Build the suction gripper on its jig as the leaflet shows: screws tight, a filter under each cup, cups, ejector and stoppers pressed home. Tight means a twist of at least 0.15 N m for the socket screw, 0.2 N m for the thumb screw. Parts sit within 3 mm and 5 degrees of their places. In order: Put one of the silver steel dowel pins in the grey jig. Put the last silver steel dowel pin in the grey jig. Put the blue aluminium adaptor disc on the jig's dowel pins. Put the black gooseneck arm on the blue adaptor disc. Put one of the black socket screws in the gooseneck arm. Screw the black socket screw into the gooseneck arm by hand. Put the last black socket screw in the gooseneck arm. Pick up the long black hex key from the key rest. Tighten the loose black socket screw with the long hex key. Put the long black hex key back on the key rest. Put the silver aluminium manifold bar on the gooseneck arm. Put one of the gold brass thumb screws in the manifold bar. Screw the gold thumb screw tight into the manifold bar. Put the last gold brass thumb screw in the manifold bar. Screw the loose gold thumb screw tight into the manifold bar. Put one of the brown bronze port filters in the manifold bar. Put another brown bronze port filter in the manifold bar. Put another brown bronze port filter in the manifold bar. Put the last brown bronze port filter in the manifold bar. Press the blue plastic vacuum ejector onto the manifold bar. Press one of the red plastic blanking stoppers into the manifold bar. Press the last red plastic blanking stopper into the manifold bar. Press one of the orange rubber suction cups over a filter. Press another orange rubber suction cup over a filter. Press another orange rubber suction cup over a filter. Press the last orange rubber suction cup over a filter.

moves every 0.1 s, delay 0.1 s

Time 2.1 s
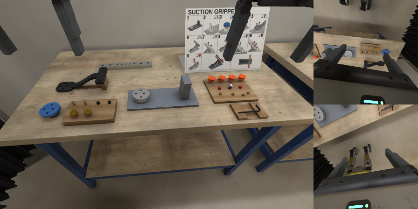C547 R547535309500600500600500497110e605512283 L452532309500600500400500503110e395486266 E502547

hold
E499510
E496531
E493553
E492561
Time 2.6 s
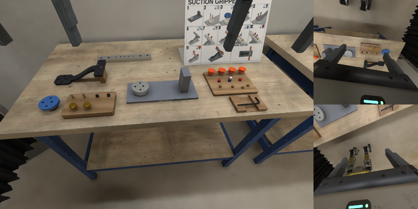C549 R546534310500600500600500497110e605512284 L452531309500600500400500502110e395485266 E501553

E494547
hold
hold
hold
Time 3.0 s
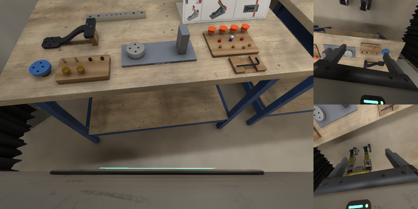C562 R545527314500600500600500498110e604505289 L450524312500600500400500501110e394478268 E500562

hold
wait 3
B502500494
B506500482
B511500468
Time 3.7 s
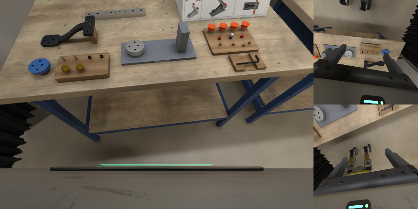C563 R547528311500600500600500498110e607506285 L453525309500600500400500501110e397480267 E500562

B516499455
L501500501 B520499445
R502500500 B523499437
L501500501 B525499431
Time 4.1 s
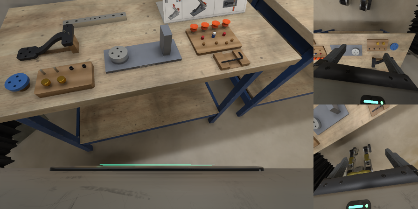C562 R549529316500600500600500494110e609506287 L455525318500600500400500505110e398480280 E500562

B526498428
B525498429
B523498434
L500500499 B521499441
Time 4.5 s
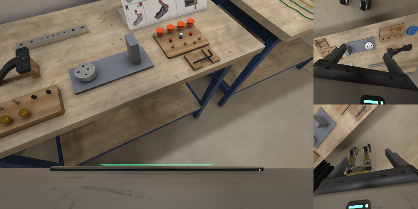C562 R549530315500600500600500494110e609508285 L455527317500600500400500505110e398481279 E500562

B518499450
R499500500 B514500462
B508500475
B504500490
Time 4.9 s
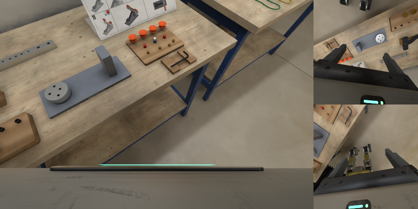C562 R545528315500600500600500498110e604506288 L450525314500600500400500502110e394479271 E500562

R499500499 L498500498 B504500508
R499500500 B509500525
B513500534
R499500502 B513500531
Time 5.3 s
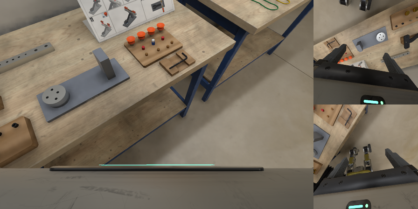C562 R542528318500600500600500503110e602506298 L448525312500600500400500497110e393480264 E500562

B508500517
L501499499
R501500498 B500500500
B500500503
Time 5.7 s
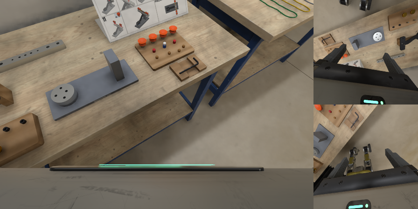C562 R544528314500600500600500500110e604506290 L450525310500600500400500500110e394479265 E500562

B502500505
B503500506
L500500500 B503500508
B504500509
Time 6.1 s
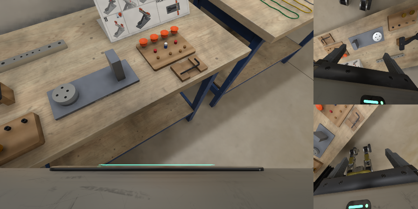C562 R543528315500600500600500501110e603506292 L449525311500600500400500499110e393479265 E500562

B504500510
B505500512
B505500513
B505500514
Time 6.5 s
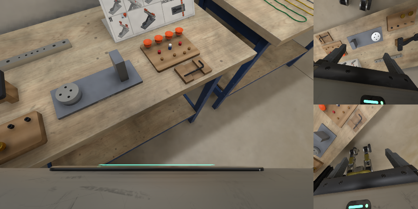C562 R542529315500600500600500501110e602506292 L448526310500600500400500499110e393480265 E500562

B506501514
B506501515
B507500516
B507500517
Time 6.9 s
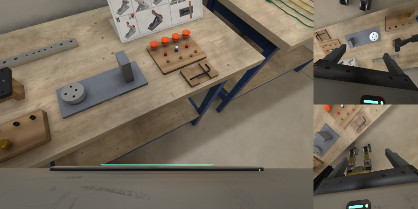C561 R542528317500600500600500501110e601506294 L448525312500600500400500499110e392479266 E500562

B507500517
B506500517
B507500517
B507500517
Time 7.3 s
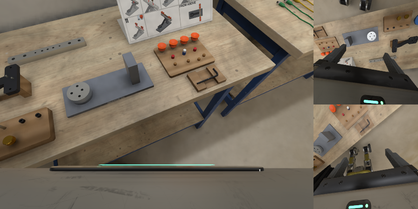C562 R543526320500600500600500501110e603503297 L449523315500600500400500498110e394477269 E500562

B507500517
B507500517
B507500517
B506500516
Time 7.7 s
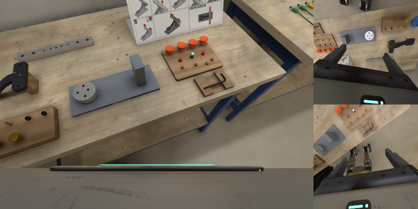C562 R543528315500600500600500503110e603505294 L449525309500600500400500497110e394479263 E500562

B506500515
B506500514
B505500514
B505500513
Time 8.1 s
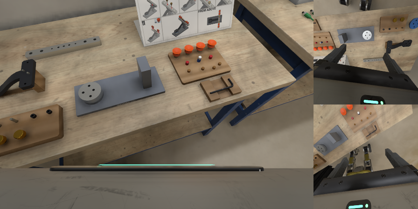C562 R538527314500600500600500501110e597504291 L444524309500600500400500499110e388478263 E500562

B505500512
B504500510
B504500509
B503500508
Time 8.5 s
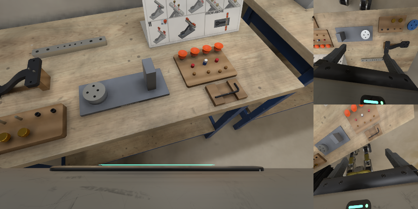C562 R541532314500600500600500501110e601510290 L447529310500600500400500499110e391483264 E500562

B503500507
B502500505
B501500503
B501500502
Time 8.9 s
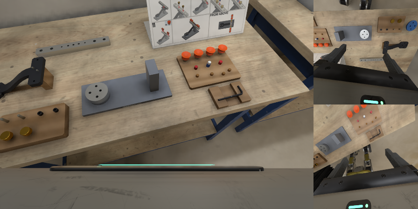C562 R542532314500600500600500500110e601510289 L447529310500600500400500500110e392483265 E500562

hold
hold
hold
hold
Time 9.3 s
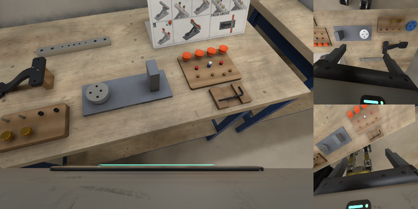C562 R542532313500600500600500500110e602510289 L448529310500600500400500500110e392483265 E500562

hold
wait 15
L499500500
L496500501501499501500
L492501502501498501500
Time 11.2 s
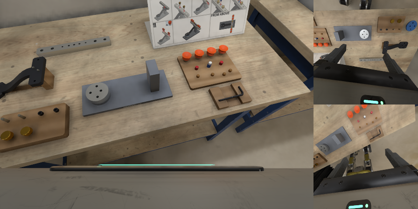C562 R542532313500600500600500500110e601510289 L447529310500600500400500500110e392483264 E500562

L489501502501497502500e498498493
L486501502502496502500
L483501502502495503500e496497488
L479502502502494503500e496496486
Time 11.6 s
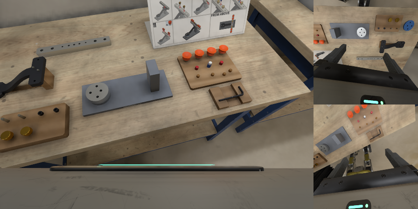C562 R542532313500600500600500500110e602510289 L442529311497600503400497494110e390483261 E500562

L476502502503494503500e495497484
L472502501503493504500e494499482
L469502500503493504500e494500481
L468503499503492503500e493501480
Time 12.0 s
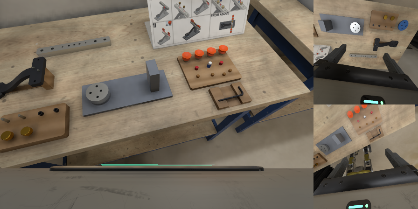C562 R542532313500600500600500500110e601510289 L430531311491599506402492484110e387482253 E500562

L466505497502492503500e493502479
L464506495502492503500e493503478
L463507493502491503500e492505477
L464509491502491502500e492507477
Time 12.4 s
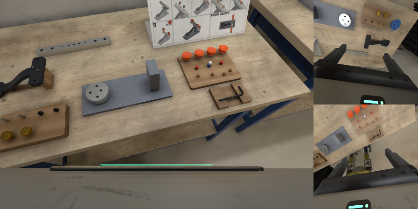C562 R542532313500600500600500500110e601510289 L415533310487599508405490471110e384484243 E500562

L464512490501492502500e491509478
L465514489501492501500e491510478
L468516487501492500500e492512478
L471519486500493500500e492515479
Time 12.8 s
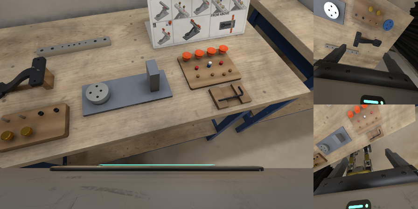C562 R542532313500600500600500500110e602510289 L399538305484598509409489459110e379489233 E500562

L473521486499495499500
L477524486499496499500e492518483
L481526486499496498500
L485527487499497498500e493519486
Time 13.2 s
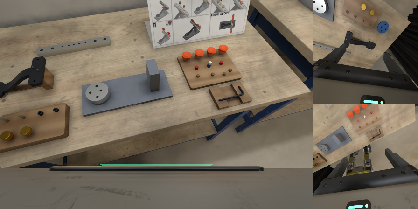C562 R542532313500600500600500500110e601510289 L388548299486599507413491452110e376497225 E500562

L489528489499499498500e492522490
L493529490498500497500e493522492
L497529491498501497500e494522494
L501529493498502497500e494522496
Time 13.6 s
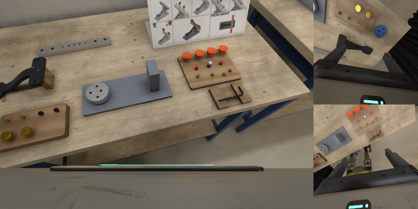C562 R542532313500600500600500500110e602510289 L384561294491599505413494451110e373507221 E500562

L504528495498503497500e494520498
L506526496498504497500e495519500
L507525497499504497500e496518501
L509523498499505498500e496518502
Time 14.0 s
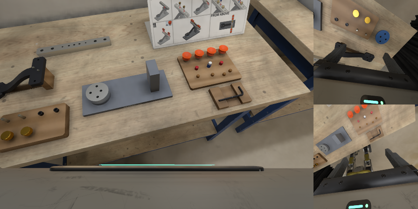C562 R542532313500600500600500500110e602510289 L386573292495600503410497456110e371516220 E500562

L510521499499505498500e497515504
L510519499499505498500e498514505
L510517500499505499500
L510515500499505499500e498510505
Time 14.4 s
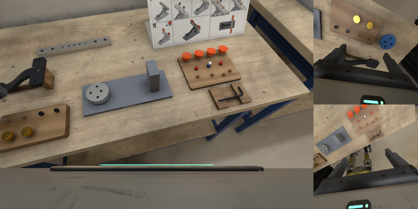C563 R545530315500600500600500500110e604507290 L393580293499600501407499463110e372519224 E500562

L510513500499505499500
L508510501500505500500e499509505
L507510500499504500500
L507508500500504499500
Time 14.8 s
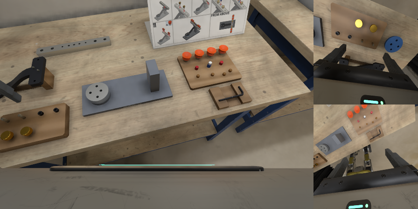C562 R542532313500600500600500500110e601510289 L394588291499600500405499470110e369525225 E500562

L505506500500503499500e499505502
L504504500500502500500
L503503501
L502502500500501500500
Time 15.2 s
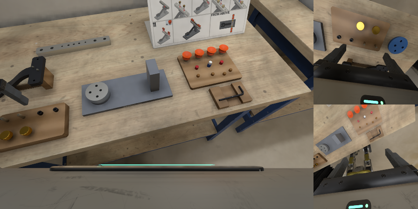C562 R542531313500600500600500500110e601509289 L396590292500600500403500474110e369526226 E500562

hold
hold
L500504500500500500460
L500508500500500500460
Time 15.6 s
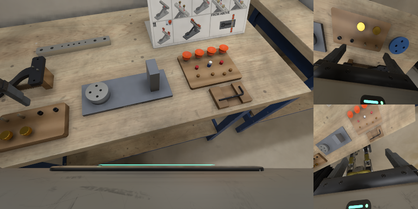C562 R542532313500600500600500500110e601509289 L397590292500600500403500475110e369526226 E500562

L500511500500500500460
L501512500
L501512500
L500511500500500500460
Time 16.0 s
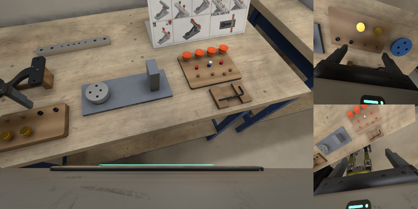C562 R542532313500600500600500500110e601509289 L397595292500600500403500475072e368526227 E500562

L500511500500500500460
L500512500500500500479
L501512499
L501511499
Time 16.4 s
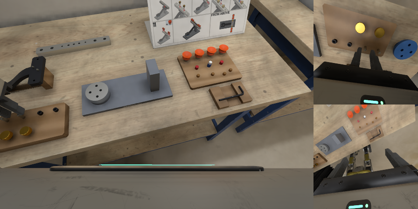C562 R542532313500600500600500500110e601509289 L397601292500600500403500475026e368526228 E500562

L501510500
L501507500
L500504500
hold
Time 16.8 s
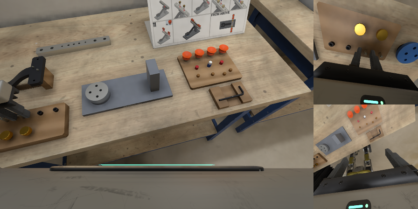C562 R542532313500600500600500500110e601509289 L397604291500600500403500475026e368527229 E500562

hold
hold
L500499500500500500475
hold
hold
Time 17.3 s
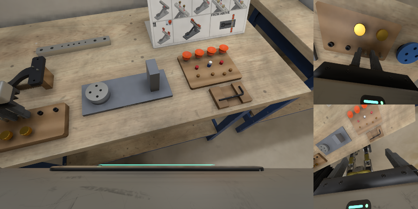C562 R542532313500600500600500500110e601509289 L397604291500600500403500475007e368527229 E500562

hold
hold
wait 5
L500495500
L501488500
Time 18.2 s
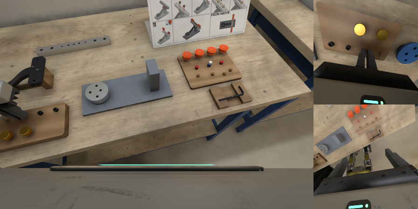C562 R542532313500600500600500500110e601509289 L397604291500600500403500475007e368527229 E500562

L501480500
L501476500
L502477501
L504480503
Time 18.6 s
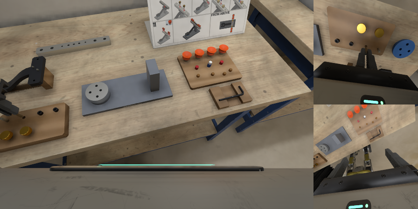C562 R542532313500600500600500500110e601509289 L398594292500600500403500475007e368526227 E500562

L508485504
L512489506
L516493508
L520496510
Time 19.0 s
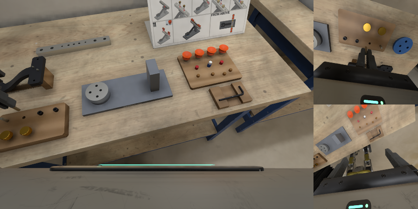C562 R542532313500600500600500500110e601509289 L403589294500600500403500475007e368527231 E500562

L527498514
L534500517
Re501500500 L538500520e505505544
L538500520
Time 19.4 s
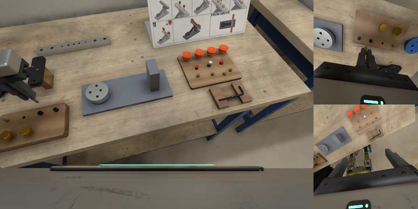C562 R542532313500600500600500500110e601509289 L417588301500600500403500475007e369530248 E500562

L539499521
L540501520
L538500520
L536500519
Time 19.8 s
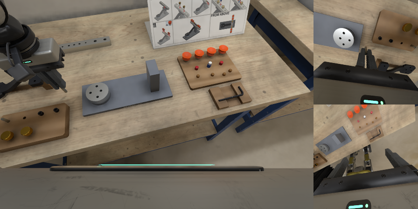C562 R542532313500600500600500500110e601510289 L434589310500600500403500475007e376533268 E500562

L532500516
L527501513
L521503510e515500520
L515506508
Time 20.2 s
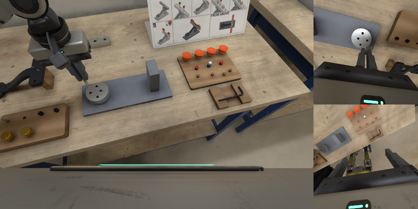C562 R542532313500600500600500500110e601510289 L446589316500600500403500475007e384535280 E500562

L508508505
L504508501
L501505500
hold
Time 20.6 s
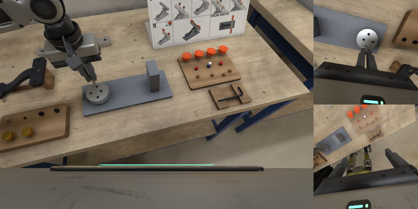C563 R545530315500600500600500500110e604507290 L452590319500600500403500475007e389533284 E500562

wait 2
L500501500
L500503501
L500504501
L499504500
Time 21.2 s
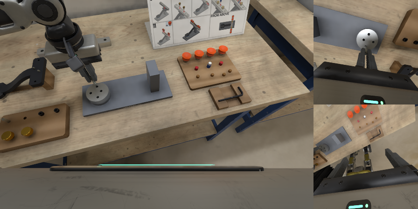C563 R545530315500600500600500500110e604507290 L452591319500600500403500475007e389534284 E500562

L500504500
L500503500
L500503500
hold
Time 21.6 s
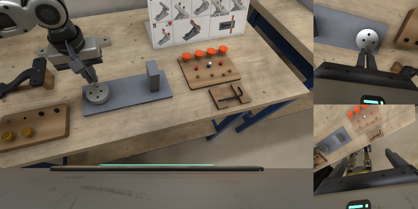C563 R545530315500600500600500500110e604507290 L451592319500600500403500475007e389535284 E500562

L500502500
L500502500
L500503500
L500503500
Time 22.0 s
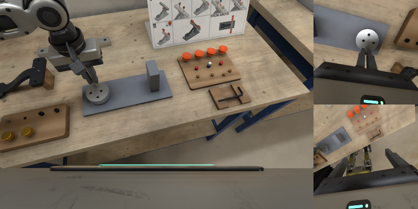C563 R545530315500600500600500500110e604507290 L451593319500600500403500475007e389535284 E500562

L500503500
L500503500
L500503500
L500503500
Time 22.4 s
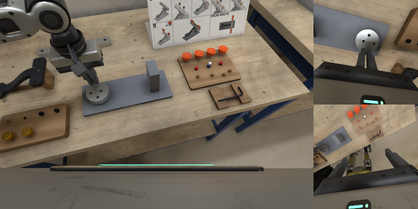C563 R545530315500600500600500500110e604507290 L451595319500600500403500475007e389536284 E500562

L500503500
L500504500
L500503500
L500502500
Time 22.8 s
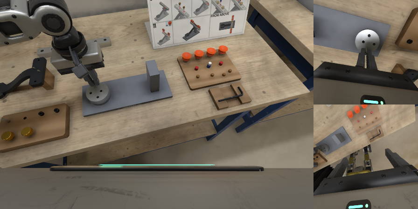C563 R545530315500600500600500500110e604507290 L451596319500600500403500475007e389536284 E500562

L500502500
L500502500
L500502500
hold
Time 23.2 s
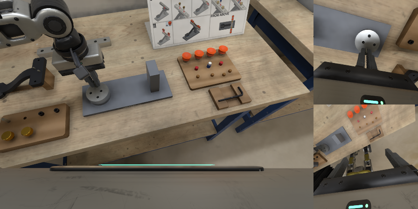C563 R545530314500600500600500500110e604507290 L451597319500600500403500475007e389536284 E500562

L500503500
hold
L500500500
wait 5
L500500500500500500519
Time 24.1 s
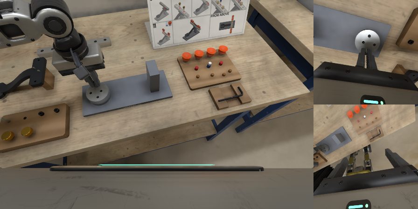C563 R545530315500600500600500500110e604507290 L451597319500600500403500475007e389537284 E500562

hold
hold
hold
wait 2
L500494500
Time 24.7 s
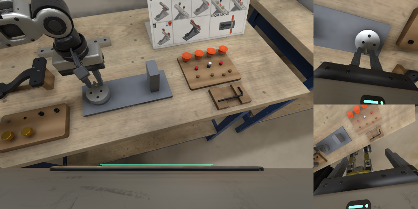C563 R545530315500600500600500500110e604507290 L451597319500600500403500475026e389536284 E500562

L500488500
L499482499
L497480498
L494482497
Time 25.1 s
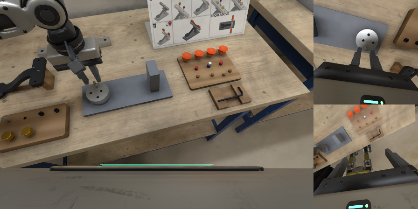C563 R545530315500600500600500500110e604507290 L451590319500600500403500475026e388534283 E500562

L489487495
L483493493
L477498490
L470501486
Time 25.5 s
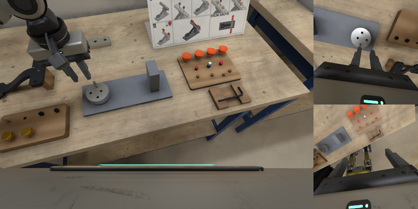C563 R545530315500600500600500500110e604507290 L444586316500600500403500475026e383532277 E500562

L464501483
L461501481
L461502480
L460502480
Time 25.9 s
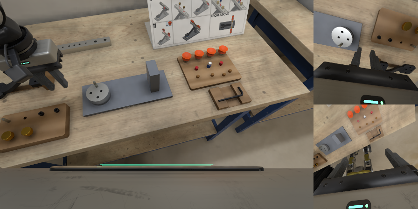C563 R545530315500600500600500500110e604507290 L427587308500600500403500475026e374530258 E500562

L459501481
L459501481
L460502481
L461502482
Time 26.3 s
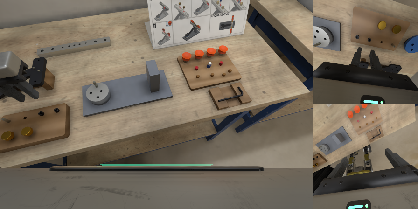C563 R545530315500600500600500500110e604507290 L409587299500600500403500475026e371526238 E500562

L463502483
L468502485e502496471
L474502488
L480505491
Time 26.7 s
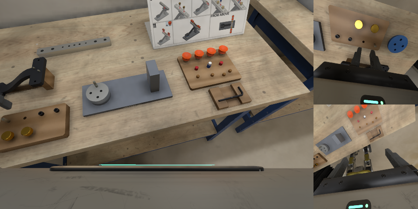C563 R545530315500600500600500500110e604507290 L395588292500600500403500475026e372523225 E500562

L484510493
L489515495
L493520497
L497521499
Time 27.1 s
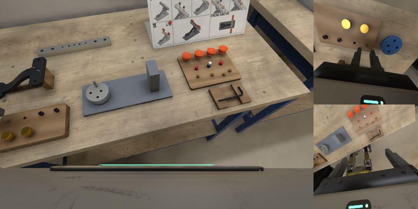C563 R545529315500600500600500500110e604507290 L389595290500600500403500475026e372522222 E500562

L500521499
L500516500
L500510500
L500505499
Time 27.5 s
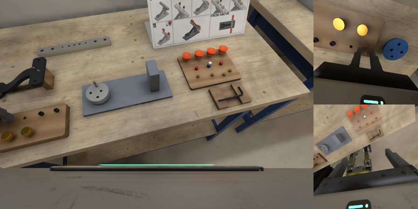C563 R545529315500600500600500500110e604507290 L389602290500600500403500475026e372522224 E500562

hold
hold
L500500501500500500474
hold
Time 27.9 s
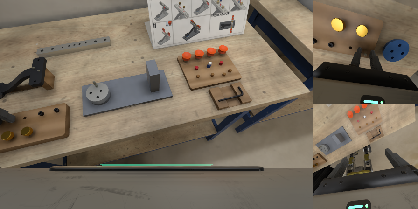C563 R545529315500600500600500500110e604507290 L389602290500600500403500475009e372522225 E500562

L501499500
L501499500
hold
hold
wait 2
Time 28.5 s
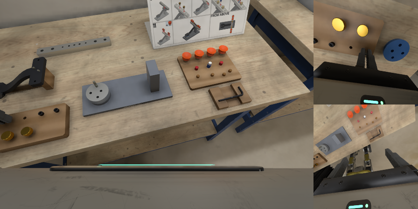C563 R545529315500600500600500500110e604507290 L389602290500600500403500475007e372522225 E500562

L500495500
L500488500
L500480500
L500475500
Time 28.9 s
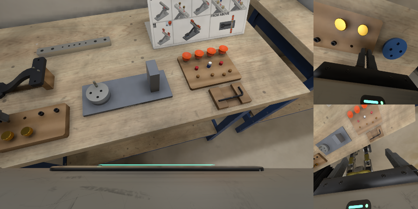C563 R545529315500600500600500500110e604507290 L389597290500600500403500475007e372522223 E500562

L503476501
L505479502
L509484503
L514489503
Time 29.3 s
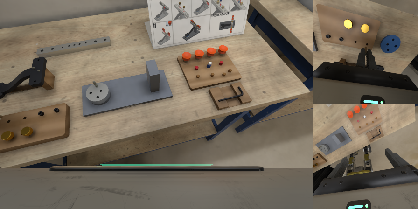C563 R545529315500600500600500500110e604507290 L392587291500600500403500475007e372521222 E500562

L520494505
L524497507
L531499510
L537500512
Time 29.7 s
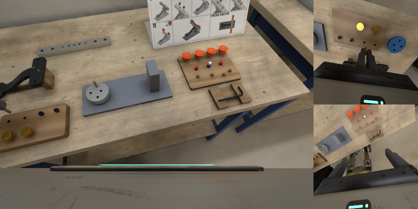C563 R545529315500600500600500500110e604507290 L403586294500600500403500475007e371523229 E500562

L541500513
L542500513
L542500512
Re500499500 L542500512e507506544
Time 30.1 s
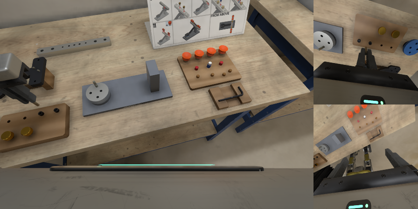C563 R545529315500600500600500500110e604507290 L421586299500600500403500475007e372528247 E500562

L542500513
L541499513
L540500511
L538500510
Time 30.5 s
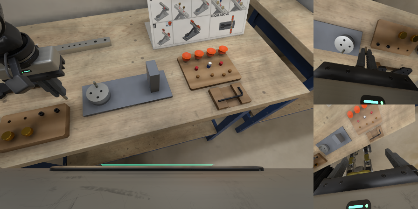C563 R545530315500600500600500500110e604507290 L439586305500600500403500475007e378531267 E500562

L534501509
L529502508
L521504506
L514507504
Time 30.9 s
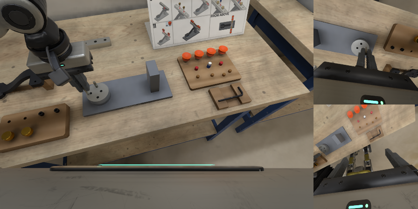C563 R545530315500600500600500500110e604507290 L452587308500600500403500475007e386534280 E500562

L508509502
L504508501
L501504501
hold
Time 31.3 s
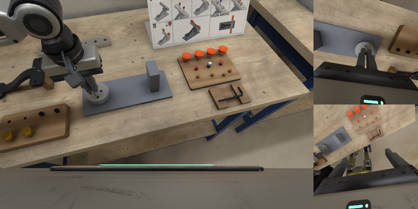C563 R545530315500600500600500500110e604507290 L454590309500600500403500475007e387535282 E500562

hold
L500501500
L499502500
L499503500
L499504500
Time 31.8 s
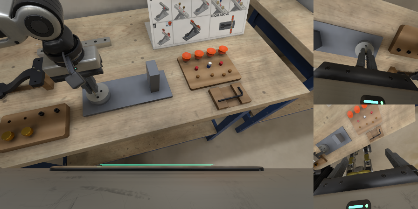C563 R545530315500600500600500500110e604507290 L454591309500600500403500475007e387536282 E500562

L500504500
L500503500
L500502500
L500502500
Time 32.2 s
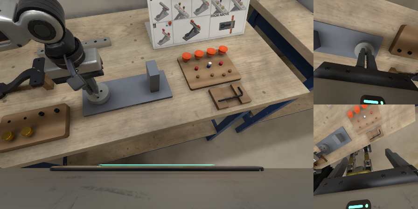C563 R545530315500600500600500500110e604507290 L454592309500600500403500475007e387536282 E500562

L500502500
L500503500
L500503500
L500504500
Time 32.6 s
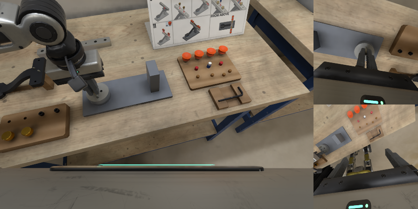C563 R545530315500600500600500500110e604507290 L454593309500600500403500475007e387537282 E500562

L500504500
L500503500
L500503501
L500504501
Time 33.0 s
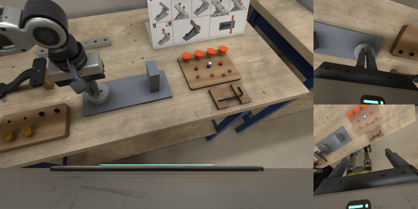C563 R545530315500600500600500500110e604507290 L454595309500600500403500475007e387537282 E500562

L500503501
L500502501
L500502500e499497500
L500502500
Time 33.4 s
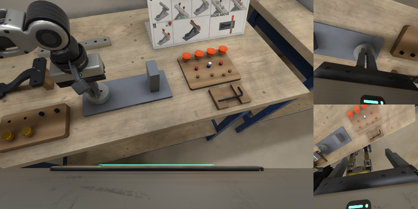C563 R545530315500600500600500500110e604507290 L454596309500600500403500475007e387537282 E500562

L500502500
L500502500
L500502500
L500502500
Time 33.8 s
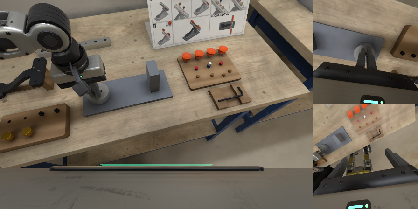C563 R545530315500600500600500500110e604507290 L454597309500600500403500475007e387537282 E500562

hold
L500501500
L500502501
L500503501
L500500500
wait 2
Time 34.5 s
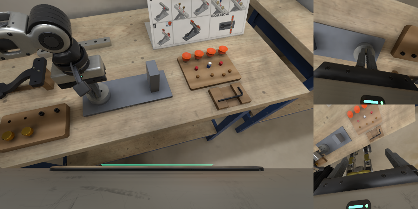C563 R545530315500600500600500500110e604507290 L454597309500600500403500475007e387537282 E500562

hold
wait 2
L500500500500500500519
hold
hold
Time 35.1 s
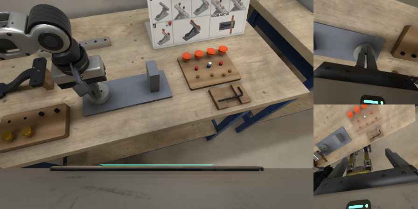C563 R545530315500600500600500500110e604507290 L454597309500600500403500475026e387537282 E500562

hold
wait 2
L499495500500500500540
L499488500500500500540
L499482500500500500540
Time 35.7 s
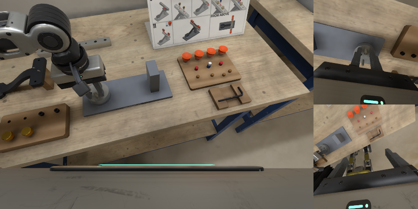C563 R545530315500600500600500500110e604507290 L454595309500600500403500475040e387536282 E500562

L498479500500500500532
L493482498
L488487496
L480493493
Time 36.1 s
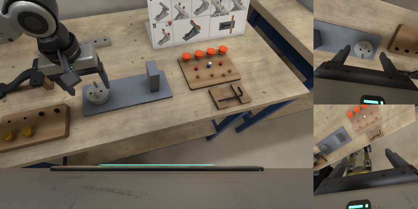C563 R545530315500600500600500500110e604507290 L452587308500600500403500475087e385533279 E500562

L474497491
L467500488
L461501486
L458501485
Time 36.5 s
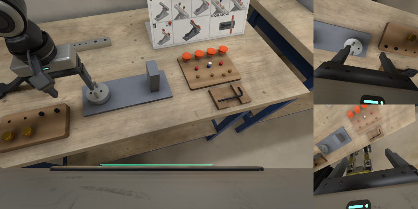C563 R545530315500600500600500500110e604507290 L439586304500600500403500475087e376531264 E500562

L458501485
L458501485
L458501486
L458502486
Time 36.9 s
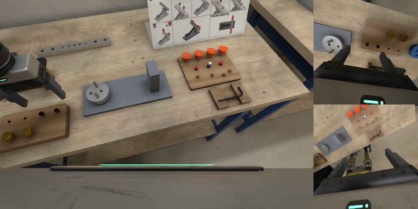C563 R545530315500600500600500500110e604507290 L420587297500600500403500475087e371526242 E500562

L458502485
L457501485
L457501485e504494463
L458502485
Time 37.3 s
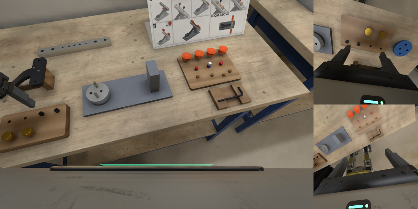C563 R545530315500600500600500500110e604507290 L401587291500600500403500475087e372522224 E500562

L460502485
L461502486
L463502488
L468502489
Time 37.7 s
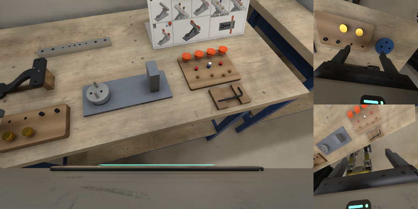C563 R545530315500600500600500500110e604507290 L384588284500600500403500475087e375520213 E500562

L474503491
L480507493e502502494
L484512495
L488518496
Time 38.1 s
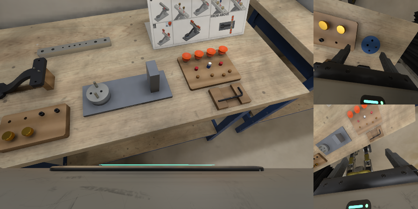C563 R545530315500600500600500500110e604507290 L373591281500600500403500475087e376520210 E500562

L493522497
L497523499
L499521500
L500516500
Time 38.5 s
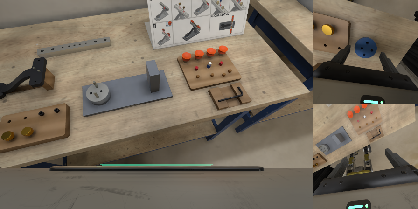C563 R545530315500600500600500500110e604507290 L370600280500600500403500475087e375520213 E500562

L500510500
L500505500
hold
hold
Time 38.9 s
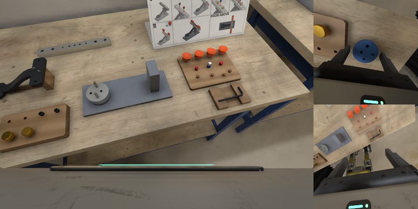C563 R545530315500600500600500500110e604507290 L370604280500600500403500475087e374520214 E500562

hold
L501500501500500500460
L501500501500500500460
L500500501500500500460
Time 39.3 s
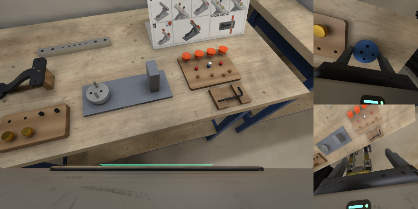C563 R545530315500600500600500500110e604507290 L370604280500600500403500475071e374520214 E500562

L500499501500500500490
L500499500500500500490
L500500500500500500490
hold
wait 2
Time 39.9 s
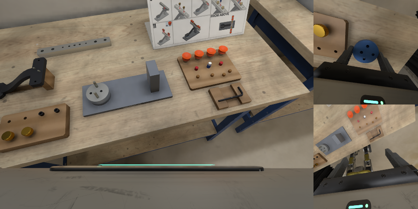C563 R545530315500600500600500500110e604507290 L370604280500600500403500475071e374520214 E500562

hold
L500494500
L501487500
L501480500
L500474500
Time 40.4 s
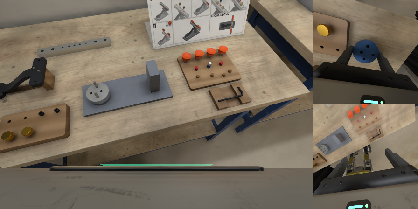C563 R545530315500600500600500500110e604507290 L370599280500600500403500475071e375519212 E500562

L503474501e503502491
L507478503
L511484505
L516489506
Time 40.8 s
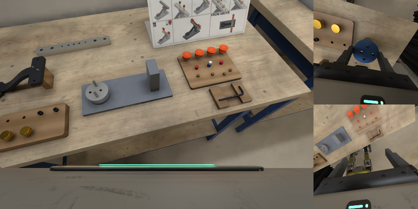C562 R542532313500600500600500500110e601510289 L370591280500600500403500475071e373522209 E500562

L521494508
L525497511
L532499514
L537499516
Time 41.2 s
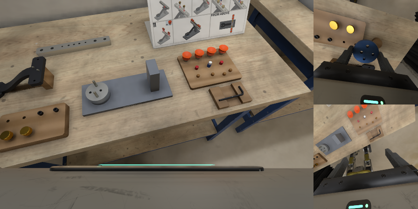C562 R542532313500600500600500500110e601510289 L382589284500600500403500475071e371523214 E500562

L540499517
L541500517
L541500517
L540500517
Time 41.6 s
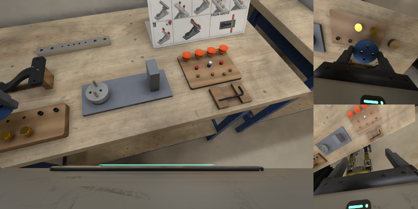C562 R542532313500600500600500500110e601510289 L400589292500600500403500475071e368526228 E500562

L540500517
L541500517e501507542
L542500517
L541501517e508508546
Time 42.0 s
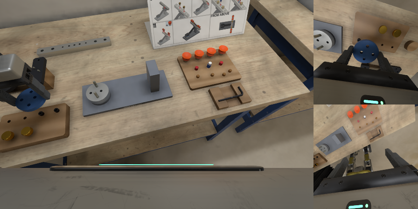C563 R545529315500600500600500500110e605507290 L421587301500600500403500475071e372528248 E500562

L540501516
L540499517
L540499516e518506544
L538499516
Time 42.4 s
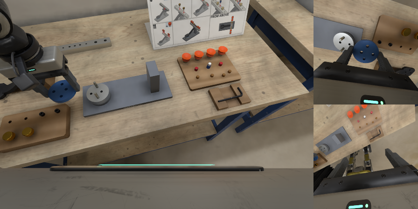C563 R545531315500600500600500500110e604508290 L439588308500600499403499475071e379532269 E500562

L533499514
L527500511
L520503508
L514506505
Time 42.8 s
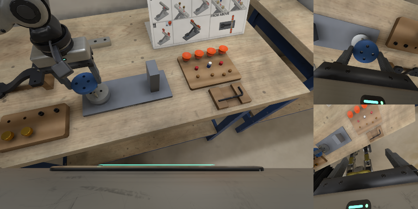C563 R545529315500600500600500500110e604507290 L451588313500600500403500475071e386533281 E500562

L508508503
L503508501
L501505500
hold
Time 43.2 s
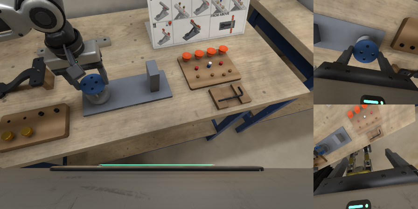C563 R545530315500600500600500500110e604507290 L453591314500600500403500475071e388535283 E500562

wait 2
L500501500
L499502500
L499502500
L500502500
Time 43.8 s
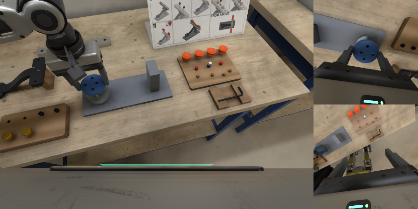C563 R545530315500600500600500500110e604507290 L453592314500600500403500475071e388535283 E500562

L500502500
L500502499
L500502499
L500502500
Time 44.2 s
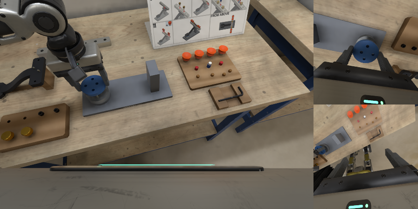C563 R545530315500600500600500500110e604507290 L453593314500600500403500475071e388536283 E500562

L500502501
L500502500
L500502500
L500503500
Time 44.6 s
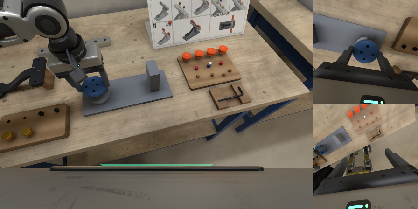C563 R545530315500600500600500500110e604507290 L453594314500600500403500475071e388536283 E500562

L500504500
L500505500
L500505500
L500504500
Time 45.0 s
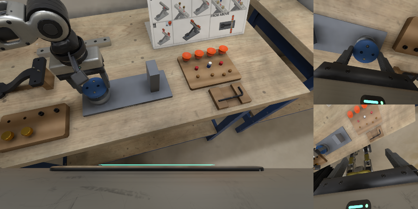C563 R545530315500600500600500500110e604507290 L453596314500600500403500475071e388537283 E500562

L500504500
L500504500
L500504500
L500504500
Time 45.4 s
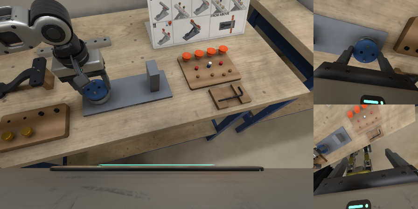C563 R545530315500600500600500500110e604507290 L453598314500600500403500475071e388538283 E500562

L500503500
L500502500
hold
L500501500
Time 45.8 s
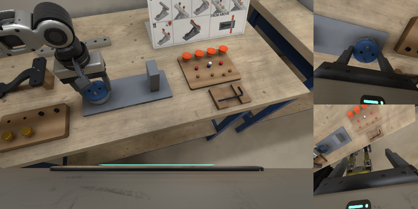C563 R545530315500600500600500500110e604507290 L453599314500600500403500475071e388538283 E500562

L500502500
hold
L500502500
hold
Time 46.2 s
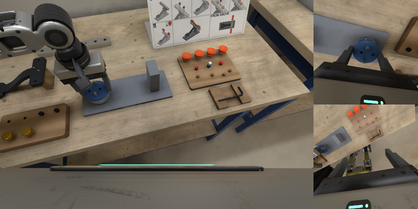C563 R545530315500600500600500500110e604507290 L453599314500600500403500475071e388539282 E500562

L500500500
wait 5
L500500500500500500514
L500500500500500500513
hold
hold
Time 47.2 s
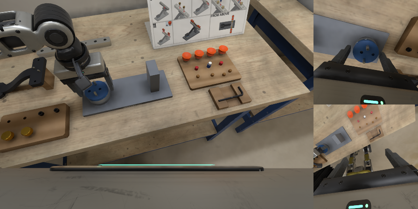C563 R545530315500600500600500500110e604507290 L453599314500600500403500475084e388539282 E500562

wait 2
L500495500
L500488500
L500481500
L499476501500502500500
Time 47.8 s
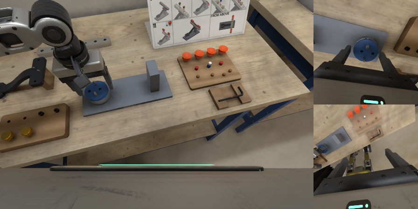C563 R545530315500600500600500500110e604507290 L453596314500600500403500475084e388537283 E500562

L497476501500507500500
L494478500500511500500
L491482501500511500500
L487487502500511500500
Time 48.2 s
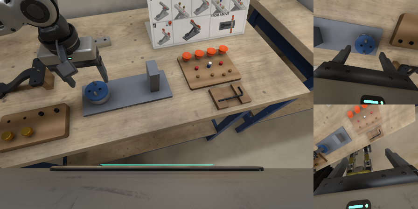C563 R545530315500600500600500500110e604507290 L451586314500600500401500487084e386533281 E500562

L483492503500512500500
L479495504500513500500
L475497504500515500500
L472499504500516501500
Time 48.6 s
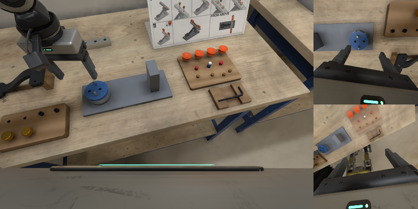C563 R545530315500600500600500500110e604507290 L443582316501600500400500506084e382531275 E500562

L471500504500516501500
L471499504500516500500
L472499504500516500500
L472500504500516500500
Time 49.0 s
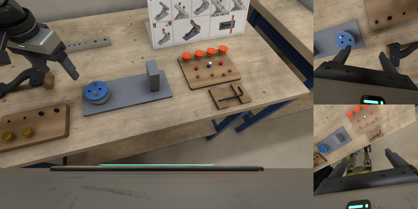C563 R545530315500600500600500500110e604507290 L430582317500600500405500530084e377530267 E500562

L471501504500517500500
L471501505500517501500
L472500505500516501500
L472500504500516500500
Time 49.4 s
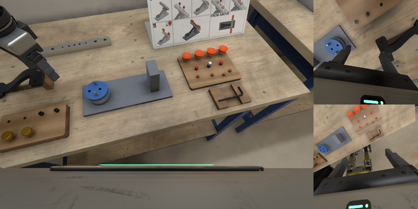C563 R545530315500600500600500500110e604507290 L417582319500600500415500553084e375529260 E500562

L472500503500517500500
L471500504500517500500
L471500504500517500500
L472500504500516500500
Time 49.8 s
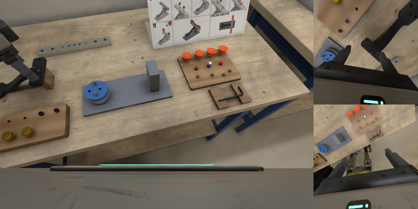C563 R545530315500600500600500500110e604507290 L404582321500600500432501573084e373529256 E500562

L472500504500516501500
L472500504501516501500
L474502504501516500500
L477504504500514500500
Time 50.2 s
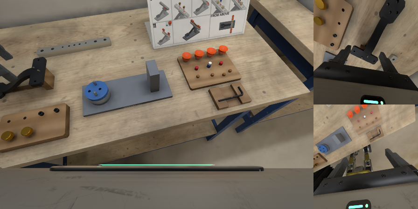C563 R545530315500600500600500500110e604507290 L392582323500600500452500588084e373528253 E500562

L481508503500513500500
L485512502500512501500
L489517501500510501500
L493521501500508500500
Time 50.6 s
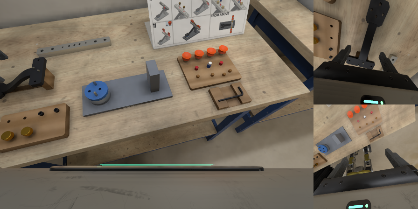C563 R545530314500600500600500500110e604507290 L384586324500600500470500595084e373529253 E500562

L496526501e500501502
L499529501
L500526500
L500522499
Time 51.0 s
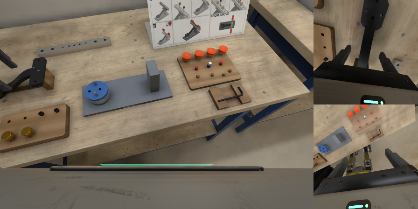C563 R545530315500600500600500500110e604507290 L383598324500600500475500597084e373531254 E500562

L501516500
L501510500
L500504500
L500501500
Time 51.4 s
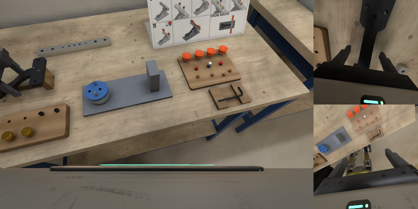C563 R545530315500600500600500500110e604507290 L383604324500600500475500597084e373532255 E500562

hold
L500500500
L500500500500500500460
L500500500500500500460
L500500500500500500460
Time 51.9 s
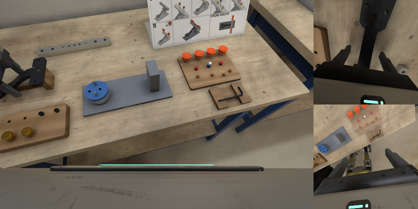C563 R545530315500600500600500500110e604507290 L383604324500600500475500597067e373532255 E500562

L500500500500500500460
L500500500500500500460
L500500500500500500490
L500500500500500500490
L500500500500500500490
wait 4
L500494500
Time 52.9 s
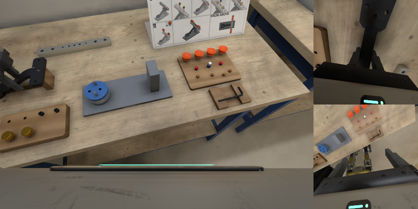C563 R545530315500600500600500500110e604507290 L383604324500600500475500597032e373532255 E500562

L500486500
L500475501
L500468501
L501467501
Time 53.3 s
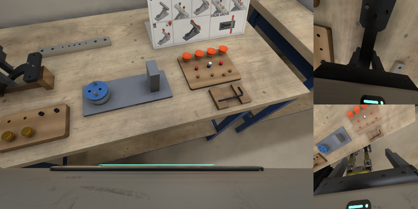C563 R545530315500600500600500500110e604507290 L383595324500600500475500597032e373530254 E500562

L503471500
L507477500
L512483499
L519489499
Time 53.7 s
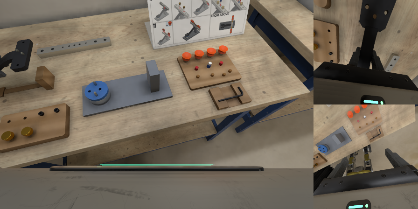C563 R545530315500600500600500500110e604507290 L386585324500600500475500597032e373529253 E500562

L526494499
L532498499
L537499499
L539499498e503499512
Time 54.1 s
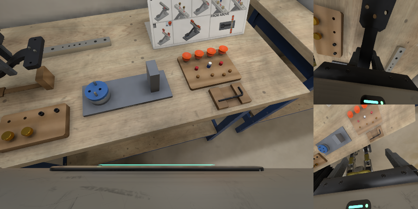C563 R545530315500600500600500500110e604507290 L400584324500600500475500597032e374529257 E500562

L538499498
L538498498
L538498498
L537499498
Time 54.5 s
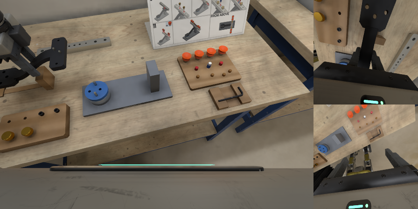C563 R545530315500600500600500500110e604507290 L417584323500600500474500597032e376530263 E500562

L538499498
L538499498
L539499499e512500523
L539499499
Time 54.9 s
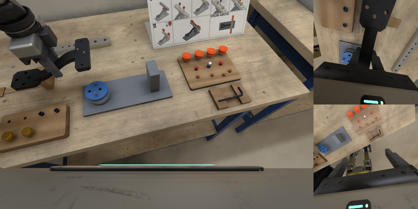C563 R545530315500600500600500500110e604507290 L433584322500600500474500597032e381531273 E500562

L538499499
L538499498
L538498498
L538498498
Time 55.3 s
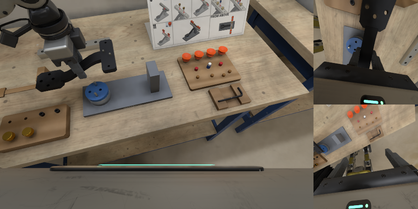C563 R545531315500600500600500500110e605507290 L450585322500600500475500597032e389533284 E500562

L538499498e524500525
L537499498
L536498499
L532498499
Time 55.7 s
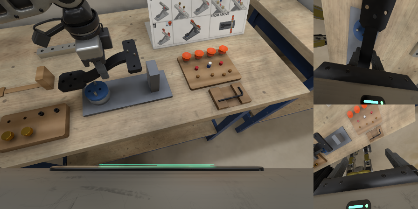C563 R545530315500600500600500500110e604507290 L467584321500600500474500597032e400533295 E500562

L527499499
L520503499
L513506499
L507507499
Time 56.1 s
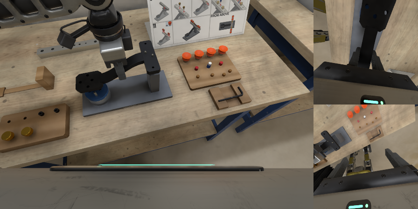C563 R545530315500600500600500500110e604507290 L476586320500600500475500597032e407535300 E500562

L503507500
L501504500
hold
hold
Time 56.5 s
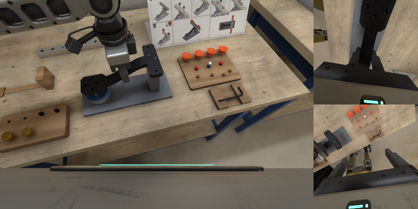C563 R545530315500600500600500500110e604507290 L477588320500600500475500597032e408536300 E500562

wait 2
L500499499
L500500499
L500501499
hold
L500500499
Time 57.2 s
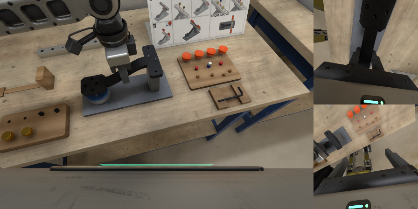C563 R545530315500600500600500500110e604507290 L477588320500600500475500597032e408536300 E500562

L500501500
L500501500
L500500500
L500500500
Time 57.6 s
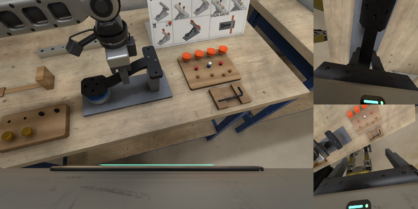C563 R545530315500600500600500500110e604507290 L477589320500600500475500597032e408537300 E500562

L500501500
L500501500
L500501499
L500502499
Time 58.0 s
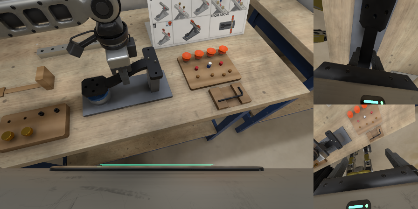C563 R545530315500600500600500500110e604507290 L477590320500600500475500597032e408537300 E500562

L500502500
L500502500
L501502500
L501502500
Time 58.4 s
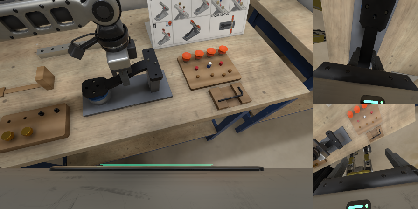C563 R545530315500600500600500500110e604507290 L477592320500600500475500597032e408538299 E500562

L500502500
L500502500
hold
L500500500
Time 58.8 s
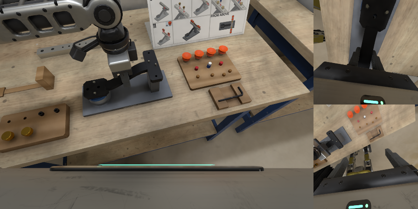C563 R545530315500600500600500500110e604507290 L477593320500600500475500597032e408539299 E500562

L500500500
L500500500
L500500500
L500500500
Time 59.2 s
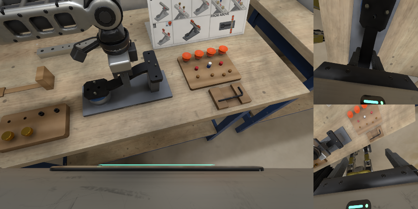C563 R545530315500600500600500500110e604507290 L477593320500600500475500597032e408539299 E500562

L500500499
L500501499
hold
L500502500
hold
L500499500
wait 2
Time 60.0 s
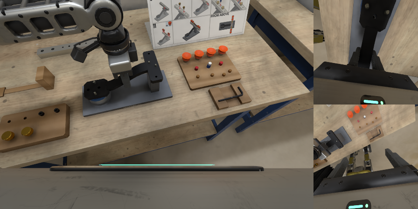C563 R545530315500600500600500500110e604507290 L477594320500600500475500597032e408539299 E500562

hold
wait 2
L500500500500500500515
L500500500500500500512
hold
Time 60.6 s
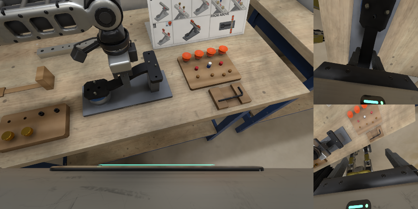C563 R545530315500600500600500500110e604507290 L477593320500600500475500597046e408539299 E500562

hold
hold
hold
L500495500
L500488500
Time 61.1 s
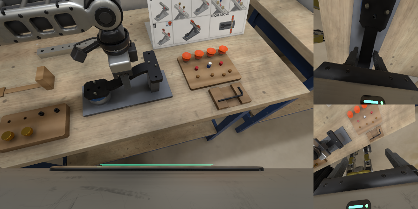C563 R545530315500600500600500500110e604507290 L477593320500600500475500597044e408539299 E500562

L500481500
L499477500
L496478499500495500500
L494483498500489500500
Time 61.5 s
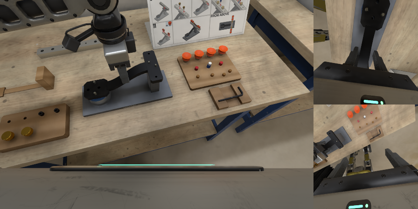C563 R545530315500600500600500500110e604507290 L476584320500600500472500596044e407535300 E500562

L489489496500487500500
L484494494500486500500
L480498492500485500500
L478501492499484500500
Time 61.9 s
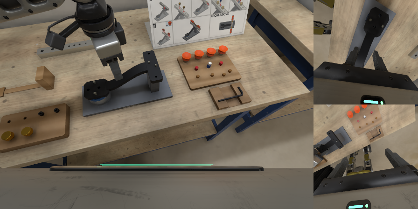C563 R545530315500600500600500500110e604507290 L470580317500600501452500588044e401533296 E500562

L478502492499484500500
L479502491500483500500
L479501490500483501500
L478501491500484501500
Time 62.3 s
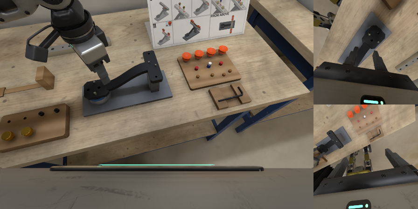C563 R545530314500600500600500500110e604507290 L460581313500600500431500572044e393534288 E500562

L478502491500484500500
L478502491500484500500
L478502491499484500500
L479502492499483500500
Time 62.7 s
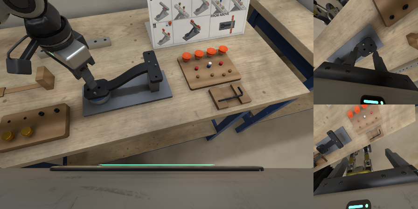C563 R545530315500600500600500500110e604507290 L450582309500600500415500553044e385533279 E500562

L479501492500483500500
L478501491500484500500
L478502491500484500500
L478502491500484500500
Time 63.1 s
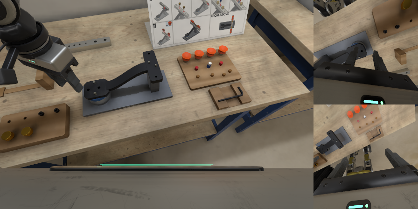C563 R545530315500600500600500500110e604507290 L441583306500600500404500529044e379532269 E500562

L478501491500483500500
L479501491500483500500
L479503491500484500500
L480504492500485500500
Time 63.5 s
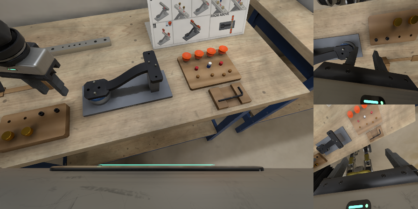C563 R545530315500600500600500500110e604507290 L431583302500600500400500504044e374530257 E500562

L482507493500485500500
L485510494499486501500
L489514496499487501500
L492519498500487500500
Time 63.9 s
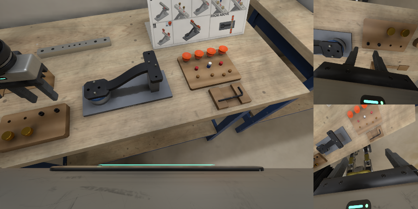C563 R545530315500600500600500500110e604507290 L424588299500600500402500482044e372529250 E500562

L496523498500492500500
L498526499500497500500
L500525500
L500521500
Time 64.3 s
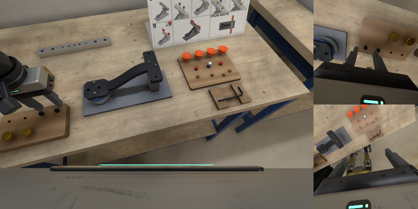C563 R545530315500600500600500500110e604507290 L423599299500600499403500475044e372531250 E500562

L500515500
L500509500
L500504500
hold
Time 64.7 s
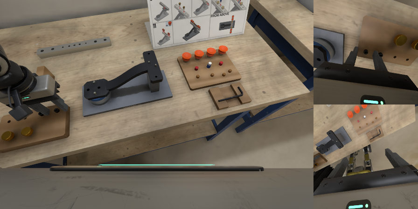C563 R545530315500600500600500500110e604507290 L423603299500600500403500475044e372532250 E500562

L500500500
hold
L500500500500500500460
L500500500500500500460
L500500500500500500476
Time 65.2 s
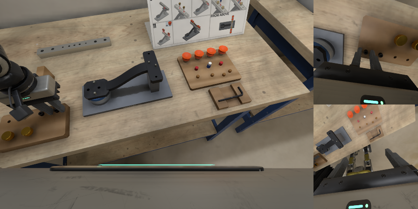C563 R545530315500600500600500500110e604507290 L423603299500600500403500475012e372532250 E500562

hold
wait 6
L500495500
L500489500
L500481500
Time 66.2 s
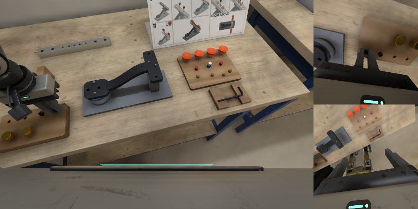C563 R545530315500600500600500500110e604507290 L423601299500600500403500475012e372532250 E500562

L501476500
L501478500
L501481501
L502484502
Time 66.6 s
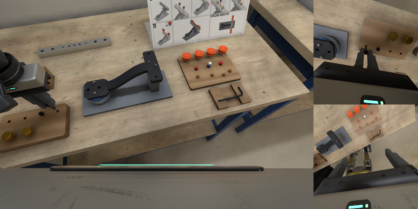C563 R545530315500600500600500500110e604507290 L424591299500600500403500475012e372530249 E500562

L504486503
L507488504
L508490505e501497510
L510492506
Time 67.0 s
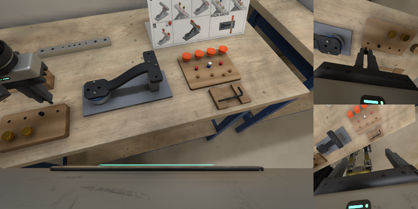C563 R545530315500600500600500500110e604507290 L426586300500600500403500475012e373529252 E500562

L511494507
L513496507
L516498509
L521499511
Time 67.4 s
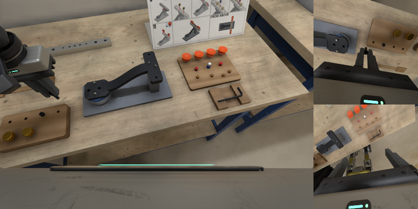C563 R545531315500600500600500500110e605508290 L432585304500600500403500475012e375531260 E500562

L525500514
L526500516
L525500515e515502529
L520501511
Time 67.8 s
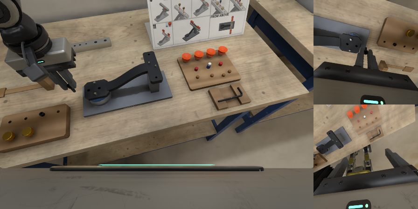C563 R545531315500600500600500500110e605508290 L443585310500600499403500475012e381534274 E500562

L515502508
L509504505
L504505502
hold
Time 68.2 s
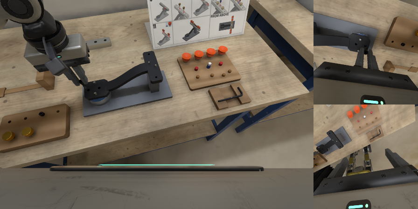C563 R545530315500600500600500500110e604507290 L448586313500600500403500475012e384534278 E500562

L500501500
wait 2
L500500500
L500502500
L501504500
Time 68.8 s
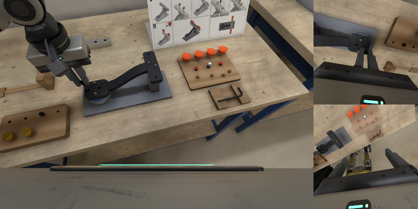C563 R545530315500600500600500500110e604507290 L448587313500600500403500475012e384535278 E500562

L501505500
L500504500
L500504500
L500503500
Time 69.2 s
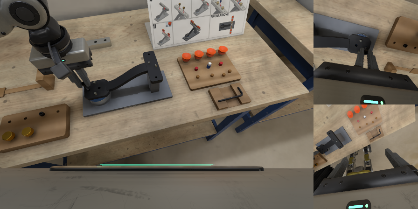C563 R545530315500600500600500500110e604507290 L448588313500600500403500475012e385536278 E500562

L500503500
L500503500
L500504500
L500504500
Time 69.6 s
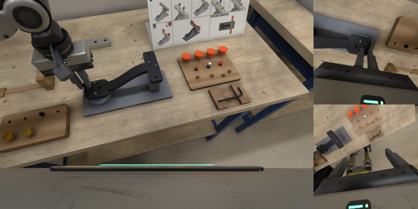C563 R545530315500600500600500500110e604507290 L448590313500600500403500475012e385536278 E500562

L500504500
L500504500
L500505500
L500505500
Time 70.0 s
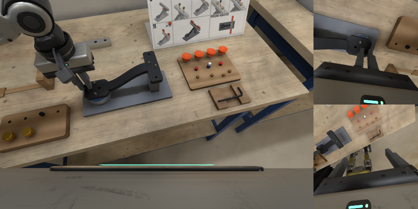C563 R545530315500600500600500500110e604507290 L448592313500600500403500475012e385537278 E500562

L500504501
L500504501
L500503500
hold
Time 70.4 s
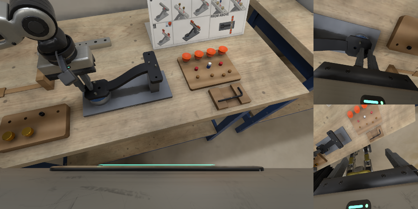C563 R545530315500600500600500500110e604507290 L448594313500600500403500475012e385538278 E500562

L501500500
L501501500
hold
L500500500
hold
hold
hold
hold
hold
hold
L501500500
hold
hold
hold
hold
hold
hold
hold
L500500500
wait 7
L500500500500502500500
L500500500500508500500
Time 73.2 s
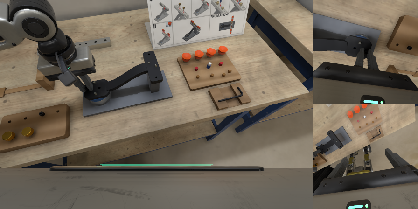C563 R545530315500600500600500500110e605507290 L448594313500600500403500475012e385538278 E500562

L500500500500513500500
L500500500500515500500
L500500500500515500500
L500500500500515500500
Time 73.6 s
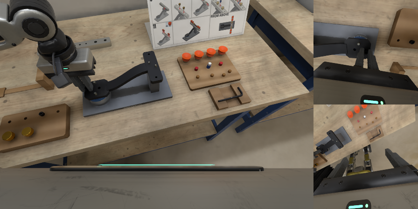C563 R545530315500600500600500500110e604507290 L448594313500600500400500494012e385538278 E500562

L500500500500515500500
L500500500500515500500
L500500500500515500500
L500500500500515500500
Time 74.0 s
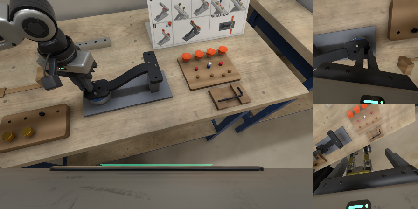C563 R545530315500600500600500500110e604507290 L448594313500600500402500518012e385537278 E500562

L500500500500515500500
L500500500500515500500
L500500500500515500500
L500500500500515500500
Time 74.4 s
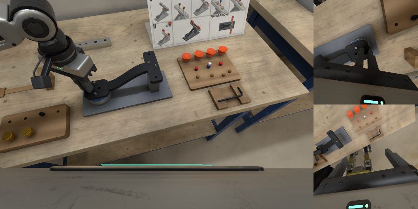C563 R545530315500600500600500500110e604507290 L448594313500600500408500540012e385537278 E500562

L500500500500515500500
L500500500500515500500
L500500500500515500500
L500500500500515500500
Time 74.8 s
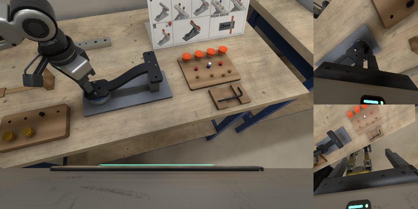C563 R545530315500600500600500500110e604507290 L448594313500600500420500560012e385537278 E500562

L500500500500513500500
hold
hold
L500500500500501500500
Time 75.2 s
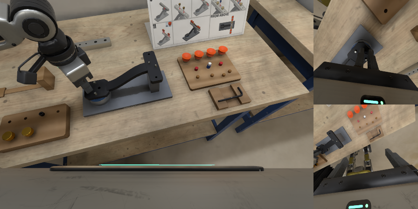C563 R545530315500600500600500500110e604507290 L448594313500600500430500571012e385537278 E500562

L500500500500511500500
L500500500500526500500
L500500500500535500500
L500500500500537500500
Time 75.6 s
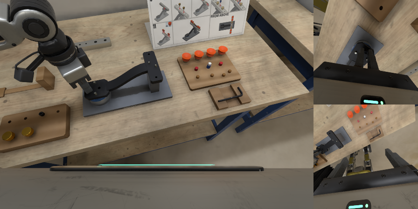C563 R545530315500600500600500500110e604507290 L448594313500600500451500587012e385537278 E500562

L500500500500537500500
L500500500500536500500
L500500500500536500500
L500500500500537500500
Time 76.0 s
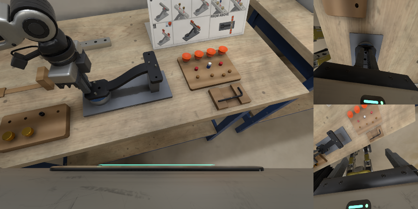C563 R545530315500600500600500500110e604507290 L448594313500600500505500600012e385537278 E500562

L500500500500537500500
L500500500500537500500
L500500500500537500500
L500500500500537500500
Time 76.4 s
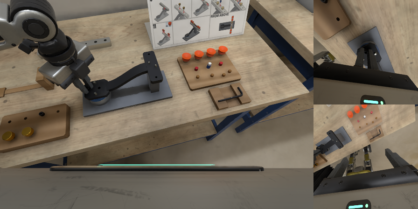C563 R545530315500600500600500500110e604507290 L448594313500600500558500581012e385537278 E500562

L500500500500537500500
L500500500500536500500
L500500500500536500500
L500500500500537500500
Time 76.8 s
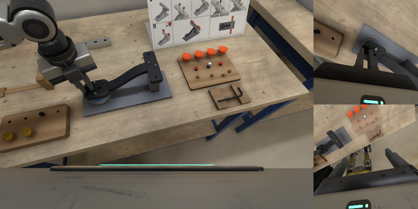C563 R545530315500600500600500500110e604507290 L448594313500600500592500538012e384536278 E500562

L500500500500537500500
L500500500500537500500
L500500500500537500500
L500500500500537500500
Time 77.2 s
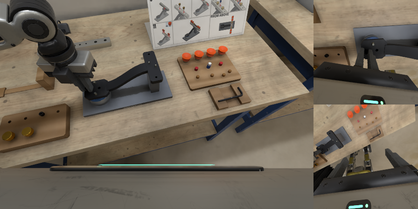C563 R545530315500600500600500500110e605507290 L448594313500600500598500482012e384536278 E500562

L500500500500536500500
L500500500500525500500
L500500500500510500500
L500500500500502500500
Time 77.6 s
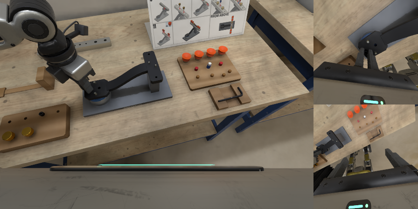C563 R545530315500600500600500500110e605507290 L448594313500600500582500442012e384536278 E500562

hold
L500500500500500500515
L500500500500500500508
hold
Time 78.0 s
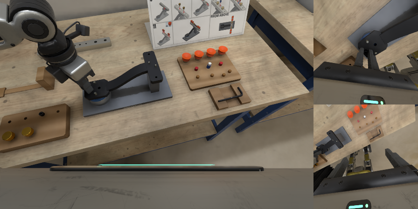C563 R545530315500600500600500500110e604507290 L448594313500600500581500442024e384536278 E500562

hold
hold
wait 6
L500500500500496500500
L500500500500485500500
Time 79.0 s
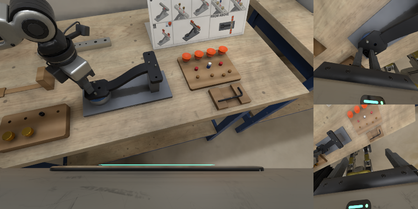C563 R545530315500600500600500500110e604507290 L448594313500600500583500444020e384536278 E500562

L500500500500474500500
L500500500500470500500
L500500500500470500500
L500500500500470500500
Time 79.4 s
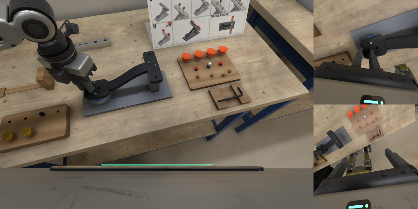C563 R545530315500600500600500500110e604507290 L448594313500600500599500483020e384537278 E500562

L500500500500470500500
L500500500500470500500
L500500500500470500500
L501500501500470500500
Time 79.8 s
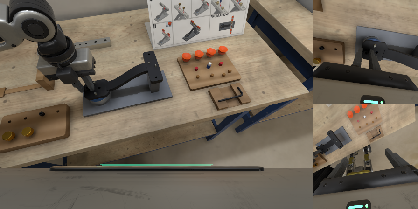C563 R545530315500600500600500500110e604507290 L448594313500600500596500529020e384538278 E500562

L501500501500470500500
L500500500500469500500
L500500500500469500500
L500500500500470500500
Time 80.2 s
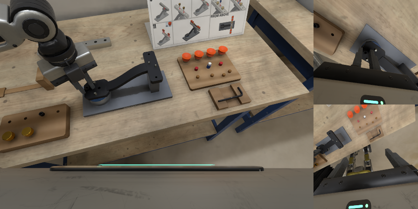C563 R545530315500600500600500500110e604507290 L448594313500600500572500569020e385539278 E500562

L500500500500470500500
L500500500500470500500
L500500500500470500500
L500500500500470500500
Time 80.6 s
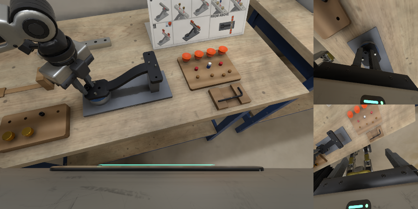C563 R545530315500600500600500500110e604507290 L448594313500600500534500594020e385540277 E500562

L500500499500470500500
L500500499500470500500
L500500500499470500500
L500500500499470500500
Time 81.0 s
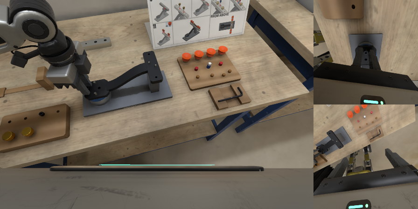C563 R545530315500600500600500500110e604507290 L448594313500600500488500599020e385541277 E500562

L500500500500470500500
L500500500500470500500
L500500500500470500500
L500500500500470500500
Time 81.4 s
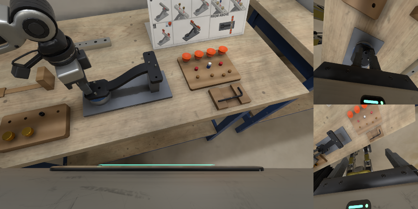C563 R545530315500600500600500500110e604507290 L448594313500600500445500583020e385542277 E500562

L500500500500470500500
L500500500500473500500
L500500500500485500500
hold
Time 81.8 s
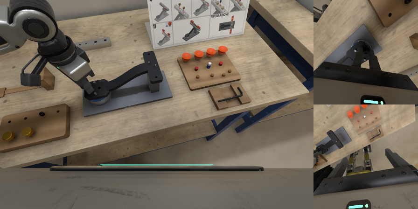C563 R545530315500600500600500500110e604507290 L448594313500600500419500558020e385543277 E500562

hold
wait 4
L500500500500500500493
hold
L500500500500500500495
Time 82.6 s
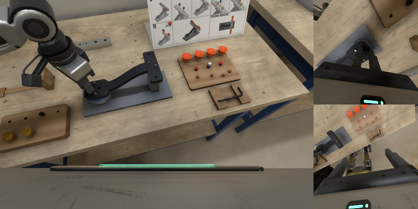C563 R545530315500600500600500500110e604507290 L448594313500600500419500558013e385543277 E500562

hold
L500500500500500500495
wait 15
L500500500500505500500
L500500500500520500500
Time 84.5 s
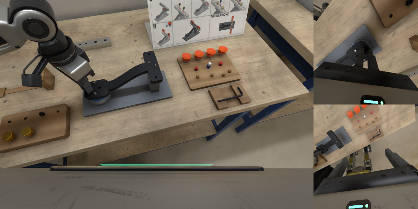C563 R545530315500600500600500500110e604507290 L448594313500600500419500559012e385543277 E500562

L500500500500533500500
L500500500500538500500
L500500500500539500500
L500500500500539500500
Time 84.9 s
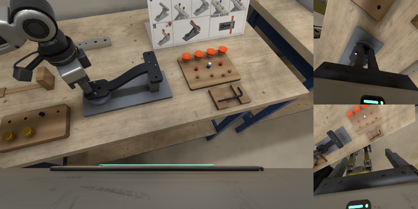C563 R545530315500600500600500500110e604507290 L448594313500600500457500590012e385543277 E500562

L500500500500539500500
L500500500500539500500
L500500500500539500500
L500500500500539500500
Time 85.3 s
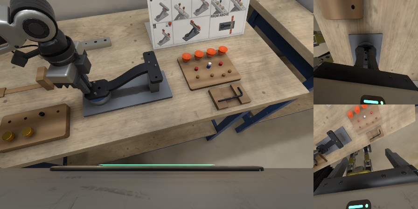C563 R545530315500600500600500500110e604507290 L448594313500600500515500599012e385542277 E500562

L500500500500539500500
L500500500500539500500
L500500500500539500500
L500500500500539500500
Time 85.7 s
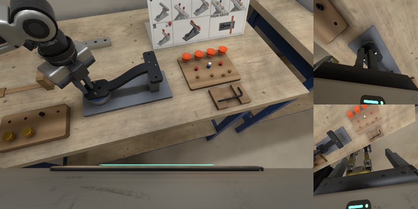C563 R545530315500600500600500500110e604507290 L448594313500600500568500573012e385541277 E500562

L500500500500539500500
L500500500500538500500
L500500500500538500500
L500500500500539500500
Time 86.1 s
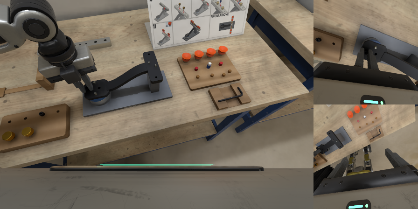C563 R545530315500600500600500500110e604507290 L448594313500600500597500523012e385541277 E500562

L500500500500539500500
L500500500500539500500
L500500500500539500500
L500500500500534500500
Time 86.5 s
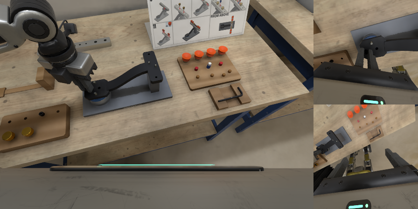C563 R545530315500600500600500500110e604507290 L448594313500600500593500464012e385540277 E500562

L500500500500519500500
L500500500500506500500
hold
hold
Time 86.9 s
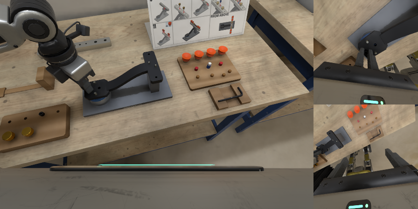C563 R545530315500600500600500500110e604507290 L448594313500600500581500442012e385540277 E500562

L500500500500500500514
L500500500500500500508
hold
hold
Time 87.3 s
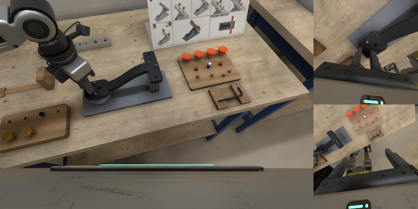C563 R545530315500600500600500500110e604507290 L448594313500600500581500442020e385540277 E500562

hold
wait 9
L500500500500496500500
L500500500500485500500
L500500500500474500500
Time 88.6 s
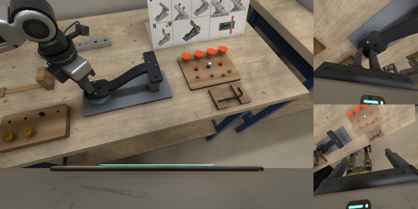C563 R545530315500600500600500500110e604507290 L448594313500600500587500450020e385540277 E500562

L500500500500470500500
L500500500500470500500
L500500500500470500500
L500500500500470500500
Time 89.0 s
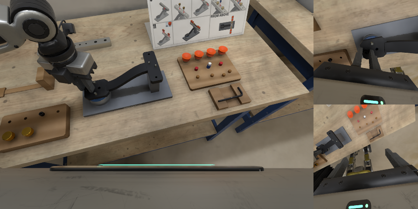C563 R545530315500600500600500500110e604507290 L448594313500600500600500494020e385541277 E500562

L500500500500470500500
L500500500500470500500
L500500500500470500500
L500500500500470500500
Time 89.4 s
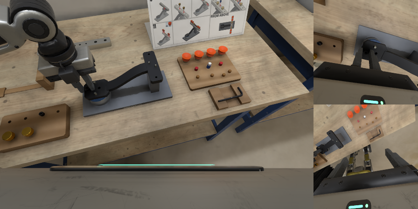C563 R545530315500600500600500500110e604507290 L448594313500600500592500540020e385542277 E500562

L500500500500470500500
L501500500500469500500
L501500500500469500500
L500500500500470500500
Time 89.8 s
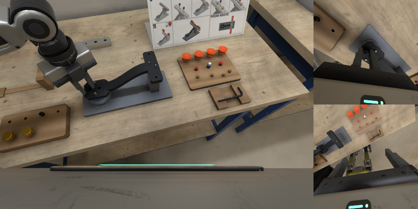C563 R545530315500600500600500500110e604507290 L448594313500600500564500577020e385544277 E500562

L499500500500470500500
L499500499500470500500
L500500499500470500500
L500500500500470500500
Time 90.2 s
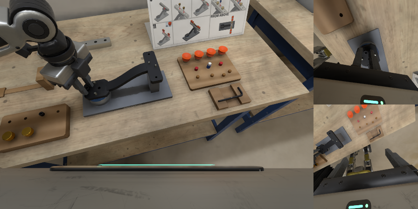C563 R545530315500600500600500500110e604507290 L448594312500600500523500597020e385545276 E500562

L500500500500470500500
L500500500500470500500
L500500500499470500500
L500500500499470500500
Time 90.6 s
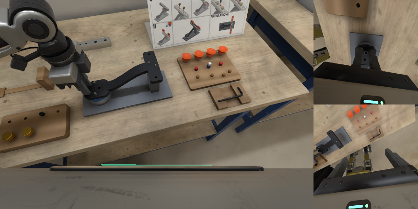C563 R545530315500600500600500500110e604507290 L448594312500600500477500597020e386546276 E500562

L500500501500470500500
L500500501500470500500
L500500500500470500500
L500500500500470500500
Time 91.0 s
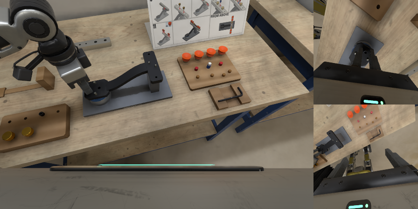C563 R545530315500600500600500500110e604507290 L448594313500600500436500577020e386547276 E500562

L500500500500473500500
L500500500500485500500
hold
hold
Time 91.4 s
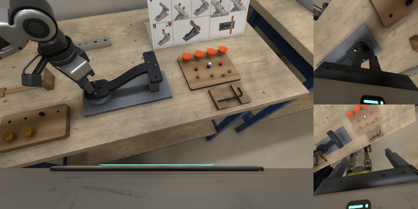C563 R545530315500600500600500500110e604507290 L448594313500600500419500558020e386548276 E500562

L501501499500500500500
hold
L500500500
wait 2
L500500500500500500493
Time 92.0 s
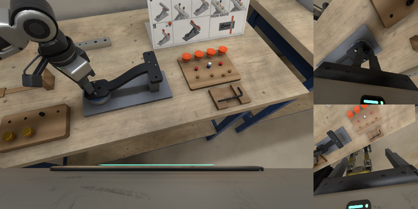C563 R545530315500600500600500500110e604507290 L448594313500600500419500558020e386548276 E500562

hold
L500500500500500500495
hold
L500500500500500500495
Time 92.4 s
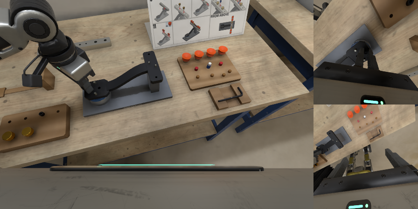C563 R545530315500600500600500500110e605507290 L448594313500600500419500558012e386548276 E500562

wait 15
L500500500500505500500
L500500500500520500500
L500500500500533500500
L500500500500538500500
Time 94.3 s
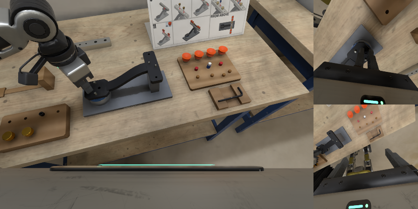C563 R545530315500600500600500500110e605507290 L448594313500600500438500578012e386548276 E500562

L500500500500539500500
L500500500500539500500
L500500500500539500500
L500500500500539500500
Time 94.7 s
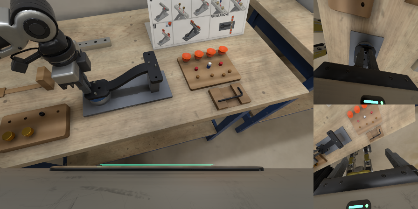C563 R545530315500600500600500500110e604507290 L448594313500600500493500600012e386547276 E500562

L500500500500539500500
L500500500500539500500
L500500500500539500500
L500500500500539500500
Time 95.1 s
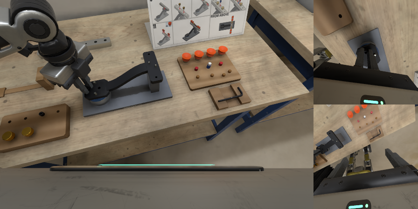C563 R545530315500600500600500500110e605507290 L448594313500600500550500587012e386546277 E500562

L500500500500539500500
L500500500500539500500
L500500500500539500500
L500500500500539500500
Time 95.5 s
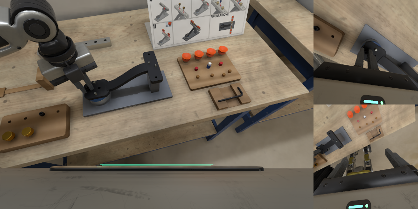C563 R545530315500600500600500500110e604507290 L448594313500600500590500543012e386545277 E500562

L500500500500539500500
L500500500500539500500
L500500500500539500500
L500500500500539500500
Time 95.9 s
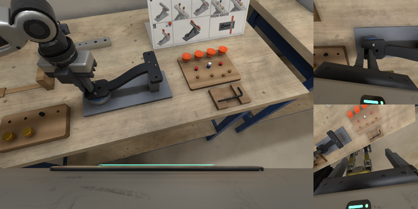C563 R545530315500600500600500500110e604507290 L448594313500600500599500485012e385544277 E500562

L500500500500539500500
L500500500500534500500
L500500500500519500500
hold
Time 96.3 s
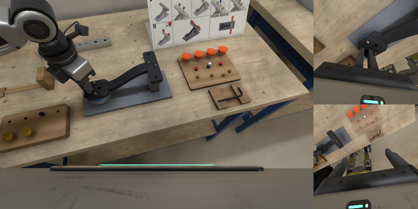C563 R545530315500600500600500500110e604507290 L448594313500600500582500442012e385543277 E500562

hold
L500500500500500500515
L500500500500500500508
hold
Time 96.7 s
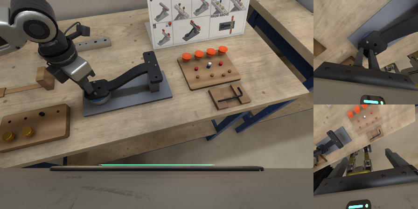C563 R545530315500600500600500500110e604507290 L448594313500600500581500442019e385543277 E500562

hold
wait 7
L500500500500496500500
L500500500500485500500
L500500500500474500500
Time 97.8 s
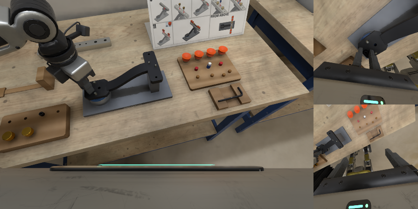C563 R545530315500600500600500500110e604507290 L448594313500600500584500446020e385543277 E500562

L500500500500470500500
L500500500500470500500
L500500500500470500500
L500500500500470500500
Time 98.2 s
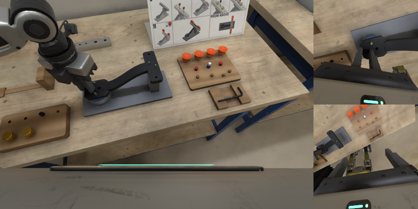C563 R545530315500600500600500500110e604507290 L448594313500600500599500489020e385544277 E500562

L500500500500470500500
L500500500500470500500
L500500500500470500500
L500500500500470500500
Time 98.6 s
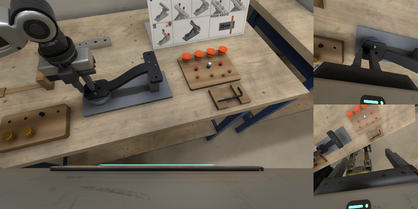C563 R545530315500600500600500500110e604507290 L448594313500600500594500534020e386546276 E500562

L500500500500470500500
L500500500500470500500
L500500500500470500500
L500500500500469500500
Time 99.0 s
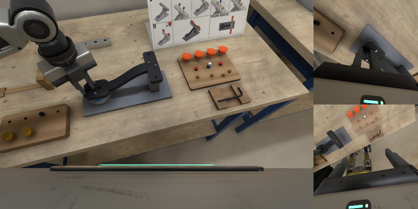C563 R545530315500600500600500500110e604507290 L448594313500600500569500573020e386547276 E500562

L500500500500469500500
L501500500500470500500
L501500500500470500500
L500500500500470500500
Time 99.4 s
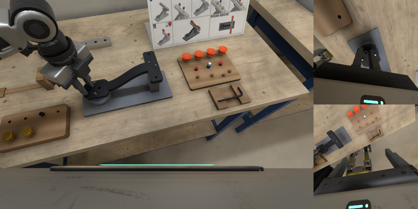C563 R545530315500600500600500500110e604507290 L448594313500600500528500596020e386548276 E500562

L500500500500470500500
L500500500500470500500
L500500500499470500500
L500500500499470500500
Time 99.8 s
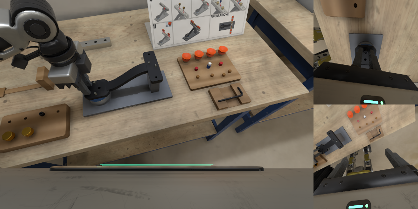C563 R545530315500600500600500500110e605507290 L448594313500600500482500598020e387550276 E500562

L500500499500470500500
L499500499500470500500
L499500500500470500500
L500500501500470500500
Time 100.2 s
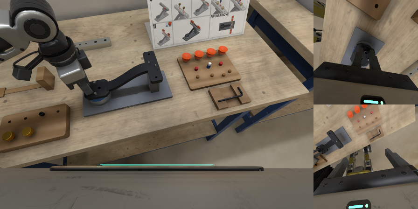C563 R545530315500600500600500500110e604507290 L448594312500600500440500580020e387551275 E500562

L500500500500474500500
L500500500500485500500
hold
hold
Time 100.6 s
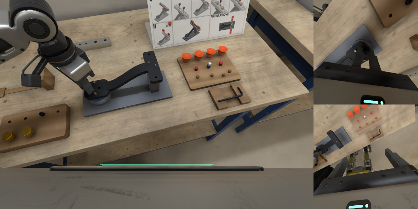C563 R545530315500600500600500500110e604507290 L448594313500600500419500558020e387552275 E500562

hold
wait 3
L500500500500500500493
hold
L500500500500500500495
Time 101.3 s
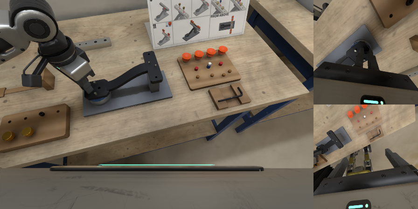C563 R545530315500600500600500500110e604507290 L448594313500600500419500558013e387552275 E500562

hold
L500500500500500500495
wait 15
L500500500500505500500
L500500500500520500500
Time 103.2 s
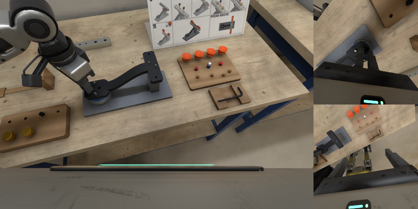C563 R545530315500600500600500500110e604507290 L448594313500600500421500561012e387552275 E500562

L500500500500533500500
L500500500500538500500
L500500500500539500500
L500500500500540500500
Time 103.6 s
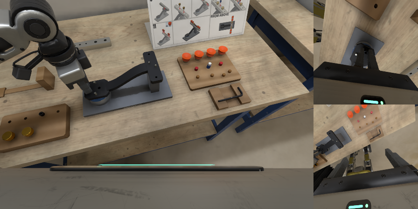C563 R545530315500600500600500500110e605507290 L448594313500600500464500593012e387550276 E500562

L500500500500540500500
L500500500500539500500
L500500500500539500500
L500500500500540500500
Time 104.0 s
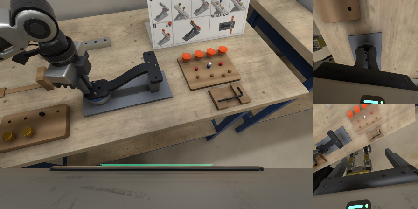C563 R545530315500600500600500500110e604507290 L448594313500600500524500597012e387549276 E500562

L500500500500540500500
L500500500500539500500
L500500500500539500500
L500500500500539500500
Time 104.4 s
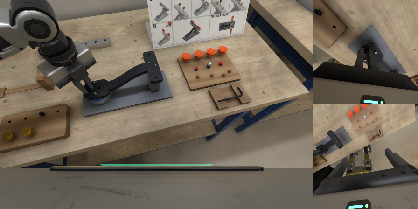C563 R545530315500600500600500500110e604507290 L448594313500600500575500566012e386548276 E500562

L500500500500539500500
L500500500500535500500
L500500500500520500500
hold
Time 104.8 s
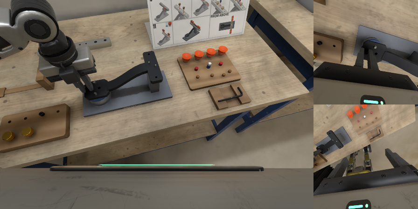C563 R545530315500600500600500500110e604507290 L448594313500600500597500525012e386547276 E500562

hold
L500500500500500500515e501505499
L500500500500500500508
hold
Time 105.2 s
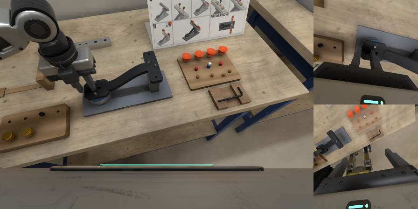C563 R545530315500600500600500500110e604507290 L448594313500600500597500524019e386548276 E500562

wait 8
L500500500500500500493
hold
hold
L500500500500500500495
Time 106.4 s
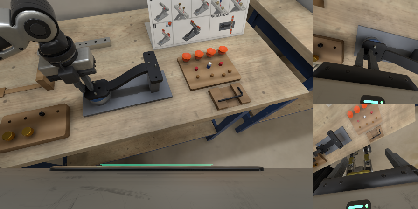C563 R545530315500600500600500500110e604507290 L448594313500600500597500525013e386548276 E500562

hold
L500500500500500500495
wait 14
L500500500500502500500
L500500500500507500500
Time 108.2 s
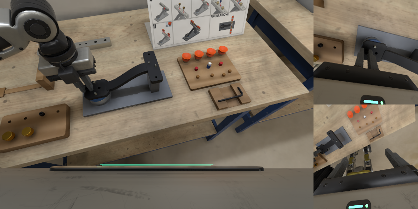C563 R545530315500600500600500500110e604507290 L448594313500600500597500523012e386548276 E500562

L500500500500513500500
L500500500500515500500
L500500500500515500500
L500500500500515500500
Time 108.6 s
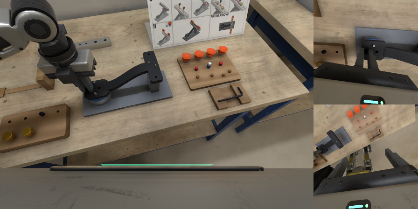C563 R545530315500600500600500500110e604507290 L448594313500600500600500503012e386548276 E500562

L500500500500515500500
L500500500500515500500
L500500500500515500500
L500500500500515500500
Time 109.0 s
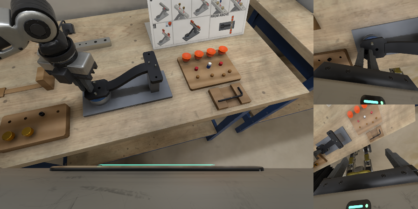C563 R545530315500600500600500500110e604507290 L448594313500600500598500479012e386547276 E500562

L500500500500515500500
L500500500500515500500
L500500500500515500500
L500500500500515500500
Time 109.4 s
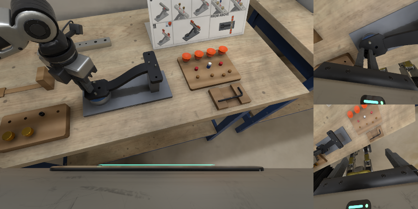C563 R545530315500600500600500500110e604507290 L448594313500600500590500457012e386547276 E500562

L500500500500515500500
L500500500500513500500
L500500500500507500500
hold
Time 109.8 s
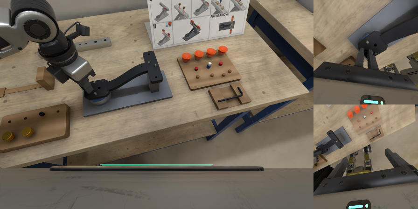C563 R545530315500600500600500500110e604507290 L448594313500600500581500442012e386546276 E500562

hold
L500500500500500500515
L500500500500500500508
hold
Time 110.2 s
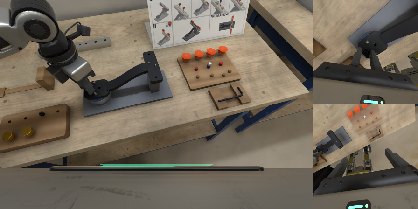C563 R545530315500600500600500500110e604507290 L448594313500600500581500441025e386546276 E500562

hold
hold
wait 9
L500500500500496500500
L500500500500485500500
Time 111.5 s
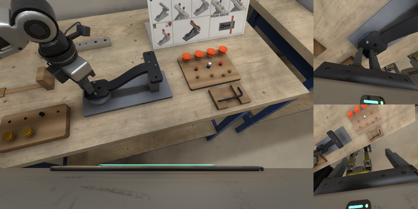C563 R545530315500600500600500500110e604507290 L448594313500600500583500444020e386546276 E500562

L500500500500474500500
L500500500500470500500
L500500500500470500500
L500500500500470500500
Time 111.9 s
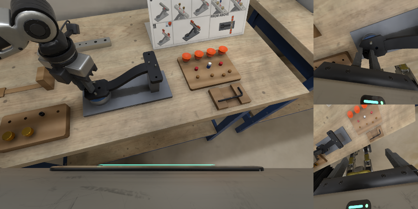C563 R545530315500600500600500500110e604507290 L448594313500600500598500483020e386548276 E500562

L500500500500470500500
L500500500500470500500
L500500500500470500500
L500500500500470500500
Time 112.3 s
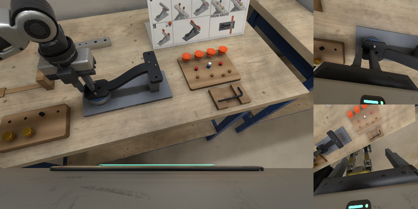C563 R545530315500600500600500500110e604507290 L448594313500600500596500529020e387549276 E500562

L500500499500470500500
L500500499500470500500
L500500500500469500500
L500500500500469500500
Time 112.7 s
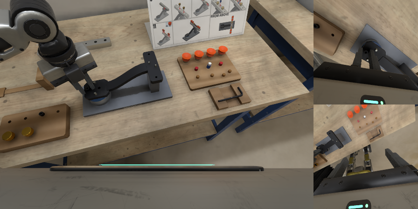C563 R545530315500600500600500500110e604507290 L448594313500600500573500569020e387550276 E500562

L500500500500470500500
L500500500500470500500
L500500500500470500500
L500500500500470500500
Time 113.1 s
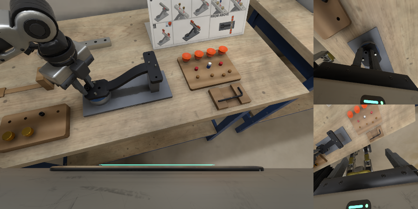C563 R545530315500600500600500500110e604507290 L448594312500600500534500594020e387552275 E500562

L500500501500470500500
L500500501500470500500
L500501500500470500500
L500500500500470500500
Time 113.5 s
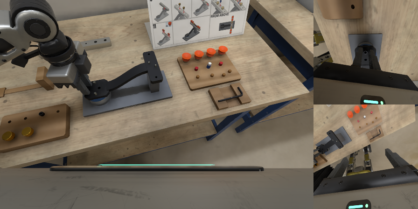C563 R545530315500600500600500500110e604507290 L448594313500600500488500599020e388553275 E500562

L501500500500470500500
L501500500500470500500
L500500500500470500500
L499500500500470500500
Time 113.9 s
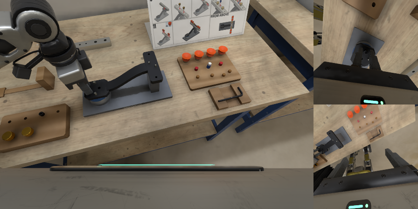C563 R545530315500600500600500500110e604507290 L448594313500600500445500584020e388555275 E500562

L500500499500470500500
L500500499500473500500
L500500500500485500500
hold
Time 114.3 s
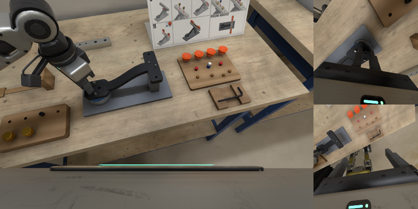C563 R545530315500600500600500500110e604507290 L448594313500600500419500559020e389556274 E500562

hold
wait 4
L500500500500500500493
hold
L500500500500500500495
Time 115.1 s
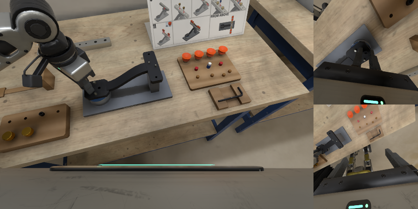C563 R545530315500600500600500500110e604507290 L448594313500600500419500559013e389556274 E500562

hold
L500500500500500500495
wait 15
L500500500500505500500
L500500500500520500500
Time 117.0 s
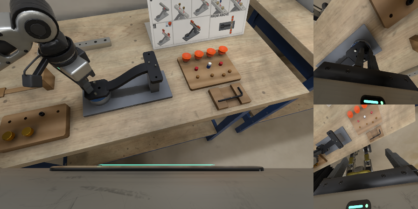C563 R545530315500600500600500500110e604507290 L448594313500600500420500559012e389556274 E500562

L500500500500533500500
L500500500500538500500
L500500500500539500500
L500500500500539500500
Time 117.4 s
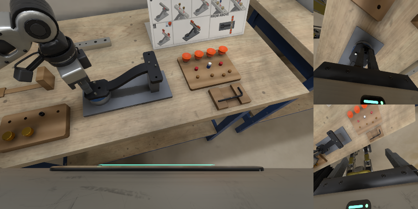C563 R545530315500600500600500500110e604507290 L448594313500600500457500590012e388554275 E500562

L500500500500539500500
L500500500500539500500
L500500500500539500500
L500500500500539501500
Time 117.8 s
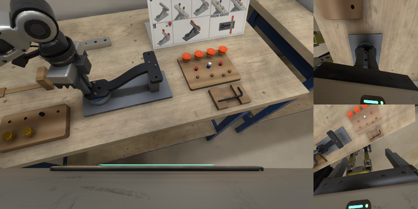C563 R545530315500600500600500500110e604507290 L448594313500600500516500599012e387552275 E500562

L500500500500539501500
L500500500500539500500
L500500500499539500500
L500500500500539500500
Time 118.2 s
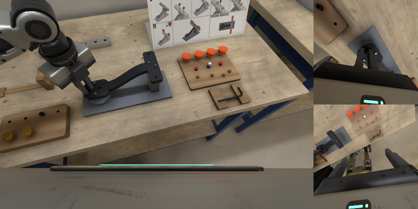C563 R545530315500600500600500500110e604507290 L448594313499600500569500573012e387551276 E500562

L500500500500539500500
L500500500500539500500
L500500500500538500500
L500500500500538500500
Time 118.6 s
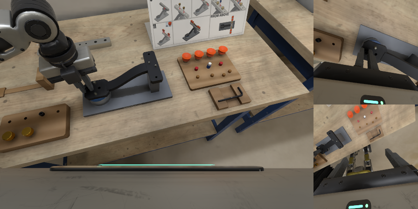C563 R545530315500600500600500500110e604507290 L448594313500600500598500522012e387549276 E500562

L500500500500539500500
L500500500500539500500
L500500500500539500500
L500500500500534500500
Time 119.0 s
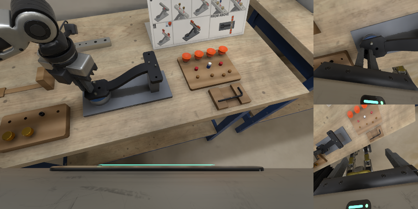C563 R545530315500600500600500500110e604507290 L448594313500600501593500463012e386548276 E500562

L500500500500519500500
L500500500500506500500
hold
hold
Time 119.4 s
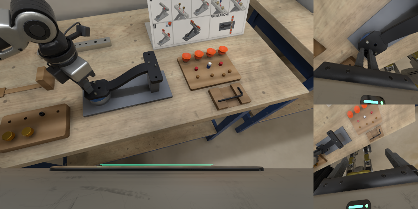C563 R545530315500600500600500500110e604507290 L448594313500600501581500441012e386547276 E500562

L500500500500500500514
L500500500500500500508
hold
hold
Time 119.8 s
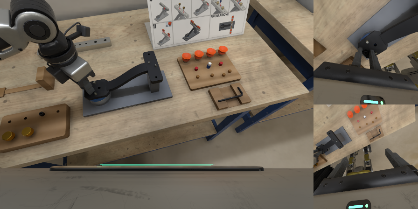C563 R545530315500600500600500500110e604507290 L448594313500600501581500441020e386547276 E500562

hold
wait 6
L500500500500496500500
L500500500500485500500
L500500500500474500500
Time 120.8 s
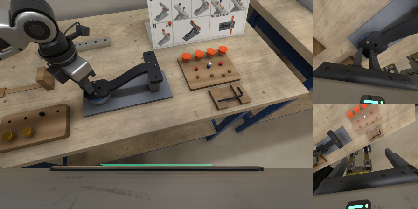C563 R545530315500600500600500500110e604507290 L448594313500600501587500450020e386548276 E500562

L500500500500470500500
L500500500500470500500
L500500500500470500500
L500500500500470500500
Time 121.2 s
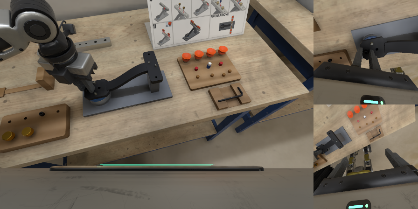C563 R545530315500600500600500500110e604507290 L448594313500600501600500494020e386549276 E500562

L500500500500470500500
L500500500500470500500
L500500500500469500500
L500500500500469500500
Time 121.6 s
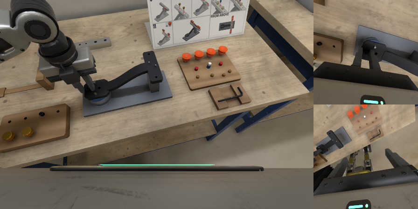C563 R545530315500600500600500500110e604507290 L448594313500600500592500540020e387550276 E500562

L499500500500470500500
L499500499500470500500
L500500499500470500500
L501500500500470500500
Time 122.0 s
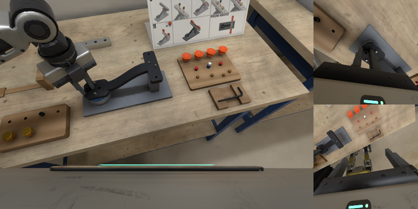C563 R545530315500600500600500500110e604507290 L448594312500600500564500577020e387552275 E500562

L501500500500470500500
L500500500500470500500
L500500500500470500500
L500500500500470500500
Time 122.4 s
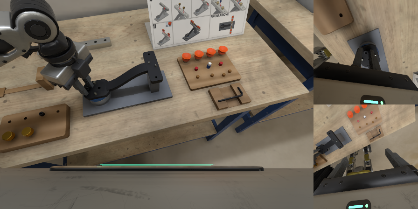C563 R545530315500600500600500500110e604507290 L448594312500600500523500597020e388553275 E500562

L500500500500470500500
L500501500500470500500
L500500501500470500500
L500500500500470500500
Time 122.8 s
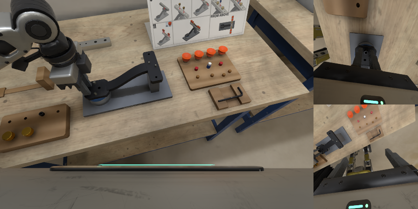C563 R545530315500600500600500500110e604507290 L448594313500600500477500597020e389555275 E500562

L500500500499470500500
L500500500500470500500
L500500500500470500500
L500500499500470500500
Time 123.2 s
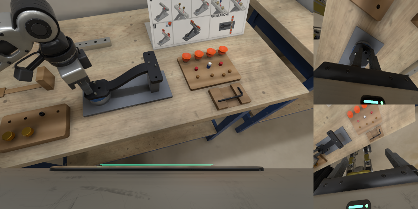C563 R545530315500600500600500500110e604507290 L448594313500600500436500577020e389557274 E500562

L500500500500473500500
L500500500500485500500
hold
hold
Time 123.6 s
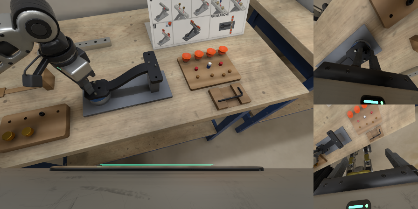C563 R545530315500600500600500500110e604507290 L448594312500600500419500559020e390558274 E500562

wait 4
L500500501500500500493
hold
L500500500500500500495
hold
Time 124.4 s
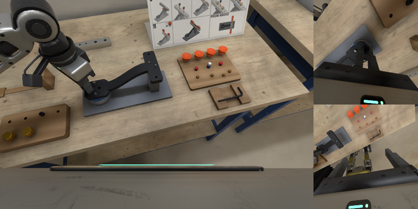C563 R545530315500600500600500500110e604507290 L448594313500600499419500559012e390558274 E500562

L500500500500500500495
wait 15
L500500500500505500500
L500500500500520500500
L500500500500533500500
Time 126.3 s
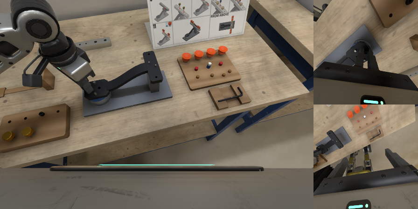C563 R545530315500600500600500500110e604507290 L448594313500600500424500564012e390558274 E500562

L500500500500538500500
L500500500500539500500
L500500500500539500500
L500500500500539500500
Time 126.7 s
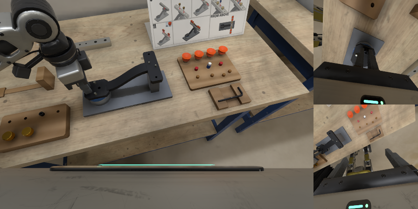C563 R545530315500600500600500500110e604507290 L448594313500600500471500596012e389555275 E500562

L500500500500539500500
L500500500500539500500
L500500500500539500500
L500500500500539500500
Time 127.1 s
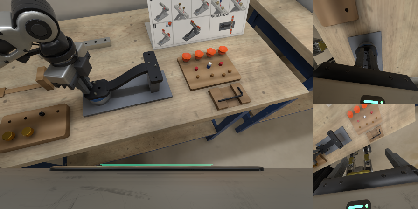C563 R545530315500600500600500500110e604507290 L448595313499600500530500595012e388553275 E500562

L500500500500539500500
L500500500500539500500
L500500500500538500500
L500500500500538500500
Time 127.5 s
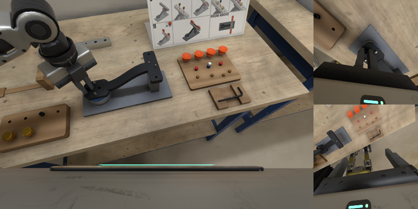C563 R545530315500600500600500500110e604507290 L448595313500600500579500562012e387552275 E500562

L500500500500539500500
L500500500500539500500
L500500500500539500500
L500500500500539500500
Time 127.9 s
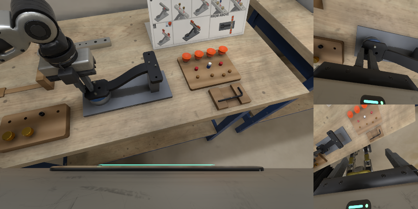C563 R545530315500600500600500500110e604507290 L448595313500600501600500507012e387550275 E500562

L500500500500539500500
L500500500500539500500
L500500500500534500500
L500500500500519500500
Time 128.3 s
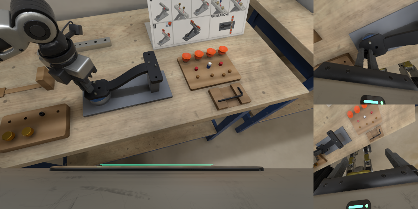C563 R545530315500600500600500500110e604507290 L448595313500600501587500450012e386548276 E500562

L500500500500506500500
hold
hold
L500500500500500500515
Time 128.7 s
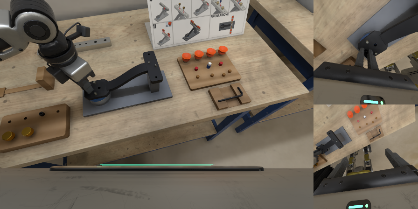C563 R545530315500600500600500500110e604507290 L448595313500600500581500441012e386548276 E500562

L500500500500500500508
hold
hold
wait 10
L500500500500496500500
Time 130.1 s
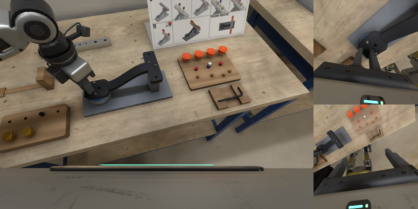C563 R545530315500600500600500500110e604507290 L448595313500600500581500441020e386548276 E500562

L500500500500485500500
L500500500500474500500
L500500500500470500500
L500500500500470500500
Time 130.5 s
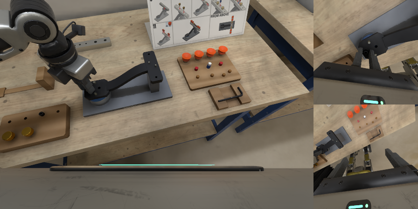C563 R545530315500600500600500500110e604507290 L448595313500600501594500466020e386549275 E500562

L500500500500470500500
L500500500500470500500
L500500500500470500500
L500500500500470500500
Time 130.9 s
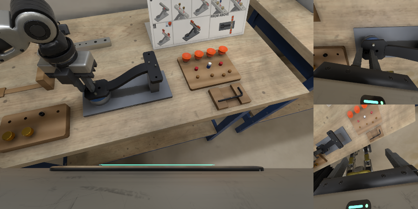C563 R545530315500600500600500500110e604507290 L448595313500600501599500511020e387551275 E500562

L500500500500470500500
L500500500500470500500
L500500500500469500500
L500500500500469500500
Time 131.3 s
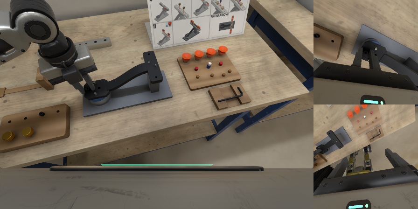C563 R545530315500600500600500500110e604507290 L448595313500600501584500555020e387552275 E500562

L500500500500470500500
L500500500500470501500
L500500500500470501500
L500500500500470500500
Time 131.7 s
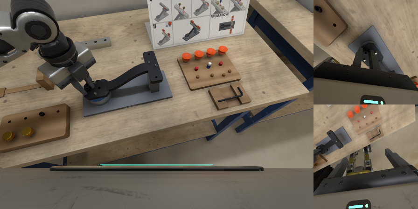C563 R545530315500600500600500500110e604507290 L448595313499600500550500587020e388554275 E500562

L499500500500470500500
L500501500500470500500
L500500500500470500500
L500500500500470500500
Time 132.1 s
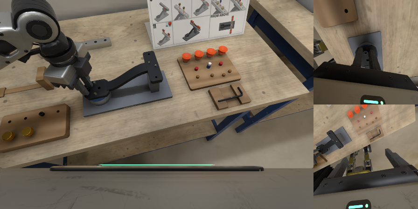C563 R545530315500600500600500500110e604507290 L448595313499600500506500600020e389556275 E500562

L500500499500470500500
L500500500500470500500
L500500500500470500500
L500500500500470500500
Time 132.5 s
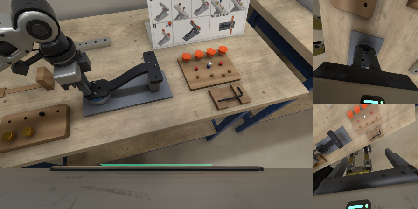C563 R545530315500600500600500500110e604507290 L448595313499600500461500592020e390557274 E500562

L501500500500470500500
L501500500500470500500
L500500500500473500500
L500500500500485500500
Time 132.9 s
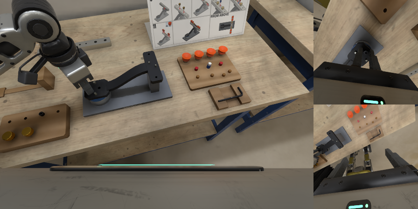C563 R545530315500600500600500500110e604507290 L448595313499600499424500565020e391559274 E500562

hold
hold
L499500500
hold
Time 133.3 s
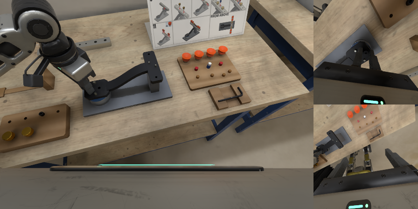C563 R545530315500600500600500500110e604507290 L448595313499600499419500559020e391560274 E500562

hold
hold
L500500500500500500493
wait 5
L500500500500500500495
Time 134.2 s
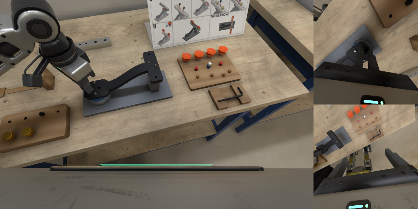C563 R545530315500600500600500500110e604507290 L448595312499600499419500559013e391560274 E500562

hold
hold
hold
L500500501500500500496
hold
hold
L500500500
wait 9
L500500500500505500500
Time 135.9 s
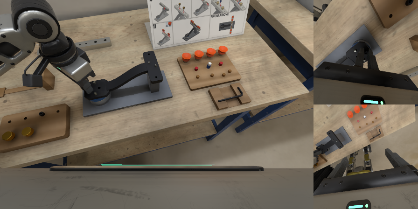C563 R545530315500600500600500500110e604507290 L448595312499600499419500559012e391560274 E500562

L500500500500520500500
L500500500500533500500
L500500500500538500500
L500500500500539500500
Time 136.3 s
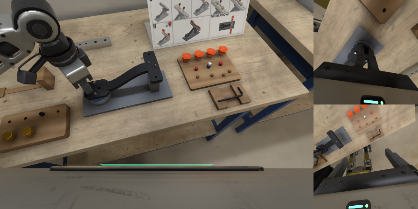C563 R545530315500600500600500500110e604507290 L448595313499600499445500583012e390558274 E500562

L500500501500539500500
L500500501500539500500
L500500500500539500500
L500500500500539500500
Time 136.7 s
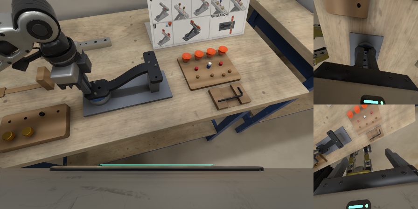C563 R545530315500600500600500500110e604507290 L448595313499600500501500600012e389555275 E500562

L500500500500539500500
L500500500500539500500
L500500500500539500500
L500500500500538500500
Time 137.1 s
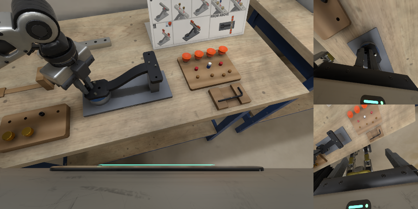C563 R545530315500600500600500500110e604507290 L448595313499600500557500582012e388553275 E500562

L500500500500538500500
L500500500500539500500
L500500500500539500500
L500500500500539500500
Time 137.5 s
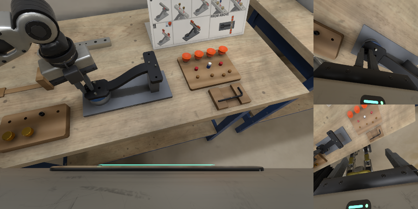C563 R545530315500600500600500500110e604507290 L448595313500600501593500536012e387551275 E500562

L500500500500539500500
L500500500500539500500
L500500500500539500500
L500500500500539500500
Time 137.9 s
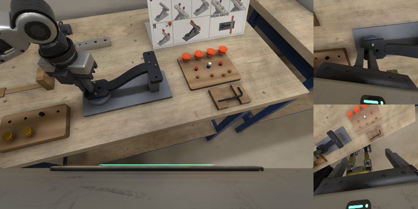C563 R545530315500600500600500500110e604507290 L448595313500600501597500477012e386550275 E500562

L500500500500534500500
L500500500500519500500
hold
hold
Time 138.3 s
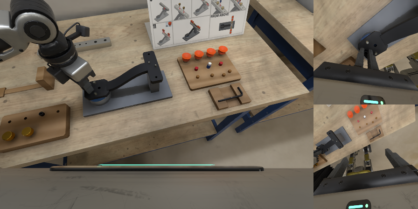C563 R545530315500600500600500500110e604507290 L448595313501600501581500441012e386549275 E500562

L500500500500500500515
L500500500500500500508
hold
hold
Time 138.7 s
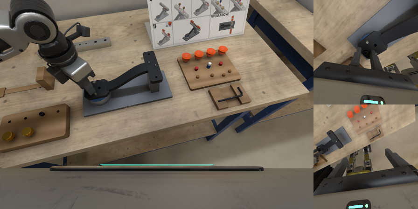C563 R545530315500600500600500500110e604507290 L448595313501600501581500441020e386549275 E500562

hold
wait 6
L500500500500496500500
L500500500500485500500
L500500500500474500500
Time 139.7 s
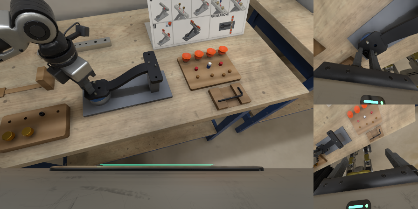C563 R545530315500600500600500500110e604507290 L448595313501600501587500450020e386549275 E500562

L500500500500470500500
L500500500500470500500
L500500500500470500500
L500500500500470500500
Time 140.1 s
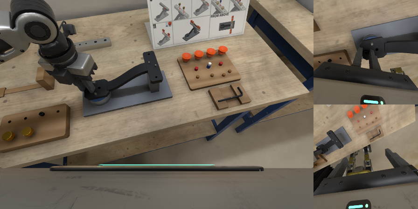C563 R545530315500600500600500500110e604507290 L448595313500600501600500494020e387551275 E500562

L500500500500470500500
L499500500500470500500
L499500500500470500500
L500500500500470500500
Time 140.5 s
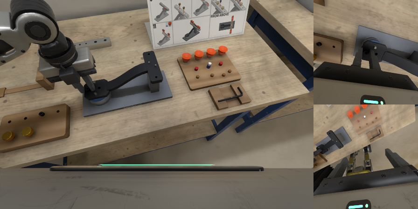C563 R545530315500600500600500500110e604507290 L448595313500600501592500539020e387552275 E500562

L501500500500470500500
L501500500500470500500
L500500500500469501500
L500500500500469501500
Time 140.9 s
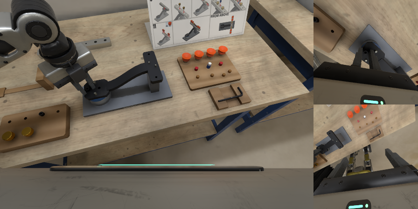C563 R545530315500600500600500500110e604507290 L448595313499600501564500577020e388554275 E500562

L500500500500470500500
L499500499500470500500
L499500499500470500500
L500500500500470500500
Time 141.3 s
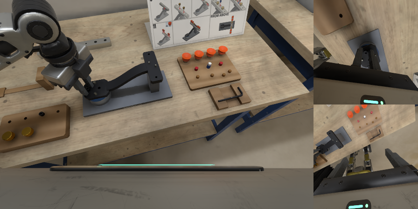C563 R545530315500600500600500500110e604507290 L448595313499600500523500597020e389555275 E500562

L501500500500470500500
L500500500500470500500
L500500500500470500500
L500500500500470500500
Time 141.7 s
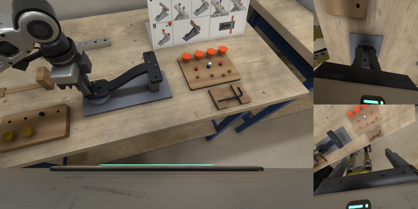C563 R545530315500600500600500500110e604507290 L448595312499600500477500597020e390557275 E500562

L500500501500470500500
L500500501500470500500
L500500500500470500500
L500500499500470500500
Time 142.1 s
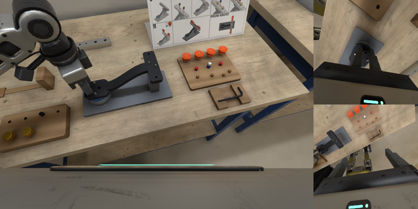C563 R545530315500600500600500500110e604507290 L448595313499600499436500577020e391559274 E500562

L500500499500473500500
L500500500500485500500
hold
hold
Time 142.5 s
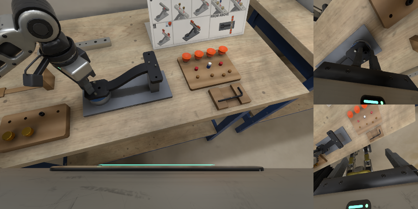C563 R545530315500600500600500500110e604507290 L448595313499600499419500559020e391561274 E500562

hold
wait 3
L500500500500500500493
hold
hold
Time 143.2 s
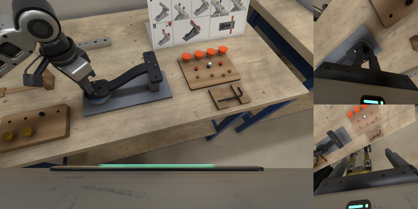C563 R545530315500600500600500500110e604507290 L448595313499600499419500559013e391561274 E500562

L500500500500500500495
hold
hold
hold
L500500500500500500496
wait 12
L500500500500504500500
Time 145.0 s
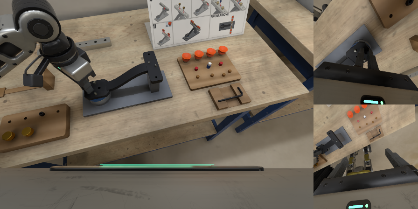C563 R545530315500600500600500500110e604507290 L448595313499600499419500559012e391561274 E500562

L500500500500519500500
L500500500500532500500
L500500500500536500500
L500500500500536500500
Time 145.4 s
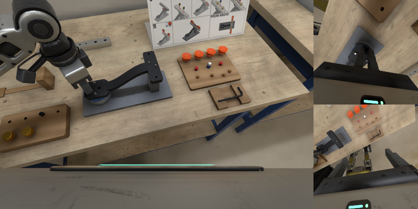C563 R545530315500600500600500500110e604507290 L448595313499600499449500586012e390559274 E500562

L500500500500537500500
L500500500500537500500
L500500500500537500500
L500500500500537500500
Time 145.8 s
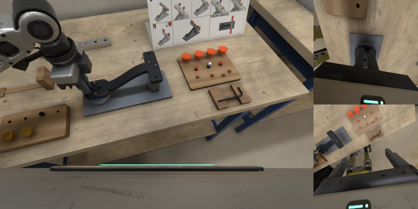C563 R545530315500600500600500500110e604507290 L448595313499600500503500600012e389556275 E500562

L500500500500536500500
L500500500500536500500
L500500500500537500500
L500500500500537500500
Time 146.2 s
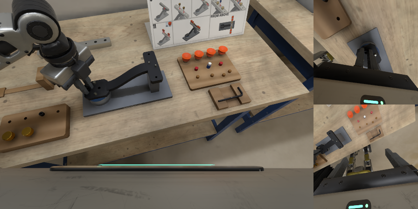C563 R545530315500600500600500500110e604507290 L448595313499600501556500583012e388554275 E500562

L500500500500537500500
L500500500500537500500
L500500500500537500500
L500500500500537500500
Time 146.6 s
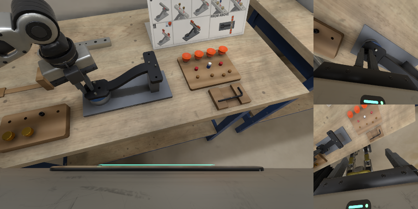C563 R545530315500600500600500500110e604507290 L448595313499600501592500540012e387552275 E500562

L500500500500537500500
L500500500500537500500
L500500500500537500500
L500500500500537500500
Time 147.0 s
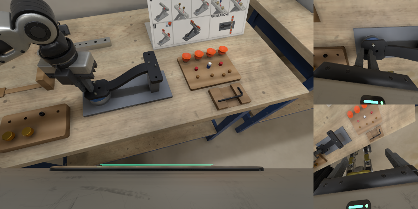C563 R545530315500600500600500500110e604507290 L448595313500600501599500485013e387551275 E500562

L500500500500532500500
L500500500500518500500
hold
hold
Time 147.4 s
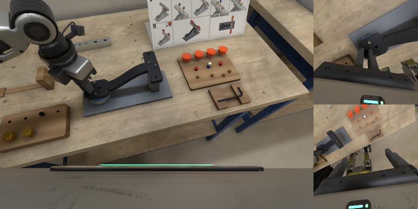C563 R545530315500600500600500500110e604507290 L448595313501600501590500456012e386550275 E500562

L500500500500500500515
L500500500500500500508
hold
hold
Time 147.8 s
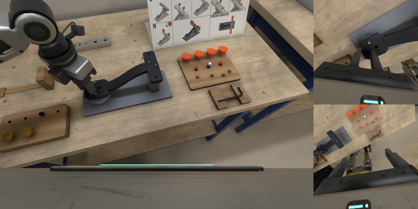C563 R545530315500600500600500500110e604507290 L448595313501600501590500456020e386550275 E500562

hold
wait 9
L500500500500481500500
L500500500500461500500
L500500500500455499500
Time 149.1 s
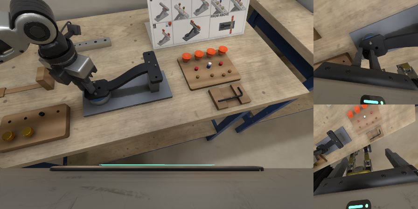C563 R545530315500600500600500500110e604507290 L448595313500600501599500484020e387551275 E500562

L500500500499455499500
L500500500499454500500
L500500500500454500500
L500500500500455500500
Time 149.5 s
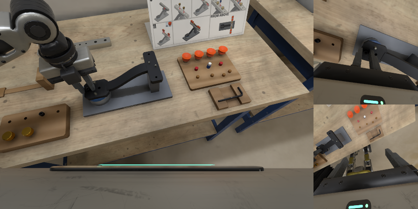C563 R545530315500600500600500500110e604507290 L448595313500600501586499551020e387553275 E500562

L501500500500455499500
L500500500500454499500
L500500499499457500500
L500500500500474500500
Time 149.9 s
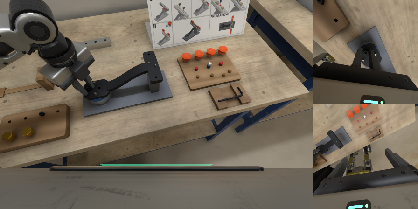C563 R545530315500600500600500500110e604507290 L448595313501600501535499594020e388555274 E500562

L500500500500491500500
hold
hold
L500500500500501500480
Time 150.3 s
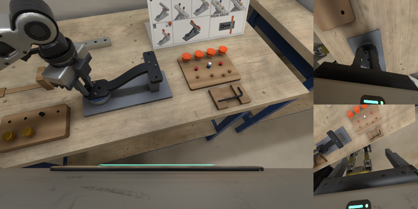C563 R545530315500600500600500500110e604507290 L448595313500600501527499596020e388555274 E500562

hold
hold
hold
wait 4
L500500500500503500500
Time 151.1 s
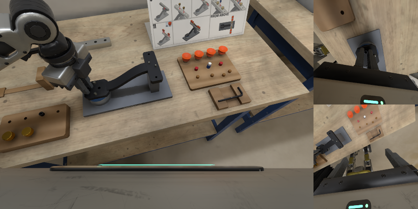C563 R545530315500600500600500500110e604507290 L448595313501600501527499596012e388555274 E500562

L500500500500506500500
L500500500500507500500
L500500500500507500500
L500500500500507500500
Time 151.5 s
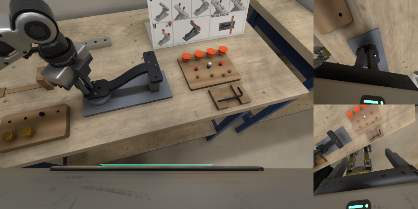C563 R545530315500600500600500500110e604507290 L448595313501600501536499593012e388555274 E500562

L500500500500507500500
L500500500500507500500
L500500500500507500500
L500500500500507500500
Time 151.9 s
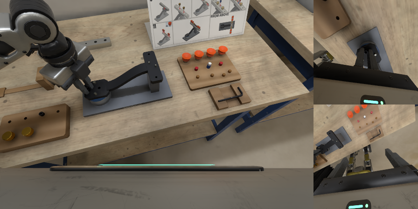C563 R545530315500600500600500500110e604507290 L448595313501600501546499589012e388555274 E500562

L500500500500507500500
L500500500500507500500
L500500500500507500500
L500500500500507500500
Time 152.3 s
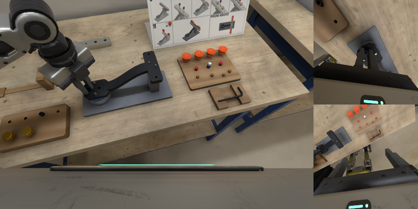C563 R545530315500600500600500500110e604507290 L448595313501600501555499584012e388554274 E500562

L500500500501507500500
L500500500501506500500
L500500500500504500500
hold
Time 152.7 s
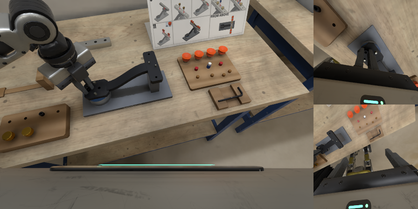C563 R545530315500600500600500500110e604507290 L448595313501600501561499579012e388554274 E500562

L500500500500503500500
hold
L500500500500503501500
L500500500500505501500
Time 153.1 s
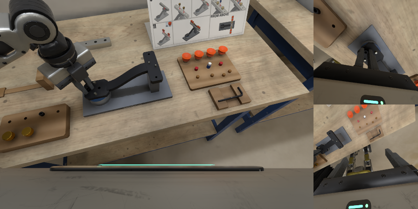C563 R545530315500600500600500500110e604507290 L448595313500600501564499577012e388554274 E500562

L500500500500506500500
L500500500500507500500
L500500500500508500500
L500500500500507500500
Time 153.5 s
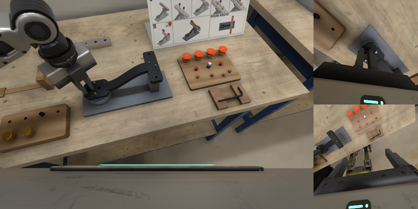C563 R545530315500600500600500500110e604507290 L448595313500600501571499570012e388554275 E500562

L500500500500507500500
L500500500500507500500
L500500500500507500500
hold
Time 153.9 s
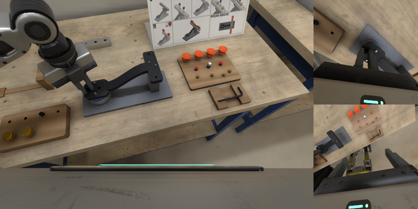C563 R545530315500600500600500500110e604507290 L448595313500600501578499563012e388553275 E500562

hold
L500500500500500500515
L500500500500500500510
hold
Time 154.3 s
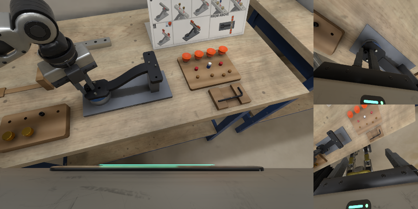C563 R545530315500600500600500500110e604507290 L448595313500600501579499562022e388553275 E500562

hold
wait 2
L500494500
L500489500
L500487500500497500500
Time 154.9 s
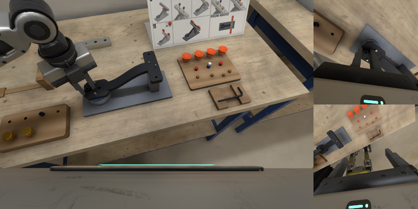C563 R545530315500600500600500500110e604507290 L448593313500600501579499562022e388553275 E500562

L500487500500492500500e499492503
L499488499500487500500e497489503
L497490499500483500500
L495492498500482500500
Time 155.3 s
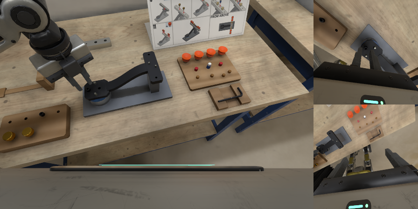C563 R545531314500600500600500500110e604508290 L447588312500600501569499573022e387550276 E500562

L493494497500481500500e493491495
L492497496499481499500e491487493
L491499496500482499500
L490500495500482500500
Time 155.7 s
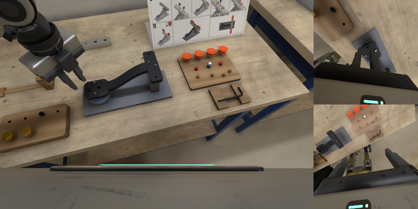C563 R545530315500600500600500500110e604507290 L444585311500600501545499589022e383545273 E500562

L490501495500481500500
L490502496499481500500
L491501496499482500500
L491501495500482500500
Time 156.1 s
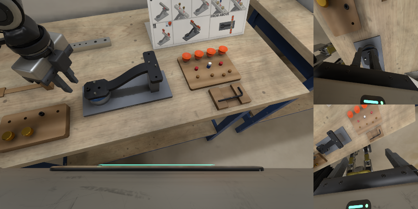C563 R545530315500600500600500500110e604507290 L440586309500600500517499598022e381544269 E500562

L491501495500482500500
L490501495500481500500
L490502496500481500500
L490502496500482500500
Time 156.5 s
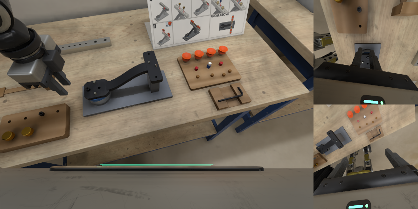C563 R545530315500600500600500500110e604507290 L436586307500600501488499599022e378542264 E500562

L490501496500482500500
L491501495500482500500
L491501495500482500500
L490502496500481500500
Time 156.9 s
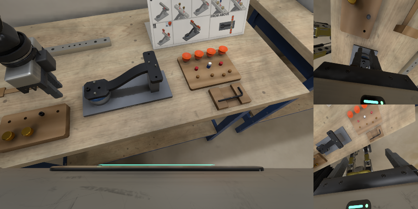C563 R545530315500600500600500500110e604507290 L431587305500600501461499592022e375540259 E500562

L490502496500481500500
L491501496500482500500
L491501495499482500500
L490501495499481499500
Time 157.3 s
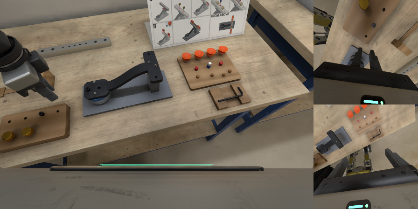C563 R545530315500600500600500500110e604507290 L427587303500600501437499577022e374537254 E500562

L490501496500481500500
L490502496500482500500
L491502495500482500500
L490501495500481500500
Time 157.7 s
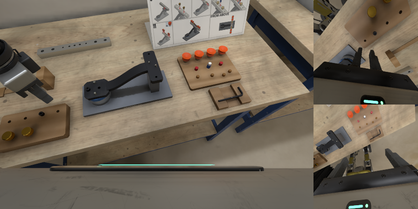C563 R545530315500600500600500500110e604507290 L423588301500600500417500556022e372533249 E500562

L490501496500482500500
L491502496500482500500
L491502496500481500500
L490503495500481500500
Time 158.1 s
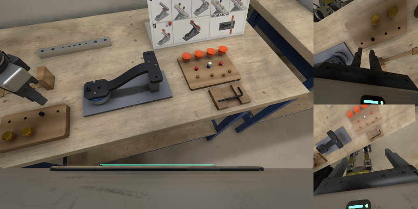C563 R545530315500600500600500500110e604507290 L419589299500600500405500530022e371529244 E500562

L490504496500482500500
L492505496500482500500
L493506497500482500500
L493507497500482500500
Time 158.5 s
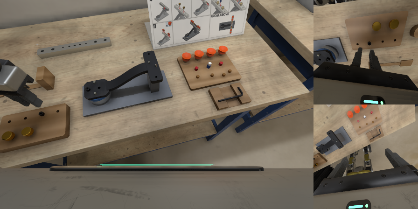C563 R545530315500600500600500500110e604507290 L415591297500600500400500502022e371526240 E500562

L494509497500482500500
L496511498500486500500
L498514499500491500500
L499517500500495500500
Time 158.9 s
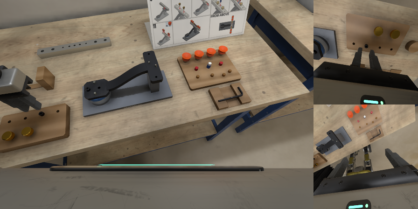C563 R545530315500600500600500500110e604507290 L412595296500600500402500478022e371525239 E500562

L500518500
L500515500
L500510500
L500505500
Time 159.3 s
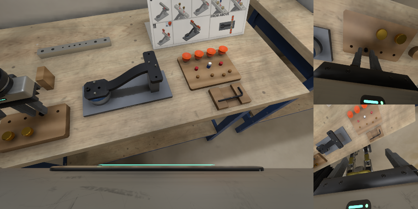C563 R545530315500600500600500500110e604507290 L412602296500600500403500475022e371527241 E500562

hold
L500500500
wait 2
L500501499
hold
L500501499
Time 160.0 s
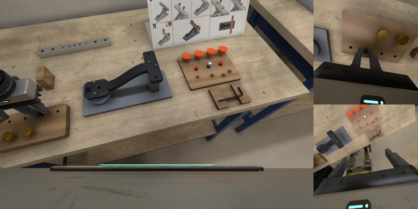C563 R545530315500600500600500500110e604507290 L412603296500600500403500476022e371527241 E500562

hold
hold
hold
L500500500500500499478
hold
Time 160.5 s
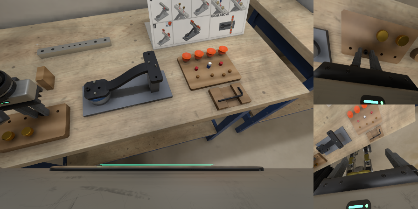C563 R545530315500600500600500500110e604507290 L412603296500600500403500476015e371527240 E500562

L500500500500500500500
hold
hold
hold
L500495500
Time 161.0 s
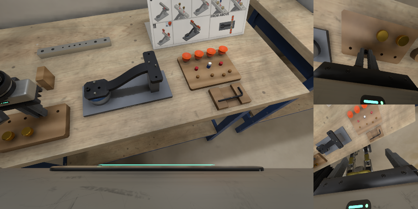C563 R545530315500600500600500500110e604507290 L412603296500600500403500476012e371527240 E500562

L500489500
L500481499
L500476499
L501476500
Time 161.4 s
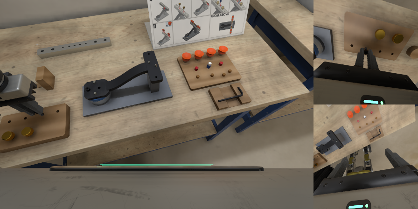C563 R545530315500600500600500500110e604507290 L412596296500600500403500476012e371524239 E500562

L502479500
L504482501
L506485503
L508488505
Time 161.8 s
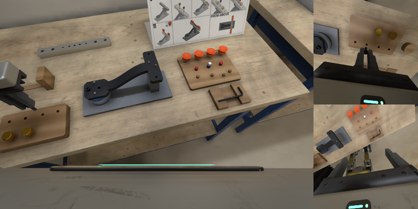C563 R545530315500600500600500500110e604507290 L414587296500600500403500476012e371524239 E500562

L511490505
L514493506
L516496508
L520498509
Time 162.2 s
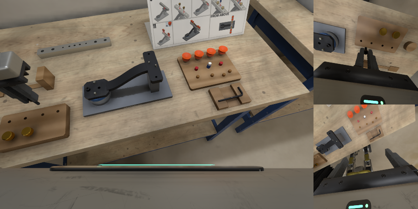C563 R545530315500600500600500500110e604507290 L420584299500600500403500476012e371530245 E500562

L525499511
L529500512
L531501513e515523537
L533500514
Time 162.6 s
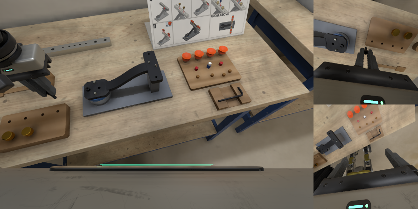C563 R545530315500600500600500500110e604507290 L432584304500600500403500475012e376541260 E500562

L533499515
L532500514
L531500513e520504532
L528500511e517495528
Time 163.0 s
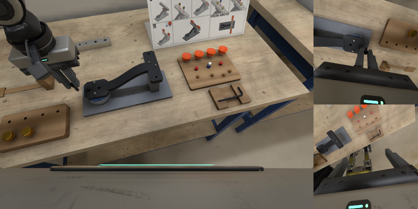C563 R545530315500600500600500500110e604507290 L447584310500600500403500476012e386547276 E500562

L524500510e515494522
L518502508
L512504506
L507506503
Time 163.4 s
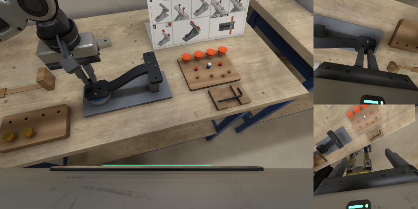C563 R545531315500600500600500500110e605508290 L455585314500600500403500476012e391547283 E500562

L503506501
hold
L500501500
hold
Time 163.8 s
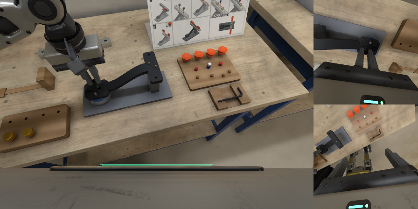C563 R545531315500600500600500500110e605508290 L456587314500600500403500476012e392548284 E500562

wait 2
L501501501
L501502501
L501503501
L500503500
L500503500
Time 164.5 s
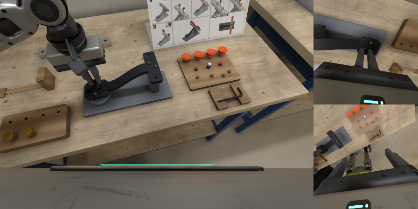C563 R545531315500600500600500500110e605508290 L456588315500600500403500476012e392548284 E500562

L500503500
L500503500
L500503500
L500504500
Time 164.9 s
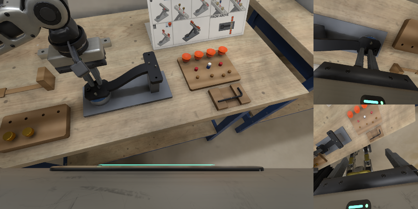C563 R545531315500600500600500500110e605508290 L456589315500600500403500476012e392549283 E500562

L500504500
L500504500
L500504500
L500504500
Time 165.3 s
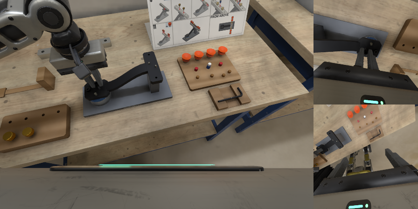C563 R545531315500600500600500500110e605508290 L456591315500600500403500476012e392550283 E500562

L500504500
L500504500
L500504500
L500503500
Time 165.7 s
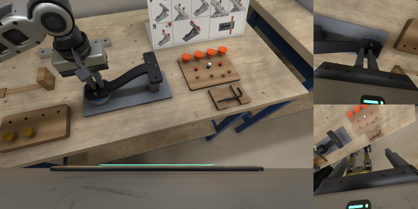C563 R545531315500600500600500500110e605508290 L456593315500600500403500476012e392550283 E500562

L500502500
hold
L500501500
hold
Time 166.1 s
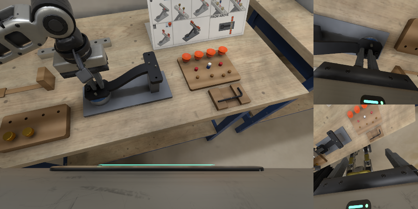C563 R545531315500600500600500500110e605508290 L456594315500600500403500476012e392551282 E500562

L500501500
hold
L500501500
hold
L501502500
L501503500
L500500500
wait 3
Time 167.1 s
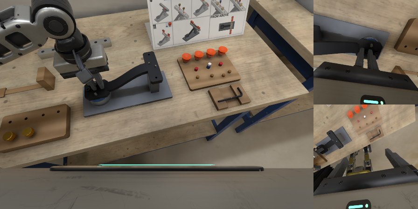C563 R545531315500600500600500500110e605508290 L456594315500600500403500476012e392551282 E500562

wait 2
L501500500500518500500
L501500500500536500500
L501500500500543500500
L501500499500543500500
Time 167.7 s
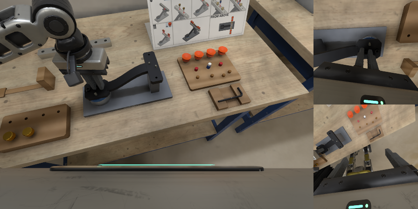C563 R545531315500600500600500500110e605508290 L456594315500600500402500519012e392550283 E500562

L501500499500543500500
L501500499500544500500
L501500499500544499500
L501500499500543499500
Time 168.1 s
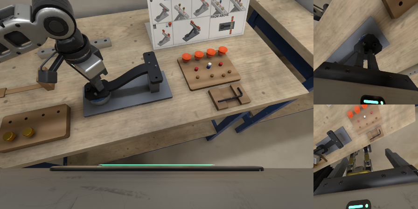C563 R545531315500600500600500500110e605508290 L456594315500600500434500575012e391548283 E500562

L501500499500543500500
L501500500500544500500e499493502
L501500500500544500500
L501500499500543500500
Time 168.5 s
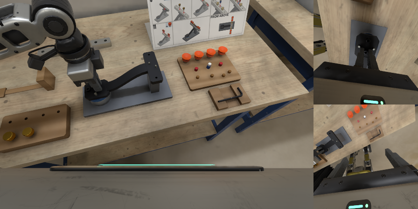C563 R545531314500600500600500500110e605508290 L456594315500600500495500600012e391546283 E500562

L501500499500543500500
L501500499500543500500
L501500499500543500500
L501501499500544499500
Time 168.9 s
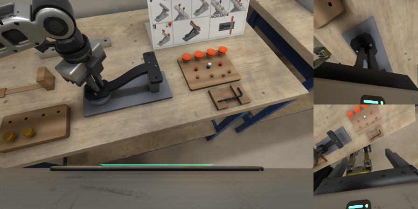C563 R545531315500600500600500500110e605508290 L456594315500600500557500582012e391544284 E500562

L501501499500544499500
L501500499500543500500
L501500499500543500500
L501500499500541500500e499494501
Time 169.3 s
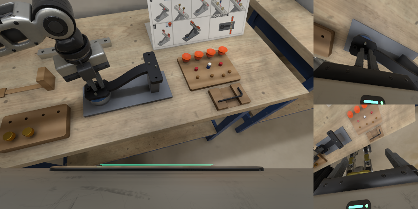C563 R545531315500600500600500500110e605508290 L456594315500600500595500530012e391543284 E500562

L501500499500525500500
hold
hold
L501500499500500500514
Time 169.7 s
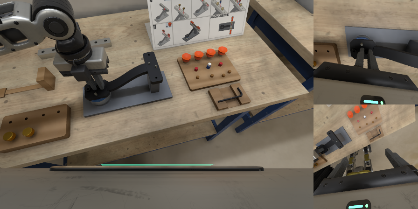C563 R545531315500600500600500500110e605508290 L456594315500600501600500508012e390542284 E500562

L501500499500500500507
hold
hold
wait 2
R501502500500501500460 L500495500
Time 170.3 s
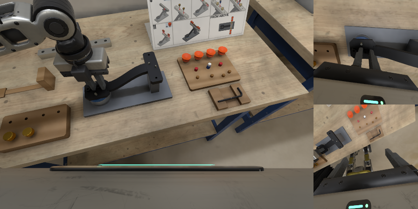C563 R545531315500600500600500500110e605508290 L456594314500600500600500508019e391542284 E500562

R501505500500503500460e503498496 L500490500
R502509500500505500460 L500487500500496499500
R504511499500507500460e507498493 L500488500500492499500
R505514499500509500461e509496490 L500488500500487499500
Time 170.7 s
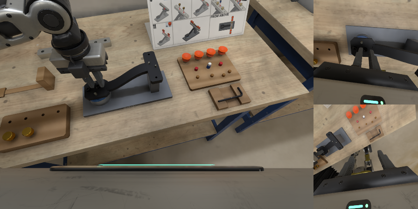C563 R545533314500600500600500494055e607507288 L456590314501600501599499512019e390540284 E500562

R505515499500510500500e509496489 L500489500500483499500
R505515499500510500500e508497490 L500490500500481498500
R505516499500510500500e508497490 L501490500501481498500
R506516499500510500500 L502489500501482498500
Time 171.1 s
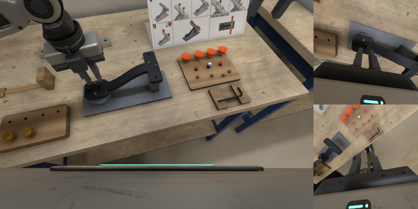C563 R548540314500600500598500479030e610505283 L456585315503600502593497537019e389539284 E500562

R506516499500510500500 L502489500500482498500
R505516499500510500500 L501490500500481498500
R505516499500510500500 L501491500500481498500
R505516499500510500500 L502490500500482498500
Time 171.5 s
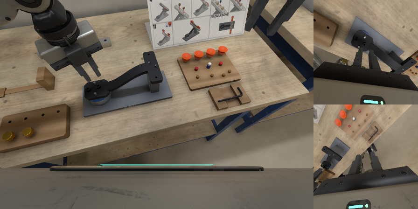C563 R550547314500600500593500464030e613508281 L457580314505600503578494562019e389538284 E500562

R505516499500510500500 L502489499499482498500
R505516499500510500500 L502490499499482498500
R505516499500510500500 L503490500500482498500
R505516499500510500500 L503490499500482498500
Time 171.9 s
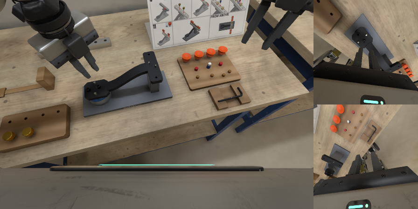C563 R552555313500600500587500450030e615512279 L458576314507600505558492581019e389536284 E500562

R506517499500510500500 L503490499499482497500
R506516499500510500500 L504490499499481497500
R505515499500510500500 L504490499499481498500e500493502
R505516499500510500500 L504491499499482498500
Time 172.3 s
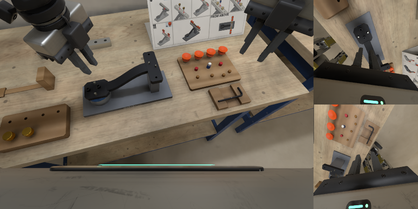C563 R555562313500600500578500437030e617515277 L459571314510599506532491594019e389534285 E500562

R505516499500510500500 L503491499499482497500
R505516499501510500500 L504490498499482497500
R505516499500510500500 L504490498499482497500
R505516499500510500500 L504490499498482497500
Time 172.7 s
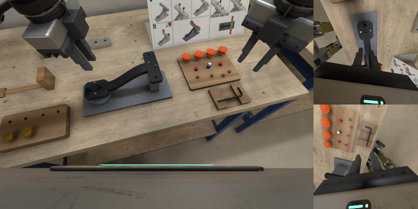C563 R557569312500600500567500426030e619518275 L461567313512599508504492600019e389533285 E500562

R505516500500510500500 L503491499498482497500
R505516499500510500500 L503491499499482497500
R505516499500510500500 L504490498499482497500
R504516499500510500500 L504490498498482496500
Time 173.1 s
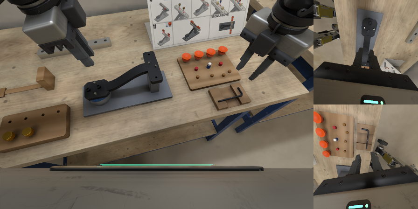C563 R559576312500600500555500416030e621521274 L462563313514599509476494597019e390531286 E500562

R503516500500510500500 L504490499498482496500
R503516500500510500500 L503490499498481497500
R503517500500510500500 L503490499497482497500
R503517500501510500500 L504490499497482496500
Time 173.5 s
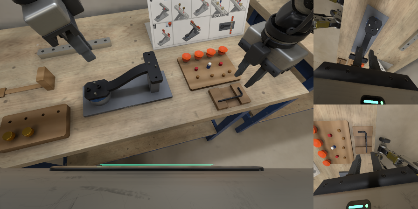C563 R561584312500600500541500409030e621523273 L464558312516598511449499586019e391529287 E500562

R503516499501509500500 L504490499498482496500
R503516499500508500500 L504490498498482497500
R502517500500507500500 L503490498497482497500
R501520500 L503491499497482496500
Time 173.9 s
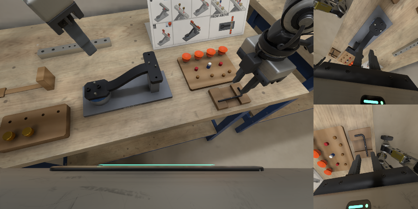C563 R562591312500600500528500404030e622526272 L466553311519598512427505569019e391527288 E500562

R501521500 L503491500497482496500
R501520499 L504490499497482496500
R500517500e499502502 L505490499497482496500e500491500
R500515500 L505491498497483496500
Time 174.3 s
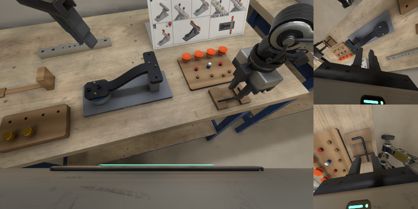C563 R562600311500600500526500404030e621529273 L467549311521597513412513545019e392525288 E500562

R500513500 L504491498497483496500
R500511500 L505491499497482496500
R500509500 L506491499497482496500
R500506500 L507491498497482495500
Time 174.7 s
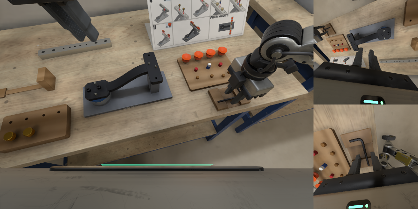C563 R562606311500600500526500404030e620531274 L469546310523596515404520519019e393522289 E500562

R500504500 L506491498497482495500
L506492499496483496500
L507492499496483496500
L508492499496482495500
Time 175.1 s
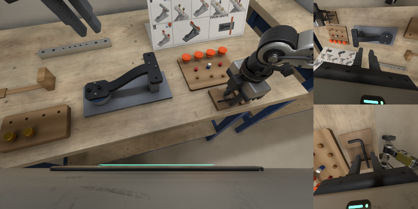C563 R562608311500600500527500404030e620531274 L472542310525595516404527491019e394520290 E500562

L508492498496482495500
L508493498496483495500
L508494499496483495500
L508495499496484496500
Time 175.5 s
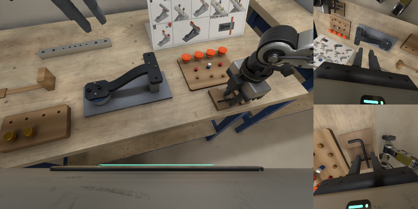C563 R562608311500600500527500404030e620531274 L476539309528594518412533464019e396517292 E500562

L506496499497487496500
L503497499498493498500
L501499500
L501500500500500500500
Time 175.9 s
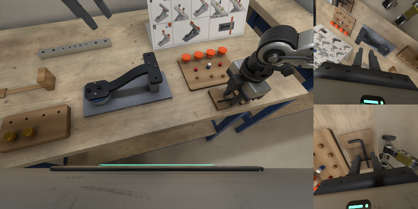C563 R562608311500600500527500404030e620531274 L478537308529594518421534450019e397516292 E500562

L500500500
hold
R500501500
R499502500
R499502500
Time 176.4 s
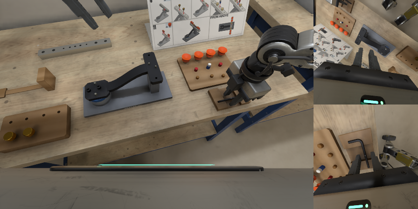C563 R562608311500600500526500404030e620532274 L478537308529594518421534450019e397516292 E500562

R499502500
hold
hold
hold
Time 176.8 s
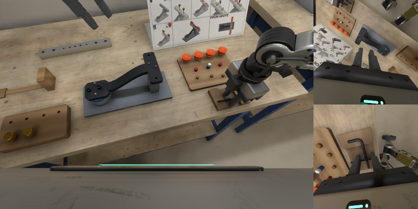C563 R562609311500600500526500404030e620532275 L478537308529594518421534450019e397516292 E500562

R500500500500500500470
hold
hold
hold
hold
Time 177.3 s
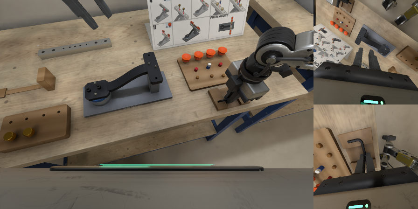C563 R562609311500600500526500404006e620532275 L478537308529594518421534450019e397516292 E500562

hold
R500494500e502503497 Le502504501
R500488500
R500482500
R500477500499502500500
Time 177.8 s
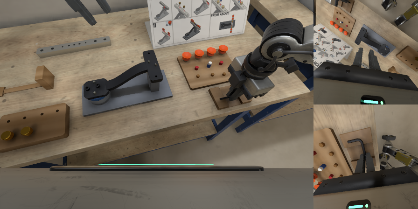C562 R559605310500600500527500404006e618533272 L475538307529594518421534450019e395518291 E500562

R501478499495507498500
R501480499492512496500
R500481498491514496500
R499481497490515496500
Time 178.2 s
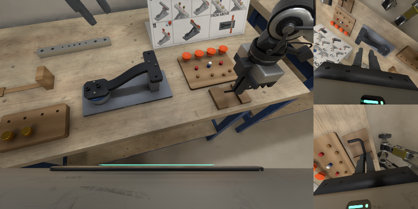C563 R562593311503599490511490401006e619527276 L478535309529594518421534450019e398516293 E500562

R499481498490515496500
R498482498490514496500
R495482498491514496500
R494483498491515495500
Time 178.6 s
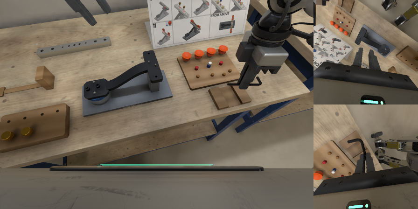C563 R561584310505596474487475404006e616524281 L478535308529594518421534450019e398516293 E500562

R492483498490514495500e489491513
R490483499490514496500
R489484499491515496500
R488486499491515496500
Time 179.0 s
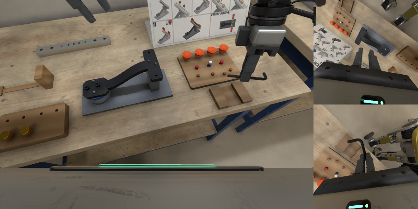C562 R554579308504591459465463414006e608523285 L475537307529594518421534450019e395518291 E500562

R486487499490514496500
R484488500490514496500
R483490500491514496500
R482491500491514496500
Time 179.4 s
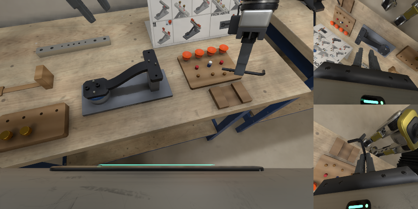C562 R547574308499584446445455430006e603522291 L475537307529594518421534450019e395518291 E500562

R482492500490515496500
R482493500490515496500
R481494500491514496500
R480494500491514496500
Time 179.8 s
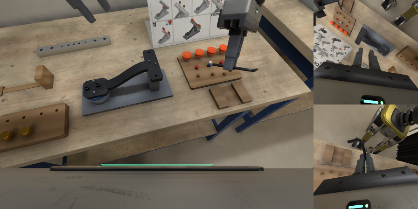C562 R539570308491575435428450452006e597523295 L475537307529594518421534450019e395518291 E500562

R480495500491515496500
R480495501491515496500
R480495501490514496500
R480494501490514496500
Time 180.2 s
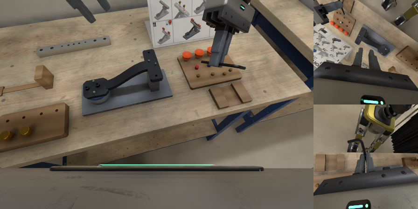C562 R530568308480566428417450477006e593524298 L475537307529594518421534450019e395518291 E500562

R480494502491515496500
R480495502491515496500e493498504
R480495502491514496500
R480494503491514496500
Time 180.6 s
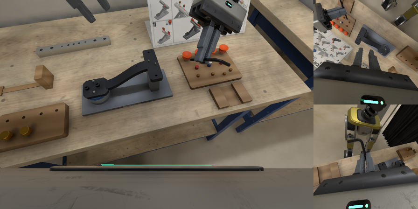C562 R521565309468557425411454503006e589524300 L475537307529594518421534450019e395518291 E500562

R480495502490515496500
R480495502490515496500
R480494502491515496500
R480494502491515496500
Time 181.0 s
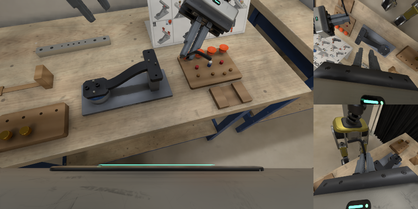C562 R512563310454549426412462529006e588524301 L475537307529594518421534450019e395518291 E500562

R481495502491514496500
R480496502491514496500
R480496502491515496500
R480496502490515496500
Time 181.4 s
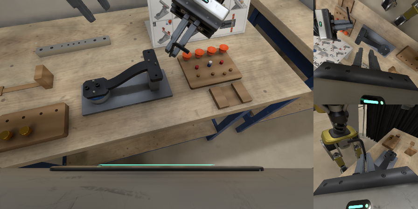C562 R503561311441542431419474553006e588525301 L475537307529594518421534450019e395518291 E500562

R480497502490515496500
R480497501491515496500
R480497501491514496500
R480497501491514497500
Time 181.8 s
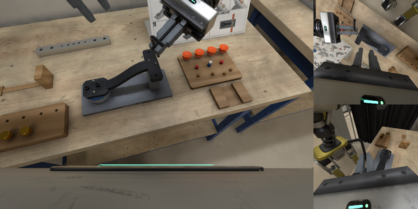C562 R494559311429537440432488573006e589525301 L475537307529594518421534450019e395518291 E500562

R480499501491514497500
R481499501492513496500
R480499499495508498500
R480500497
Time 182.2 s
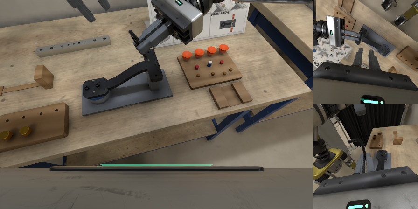C562 R485559311421534449446500584006e588525301 L475537307529594518421534450019e395518291 E500562

R484500498
R489500499
R495500499
hold
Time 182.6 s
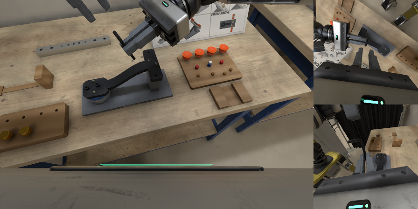C562 R480559311421533449446500584006e584525303 L475537307529594518421534450019e395518291 E500562

R500500500
hold
L500501500
L501505501
R500500500500500499500 L503509502
L504512502
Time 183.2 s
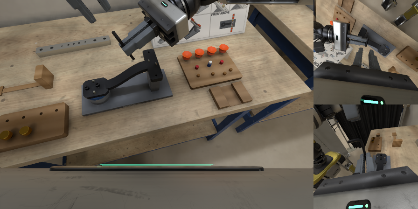C562 R480559311421534449446500584006e584525303 L476539307529594518421534450019e395519292 E500562

L504515503
L504516503
L504515504
L504515504
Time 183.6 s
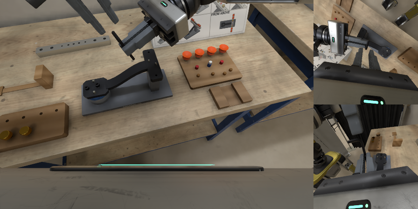C562 R480559311421534449446500584006e584525303 L478545309529594518421534450019e396522292 E500562

L505516503
L505515503e502503501
L504514502
L503511502
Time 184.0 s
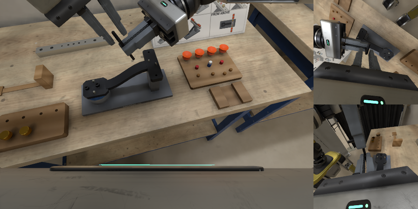C562 R480559311421534449446500584006e584525303 L480552310529594518421534450019e396525293 E500562

L502508502
L502504501
hold
hold
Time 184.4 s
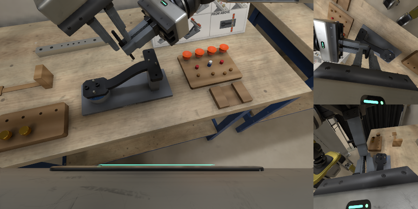C562 R480559311421534449446500584006e584524303 L481554311529594518421534450019e397526293 E500562

hold
L499500500501499501500
hold
hold
hold
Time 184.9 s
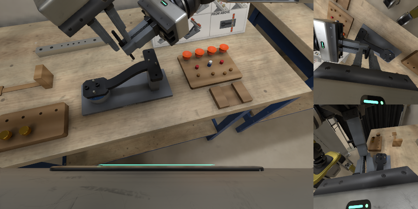C562 R480559311421534449446500584006e584524303 L480554311528594519421534449019e397525293 E500562

L500500500500500500481
hold
hold
hold
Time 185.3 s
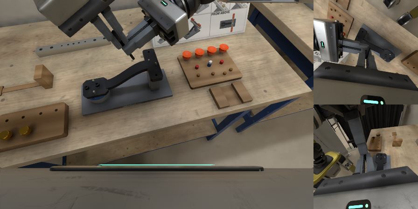C562 R480559311421534449446500584006e584524303 L480554311528594519421534449006e397525293 E500562

hold
hold
R500500500500500500524
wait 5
R504499502 L495500497
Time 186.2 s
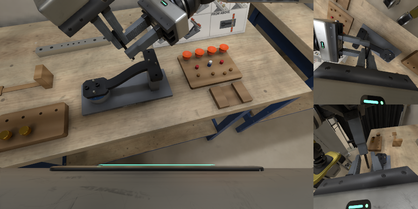C562 R480559311421534449446500584030e584524303 L480554311528594519421534449006e397525293 E500562

R507497505 L490501494
R511495507 L486501492500501500500
R514494509 L484500491499502501500
R515493510 L484502492498504503500
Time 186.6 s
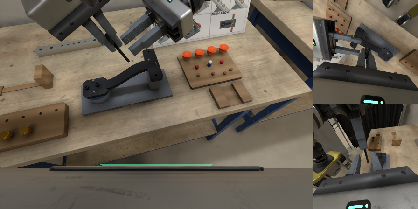C562 R484557313421534449446500584030e587524302 L476555308528594519420534450006e391526289 E500562

R515494510 L485504495498507505500
R515494509 L485505498498508506500
R515493510 L485506501498507505500
R514493509 L484508503498507505500
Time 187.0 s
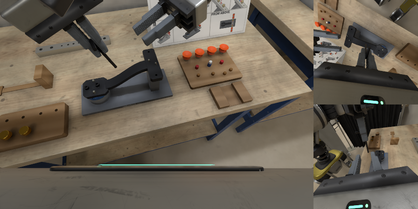C562 R491554317421534449446500584030e589523300 L469556306523596514413527458006e388527286 E500562

R512494508 L484509506498508506500
R509496506 L483511508497510507500
R507498504 L482513510497511508500
R503499502 L482513510498510508500
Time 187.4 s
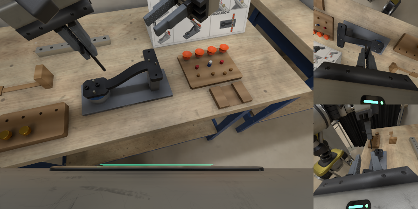C562 R495552321421534449446500584030e591522299 L461561309515599507406517469006e387529285 E500562

L485512508498509507500
L488512506498509506500
L490513505498508506500
L493515504498507505500
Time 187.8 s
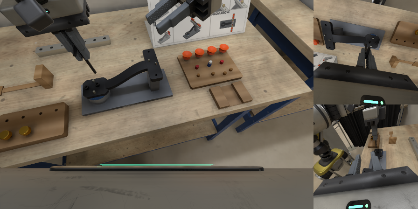C562 R496552321421534449446500584030e591522299 L455567312506600502402506483006e387531285 E500562

L495516502499507505500
L497517501
L499516501500501501500
L499513501
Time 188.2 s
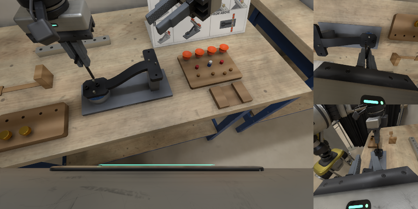C562 R496552321421534449446500584030e591522299 L453574313500600500400500490006e388534285 E500562

L500510500
L500505500
hold
hold
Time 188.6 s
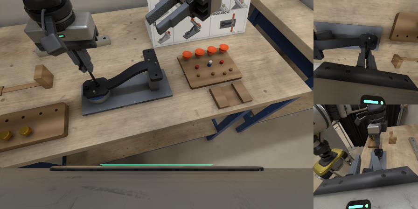C562 R496552321421534449446500584030e591522299 L453577313500600500400500490006e388535285 E500562

hold
hold
hold
hold
hold
hold
hold
L500499500
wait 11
L500501500
hold
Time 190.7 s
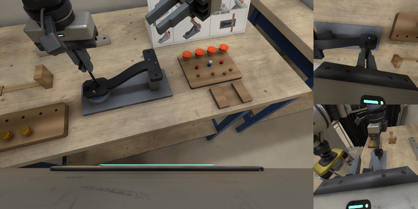C562 R496552321421534449446500584030e591522299 L453577313500600500400500490006e388535285 E500562

L500502500
L500502500
L500502500
L500502500
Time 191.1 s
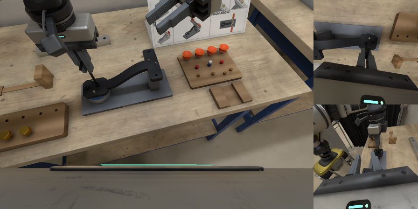C562 R496552321421534449446500584030e591522299 L453578313500600500400500490006e388535285 E500562

hold
L500501500
L500502500
L500502500
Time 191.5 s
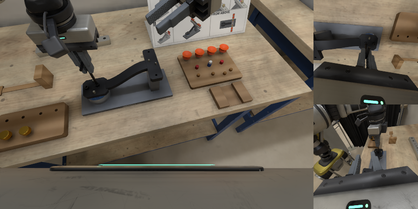C562 R496552321421534449446500584030e591522299 L453579313500600500400500490006e388535285 E500562

L500502500
L500500500
hold
hold
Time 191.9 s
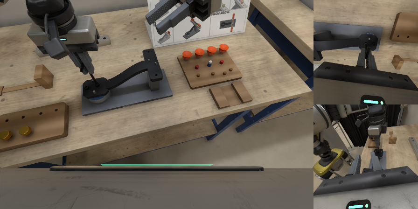C562 R496552321421534449446500584030e591522299 L453579313500600500400500490006e388536285 E500562

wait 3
L500501500
L500502500
hold
L500502500
hold
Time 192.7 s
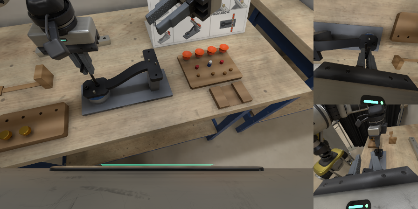C562 R496552321421534449446500584030e591522299 L453580313500600500400500490006e388536285 E500562

L500502500
L500502500
L500502500
hold
hold
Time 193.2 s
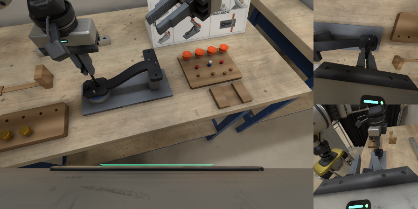C562 R496552321421534449446500584030e591522299 L453580313500600501400500490006e387536285 E500562

hold
L500502501
hold
hold
hold
L500502501
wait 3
L500502500
hold
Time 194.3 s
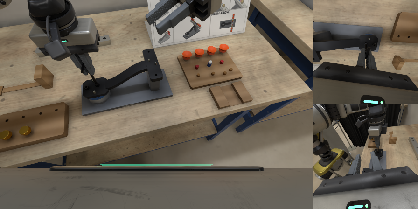C562 R496552321421534449446500584030e591522299 L453580313500600500400500490006e388536285 E500562

hold
L499502501
hold
hold
L500502500
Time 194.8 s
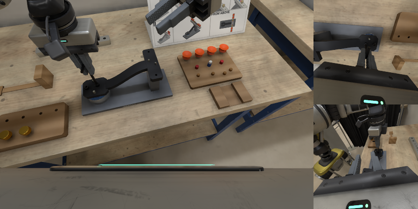C562 R496552321421534449446500584030e591522299 L453580313500600500400501491006e387536285 E500562

hold
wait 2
L501502501
hold
hold
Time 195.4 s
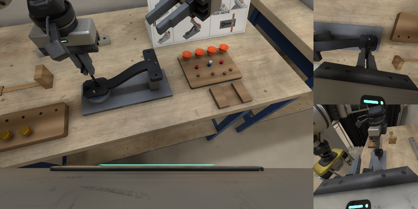C562 R496552321421534449446500584030e591522299 L453580313500600500400500490006e388536285 E500562

hold
L500502500
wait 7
L500500501499500500500
L500499501498500500500
L500497502497500500500
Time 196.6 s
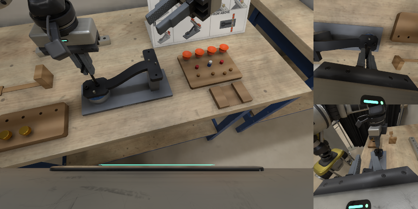C562 R496552321421534449446500584030e591522299 L453580314500600499400500490006e388536285 E500562

L500497501497500500500
L501498501498500500500
hold
L500499500
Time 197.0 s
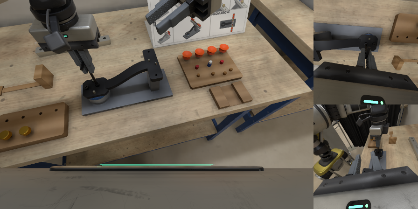C562 R496552321421534449446500584030e591522299 L453579314500600495400499490006e389536286 E500562

hold
hold
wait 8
L500501501
hold
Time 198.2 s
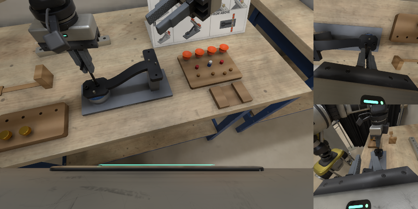C562 R496552321421534449446500584030e591522299 L453579314500600496400500490006e389536286 E500562

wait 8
L500500501
hold
hold
hold
hold
hold
hold
L500500501
L500502501
L500503501
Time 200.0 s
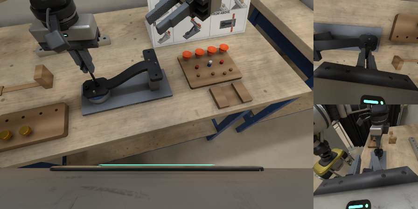C562 R496552321421534449446500584030e591522299 L453579314500600495400500490006e389536286 E500562

L500503501
L500503500
hold
hold
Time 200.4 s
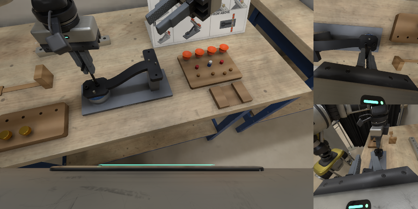C562 R496552321421534449446500584030e591522299 L453580314500600495400500490006e389536286 E500562

L500502501
hold
L500503500
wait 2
L500500500
hold
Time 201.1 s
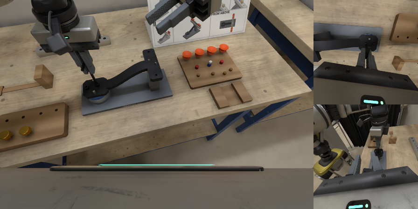C562 R496552321421534449446500584030e591522299 L453580314500600495400500490006e389536286 E500562

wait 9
L500501500
L500502500
L500503500
L500503500500502500500
L500503500500505500500
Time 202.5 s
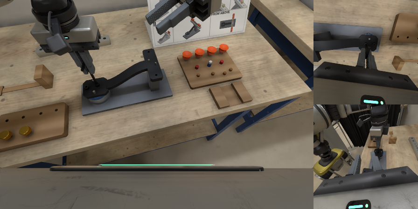C562 R496552321421534449446500584030e591522299 L453580314500600496400500492006e389536286 E500562

L500502500500507500500
L500502500500508500500
L500502500500508500500
L499502500500508500500
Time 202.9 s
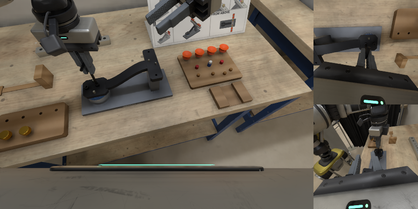C562 R496552321421534449446500584030e591522299 L453580314500600496400500503006e389536286 E500562

L499502500500508500500
L499502500500508500500
L500502500500508501500
L500502500500508501500
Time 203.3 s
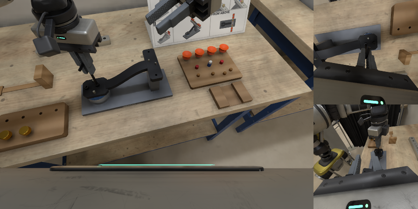C562 R496552321421534449446500584030e591522299 L453580314499600496401500515006e389536286 E500562

L499503500500508500500
L499502500500508500500
L499502500500508501500
L499502500500509501500
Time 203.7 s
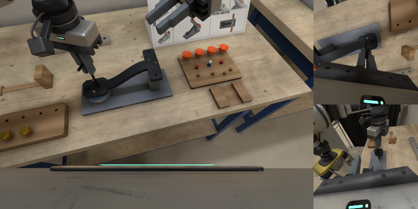C562 R496552321421534449446500584030e591522299 L453580314499600496404500527006e389537286 E500562

L498503500500508500500
R500500500 L498502500500508500500
L499502501499508501500
L500502501499508502500
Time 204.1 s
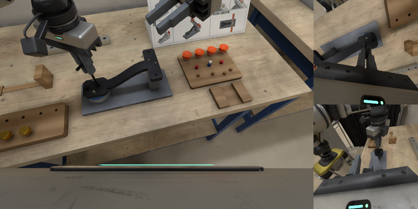C562 R496552321421534449446500584030e591522299 L453580314499600496408500539006e389537286 E500562

L499503501500508501500
L498502500501508500500
L498502500501508500500
L499502501500508501500
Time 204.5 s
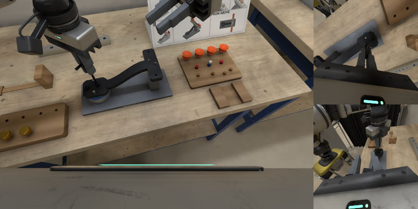C562 R496552321421534449446500584030e591522299 L453580314499600497413500550006e389537286 E500562

L498503501500508501500
L499503501500508501500
L499502501500508501500
L499502501500508501500
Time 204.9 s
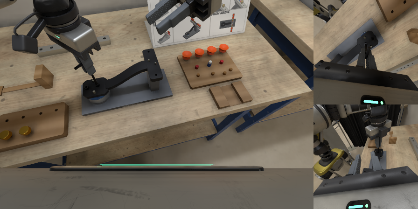C562 R496552321421534449446500584030e591522299 L453580314498600496420501560006e389537287 E500562

L499502500501508501500
L498502500501508501500
L498503501500508501500
L499502501500508501500
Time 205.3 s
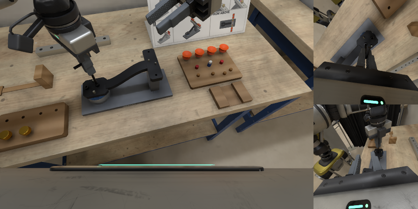C562 R496552321421534449446500584030e591522299 L453580314498600497428501569006e389537287 E500562

L499502501500508501500
L499503501500508501500
L499502500501508501500
L498502500501508501500
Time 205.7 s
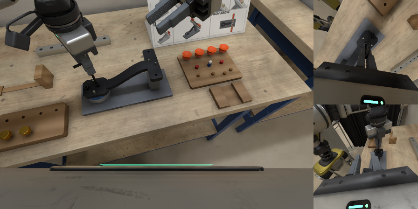C562 R496552321421534449446500584030e591522299 L453580314497600497437500577006e390537287 E500562

L498502501500508501500
L499503501500508501500
L499502501500508501500
L499502500501508501500
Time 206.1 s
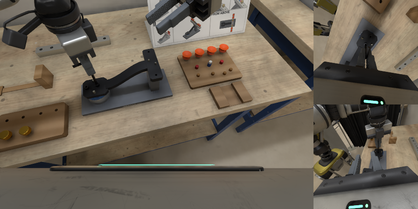C562 R496552321421534449446500584030e591522299 L453580314497600498447500585006e390537287 E500562

L499503500501508501500
L499502501500508501500
L499502501500508501500
L499502501500508501500
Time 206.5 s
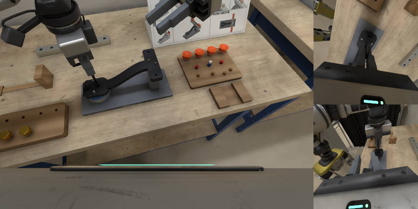C562 R496552321421534449446500584030e591522299 L453580314496600498457500590006e390537287 E500562

L499503501501508501500
L499502501501508501500
L498502502500508500500
L499502501500508500500
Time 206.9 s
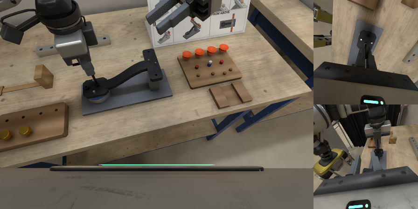C562 R496552321421534449446500584030e591522299 L453580314496600498469500595006e390537287 E500562

L499502500501508501500
L499503500501508501500
L499502500501508501500
L499502501500508501500
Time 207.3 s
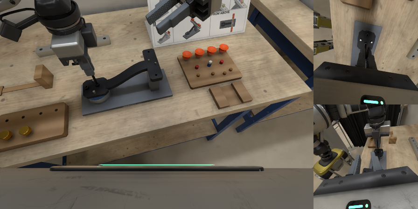C562 R496552321421534449446500584030e591522299 L454580314496600500480500598006e390537287 E500562

L499502501500508501500
L499503501501508501500
L499502501501508501500
L499502502500508500500
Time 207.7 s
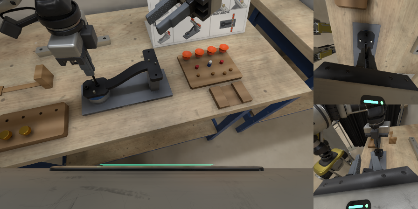C562 R496552321421534449446500584030e591522299 L454580314496600500492500600006e390537287 E500562

L499502501500508500500
L500502501501508501500
L500502501501508501500
L499502501501508500500
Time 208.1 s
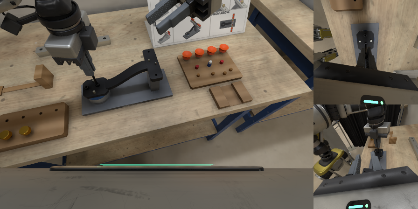C562 R496552321421534449446500584030e591522299 L454580314495600500505500600006e390537287 E500562

L499502501501508500500
L499503501501508500500
L500502501501508501500
L500502502500508501500
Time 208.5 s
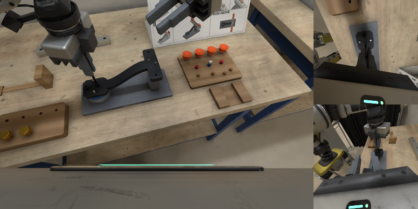C562 R496552321421534449446500584030e591522299 L454580313496600501517500599006e390537287 E500562

L499502502500508500500
L500502500501508500500
L500502501501507500500
L500502501501505500500
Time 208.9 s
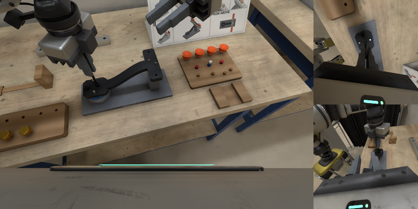C562 R496552321421534449446500584030e591522299 L454580313496600501528500596006e390537287 E500562

L500502501501503500500
L500502501501503500500
L500502501501503500500
L500502501501503500500
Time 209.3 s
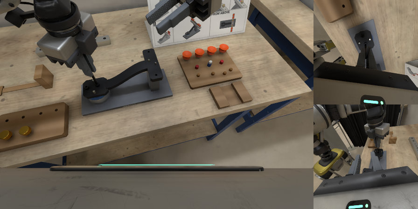C562 R496552321421534449446500584030e591522299 L454580313496600502532500595006e390537287 E500562

L500502501500503500500
L500502501500503500500
hold
L500503501501502500500
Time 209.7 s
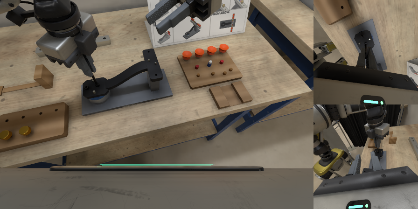C562 R496552321421534449446500584030e591522299 L454580313496600502536500593006e390537287 E500562

L500502501501503500500
L500502501501503500500
L500502501501504500500
L500502502500506500500
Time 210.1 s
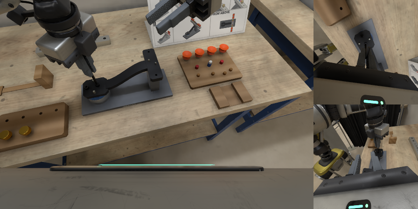C562 R496552321421534449446500584030e591522299 L454580313496600502541500591006e389537287 E500562

L500502501500508500500
L500502500501508500500
L500502500501508500500
L500502500501508500500
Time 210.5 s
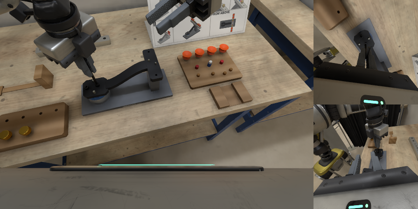C562 R496552321421534449446500584030e591522299 L454580313496600503551500586006e389537286 E500562

L500502501500508500500
L500502501500508500500
L501502502500508500500
L500502501501508499500
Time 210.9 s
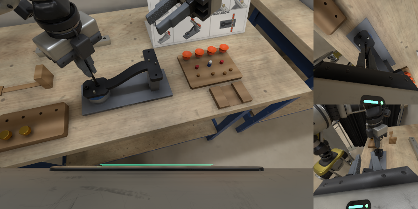C562 R496552321421534449446500584030e591522299 L454580313496600503561500579006e389537286 E500562

L500502501501508499500
L501502501501508500500
L501502502500508500500
L500502501500508499500
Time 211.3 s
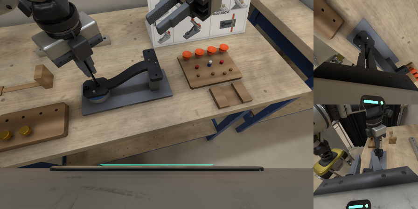C562 R496552321421534449446500584030e591522299 L454580313496600503570500571006e389537286 E500562

L500502501501508499500
L501502501501508500500
L501502501501508500500
L500502501501508499500
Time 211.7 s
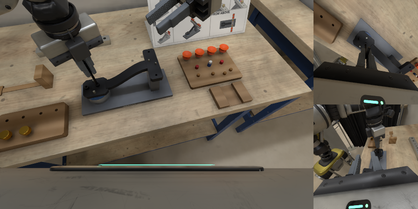C562 R496552321421534449446500584030e591522299 L454580313497600503578500562006e389537286 E500562

L500502501501508499500
L501502501501508500500
L501502502500508500500
L500502501500509499500
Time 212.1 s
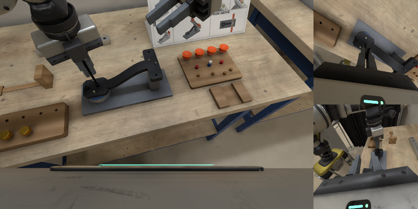C562 R496552321421534449446500584030e591522299 L454580313497600503585500552006e389537286 E500562

L500502500501509499500
L501502500501508500500
L501502500501508500500
L501502501500508499500
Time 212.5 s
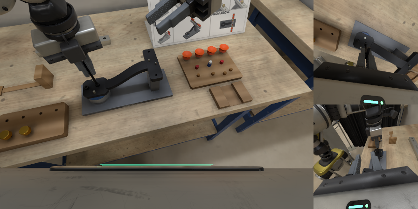C562 R496552321421534449446500584030e591522299 L453580313498600505591500541006e388537285 E500562

L501502501500508499500
L501502501500508499500
L501502500501508499500
L501502500501508499500
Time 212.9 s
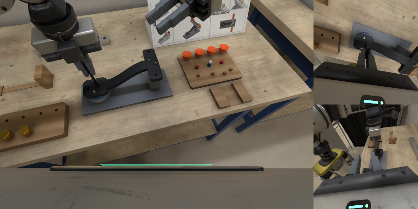C562 R496552321421534449446500584030e591522299 L453580313499600504595500530006e388537285 E500562

L501502501500508499500
L501502501500508499500
L502502501500509500500
L502502500501509500500
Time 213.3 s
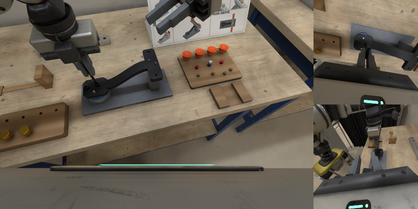C562 R496552321421534449446500584030e591522299 L453580313499600504598500518006e388537285 E500562

L501502500501508499500
L500502501500508498500
L501502501500507499500
L501502501500505499500
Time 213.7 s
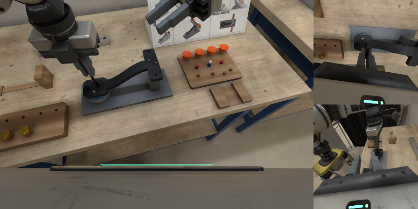C562 R496552321421534449446500584030e591522299 L453580313500600505600500507006e387537284 E500562

L501502501500503499500
L501502501500502499500
L501502500501503499500
L501502500501503499500
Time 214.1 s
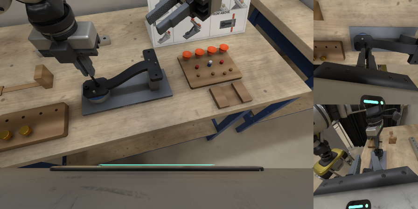C562 R496552321421534449446500584030e591522299 L453580313500600505600500502006e387537284 E500562

L501502501500503499500
L501502500500503500500
L501502501500503500500
L501502501500503499500
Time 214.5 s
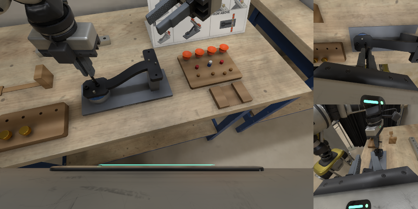C562 R496552321421534449446500584030e591522299 L453580313500600505600500498006e387537284 E500562

L501502500500503499500
hold
L501502501500502499500
hold
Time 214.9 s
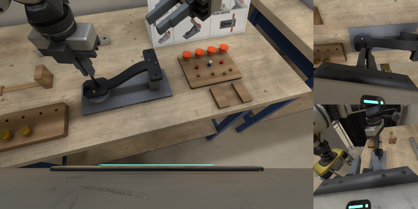C562 R496552321421534449446500584030e591522299 L453580313500600504600500494006e387537284 E500562

hold
L500500500500500500500
L500499500
L500497500
L500496501
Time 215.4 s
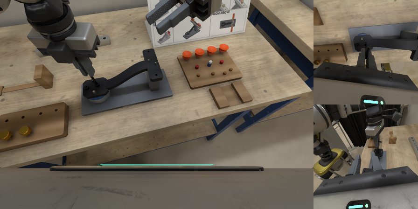C562 R496552321421534449446500584030e591522299 L453580312500600504600500494006e387537284 E500562

L500496500501500499500
L500498500
hold
hold
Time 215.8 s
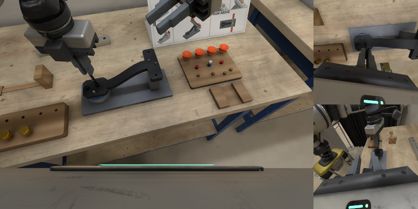C562 R496552321421534449446500584030e591522299 L453579312501600505600499494006e386537283 E500562

L500500500500497500500
L500500500500482500500
L500500500499466500500
L500500500499459500500
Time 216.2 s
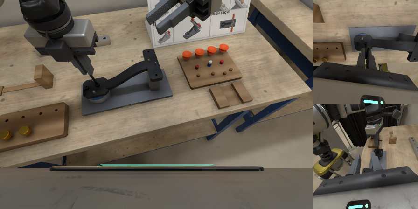C562 R496552321421534449446500584030e591522299 L453579313500600505599499513006e387537284 E500562

L499500500500457500500
L499500500500457500500
L499500499500458500500
L499500499500458500500
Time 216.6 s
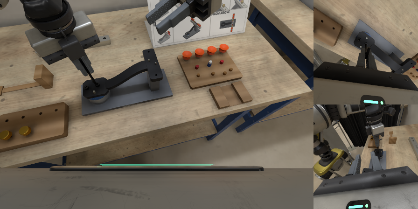C562 R496552321421534449446500584030e591522299 L453579313498600504571499571006e388538285 E500562

L500500499500457500500e503498503
L500500500499457500500
L500500500499458500500
L500500500500458500500
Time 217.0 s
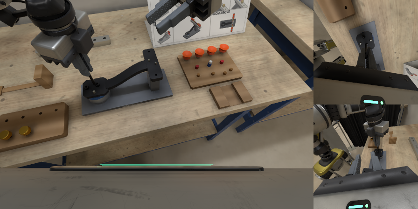C562 R496552321421534449446500584030e591522299 L452579312496600501513500599006e389537286 E500562

L500500500500457500500
L500500499500457500500
L500500499500457500500
L501500499500457500500e500498500
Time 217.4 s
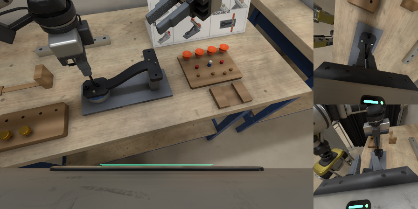C562 R496552321421534449446500584030e591522299 L452579312496600498450499587006e389538286 E500562

L501500499500461500500
L500500500500476500500
hold
L500500500500498500500
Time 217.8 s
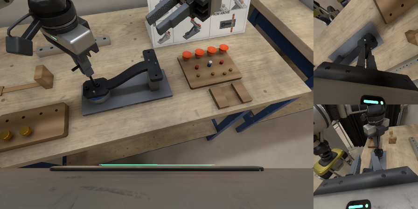C562 R496552321421534449446500584030e591522299 L453579312497600497417499556006e389538286 E500562

hold
hold
hold
L500500502
L500500504
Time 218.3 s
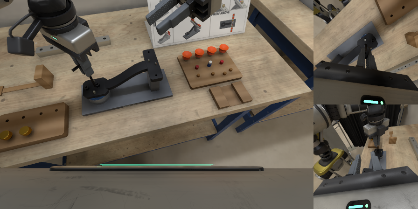C562 R496552321421534449446500584030e591522299 L453579312497600497416499555006e389538286 E500562

L500500504
L500500503
L500500502
hold
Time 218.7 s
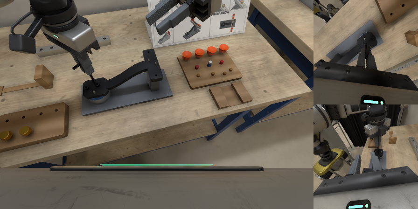C562 R496552321421534449446500584030e591522299 L453579313497600497416499555006e390538286 E500562

hold
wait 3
L500500501
hold
L501500501
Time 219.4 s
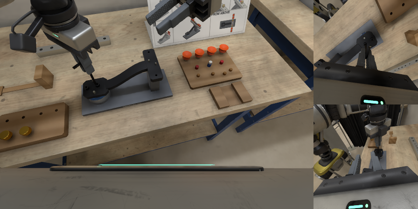C562 R496552321421534449446500584030e591522299 L453579314497600497416499555006e390538287 E500562

hold
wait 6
L500501500
L500502500
L500503500
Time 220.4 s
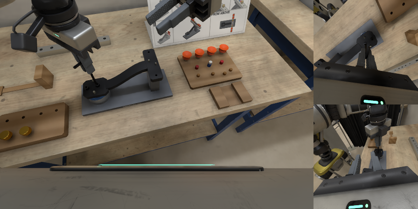C562 R496552321421534449446500584030e591522299 L453579314497600497416499555006e390538287 E500562

L500503500
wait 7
L500502500
hold
hold
hold
hold
hold
L500499500
L500498500
L500497500
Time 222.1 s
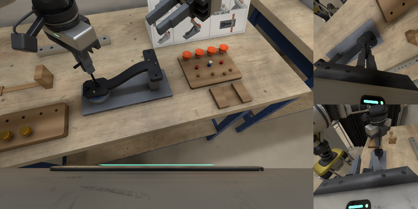C562 R496552321421534449446500584030e591522299 L453579314497600497416499555006e390538287 E500562

L500497500e499494500
L500497500
hold
hold
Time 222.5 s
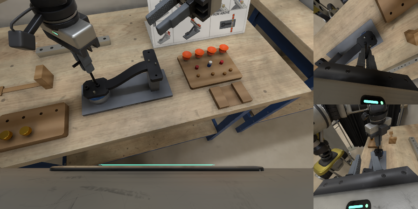C562 R496552321421534449446500584030e591522299 L453578314497600497416499555006e390537287 E500562

hold
L500500500500491500500e500495500
L501500500500475500500
L500500500500465499500
L500500500500462499500
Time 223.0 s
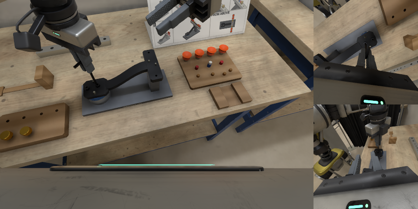C562 R496552321421534449446500584030e591522299 L453578314498600496405499533006e389536286 E500562

L501500500500470500500
L500500501499486500500
hold
L500500500500500500500
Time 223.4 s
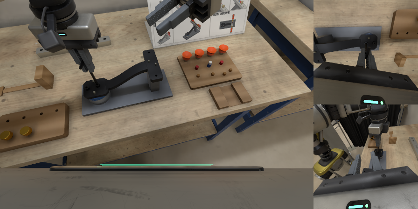C562 R496552321421534449446500584030e591523299 L453578314500600495400500499006e389536286 E500562

hold
hold
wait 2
L499500500
hold
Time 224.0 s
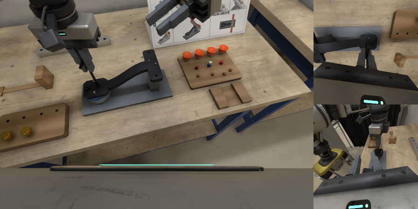C562 R496552321421534449446500584030e591522299 L453578314500600495400500499006e389536286 E500562

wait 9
L500500499
hold
hold
hold
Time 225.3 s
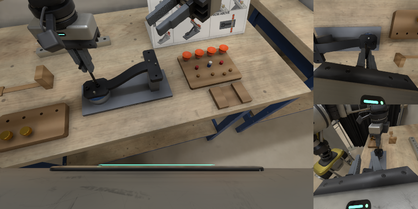C562 R496552321421534449446500584030e591522299 L453578314500600495400500499006e389537286 E500562

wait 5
L500501500
L500503500
L499503500
L499503500
L500503500
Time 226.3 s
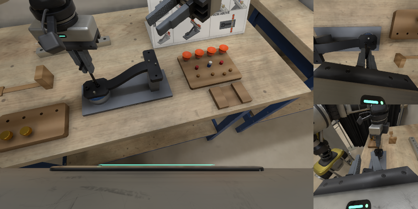C562 R496552321421534449446500584030e591522299 L453579314500600495400500499006e389537286 E500562

L501502500
L501502500
L500503500
hold
L500502500
hold
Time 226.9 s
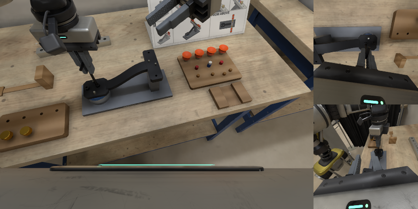C562 R496552321421534449446500584030e591523299 L453580314500600496400500499006e389537286 E500562

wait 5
L500503500
hold
L500502500
hold
hold
L500500500
L500500499501499500500
L501499499502497500500
L501498499502495500500
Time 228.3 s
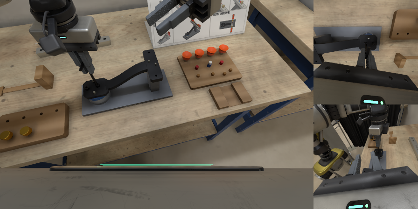C562 R496552321421534449446500584030e591522299 L453580314500600497400500497006e388537285 E500562

L501497500502495500500
L500497499503496500500
L500499499502497500500
hold
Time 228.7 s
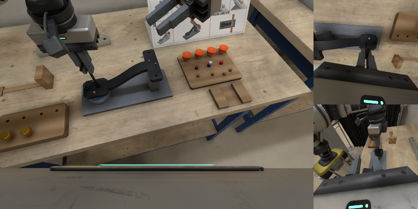C562 R496552321421534449446500584030e591522299 L453579313500600500400500490006e388537285 E500562

hold
hold
L500500500500502500500
L500500500500505500500
L500500500500507500500
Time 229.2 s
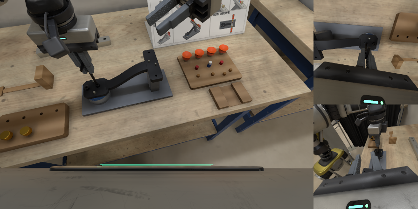C562 R496552321421534449446500584030e591522299 L453579313500600500400500492006e388537285 E500562

L499500500500507500500
L499501500500505500500
L500501500500503500500
L500501500
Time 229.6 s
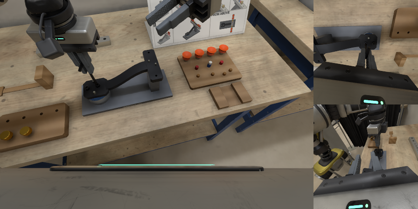C562 R496552321421534449446500584030e591522299 L453579313500600500400500501006e388537285 E500562

L500501500
L500501499
L500501499
L500501500
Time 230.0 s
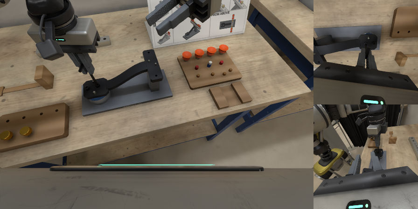C562 R496552321421534449446500584030e591522299 L453579313500600500400500502006e388537285 E500562

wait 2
L500501500
hold
L500501500
hold
L500501500
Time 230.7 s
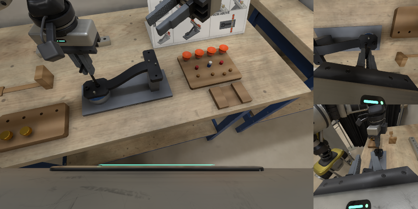C562 R496552321421534449446500584030e591523299 L453580313500600500400500502006e388537285 E500562

L500501500
L500501500
L500501500
L500501500
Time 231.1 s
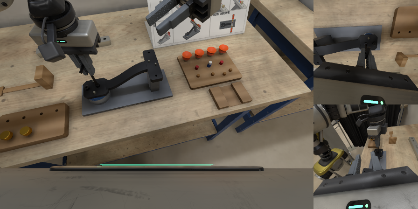C562 R496552321421534449446500584030e591522299 L453580313500600500400500502006e388538285 E500562

hold
L500501500
hold
hold
L500501500
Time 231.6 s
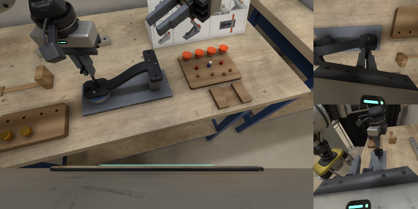C562 R496552321421534449446500584030e591522299 L453581313500600500400500502006e388538285 E500562

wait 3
L500501500500515500500
L500501500500530500500
L500501500500535500500
L500501500500536500500
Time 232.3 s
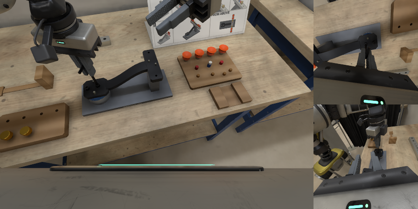C562 R496552321421534449446500584030e591523299 L453581313500600500405500530006e388538285 E500562

L500501500500536500500
L500501500500536500500
L500501500500536500500e500497500
L500501500500536500500
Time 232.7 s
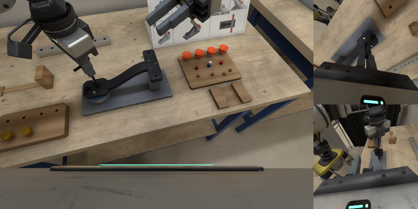C562 R496552321421534449446500584030e591522299 L453581313500600500435500576006e388538284 E500562

L500501500500535500500
L500501499500535500500
L500501499500536500500
L500501499500536500500
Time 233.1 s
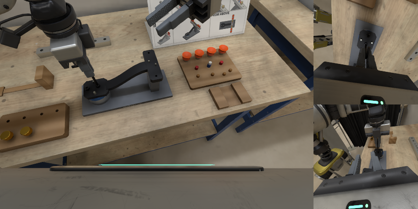C562 R496553321421534449446500584030e591523299 L453581313501600500484500599006e388538284 E500562

L501501499500536501500
L501501499500536501500
L500501500499536500500
L500501499499535500500e499497500
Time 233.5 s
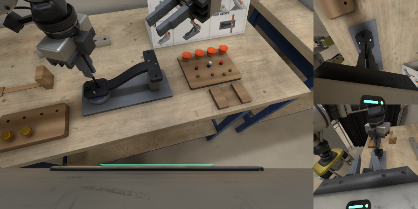C562 R496553321421534449446500584030e591523299 L453581313500600501538500593006e388538285 E500562

L500501499500535500500
L500501499500536500500
L500501499500536500500
L500502499499536500500
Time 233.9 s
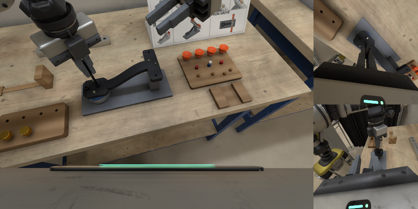C562 R496552321421534449446500584030e591522299 L453581313500600501580500559006e388536285 E500562

L500502499499536500500
L500502499499536500500
L500502499500536500500
L500502499500535500500e499497499
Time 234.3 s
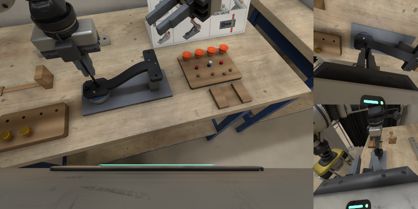C562 R496552321421534449446500584030e591522299 L453581313500600500600500509006e388537285 E500562

L500502499499535500500
L500502499499536500500
L500502499499536500500
L500502499499533500500
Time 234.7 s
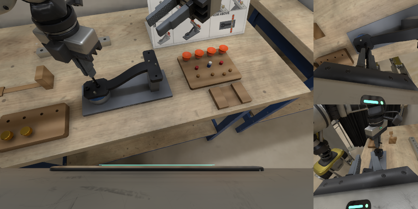C562 R496553321421534449446500584030e591523299 L453581313500600501590501456006e387536284 E500562

L500502500499520500500
L499502500499507499500
hold
L500502499500500500500
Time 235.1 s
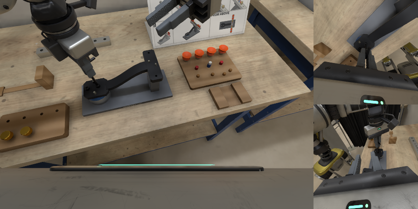C562 R496553321421534449446500584030e591523299 L453581313500600500576500434006e387537284 E500562

hold
L500501499
L500500499
L500498499
L499496499
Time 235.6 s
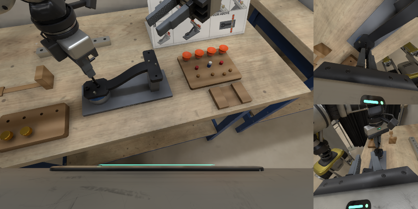C562 R496553321421534449446500584030e591523299 L453581313500600501575500434006e387537284 E500562

L499494500499496500500
L500496500499477500500
L501499500500457500500
L501500500500449500500
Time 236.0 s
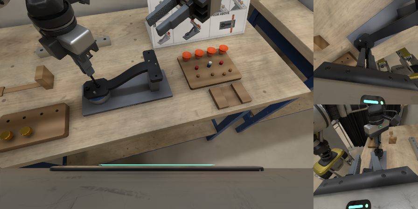C562 R496553321421534449446500584030e591523299 L453580313500600500593500463006e387536284 E500562

L501500500500448500500e499497500
L500500500500447500500
L500500500500447500500
L500500500500447500500
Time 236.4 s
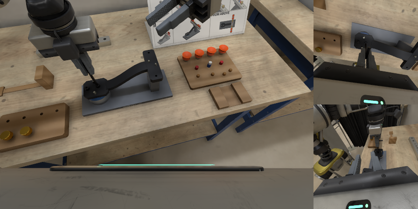C562 R496553321421534449446500584030e591523299 L453580313500600500591500542006e387536284 E500562

L501500500500447500500
L501500500500447500500
L500500501500447500500
L500499501500447500500e500497501
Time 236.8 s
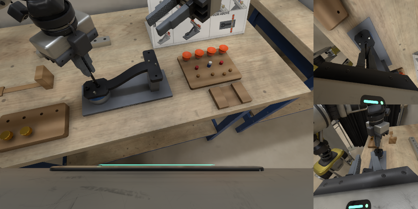C562 R496553321421534449446500584030e591523299 L453580313500600500532500595006e388537285 E500562

L500500501499448500500
L500500501499447500500
L500500500500447500500
L500500500500447500500
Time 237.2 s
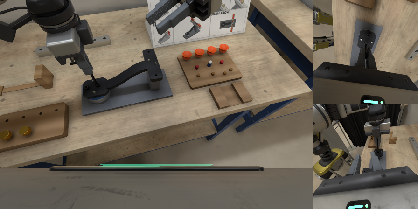C562 R496552321421534449446500584030e591522299 L453579313500600500454500589006e388536285 E500562

L500499500500447500500
L499499501500447500500e499498499
L499500501500447500500
L500500500500447500500
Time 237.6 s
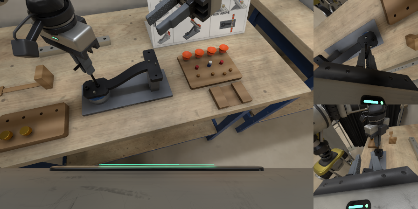C562 R496552321421534449446500584030e591522299 L453579313500600500404500528006e388536285 E500562

L500500499500447500500
L500500500500447500500
L499500500500447500500e499498499
L499500499500448500500
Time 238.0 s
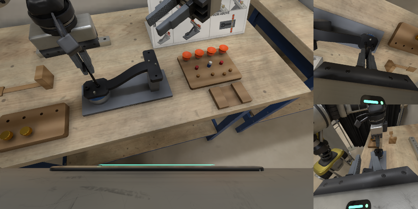C562 R496552321421534449446500584030e591522299 L453579313500600500414500450006e388536285 E500562

L500500499500448500500
L500500500500447500500
L500500500500450500500
L500500500500469500500
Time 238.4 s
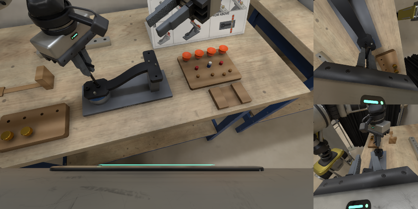C562 R496553321421534449446500584030e591523299 L453580313500600500475500403006e388538285 E500562

hold
hold
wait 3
L500501500
L500501500500499500500
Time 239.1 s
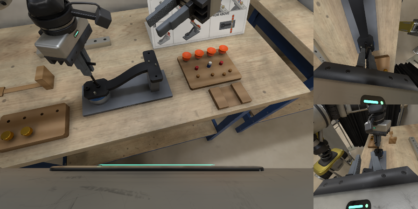C562 R496553321421534449446500584030e591523299 L453580313500600500483500401006e388538285 E500562

L500501500
L500501500
L500502500
hold
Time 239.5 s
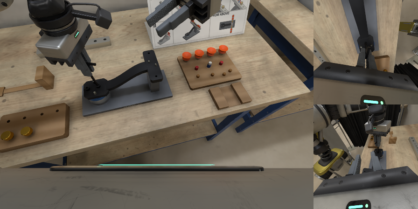C562 R496553321421534449446500584030e591523299 L453580313500600500484500401006e388538285 E500562

hold
L500501500
hold
L500501500
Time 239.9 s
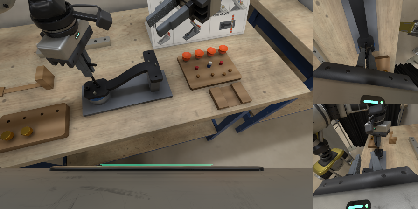C562 R496553321421534449446500584030e591523299 L453581313500600500484500401006e388538284 E500562

L500501500
L500502500
hold
hold
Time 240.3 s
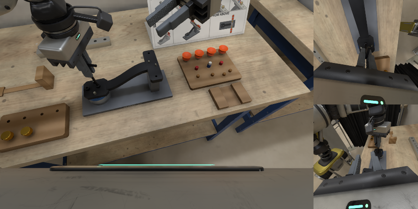C562 R496553321421534449446500584030e591523299 L453582313500600500484500401006e388538284 E500562

hold
L500501500
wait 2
L500501500500516500500e497496499
L500501500500533500500
L500501500500538500500
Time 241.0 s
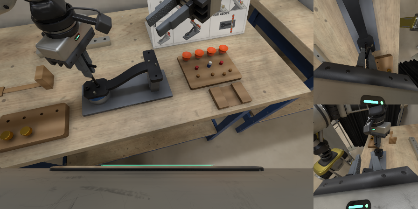C562 R496553321421534449446500584030e591523299 L453581313500600500461500408006e387537284 E500562

L500501500500538500500
L500501500500538500500
L500501500500538500500
L500501500500538500500
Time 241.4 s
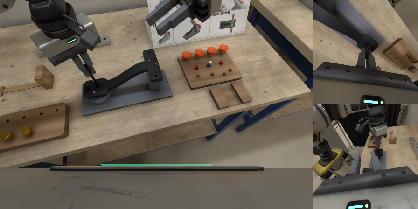C562 R496552321421534449446500584030e591522299 L453581313500600500417500445006e387537284 E500562

L500501500500538500500
L500501501499538500500
L500501501499538500500e501497501
L500501500500538500500
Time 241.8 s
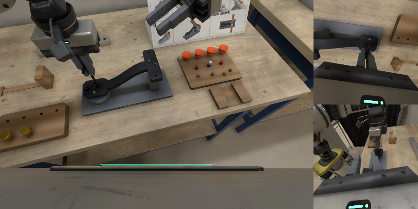C562 R496552321421534449446500584030e591522299 L453581314500600500400500500006e388537285 E500562

L500501499501537500500
L500501500500537500500
L500501500500538500500
L500501500500538500500
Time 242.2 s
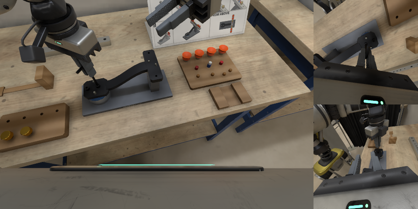C562 R496553321421534449446500584030e591523299 L453582313500600500416500555006e387537284 E500562

L500501500500538500500
L501501500500538501500
L501501500500538501500e499497501
L500501500500538500500
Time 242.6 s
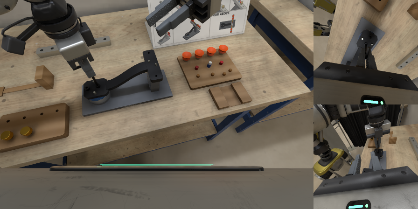C562 R496553321421534449446500584030e591523299 L453582313500600500460500592006e388536285 E500562

L500501499500538500500
L500501500500538500500
L500501499500538500500
L500501500500538500500
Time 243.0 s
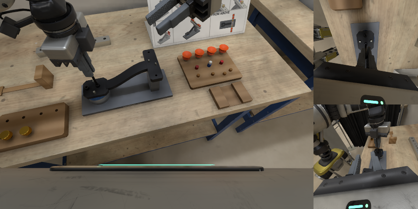C562 R496552321421534449446500584030e591522299 L453581313500600500517500598006e387536285 E500562

L500501500500538500500
L500501500500538500500
L500501500500538500500e500497500
L500501500500537500500
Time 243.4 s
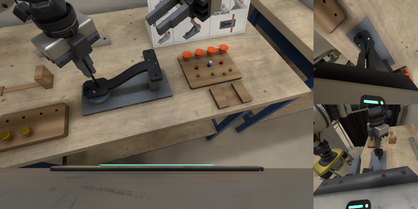C562 R496552321421534449446500584030e591522299 L453581313500600500569500573006e387536285 E500562

L500501499500537500500
L500501500500538500500
L499501500500538500500
L500501500500538500500
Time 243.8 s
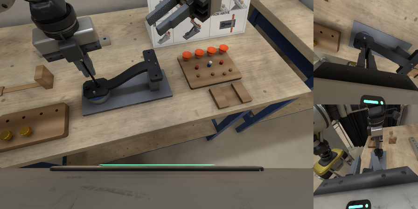C562 R496552321421534449446500584030e591522299 L453581313500600500597500523006e387536284 E500562

L500501500500538500500
L500501500500538500500
L499502500500538500500e499497499
L499502500500538500500
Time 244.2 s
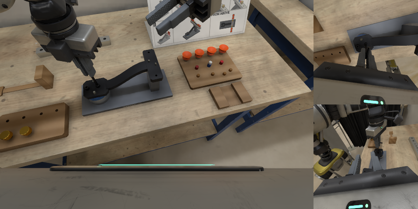C562 R496552321421534449446500584030e591522299 L453581313500600500594500466006e387535284 E500562

L500502500500535500500
L500502500500522500500
hold
hold
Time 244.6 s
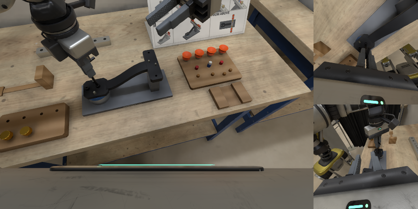C562 R496553321421534449446500584030e591523299 L453581313500600500577500436006e387535284 E500562

hold
L500500500
L500498500
L500496499
L500494499500496500500
L500496499500478500500
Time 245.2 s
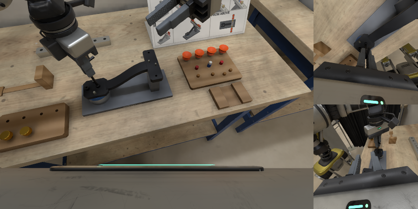C562 R496552321421534449446500584030e591522299 L453580313500600500579500438006e387535284 E500562

L500499500500458500500
L500500500500449500500
L501500500500447500500e501498501
L501500500500447500500
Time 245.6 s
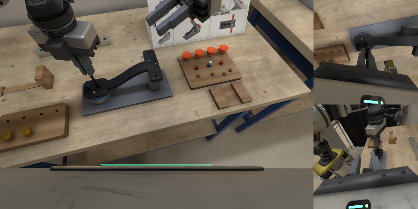C562 R496552321421534449446500584030e591522299 L453580313500600500600500505006e387535284 E500562

L500500501500447500500
L500500501499447500500
L501500501499447500500
L501500500500447500500e501498501
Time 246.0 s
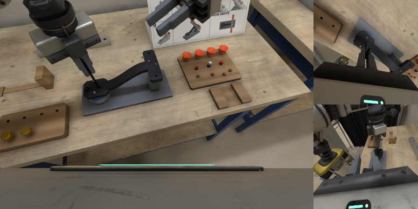C562 R496553321421534449446500584030e591523299 L453580313500600500565500576006e388536285 E500562

L500499500500448500500
L500499500500448500500
L500500500500447500500
L500500501500447500500
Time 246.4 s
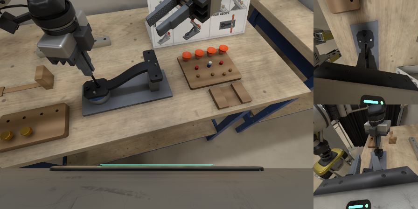C562 R496553321421534449446500584030e591523299 L453580313500600500491500600006e388535285 E500562

L499500500500447500500e500498500
L500500500500447500500
L500500500500447500500
L500500500500447500500
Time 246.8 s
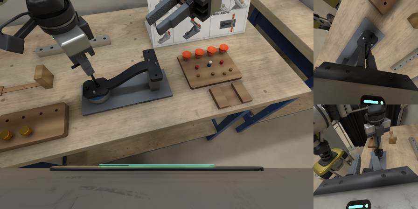C562 R496552321421534449446500584030e591522299 L453579313500600500421500562006e388535285 E500562

L500500501500447500500
L500500501500447500500e498498499
L499500500500447499500
L499500500500447499500
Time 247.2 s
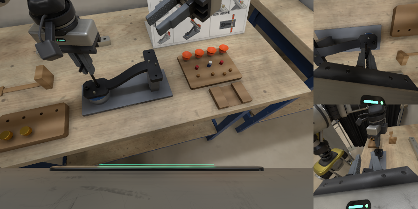C562 R496552321421534449446500584030e591522299 L453579313500600500401500486006e387535285 E500562

L499500500500447500500
L499499500500447500500
L500500499500447500500
L500500499500447500500e500498500
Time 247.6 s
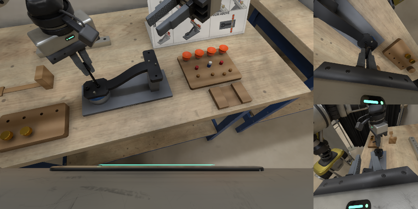C562 R496553321421534449446500584030e591523299 L453580313500600500442500418006e387536284 E500562

L501500500500451500500
L500500500500470500500
L500500499500490500500
hold
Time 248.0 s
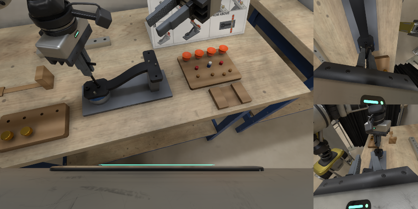C562 R496553321421534449446500584030e591523299 L453580313500600500486500401006e387536284 E500562

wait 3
L500501500
hold
L500501500500499500500
L500501500
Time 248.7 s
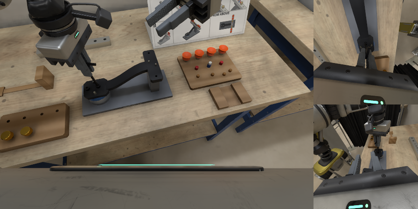C562 R496553321421534449446500584030e591523299 L453580313500600500486500401006e387536284 E500562

L500501500
L500501500
L500501500
L500501500
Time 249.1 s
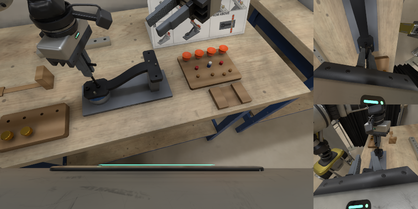C562 R496553321421534449446500584030e591523299 L453581313500600500487500401006e387536284 E500562

L499501500
hold
L500502500
hold
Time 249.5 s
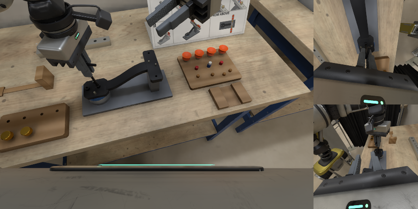C562 R496553321421534449446500584030e591523299 L453581313500600501486501401006e387536284 E500562

L500501500
L500501500
hold
L500501500
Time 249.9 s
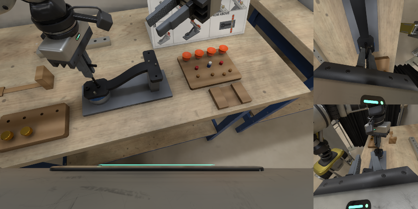C562 R496553321421534449446500584030e591523299 L453582313500600500486500401006e387537284 E500562

L500501500
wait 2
L500500501499516500500
L500501501499531500500
L500501500500535500500
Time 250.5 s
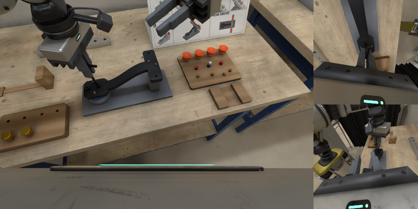C562 R496553321421534449446500584030e591523299 L453582313500600500470500405006e388537285 E500562

L500501499501536500500
L500501500500536500500e499497500
L500501501499536500500
L500501500500536500500
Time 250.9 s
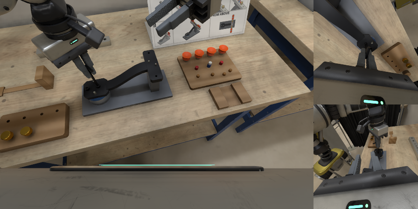C562 R496553321421534449446500584030e591523299 L453582313500600500425500434006e387536285 E500562

L500501500500536500500
L500501500500535500500
L500501500500535500500
L500501500500536500500
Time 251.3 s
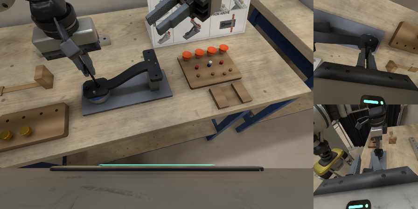C562 R496552321421534449446500584030e591522299 L453581313500600500401500483006e387536284 E500562

L500501500500536500500
L500501500500536500500e500497500
L500501500500536500500
L500501500500536500500
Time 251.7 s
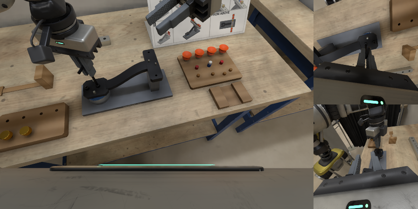C562 R496552321421534449446500584030e591522299 L453581313500600500407500537006e387535284 E500562

L501501500500536501500
L501501500500536501500
L500501500500536500500
L501501500499536500500
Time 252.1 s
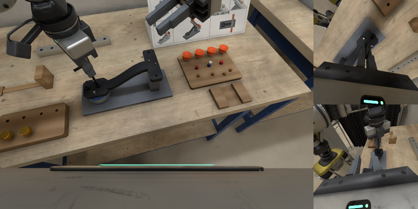C562 R496552321421534449446500584030e591522299 L453581313500600500441499580006e387535285 E500562

L500501500500536500500
L500501500500536500500e498497499
L500501500500535500500
L500501500500535500500
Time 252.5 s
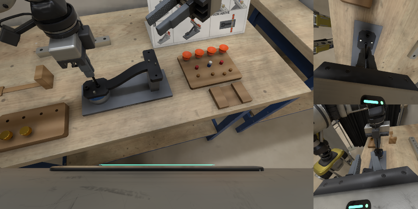C562 R496552321421534449446500584030e591523299 L453581313500600500491500600006e387535285 E500562

L500501500500536500500
L500501500500536500500
L500501500500536500500
L500501499500536500500
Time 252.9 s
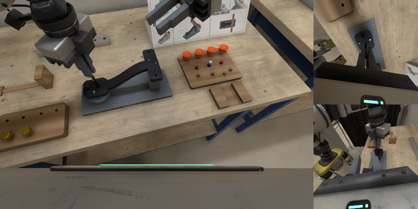C562 R496552321421534449446500584030e591522299 L453581313500600500545500590006e387535285 E500562

L500501499500536500500e499497499
L500501499500536500500
L500501499500536500500
L500501499500536500500
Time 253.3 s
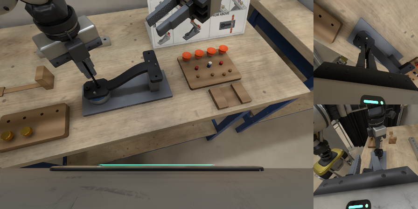C562 R496553321421534449446500584030e591523299 L453582313500600501585500553006e387535284 E500562

L500501500499536500500
L500501500499536500500
L500501499500536500500
L500501499500536500500
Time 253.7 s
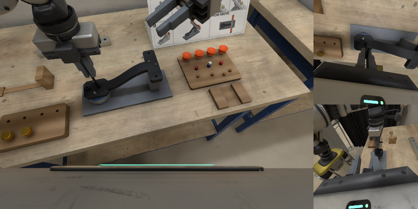C562 R496553321421534449446500584030e591523299 L453582313500600500600500500006e387535284 E500562

L500501499500536500500
L500501500499536500500
L500502500499533500500e499497500
L500501499500520500500
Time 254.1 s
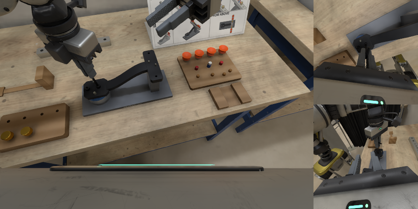C562 R496553321421534449446500584030e591523299 L453582313500600500586500448006e387535284 E500562

L500501499500507500500
hold
hold
L500499500
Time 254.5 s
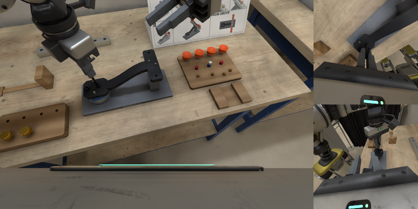C562 R496552321421534449446500584030e591522299 L453582313500600501579501438006e387534284 E500562

L500497500
L500495500
L500495499500496500500
L500497499500478500500
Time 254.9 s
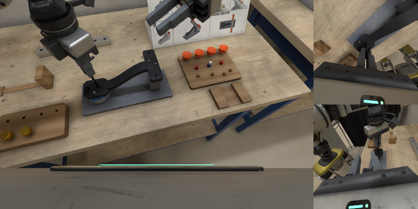C562 R496552321421534449446500584030e591522299 L453580313500600500580500440006e387534284 E500562

L500499500500458500500
L501500500500449500500
L501500500500447500500
L500500501500447500500
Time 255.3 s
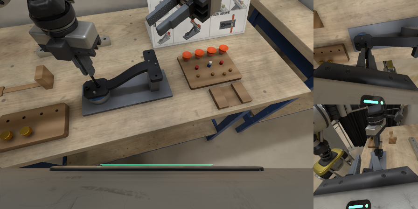C562 R496552321421534449446500584030e591523299 L453580313500600500600500507006e387534285 E500562

L500500501500447500500e499496500
L500499500500447500500
L500499500500447500500
L500500500500447500500
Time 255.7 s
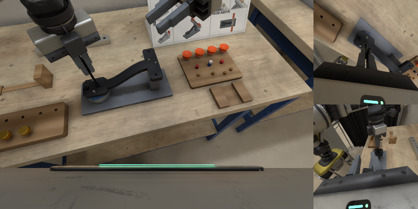C562 R496551321421534449446500584030e591522299 L453579313500600500563500577006e387532285 E500562

L500500500500447500500
L501500500500447500500
L501500500500447500500
L500500501500448500500
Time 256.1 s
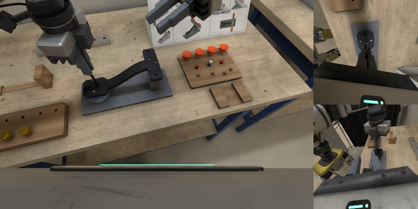C562 R496552321421534449446500584030e591522299 L453579313500600500487500599006e388533285 E500562

L499500501500448500500e499498499
L500500500500447500500
L500500500500447500500
L500500501500447500500
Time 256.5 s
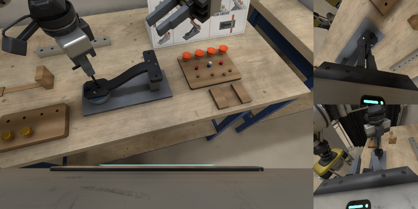C562 R496553321421534449446500584030e591523299 L453580313500600500420500560006e388534285 E500562

L500500501500447500500e499498500
L500500500500447500500
L499499500500447499500
L499500500500447499500
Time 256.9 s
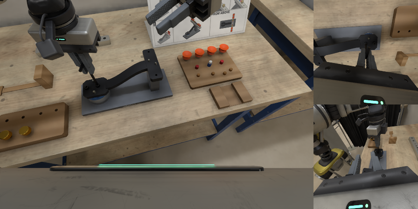C562 R496552321421534449446500584030e591522299 L453579313500600500401500483006e387533285 E500562

L499500500500447500500
L500500500500447500500
L500500499500447500500e501498500
L500500499500447500500
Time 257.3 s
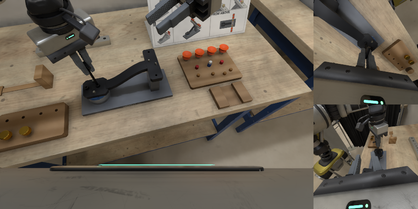C562 R496552321421534449446500584030e591522299 L453579313500600500444500417006e387534284 E500562

L500500500500451500500
L500500500500470500500
L500500500500490500500
L500500499500498500500
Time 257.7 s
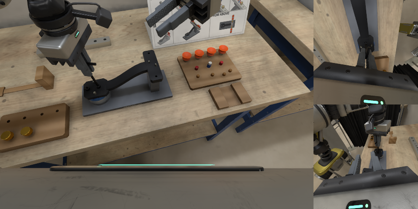C562 R496553321421534449446500584030e591523299 L453580313500600500488500401006e387535284 E500562

hold
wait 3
L499501500
hold
L500501500
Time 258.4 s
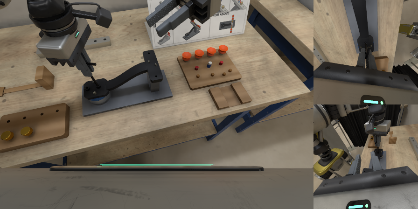C562 R496553321421534449446500584030e591523299 L453580313500600500489500401006e387535284 E500562

L501501501
L501502500
hold
L499501500
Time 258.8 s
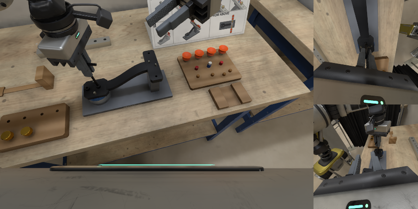C562 R496553321421534449446500584030e591523299 L453581313500600500489500401006e387535284 E500562

hold
L500501500
hold
L500502500
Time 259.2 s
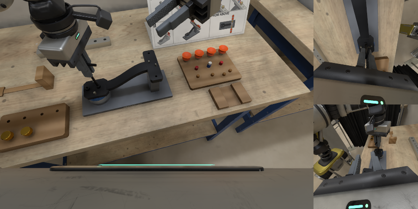C562 R496553321421534449446500584030e591523299 L453581313500600500489500401006e387535284 E500562

hold
L500501500
hold
L500501500
hold
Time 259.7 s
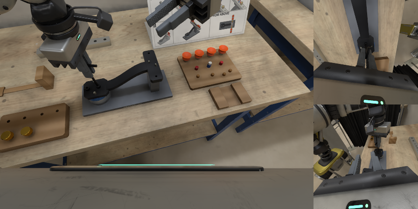C562 R496553321421534449446500584030e591523299 L453582313500600500489500401006e387536284 E500562

L500501500
hold
L500501500
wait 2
L500501500500513500500
L500501500500527500500
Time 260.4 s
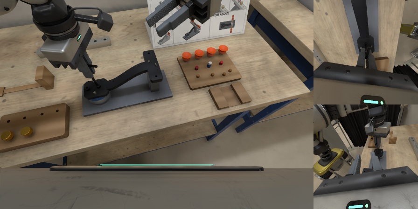C562 R496553321421534449446500584030e591523299 L453582313500600500486500401006e387536284 E500562

L500501500500532500500
L500501500500532500500e499497500
L500501500500532500500
L500501501499532500500
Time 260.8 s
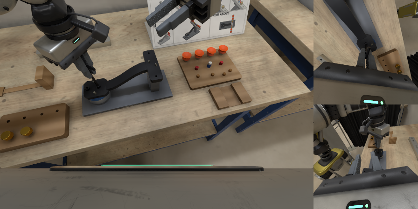C562 R496553321421534449446500584030e591523299 L453582313500600501442500418006e387535284 E500562

L500501501499533500500
L500501500500532500500
L500501500501532500500
L500501500500532500500
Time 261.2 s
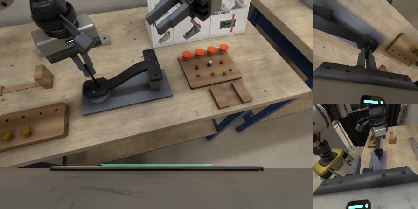C562 R496552321421534449446500584030e591522299 L453581313500600500410500456006e387534284 E500562

L500501500500531500500
L500501500500531500500e500497500
L500501500500532500500
L500501500500532500500
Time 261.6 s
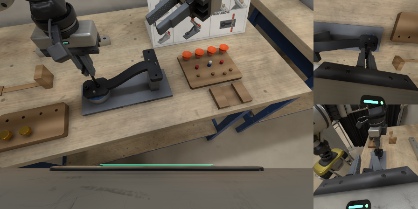C562 R496552321421534449446500584030e591522299 L453581313500600500400500503006e387534284 E500562

L500501500500532500500
L500501500500532500500
L500501500500532500500
L501501500500531500500
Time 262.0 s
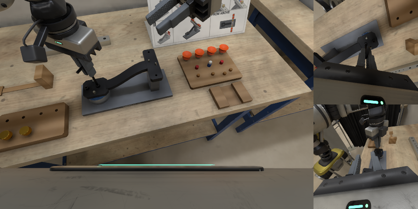C562 R496552321421534449446500584030e591522299 L453581313500600500413500550006e387534284 E500562

L501501500500531500500
L501501500500531500500e501497501
L501501500500525500500
L501501500500517500500
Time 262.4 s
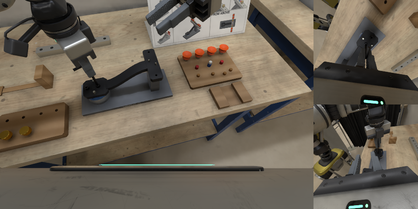C562 R496552321421534449446500584030e591522299 L453581313500600500445500583006e387534285 E500562

L501501500500514500500
L500501500500514499500
L500501500500514499500
L501501500500514500500
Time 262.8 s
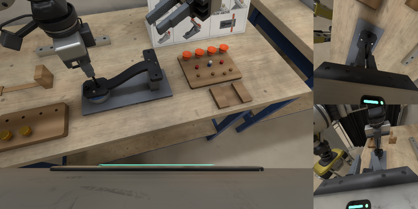C562 R496552321421534449446500584030e591522299 L453581313500600500465500594006e387534285 E500562

L501501500500514500500
L501501500500513500500
L501501500500513500500
L500501500500514499500
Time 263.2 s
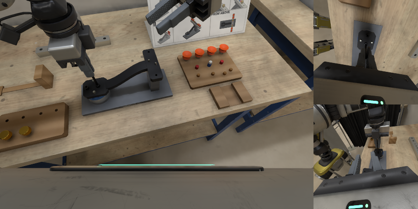C562 R496552321421534449446500584030e591522299 L453581313499600500485500599006e388534285 E500562

L500501500500514499500
L501501500500514500500
L501501500500514500500
L501501500500513500500
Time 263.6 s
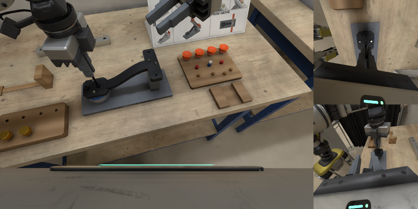C562 R496552321421534449446500584030e591522299 L453581313500600500507500600006e388534285 E500562

L500501500500513499500
L500501500500514499500
L501501500500514500500e500497500
L501501500500514500500
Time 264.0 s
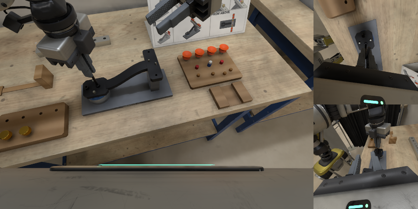C562 R496552321421534449446500584030e591522299 L453581313500600500528500596006e387533285 E500562

L501501500500514500500
L500501500500513499500
L500501499500513499500
L501500500500514500500
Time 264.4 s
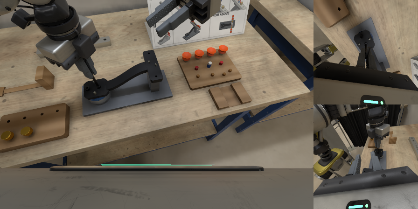C562 R496553321421534449446500584030e591523299 L453582313500600500548500588006e387535284 E500562

L500500500500514500500
L500500500500514500500
L501500500500514500500
L501500500500514500500
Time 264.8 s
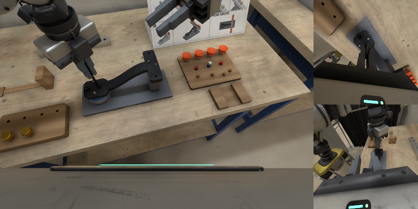C562 R496553321421534449446500584030e591523299 L453582313500600500566500575006e387535285 E500562

L500500500500513499500
L500500500500513499500
L500500500500514500500
L500500500500514500500
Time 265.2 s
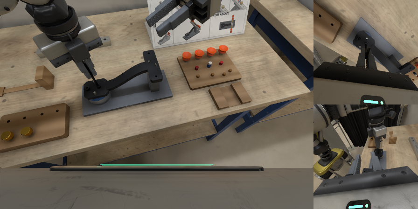C562 R496553321421534449446500584030e591523299 L453582313500600500580500560006e387535285 E500562

L500500500500514500500
L500500500500514500500
L500500500500513500500
L500500500500513500500
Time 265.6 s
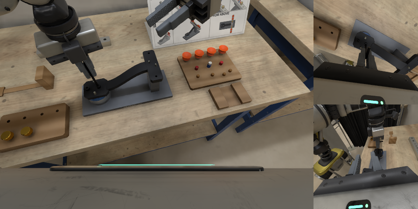C562 R496553321421534449446500584030e591523299 L453582313500600500591500541006e387535285 E500562

L500500500500514500500
L500500500500514500500
L500500500500514500500
L500500500500514500500e499496500
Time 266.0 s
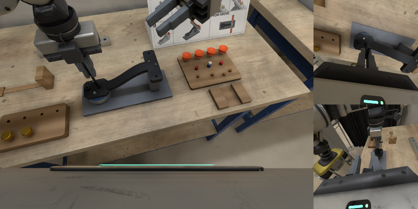C562 R496553321421534449446500584030e591523299 L453582313500600500598500521006e387535285 E500562

L500500500500514500500
L500500500500514500500
L500500499501511500500
L500500499501507500500
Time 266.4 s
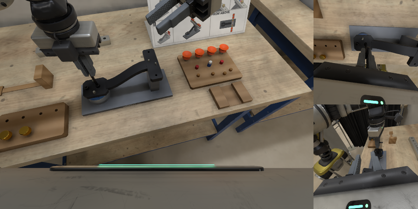C562 R496552321421534449446500584030e591522299 L453581313500600500600500501006e387533284 E500562

L500500500500505500500
L500500500500498500500
hold
hold
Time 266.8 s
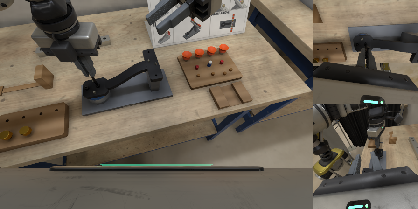C562 R496552321421534449446500584030e591522299 L453581313500600500600500500006e387533284 E500562

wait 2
L500500500500501500500
hold
L500500500500502500500
hold
L500500500500502500500
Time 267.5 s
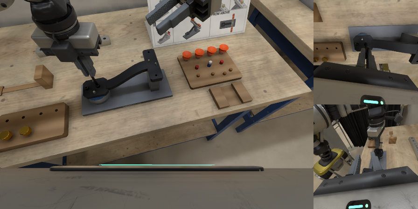C562 R496552321421534449446500584030e591522299 L453581313500600500600500499006e387533284 E500562

hold
hold
L500500500500502500500
hold
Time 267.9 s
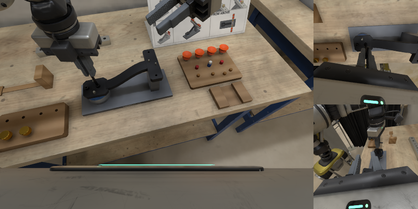C562 R496552321421534449446500584030e591522299 L453581313500600500600500497006e387533284 E500562

hold
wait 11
L500500499501502500500
hold
L500500500500502501500
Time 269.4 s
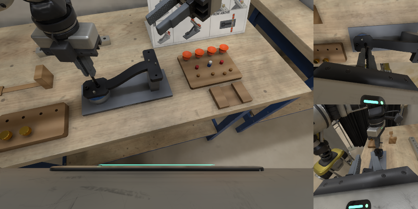C562 R496552321421534449446500584030e591522299 L453581313500600501600500496006e387533284 E500562

hold
L500500499500502500500
L500500499500502500500
L500500499500502500500
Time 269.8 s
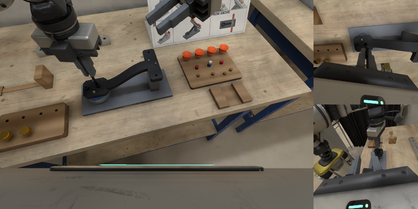C562 R496552321421534449446500584030e591522299 L453581313500600500600500494006e387533284 E500562

L500500499500503500500
hold
hold
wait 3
L500500499500499501500
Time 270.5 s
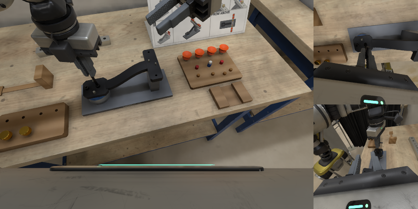C562 R496552321421534449446500584030e591522299 L453581313500600501600500493006e387533284 E500562

L500500499500497501500
L500500499500496500500
L500500500499497500500
L500497500499498500500
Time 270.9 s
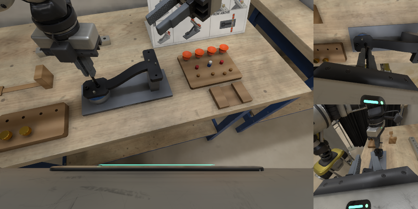C562 R496552321421534449446500584030e591522299 L453581313500600500600500498006e387533284 E500562

L500495500
L500493500
L500491500500499500500
L500491500500492500500
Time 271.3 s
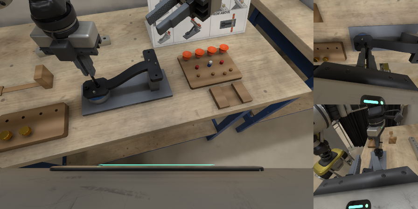C562 R496552321421534449446500584030e591522299 L453579313500600500600500499006e387532284 E500562

L500495499500485500500
L500499500500482500500
R500500500 L499499500500481500500
L499499500500481500500
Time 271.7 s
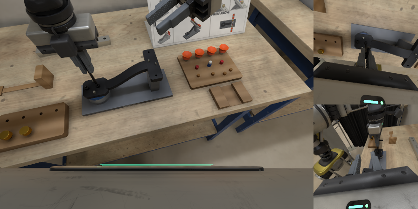C562 R496552321421534449446500584030e591522299 L453578313500600500597500525006e387532285 E500562

L498500499500481500500
L498500499500482500500
L498500500500482500500
L498500500500481500500
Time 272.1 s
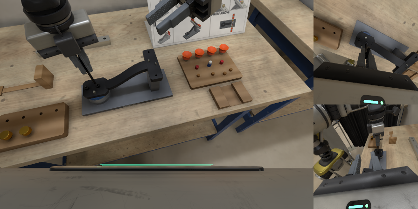C562 R496552321421534449446500584030e591522299 L452578313500600500586500551006e387532284 E500562

L498500500500481500500e498496498
L499500499500482500500
L499500499500482500500
L498500500500482500500
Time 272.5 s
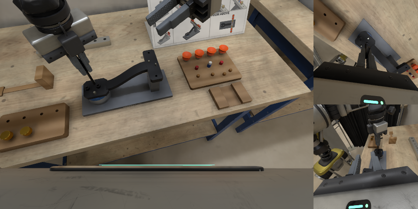C562 R496553321421534449446500584030e591523299 L452579313500600500568500574006e386532283 E500562

L498500500500482500500
L498500499500482500500
L498500499500482500500
L498500500500481500500
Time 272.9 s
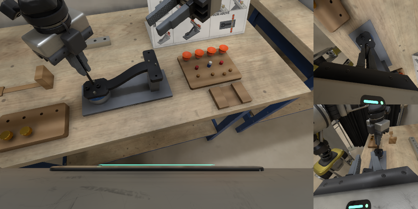C562 R496553321421534449446500584030e591523299 L451578312500600500545500590006e385532283 E500562

L498500500500481500500
L498500499500482500500
L498500499500482500500
L498500500500482500500
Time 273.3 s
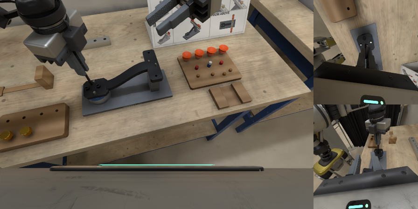C562 R496552321421534449446500584030e591523299 L450578312500600500517500599006e385532282 E500562

L498499501499482500500
L499499500499482500500
L499500499500482500500e499496499
L498500499501482500500
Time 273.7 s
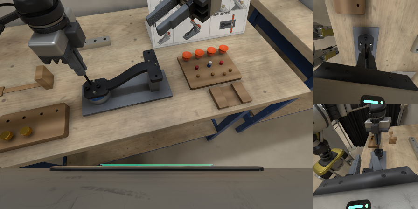C562 R496553321421534449446500584030e591523299 L449578312500600500489500599006e384532281 E500562

L498500500500481500500
L498500499500481500500
L498500499500482500500
L498500500500482500500
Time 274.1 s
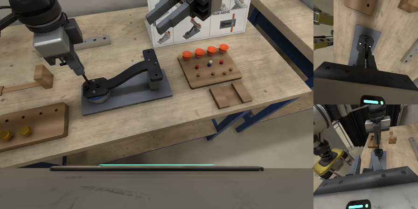C562 R496552321421534449446500584030e591522299 L448578312500600500461500592006e384531280 E500562

L498500501499482500500
L498500500500482500500
L499500499500482500500
L499500499500482500500
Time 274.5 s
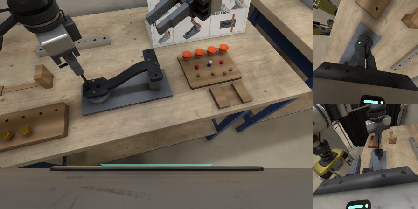C562 R496552321421534449446500584030e591522299 L447578312500600500437500578006e383531280 E500562

L498500500500481500500
L498500500500481500500
L498500500500482500500
L498500499500482500500
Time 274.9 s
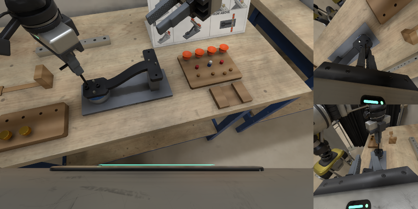C562 R496552321421534449446500584030e591522299 L447578312500600500418500557006e383531279 E500562

L498500499500482500500
L498500499500482500500e500496499
L498500500500482500500
L499499500500482500500
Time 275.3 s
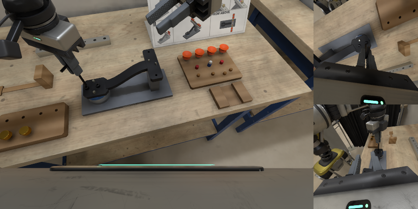C562 R496552321421534449446500584030e591522299 L446578312500600500405500531006e382530278 E500562

L499500499500481500500
L498501499500481500500
L498501500500482500500
L499501500500482500500
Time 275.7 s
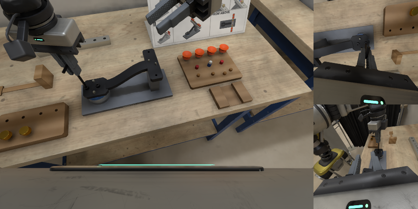C562 R496552321421534449446500584030e591522299 L445578311500600500400500503006e382531278 E500562

L500502500500483501500
L500503500500487500500
L500503500500491500500
hold
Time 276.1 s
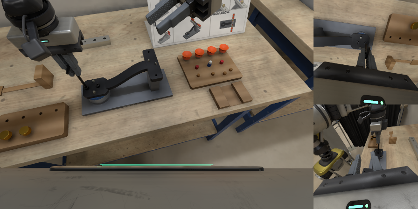C562 R496552321421534449446500584030e591522299 L445579311500600500402500482006e382531278 E500562

hold
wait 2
L500501500
hold
L500501500
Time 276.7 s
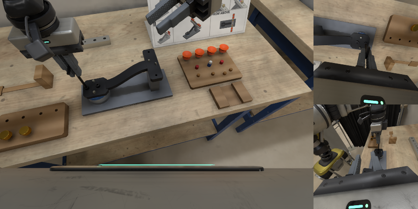C562 R496552321421534449446500584030e591522299 L445579311500600500402500481006e382532278 E500562

L500501500
hold
L500501500
hold
L500501499
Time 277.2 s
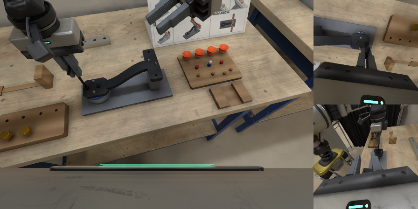C562 R496552321421534449446500584030e591522299 L445580311500600500402500482006e382532278 E500562

L500501499
L500502500
hold
hold
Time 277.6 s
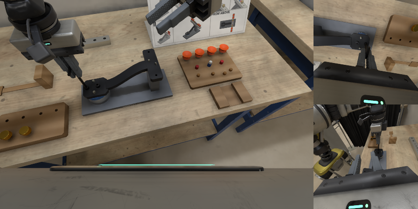C562 R496552321421534449446500584030e591522299 L445580311500600500402500481006e382532278 E500562

L500501500
hold
L499501500
L499501500
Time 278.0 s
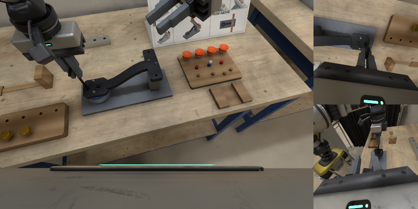C562 R496552321421534449446500584030e591522299 L445581311500600500402500482006e382532278 E500562

L500501500
L500501500
L500501500
L500501500
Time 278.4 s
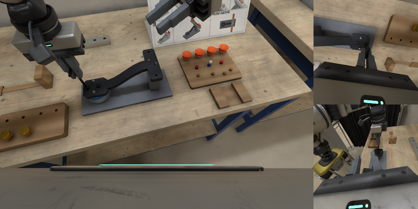C562 R496552321421534449446500584030e591522299 L445581311500600500402500481006e382532278 E500562

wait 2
L500501500500502500500
L500501500500505500500
L500501501499507500500
L500501501499507500500
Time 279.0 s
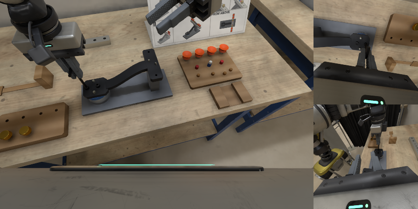C562 R496552321421534449446500584030e591522299 L445581311500600500401500486006e382532278 E500562

L499501500500507500500
L499501499501507500500
L499501500500507500500
L500501501499507500500
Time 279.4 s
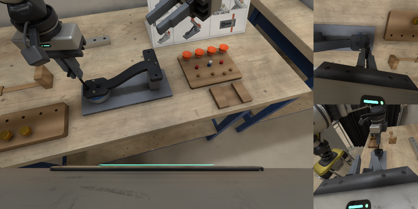C562 R496552321421534449446500584030e591522299 L445581311500600500400500496006e381532277 E500562

L500501500500506500500
L500501500500504500500
L500500500500499500500
hold
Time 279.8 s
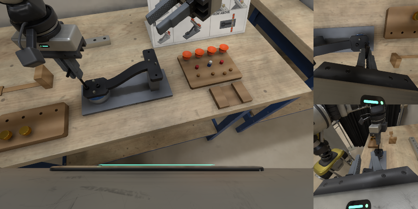C562 R496552321421534449446500584030e591522299 L445581311500600500400500502006e381533277 E500562

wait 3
L500500500500501500500
hold
L500500500500502500500
hold
L500500501499503500500
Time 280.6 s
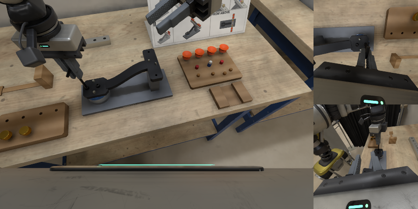C562 R496552321421534449446500584030e591522299 L445581311500600500400500502006e381533277 E500562

hold
L500500500500502500500
hold
hold
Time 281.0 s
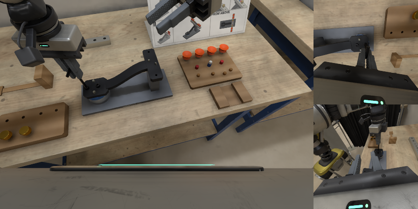C562 R496552321421534449446500584030e591522299 L445581311500600499400500504006e382533278 E500562

hold
L500500501500502500500
hold
L500500501500502500500
hold
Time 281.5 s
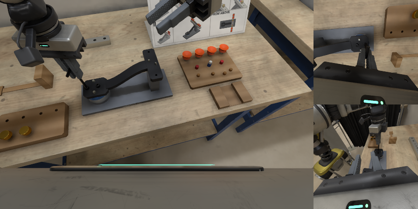C562 R496552321421534449446500584030e591522299 L445581311500600499400500505006e382533278 E500562

hold
L500500501500502500500
hold
hold
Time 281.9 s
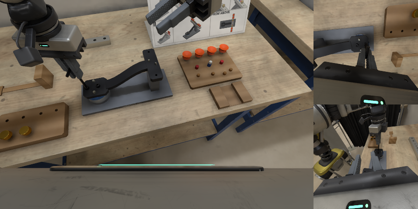C562 R496552321421534449446500584030e591522299 L445581311500600499400500507006e382533278 E500562

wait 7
L500500501500499500500
L500500501500497500500
L500500501500496500500
L500500500501495500500
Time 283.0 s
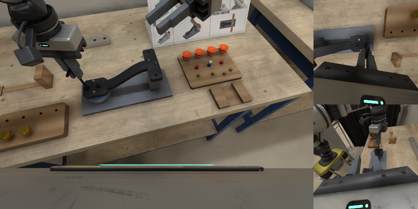C562 R496552321421534449446500584030e591522299 L445581311500600499400500504006e382533278 E500562

L500498500
L500495501500499500500
L500493501
L500492500
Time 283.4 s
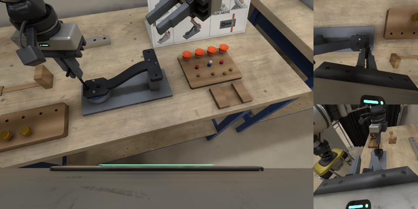C562 R496552321421534449446500584030e591522299 L445580311500600499400500500006e382532278 E500562

L500492500
L500489500
L501482500500497498500
L501477501501493496500
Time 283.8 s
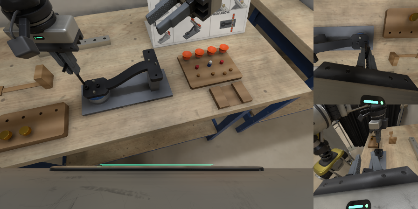C562 R496552321421534449446500584030e591522299 L445575311500600499400500500006e382530278 E500562

L502477500502492495500
L505480500501493496500
L508483499501494496500
L510485500501494496500
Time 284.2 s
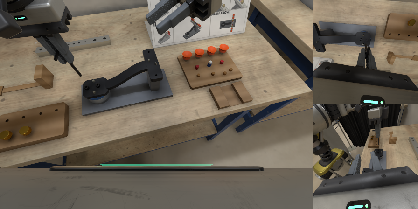C562 R496552321421534449446500584030e591522299 L447566312507600502401507488006e381528277 E500562

L513487500501493496500
L517488501501493496500
L522491500502493495500
L525493500502492495500e508494510
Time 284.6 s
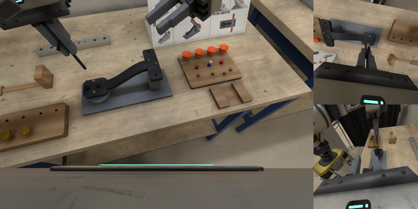C562 R496552321421534449446500584030e591522299 L453560312513599505403514478006e384526281 E500562

L529494500502491494500
L532493500502489493500
L533493500502489493500
L533493500502489493500
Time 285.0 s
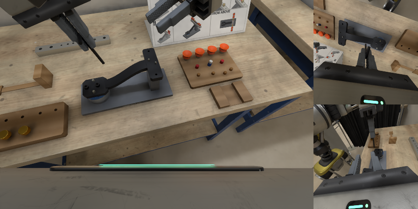C562 R496551321421534449446500584030e591522299 L466556312521597510409523464006e390523287 E500562

L532493500502490493500
L530493502502491494500
L527492505502493495500
L526491508501495497500
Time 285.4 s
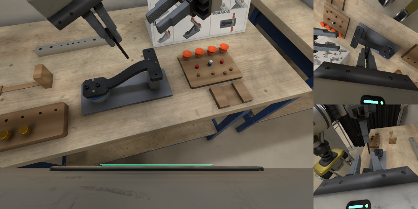C562 R496551321421534449446500584030e591522299 L480553312528595517418532453006e397521294 E500562

L525491511500497498500
L524491513
L521491513
L518492511
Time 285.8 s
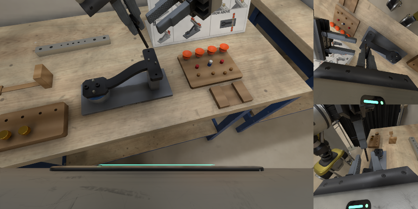C562 R496551321421534449446500584030e591522299 L491549317529594518421534449006e407518300 E500562

L513494508
L508496505
L503498503
hold
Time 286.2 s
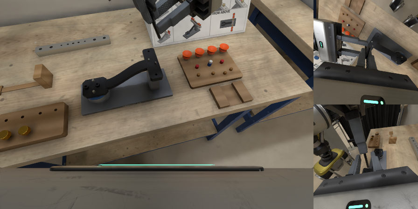C562 R496551321421534449446500584030e591522299 L496547320529594518421534450006e412517302 E500562

L500500500
hold
R500500500500500500470
hold
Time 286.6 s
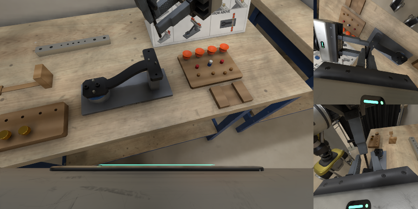C562 R496551321421534449446500584013e591522299 L496547321529594518421535450006e412517302 E500562

hold
R500500500
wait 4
L500500499500500500540
L500500499500500500540
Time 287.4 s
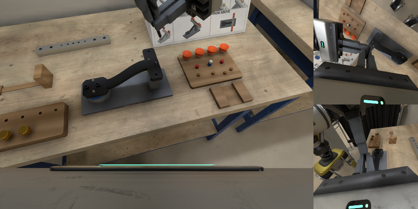C562 R496551321421534449446500584006e591522299 L496547320529594519421535450010e412517302 E500562

L500500500500500500540
L500500501500500500511
hold
L500500500
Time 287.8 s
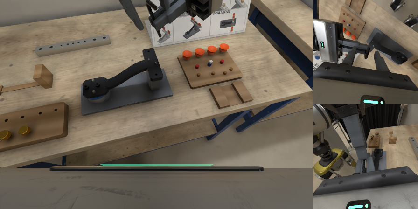C562 R496551321421534449446500584006e591522299 L496547321529594519421535450052e412517302 E500562

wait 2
L499496499
L497491498
L495485497e497489498
L494480496
L494478496
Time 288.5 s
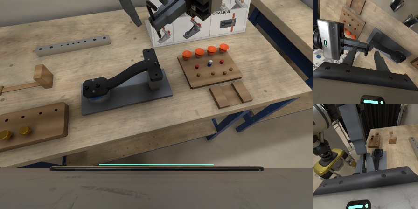C562 R496551321421534449446500584006e591521299 L495542320529594519421535450052e411513301 E500562

L493479496
L492482498
R501499499 L490487500500501500500
R506501498 L488492503500502501500
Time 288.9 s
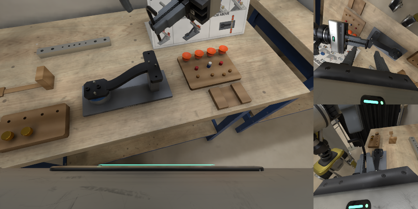C563 R499550322421534449446500584006e594520300 L494532319529594519421535450052e412509300 E500562

R511502498 L486496505500504501500
R515503496502496501500 L483501508501508502500
R516503495505492502500 L480505511501512502500
R516503495508488504500 L477507513501514503500
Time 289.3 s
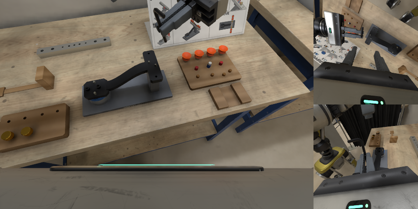C563 R504551320423535447443497582006e597521299 L487532322529594517415533458052e407511298 E500562

R516504494509486504500 L476508514501514503500
R517505494509485504500 L476508514501514503500
R517505495510485504500 L476508514501514503500
R516504495510485504500 L476507514502514503500
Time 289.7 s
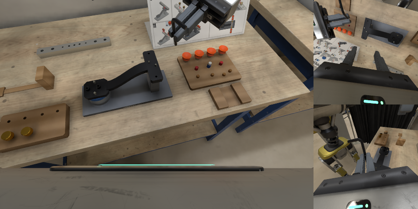C563 R511553318432538437428483567006e596522299 L477535328528595512407530478052e402516296 E500562

R516504495509485504500 L476508514502515503500
R517505494509485504500 L476509514501515504500
R517506495510485504500 L476510514501514504500
R517506496510485504500 L477511513501514503500
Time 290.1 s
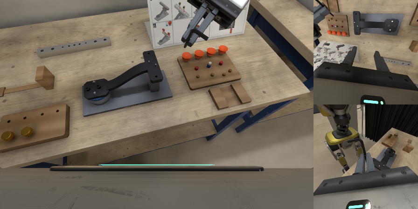C563 R519555316445544429416469545006e595522300 L466539335526596507403526500052e399519294 E500562

R517505496509485504500 L477512513501514503500
R517506496509485504500 L478513514502515503500
R517506496510485504500 L479514514502515503500
R517506496510485504500 L479515514501514504500
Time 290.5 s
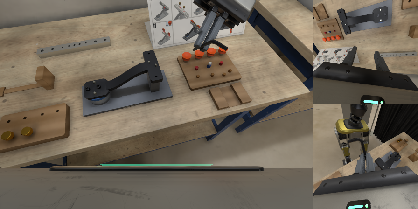C563 R526558314459552425411459520006e595522300 L456544341523597504405521523052e397522293 E500562

R517506496509485504500 L480516514501514504500
R517506497509485504500 L481516515502515503500e499502499
R517506497510485504500 L481517515502515503500
R517506497510485504500e505495496 L482517514502514503500
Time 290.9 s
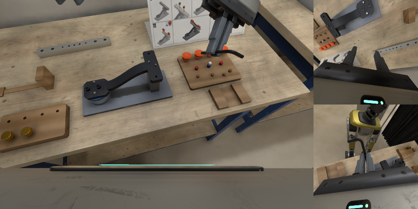C563 R534561312473561426413452493006e597522299 L447551347519598501411516544052e397524293 E500562

R517506497509485504500 L483519514501514503500
R517506497509485504500 L483520514501514503500
R516506498510485504500 L484520514502515504500
R516506498510485504500 L485520513502515504500
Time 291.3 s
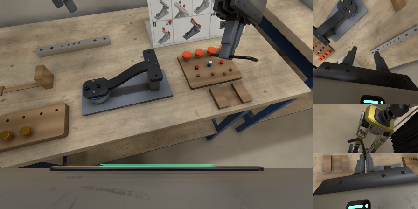C562 R539565310485570431421450466006e597523295 L436562352514599499422512562052e395529292 E500562

R516506498509485504500e509493493 L485521513501514503500
R515507498509485504500e509489492 L484521514501514503500
R515508498510485504500 L484521515502514503500
R515509498510485504500 L485521515502515503500
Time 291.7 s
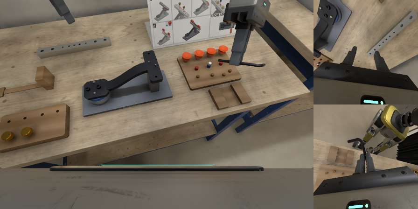C563 R548567310496580440435452441006e604518293 L432569359509600498438507578052e400529295 E500562

R514509499509486505500 L485519515502515503500
R513511499509486505500 L485519515502514503500
R513511500509485504500 L484520515501514504500
R512512500510485504500 L484521514501514504500
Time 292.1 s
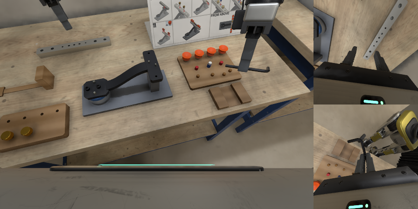C562 R552574308502588452454458422006e606522288 L423581365504600499456503590052e401534297 E500562

R511513500510485504500 L485522514502514503500
R509513500510485504500 L487523513502510502500
R508514500509486504500 L489525511501506501500
R507515501509486504500 L491527508
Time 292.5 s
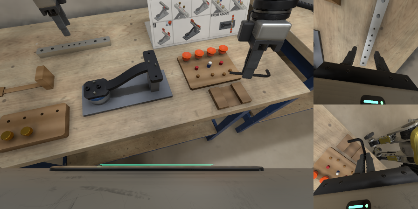C562 R556579308506594467476469408006e611524282 L416591371501600500473500596052e406537299 E500562

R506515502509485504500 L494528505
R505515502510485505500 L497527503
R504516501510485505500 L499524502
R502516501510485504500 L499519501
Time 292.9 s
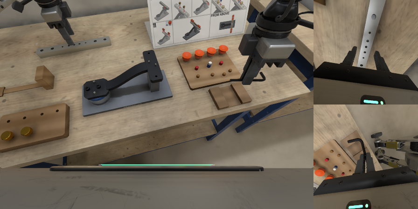C562 R559586309505598482500482402006e616527277 L414603373501600500474500597052e411542301 E500562

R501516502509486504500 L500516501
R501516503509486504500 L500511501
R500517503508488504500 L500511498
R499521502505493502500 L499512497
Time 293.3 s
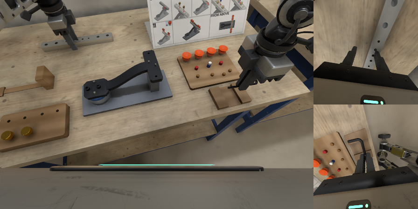C562 R560594310501600497522497403006e618530272 L414607374500600502474498597052e412544301 E500562

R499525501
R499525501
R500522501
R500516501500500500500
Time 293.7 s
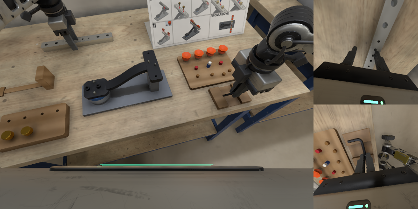C562 R559604310500600500526500403006e618534272 L414607374500600503474497597052e411544301 E500562

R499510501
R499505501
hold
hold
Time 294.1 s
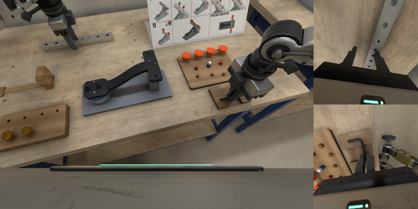C562 R559608310500600500526500404006e618535273 L414607374500600503474497597052e411544301 E500562

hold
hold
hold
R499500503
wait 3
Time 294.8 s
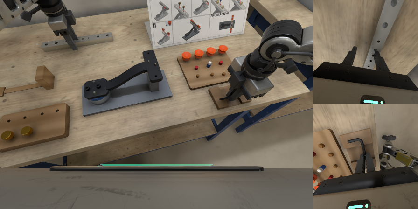C562 R559608311500600500526500403006e618535273 L414607374500600503474497597052e411544301 E500562

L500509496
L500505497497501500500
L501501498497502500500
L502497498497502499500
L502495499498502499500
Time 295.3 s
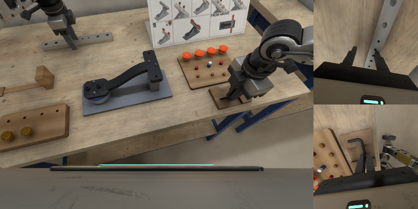C562 R559608311500600500526500403006e618535272 L414607373500600501476499597052e412543301 E500562

L501494500
L501496500
hold
hold
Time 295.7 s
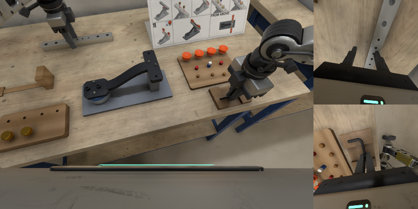C562 R559608310500600500526500403006e618535272 L415605373500600500477500597052e412542302 E500562

hold
L500500500500500500540
L500500500500500500540
L500500500500500500540
L500500500500500500513
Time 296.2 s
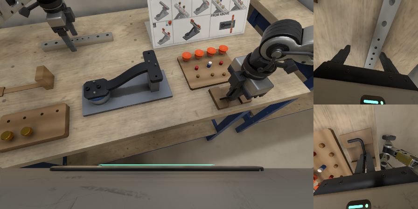C562 R559608310500600500526500403006e618535272 L415605373500600500477500597096e412542302 E500562

hold
hold
L501501501
L503501502
L504500503
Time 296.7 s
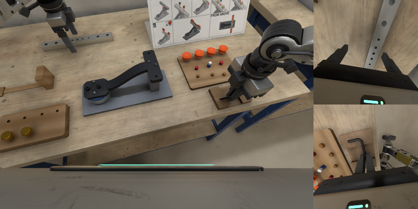C562 R559608310500600500526500403006e618535272 L415605374500600500477500597100e413542302 E500562

L504501503
L503503502
L502505501
L500506500
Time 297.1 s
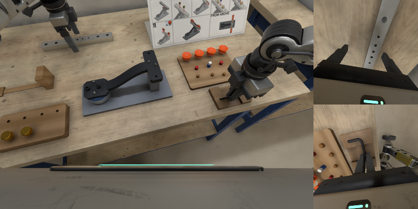C562 R559608310500600500526500403006e618535272 L417606375500600500477500597100e416543303 E500562

L500506500
L500505500
L500505500
L500506500
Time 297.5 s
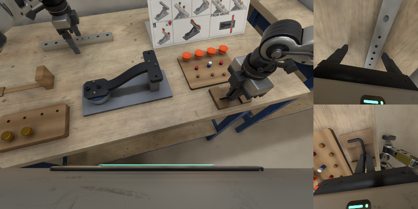C562 R559608310500600500526500403006e618535272 L417608375500600500477500597100e417544303 E500562

L500505500
hold
hold
hold
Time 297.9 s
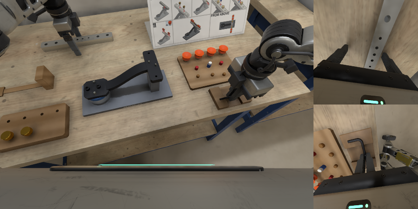C562 R559608310500600500526500403006e618535272 L417610375500600500477500597100e417544303 E500562

hold
R500502500
hold
R500502501
R499502501
R499503500
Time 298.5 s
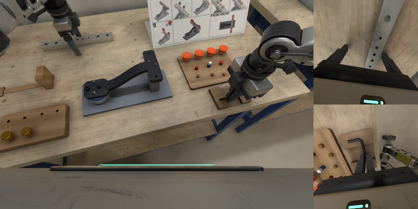C562 R559609311500600500526500403006e618535273 L417610375500600500477500597100e417544303 E500562

R500503500
hold
R500500500
hold
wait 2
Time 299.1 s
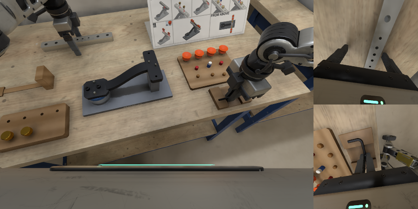C562 R559609311500600500526500403006e618535273 L417610375500600500477500597100e417544303 E500562

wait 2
L500500500500500500460
R501500500 L500500500500500500460
L500500500500500500460
L500500500500500500460
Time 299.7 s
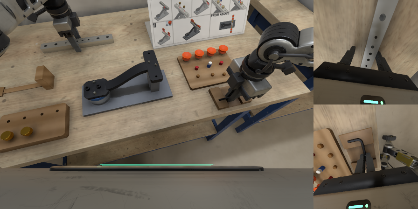C562 R559609311500600500526500403006e618535273 L417610375500600500477500597044e417544303 E500562

L500500499500500500460
L500500500500500500490
L500500500500500500490
L500500500500500500490
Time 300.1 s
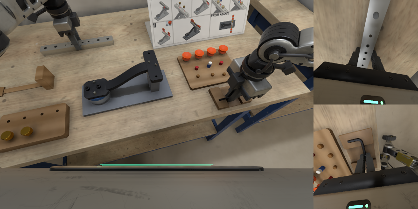C562 R559609311500600500526500403006e618535273 L417610375500600501477500597034e417544303 E500562

hold
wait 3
R500500500500500500516
hold
hold
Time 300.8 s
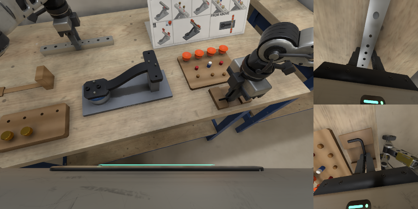C562 R559609311500600500526500403019e618535273 L416610375500600500477500597034e417544303 E500562

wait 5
R500500499
hold
hold
R500495499 L500494499
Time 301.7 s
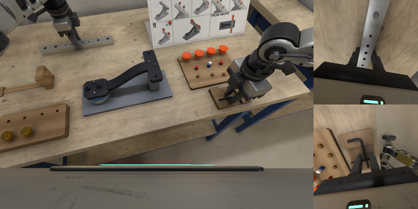C562 R559609310500600500526500403022e618535273 L416610375500600500477500597034e417544303 E500562

R500488499 L500487498
R500480500 L500476498
R501475500 L501469497
R501477500500498500500 L504465495
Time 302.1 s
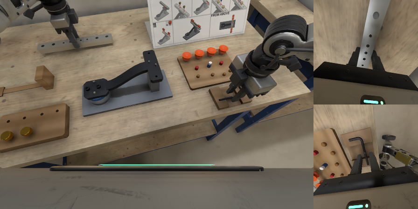C562 R559603310500600500526500403022e619533271 L417603374500600500477500597034e412541301 E500562

R500481500500495500500 L507467492500498500500
R499484501500489500500 L509470489500492500500
R499486502500485500500 L512474486500487500500
R499487502499484500500 L515477483500484499500
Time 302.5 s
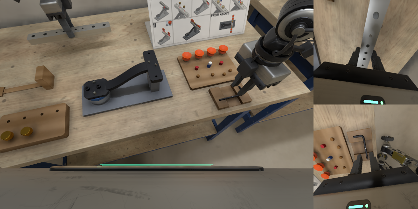C562 R559595311500600500538500407022e619530271 L420590370500600501469499595034e405538298 E500562

R499487503499483500500 L517479481500483499500
R499488504500483500500 L518481481499483500500e489494493
R498488504500483500500e498494503 L519481481499484500500
R498488505500483500500 L520481481500484500500
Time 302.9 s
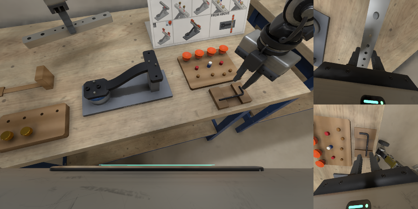C562 R559589312500600500560500420022e618529272 L427582362499600500445499584034e400535295 E500562

R498489506500483500500 L520482481500483499500
R498490507500483500500 L521485481500483499500
R497489508500484500500 L523485482500484500500
R497489508500484500500 L524487483499484500500
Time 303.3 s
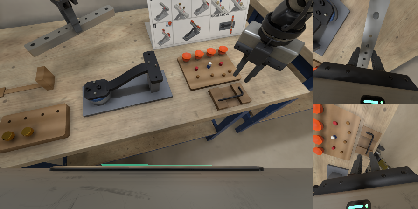C563 R561582316500600500579500438022e620524276 L439573355500600501426499567034e401532295 E500562

R497490508500483500500 L526489484499483499500
R497490509500483500500 L526491484500483499500e503494503
R497491509500483500500e496494506 L527493483500484500500
R497491509501483500500 L528493484500484500500
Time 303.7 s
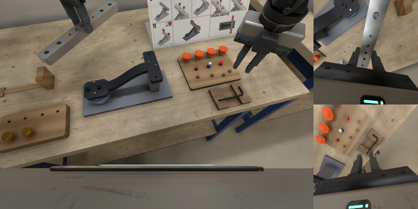C563 R559577320500600500592500461022e617523279 L450569348500600501411500545034e402530297 E500562

R497491509501483500500 L529495485500483500500e508492506
R497492510500484500500 L529497486500483500500e509489507
R497491510500484500500 L529496486500483500500
R497491510500483500500e494494507 L529497487500484499500
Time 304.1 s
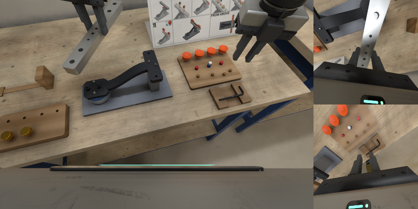C562 R555576323500600500599500486022e612524281 L460570340500600501402499520034e404530298 E500562

R496491509500483500500 L529498487500484499500
R496492509500483500500 L529499487499483500500
R497492510500484500500 L529498487499483500500
R497493509500486500500 L529498487500484500500
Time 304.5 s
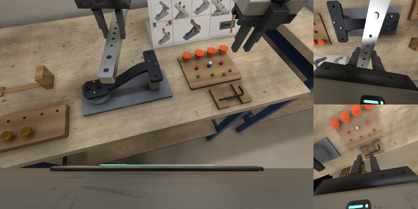C562 R553572328500600500599500512022e610522284 L473569334500600500400500494034e412530302 E500562

R497494506500489500500 L529498487500485500500
R499496503500494500500 L529499487500490500500e520497508
L528499488
L525502489
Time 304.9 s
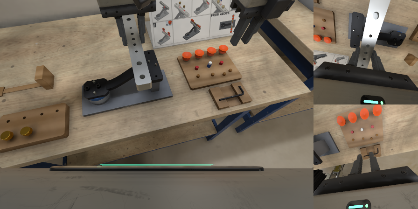C562 R552569330500600500597500526022e608521285 L486570328500600500403500476034e421529306 E500562

L520505491500500499500
L513510493
L509513495500500500500
L505512498
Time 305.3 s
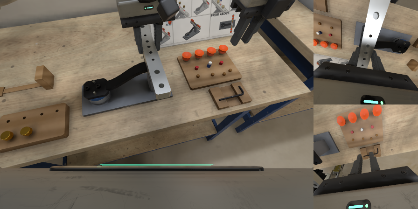C562 R552569330500600500597500525022e608521285 L494573325500600500403500476034e425532307 E500562

L502508499
L500503500
hold
hold
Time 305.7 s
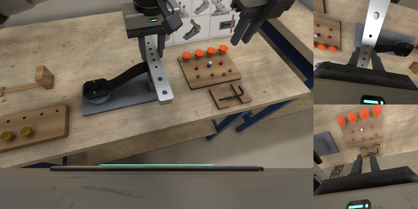C562 R552569330500600500597500525022e608521285 L495577324500600500403500476034e426533307 E500562

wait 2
L500499500
L500500500
L500502500500499500500
L500502500
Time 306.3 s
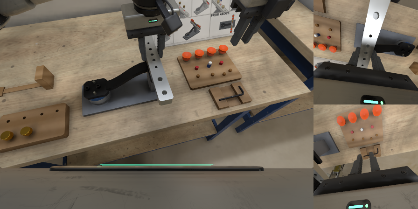C562 R552570330500600500597500525022e608521285 L495578325500600500403500475034e426533307 E500562

L500501500
L500501500
L500502500
L500502499
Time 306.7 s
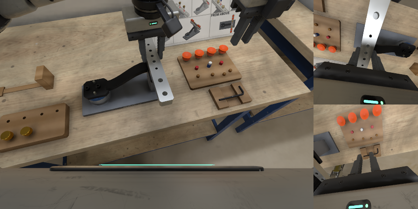C562 R552570330500600500597500525022e608521285 L495579325500600500403500475034e426534307 E500562

L500502499
L500502500
L500502500
hold
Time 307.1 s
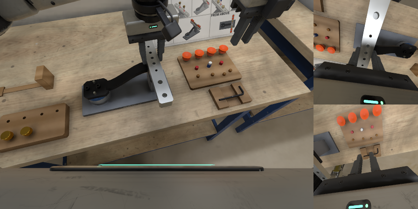C562 R552570330500600500597500525022e608521285 L495581325500600500403500475034e425535307 E500562

L500500500
L500501500
L500502500
hold
L500498500
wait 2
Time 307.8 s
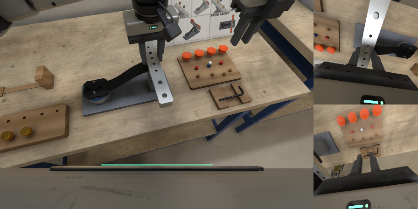C562 R552570330500600500597500525022e608522285 L495581325500600500403500475034e425535307 E500562

hold
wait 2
L500500500500500500514
L500500500500500500511
hold
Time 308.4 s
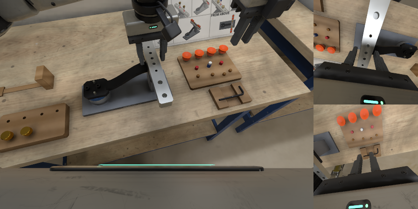C562 R552569330500600500597500525022e608521285 L495581325500600500403500475045e425535307 E500562

hold
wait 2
L500495499
L500488499
L500481499
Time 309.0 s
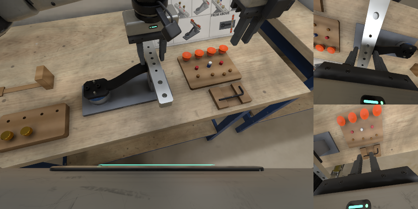C562 R552570330500600500597500525022e608522285 L495579325500600500403500475045e425534307 E500562

L498478499
L494480498
L489486496e489487498
Re500500500 L483492494e481484495
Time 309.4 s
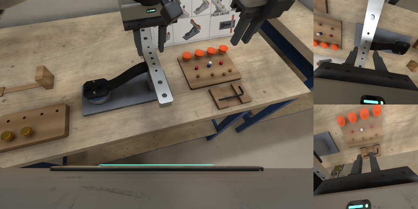C562 R552570330500600500597500525022e608521285 L493571324500600500403500475045e423529307 E500562

L476497491
L467501488
L459504485
L453505483
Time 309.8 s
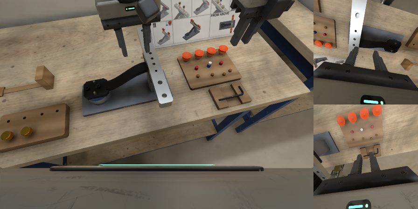C562 R552570330500600500597500525022e608522285 L481570319500600500403500475045e409528301 E500562

L451505481
L449505481e454501466
L448505481
L449504481
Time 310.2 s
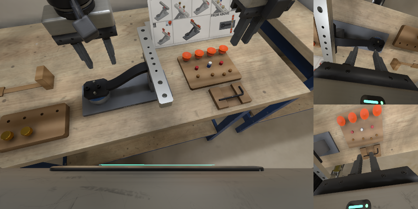C562 R552570330500600500597500525022e608522285 L458572311500600501403500475045e388530286 E500562

L451505480
L452506480
L454508480
L456510479
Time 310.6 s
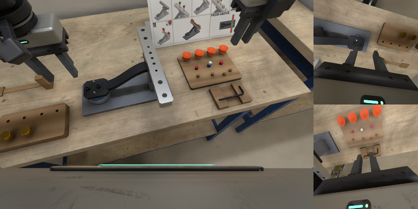C562 R552569330500600500597500525022e608522285 L437574302500600500403500475045e374530263 E500562

L458511479
L459513478
L461515477
L462516476
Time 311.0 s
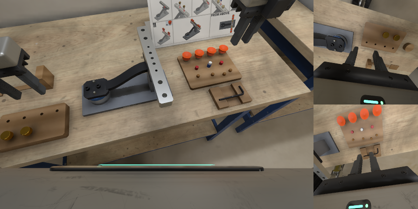C562 R552569330500600500597500525022e608522285 L418580292500600500403500475045e368528237 E500562

L464517476
L467516478
L470515480
L475515484
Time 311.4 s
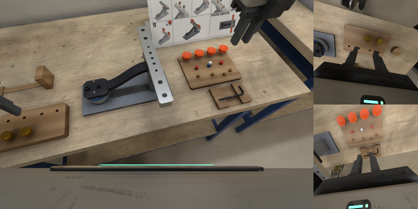C562 R552569330500600500597500525022e608522285 L403587282500600500403500475045e371523217 E500562

L481516487
L488518491
L492518495
L496514498
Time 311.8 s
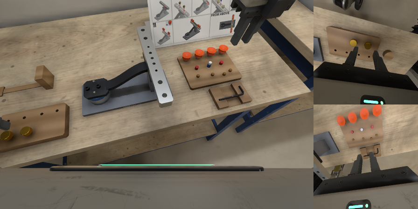C562 R552569330500600500597500525022e608522285 L395595277500600500403500475045e372521212 E500562

L499509499
L500504500
L500501500
hold
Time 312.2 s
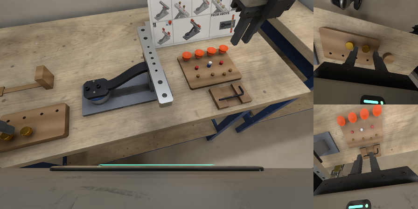C562 R552569330500600500597500525022e608522285 L395598277500600500403500475045e372521212 E500562

L500500500
L500501500500500500494
L500504500
L500507499e499504500
L500510499
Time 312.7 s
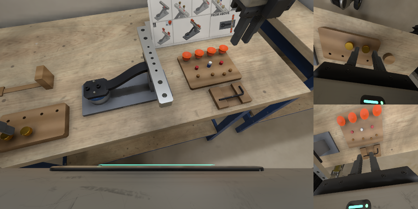C562 R552569330500600500597500525022e608521285 L395600276500600500403500475039e372521212 E500562

L500511499
L500510499
L500507500
hold
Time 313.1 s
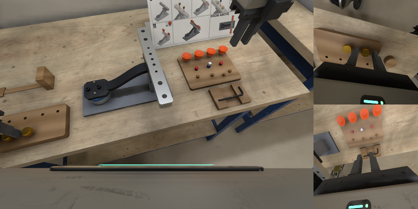C563 R555567331500600500597500525022e611519286 L397602278500600500403500475039e374520215 E500562

hold
hold
L500500500500500500461
hold
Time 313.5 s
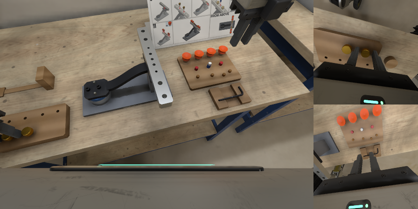C563 R555567331500600500597500525022e611519286 L397602278500600500403500475024e374520215 E500562

hold
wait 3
L501494500
L501488500
L500479500
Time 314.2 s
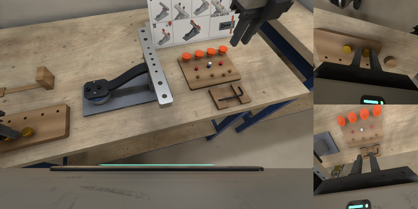C563 R555567331500600500597500525022e611519286 L398600278500600500403500475024e374519214 E500562

L500472500
L501470501
L503472502
L507476505
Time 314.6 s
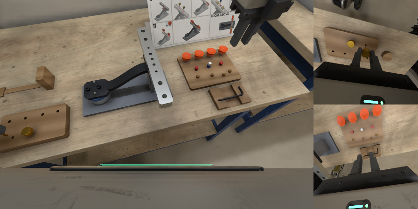C563 R555567331500600500597500525022e611519286 L398588278500600500403500475024e375519211 E500562

L512479510
L518482515
L524484519e491511532
L530483524
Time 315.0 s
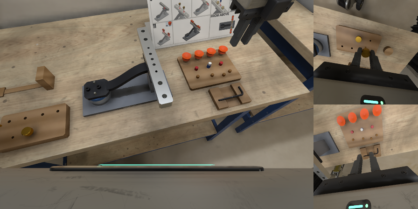C563 R555567331500600500597500525022e611519286 L404579283500600500403500475024e373521220 E500562

L535482527
L538483528
L539485527
L540487526e508506560
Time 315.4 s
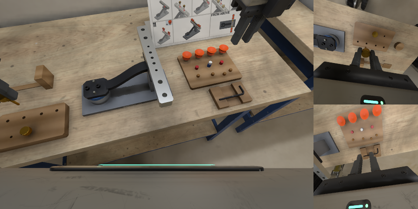C562 R552569330500600500597500525022e608521285 L417574293500600500403500475024e369529245 E500562

L542488526
L544490526
L545492526e526501557
L546493527
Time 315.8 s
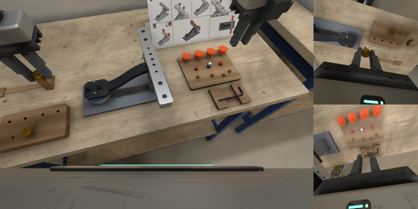C563 R555567331500600500597500525022e611519286 L439567306500600500403500475024e381529273 E500562

L547493526
Re500501500 L548494525e537492543
L548495525e538485537
L547495525
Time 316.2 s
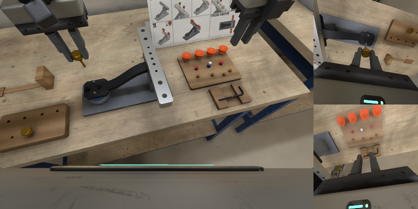C562 R552570330500600500597500525022e608522285 L457567316499600499403499475024e395528292 E500562

L545495525
L543495523
L540495522
L534496519
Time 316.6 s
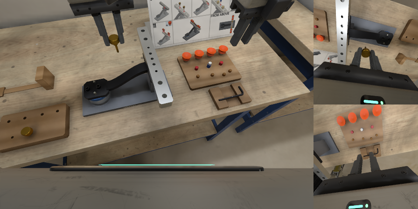C563 R555567331500600500597500525022e611519286 L480561328499600499403499475024e416522305 E500562

L529497516
L523499513
L518501510
L512506507
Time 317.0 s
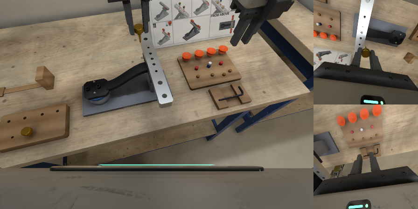C563 R555567331500600500597500525022e611519286 L492561335499600500403499475024e428521308 E500562

L508510504
L504510502e501502500
L502508501
L501504500
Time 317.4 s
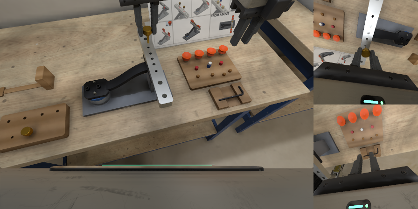C563 R555567331500600500597500525022e611519286 L495564336500600500403500475024e429522309 E500562

hold
hold
L499500500
hold
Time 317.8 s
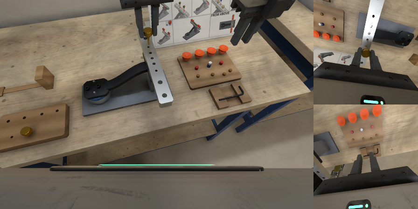C562 R552569330500600500597500525022e608522285 L492568335500600500403500475024e427525307 E500562

hold
L500500500
L500501500
L500503501
L500504501
L500503500
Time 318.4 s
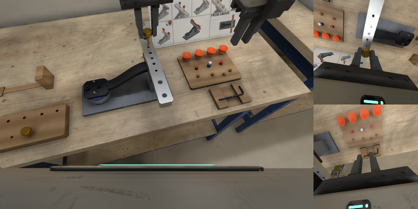C562 R552569330500600500597500525022e608522285 L492569335500600500403500475024e427526307 E500562

L500502500
L500502500
L500503501
L500503501
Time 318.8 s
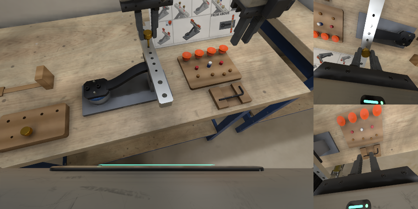C562 R552569330500600500597500525022e608522285 L492570335500600500403500475024e426526308 E500562

L500503500
L500504500
L500505500
L500505500
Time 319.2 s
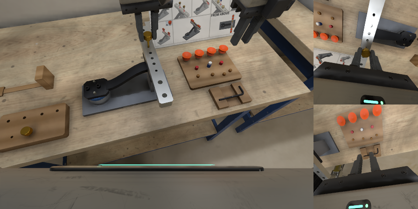C562 R552569330500600500597500525022e608522285 L492572335500600500403500475024e426527308 E500562

L500505500
L501504500
L501504500
L500504500
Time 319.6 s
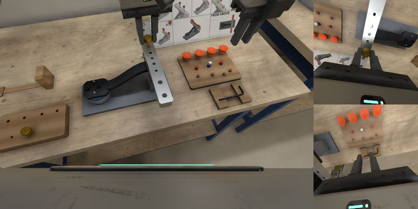C562 R552569330500600500597500525022e608522285 L492573335500600500403500475024e426528308 E500562

L500504500
L500503500
L500502500
L501502500
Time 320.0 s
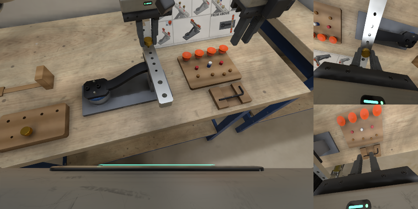C562 R552569330500600500597500525022e608522285 L492575335500600500403500475024e426529307 E500562

L500503501
L500502501
L500500500
hold
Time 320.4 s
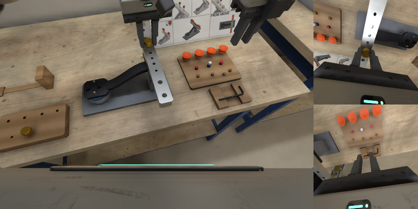C562 R552569330500600500597500525022e608522285 L492576335500600500403500475024e426530308 E500562

hold
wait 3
L500500501500509499500
L500501501500527499500
L500501501501541499500
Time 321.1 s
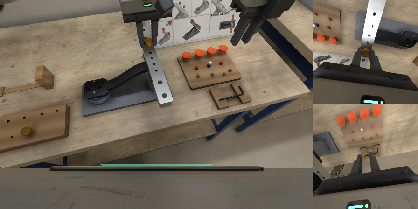C562 R552569330500600500597500525022e608522285 L492576335500600500401500486024e426530307 E500562

L500501501501545500500
L500501501500545500500
L500501501500545500500
L500501501500546500500
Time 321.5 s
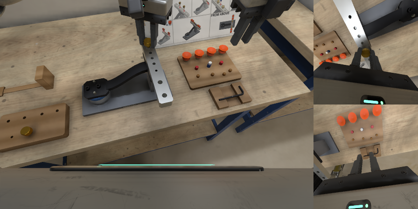C562 R552569330500600500597500525022e608522285 L492576335500600500414500552024e426530308 E500562

L500501501500546500500
L500501501500546500500
L500501501500545500500
L500501501500545500500
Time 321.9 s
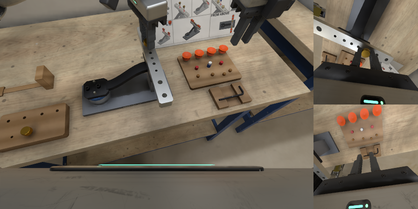C562 R552569330500600500597500525022e608522285 L492576335500600500468500595024e426531308 E500562

L500501501501546500500
L500502501501546500500
L500501501500546500500
L500501501500545500500
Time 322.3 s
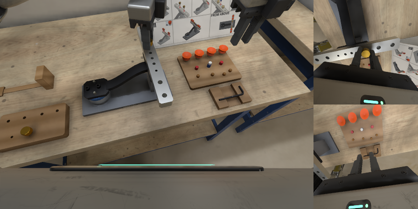C562 R552569330500600500597500525022e608522285 L492576335500600500536500593024e426531308 E500562

L500501501501545500500
L500501501501546500500
L500501501500546500500
L500501501501546500500
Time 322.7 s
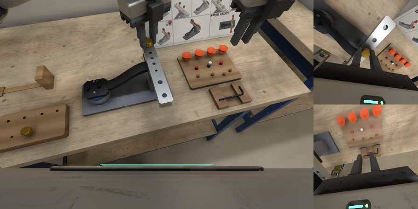C562 R552569330500600500597500525022e608522285 L492576335500600500588500548024e426532308 E500562

L500501501501545500500
L500501501500545500500
L500501501500546500500
L500501501501546500500
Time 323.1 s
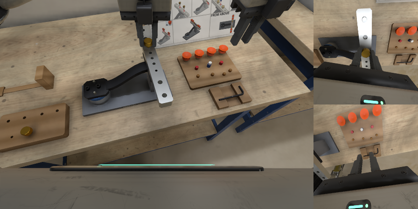C562 R552569330500600500597500525022e608522285 L492576335500600500598500481024e426532308 E500562

L500501501500546500500
L500501501500537500500
L500501501501518500500
hold
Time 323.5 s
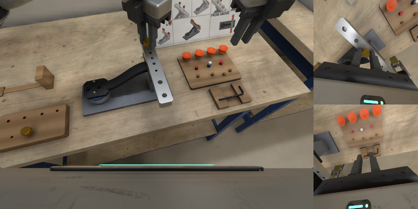C562 R552569330500600500597500525022e608522285 L492576335500600500571500429024e426532308 E500562

L500501501500500500500
L500501501500500500500
hold
hold
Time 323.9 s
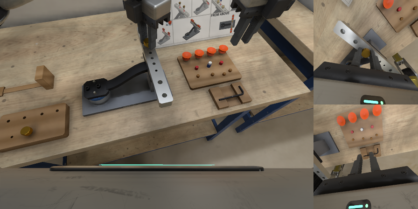C562 R552569330500600500597500525022e608522285 L492576335500600500569500428024e426532308 E500562

L500500500500500500500
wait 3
L500500500500500500514
L500500500500500500510
hold
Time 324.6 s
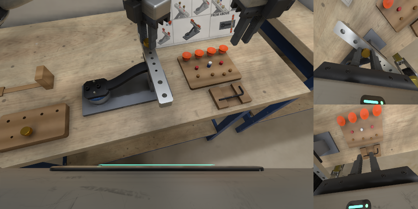C562 R552569330500600500597500525022e608522285 L492576335500600500569500428035e426532307 E500562

hold
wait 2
L500500500500492500500
L500501501500471500500
L500501501500453500500
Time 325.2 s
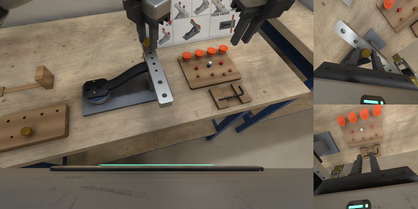C562 R552569330500600500597500525022e608522285 L492576335500600500577500436034e426532307 E500562

L501501500500447500500
L501500500500446500500
L500500500500445500500e500499500
L499500500500445500500
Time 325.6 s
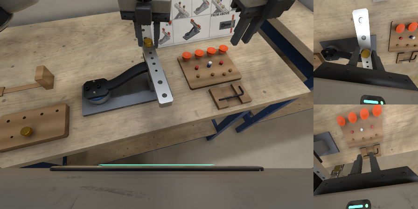C562 R552569330500600500597500525022e608522285 L492576335500600500599500511034e427533307 E500562

L499500500500445500500
L500500500500445500500
L501500500500445500500
L500500500500445500500e500500500
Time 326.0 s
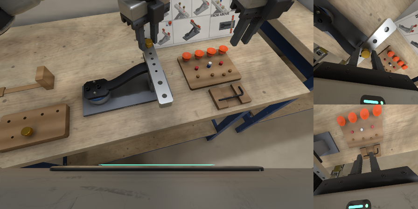C563 R555567331500600500597500525022e611519286 L495573337500600500558500581034e430532309 E500562

L500500500500446500500
L500500500500446500500
L500500500500445500500
L500500500500445500500
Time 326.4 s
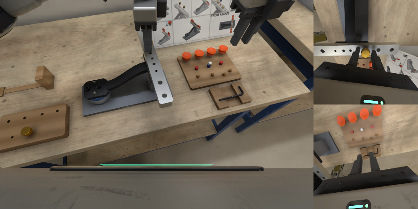C562 R552570330500600500597500525022e608522285 L492576335500600501479499598034e427536307 E500562

L500500500500445499500e499500500
L500500500500445499500e496490500
L500500500500445500500
L500500500500445500500
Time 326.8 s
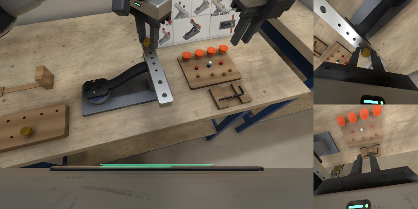C562 R552569330500600500597500525022e608521285 L492576335500600501413500549034e427534307 E500562

L500500500499446499500e500500500
L500500500500446499500
L500500500500445500500
L500501500500445500500
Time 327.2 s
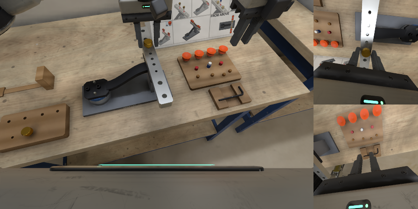C563 R555567331500600500597500525022e611519286 L495574337500600500405500469034e430532309 E500562

L500500500500445500500
L499500500500445500500e500500500
L500500500500445500500
L500499500500452500500
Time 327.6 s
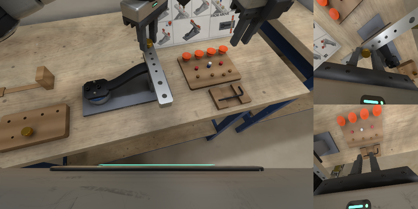C563 R555567331500600500597500525022e611519286 L495574337500600500460500408034e430533309 E500562

L500500500500473500500
L500500500
hold
hold
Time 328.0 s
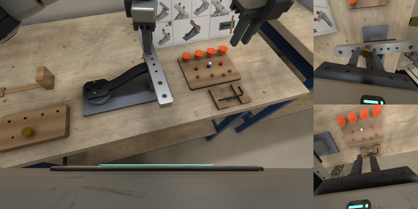C563 R555567331500600500597500525022e611519286 L495574337500600500494500400034e430534309 E500562

L500500500500500500466
hold
hold
hold
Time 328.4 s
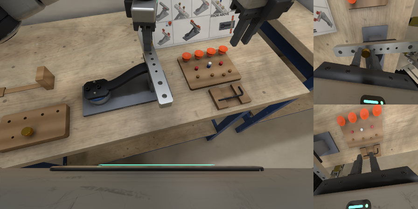C563 R555567331500600500597500525022e611519286 L495574337500600500494500400023e430534309 E500562

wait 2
L500500501500519500500
L500500501500538500500
L500500501500544500500
L500500501500545500500e498495500
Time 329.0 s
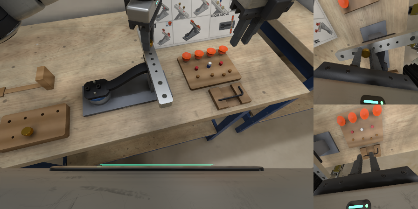C563 R555567331500600500597500525022e611519286 L495574337500600500458500409023e430534309 E500562

L500500501500545500500
L500500501500545500500
L500500501500545500500
L500500501500545500500
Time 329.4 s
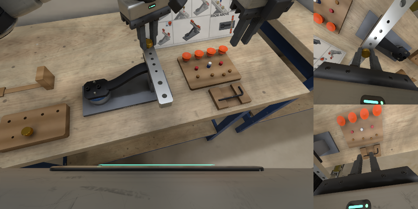C563 R555567331500600500597500525022e611519286 L495574337500600500410500456023e430532309 E500562

L501500501500545500500
L501500501500545500500
L500500501500544500500e500495501
L500500501500544500500
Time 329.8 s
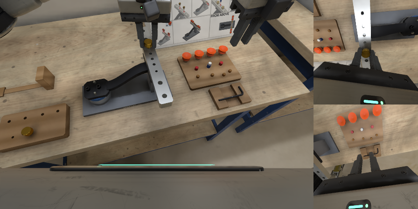C563 R555567331500600500597500525022e611520286 L495574337500600500402500522023e429531309 E500562

L500500501500545500500
L501501501500545500500
L501501501500545500500
L501501501500545500500e500496500
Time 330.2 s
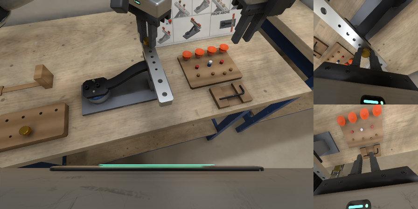C562 R552568330500600500597500525022e608521285 L492575335500600500438500578023e426532308 E500562

L501501501500545500500
L501501501500545500500
L501500501500545500500
L501500501500545500500
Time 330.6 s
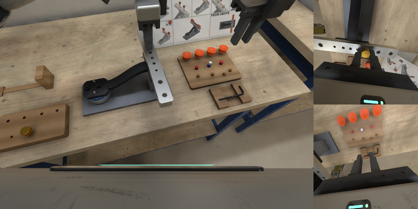C562 R552569330500600500597500525022e608522285 L492576335500600500501500600023e426532308 E500562

L501500501501545500500
L501501501501545500500e499495500
L501501501500545500500
L501501501500545500500
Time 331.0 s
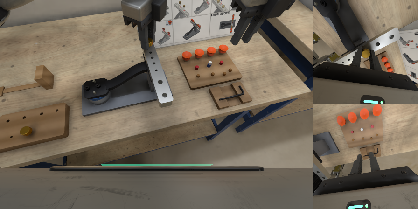C562 R552569330500600500597500525022e608522285 L492576335500600500564500577023e426531308 E500562

L501501501500545500500
L500501501500545500500
L501501501500545500500
L501501501500545500500
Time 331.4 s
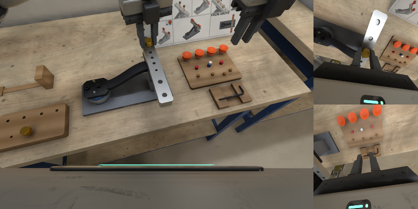C562 R552569330500600500597500525022e608522285 L492576335500600500598500520023e426531308 E500562

L501501501500545500500e500497500
L500501501500545500500
L500501501500545500500
L500501501500541500500
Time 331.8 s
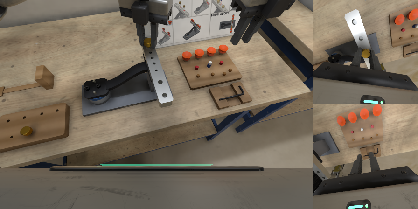C562 R552569330500600500597500525022e608522285 L492576335500600500589500453023e426531308 E500562

L500501501500526500500
hold
hold
hold
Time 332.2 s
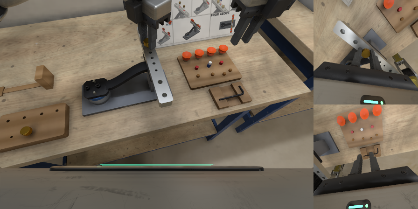C562 R552569330500600500597500525022e608522285 L492576335500600500570500428023e426531308 E500562

L500501501500500500515
L500501501500500500511
hold
hold
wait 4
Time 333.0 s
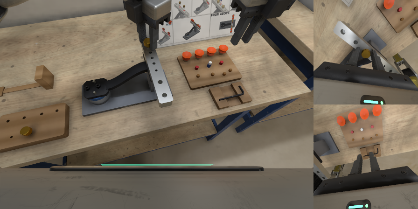C562 R552569330500600500597500525022e608522285 L492576336500600500570500428034e426531308 E500562

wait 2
L500500500500488500500
L500500500500465500500e500498500
L500500500500450500500
L500500500500446500500
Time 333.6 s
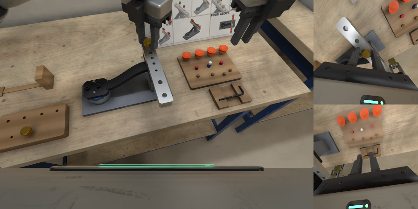C562 R552569330500600500597500525022e608521285 L492576336500600500590500457034e426531307 E500562

L500500499500445500500
L500500499500445500500e499499500
L500500500500445500500
L500500500500445500500
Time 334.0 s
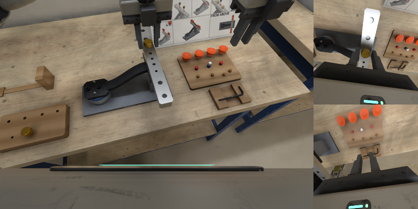C563 R555567331500600500597500525022e611520286 L495574337500600500593500538034e429529309 E500562

L501500500500446500500
L500500500500446500500
L500500500500445500500
L500500500500445500500e500499500
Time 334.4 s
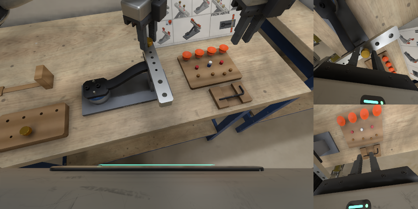C562 R552569330500600500597500525022e608521285 L492576335500600500534500594034e426532307 E500562

L500500500500445500500
L500500500500445500500
L500501500500445500500
L500500500500445500500e500500500
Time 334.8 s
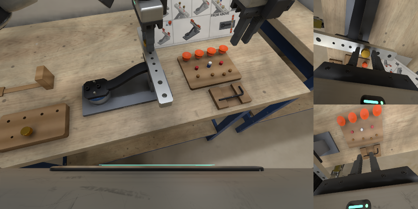C562 R552570330500600500597500525022e608522285 L492577335500600500453500588034e427534307 E500562

L500500500500446500500
L500499500500446500500
L500500500500445499500
L500500500500445499500
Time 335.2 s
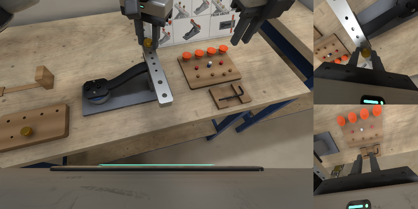C562 R552569330500600500597500525022e608522285 L492576335500600500403500524034e427534307 E500562

L500500500500445500500e500500500
L500500500500445500500
L500500500500445500500
L500501500500445500500
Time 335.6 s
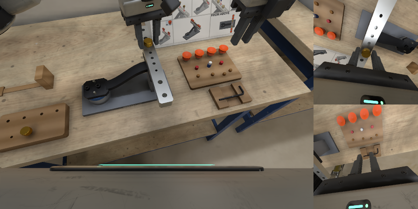C562 R552569330500600500597500525022e608522285 L492576335500600500417500444034e427535307 E500562

L500500500500446500500e500501500
L500500500500446500500
L499500500500458500500
L500500500500480500500
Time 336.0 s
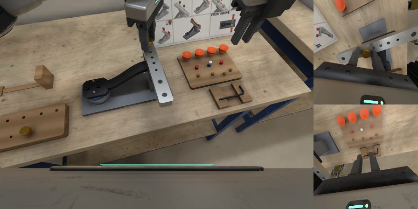C562 R552569330500600500597500525022e608521285 L492576335500600500483500401034e427536307 E500562

L500500500500495500500
hold
hold
L500500500500500500466
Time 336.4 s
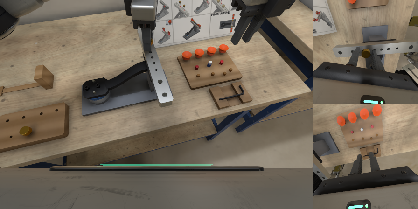C562 R552569330500600500597500525022e608521285 L492576335500600500493500400034e427536307 E500562

hold
hold
hold
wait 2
L500500501500519500500
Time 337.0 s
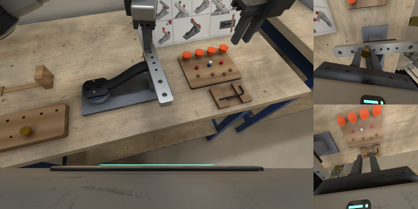C562 R552569330500600500597500525022e608521285 L492576335500600500494500400024e427536307 E500562

L500500501500538500500
L500500501500544500500
L500500501500545500500e499495500
L500500501500545500500
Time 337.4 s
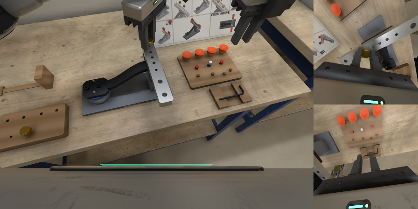C562 R552569330500600500597500525022e608521285 L492576335500600500437500423024e427535308 E500562

L500500501500545500500
L500500501500545500500
L500500501500545500500
L500500501500545500500
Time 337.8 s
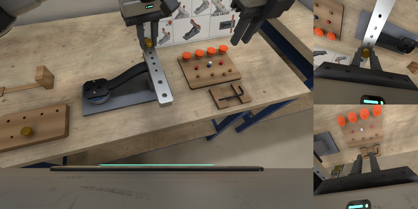C562 R552569330500600500597500525022e608522285 L492577335500600500402500480024e427535307 E500562

L500500501500545500500e499495500
L500500501500544500500
L500500501500544500500
L501500501500545500500
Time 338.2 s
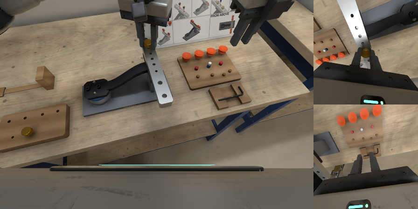C563 R555567331500600500597500525022e611519286 L495574337500600500411500545024e429531309 E500562

L501500501500545500500
L501500501500545500500
L501500501500545500500
L501500501500545500500e499495500
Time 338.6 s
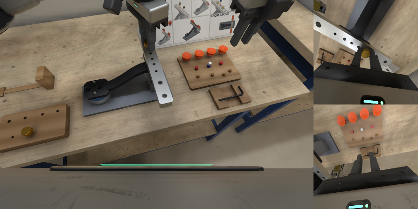C563 R555567331500600500597500525022e611519286 L495574337500600500459500591024e429531309 E500562

L501500501500545500500
L501500501500545500500
L501500501500545500500
L501500501500545500500
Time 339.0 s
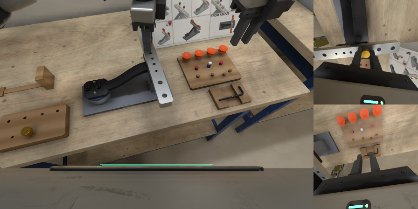C562 R552570330500600500597500525022e608522285 L492577335500600500526500597024e426533308 E500562

L501500501500545500500
L501500501500545500500
L501500501500545500500e500497500
L501500501500545500500
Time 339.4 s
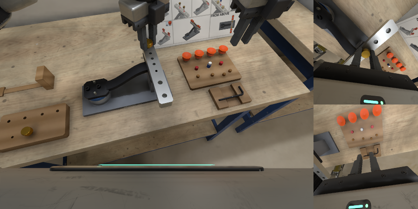C563 R555567331500600500597500525022e611519286 L495574337500600500581500559024e429529309 E500562

L500501501500545500500
L500501501500545500500
L500501501500545500500
L500501500500545500500
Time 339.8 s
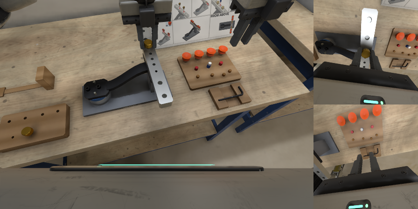C563 R555567331500600500597500525022e611519286 L495574337500600500600500495024e429530309 E500562

L500501500500545500500e499496500
L500501500500545500500
L500501500500541500500
L500501500500526500500
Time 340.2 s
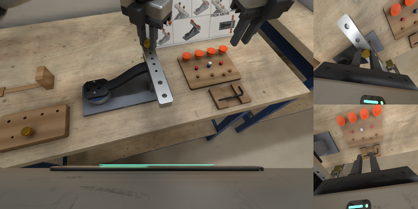C563 R555567331500600500597500525022e611519286 L495574337500600500575500434024e429528309 E500562

hold
hold
hold
L500501500500500500515
L500501500500500500510
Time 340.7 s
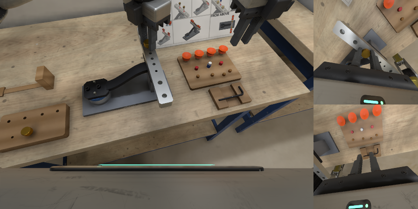C563 R555567331500600500597500525022e611519286 L495574337500600500570500428024e429528309 E500562

hold
hold
hold
hold
L500499501500487500500
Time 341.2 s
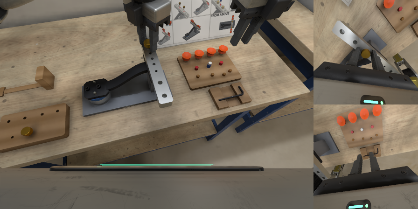C563 R555567331500600500597500525022e611519286 L495574337500600500570500428034e429528309 E500562

L500499501500465500500
L500500500500450500500
L500501500500446500500e500499500
L500500500500446500500
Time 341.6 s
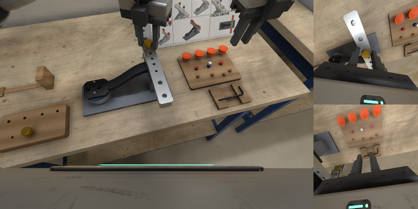C563 R555567331500600500597500525022e611519286 L495574337500600500599500486034e429529309 E500562

L500500500500445500500
L500501499500445500500
L500500500500445500500e500501500
L500499500500445500500
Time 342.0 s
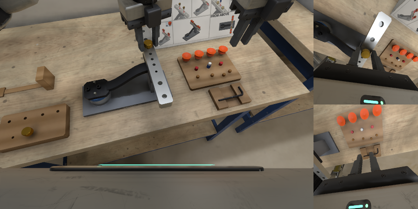C563 R555567331500600500597500525022e611519286 L495575337500600500576500564034e429530309 E500562

L500499500500445500500
L500500500500446500500e500500500
L500500500500446500500
L500500500500445500500
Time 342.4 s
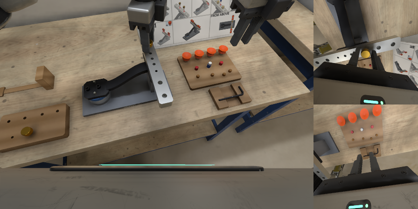C563 R555567331500600500597500525022e611519286 L495574337500600500504500600034e429530309 E500562

L501500500500445500500
L500500500500445500500e500500500
L500501500500445500500
L500500500500445499500
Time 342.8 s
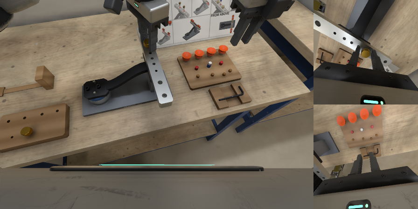C562 R552570330500600500597500525022e608522285 L492577335500600500428499569034e427533307 E500562

L500500500500446499500
L500500500500446500500e500500500
L500500500500445500500
L500500500500445500500
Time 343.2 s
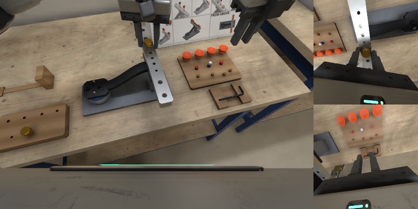C562 R552569330500600500597500525022e608522285 L492577335500600501400500493034e427534307 E500562

L500500499499445500500
L500500500500445499500e500501500
L500500500500445500500
L499500500500445500500
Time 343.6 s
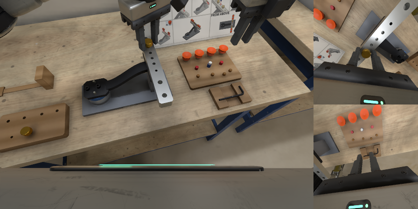C562 R552569330500600500597500525022e608522285 L492577335500600500439500421034e427535307 E500562

L500501500500446500500
L500500500500458500500
L500500500500480500500
hold
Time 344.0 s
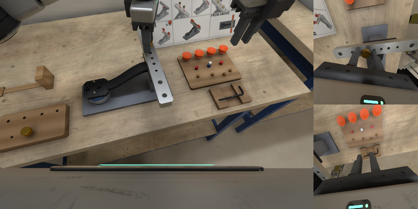C562 R552570330500600500597500525022e608522285 L492577335500600500493500400034e427537307 E500562

hold
L500500500500500500466
hold
hold
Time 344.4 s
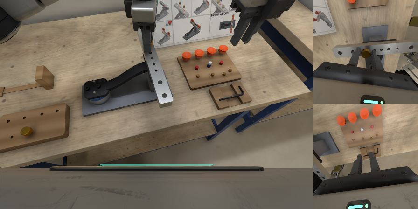C562 R552569330500600500597500525022e608522285 L492577335500600500494500400024e427537307 E500562

hold
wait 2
L500500501500519500500
L500500501500538500500e498495500
L500500501500544500500
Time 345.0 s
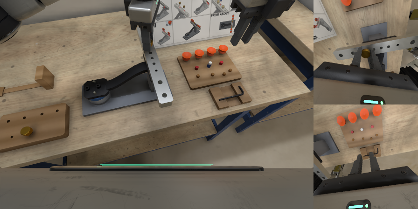C562 R552570330500600500597500525022e608522285 L492577335500600500466500406024e427536307 E500562

L500500501500544500500
L500500501500545500500
L500500501500545500500
L500500501500545500500e499495500
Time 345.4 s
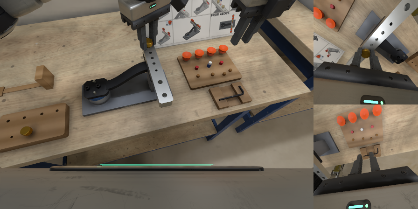C562 R552569330500600500597500525022e608522285 L492577335500600500415500448024e427535307 E500562

L501500501500545500500
L501500501500545500500
L501500501500545500500
L500500501500545500500
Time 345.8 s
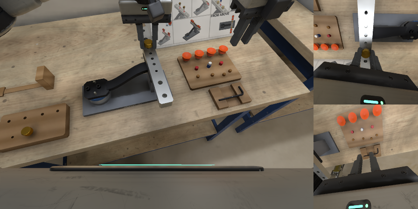C563 R555567331500600500597500525022e611519286 L495574337500600500401500514024e430532309 E500562

L500500501500545500500
L501500501500545500500
L501500501500545500500e499495500
L501500501500545500500
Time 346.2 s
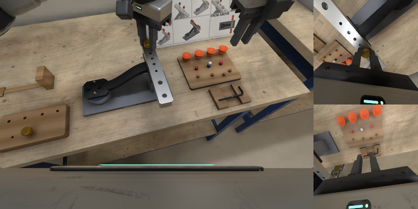C563 R555567331500600500597500525022e611519286 L495574337500600500432500573024e429531309 E500562

L501500501500544500500
L501500501500544500500
L500500501500545500500
L501500501500545500500
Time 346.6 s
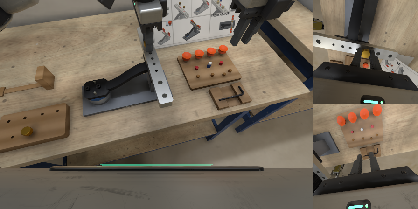C563 R555567331500600500597500525022e611519286 L495574337500600500492500600024e429530309 E500562

L501500501500545500500
L501500501500545500500e499496500
L500500501500545500500
L500500501500545500500
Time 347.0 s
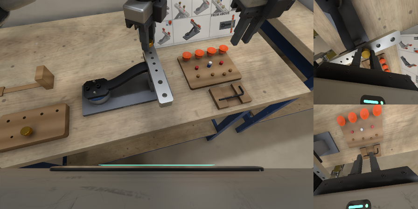C562 R553569330500600500597500525022e608522285 L492577335500600500557500582024e426532308 E500562

L500500501500545500500
L500500501500545500500
L500500501500545500500e500496500
L500500501500545500500
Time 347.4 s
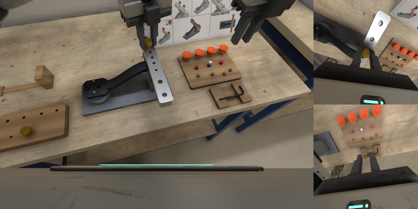C562 R552569330500600500597500525022e608521285 L492577335500600500596500528024e426531307 E500562

L500500501500545500500
L500500501500545500500
L500500501500545500500
L500501501500544500500
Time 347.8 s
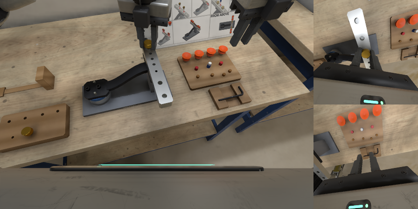C563 R555567331500600500597500525022e611519286 L495575337500600500592500461024e429529309 E500562

L500501501500541500500
L500501501500526500500
hold
L500501501500502500500
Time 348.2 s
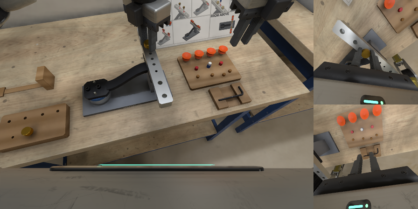C563 R555567331500600500597500525022e611519286 L495575337500600500570500429024e429529309 E500562

hold
hold
L500501501500500500514
L500501501500499500510
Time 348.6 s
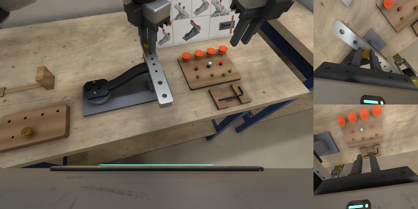C563 R555567331500600500597500525022e611519286 L495575337500600500569500428031e429529309 E500562

hold
L501500499500500500500
hold
hold
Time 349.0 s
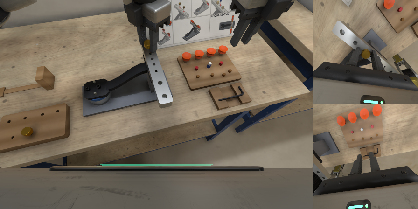C563 R555567331500600500597500525022e611519286 L495575337500600500570500428034e429529309 E500562

L500500500500496500500
L500500500500477500500e499497500
L500500500500456500500
L499499500500447500500
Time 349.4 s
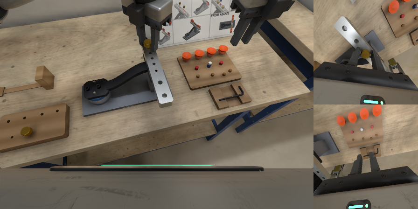C562 R552570330500600500597500525022e608522285 L492578335500600500590500457034e426531307 E500562

L500499500500446500500
L500500500500445500500
L500500500500445500500e500499500
L500500500500445500500
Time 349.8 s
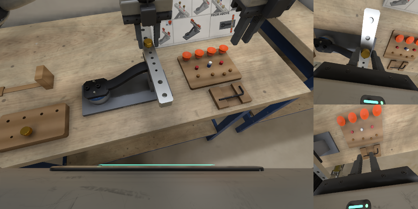C562 R552569330500600500597500525022e608521285 L492577335500600500593500538034e426532307 E500562

L500500500500445500500
L500500500500445500500
L500500500500446500500e500499500
L500500500500446500500
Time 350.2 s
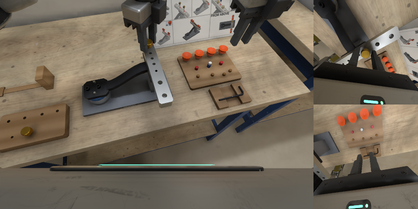C562 R552570330500600500597500525022e608522285 L492577335500600500534500594034e426533307 E500562

L500499500500445500500
L500500500500445500500
L500500500500445500500e500500500
L500500500500445499500
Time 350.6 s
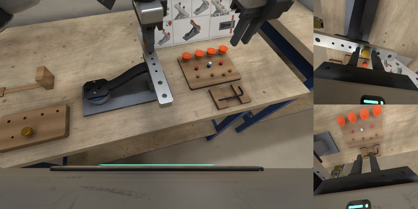C563 R555567331500600500597500525022e611519286 L495574337500600500453499588034e429530309 E500562

L500500500500445499500
L500500500500445500500
L500500500499446500500e500500500
L500500500500446500500
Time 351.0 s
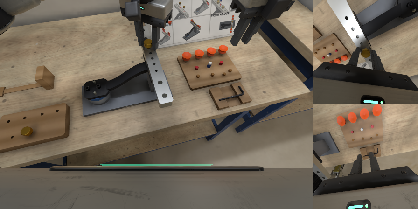C562 R552570330500600500597500525022e608522285 L492577335500600500403500524034e427534307 E500562

L500499500500445500500
L500499500500445499500
L500500500500445500500
L500500500500445500500e500501500
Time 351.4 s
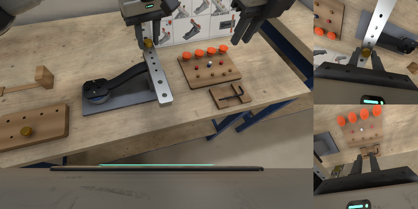C562 R552569330500600500597500525022e608522285 L492577335500600500417500444034e427535307 E500562

L500500500500445500500
L499499500500445500500
L500500500500449500500
L500500500500469500500
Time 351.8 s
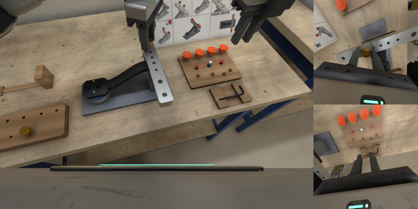C562 R552569330500600500597500525022e608521285 L492576335500600500484500401034e427536307 E500562

L500500500500490500500
hold
L500500500500500500500
hold
L500500500500500500466
hold
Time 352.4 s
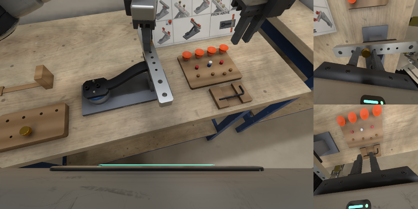C562 R552569330500600500597500525022e608521285 L492576335500600500494500400034e427536307 E500562

hold
hold
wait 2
L500500501500519500500
L500500501500538500500e499495500
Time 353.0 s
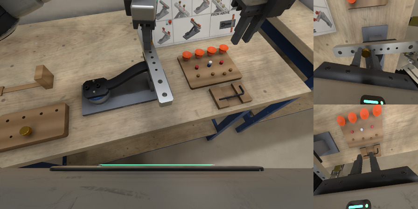C562 R552569330500600500597500525022e608521285 L492576335500600500490500401023e427536307 E500562

L500501501500544500500
L500501501500545500500
L500501501500545500500
L500501501500545500500
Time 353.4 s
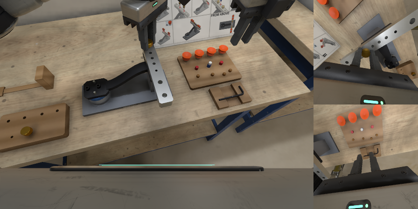C562 R552569330500600500597500525022e608522285 L492577335500600500430500428023e427535308 E500562

L500501501500545500500
L500501501500545500500e499495500
L500501501500545500500
L500501501500545500500
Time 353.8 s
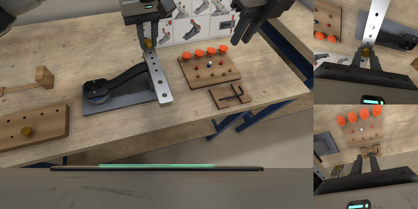C562 R552569330500600500597500525022e608521285 L492577335500600500401500488023e427534307 E500562

L500501501500545500500
L500501501500545500500
L500501501500545500500
L500501501500545500500
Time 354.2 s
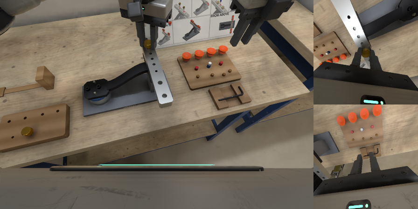C563 R555567331500600500597500525022e611519286 L495574337500600500415500553023e429531309 E500562

L500501501500545500500e499496500
L500501501500545500500
L500501501500545500500
L500501501500545500500
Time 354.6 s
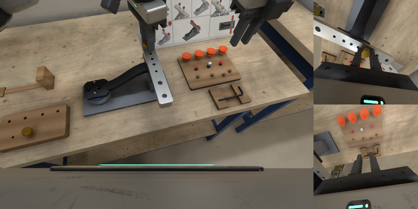C563 R555567331500600500597500525022e611519286 L495574337500600500468500595023e429530309 E500562

L500501501500545500500
L500501501500545500500
L500501501500545500500
L500501501500545500500e499496500
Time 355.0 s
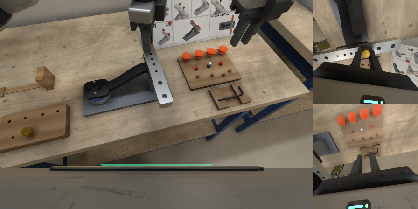C563 R555567331500600500597500525022e611519286 L495574337500600500534500594023e429530309 E500562

L500501501500545500500
L500501501500545500500
L500501501500545500500
L500501501500545500500
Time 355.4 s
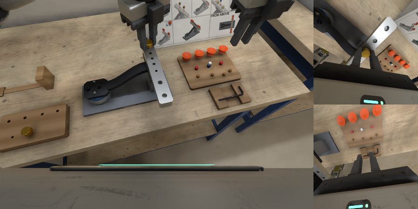C563 R555567331500600500597500525022e611519286 L495574337500600500586500551023e429529309 E500562

L500501501500545500500
L500501501501545500500
L500501501501545500500e499496500
L500501501500545500500
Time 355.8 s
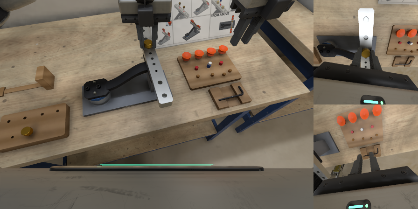C563 R555567331500600500597500525022e611519286 L495574337500600500599500486023e429529309 E500562

L500501500500545500500
L500500500500487500500
hold
L500500500500486500500
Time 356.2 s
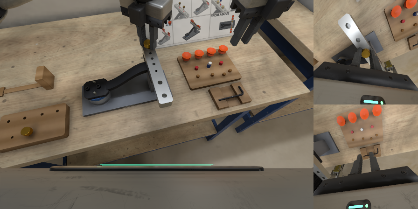C562 R552570330500600500597500525022e608522285 L492577335500600500595500470023e426532307 E500562

hold
hold
L500500500500503500500
L500500500500506500500
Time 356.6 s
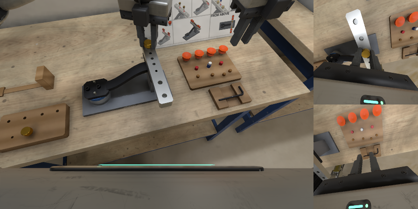C562 R552570330500600500597500525022e608522285 L492577335500600500596500472023e426532307 E500562

L500500500500507500500
L500500500500507500500
L500500500500505500500
hold
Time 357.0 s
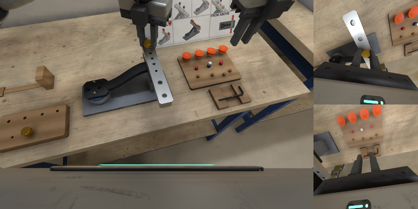C562 R552570330500600500597500525022e608522285 L492577335500600500593500464023e426532307 E500562

hold
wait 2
L500500500500504500500
L500500500500506500500
L500500500500507500500
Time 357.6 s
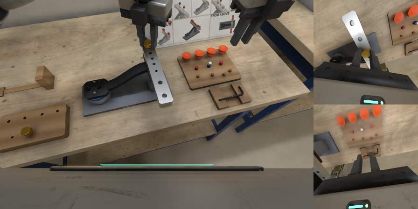C562 R552570330500600500597500525022e608522285 L492577335500600500592500461023e426532307 E500562

L500500500500507500500
L500500500500505500500
hold
hold
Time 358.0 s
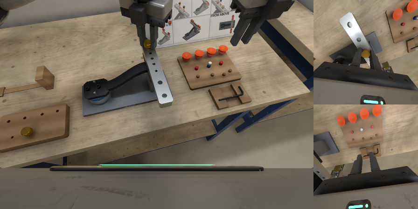C562 R552570330500600500597500525022e608522285 L492577335500600500589500455023e426532307 E500562

hold
hold
L499500500500504500500
L499500500500507500500
L499500500500508500500
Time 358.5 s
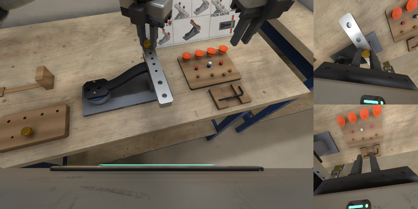C562 R552570330500600500597500525022e608522285 L492577335500600500587500451023e426532307 E500562

L500500500500507500500
L500500500500505500500
hold
hold
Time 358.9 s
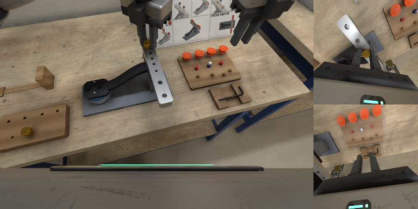C562 R552570330500600500597500525022e608522285 L492577335500600500584500446023e426532307 E500562

hold
hold
L499500500500501500516
hold
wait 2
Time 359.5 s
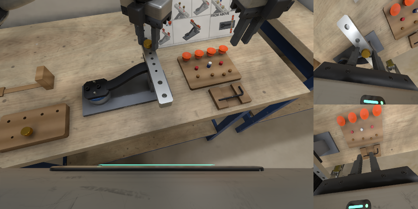C562 R552570330500600500597500525022e608522285 L492577335500600500584500445039e426532307 E500562

hold
hold
L500495500
L500488499500499500500
L500482499500495500500e501488501
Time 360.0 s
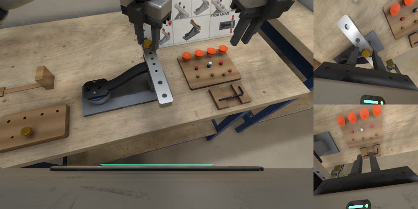C562 R552570330500600500597500525022e608522285 L492576335500600500584500445039e426531307 E500562

L498479499500491500500
L495483497500489500500
L490488495500489500500
L485494492500488500500
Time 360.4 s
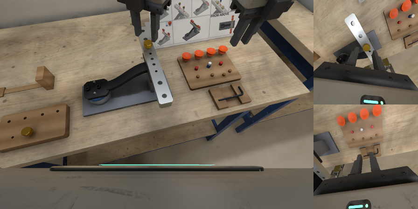C563 R555567331500600500597500525022e611519286 L493565336500600500590500457039e426524308 E500562

L480499489500486500500
L477503488500484500500
L475504487499482500500
L475504486499482500500
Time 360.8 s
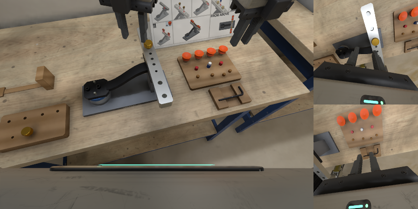C563 R555567331500600500597500525022e611519286 L484565331501600501598499478039e416525305 E500562

L475504486500482501500
L475504486500482501500e475499487
L475504486499483500500
L475504486499483500500
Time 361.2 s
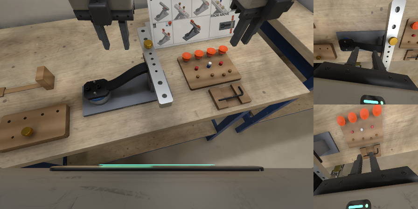C563 R555567331500600500597500525022e611519286 L473566325500600501600500506039e405526299 E500562

L475504485500482500500
L475503485500482500500
L475503486499482500500
L475504487499483500500
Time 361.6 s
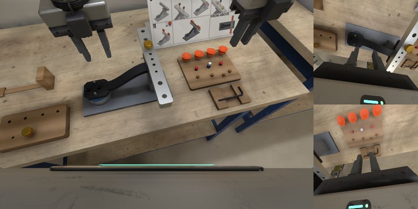C563 R555567331500600500597500525022e611519286 L461568318500600501594499533039e394527291 E500562

L475504487500483500500
L475504486500482501500
L475505485499482501500
L475506485499482500500
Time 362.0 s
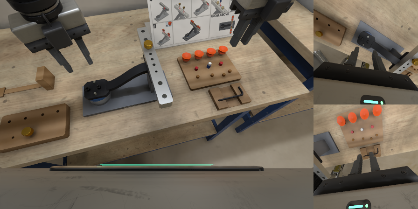C563 R555567331500600500597500525022e611519286 L450570312500600500582500558039e385528280 E500562

L475506485500482500500
L476506484500483500500
L477507484500483500500
L477508484500482500500
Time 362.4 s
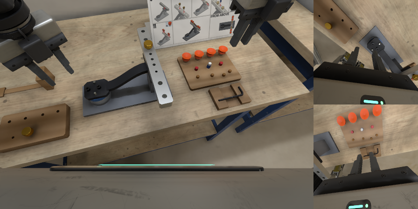C563 R555567331500600500597500525022e611519286 L440573305500600500563500577039e377528266 E500562

L477509484500482500500
L477510484499483500500
L478510484499483500500
L479511483500482501500
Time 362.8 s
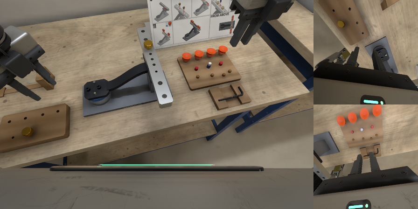C563 R555567331500600500597500525022e611519286 L429577298501600500540500592039e372527251 E500562

L480512482500482501500
L480512482500482500500
L480512482500482500500
L481512482500483500500e500496466
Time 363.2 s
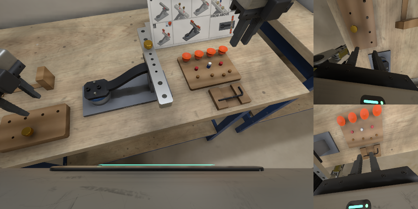C563 R555567331500600500597500525022e611519286 L420582290500600500513500599039e371525236 E500562

L482513483500483500500
L483515485500483500500
L485517486499483500500
L488518490500487500500
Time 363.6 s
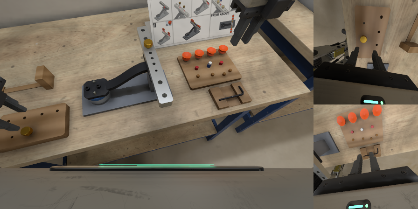C562 R552570330500600500597500525022e608522285 L410591281500600500486500599039e369524222 E500562

L493518494500491500500
L497514497
L499509499
L499505499
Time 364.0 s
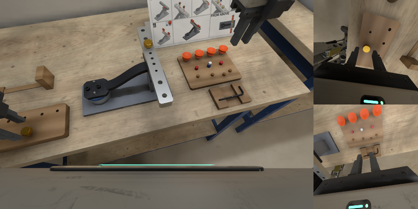C562 R552570330500600500597500525022e608522285 L407598279500600500475500597039e370523220 E500562

hold
L500500500
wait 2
L501503501
L501507502
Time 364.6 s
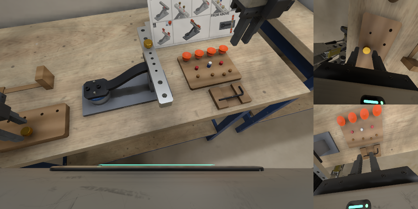C562 R552570330500600500597500525022e608522285 L407599279500600500475500597039e369524221 E500562

L500509502500499500500
L500510501
L500509500
L500506501
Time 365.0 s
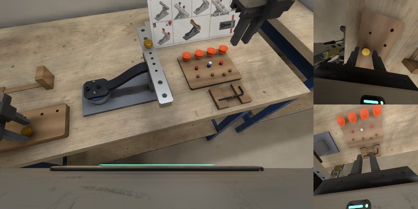C562 R552570330500600500597500525022e608522285 L407603279500600500474500597039e369524223 E500562

hold
L500501500
hold
hold
L500500500500500500461
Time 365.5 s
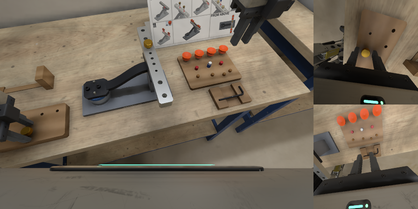C562 R552570330500600500597500525022e608522285 L407604280500600500474500597039e369524224 E500562

hold
hold
hold
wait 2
L500495500
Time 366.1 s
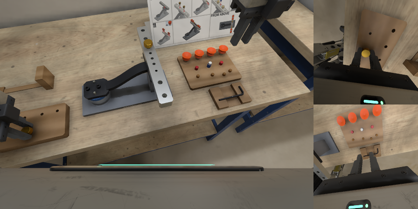C562 R552570330500600500597500525022e608522285 L407604280500600500474500597024e369524224 E500562

L500488500
L501481500
L501476501e501502492
L502477502500499500500
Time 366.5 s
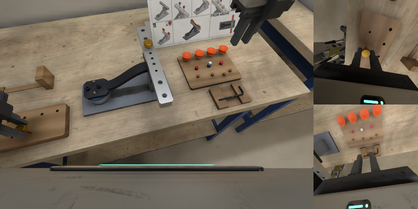C562 R552570330500600500597500525022e608522285 L407597280500600500474500597024e369524221 E500562

L504480504500497500500
L508483509500494500500
L513484514500490500500
L518484518500486500500
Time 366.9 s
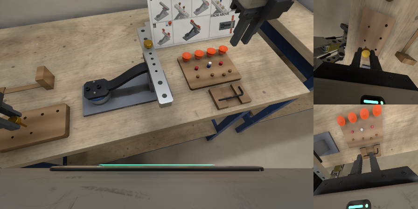C563 R555567331500600500597500525022e611519286 L414586285500600500465500594024e371523227 E500562

L521482521500484500500
L523483521500484500500
L524484519500484500500
L526485517500484500500
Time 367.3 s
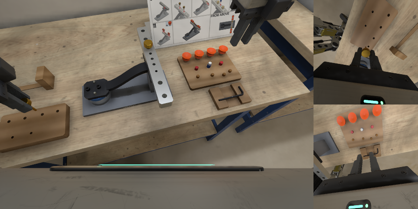C563 R555567331500600500597500525022e611519286 L424578294500600500444500583024e371526244 E500562

L529486516500484500500
L532487515500483500500
L534488514500482500500
L535489513500482500500
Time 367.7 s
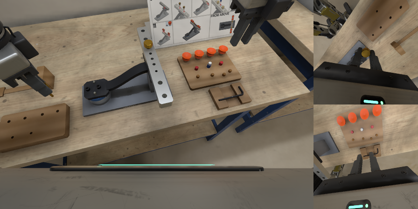C563 R555567331500600500597500525022e611519286 L437572300499600500424500565024e376528264 E500562

L536489511500483499500e520495541
L537490509500483499500
L536490509500482500500
L536491509500482500500
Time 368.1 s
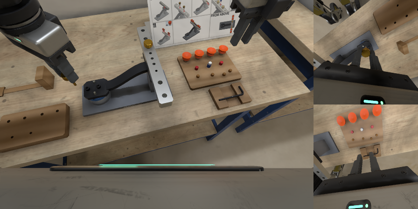C562 R552570330500600500597500525022e608522285 L451570303499600499410500543024e384528281 E500562

L536491509501482500500
L536491509501482499500
L536491508500482499500
L537491508500483500500
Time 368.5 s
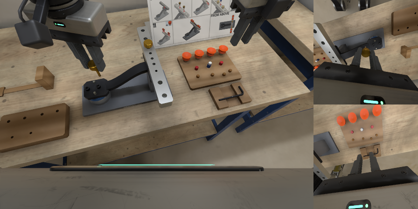C562 R552570330500600500597500525022e608522285 L467566307500600500401500516024e398526294 E500562

L538491508500483500500
L537493508500482499500
L537494508501482499500
L535497507501484500500
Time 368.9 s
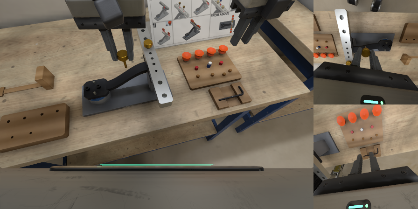C562 R552570330500600500597500525022e608522285 L483563311500600500401500489024e413523303 E500562

L532499505500486500500e530493510
L526501504500491499500
L520503503500496499500
L513507502
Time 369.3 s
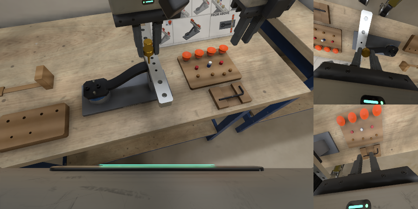C562 R552569330500600500597500525022e608522285 L495563313500600500403500475024e424520307 E500562

L508511501
L504511501501500500500
L501508500
L500504500500500500500
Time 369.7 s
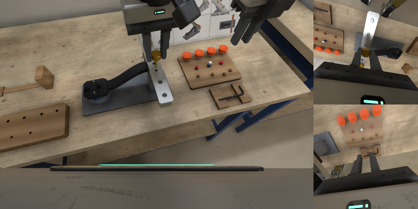C562 R552569330500600500597500525022e608522285 L498568313500600500403500475024e426523307 E500562

L500502500
hold
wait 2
L500500500
L500502500
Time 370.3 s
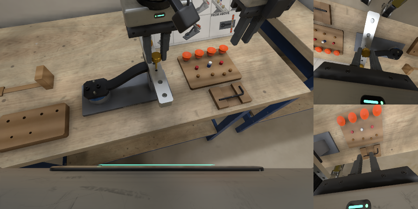C562 R552569330500600500597500525022e608522285 L498568313500600500403500475024e426523307 E500562

L500503499
L500503499
L500503500
L500504500
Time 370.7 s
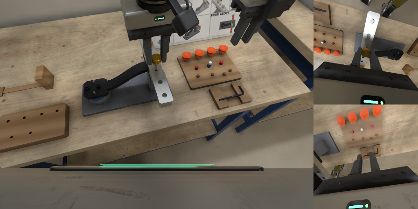C562 R552569330500600500597500525022e608522285 L498570313500600500403500475024e426524307 E500562

L500504500
L500504500
L500504500
L500504501
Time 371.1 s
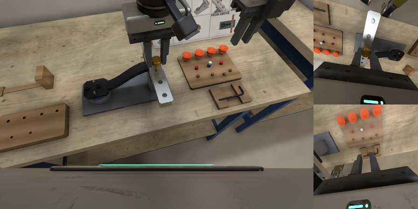C562 R552569330500600500597500525022e608522285 L498571313500600500403500475024e426525307 E500562

L500504501
L500504500
L500504499
L500504500
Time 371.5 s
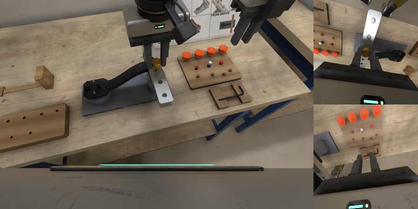C562 R552569330500600500597500525022e608522285 L498573313500600500403500475024e426526307 E500562

L500504500
L500504500
L500503500
L500502500
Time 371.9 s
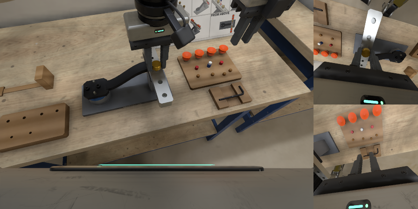C562 R552569330500600500597500525022e608522285 L498575313500600500403500475024e426527307 E500562

L500502500
L500502500
L500500500
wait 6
L500500500500512500500
L500501500500531500500
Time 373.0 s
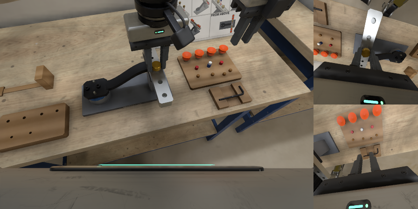C562 R552569330500600500597500525022e608522285 L498575313500600500403500477024e426527307 E500562

L500501500500542500500
L500501500500545500500
L500501500500546500500
L500501500500546500500
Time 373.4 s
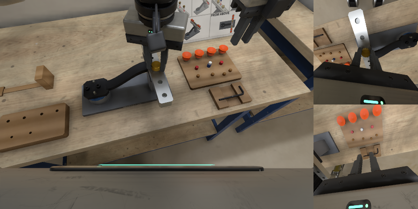C562 R552569330500600500597500525022e608522285 L498575313500600500408500539024e426528308 E500562

L500501500500545500500
L500501500500545500500
L500501500500546500500
L500501501500546500500
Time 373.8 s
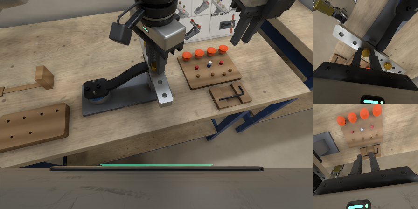C562 R552569330500600500597500525022e608522285 L498575313500600500454500589024e426529308 E500562

L500501501500546500500
L500501501500545500500
L500501501500545500500
L500501501500546500500
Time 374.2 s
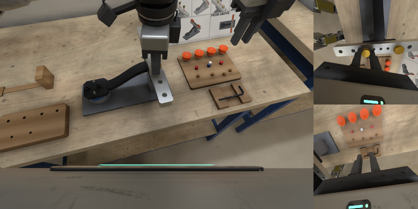C562 R552569330500600500597500525022e608522285 L498575313500600500522500598024e426530308 E500562

L500501501500546500500
L500501501500545500500
L500500501500545500500
L500501501500546500500
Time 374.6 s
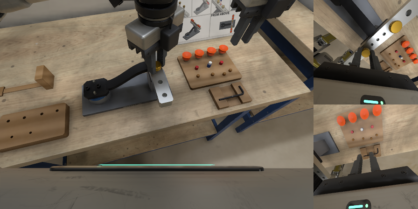C562 R552569330500600500597500525022e608522285 L498575313500600500579500561024e427531308 E500562

L500501501500546500500
L500501501500545500500
L500500501500545500500
L500501501500546500500
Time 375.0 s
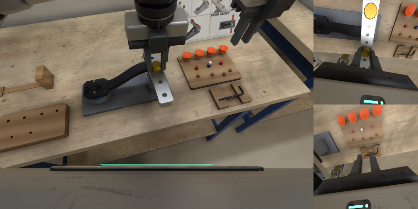C562 R552569330500600500597500525022e608522285 L498575313500600500600500495024e426532308 E500562

L500501501500546500500
L500501501500545500500
L500501501500545500500
L501500501500545500500
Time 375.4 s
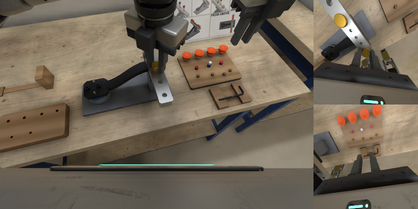C562 R552569330500600500597500525022e608522285 L498575313500600500574500432024e427532308 E500562

L501500501500534500500
L501500501500515500500
hold
hold
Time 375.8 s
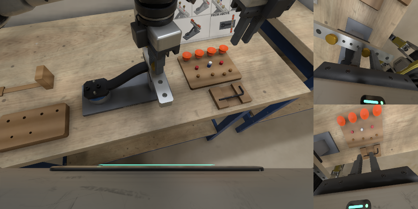C562 R552569330500600500597500525022e608522285 L498575313500600500542500409024e427532308 E500562

L501501501500500500514
L501501501500500500510
hold
hold
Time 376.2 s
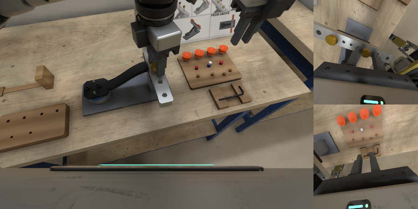C562 R553569330500600500597500525022e608522285 L498576313500600500541500409034e427532308 E500562

hold
hold
L500499500501495500500
L500500500501476500500
L499500500500457500500
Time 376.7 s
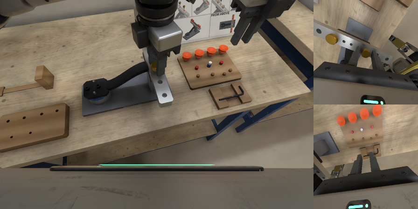C562 R552569330500600500597500525022e608522285 L498576313500600500556500417034e427532308 E500562

L499500500499450500500e499498500
L500500500500449500500
L501500500500449500500
L501500500500449500500
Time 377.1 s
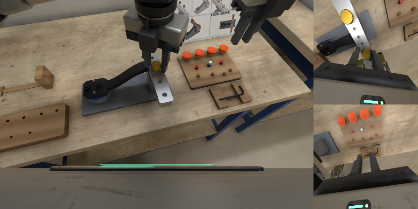C562 R552569330500600500597500525022e608522285 L498575313500600500598500479034e427532308 E500562

L500500500500449500500
L500500500500449500500
L500500500500449500500
L500500500500449500500e500498500
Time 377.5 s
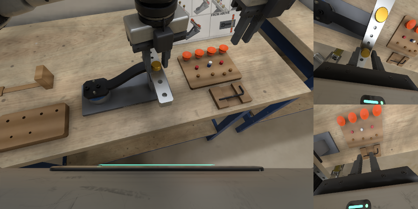C562 R552569330500600500597500525022e608522285 L498575313500600500584500554034e427533308 E500562

L500500500500449500500
L499500500500449500500
L500500500500449500500
L500500500500449500500
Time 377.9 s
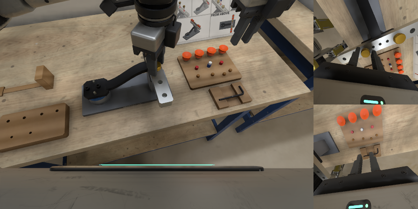C562 R552569330500600500597500525022e608522285 L498576313500600500521500598034e427533308 E500562

L500500500500449500500
L500500500500449500500e500498500
L500500500499449500500
L500500500499449500500
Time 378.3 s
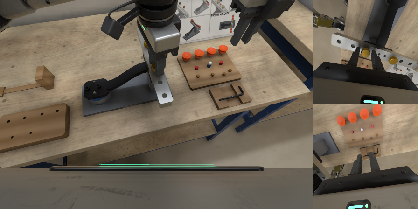C562 R552570330500600500597500525022e608522285 L498576313500600500446500584034e427533307 E500562

L500501500500449500500
L500500500500449500500e500499500
L500500500500449500500
L500500500500448500500
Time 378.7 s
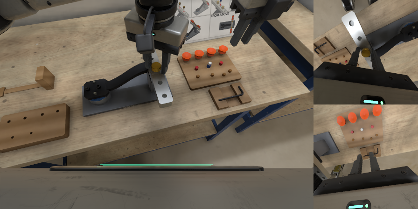C563 R555567331500600500597500525022e611519286 L501573315500600500403500522034e430531309 E500562

L500500500500449500500
L500500500500449500500
L500500500500449500500e499498500
L500500500500449500500
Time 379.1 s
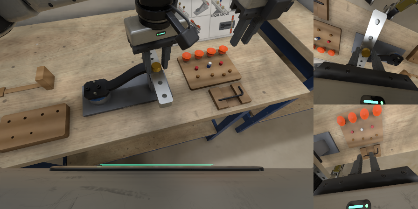C563 R555567331500600500597500525022e611519286 L501573315500600500415500447034e430531309 E500562

L500499500500449500500
L500500500500454500500
L500500500500472500500
hold
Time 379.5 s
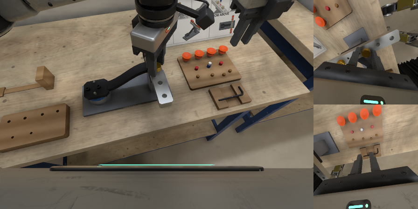C563 R555567331500600500597500525022e611519286 L501573315500600500463500407034e430532309 E500562

hold
L500500500500500500466
hold
hold
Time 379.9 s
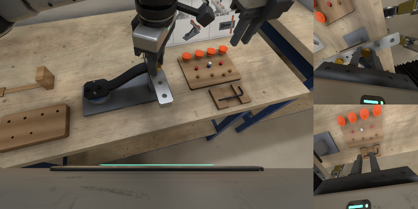C563 R555567331500600500597500525022e611519286 L500573314500600500464499407023e430532309 E500562

hold
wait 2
L500500501501519500500
L500500501501538500500
L500500501500545500500
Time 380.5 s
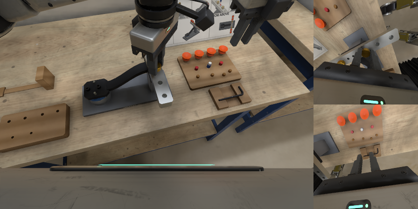C563 R555567331500600500597500525022e611519286 L501573314500600500439500421023e430532309 E500562

L500500501500545500500
L500500501500545500500
L500500501500545500500e498496500
L500500501500545500500
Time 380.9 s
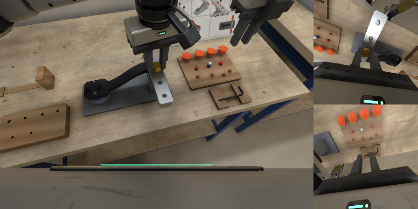C563 R555567331500600500597500525022e611519286 L501573314500600500402500478023e430531309 E500562

L500500501500544500500
L500500501500544500500
L500500501500545500500
L500500501500545500500
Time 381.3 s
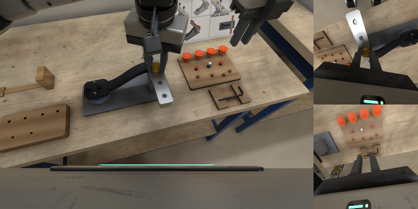C563 R555567331500600500597500525022e611519286 L501573314500600500410500544023e430531309 E500562

L500501501500545500500
L500501501500545500500
L500501501499544500500
L500501501499544500500
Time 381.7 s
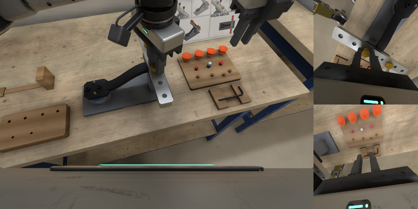C563 R555567331500600500597500525022e611519286 L501573314500600500459500591023e430531309 E500562

L500501501500545500500
L500501501500545500500
L500501501500545500500e498496500
L500501501500545500500
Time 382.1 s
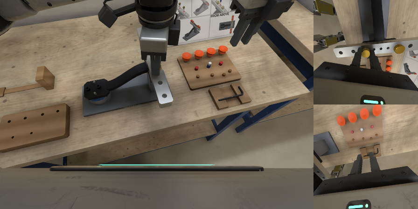C563 R555567331500600500597500525022e611519286 L501573314500600500526500597023e430530309 E500562

L500501501500544500500
L500501501500544500500
L500501501500545500500
L500501501500545500500
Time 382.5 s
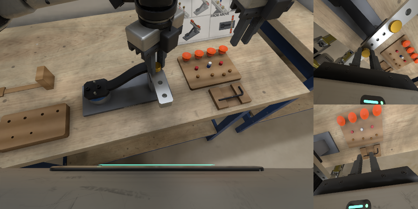C563 R555567331500600500597500525022e611519286 L501573314500600500581500559023e430530309 E500562

L500501501500545500500
L500501501500545500500
L500501501500545500500
L500501501500544500500
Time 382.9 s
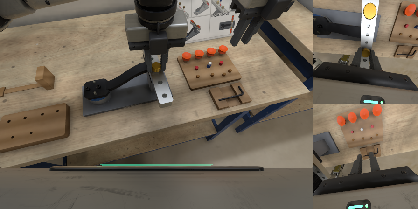C563 R555567331500600500597500525022e611519286 L501573314500600500600500494023e430530309 E500562

L500501501500544500500
L500501501500545500500
L500501501500545500500
L500501501500545500500e499496500
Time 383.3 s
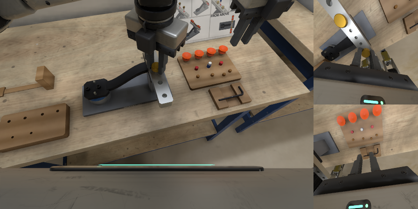C563 R555567331500600500597500525022e611519286 L501573314500600500574500432023e430531309 E500562

L500501501500542500500
L500501501500526500500
hold
hold
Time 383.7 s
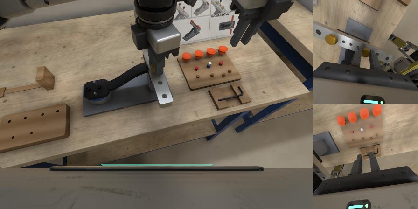C563 R555567331500600500597500525022e611519286 L501574314500600500541500409023e429530309 E500562

hold
L500501501500500501514
L500501501500500501511
hold
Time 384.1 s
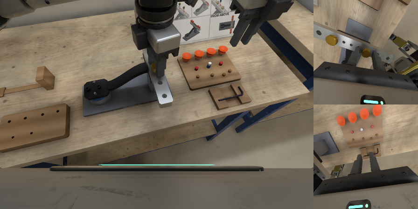C563 R555567331500600500597500525022e611519286 L501574315499600500541500409036e430530309 E500562

L500500499
hold
hold
L500500500500488500500
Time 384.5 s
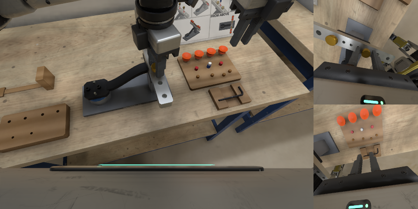C563 R555567331500600500597500525022e611519286 L501574315499600500541500409034e430530309 E500562

L500500500500467500500
L500500500500453500500
L500500500500449500500
L500500500500449500500
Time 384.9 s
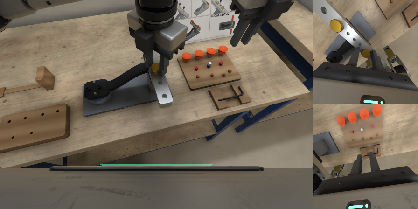C563 R555567331500600500597500525022e611519286 L501574314500600500587500450034e430531309 E500562

L500500500500449500500e499498500
L500500500501449500500
L500500500501449500500
L500500500500449500500
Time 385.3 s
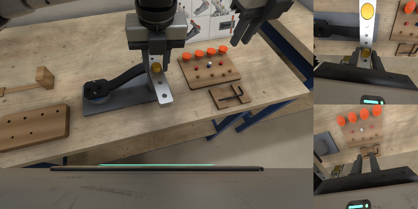C563 R555567331500600500597500525022e611519286 L501574314500600500597500525034e430530309 E500562

L500500500500449500500
L500500500500449500500
L500500500500449500500e499498500
L500500500500449500500
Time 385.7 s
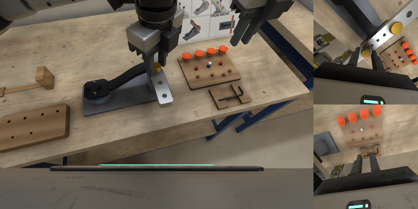C563 R555567331500600500597500525022e611519286 L501574314500600500551500586034e430531309 E500562

L500500500500448500500
L500500500500449500500
L500500500500449500500
L500500500500449500500e499499500
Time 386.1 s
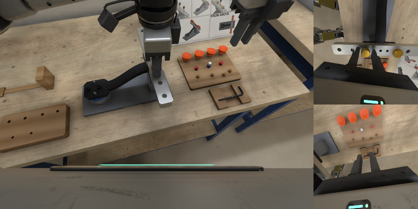C563 R555567331500600500597500525022e611519286 L501574315500600500475500597034e430531309 E500562

L500500500500449500500
L500500500500449500500
L500500500500449500500
L500501500500448500500
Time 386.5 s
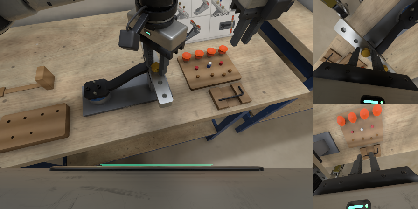C563 R555567331500600500597500525022e611519286 L501573315499600500414500551034e430531309 E500562

L500501500500448500500e499499500
L500500500500449500500
L500499500500449500500
L500500500500449500500
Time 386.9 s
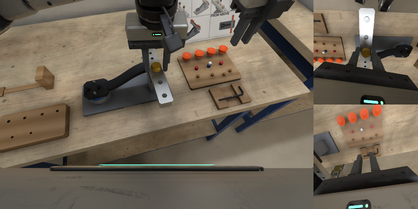C562 R552570330500600500597500525022e608522285 L498576313499600500403499475034e427534308 E500562

L500500500500449500500
L500500500500449500500
L500500500501449500500e499498500
L500500500501461500500
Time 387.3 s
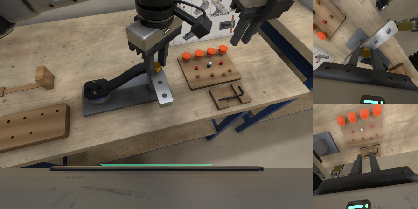C562 R552570330500600500597500525022e608522285 L498577313499600500449500414034e427535307 E500562

L500500500500481500500
hold
hold
L500500500500501500466
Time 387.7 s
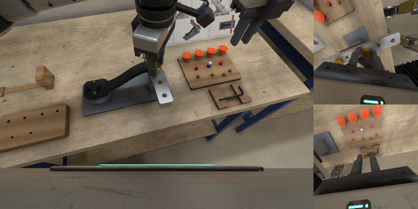C562 R552570330500600500597500525022e608522285 L498576313500600500464500407034e427535307 E500562

hold
hold
hold
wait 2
L500500501500519499500
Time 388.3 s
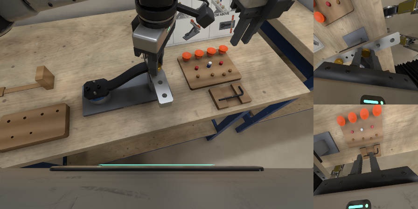C562 R552570330500600500597500525022e608522285 L498576313499600500463499407024e427535308 E500562

L500500501500538499500
L500500501500544500500
L500500500500544500500
L500500501500545500500
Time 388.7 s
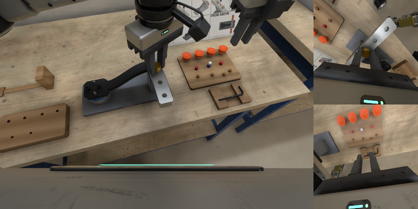C562 R552570330500600500597500525022e608522285 L498576313500600500416500446024e427535308 E500562

L500500501500545500500
L500500501500544500500
L500500501500545500500e498496500
L500500501500545500500
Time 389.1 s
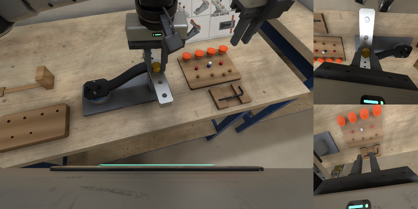C562 R552570330500600500597500525022e608522285 L498577313500600500401500511024e427534308 E500562

L500500501500544500500
L500500501500545500500
L500500501500545500500
L500500501500544500500
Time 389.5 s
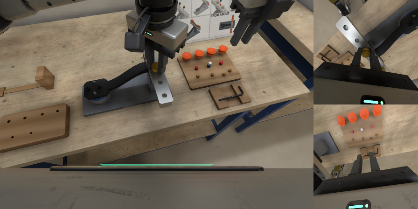C563 R555567331500600500597500525022e611519286 L501574314500600500430500572024e430531309 E500562

L500500501500544500500
L500500501500545500500
L500500501500545500500
L500500501500545500500
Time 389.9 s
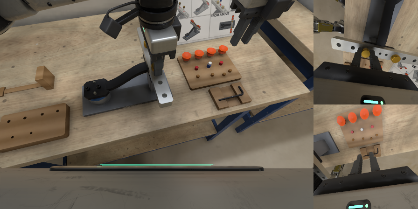C563 R555567331500600500597500525022e611519286 L501574314500600500491500600024e430531309 E500562

L500500501499545500500
L500500501499544500500e498496500
L500500501500544500500
L500500501500545500500
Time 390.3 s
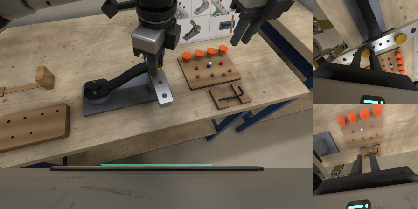C563 R555567331500600500597500525022e611519286 L501574314500600500556500583024e430530309 E500562

L500500501500545500500
L500500501500545500500
L500500501500545500500
L500500501500544500500
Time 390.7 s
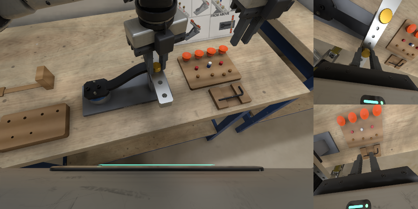C563 R555567331500600500597500525022e611519286 L501574314500600500596500528024e430530309 E500562

L500500501500544500500
L500500501500545500500
L500500501500545500500
L500500501500545500500
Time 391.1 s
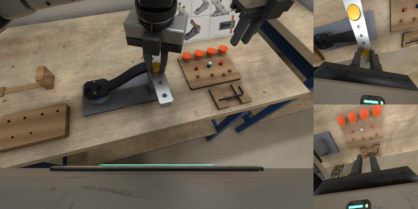C563 R555567331500600500597500525022e611519286 L501574314500600500592500462024e430531309 E500562

L500500501500545500500
L500500501500545500500e499496500
L500500501500541500500
L500500501500525500500
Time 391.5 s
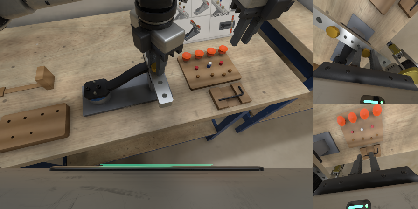C563 R555567331500600500597500525022e611519286 L500574314500600500549500413024e429530309 E500562

L500500501500509500500
hold
hold
L500500501500499500514
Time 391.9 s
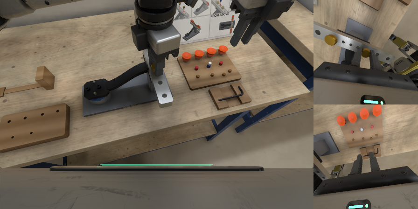C563 R555567331500600500597500525022e611519286 L500574314500600500541500409024e429530309 E500562

L500500501500499500510
hold
hold
hold
hold
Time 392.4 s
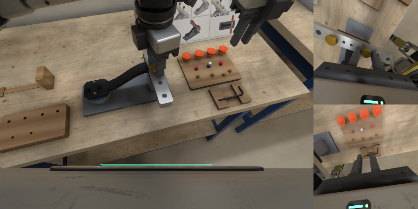C563 R555567331500600500597500525022e611519286 L500574315500600500542500409034e429530309 E500562

L500500500500497500500
L500500500500479500500
L500500500500459500500
L501500499500450500500
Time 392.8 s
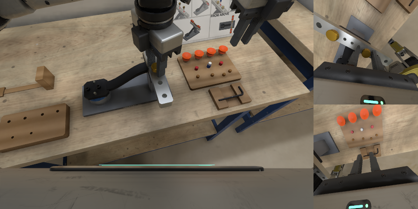C563 R555567331500600500597500525022e611519286 L500574315500600500569500427034e429530309 E500562

L501500499500449500500
L500500500500449500500e499498500
L499500500500449500500
L500500500500449500500
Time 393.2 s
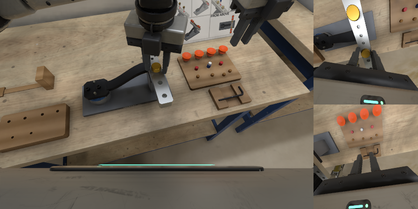C563 R555567331500600500597500525022e611519286 L500574314500600500600500497034e429530309 E500562

L500500500500449500500
L500500500500449500500
L500500500500449500500e499499500
L500500500500449500500
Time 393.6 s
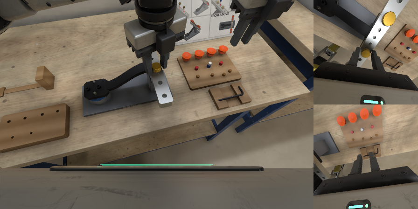C563 R555567331500600500597500525022e611519286 L501574314500600500573500568034e429531309 E500562

L500500500500449500500
L500500500500449500500
L500500500500449500500
L500500500500448500500e499499500
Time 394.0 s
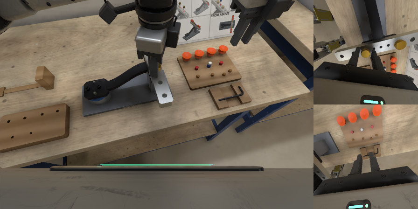C563 R555567331500600500597500525022e611519286 L501574314500600500504500600034e430531309 E500562

L500501500500448500500
L500500500500449500500
L500500500500449500500
L500500500500449500500
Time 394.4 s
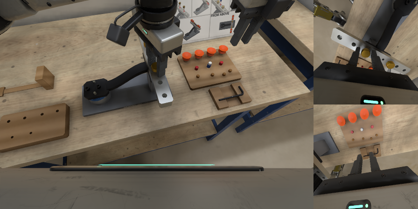C562 R552570330500600500597500525022e608522285 L498577313500600500432500573034e427534307 E500562

L500500500500449500500e500499500
L500500500500449500500
L500501500500449500500
L500501500500449500500
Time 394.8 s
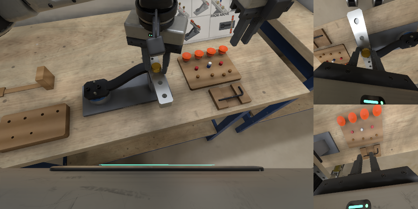C563 R555567331500600500597500525022e611519286 L501574314499600500400499504034e430532309 E500562

L500500501500449500500e499499500
L500499500500449499500
L500499500500449500500
L500500500500449500500
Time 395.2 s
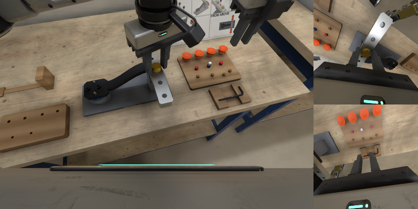C563 R555567331500600500597500525022e611519286 L500574314500600500426500433034e430532309 E500562

L501500500500452500500
L500500500500470500500
hold
hold
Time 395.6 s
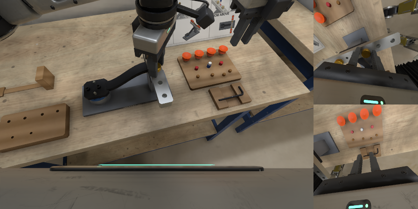C563 R555567331500600500597500525022e611519286 L501574315500600500464500407034e430533309 E500562

hold
L500500500500500500466
hold
hold
hold
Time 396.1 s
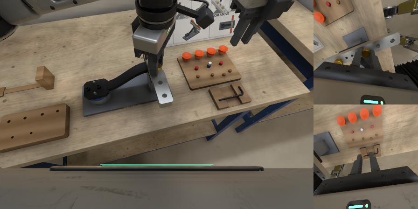C563 R555567331500600500597500525022e611519286 L501574314500600500464499407023e430533309 E500562

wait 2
L500500501501519500500
L500500501500538500500e498496500
L500500501500544500500
L500500501500545500500
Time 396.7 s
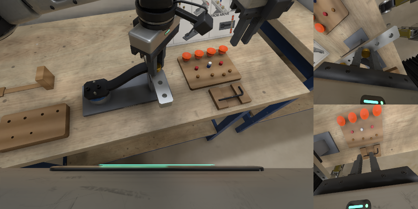C563 R555567331500600500597500525022e611519286 L501574314500600500433500426023e430532309 E500562

L500500501500545500500
L500501501500545500500
L500501501500545500500
L500501501500545500500
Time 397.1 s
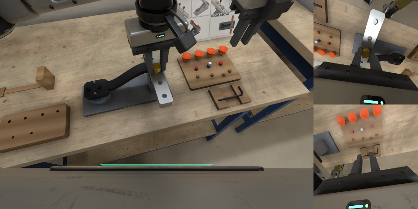C563 R555567331500600500597500525022e611519286 L501574314500600500401500486023e430532309 E500562

L500501501500544500500
L500501501500544500500
L500501501500545500500
L500501501500545500500
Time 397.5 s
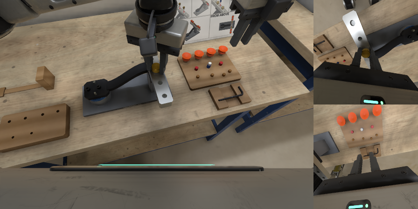C563 R555567331500600500597500525022e611519286 L501574314500600500414500551023e430532309 E500562

L500501501499545500500
L500501501499545500500e498496500
L500501501500545500500
L500501501500545500500
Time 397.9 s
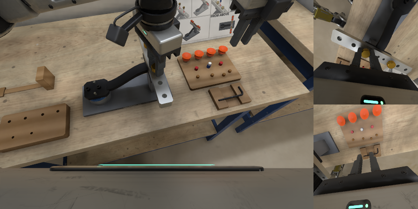C563 R555567331500600500597500525022e611519286 L500574314500600500466500594023e430531309 E500562

L500501501500544500500
L500501501500544500500
L500501501500545500500
L500501501500545500500
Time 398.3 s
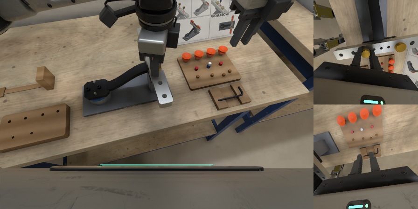C563 R555567331500600500597500525022e611519286 L500575315500600500533500594023e430531309 E500562

L500501501500545500500
L500501501500545500500
L500501500500545500500
L500501500500544500500
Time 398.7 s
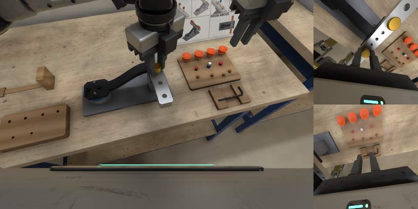C563 R555567331500600500597500525022e611519286 L500575315500600500586500552023e430531309 E500562

L500501500500544500500
L500501500500545500500
L500501500499545500500
L500501500500545500500
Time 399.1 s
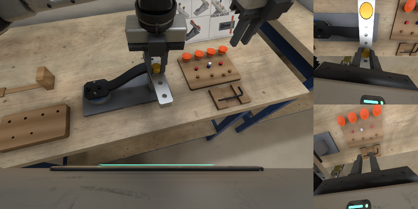C563 R555567331500600500597500525022e611519286 L501575314500600500599500486023e429531309 E500562

L500501500500545500500
L500501500500545500500
L500501500500545500500e499496500
L500501500500541500500
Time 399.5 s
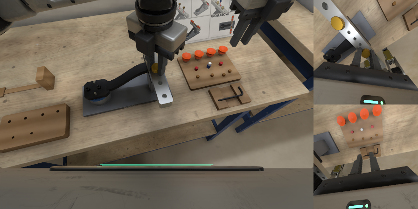C563 R555567331500600500597500525022e611519286 L501575314500600500568500427023e429531309 E500562

L500501500500526500500
hold
hold
hold
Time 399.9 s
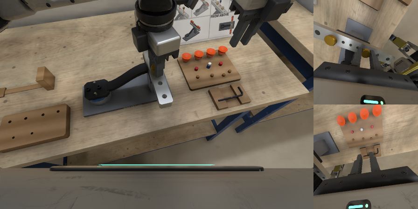C563 R555568331500600500597500525022e611519286 L501575314500600500542500409023e429530309 E500562

L500501500500500500514
L500501500500500500511
hold
hold
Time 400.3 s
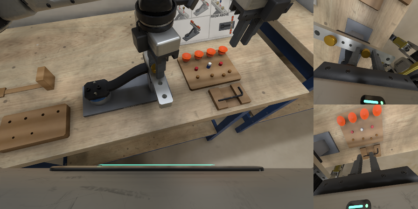C563 R555568331500600500597500525022e611519286 L501575314500600500541500409034e429531309 E500562

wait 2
L500499501500488500500
L500499501500467500500
L500500500500453500500
L500500500500449500500
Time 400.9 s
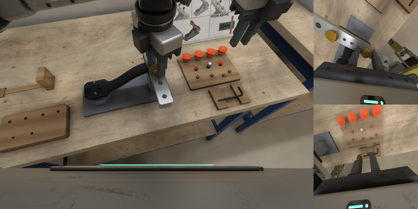C563 R555568331500600500597500525022e611519286 L500575315500600500569500427034e429531309 E500562

L500500500500449500500
L500500500500449500500
L500500500500449500500e501498500
L500500500500449500500
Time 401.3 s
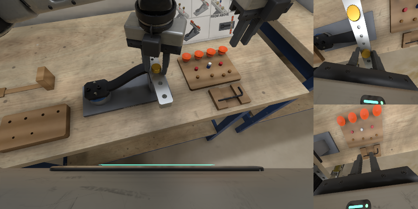C563 R555568331500600500597500525022e611519286 L500575315500600500600500497034e429532309 E500562

L500500500500449500500
L500500500500449500500
L500500500500449500500
L500500499500449500500
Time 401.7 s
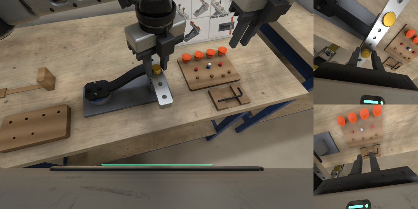C563 R555569331500600500597500525022e611519286 L501576315500600500573500568034e430533309 E500562

L500500500500449500500e502499501
L500500500500449500500
L500500500499449500500
L500499500500449500500
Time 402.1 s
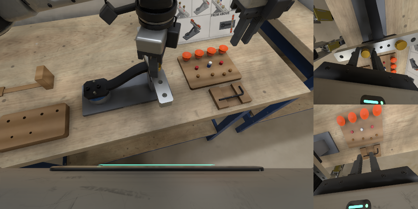C562 R553570330500600500597500525022e608522285 L498577313500600500504500600034e427535308 E500562

L500500500500449500500e498489500
L500500500500449500500
L500500500500448500500e499494500
L500501500500448500500
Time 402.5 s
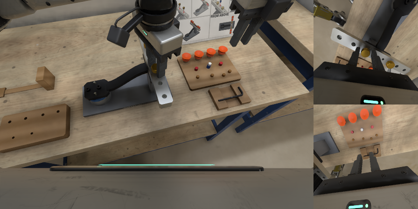C563 R555568331500600500597500525022e611519286 L500575314500600500432500574034e429530309 E500562

L500500500500449500500
L500500500500449500500
L500499500500449500500
L500500500500449500500e499499500
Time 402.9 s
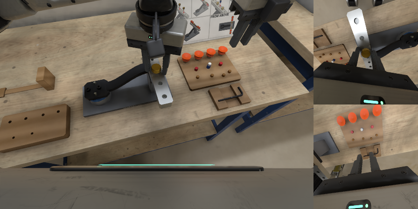C563 R555568331500600500597500525022e611519286 L501575315500600500400500504034e430531309 E500562

L500500500500449500500
L500500500500449500500
L500500500500449500500
L500500500500449500500
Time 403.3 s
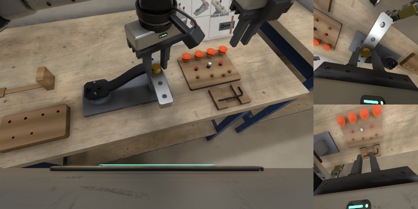C563 R555568331500600500597500525022e611519286 L501575315500600500426499433034e430531309 E500562

L500500500500460500500
L500500500501481500500
hold
L500500500500500500500
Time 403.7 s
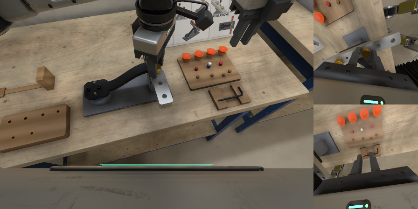C563 R555568331500600500597500525022e611519286 L501575315500600500464500407034e430531309 E500562

hold
L500500500500500500466
hold
hold
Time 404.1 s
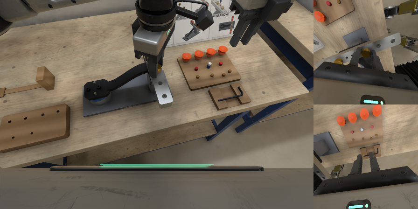C563 R555568331500600500597500525022e611519286 L500575314500600500464500407024e430531309 E500562

hold
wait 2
L500500500500520500500e499496500
L500500500500539500500
L500500500500545500500
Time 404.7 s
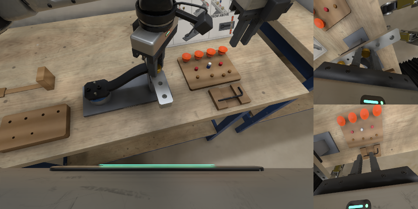C563 R555568331500600500597500525022e611519286 L500575314500600500439500421024e430531309 E500562

L500500500500545500500
L500500500500546500500
L500500501500546500500
L500500500499546500500
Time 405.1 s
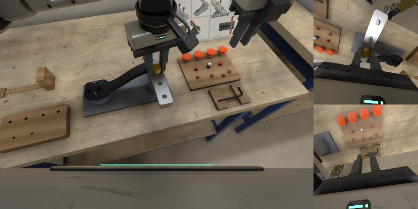C563 R555568331500600500597500525022e611519286 L500575314500600500402500479024e429531309 E500562

L500500500499545500500
L500500500500545500500e499496500
L500500500500546500500
L500500500500546500500
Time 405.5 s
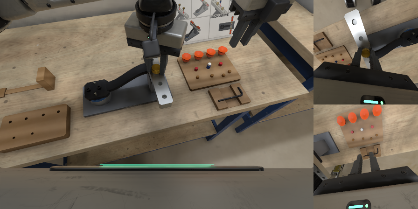C563 R555568331500600500597500525022e611519286 L501575314500600500412500547024e429530309 E500562

L500500500500546500500
L500500500500546500500
L500500500500545500500
L500500500500545500500
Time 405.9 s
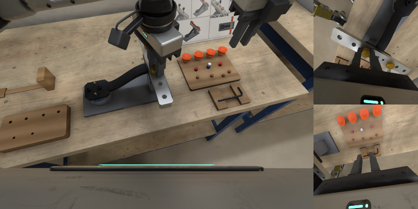C563 R555568331500600500597500525022e611519286 L501575314500600500462500593024e429530309 E500562

L500500500500546500500
L500500500500546500500
L500500500500545500500e499496500
L500500501500545500500
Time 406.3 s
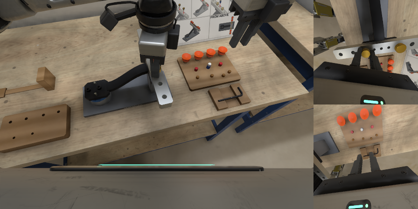C563 R555568331500600500597500525022e611519286 L501575314500600500530500595024e429530309 E500562

L500500501500544500500
L500500501500536500500
L500500501500528500500
L500500501500524500500
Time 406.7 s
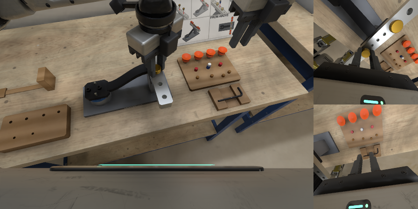C563 R555568331500600500597500525022e611519286 L501576314500600500576500565024e429530309 E500562

L500500501500522500500
L500500501500522500500
L500500501500523500500
L500500501500523500500
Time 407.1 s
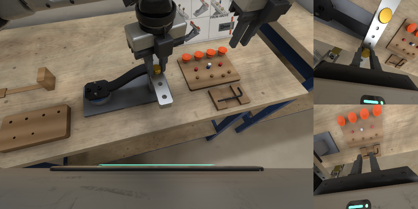C563 R555568331500600500597500525022e611519286 L501576314500600500594500535024e429530309 E500562

L500500501500522500500
L500500501500522500500
L500500501500523500500
L500500501500523500500
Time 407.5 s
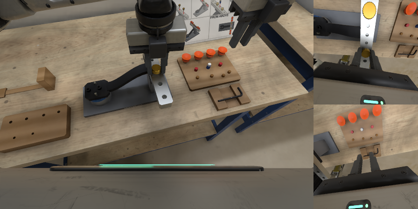C563 R555568331500600500597500525022e611519286 L501576314500600500600500501024e429530309 E500562

L500500501500521500500
L500500500500516500500
L500500500500493500500
hold
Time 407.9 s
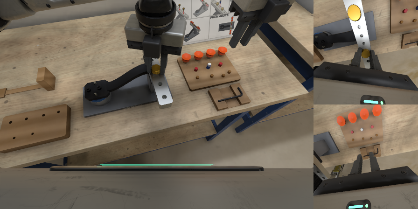C563 R555568331500600500597500525022e611519286 L501576315500600500599500486023e429530309 E500562

hold
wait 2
L500500500500503500500
L500500500500506500500
L500500499500507500500
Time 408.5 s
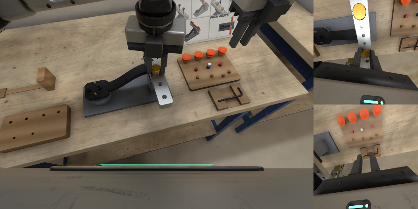C563 R555568331500600500597500525022e611519286 L501576315500600500599500488023e429531309 E500562

L500500499500507500500
hold
hold
hold
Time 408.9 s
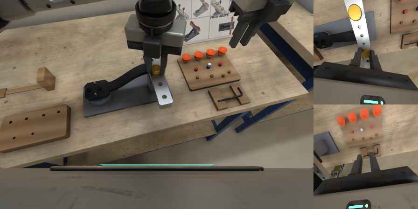C563 R555568331500600500597500525022e611519286 L501576315500600500598500481023e429531309 E500562

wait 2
L500500500500504500500
L500500500500506500500
L500500500500507500500
L500500500500507500500
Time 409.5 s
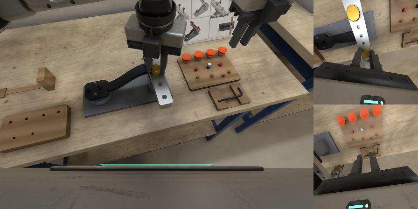C563 R555568331500600500597500525022e611519286 L501576315500600500597500475023e429531309 E500562

L500500500500505500500
hold
hold
hold
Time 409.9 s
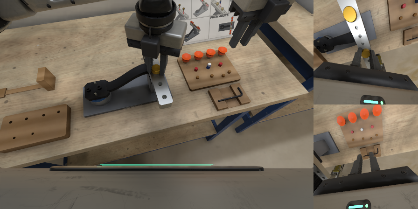C563 R555568331500600500597500525022e611519286 L501576315500600500595500470023e429531309 E500562

hold
L500500500500503500500
L500500500500506500500
L500500500500507500500
L499500500500507500500
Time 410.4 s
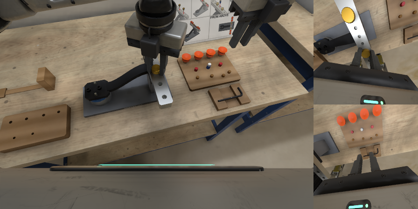C563 R555568331500600500597500525022e611519286 L501576315500600500593500464023e429531309 E500562

L499500500500505500500
hold
hold
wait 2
L499500500500504500500
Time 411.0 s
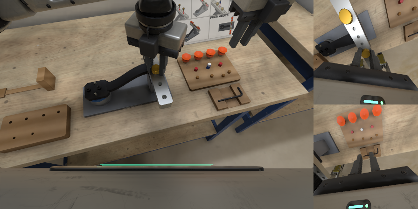C563 R555568331500600500597500525022e611519286 L500576315500600500592500461023e429531309 E500562

L499500500500506500500
L499500500500507500500
L499500500500507500500
L499500500500505500500
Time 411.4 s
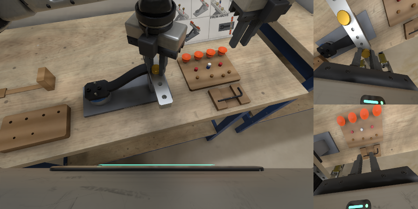C563 R555568331500600500597500525022e611519286 L501576315500600500589500454023e429531309 E500562

hold
hold
hold
hold
L499500500500501500514
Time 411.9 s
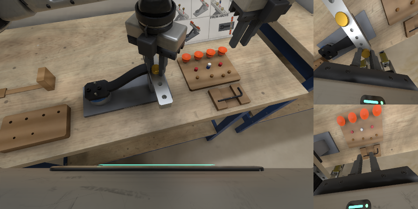C563 R555568331500600500597500525022e611519286 L501576315501600500588500452023e429531309 E500562

L499500500500501500513
hold
hold
hold
hold
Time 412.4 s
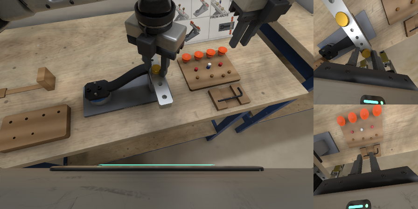C563 R555568331500600500597500525022e611519286 L500576315500600500587500451036e429531309 E500562

R497505501500500500497e498506502 L501494500
R493511501500500500507 L501488500
R489517502 L499482500
R485523503e497504505 L498479500e499482500
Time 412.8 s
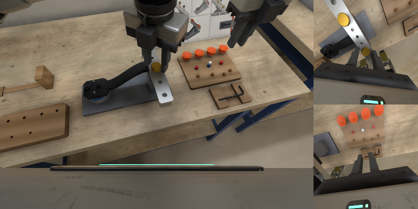C562 R550574331500600500597500525019e607523287 L498572313501600500587499451036e427530308 E500562

R483527503e489510511 L495481500500498499500e493478498
R482527503 L492485500500496498500
R482525503 L487490500499494497500
R484523502 L483493500499494497500
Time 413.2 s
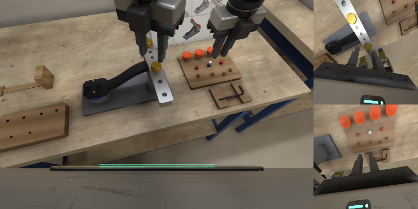C562 R542585332500600499597500525019e602527292 L494565313503600500590497456036e422524306 E500562

R487523501 L476497500500492496500
R490521502 L470499500500490495500
R492521501 L463500500499489494500
R493522500 L459500500499487493500e451506472
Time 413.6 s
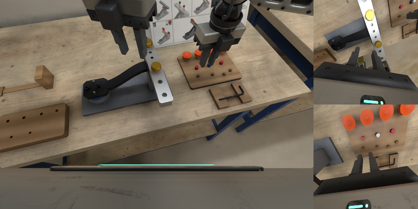C562 R537595332500600499597500525019e598532295 L481564313511599500595490469036e406526300 E500562

R495521501 L457500500499486492500
R496519501 L457500500499486492500
R498515500 L457500500499487493500
R500510500 L458500501500487493500
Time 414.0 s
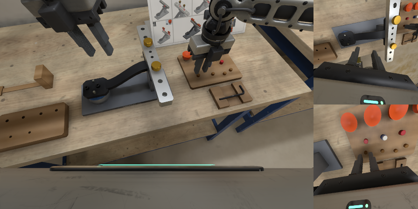C562 R535603333500600499597500525019e596536296 L462563313523597503597478490036e386529283 E500562

R501505500 L461500501500488494500
L465501501499489495500
L471500502499491495500
L477500501500493496500
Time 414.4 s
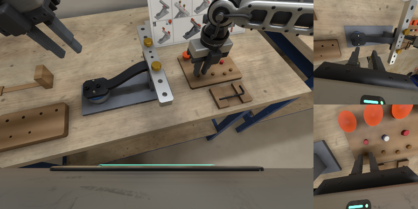C562 R536604333500600500597500525019e596536296 L446563314531595507595469506036e375530266 E500562

L484500501500495498500
L490500500499497499500
L495500501500498499500
hold
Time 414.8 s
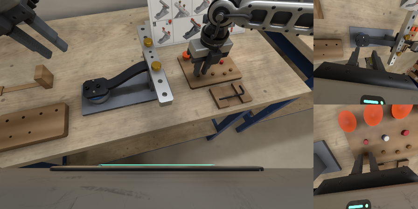C562 R535604333500600500597500525019e596536296 L441563314533594509593466512036e373530261 E500562

hold
hold
R500503501
R500506501
R500507500
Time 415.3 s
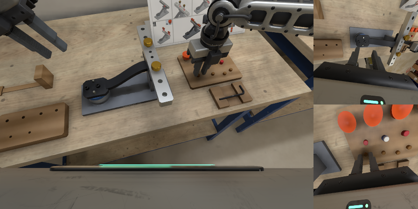C562 R536605333500600500597500525019e596537296 L441563314533594509593466512036e373530261 E500562

R500506500
hold
R500501500
hold
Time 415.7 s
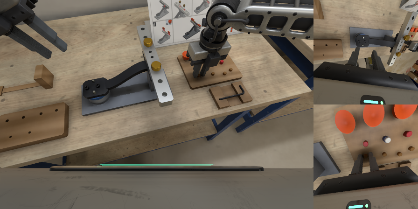C562 R536607333500600500597500525019e596538296 L441563314533594509593466512036e373530261 E500562

hold
R500500499500500500496
hold
R500500500500500500496
R500500500500500500496
R500500500500500500496
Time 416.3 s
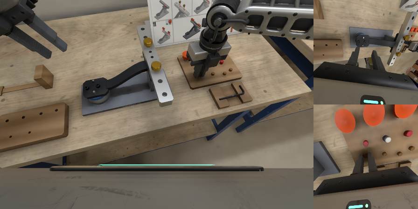C562 R536607333500600500597500525011e596538296 L441563314533594509593466512036e373530261 E500562

R500500500500500500497
hold
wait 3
R500495500
R500489501
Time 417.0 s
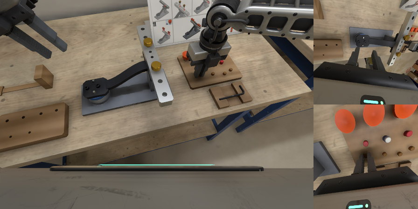C562 R536607333500600500597500525011e596537296 L441563314533594509593466512036e373530261 E500562

R500481501
R499476500
R498476501e500486501
R496478501
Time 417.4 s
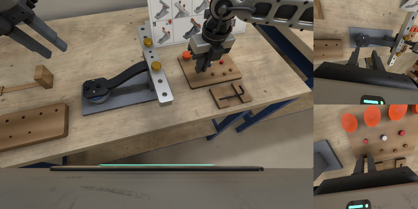C562 R535598333500600500597500525011e596533296 L441563314533594509593466512036e373530261 E500562

R492479504
R488481506
R484482509
R480482511
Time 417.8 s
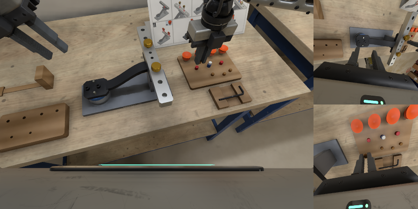C562 R531590335500600500597500525011e592529299 L441564314533594509593466512036e373531261 E500562

R475480515
R472478516
R472478516
R474480514
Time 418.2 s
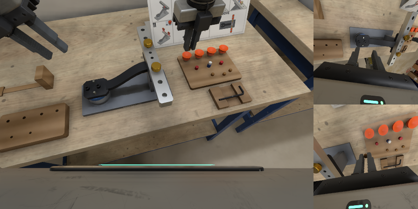C562 R520581342500600499597500525011e580525305 L441564314533594509593466512036e373530261 E500562

R476483512
R478486510
R478488507
R478489505
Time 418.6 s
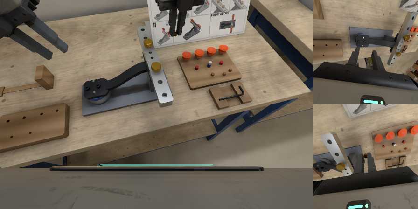C562 R509574347500600499597500525011e568522308 L441564314533594509593466512036e373530261 E500562

R478492503
R479495501
R479497498
R479499496
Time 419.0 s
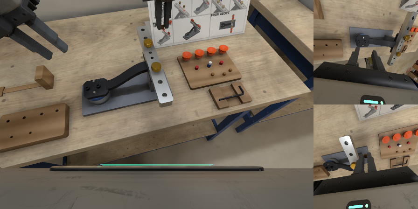C562 R500570347500600499597500525011e559521309 L441564314533594509593466512036e373530261 E500562

R479501495
R481502495
R487506496
R492510498
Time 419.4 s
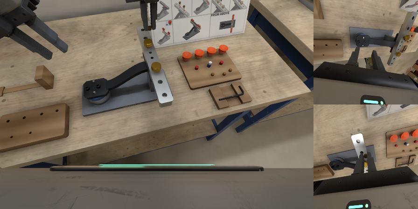C562 R491571345500600500597500525011e553521309 L441564314533594509593466512036e373530261 E500562

R495511499
R498509500
R500505500
hold
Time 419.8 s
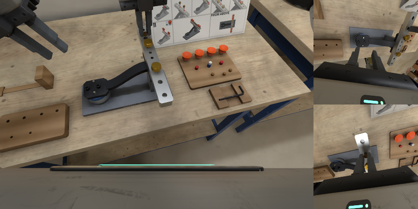C562 R489575345500600500597500525011e552523309 L441564314533594509593466512036e373530261 E500562

hold
hold
R500501500
R500502500
R500503500
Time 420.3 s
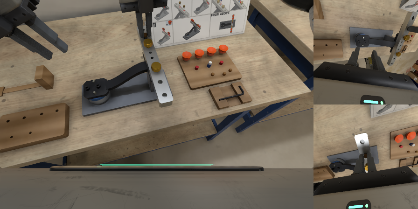C562 R490576345500600500597500525011e552523309 L441564314533594509593466512036e373530261 E500562

R500503500
R500503500
R500503500
hold
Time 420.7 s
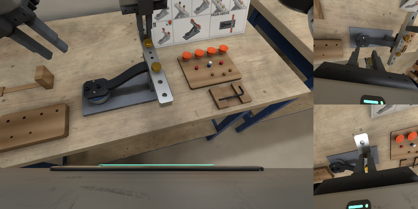C562 R489577345500600500597500525011e552524309 L441564314533594509593466512036e373530261 E500562

R500503500500500500497
R500503500500500500505
hold
hold
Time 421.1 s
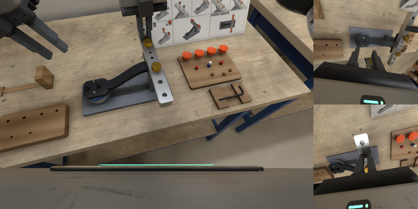C562 R489578345500600500597500525010e552524309 L441564314533594509593466512036e373530261 E500562

hold
hold
R500500500500500500514
R500500500500500500508
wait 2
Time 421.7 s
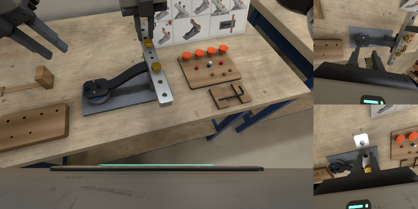C562 R489578345500600500597500525018e552524309 L441564314533594509593466512036e373530261 E500562

hold
hold
R500494500
R500488500
R503485501
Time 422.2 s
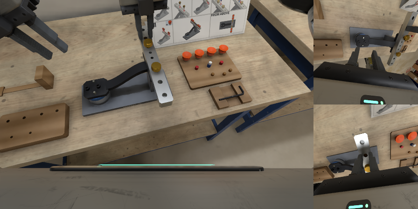C562 R490575345500600500597500525018e552523309 L441564314533594509593466512036e373530261 E500562

R507485502
R513489504
R518494505
R523498506
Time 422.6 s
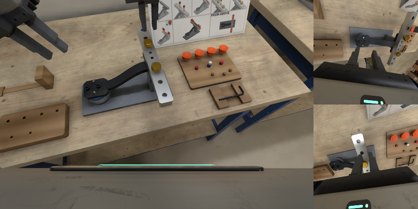C562 R495570346500600500597500525018e556521309 L441564314533594509593466512036e373531261 E500562

R526500506
R528503504
R529505501
R529508498
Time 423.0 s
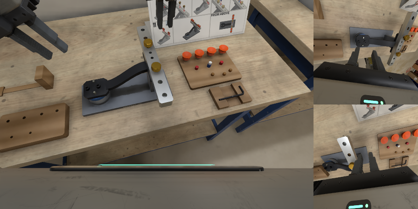C562 R507571348500600500597500525018e567522308 L441564314533594509593466512036e373530261 E500562

R529511496
R530514493
R532516490
R536519487
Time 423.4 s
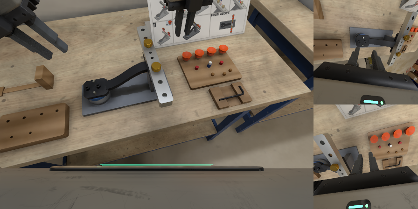C562 R521577345500600500597500525018e580525304 L441564314533594509593466512036e373530261 E500562

R539521486e537506483
R537520486
R534518488
R529516490
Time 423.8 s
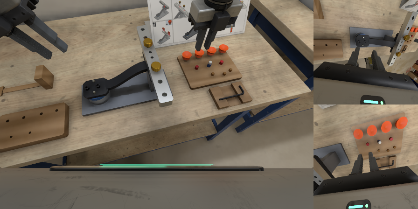C562 R537586339500600500597500525018e595528297 L441564314533594509593466512036e373530261 E500562

R524514492
R519514493
R516516494
R512519495
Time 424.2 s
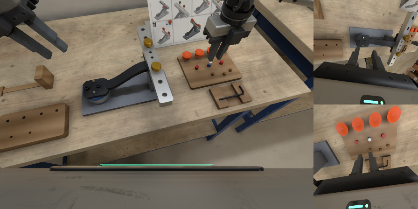C562 R546592336500600500597500525018e602531291 L441564314533594509593466512036e373530261 E500562

R509521496
R506521498
R503520499
R501516500
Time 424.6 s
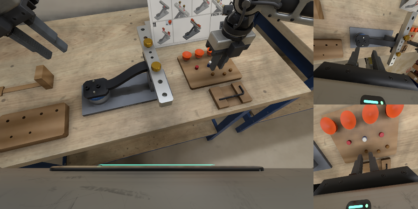C562 R549601335500600500597500525018e604535290 L441564314533594509593466512036e373530261 E500562

R500511500
hold
hold
hold
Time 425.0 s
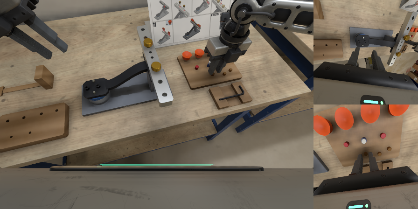C562 R549604335500600500597500525018e604536290 L441564314533594509593466512036e373530261 E500562

R500503501
R500507501
R500508500
R500507499
hold
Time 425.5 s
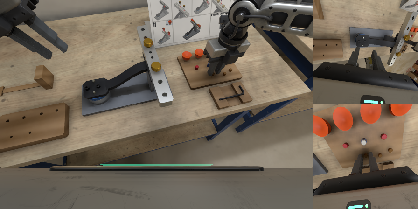C562 R549607335500600500597500525018e603537290 L441564314533594509593466512036e373530261 E500562

R500501500
hold
hold
R500500500500500500496
hold
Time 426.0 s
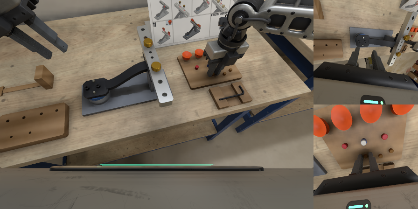C562 R549608335500600500597500525017e603537290 L441564314533594509593466512036e373530261 E500562

R500500500500500500496
R500500500500500500496
R500500500500500500496
hold
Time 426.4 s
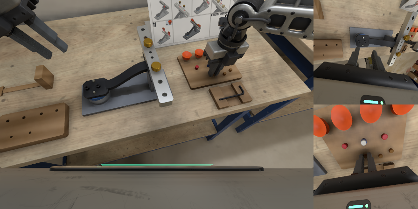C562 R549608335500600500597500525011e603537290 L441564314533594509593466512036e373530261 E500562

hold
R500500500500500500497
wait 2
R500495500
R500489500
R500481500
R500476500
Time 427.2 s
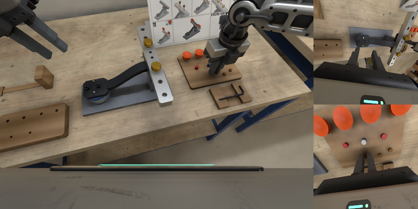C562 R549604335500600500597500525011e604535290 L441564314533594509593466512036e373530261 E500562

R498475502
R495478503
R491481505
R487484507
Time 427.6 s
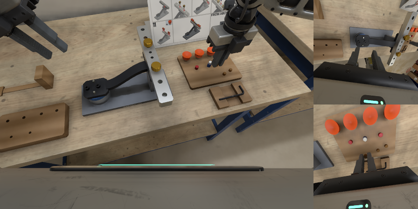C562 R547594336500600500597500525011e603532291 L441564314533594509593466512036e373530261 E500562

R481485510
R476486512e480491516
R471485515
R466483518
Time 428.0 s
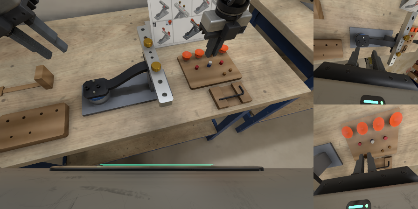C562 R538587340500600500597500525011e594528298 L441564314533594509593466512036e373530261 E500562

R464482520
R463481520
R464482518
R465483518
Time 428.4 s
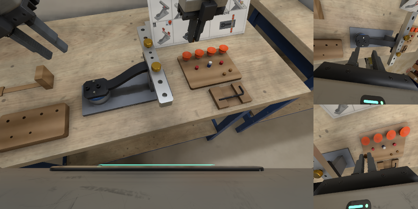C562 R522579349500600499597500525011e577525306 L441564314533594509593466512036e373530261 E500562

R468484516
R471487513
R473490510
R474491507
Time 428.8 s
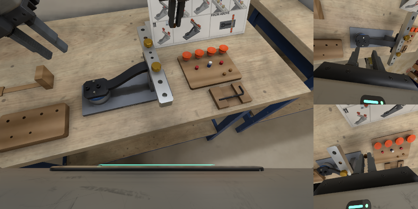C562 R509573355500600499597500525011e561522309 L441564314533594509593466512036e373530261 E500562

R475493504
R476495502
R477497499
R477499496
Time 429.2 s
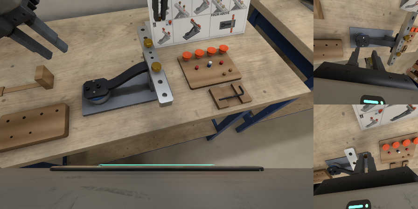C562 R497570357500600499597500525011e550521309 L441564314533594509593466512036e373530261 E500562

R478501496
R481503496
R487507497
R492510498
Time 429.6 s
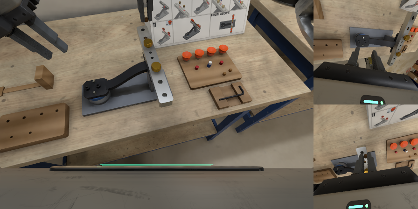C562 R489571355500600500597500525011e543522308 L441564314533594509593466512036e373530261 E500562

R496510499
R498509500
hold
hold
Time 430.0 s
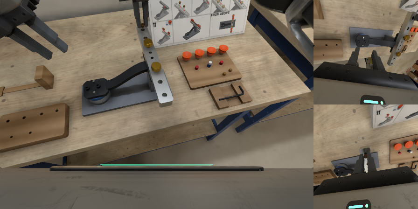C562 R487575355500600500597500525011e542523308 L441564314533594509593466512036e373530261 E500562

hold
R501501499
R501502499
R500503499
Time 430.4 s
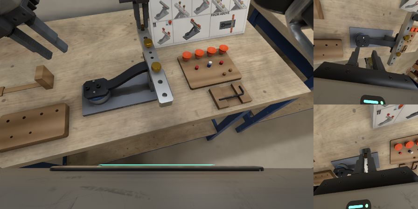C562 R487575354500600500597500525011e542524308 L441564314533594509593466512036e373530261 E500562

R500503500
R500503500
R500503500
R500503500
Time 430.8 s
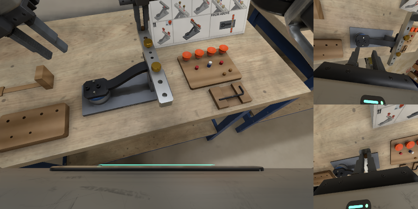C562 R487577354500600500597500525011e542524308 L441564314533594509593466512036e373530261 E500562

R500502500
R500501500
hold
hold
R500500500500500500508
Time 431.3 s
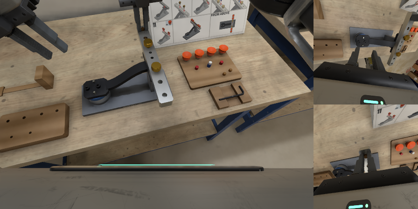C562 R487577354500600500597500525011e542525308 L441564314533594509593466512036e373530261 E500562

hold
hold
hold
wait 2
R500495500
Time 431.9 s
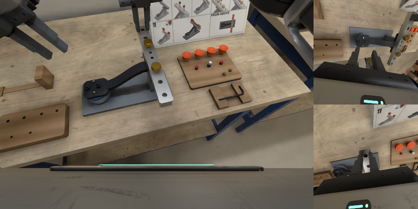C562 R487577354500600500597500525019e542525308 L441564314533594509593466512036e373530261 E500562

R501489500
R503485501
R507485502
R512488503
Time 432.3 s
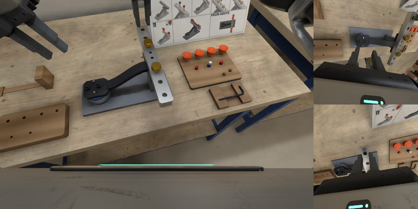C562 R489572355500600500597500525019e543522308 L441564314533594509593466512036e373530261 E500562

R518493504
R524498505
R529501506
R531503504
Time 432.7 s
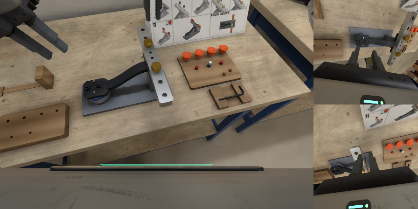C562 R499570357500600500597500525019e552521309 L441564314533594509593466512036e373530261 E500562

R530505500
R530507496
R531508492
R533511489
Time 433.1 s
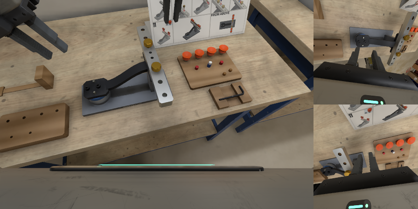C562 R512573356500600500597500525019e567523308 L441564314533594509593466512036e373530261 E500562

R535514486
R538516484
R540517482
R542517482
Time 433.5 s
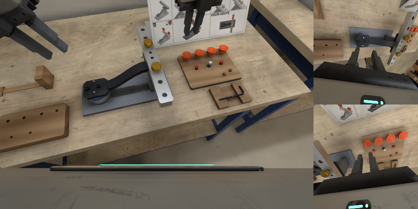C562 R529580349500600500597500525019e585526303 L441564314533594509593466512036e373530261 E500562

R541516482
R539516483e535503478
R537515484
R532514486
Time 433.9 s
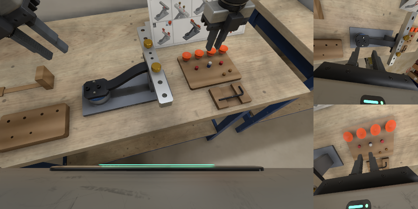C562 R546587341500600500597500525019e600529293 L441564314533594509593466512036e373530260 E500562

R527513488
R522513491
R518515492
R513518494
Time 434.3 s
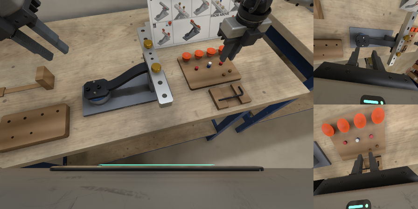C563 R560591338500600500597500525019e611529287 L444562315533594509593466512036e375528262 E500562

R509520496
R506522497
R504520499
R501515500
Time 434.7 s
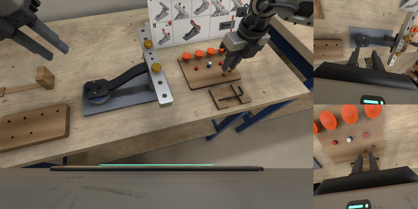C563 R563600336500600500597500525019e612532285 L444562315533594509593466512036e375528262 E500562

R500510500
R500505500
hold
hold
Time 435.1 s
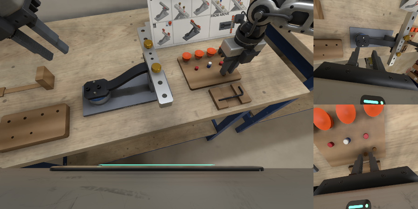C563 R563603336500600500597500525019e612533286 L444562315533594509593466512036e375528262 E500562

R499503500
R499506500
R500507500
R500506500
R499504500
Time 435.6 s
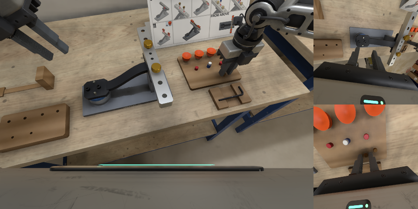C563 R562605336500600500597500525019e611534286 L444562315533594509593466512036e375528262 E500562

hold
R500500500
hold
R500500500500500500496
hold
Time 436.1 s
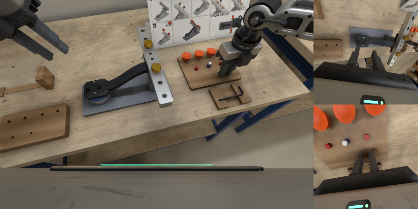C563 R562606336500600500597500525019e611535286 L444562315533594509593466512036e375528262 E500562

R500500500500500500496
hold
R500500500500500500497
hold
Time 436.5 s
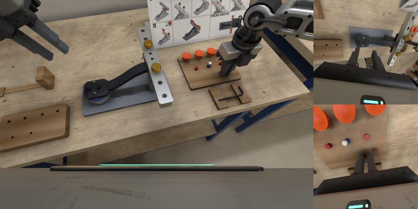C563 R562606336500600500597500525011e611535286 L444562315533594509593466512036e375528262 E500562

hold
hold
R500494500
R500488500
R500481499
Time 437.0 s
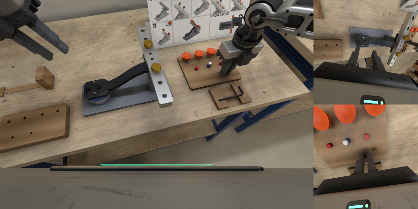C563 R562603337500600500597500525011e611534286 L444562315533594509593466512036e375528262 E500562

R500477499
R498475499
R495477497
R491481494
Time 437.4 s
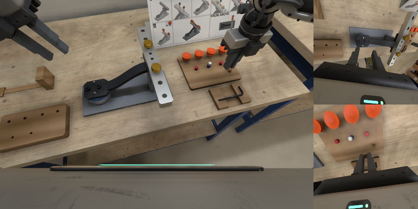C563 R561593336500600500597500525011e612530285 L444562315533594509593466512036e375528262 E500562

R486484492
R481485489
R477485485e494491507
R471483482
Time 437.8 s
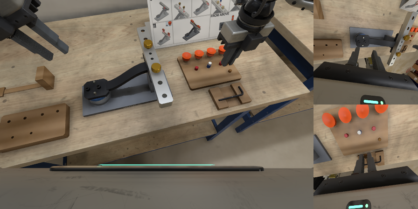C563 R553586331500600500597500525011e611527287 L444562315533594509593466512036e375528262 E500562

R466482479
R465482478
R464482477
R464481478
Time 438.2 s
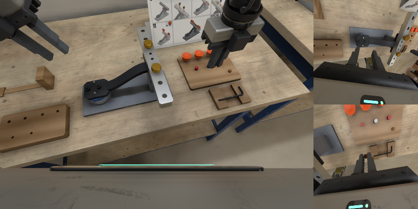C563 R538578321500600500597500525011e604524293 L444562315533594509593466512036e375528262 E500562

R464482478
R465483479e475487516
R467486481
R468490484
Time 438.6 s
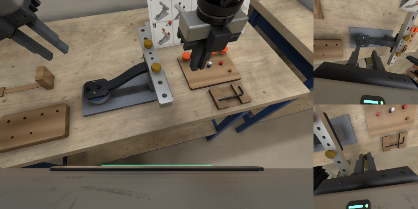C562 R520573310500600500597500525011e591521299 L441565314533594509593466512036e373531261 E500562

R469493487
R471496490
R473498491
R477500493
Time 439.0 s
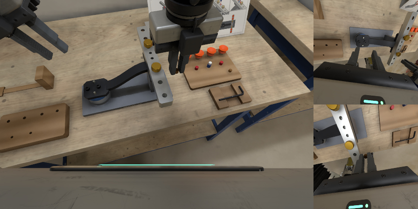C562 R507571305500600500597500525011e579519304 L441564314533594509593466512036e373531261 E500562

R481502495
R487506497
R492510498
R496511499
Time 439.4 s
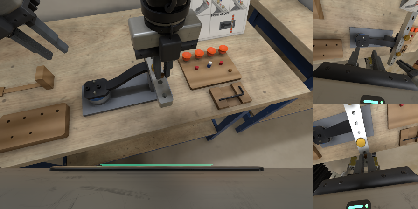C562 R500573304500600499597500525011e573520307 L441564314533594509593466512036e373531261 E500562

R498508500
R500504500
hold
hold
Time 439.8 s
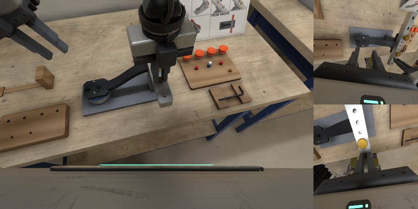C562 R500575304500600500597500525011e572521307 L441564314533594509593466512036e373531261 E500562

hold
R500501500
R500503500
R501504500
R501503500
R500503500
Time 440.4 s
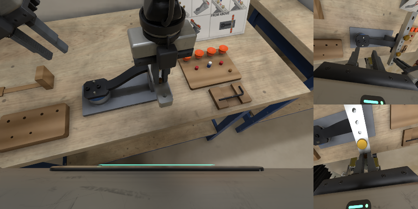C562 R500576304500600500597500525011e572522307 L441564314533594509593466512036e373531261 E500562

R500503500
R500502500
R500502500
hold
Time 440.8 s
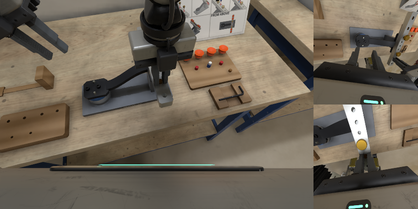C562 R500578304500600500597500525011e572523307 L441564314533594509593466512036e373531261 E500562

hold
hold
R500500500500500500508
hold
hold
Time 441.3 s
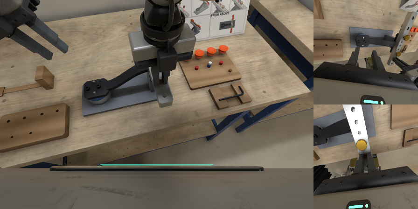C562 R500578304500600500597500525019e572523307 L441564314533594509593466512036e373531261 E500562

hold
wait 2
R500495500
R500490500
R503486501
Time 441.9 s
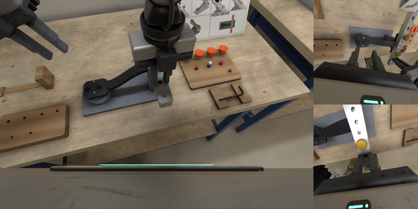C562 R500576304500600500597500525019e572522307 L441564314533594509593466512036e373531261 E500562

R506485502
R511488503
R516493504
R523497506
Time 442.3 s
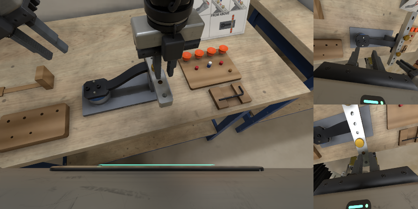C562 R504571305500600500597500525019e577520305 L441564314533594509593466512036e373531261 E500562

R529500508500501500500e527499489
R532503510
R532505512500501500500
R532508515
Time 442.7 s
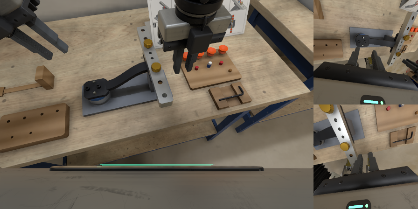C562 R517571309500600500597500524019e590521299 L441564314533594509593466512036e373531261 E500562

R532511517500501499500
R533513520500502499500
R534515522500502500500
R535517523500502500500
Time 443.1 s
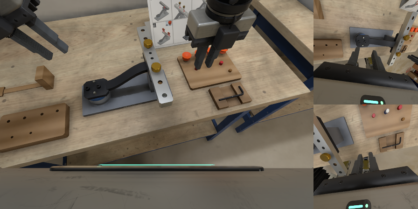C562 R531576317500600500598500522019e601525293 L441564314533594509593466512036e373531261 E500562

R536518523
R535517523500502500500
R535516523
R533514522501501499500
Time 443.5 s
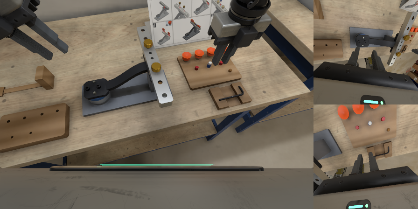C562 R547584327499600499598501519019e608529286 L441564314533594509593466512036e373531261 E500562

R530513520501501499500e507501493
R525512517500502500500
R521512514
R517514511
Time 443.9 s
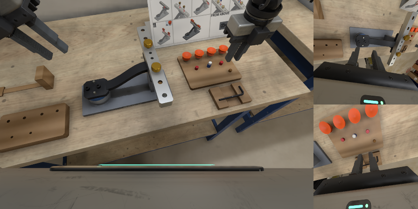C562 R559590335500600499598500517019e610530284 L441564314533594509593466512036e373531261 E500562

R515515509
R511518507501501500500
R508520505
R505520503
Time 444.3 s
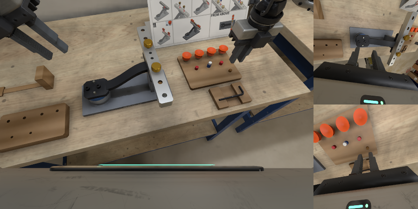C562 R565597339500600500599500517019e610533283 L441564314533594509593466512036e373531261 E500562

R502518501
R500515500
R500510500
hold
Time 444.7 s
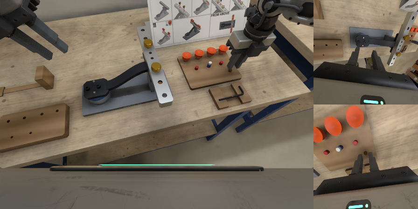C562 R566604340500600500599500517019e610536284 L441564314533594509593466512036e373531261 E500562

hold
hold
hold
R500503500
R499507500
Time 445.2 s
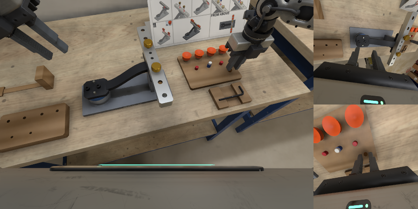C562 R566605340500600500599500517019e610536284 L441564314533594509593466512036e373531261 E500562

R499508500
R500506500
R500503500
hold
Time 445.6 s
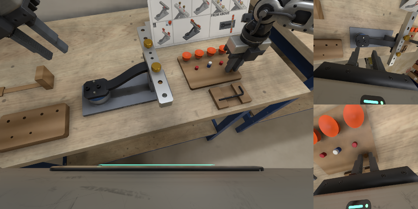C562 R566608339500600500599500517019e609537284 L441564314533594509593466512036e373531261 E500562

hold
R500500500500500500496
hold
R500500500500500500496
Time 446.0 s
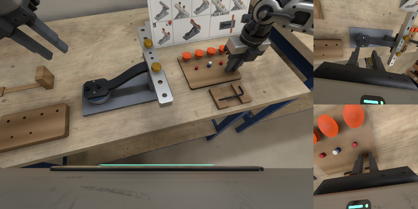C562 R566608340500600500599500517015e609537284 L441564314533594509593466512036e373531261 E500562

R500500500500500500496
R500500500500500500496
hold
R500500500500500500497
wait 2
R500495500
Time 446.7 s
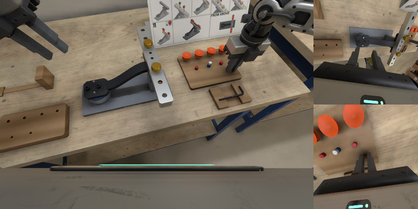C562 R566608340500600500599500517010e609537284 L441564314533594509593466512036e373531261 E500562

R500488500
R500480500
R499476499
R497475498
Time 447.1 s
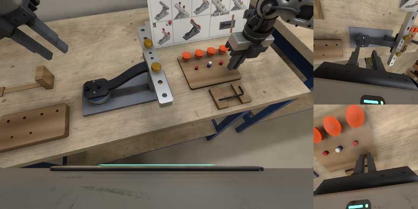C562 R566602340500600500599500517010e610534283 L441564314533594509593466512036e373531261 E500562

R495478496
R491482492
R487484489500499500500
R483487485
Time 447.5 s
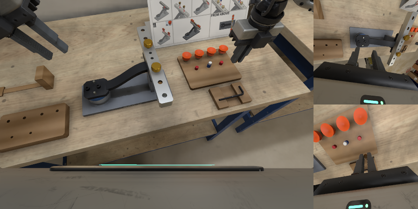C562 R563592337500600500599500517010e611531283 L441564314533594509593466512036e373531261 E500562

R479488481499499500500e499492502
R474487476499499500500
R469486472500498500500
R467485471
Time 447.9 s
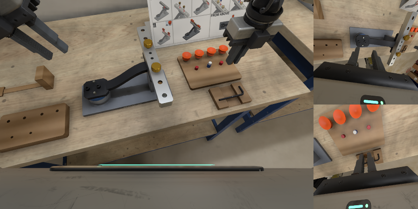C562 R553587327500600500598500519010e610528284 L441564314533594509593466512036e373531261 E500562

R467484471499499500500
R466483471499498500500
R467483472500498500500
R468484472
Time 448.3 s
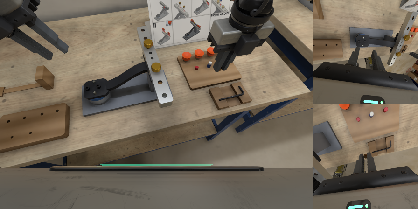C562 R538579315500600500598500521010e604525290 L441564314533594509593466512036e373531261 E500562

R468485472499498500500
R469487474e477488517
R470488477500499501500
R471491481500499501500
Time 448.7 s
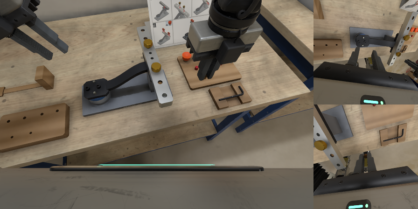C562 R524573303501600500597499523010e594521297 L441564314533594509593466512036e373530261 E500562

R472494485
R472496488499499500500
R472498491
R476500493500499500500
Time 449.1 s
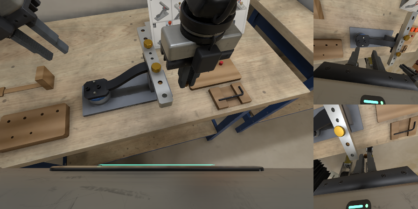C563 R514568298500600500597500525010e584516305 L444562315533594509593466512036e375528262 E500562

R481502495
R487506497
R491510498
R495511499
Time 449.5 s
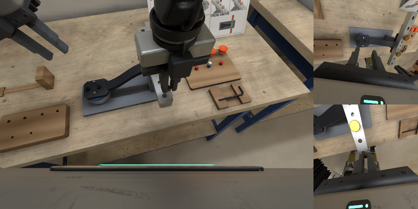C563 R506569296501600500597500525010e577517307 L444562315533594509593466512036e375528262 E500562

R498509499
hold
hold
hold
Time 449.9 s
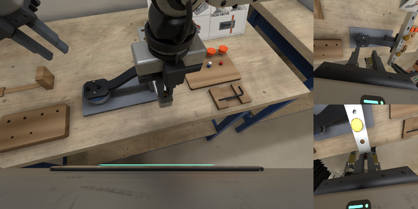C563 R506572295500600500597500525010e577518307 L444562315533594509593466512036e375528262 E500562

R500501500
R500503500
R500504500
R500503500
R500503500
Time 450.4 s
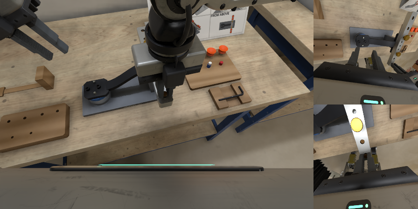C563 R506574295500600500597500525010e577519308 L444562315533594509593466512036e375528262 E500562

R500503500
R500503500
R500502500
hold
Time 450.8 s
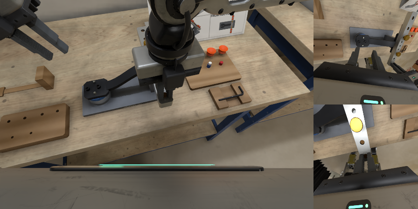C563 R506575295500600500597500525010e576519308 L444562315533594509593466512036e375528262 E500562

hold
R500500500500500500508
hold
hold
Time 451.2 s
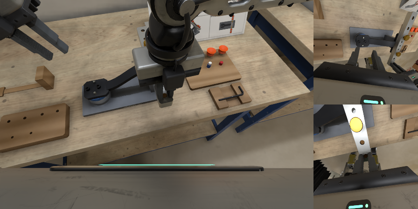C563 R506575295500600500597500525018e577519308 L444562315533594509593466512036e375528262 E500562

hold
R500495500500500500506
R501490500e502490498
R503486501
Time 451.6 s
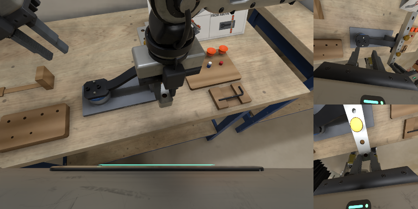C563 R506573295500600500597500525024e577517307 L444562315533594509593466512036e375528262 E500562

R506485502
R512488503
R517493504
R521497505
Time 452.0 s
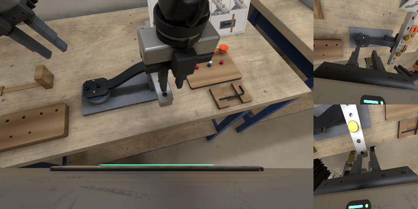C562 R508570295500600500597500525024e579517304 L441563314533594509593466512036e373530261 E500562

R524500507
R524502509
R523503512
R521505515
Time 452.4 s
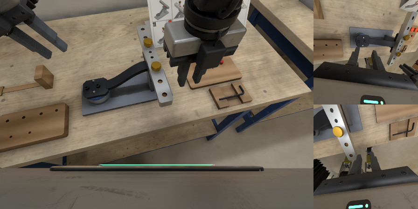C562 R518570299500600500597500525024e590519299 L441563314533594509593466512036e373530261 E500562

R520507518
R519510521
R518512524
R518514530
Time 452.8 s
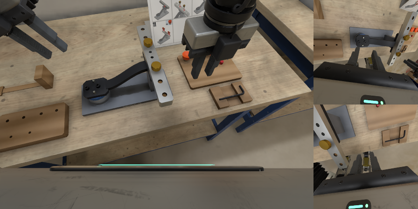C562 R527574309500600499597500525024e597523295 L441563314533594509593466512036e373530261 E500562

R519516534e509506494
R521518536
R522518537
R521518536
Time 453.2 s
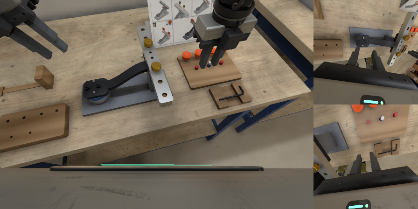C562 R536582324500600499597500525024e600527293 L441564314533594509593466512036e373530261 E500562

R519517534
R516514530
R513512526
R511512521
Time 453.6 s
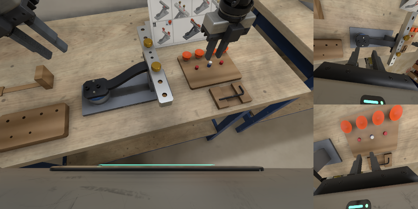C562 R543589338500600499597500525024e600530294 L441564314533594509593466512036e373530261 E500562

R510513517
R507515514
R505517511
R504518507
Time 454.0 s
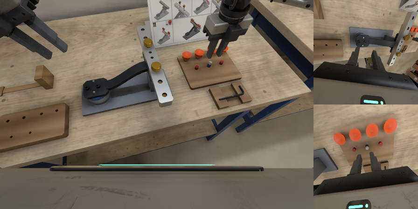C562 R547595344500600499597500525024e598533295 L441564314533594509593466512036e373530261 E500562

R503518504
R501514502
R500510500
hold
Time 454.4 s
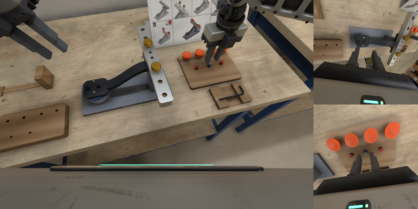C562 R547602345500600499597500525024e597536295 L441564314533594509593466512036e373530261 E500562

hold
hold
R500503501
R500507500
R500510500
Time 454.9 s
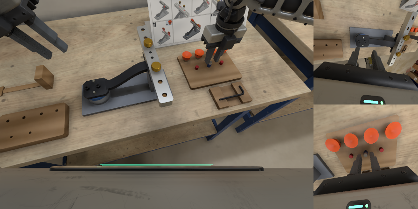C562 R547603345500600500597500525024e597537295 L441564314533594509593466512036e373530261 E500562

R500510500
R500508500
R500506500
hold
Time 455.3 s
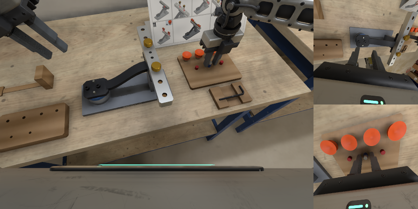C562 R548607345500600500597500525024e597538295 L441564314533594509593466512036e373530261 E500562

hold
hold
R500500500500500500476
hold
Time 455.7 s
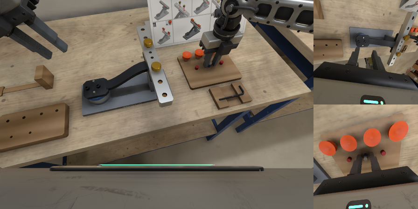C562 R548607345500600500597500525023e597538295 L441564314533594509593466512036e373530261 E500562

hold
hold
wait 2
R499494500
R499486500
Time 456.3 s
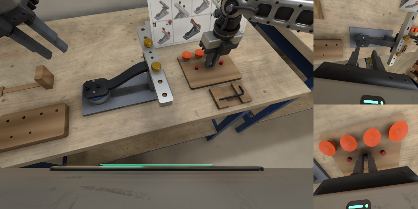C562 R547607345500600500597500525013e597538295 L441564314533594509593466512036e373530261 E500562

R500478500
R500472500e503485499
R499472499
R497475498
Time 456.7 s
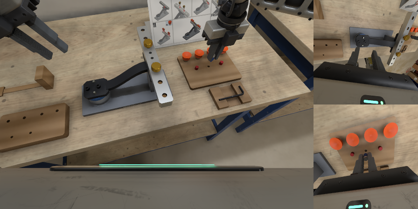C562 R547596345500600500597500525013e598533295 L441564314533594509593466512036e373530261 E500562

R493479497
R488480495
R482482492
R477483489
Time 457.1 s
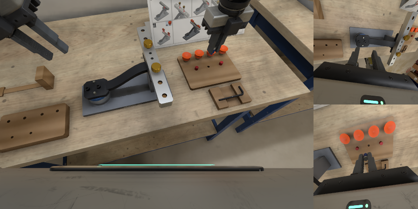C562 R542587343500600500597500525013e596530296 L441565314533594509593466512036e373531260 E500562

R470481486
R464478484
R463476483
R464477483
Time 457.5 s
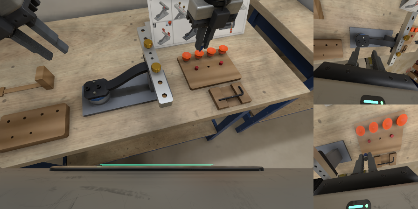C562 R527578336501600500597499525013e589525300 L441565314533594509593466512036e373531261 E500562

R465479484
R466482485e478487509
R468486487
R470490489
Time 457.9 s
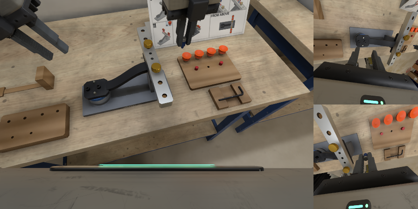C563 R515567331501600500597499525013e582517306 L444562315533594509593466512036e375527262 E500562

R471493491
R473496492
R475499493
R478502494
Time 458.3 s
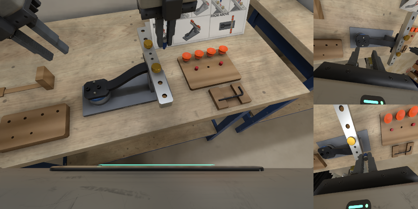C563 R503565327501600500597500525013e572516308 L444562315533594509593466512036e375528262 E500562

R484506496
R490511497
R495511498500500501500
R498509499
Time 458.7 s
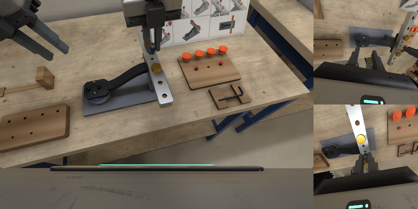C563 R498569325500600500597500525013e568518309 L444562315533594509593466512036e375528262 E500562

R500505500
hold
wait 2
R500502500
R500503501
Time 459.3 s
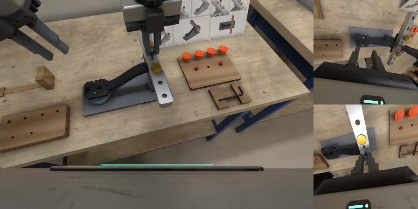C563 R498570325500600500597500525013e568519309 L444562315533594509593466512036e375528262 E500562

R500504500
R499503500
R499503500
R500503500
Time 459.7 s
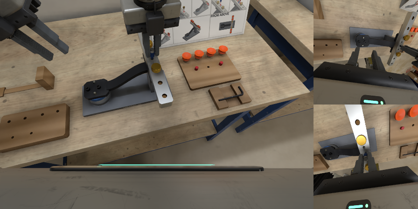C563 R498572326500600500597500525013e568520310 L444562315533594509593466512036e375528262 E500562

R500503500
R500502500
R500502500
R500503500
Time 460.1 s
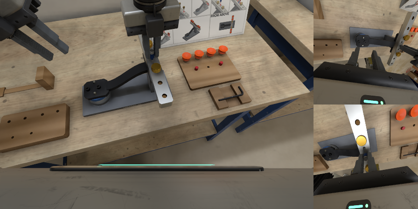C563 R498573326500600500597500525013e568520310 L444562315533594509593466512036e375528262 E500562

R500503500
R500502500
R500502500
R500502500
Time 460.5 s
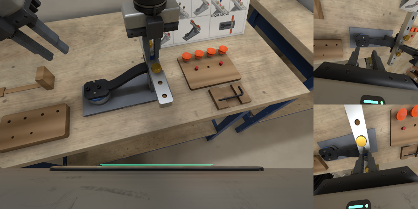C563 R498574326500600500597500525013e568521310 L444562315533594509593466512036e375528262 E500562

R500502500
R500502500
hold
R500502500
R500500500
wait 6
R500501500
hold
R500502500
hold
hold
hold
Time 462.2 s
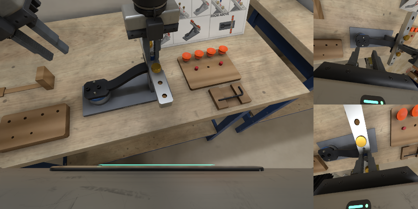C563 R498574326500600500597500525013e568521310 L444562316533594509593466512036e375528262 E500562

hold
hold
R500501500
R500500500
R500499500
R500498500
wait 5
R500500500
hold
hold
hold
R500500500500500500514
R500500500500500500510
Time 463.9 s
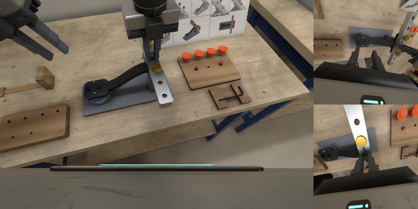C563 R498574326500600500597500525027e568521310 L444562315533594509593466512036e375528262 E500562

hold
hold
hold
hold
R500494500
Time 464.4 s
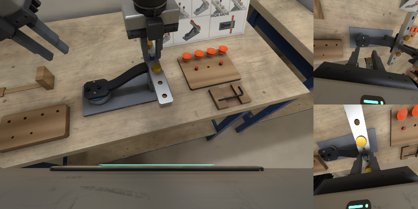C563 R498574326500600500597500525023e568521310 L444562315533594509593466512036e375528262 E500562

R500488500
R501484500
R504483501
R508485502
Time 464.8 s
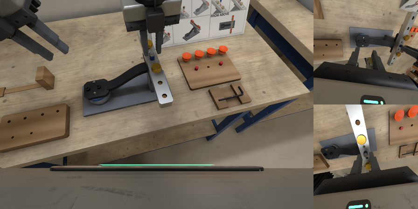C563 R498568326500600500597500525023e569518309 L444562315533594509593466512036e375528262 E500562

R512489503
R516493505
R520497506
R522500506
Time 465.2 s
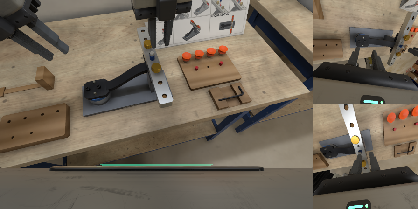C563 R505564328500600500597500525023e574517308 L444562315533594509593466512036e375528262 E500562

R522502506
R522504507
R521507508
R521511508
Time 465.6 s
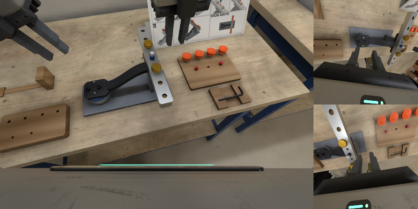C563 R515566331500600500597500525023e582518306 L444562315533594509593466512036e375528262 E500562

R520515509
R520518510
R520520511
R522524512
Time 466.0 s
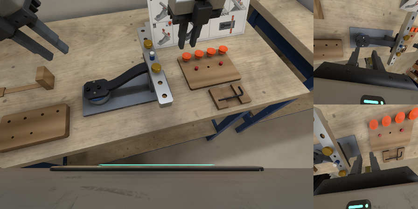C563 R524574335500600499597500525023e589523303 L444562315533594509593466512036e375528262 E500562

R523526513
R521525513
R517522512
R514520509
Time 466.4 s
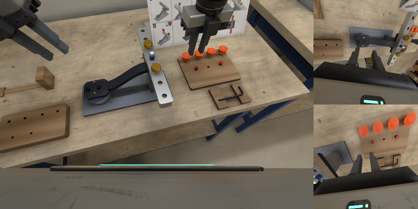C563 R533585341500600499597500525023e593528301 L444562315533594509593466512036e375528262 E500562

R512520507
R510522506
R507524505
R505522503
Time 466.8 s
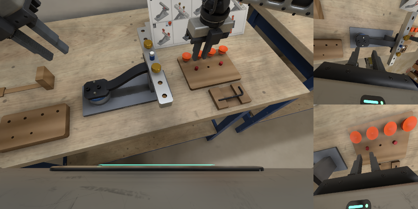C563 R537595343500600499597500525023e594532300 L444562315533594509593466512036e375528262 E500562

R503520502
R501514501
R499509499
R499504500
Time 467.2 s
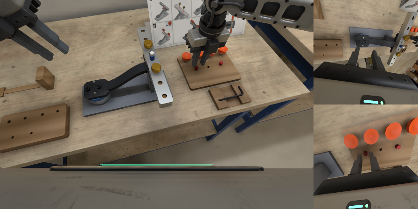C563 R538601344500600499597500525023e594535300 L444562315533594509593466512036e375528262 E500562

R500502500
hold
hold
R500504499
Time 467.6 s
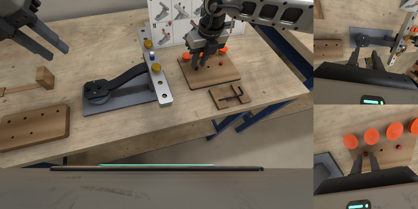C563 R538602344500600500597500525023e594535300 L444562315533594509593466512036e375528262 E500562

R500508499
R500509499
R500508499
R500505500
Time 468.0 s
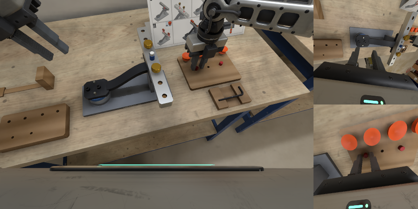C563 R538605343500600499597500525023e594537300 L444562315533594509593466512036e375528262 E500562

hold
hold
hold
R500500500500500500477
hold
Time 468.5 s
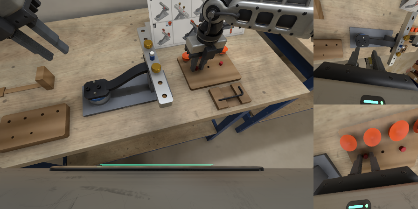C563 R538606343500600500597500525021e594537300 L444562315533594509593466512036e375528262 E500562

hold
hold
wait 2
R500494500
R500487500
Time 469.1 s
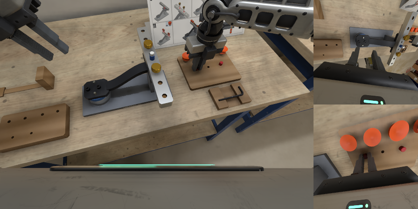C563 R538605343500600500597500525012e594537300 L444562315533594509593466512036e375528262 E500562

R500479500
R499473500
R498471500e501483501
R497473499
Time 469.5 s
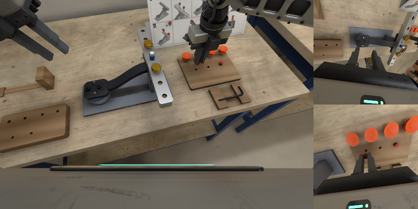C563 R538594343500600500597500525012e595531300 L444562315533594509593466512036e375527262 E500562

R494475498
R489477496
R484478494
R479478493
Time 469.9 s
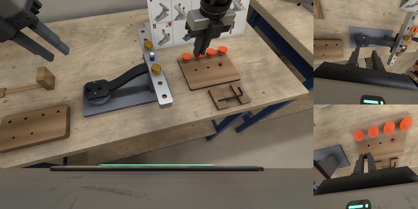C563 R533584342500600500597500525012e593527301 L444563315533594509593466512036e375528262 E500562

R476476492
R473474491
R472475491
R474478491
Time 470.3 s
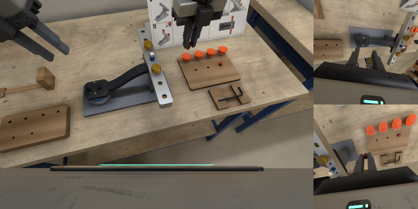C563 R522573338500600500597500525012e585522305 L444563315533594509593466512036e375528262 E500562

R475482492
R476485493
R477489493
R477492493
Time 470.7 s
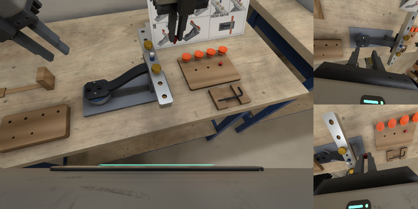C563 R511566334500600500597500525012e577519307 L444563315533594509593466512036e375528262 E500562

R476495493
R477498494
R479501495
R481504496
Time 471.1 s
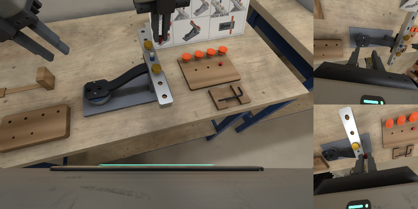C563 R501565332500600499597500525012e569518309 L444563315533594509593466512036e375528262 E500562

R486509496
R492512497
R496512499
R498509500
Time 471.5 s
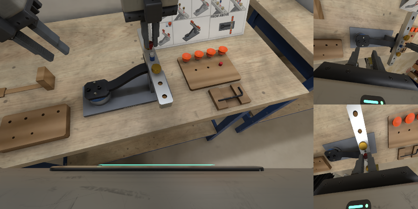C563 R497569330500600499597500525012e565520310 L444563315533594509593466512036e375528262 E500562

R500505500
hold
hold
hold
hold
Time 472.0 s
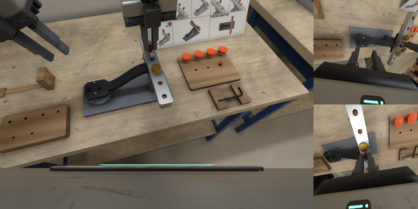C563 R496571330500600500597500525012e565520310 L444563315533594509593466512036e375528262 E500562

R500501500
R500503500
R500504500
R500503500
R500503500
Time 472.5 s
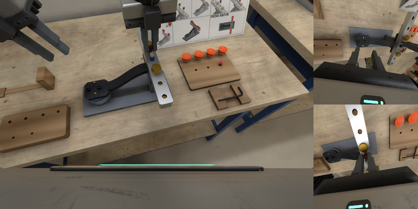C563 R496572331500600500597500525012e565521310 L444563315533594509593466512036e375528262 E500562

R500503500
R500502500
R500502500
R500502500
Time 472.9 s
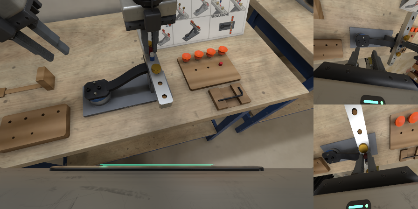C563 R496573330500600499597500525012e566522310 L444563315533594509593466512036e375528262 E500562

R499503500
R499503500
R500502500
R500502500
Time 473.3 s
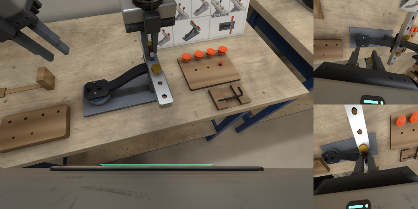C563 R496574330500600499597500525012e565522310 L444563315533594509593466512036e375528262 E500562

R500503500
R500503500
R500502500
R500503500
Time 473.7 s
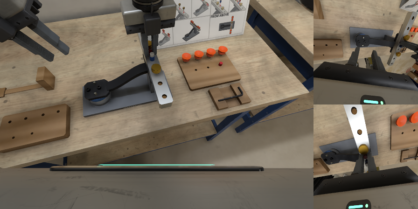C563 R496575331500600500597500525012e565523310 L444562315533594509593466512036e375528262 E500562

hold
R500499500
hold
hold
hold
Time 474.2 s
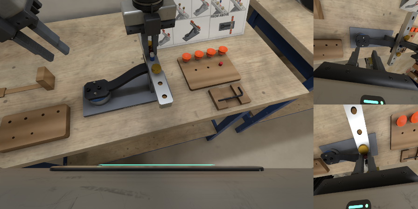C563 R496575330500600500597500525012e566523310 L444562315533594509593466512036e375528262 E500562

hold
hold
R500500500
R500501500
R499502500
R499503500
hold
hold
hold
hold
hold
R499501500
R499500500
R499499500
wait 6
R499499500500500500514
R499499500500500500511
hold
hold
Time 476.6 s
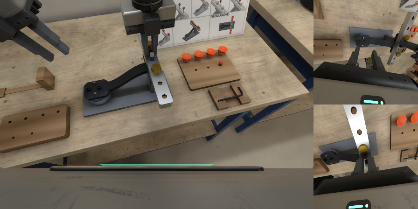C563 R496575330501600499597500525012e565523310 L444562315533594509593466512036e375528262 E500562

hold
R500499500
hold
hold
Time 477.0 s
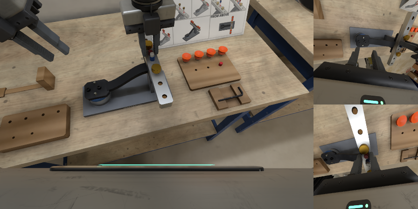C563 R496575330500600499597500525023e565523310 L444563315533594509593466512036e375528262 E500562

hold
R500495500
R500489500
R501484501
R503481501
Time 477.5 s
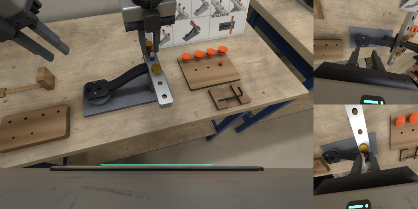C563 R496572330500600500597500525023e565520310 L444563315533594509593466512036e375528262 E500562

R507482502
R512486503
R517491504
R520495505500501500500
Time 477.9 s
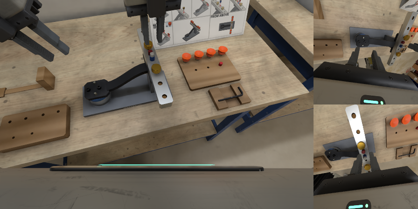C563 R500565332500600500597500525023e569518309 L444563315533594509593466512036e375528262 E500562

R525498507
R529501508500501500500
R533506509500501500500
R534510509500501500500
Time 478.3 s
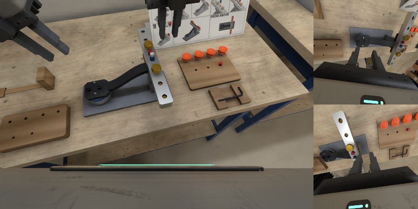C563 R512564335500600500597500524023e580519307 L444563315533594509593466512036e375528262 E500562

R535514509500502500500
R536517510
R537520511500501500500
R538522511500502500500
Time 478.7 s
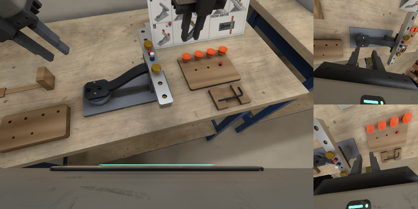C563 R528571339500600500598501522023e591523302 L444562315533594509593466512036e375528262 E500562

R539522512500502499500
R539522512500502499500
R536520512
R533518510500501500500
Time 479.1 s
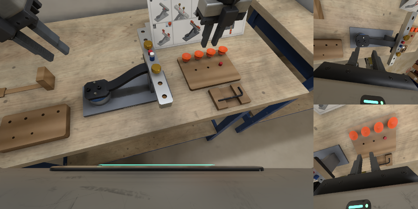C563 R545581344500600500598500519023e600527297 L444563315533594509593466512036e375528262 E500562

R528517508500501500500
R524516507500501500500
R520516506500501500500
R517517505
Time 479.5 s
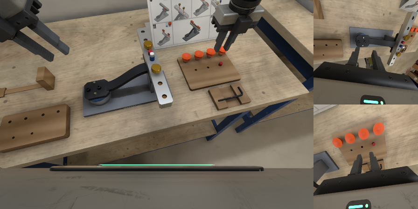C563 R557588348500600499598500517023e604531293 L444563315533594509593466512036e375528262 E500562

R513519504
R509522503
R505522502
R503520501
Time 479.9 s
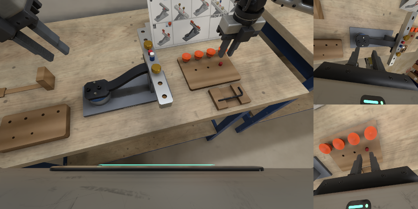C563 R562597349500600499599500517023e605534292 L444563315533594509593466512036e375528262 E500562

R501514500
R500509500500501500500
R499504500
hold
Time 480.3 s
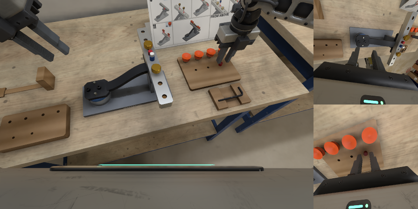C563 R562603350500600499599500516023e604536292 L444563315533594509593466512036e375528262 E500562

R500500500
hold
hold
R500504500
R500508500
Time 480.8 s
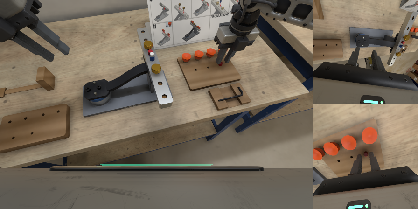C563 R562604350500600499599500516023e604536292 L444563315533594509593466512036e375528262 E500562

R500508501
R501506501
R500504500
hold
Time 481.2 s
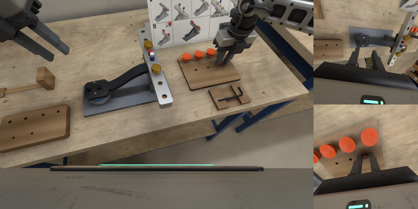C563 R563606350500600499599500516023e604538292 L444563315533594509593466512036e375528262 E500562

hold
hold
R500500500500500500477
hold
hold
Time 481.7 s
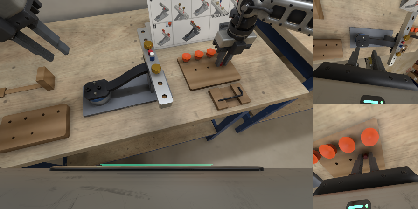C563 R562607350500600499599500517012e604538292 L444563315533594509593466512036e375528262 E500562

hold
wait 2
R500494500e501494500
R500487500
R501479501
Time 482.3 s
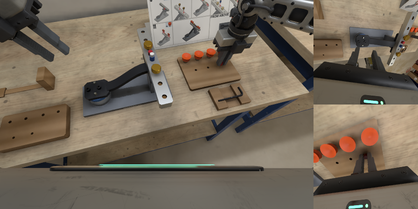C563 R562604350500600500599500516012e604536292 L444563315533594509593466512036e375528262 E500562

R500473500
R498471499
R496474498
R491478496500499500500
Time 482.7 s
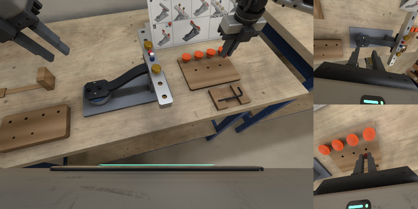C563 R562592349500600500599500516012e605531292 L444563315533594509593466512036e375528262 E500562

R487481493
R481484490500499500500
R476485488
R471485484500499500500
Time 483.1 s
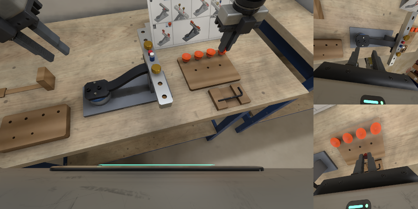C563 R554584345500600500598500518012e604529294 L444563315533594509593466512036e375528262 E500562

R466483481499498500500
R462481479499498500500
R461480479500498500500
R461480479e481487512
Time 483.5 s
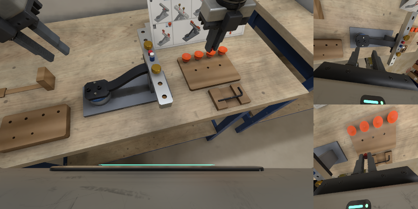C563 R537576336500600500598500521012e598525298 L444563315533594509593466512036e375528262 E500562

R461481479500498500500
R461482480
R462483481499499500500
R465487484499498500500
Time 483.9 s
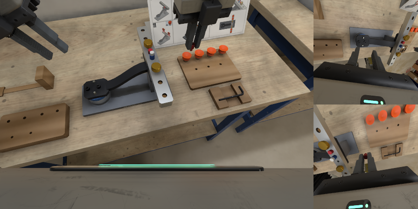C562 R517570326501600500597500523011e585522302 L441564314533594509593466512036e373531261 E500562

R467491487
R468495489500499501500
R470498491
R475501493
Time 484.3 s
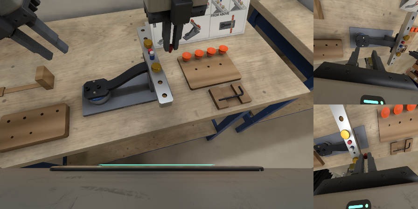C562 R503567321500600499597500525011e573520306 L441564314533594509593466512036e373531261 E500562

R480504495
R486508496500499500500
R491512497
R496512499
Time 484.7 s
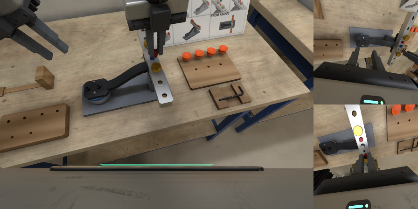C562 R497570319500600499597500525011e567521308 L441564314533594509593466512036e373531261 E500562

R499509500
R500505500
hold
R500500500
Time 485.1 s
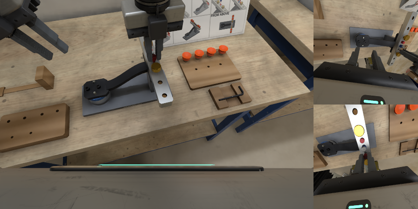C562 R496573319500600500597500525011e567523308 L441564314533594509593466512036e373531261 E500562

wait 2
R500501500
R499502500
R499503500
R500503500
R500503500
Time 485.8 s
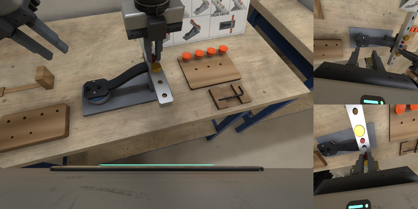C562 R496574319500600500597500526011e567523308 L441564314533594509593466512036e373531261 E500562

R500503500
R500503500
R500503500
R500503500
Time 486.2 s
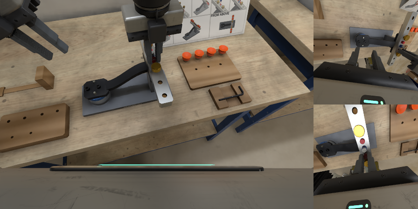C562 R496575319500600500597500525011e567524308 L441564314533594509593466512036e373531261 E500562

R500503500
R500502500
R500502500
R500502500
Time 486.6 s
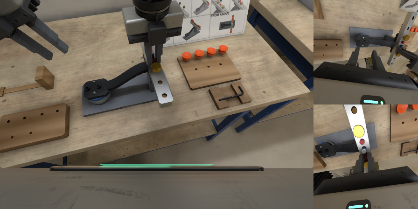C562 R496576319500600500597500525011e567525308 L441564314533594509593466512036e373531261 E500562

R500503500
R500503500
R500503500
hold
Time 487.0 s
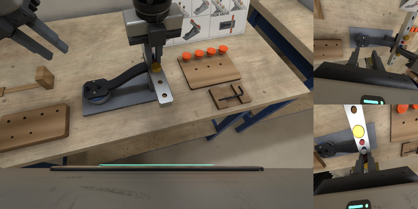C562 R496577319500600500597500525011e567525308 L441564314533594509593466512036e373531261 E500562

hold
R500503500
R500504500
R500505500
hold
R499505500
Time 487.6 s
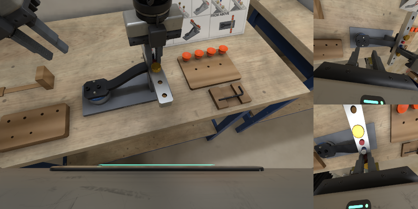C562 R496578319500600500597500525012e567525308 L441564314533594509593466512036e373531261 E500562

hold
hold
hold
hold
R500504500
R500502500
hold
R500501500
hold
hold
hold
hold
hold
R499500500
R499499500
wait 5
R499499500500500500536
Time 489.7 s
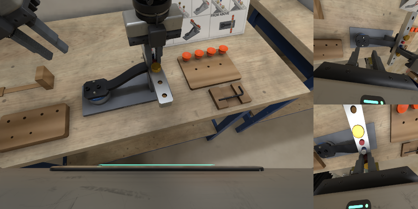C562 R496577319500600500597500525012e567525308 L441564314533594509593466512036e373531261 E500562

hold
R500499500
hold
hold
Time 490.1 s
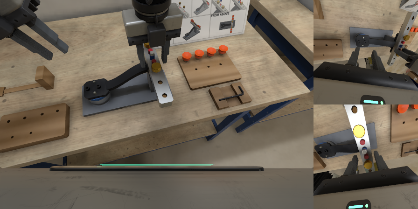C562 R496577319500600500597500525048e567525308 L441564314533594509593466512036e373531261 E500562

hold
R500495500
R501489500
R501484500
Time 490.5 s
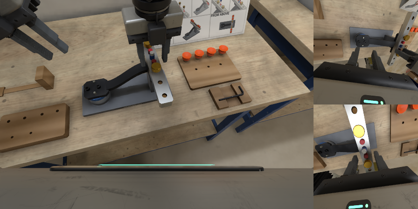C562 R496575319500600500597500525048e567524308 L441564314533594509593466512036e373531261 E500562

R503482501
R506483502500502500500
R509486503500505500500
R514491504500508500500
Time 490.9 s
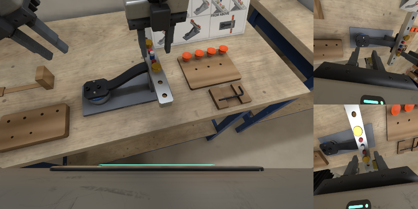C562 R499567320500600500598500522048e569520307 L441564314533594509593466512036e373531261 E500562

R517494504500509500500
R520497505500510500500
R521500506500511500500
R520503508500511500500
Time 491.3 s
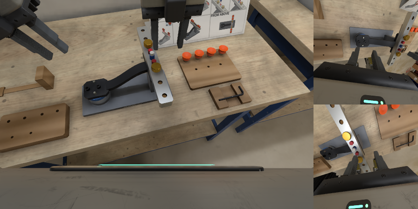C562 R507566322500600500600500507048e577520305 L441564314533594509593466512036e373531261 E500562

R518505509500511500500
R516507511500511500500
R514509513500511500500
R513512515500512500500
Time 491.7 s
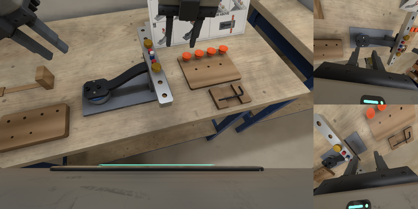C562 R514569327500600500599500490048e582522303 L441564314533594509593466512036e373531261 E500562

R512514517500513500500
R510516520500514499500
R510518522500515499500
R510520524500516500500
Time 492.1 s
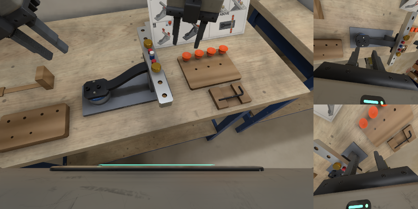C562 R519576336500600499595499468048e583525303 L441564314533594509593466512036e373531261 E500562

R510521525500517500500
R510520523501517500500
R509518521501516500500
R508518519501514500500
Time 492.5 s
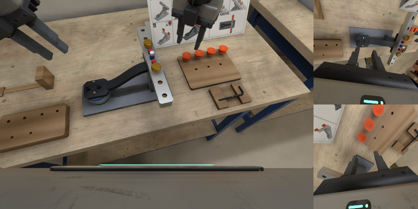C562 R524585346500600499584500445048e582529304 L441564314533594509593466512036e373531260 E500562

R506519516500512500500
R505519512500510500500
R504520509501507500500
R503520506
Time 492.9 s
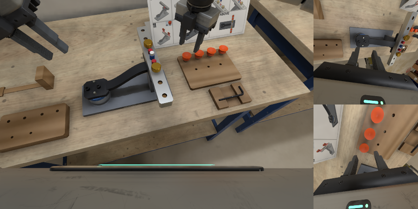C562 R526593352500600500574500433048e580533304 L441564314533594509593466512036e373531261 E500562

R501519504500501500500
R501514502
R500510501
hold
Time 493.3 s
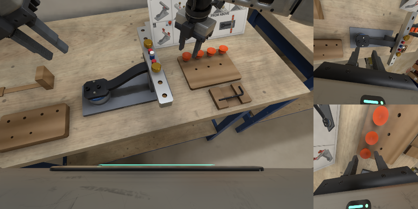C562 R526600353500600499574500432048e579537304 L441564314533594509593466512036e373531261 E500562

R500501500
hold
hold
R500503500
R499507500
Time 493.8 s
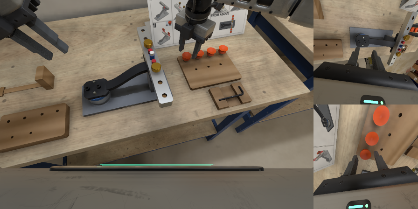C562 R526601353500600500574500432048e579537304 L441564314533594509593466512036e373531261 E500562

R499509500
R500510500
R500509500
R500506500
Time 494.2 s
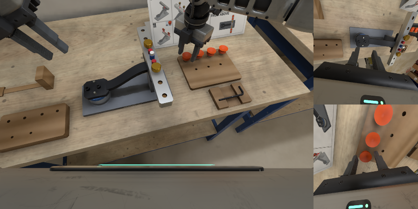C562 R526605353500600500574500432048e578539304 L441564314533594509593466512036e373531261 E500562

hold
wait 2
R500500500500500500460
R500500500500500500460
R500500500500500500460
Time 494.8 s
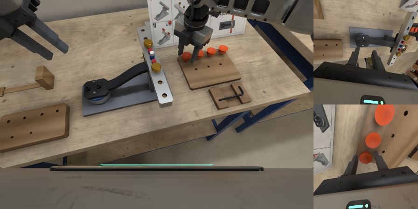C562 R526605353500600500574500432035e578539304 L441564314533594509593466512036e373531261 E500562

R500500500500500500490
R500500500500500500490
R500500500500500500490
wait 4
R499495500
R499489500
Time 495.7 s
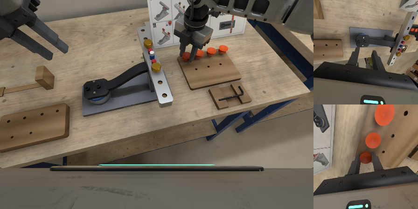C562 R526605353500600500574500432033e578539304 L441564314533594509593466512036e373531261 E500562

R500480500
R500473500500499500500
R500471500500495500500
R499473500500490500500
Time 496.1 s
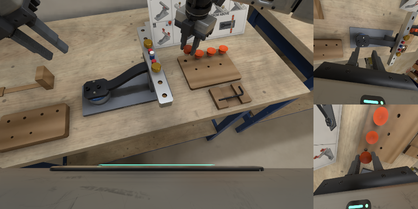C562 R526594353500600500576500435033e579534305 L441564314533594509593466512036e373531261 E500562

R497475501500488500500
R494477502500487500500
R489479502499487500500
R486480503499486500500
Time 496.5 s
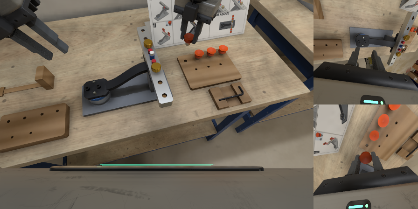C562 R523584353500600499587500451033e577529306 L441564314533594509593466512036e373531261 E500562

R482479505500485500500
R479479506501484500500
R477480506501484500500
R477480505500484500500
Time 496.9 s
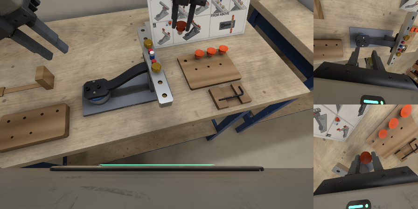C562 R514575356500600500596500473033e568525308 L441564314533594509593466512036e373531261 E500562

R478482504500484500500
R478484503500485500500
R478487502500486500500
R479489501500487500500
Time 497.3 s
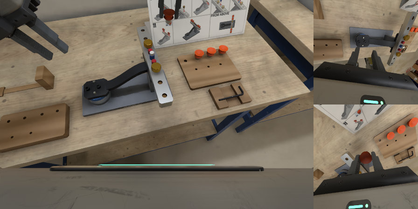C562 R504567357500600499600500497033e557521309 L441564314533594509593466512036e373531261 E500562

R480492500501488500500
R480494499501489500500
R479496497500488500500
R478499495500488500500
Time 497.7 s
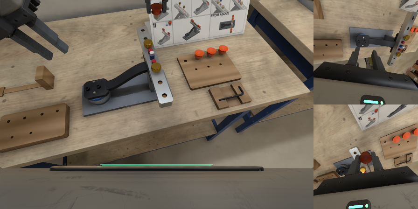C562 R495565357500600500599500515033e548519309 L441564314533594509593466512036e373531261 E500562

R480502495500491500500
R483504496500494500500
R488509498
R493512499
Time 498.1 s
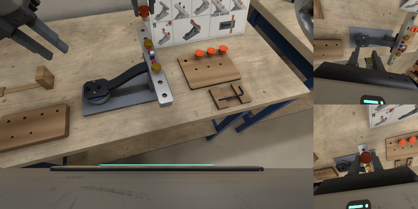C562 R488567355500600500597500525033e542520308 L441564314533594509593466512036e373531261 E500562

R497512499
R499509499
hold
R500501500
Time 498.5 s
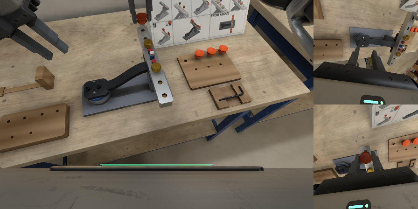C562 R487570354500600500597500525033e542522308 L441564314533594509593466512036e373531261 E500562

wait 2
R500501500
R500502500
R500503500
R500503500
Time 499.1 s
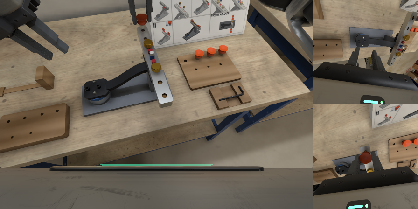C562 R487571354500600500597500525033e542523308 L441564314533594509593466512036e373531261 E500562

R500503500
R500503500
R500502500
R500502500
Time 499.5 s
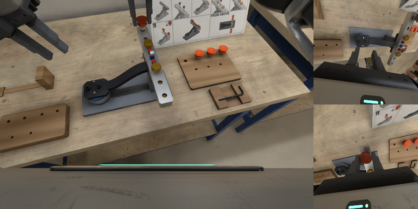C562 R487572355500600500597500525033e542523308 L441564314533594509593466512036e373531261 E500562

R500503500
R500503500
R499502500
R499502500
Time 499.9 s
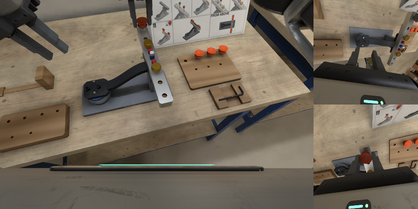C562 R487574355500600500597500525033e542524308 L441564314533594509593466512036e373531261 E500562

R500502500
R500503500
R500503500
R500504500
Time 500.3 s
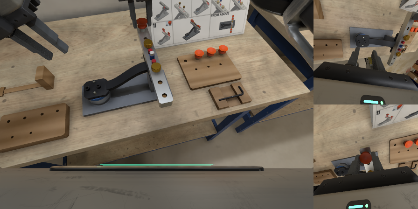C562 R487574355500600500597500525033e542524308 L441564314533594509593466512036e373531261 E500562

hold
hold
R500502500
R500501500
R500500500
R500499500
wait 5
R500499500500500500515
hold
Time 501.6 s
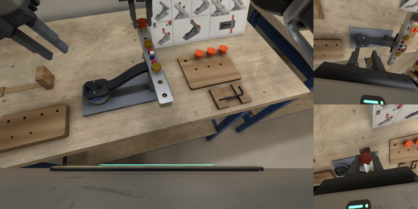C562 R487574355500600500597500525037e542524308 L441564314533594509593466512036e373531261 E500562

hold
hold
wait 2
R499495499
R500489500
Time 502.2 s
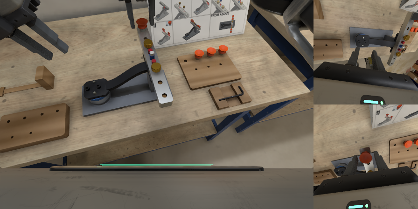C562 R487573354500600500597500525048e542523308 L441564314533594509593466512036e373531261 E500562

R502484501
R504482501
R508484502500502500500
R513488503500504500500
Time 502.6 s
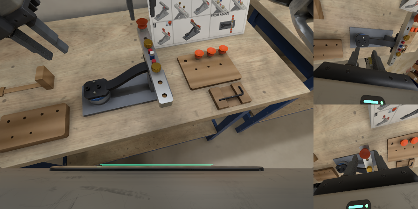C562 R489566355500600500597500524048e543520308 L441564314533594509593466512036e373531261 E500562

R518493504500508500500
R522497505500511500500
R524500506500512500500
R524503506500512500500
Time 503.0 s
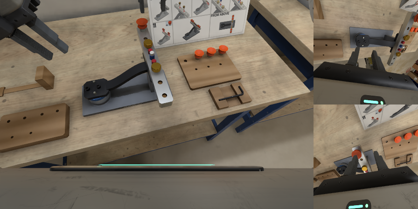C562 R498564357500600500600500509048e550519309 L441564314533594509593466512036e373531261 E500562

R524507504500513500500
R525509502500513500500
R525511501499513500500
R525514500499514500500
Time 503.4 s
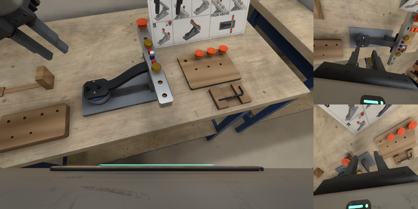C562 R509568358500600500599500489048e560521309 L441564314533594509593466512036e373531261 E500562

R526518499500516500500
R527521498500517500500
R528522497500517500500
R528522497500518500500
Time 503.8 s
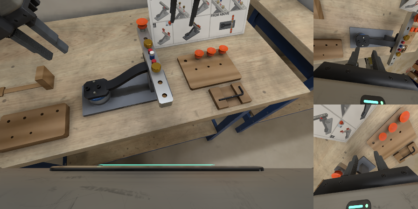C562 R521577358500600500593500464048e572526307 L441564314533594509593466512036e373531261 E500562

R528521497500518500500
R526520498500516500500
R522519498500514500500e517505494
R519519498500513500500
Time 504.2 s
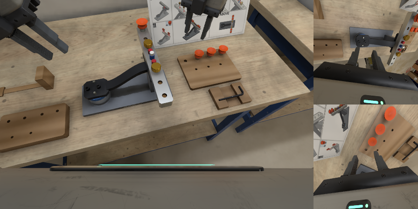C562 R532586357500600500582500442048e581530304 L441564314533594509593466512036e373530261 E500562

R515520498500511500500
R512522499500508500500
R508522499
R505520499
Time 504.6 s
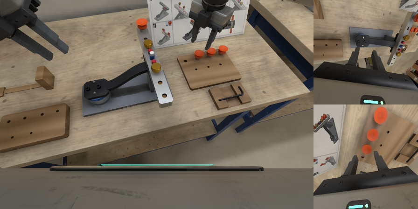C563 R540592357500600500574500432048e588531303 L444562315533594509593466512036e375528262 E500562

R502516499
R501510500
R500505500
hold
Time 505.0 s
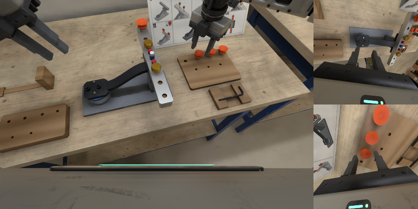C563 R541597357500600500574500433048e588533303 L444562315533594509593466512036e375528262 E500562

hold
R500503501
R500507501
R500510501
R501510501
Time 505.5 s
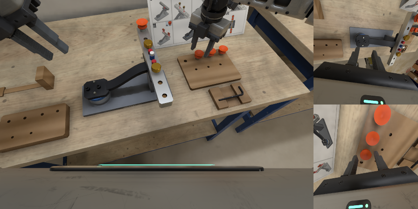C563 R541599357500600500574500433048e588534303 L444562315533594509593466512036e375528262 E500562

R501508500
R500506500
hold
R500501500
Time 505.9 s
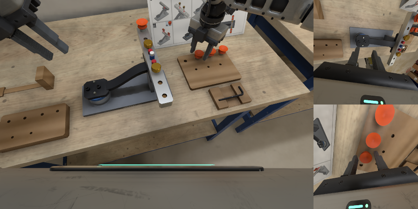C563 R541603357500600500574500433048e587536303 L444562315533594509593466512036e375528262 E500562

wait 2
R500500500500500500460
R500500500500500500460
R500500500500500500460
R500500500500500500490
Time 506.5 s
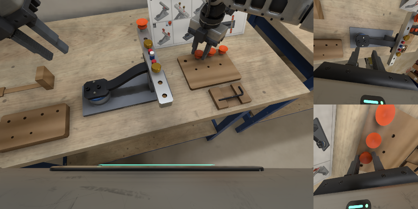C563 R541603357500600500574500433033e587536303 L444562315533594509593466512036e375528262 E500562

R500500500500500500490
R500500500500500500490
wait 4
R500494500
R500488500
R500479500
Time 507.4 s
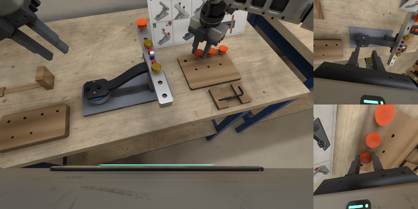C563 R541600357500600500574500433033e588534303 L444562315533594509593466512036e375528262 E500562

R500472500
R500471500499497500500
R498473500499493500500
R495476499500491500500
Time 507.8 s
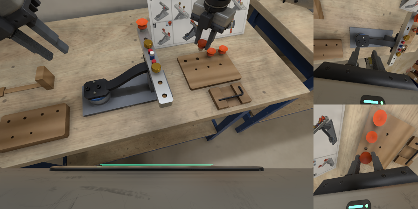C563 R541588357500600500577500437033e588529303 L444562315533594509593466512036e375528262 E500562

R492479498500490500500
R488481498500489500500
R484483497500488500500
R478483495500486500500
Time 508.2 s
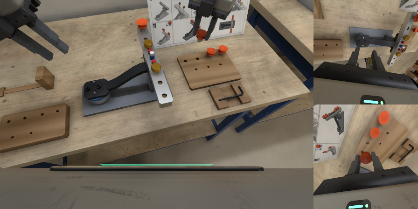C563 R536579356500600500587500450033e586525305 L444562315533594509593466512036e375528262 E500562

R474482494500485500500
R472480494500483500500
R471481494500482500500
R470482494500483500500
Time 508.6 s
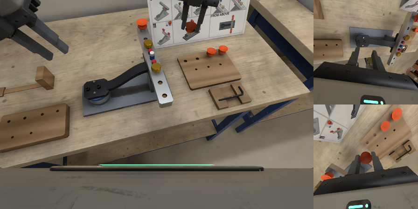C563 R524571354500600500597500474033e579521307 L444562315533594509593466512036e375528262 E500562

R470482494500483500500
R470484493500483500500
R470486493500484500500
R471490493500485500500
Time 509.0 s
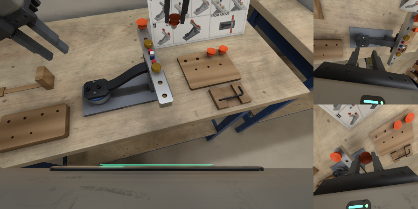C563 R510564351500600500600500500033e568518309 L444562315533594509593466512036e375528262 E500562

R473493493500486500500
R474495494500487500500
R475498494500488500500
R478502494500491501500
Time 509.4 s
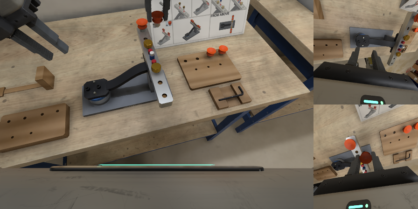C563 R498562348501600499598500520033e559516310 L444562315533594509593466512036e375528262 E500562

R483506496500495501500
R488510497500498500500
R492513498
R496512499
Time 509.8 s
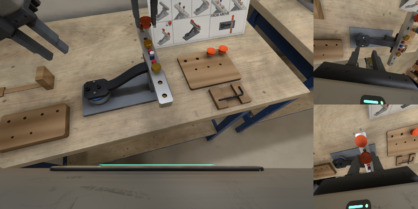C563 R493566346500600500597500525033e554518310 L444562315533594509593466512036e375528262 E500562

R499510500
hold
hold
hold
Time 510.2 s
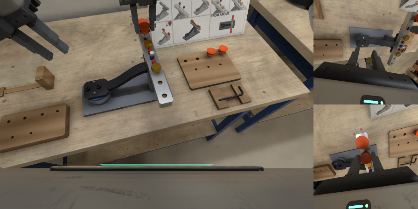C563 R492568346500600500597500525033e554520310 L444562315533594509593466512036e375528262 E500562

R500501500
R500502500
R501503500
R501503500
R500503500
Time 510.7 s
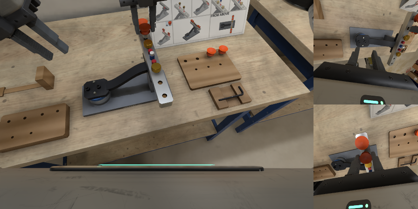C563 R492569346500600500597500525033e555520310 L444562315533594509593466512036e375528262 E500562

R500503500
R500503500
R500502500
R500502500
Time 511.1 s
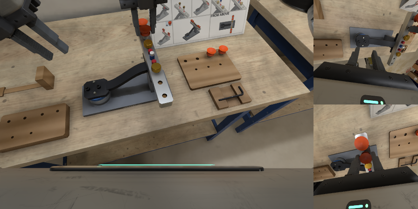C563 R492571346500600500597500525033e555521310 L444562315533594509593466512036e375528262 E500562

R500502500
R500502500
R500502500
R500502500
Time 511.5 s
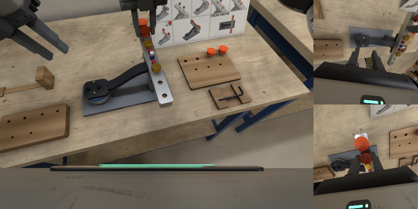C563 R492571346500600500597500525033e555521310 L444562315533594509593466512036e375528262 E500562

R500503500
hold
R500500500
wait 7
R500499500
hold
hold
R500498501
hold
hold
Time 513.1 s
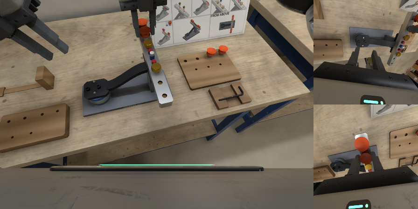C563 R492572346500600499597500525033e555521310 L444562315533594509593466512036e375528262 E500562

hold
hold
R500500500
hold
hold
hold
R500500500500500500515
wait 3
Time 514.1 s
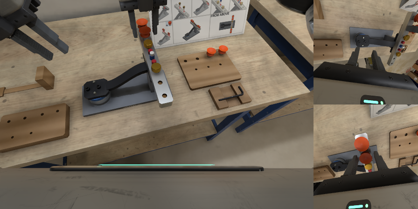C563 R492572346500600499597500525048e555521311 L444562315533594509593466512036e375528262 E500562

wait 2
R500494500
R501487501
R502482501
R505482501
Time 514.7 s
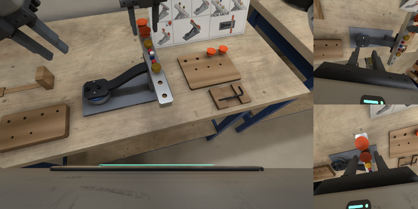C563 R493568346500600500597500525048e555519310 L444562315533594509593466512036e375528262 E500562

R509485502500501500500
R514489503500503500500
R520493505500507500500
R524497507500510500500
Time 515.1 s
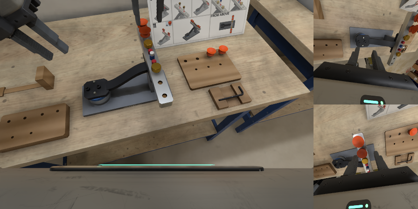C563 R497562348500600500598500521048e559516310 L444562315533594509593466512036e375528262 E500562

R527501508500512500500
R530505508500514500500
R531509507500515500500
R532512507500516500500
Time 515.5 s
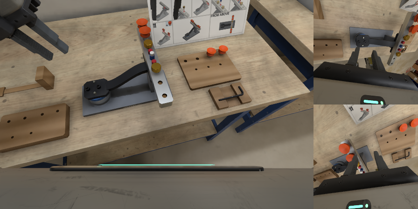C563 R510563351500600500600500502048e570518309 L444562315533594509593466512036e375528262 E500562

R533515507500517500500
R534518507500517500500
R534520507500517499500
R534520507500518499500
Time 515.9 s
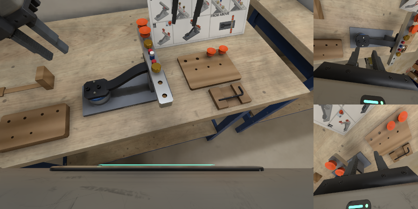C563 R525570354500600500597500476048e580521307 L444562315533594509593466512036e375528262 E500562

R533520508500518500500
R533520508500518500500
R532519507500517500500
R529517506500515500500
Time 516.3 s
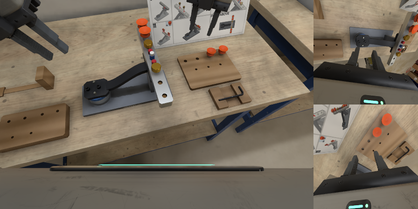C563 R540579358500600500587500450048e589526303 L444562315533594509593466512036e375528262 E500562

R525517505500513500500
R520517504500511500500
R515519503500508500500
R511520503500505500500
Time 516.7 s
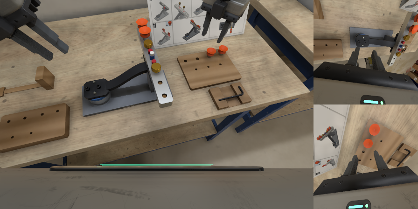C563 R550587360500600500576500435048e593529301 L444562315533594509593466512036e375528262 E500562

R508521501
R506520501
R503515501
R501509500
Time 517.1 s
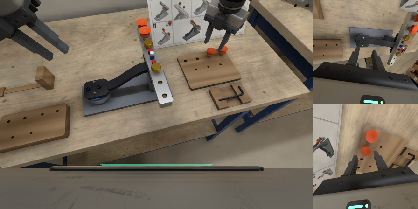C563 R553595360500600499574500432048e593533301 L444562315533594509593466512036e375528262 E500562

R500504500
hold
hold
R499504500
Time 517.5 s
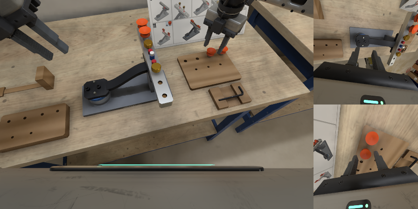C563 R553597360500600500574500432048e593534301 L444562315533594509593466512036e375528262 E500562

R499507500
R500510500
R500510500
R500509500
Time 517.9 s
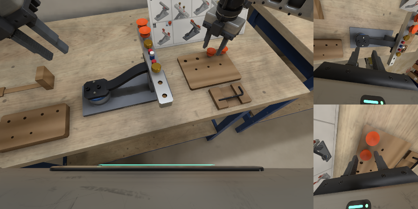C563 R553600360500600499574500432048e592535301 L444562315533594509593466512036e375528262 E500562

R500507500
hold
hold
hold
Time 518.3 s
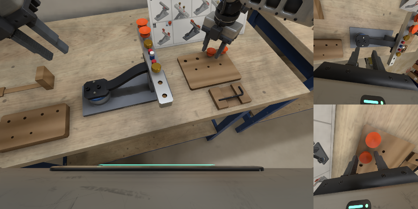C563 R553603360500600500574500432048e592536301 L444562315533594509593466512036e375528262 E500562

R500500500500500500460
R500500500500500500460
R500500500500500500463
hold
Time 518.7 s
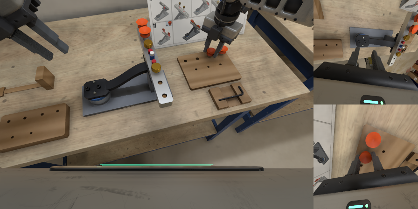C563 R553603360500600500574500432033e592536301 L444562315533594509593466512036e375528262 E500562

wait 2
R500495501
R500489501
R500479500
R500473500
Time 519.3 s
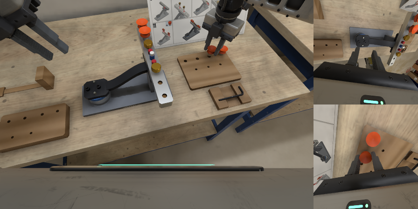C563 R553598360500600500574500433033e593534301 L444562315533594509593466512036e375528262 E500562

R499471499
R499473498
R497476495500496500500
R494479492500493500500
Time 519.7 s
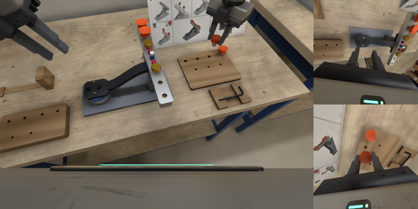C563 R552586359500600500575500434033e594529300 L444562315533594509593466512036e375528262 E500562

R492483487500491500500
R489486483500490500500
R485487476499489500500
R481486471499487500500
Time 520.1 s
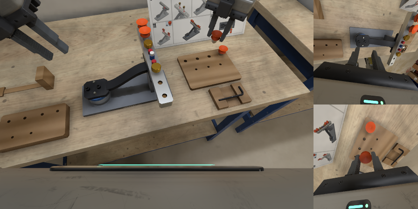C563 R547579352500600500584500446033e597526299 L444562315533594509593466512036e375528262 E500562

R479486467500484500500e506492496
R478485464500483500500
R477485463499483500500
R476484463499483500500
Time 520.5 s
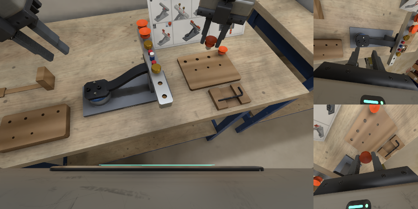C563 R538573336500600500595500469033e598524298 L444562315533594509593466512036e375528262 E500562

R475484463499483500500
R476485464499483500500
R477486466499484500500
R478487469500486500500e490490505
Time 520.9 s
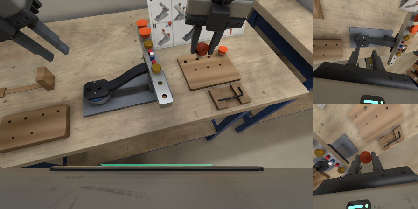C563 R527566320500600500600500495033e595520300 L444562315533594509593466512036e375528262 E500562

R478489474500487501500
R478491477499488500500
R478494482499489500500
R477497485500490500500
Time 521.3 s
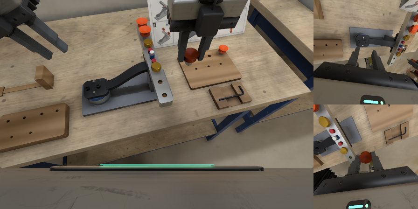C562 R515564309500600500599500514033e585519302 L441564314533594509593466512036e373530261 E500562

R476498489500491501500
R475499492500492501500
R478502494500495500500
R483506496500498500500
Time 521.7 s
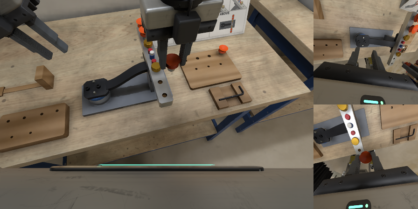C562 R504564304500600500597500525033e576518305 L441564314533594509593466512036e373531261 E500562

R488510498
R492513498
R496512499
R499509499
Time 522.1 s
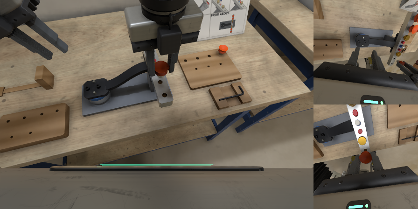C562 R500569304500600500597500525033e572521307 L441564314533594509593466512036e373531261 E500562

hold
R500501500
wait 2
R500501500
R500503500
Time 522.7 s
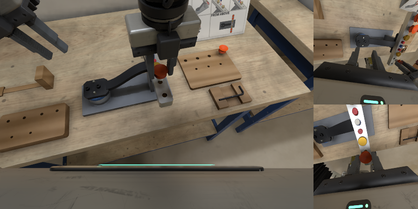C562 R500570303500600500597500525033e572521307 L441564314533594509593466512036e373531261 E500562

R501504500
R501503500
R500503500
R500503500
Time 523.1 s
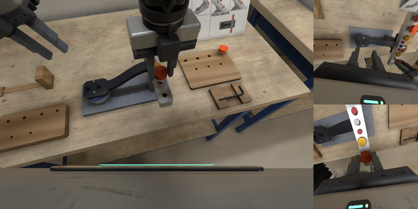C562 R500572304500600500597500525033e572522307 L441564314533594509593466512036e373531261 E500562

R500502500
R500502500
R500502500
R500502500
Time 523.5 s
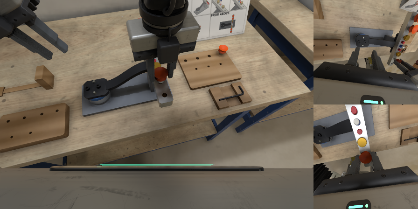C562 R500573303500600500597500525033e572523307 L441564314533594509593466512036e373531261 E500562

R500502501
R500503501
R500503500
R500502500
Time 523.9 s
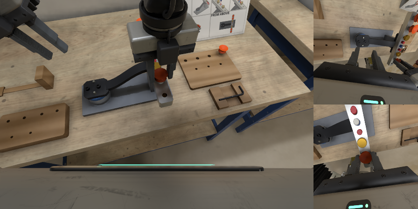C562 R500574304500600500597500525033e572523307 L441564314533594509593466512036e373531261 E500562

R500502500
R500504500
hold
R500500500
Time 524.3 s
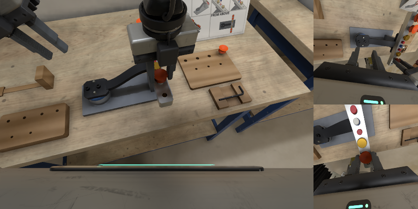C562 R500574304500600500597500525033e572524307 L441564314533594509593466512036e373531261 E500562

hold
hold
hold
hold
hold
R500499500
hold
R500498500
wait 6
R500500500
hold
hold
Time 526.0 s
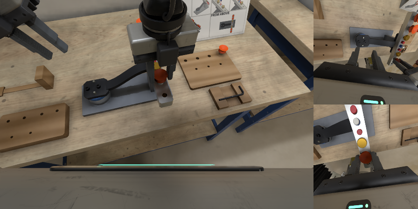C562 R500574303500600500597500525033e572524307 L441564314533594509593466512036e373531261 E500562

hold
R500500500500500500515
hold
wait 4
R500494500
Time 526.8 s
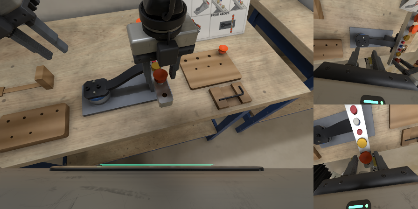C562 R500574304500600500597500525048e572523307 L441564314533594509593466512036e373531261 E500562

R501487500
R503482501
R505481502
R509484503
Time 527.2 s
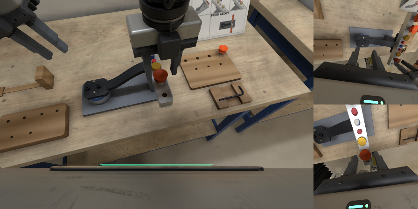C562 R501568304500600500597500525048e573520306 L441564314533594509593466512036e373531261 E500562

R514488504
R520493505500503500500
R525498506500507500500
R526502509500509500500
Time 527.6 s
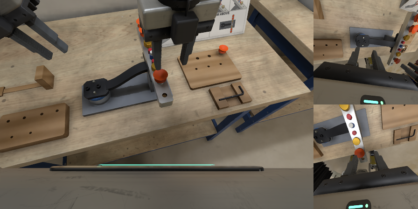C562 R508563306500600500598500522048e581519303 L441564314533594509593466512036e373531261 E500562

R526504512500510500500
R527506516500512499500
R526508519500512499500
R525510524500513500500
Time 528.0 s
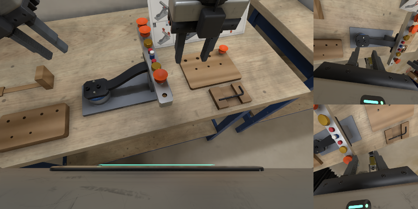C562 R520566312500600500600500505048e591522299 L441564314533594509593466512036e373531261 E500562

R525512528500514500500
R526515532500515500500
R527516534500516500500
R528516534500516500500
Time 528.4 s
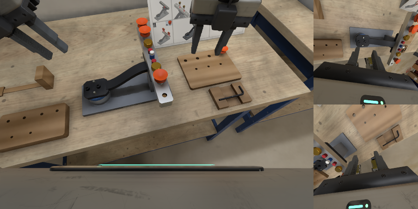C562 R532572325500600499599500483048e597526295 L441564314533594509593466512036e373531261 E500562

R528515533501516500500
R528516533501517499500e504503497
R527516534500517499500
R526516533500516500500
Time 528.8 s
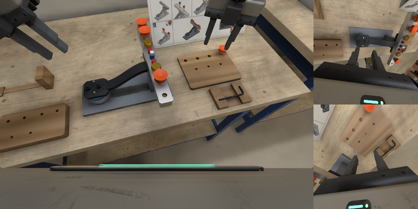C562 R544578340500600499591500459048e599528294 L441564314533594509593466512036e373530261 E500562

R526516531501515500500
R523514529501514500500
R520512525501512500500
R517512521501509499500
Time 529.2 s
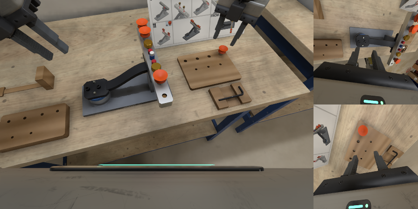C563 R558583354500600499579500439048e600528296 L444562315533594509593466512036e375528262 E500562

R514513518500507499500
R511516514500504500500
R509518511
R506519508
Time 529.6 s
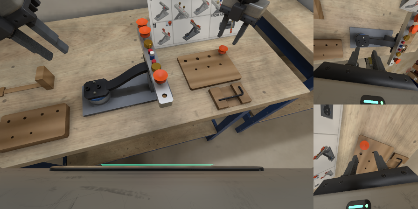C563 R564589362500600499574499432048e597531298 L444562315533594509593466512036e375528262 E500562

R503519505
R501515502
R501509500
R500504500
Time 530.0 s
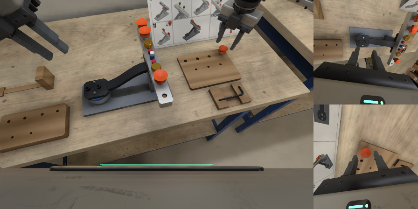C563 R565596363500600499574500433048e596534299 L444562315533594509593466512036e375528262 E500562

R500501500
hold
hold
R500503500
R500507500
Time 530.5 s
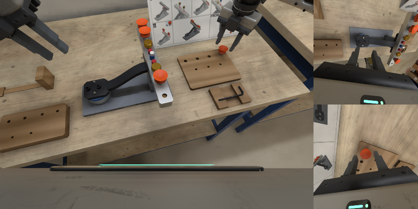C563 R565597363500600500574500433048e596534299 L444562315533594509593466512036e375528262 E500562

R500510500
R500511500
R500509500
R501506500
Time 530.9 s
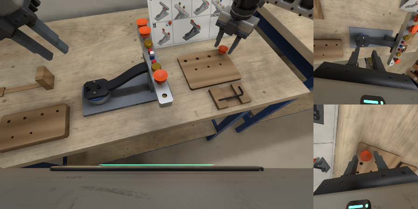C563 R565602363500600500574500433048e595536299 L444562315533594509593466512036e375528262 E500562

R501503500
R500501500
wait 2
R500500500500500500460
R500500500500500500460
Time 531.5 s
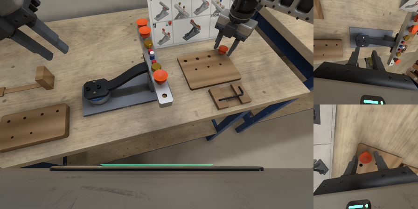C563 R565603363500600500574500433048e595537299 L444562315533594509593466512036e375528262 E500562

R500500500500500500460
R500500500500500500490
R500500500500500500490
R500500500500500500490
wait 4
R500495500
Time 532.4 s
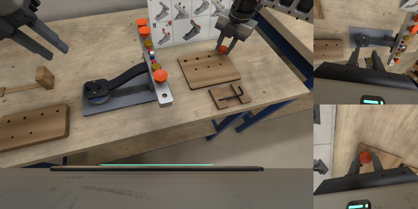C563 R565603363500600500574500433033e595537299 L444562315533594509593466512036e375528262 E500562

R500488500
R500478500
R500472500
R499470499
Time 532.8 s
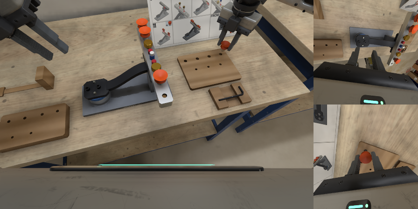C563 R565594363500600500574500433033e596533299 L444562315533594509593466512036e375528262 E500562

R498472498
R496476495500498500500
R493481490500496500500
R490485484500494500500
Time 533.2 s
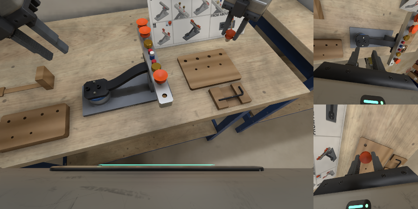C563 R563583361500600500576500435033e598528298 L444562315533594509593466512036e375528262 E500562

R487488480500491500500
R482488474499489500500
R478488468499487500500
R476488464500486500500
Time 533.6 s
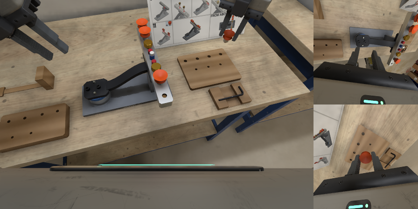C563 R556578350500600500585500448033e602526295 L444562315533594509593466512036e375528262 E500562

R476487462499485500500e507492494 Le500500501
R476487462499485500500
R475487462499485501500
R475487463499485501500
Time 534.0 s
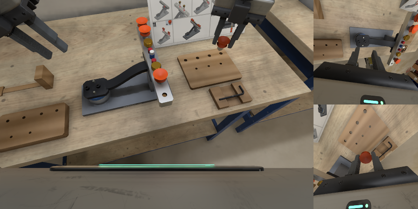C562 R542574331500600500595500469033e602526292 L441564314533594509593466512036e373530261 E500562

R475487463499485500500
R474487462500485500500
R474487462500485500500
R475488464499485500500
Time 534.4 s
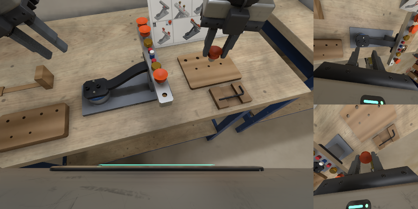C562 R531568315500600501600500492033e599523294 L441564314533594509593466512036e373530261 E500562

R475489467499486500500
R476490471499488501500e483490510
R477492475499488501500
R476494479500489500500
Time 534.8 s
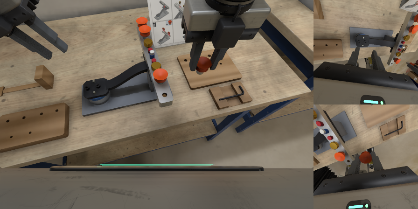C562 R520564301500600500599500512033e592519298 L441564314533594509593466512036e373530261 E500562

R475496483500491500500
R474497488500492500500
R474499492500494500500
R477503494500497500500
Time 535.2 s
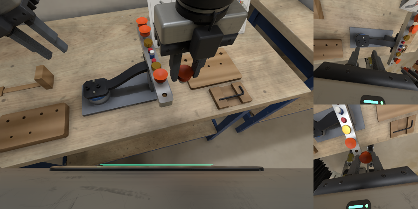C562 R509563296501600500597499524033e580517304 L441564314533594509593466512036e373530261 E500562

R482507496
R488512497
R493514498500500501500
R497513499
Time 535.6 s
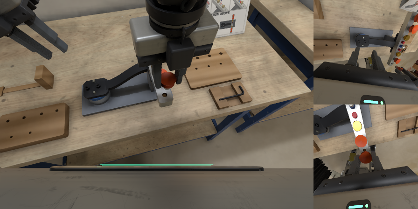C562 R503567294500600500597500525033e574519306 L441564314533594509593466512036e373530261 E500562

R499510500
hold
hold
hold
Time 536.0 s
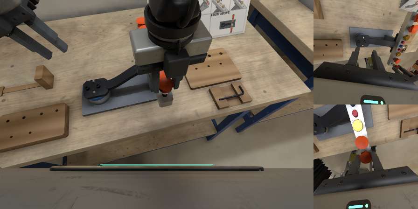C562 R503570294500600500597500525033e574521306 L441564314533594509593466512036e373530261 E500562

R500501500
R500502499
R500503499
R500503499
R500503499
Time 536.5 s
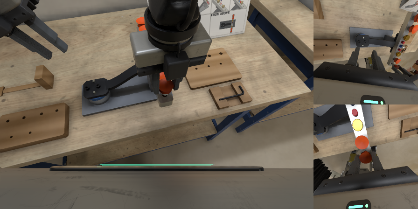C562 R503571294500600500597500525033e574521306 L441564314533594509593466512036e373530261 E500562

R500503500
R500503500
R500502500
R500502500
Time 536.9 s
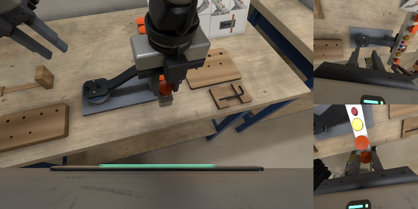C562 R503572294500600500597500525033e574522306 L441564314533594509593466512036e373530261 E500562

R500503500
R500503500
R500503500
R500503500
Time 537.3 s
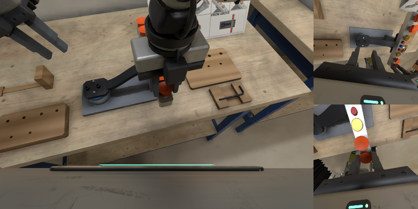C562 R503573294500600500597500525033e574523306 L441564314533594509593466512036e373530261 E500562

R500503500
R500503499
hold
R500500500
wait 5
R500499499
hold
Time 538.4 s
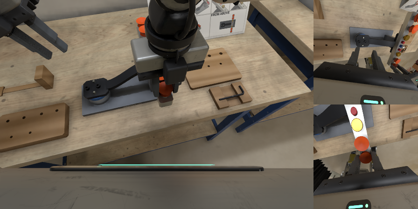C562 R503574294500600500597500525033e574523306 L441564314533594509593466512036e373530261 E500562

hold
R500498499
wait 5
R500500500
hold
hold
hold
R500500500500500500527
hold
hold
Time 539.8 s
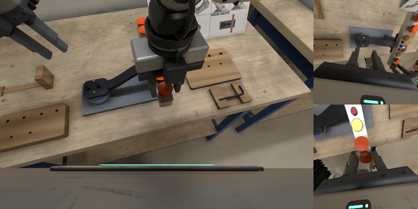C562 R503574294500600500597500525060e574523306 L441564314533594509593466512036e373530261 E500562

hold
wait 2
R500494499500500500520 L499499500500500500540
R500487499 L498498499500500500540
R500480500 L496497498500500500527
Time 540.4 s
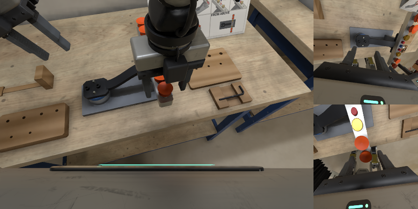C562 R503571294500600500597500525080e574521306 L441563314533594509593466512077e372530260 E500562

R500476500 L494496498
R502478501 L492495497
R503481502 L491494497
R505484503 L491494497
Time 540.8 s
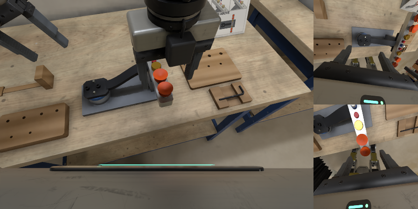C562 R504561294500600500597500525080e574516306 L437561313533594509593466512080e371529257 E500562

R508486503 L491494496
R511489505500501500500 L491494496
R514491506 L491494496
R516493507500501500500 L490494496
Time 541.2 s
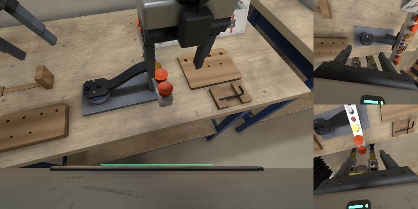C562 R508556296500600500597500524080e579515304 L433559311533594509593466512080e370528254 E500562

R519495509500502500500 L490494496
R525497512500502500500e525498488 L491494496
R531498515499502500500e531492482 L491494497
R535497516500503500500 L490494497
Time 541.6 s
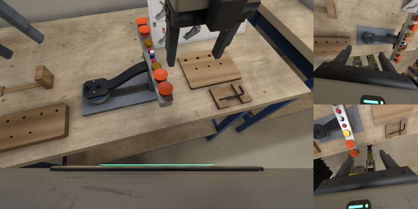C562 R519554301500600499598500521080e590513298 L429556309533594509593466512080e370528250 E500562

R537496517500503500500 L490494496
R538497517500503499500 L491494496
R538497518500503499500 L492494497
R534497516500503500500e522503481 L493495497
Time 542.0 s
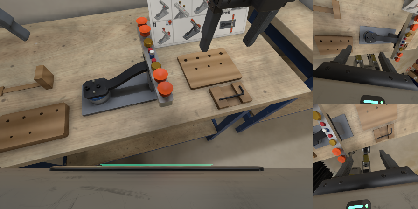C562 R536553309500600500599500517080e603516290 L425553308533594509593466512080e369527247 E500562

R530497514500502500500 L493496497
R525498512500502499500 L494497498
R520499509 L496498499
R514499507 L497499499
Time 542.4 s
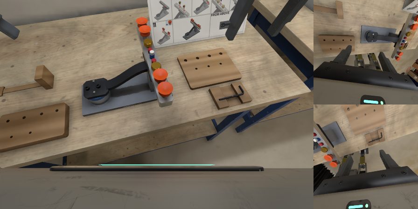C562 R547552314500600499599500514080e609517284 L423552307533594509593466512080e369527245 E500562

R509499504501501500500 L498499499
R504499501
hold
R500500500
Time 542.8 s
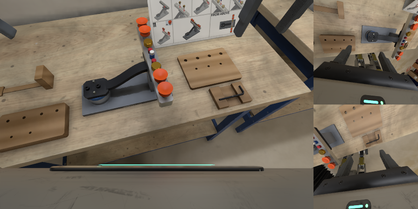C562 R550552315500600500599500513080e610518282 L422552307533594509593466512080e369527245 E500562

L500500500
hold
hold
hold
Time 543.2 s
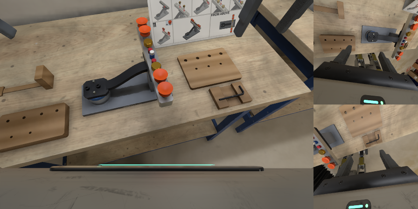C562 R550552315500600500599500513080e610518282 L422552306533594509593466512080e369527245 E500562

hold
hold
hold
hold
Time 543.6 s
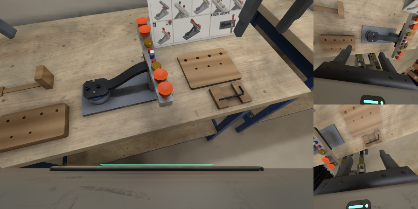C562 R550552315500600500599500513080e610518282 L422552306533594509593466512080e369527245 E500562

done
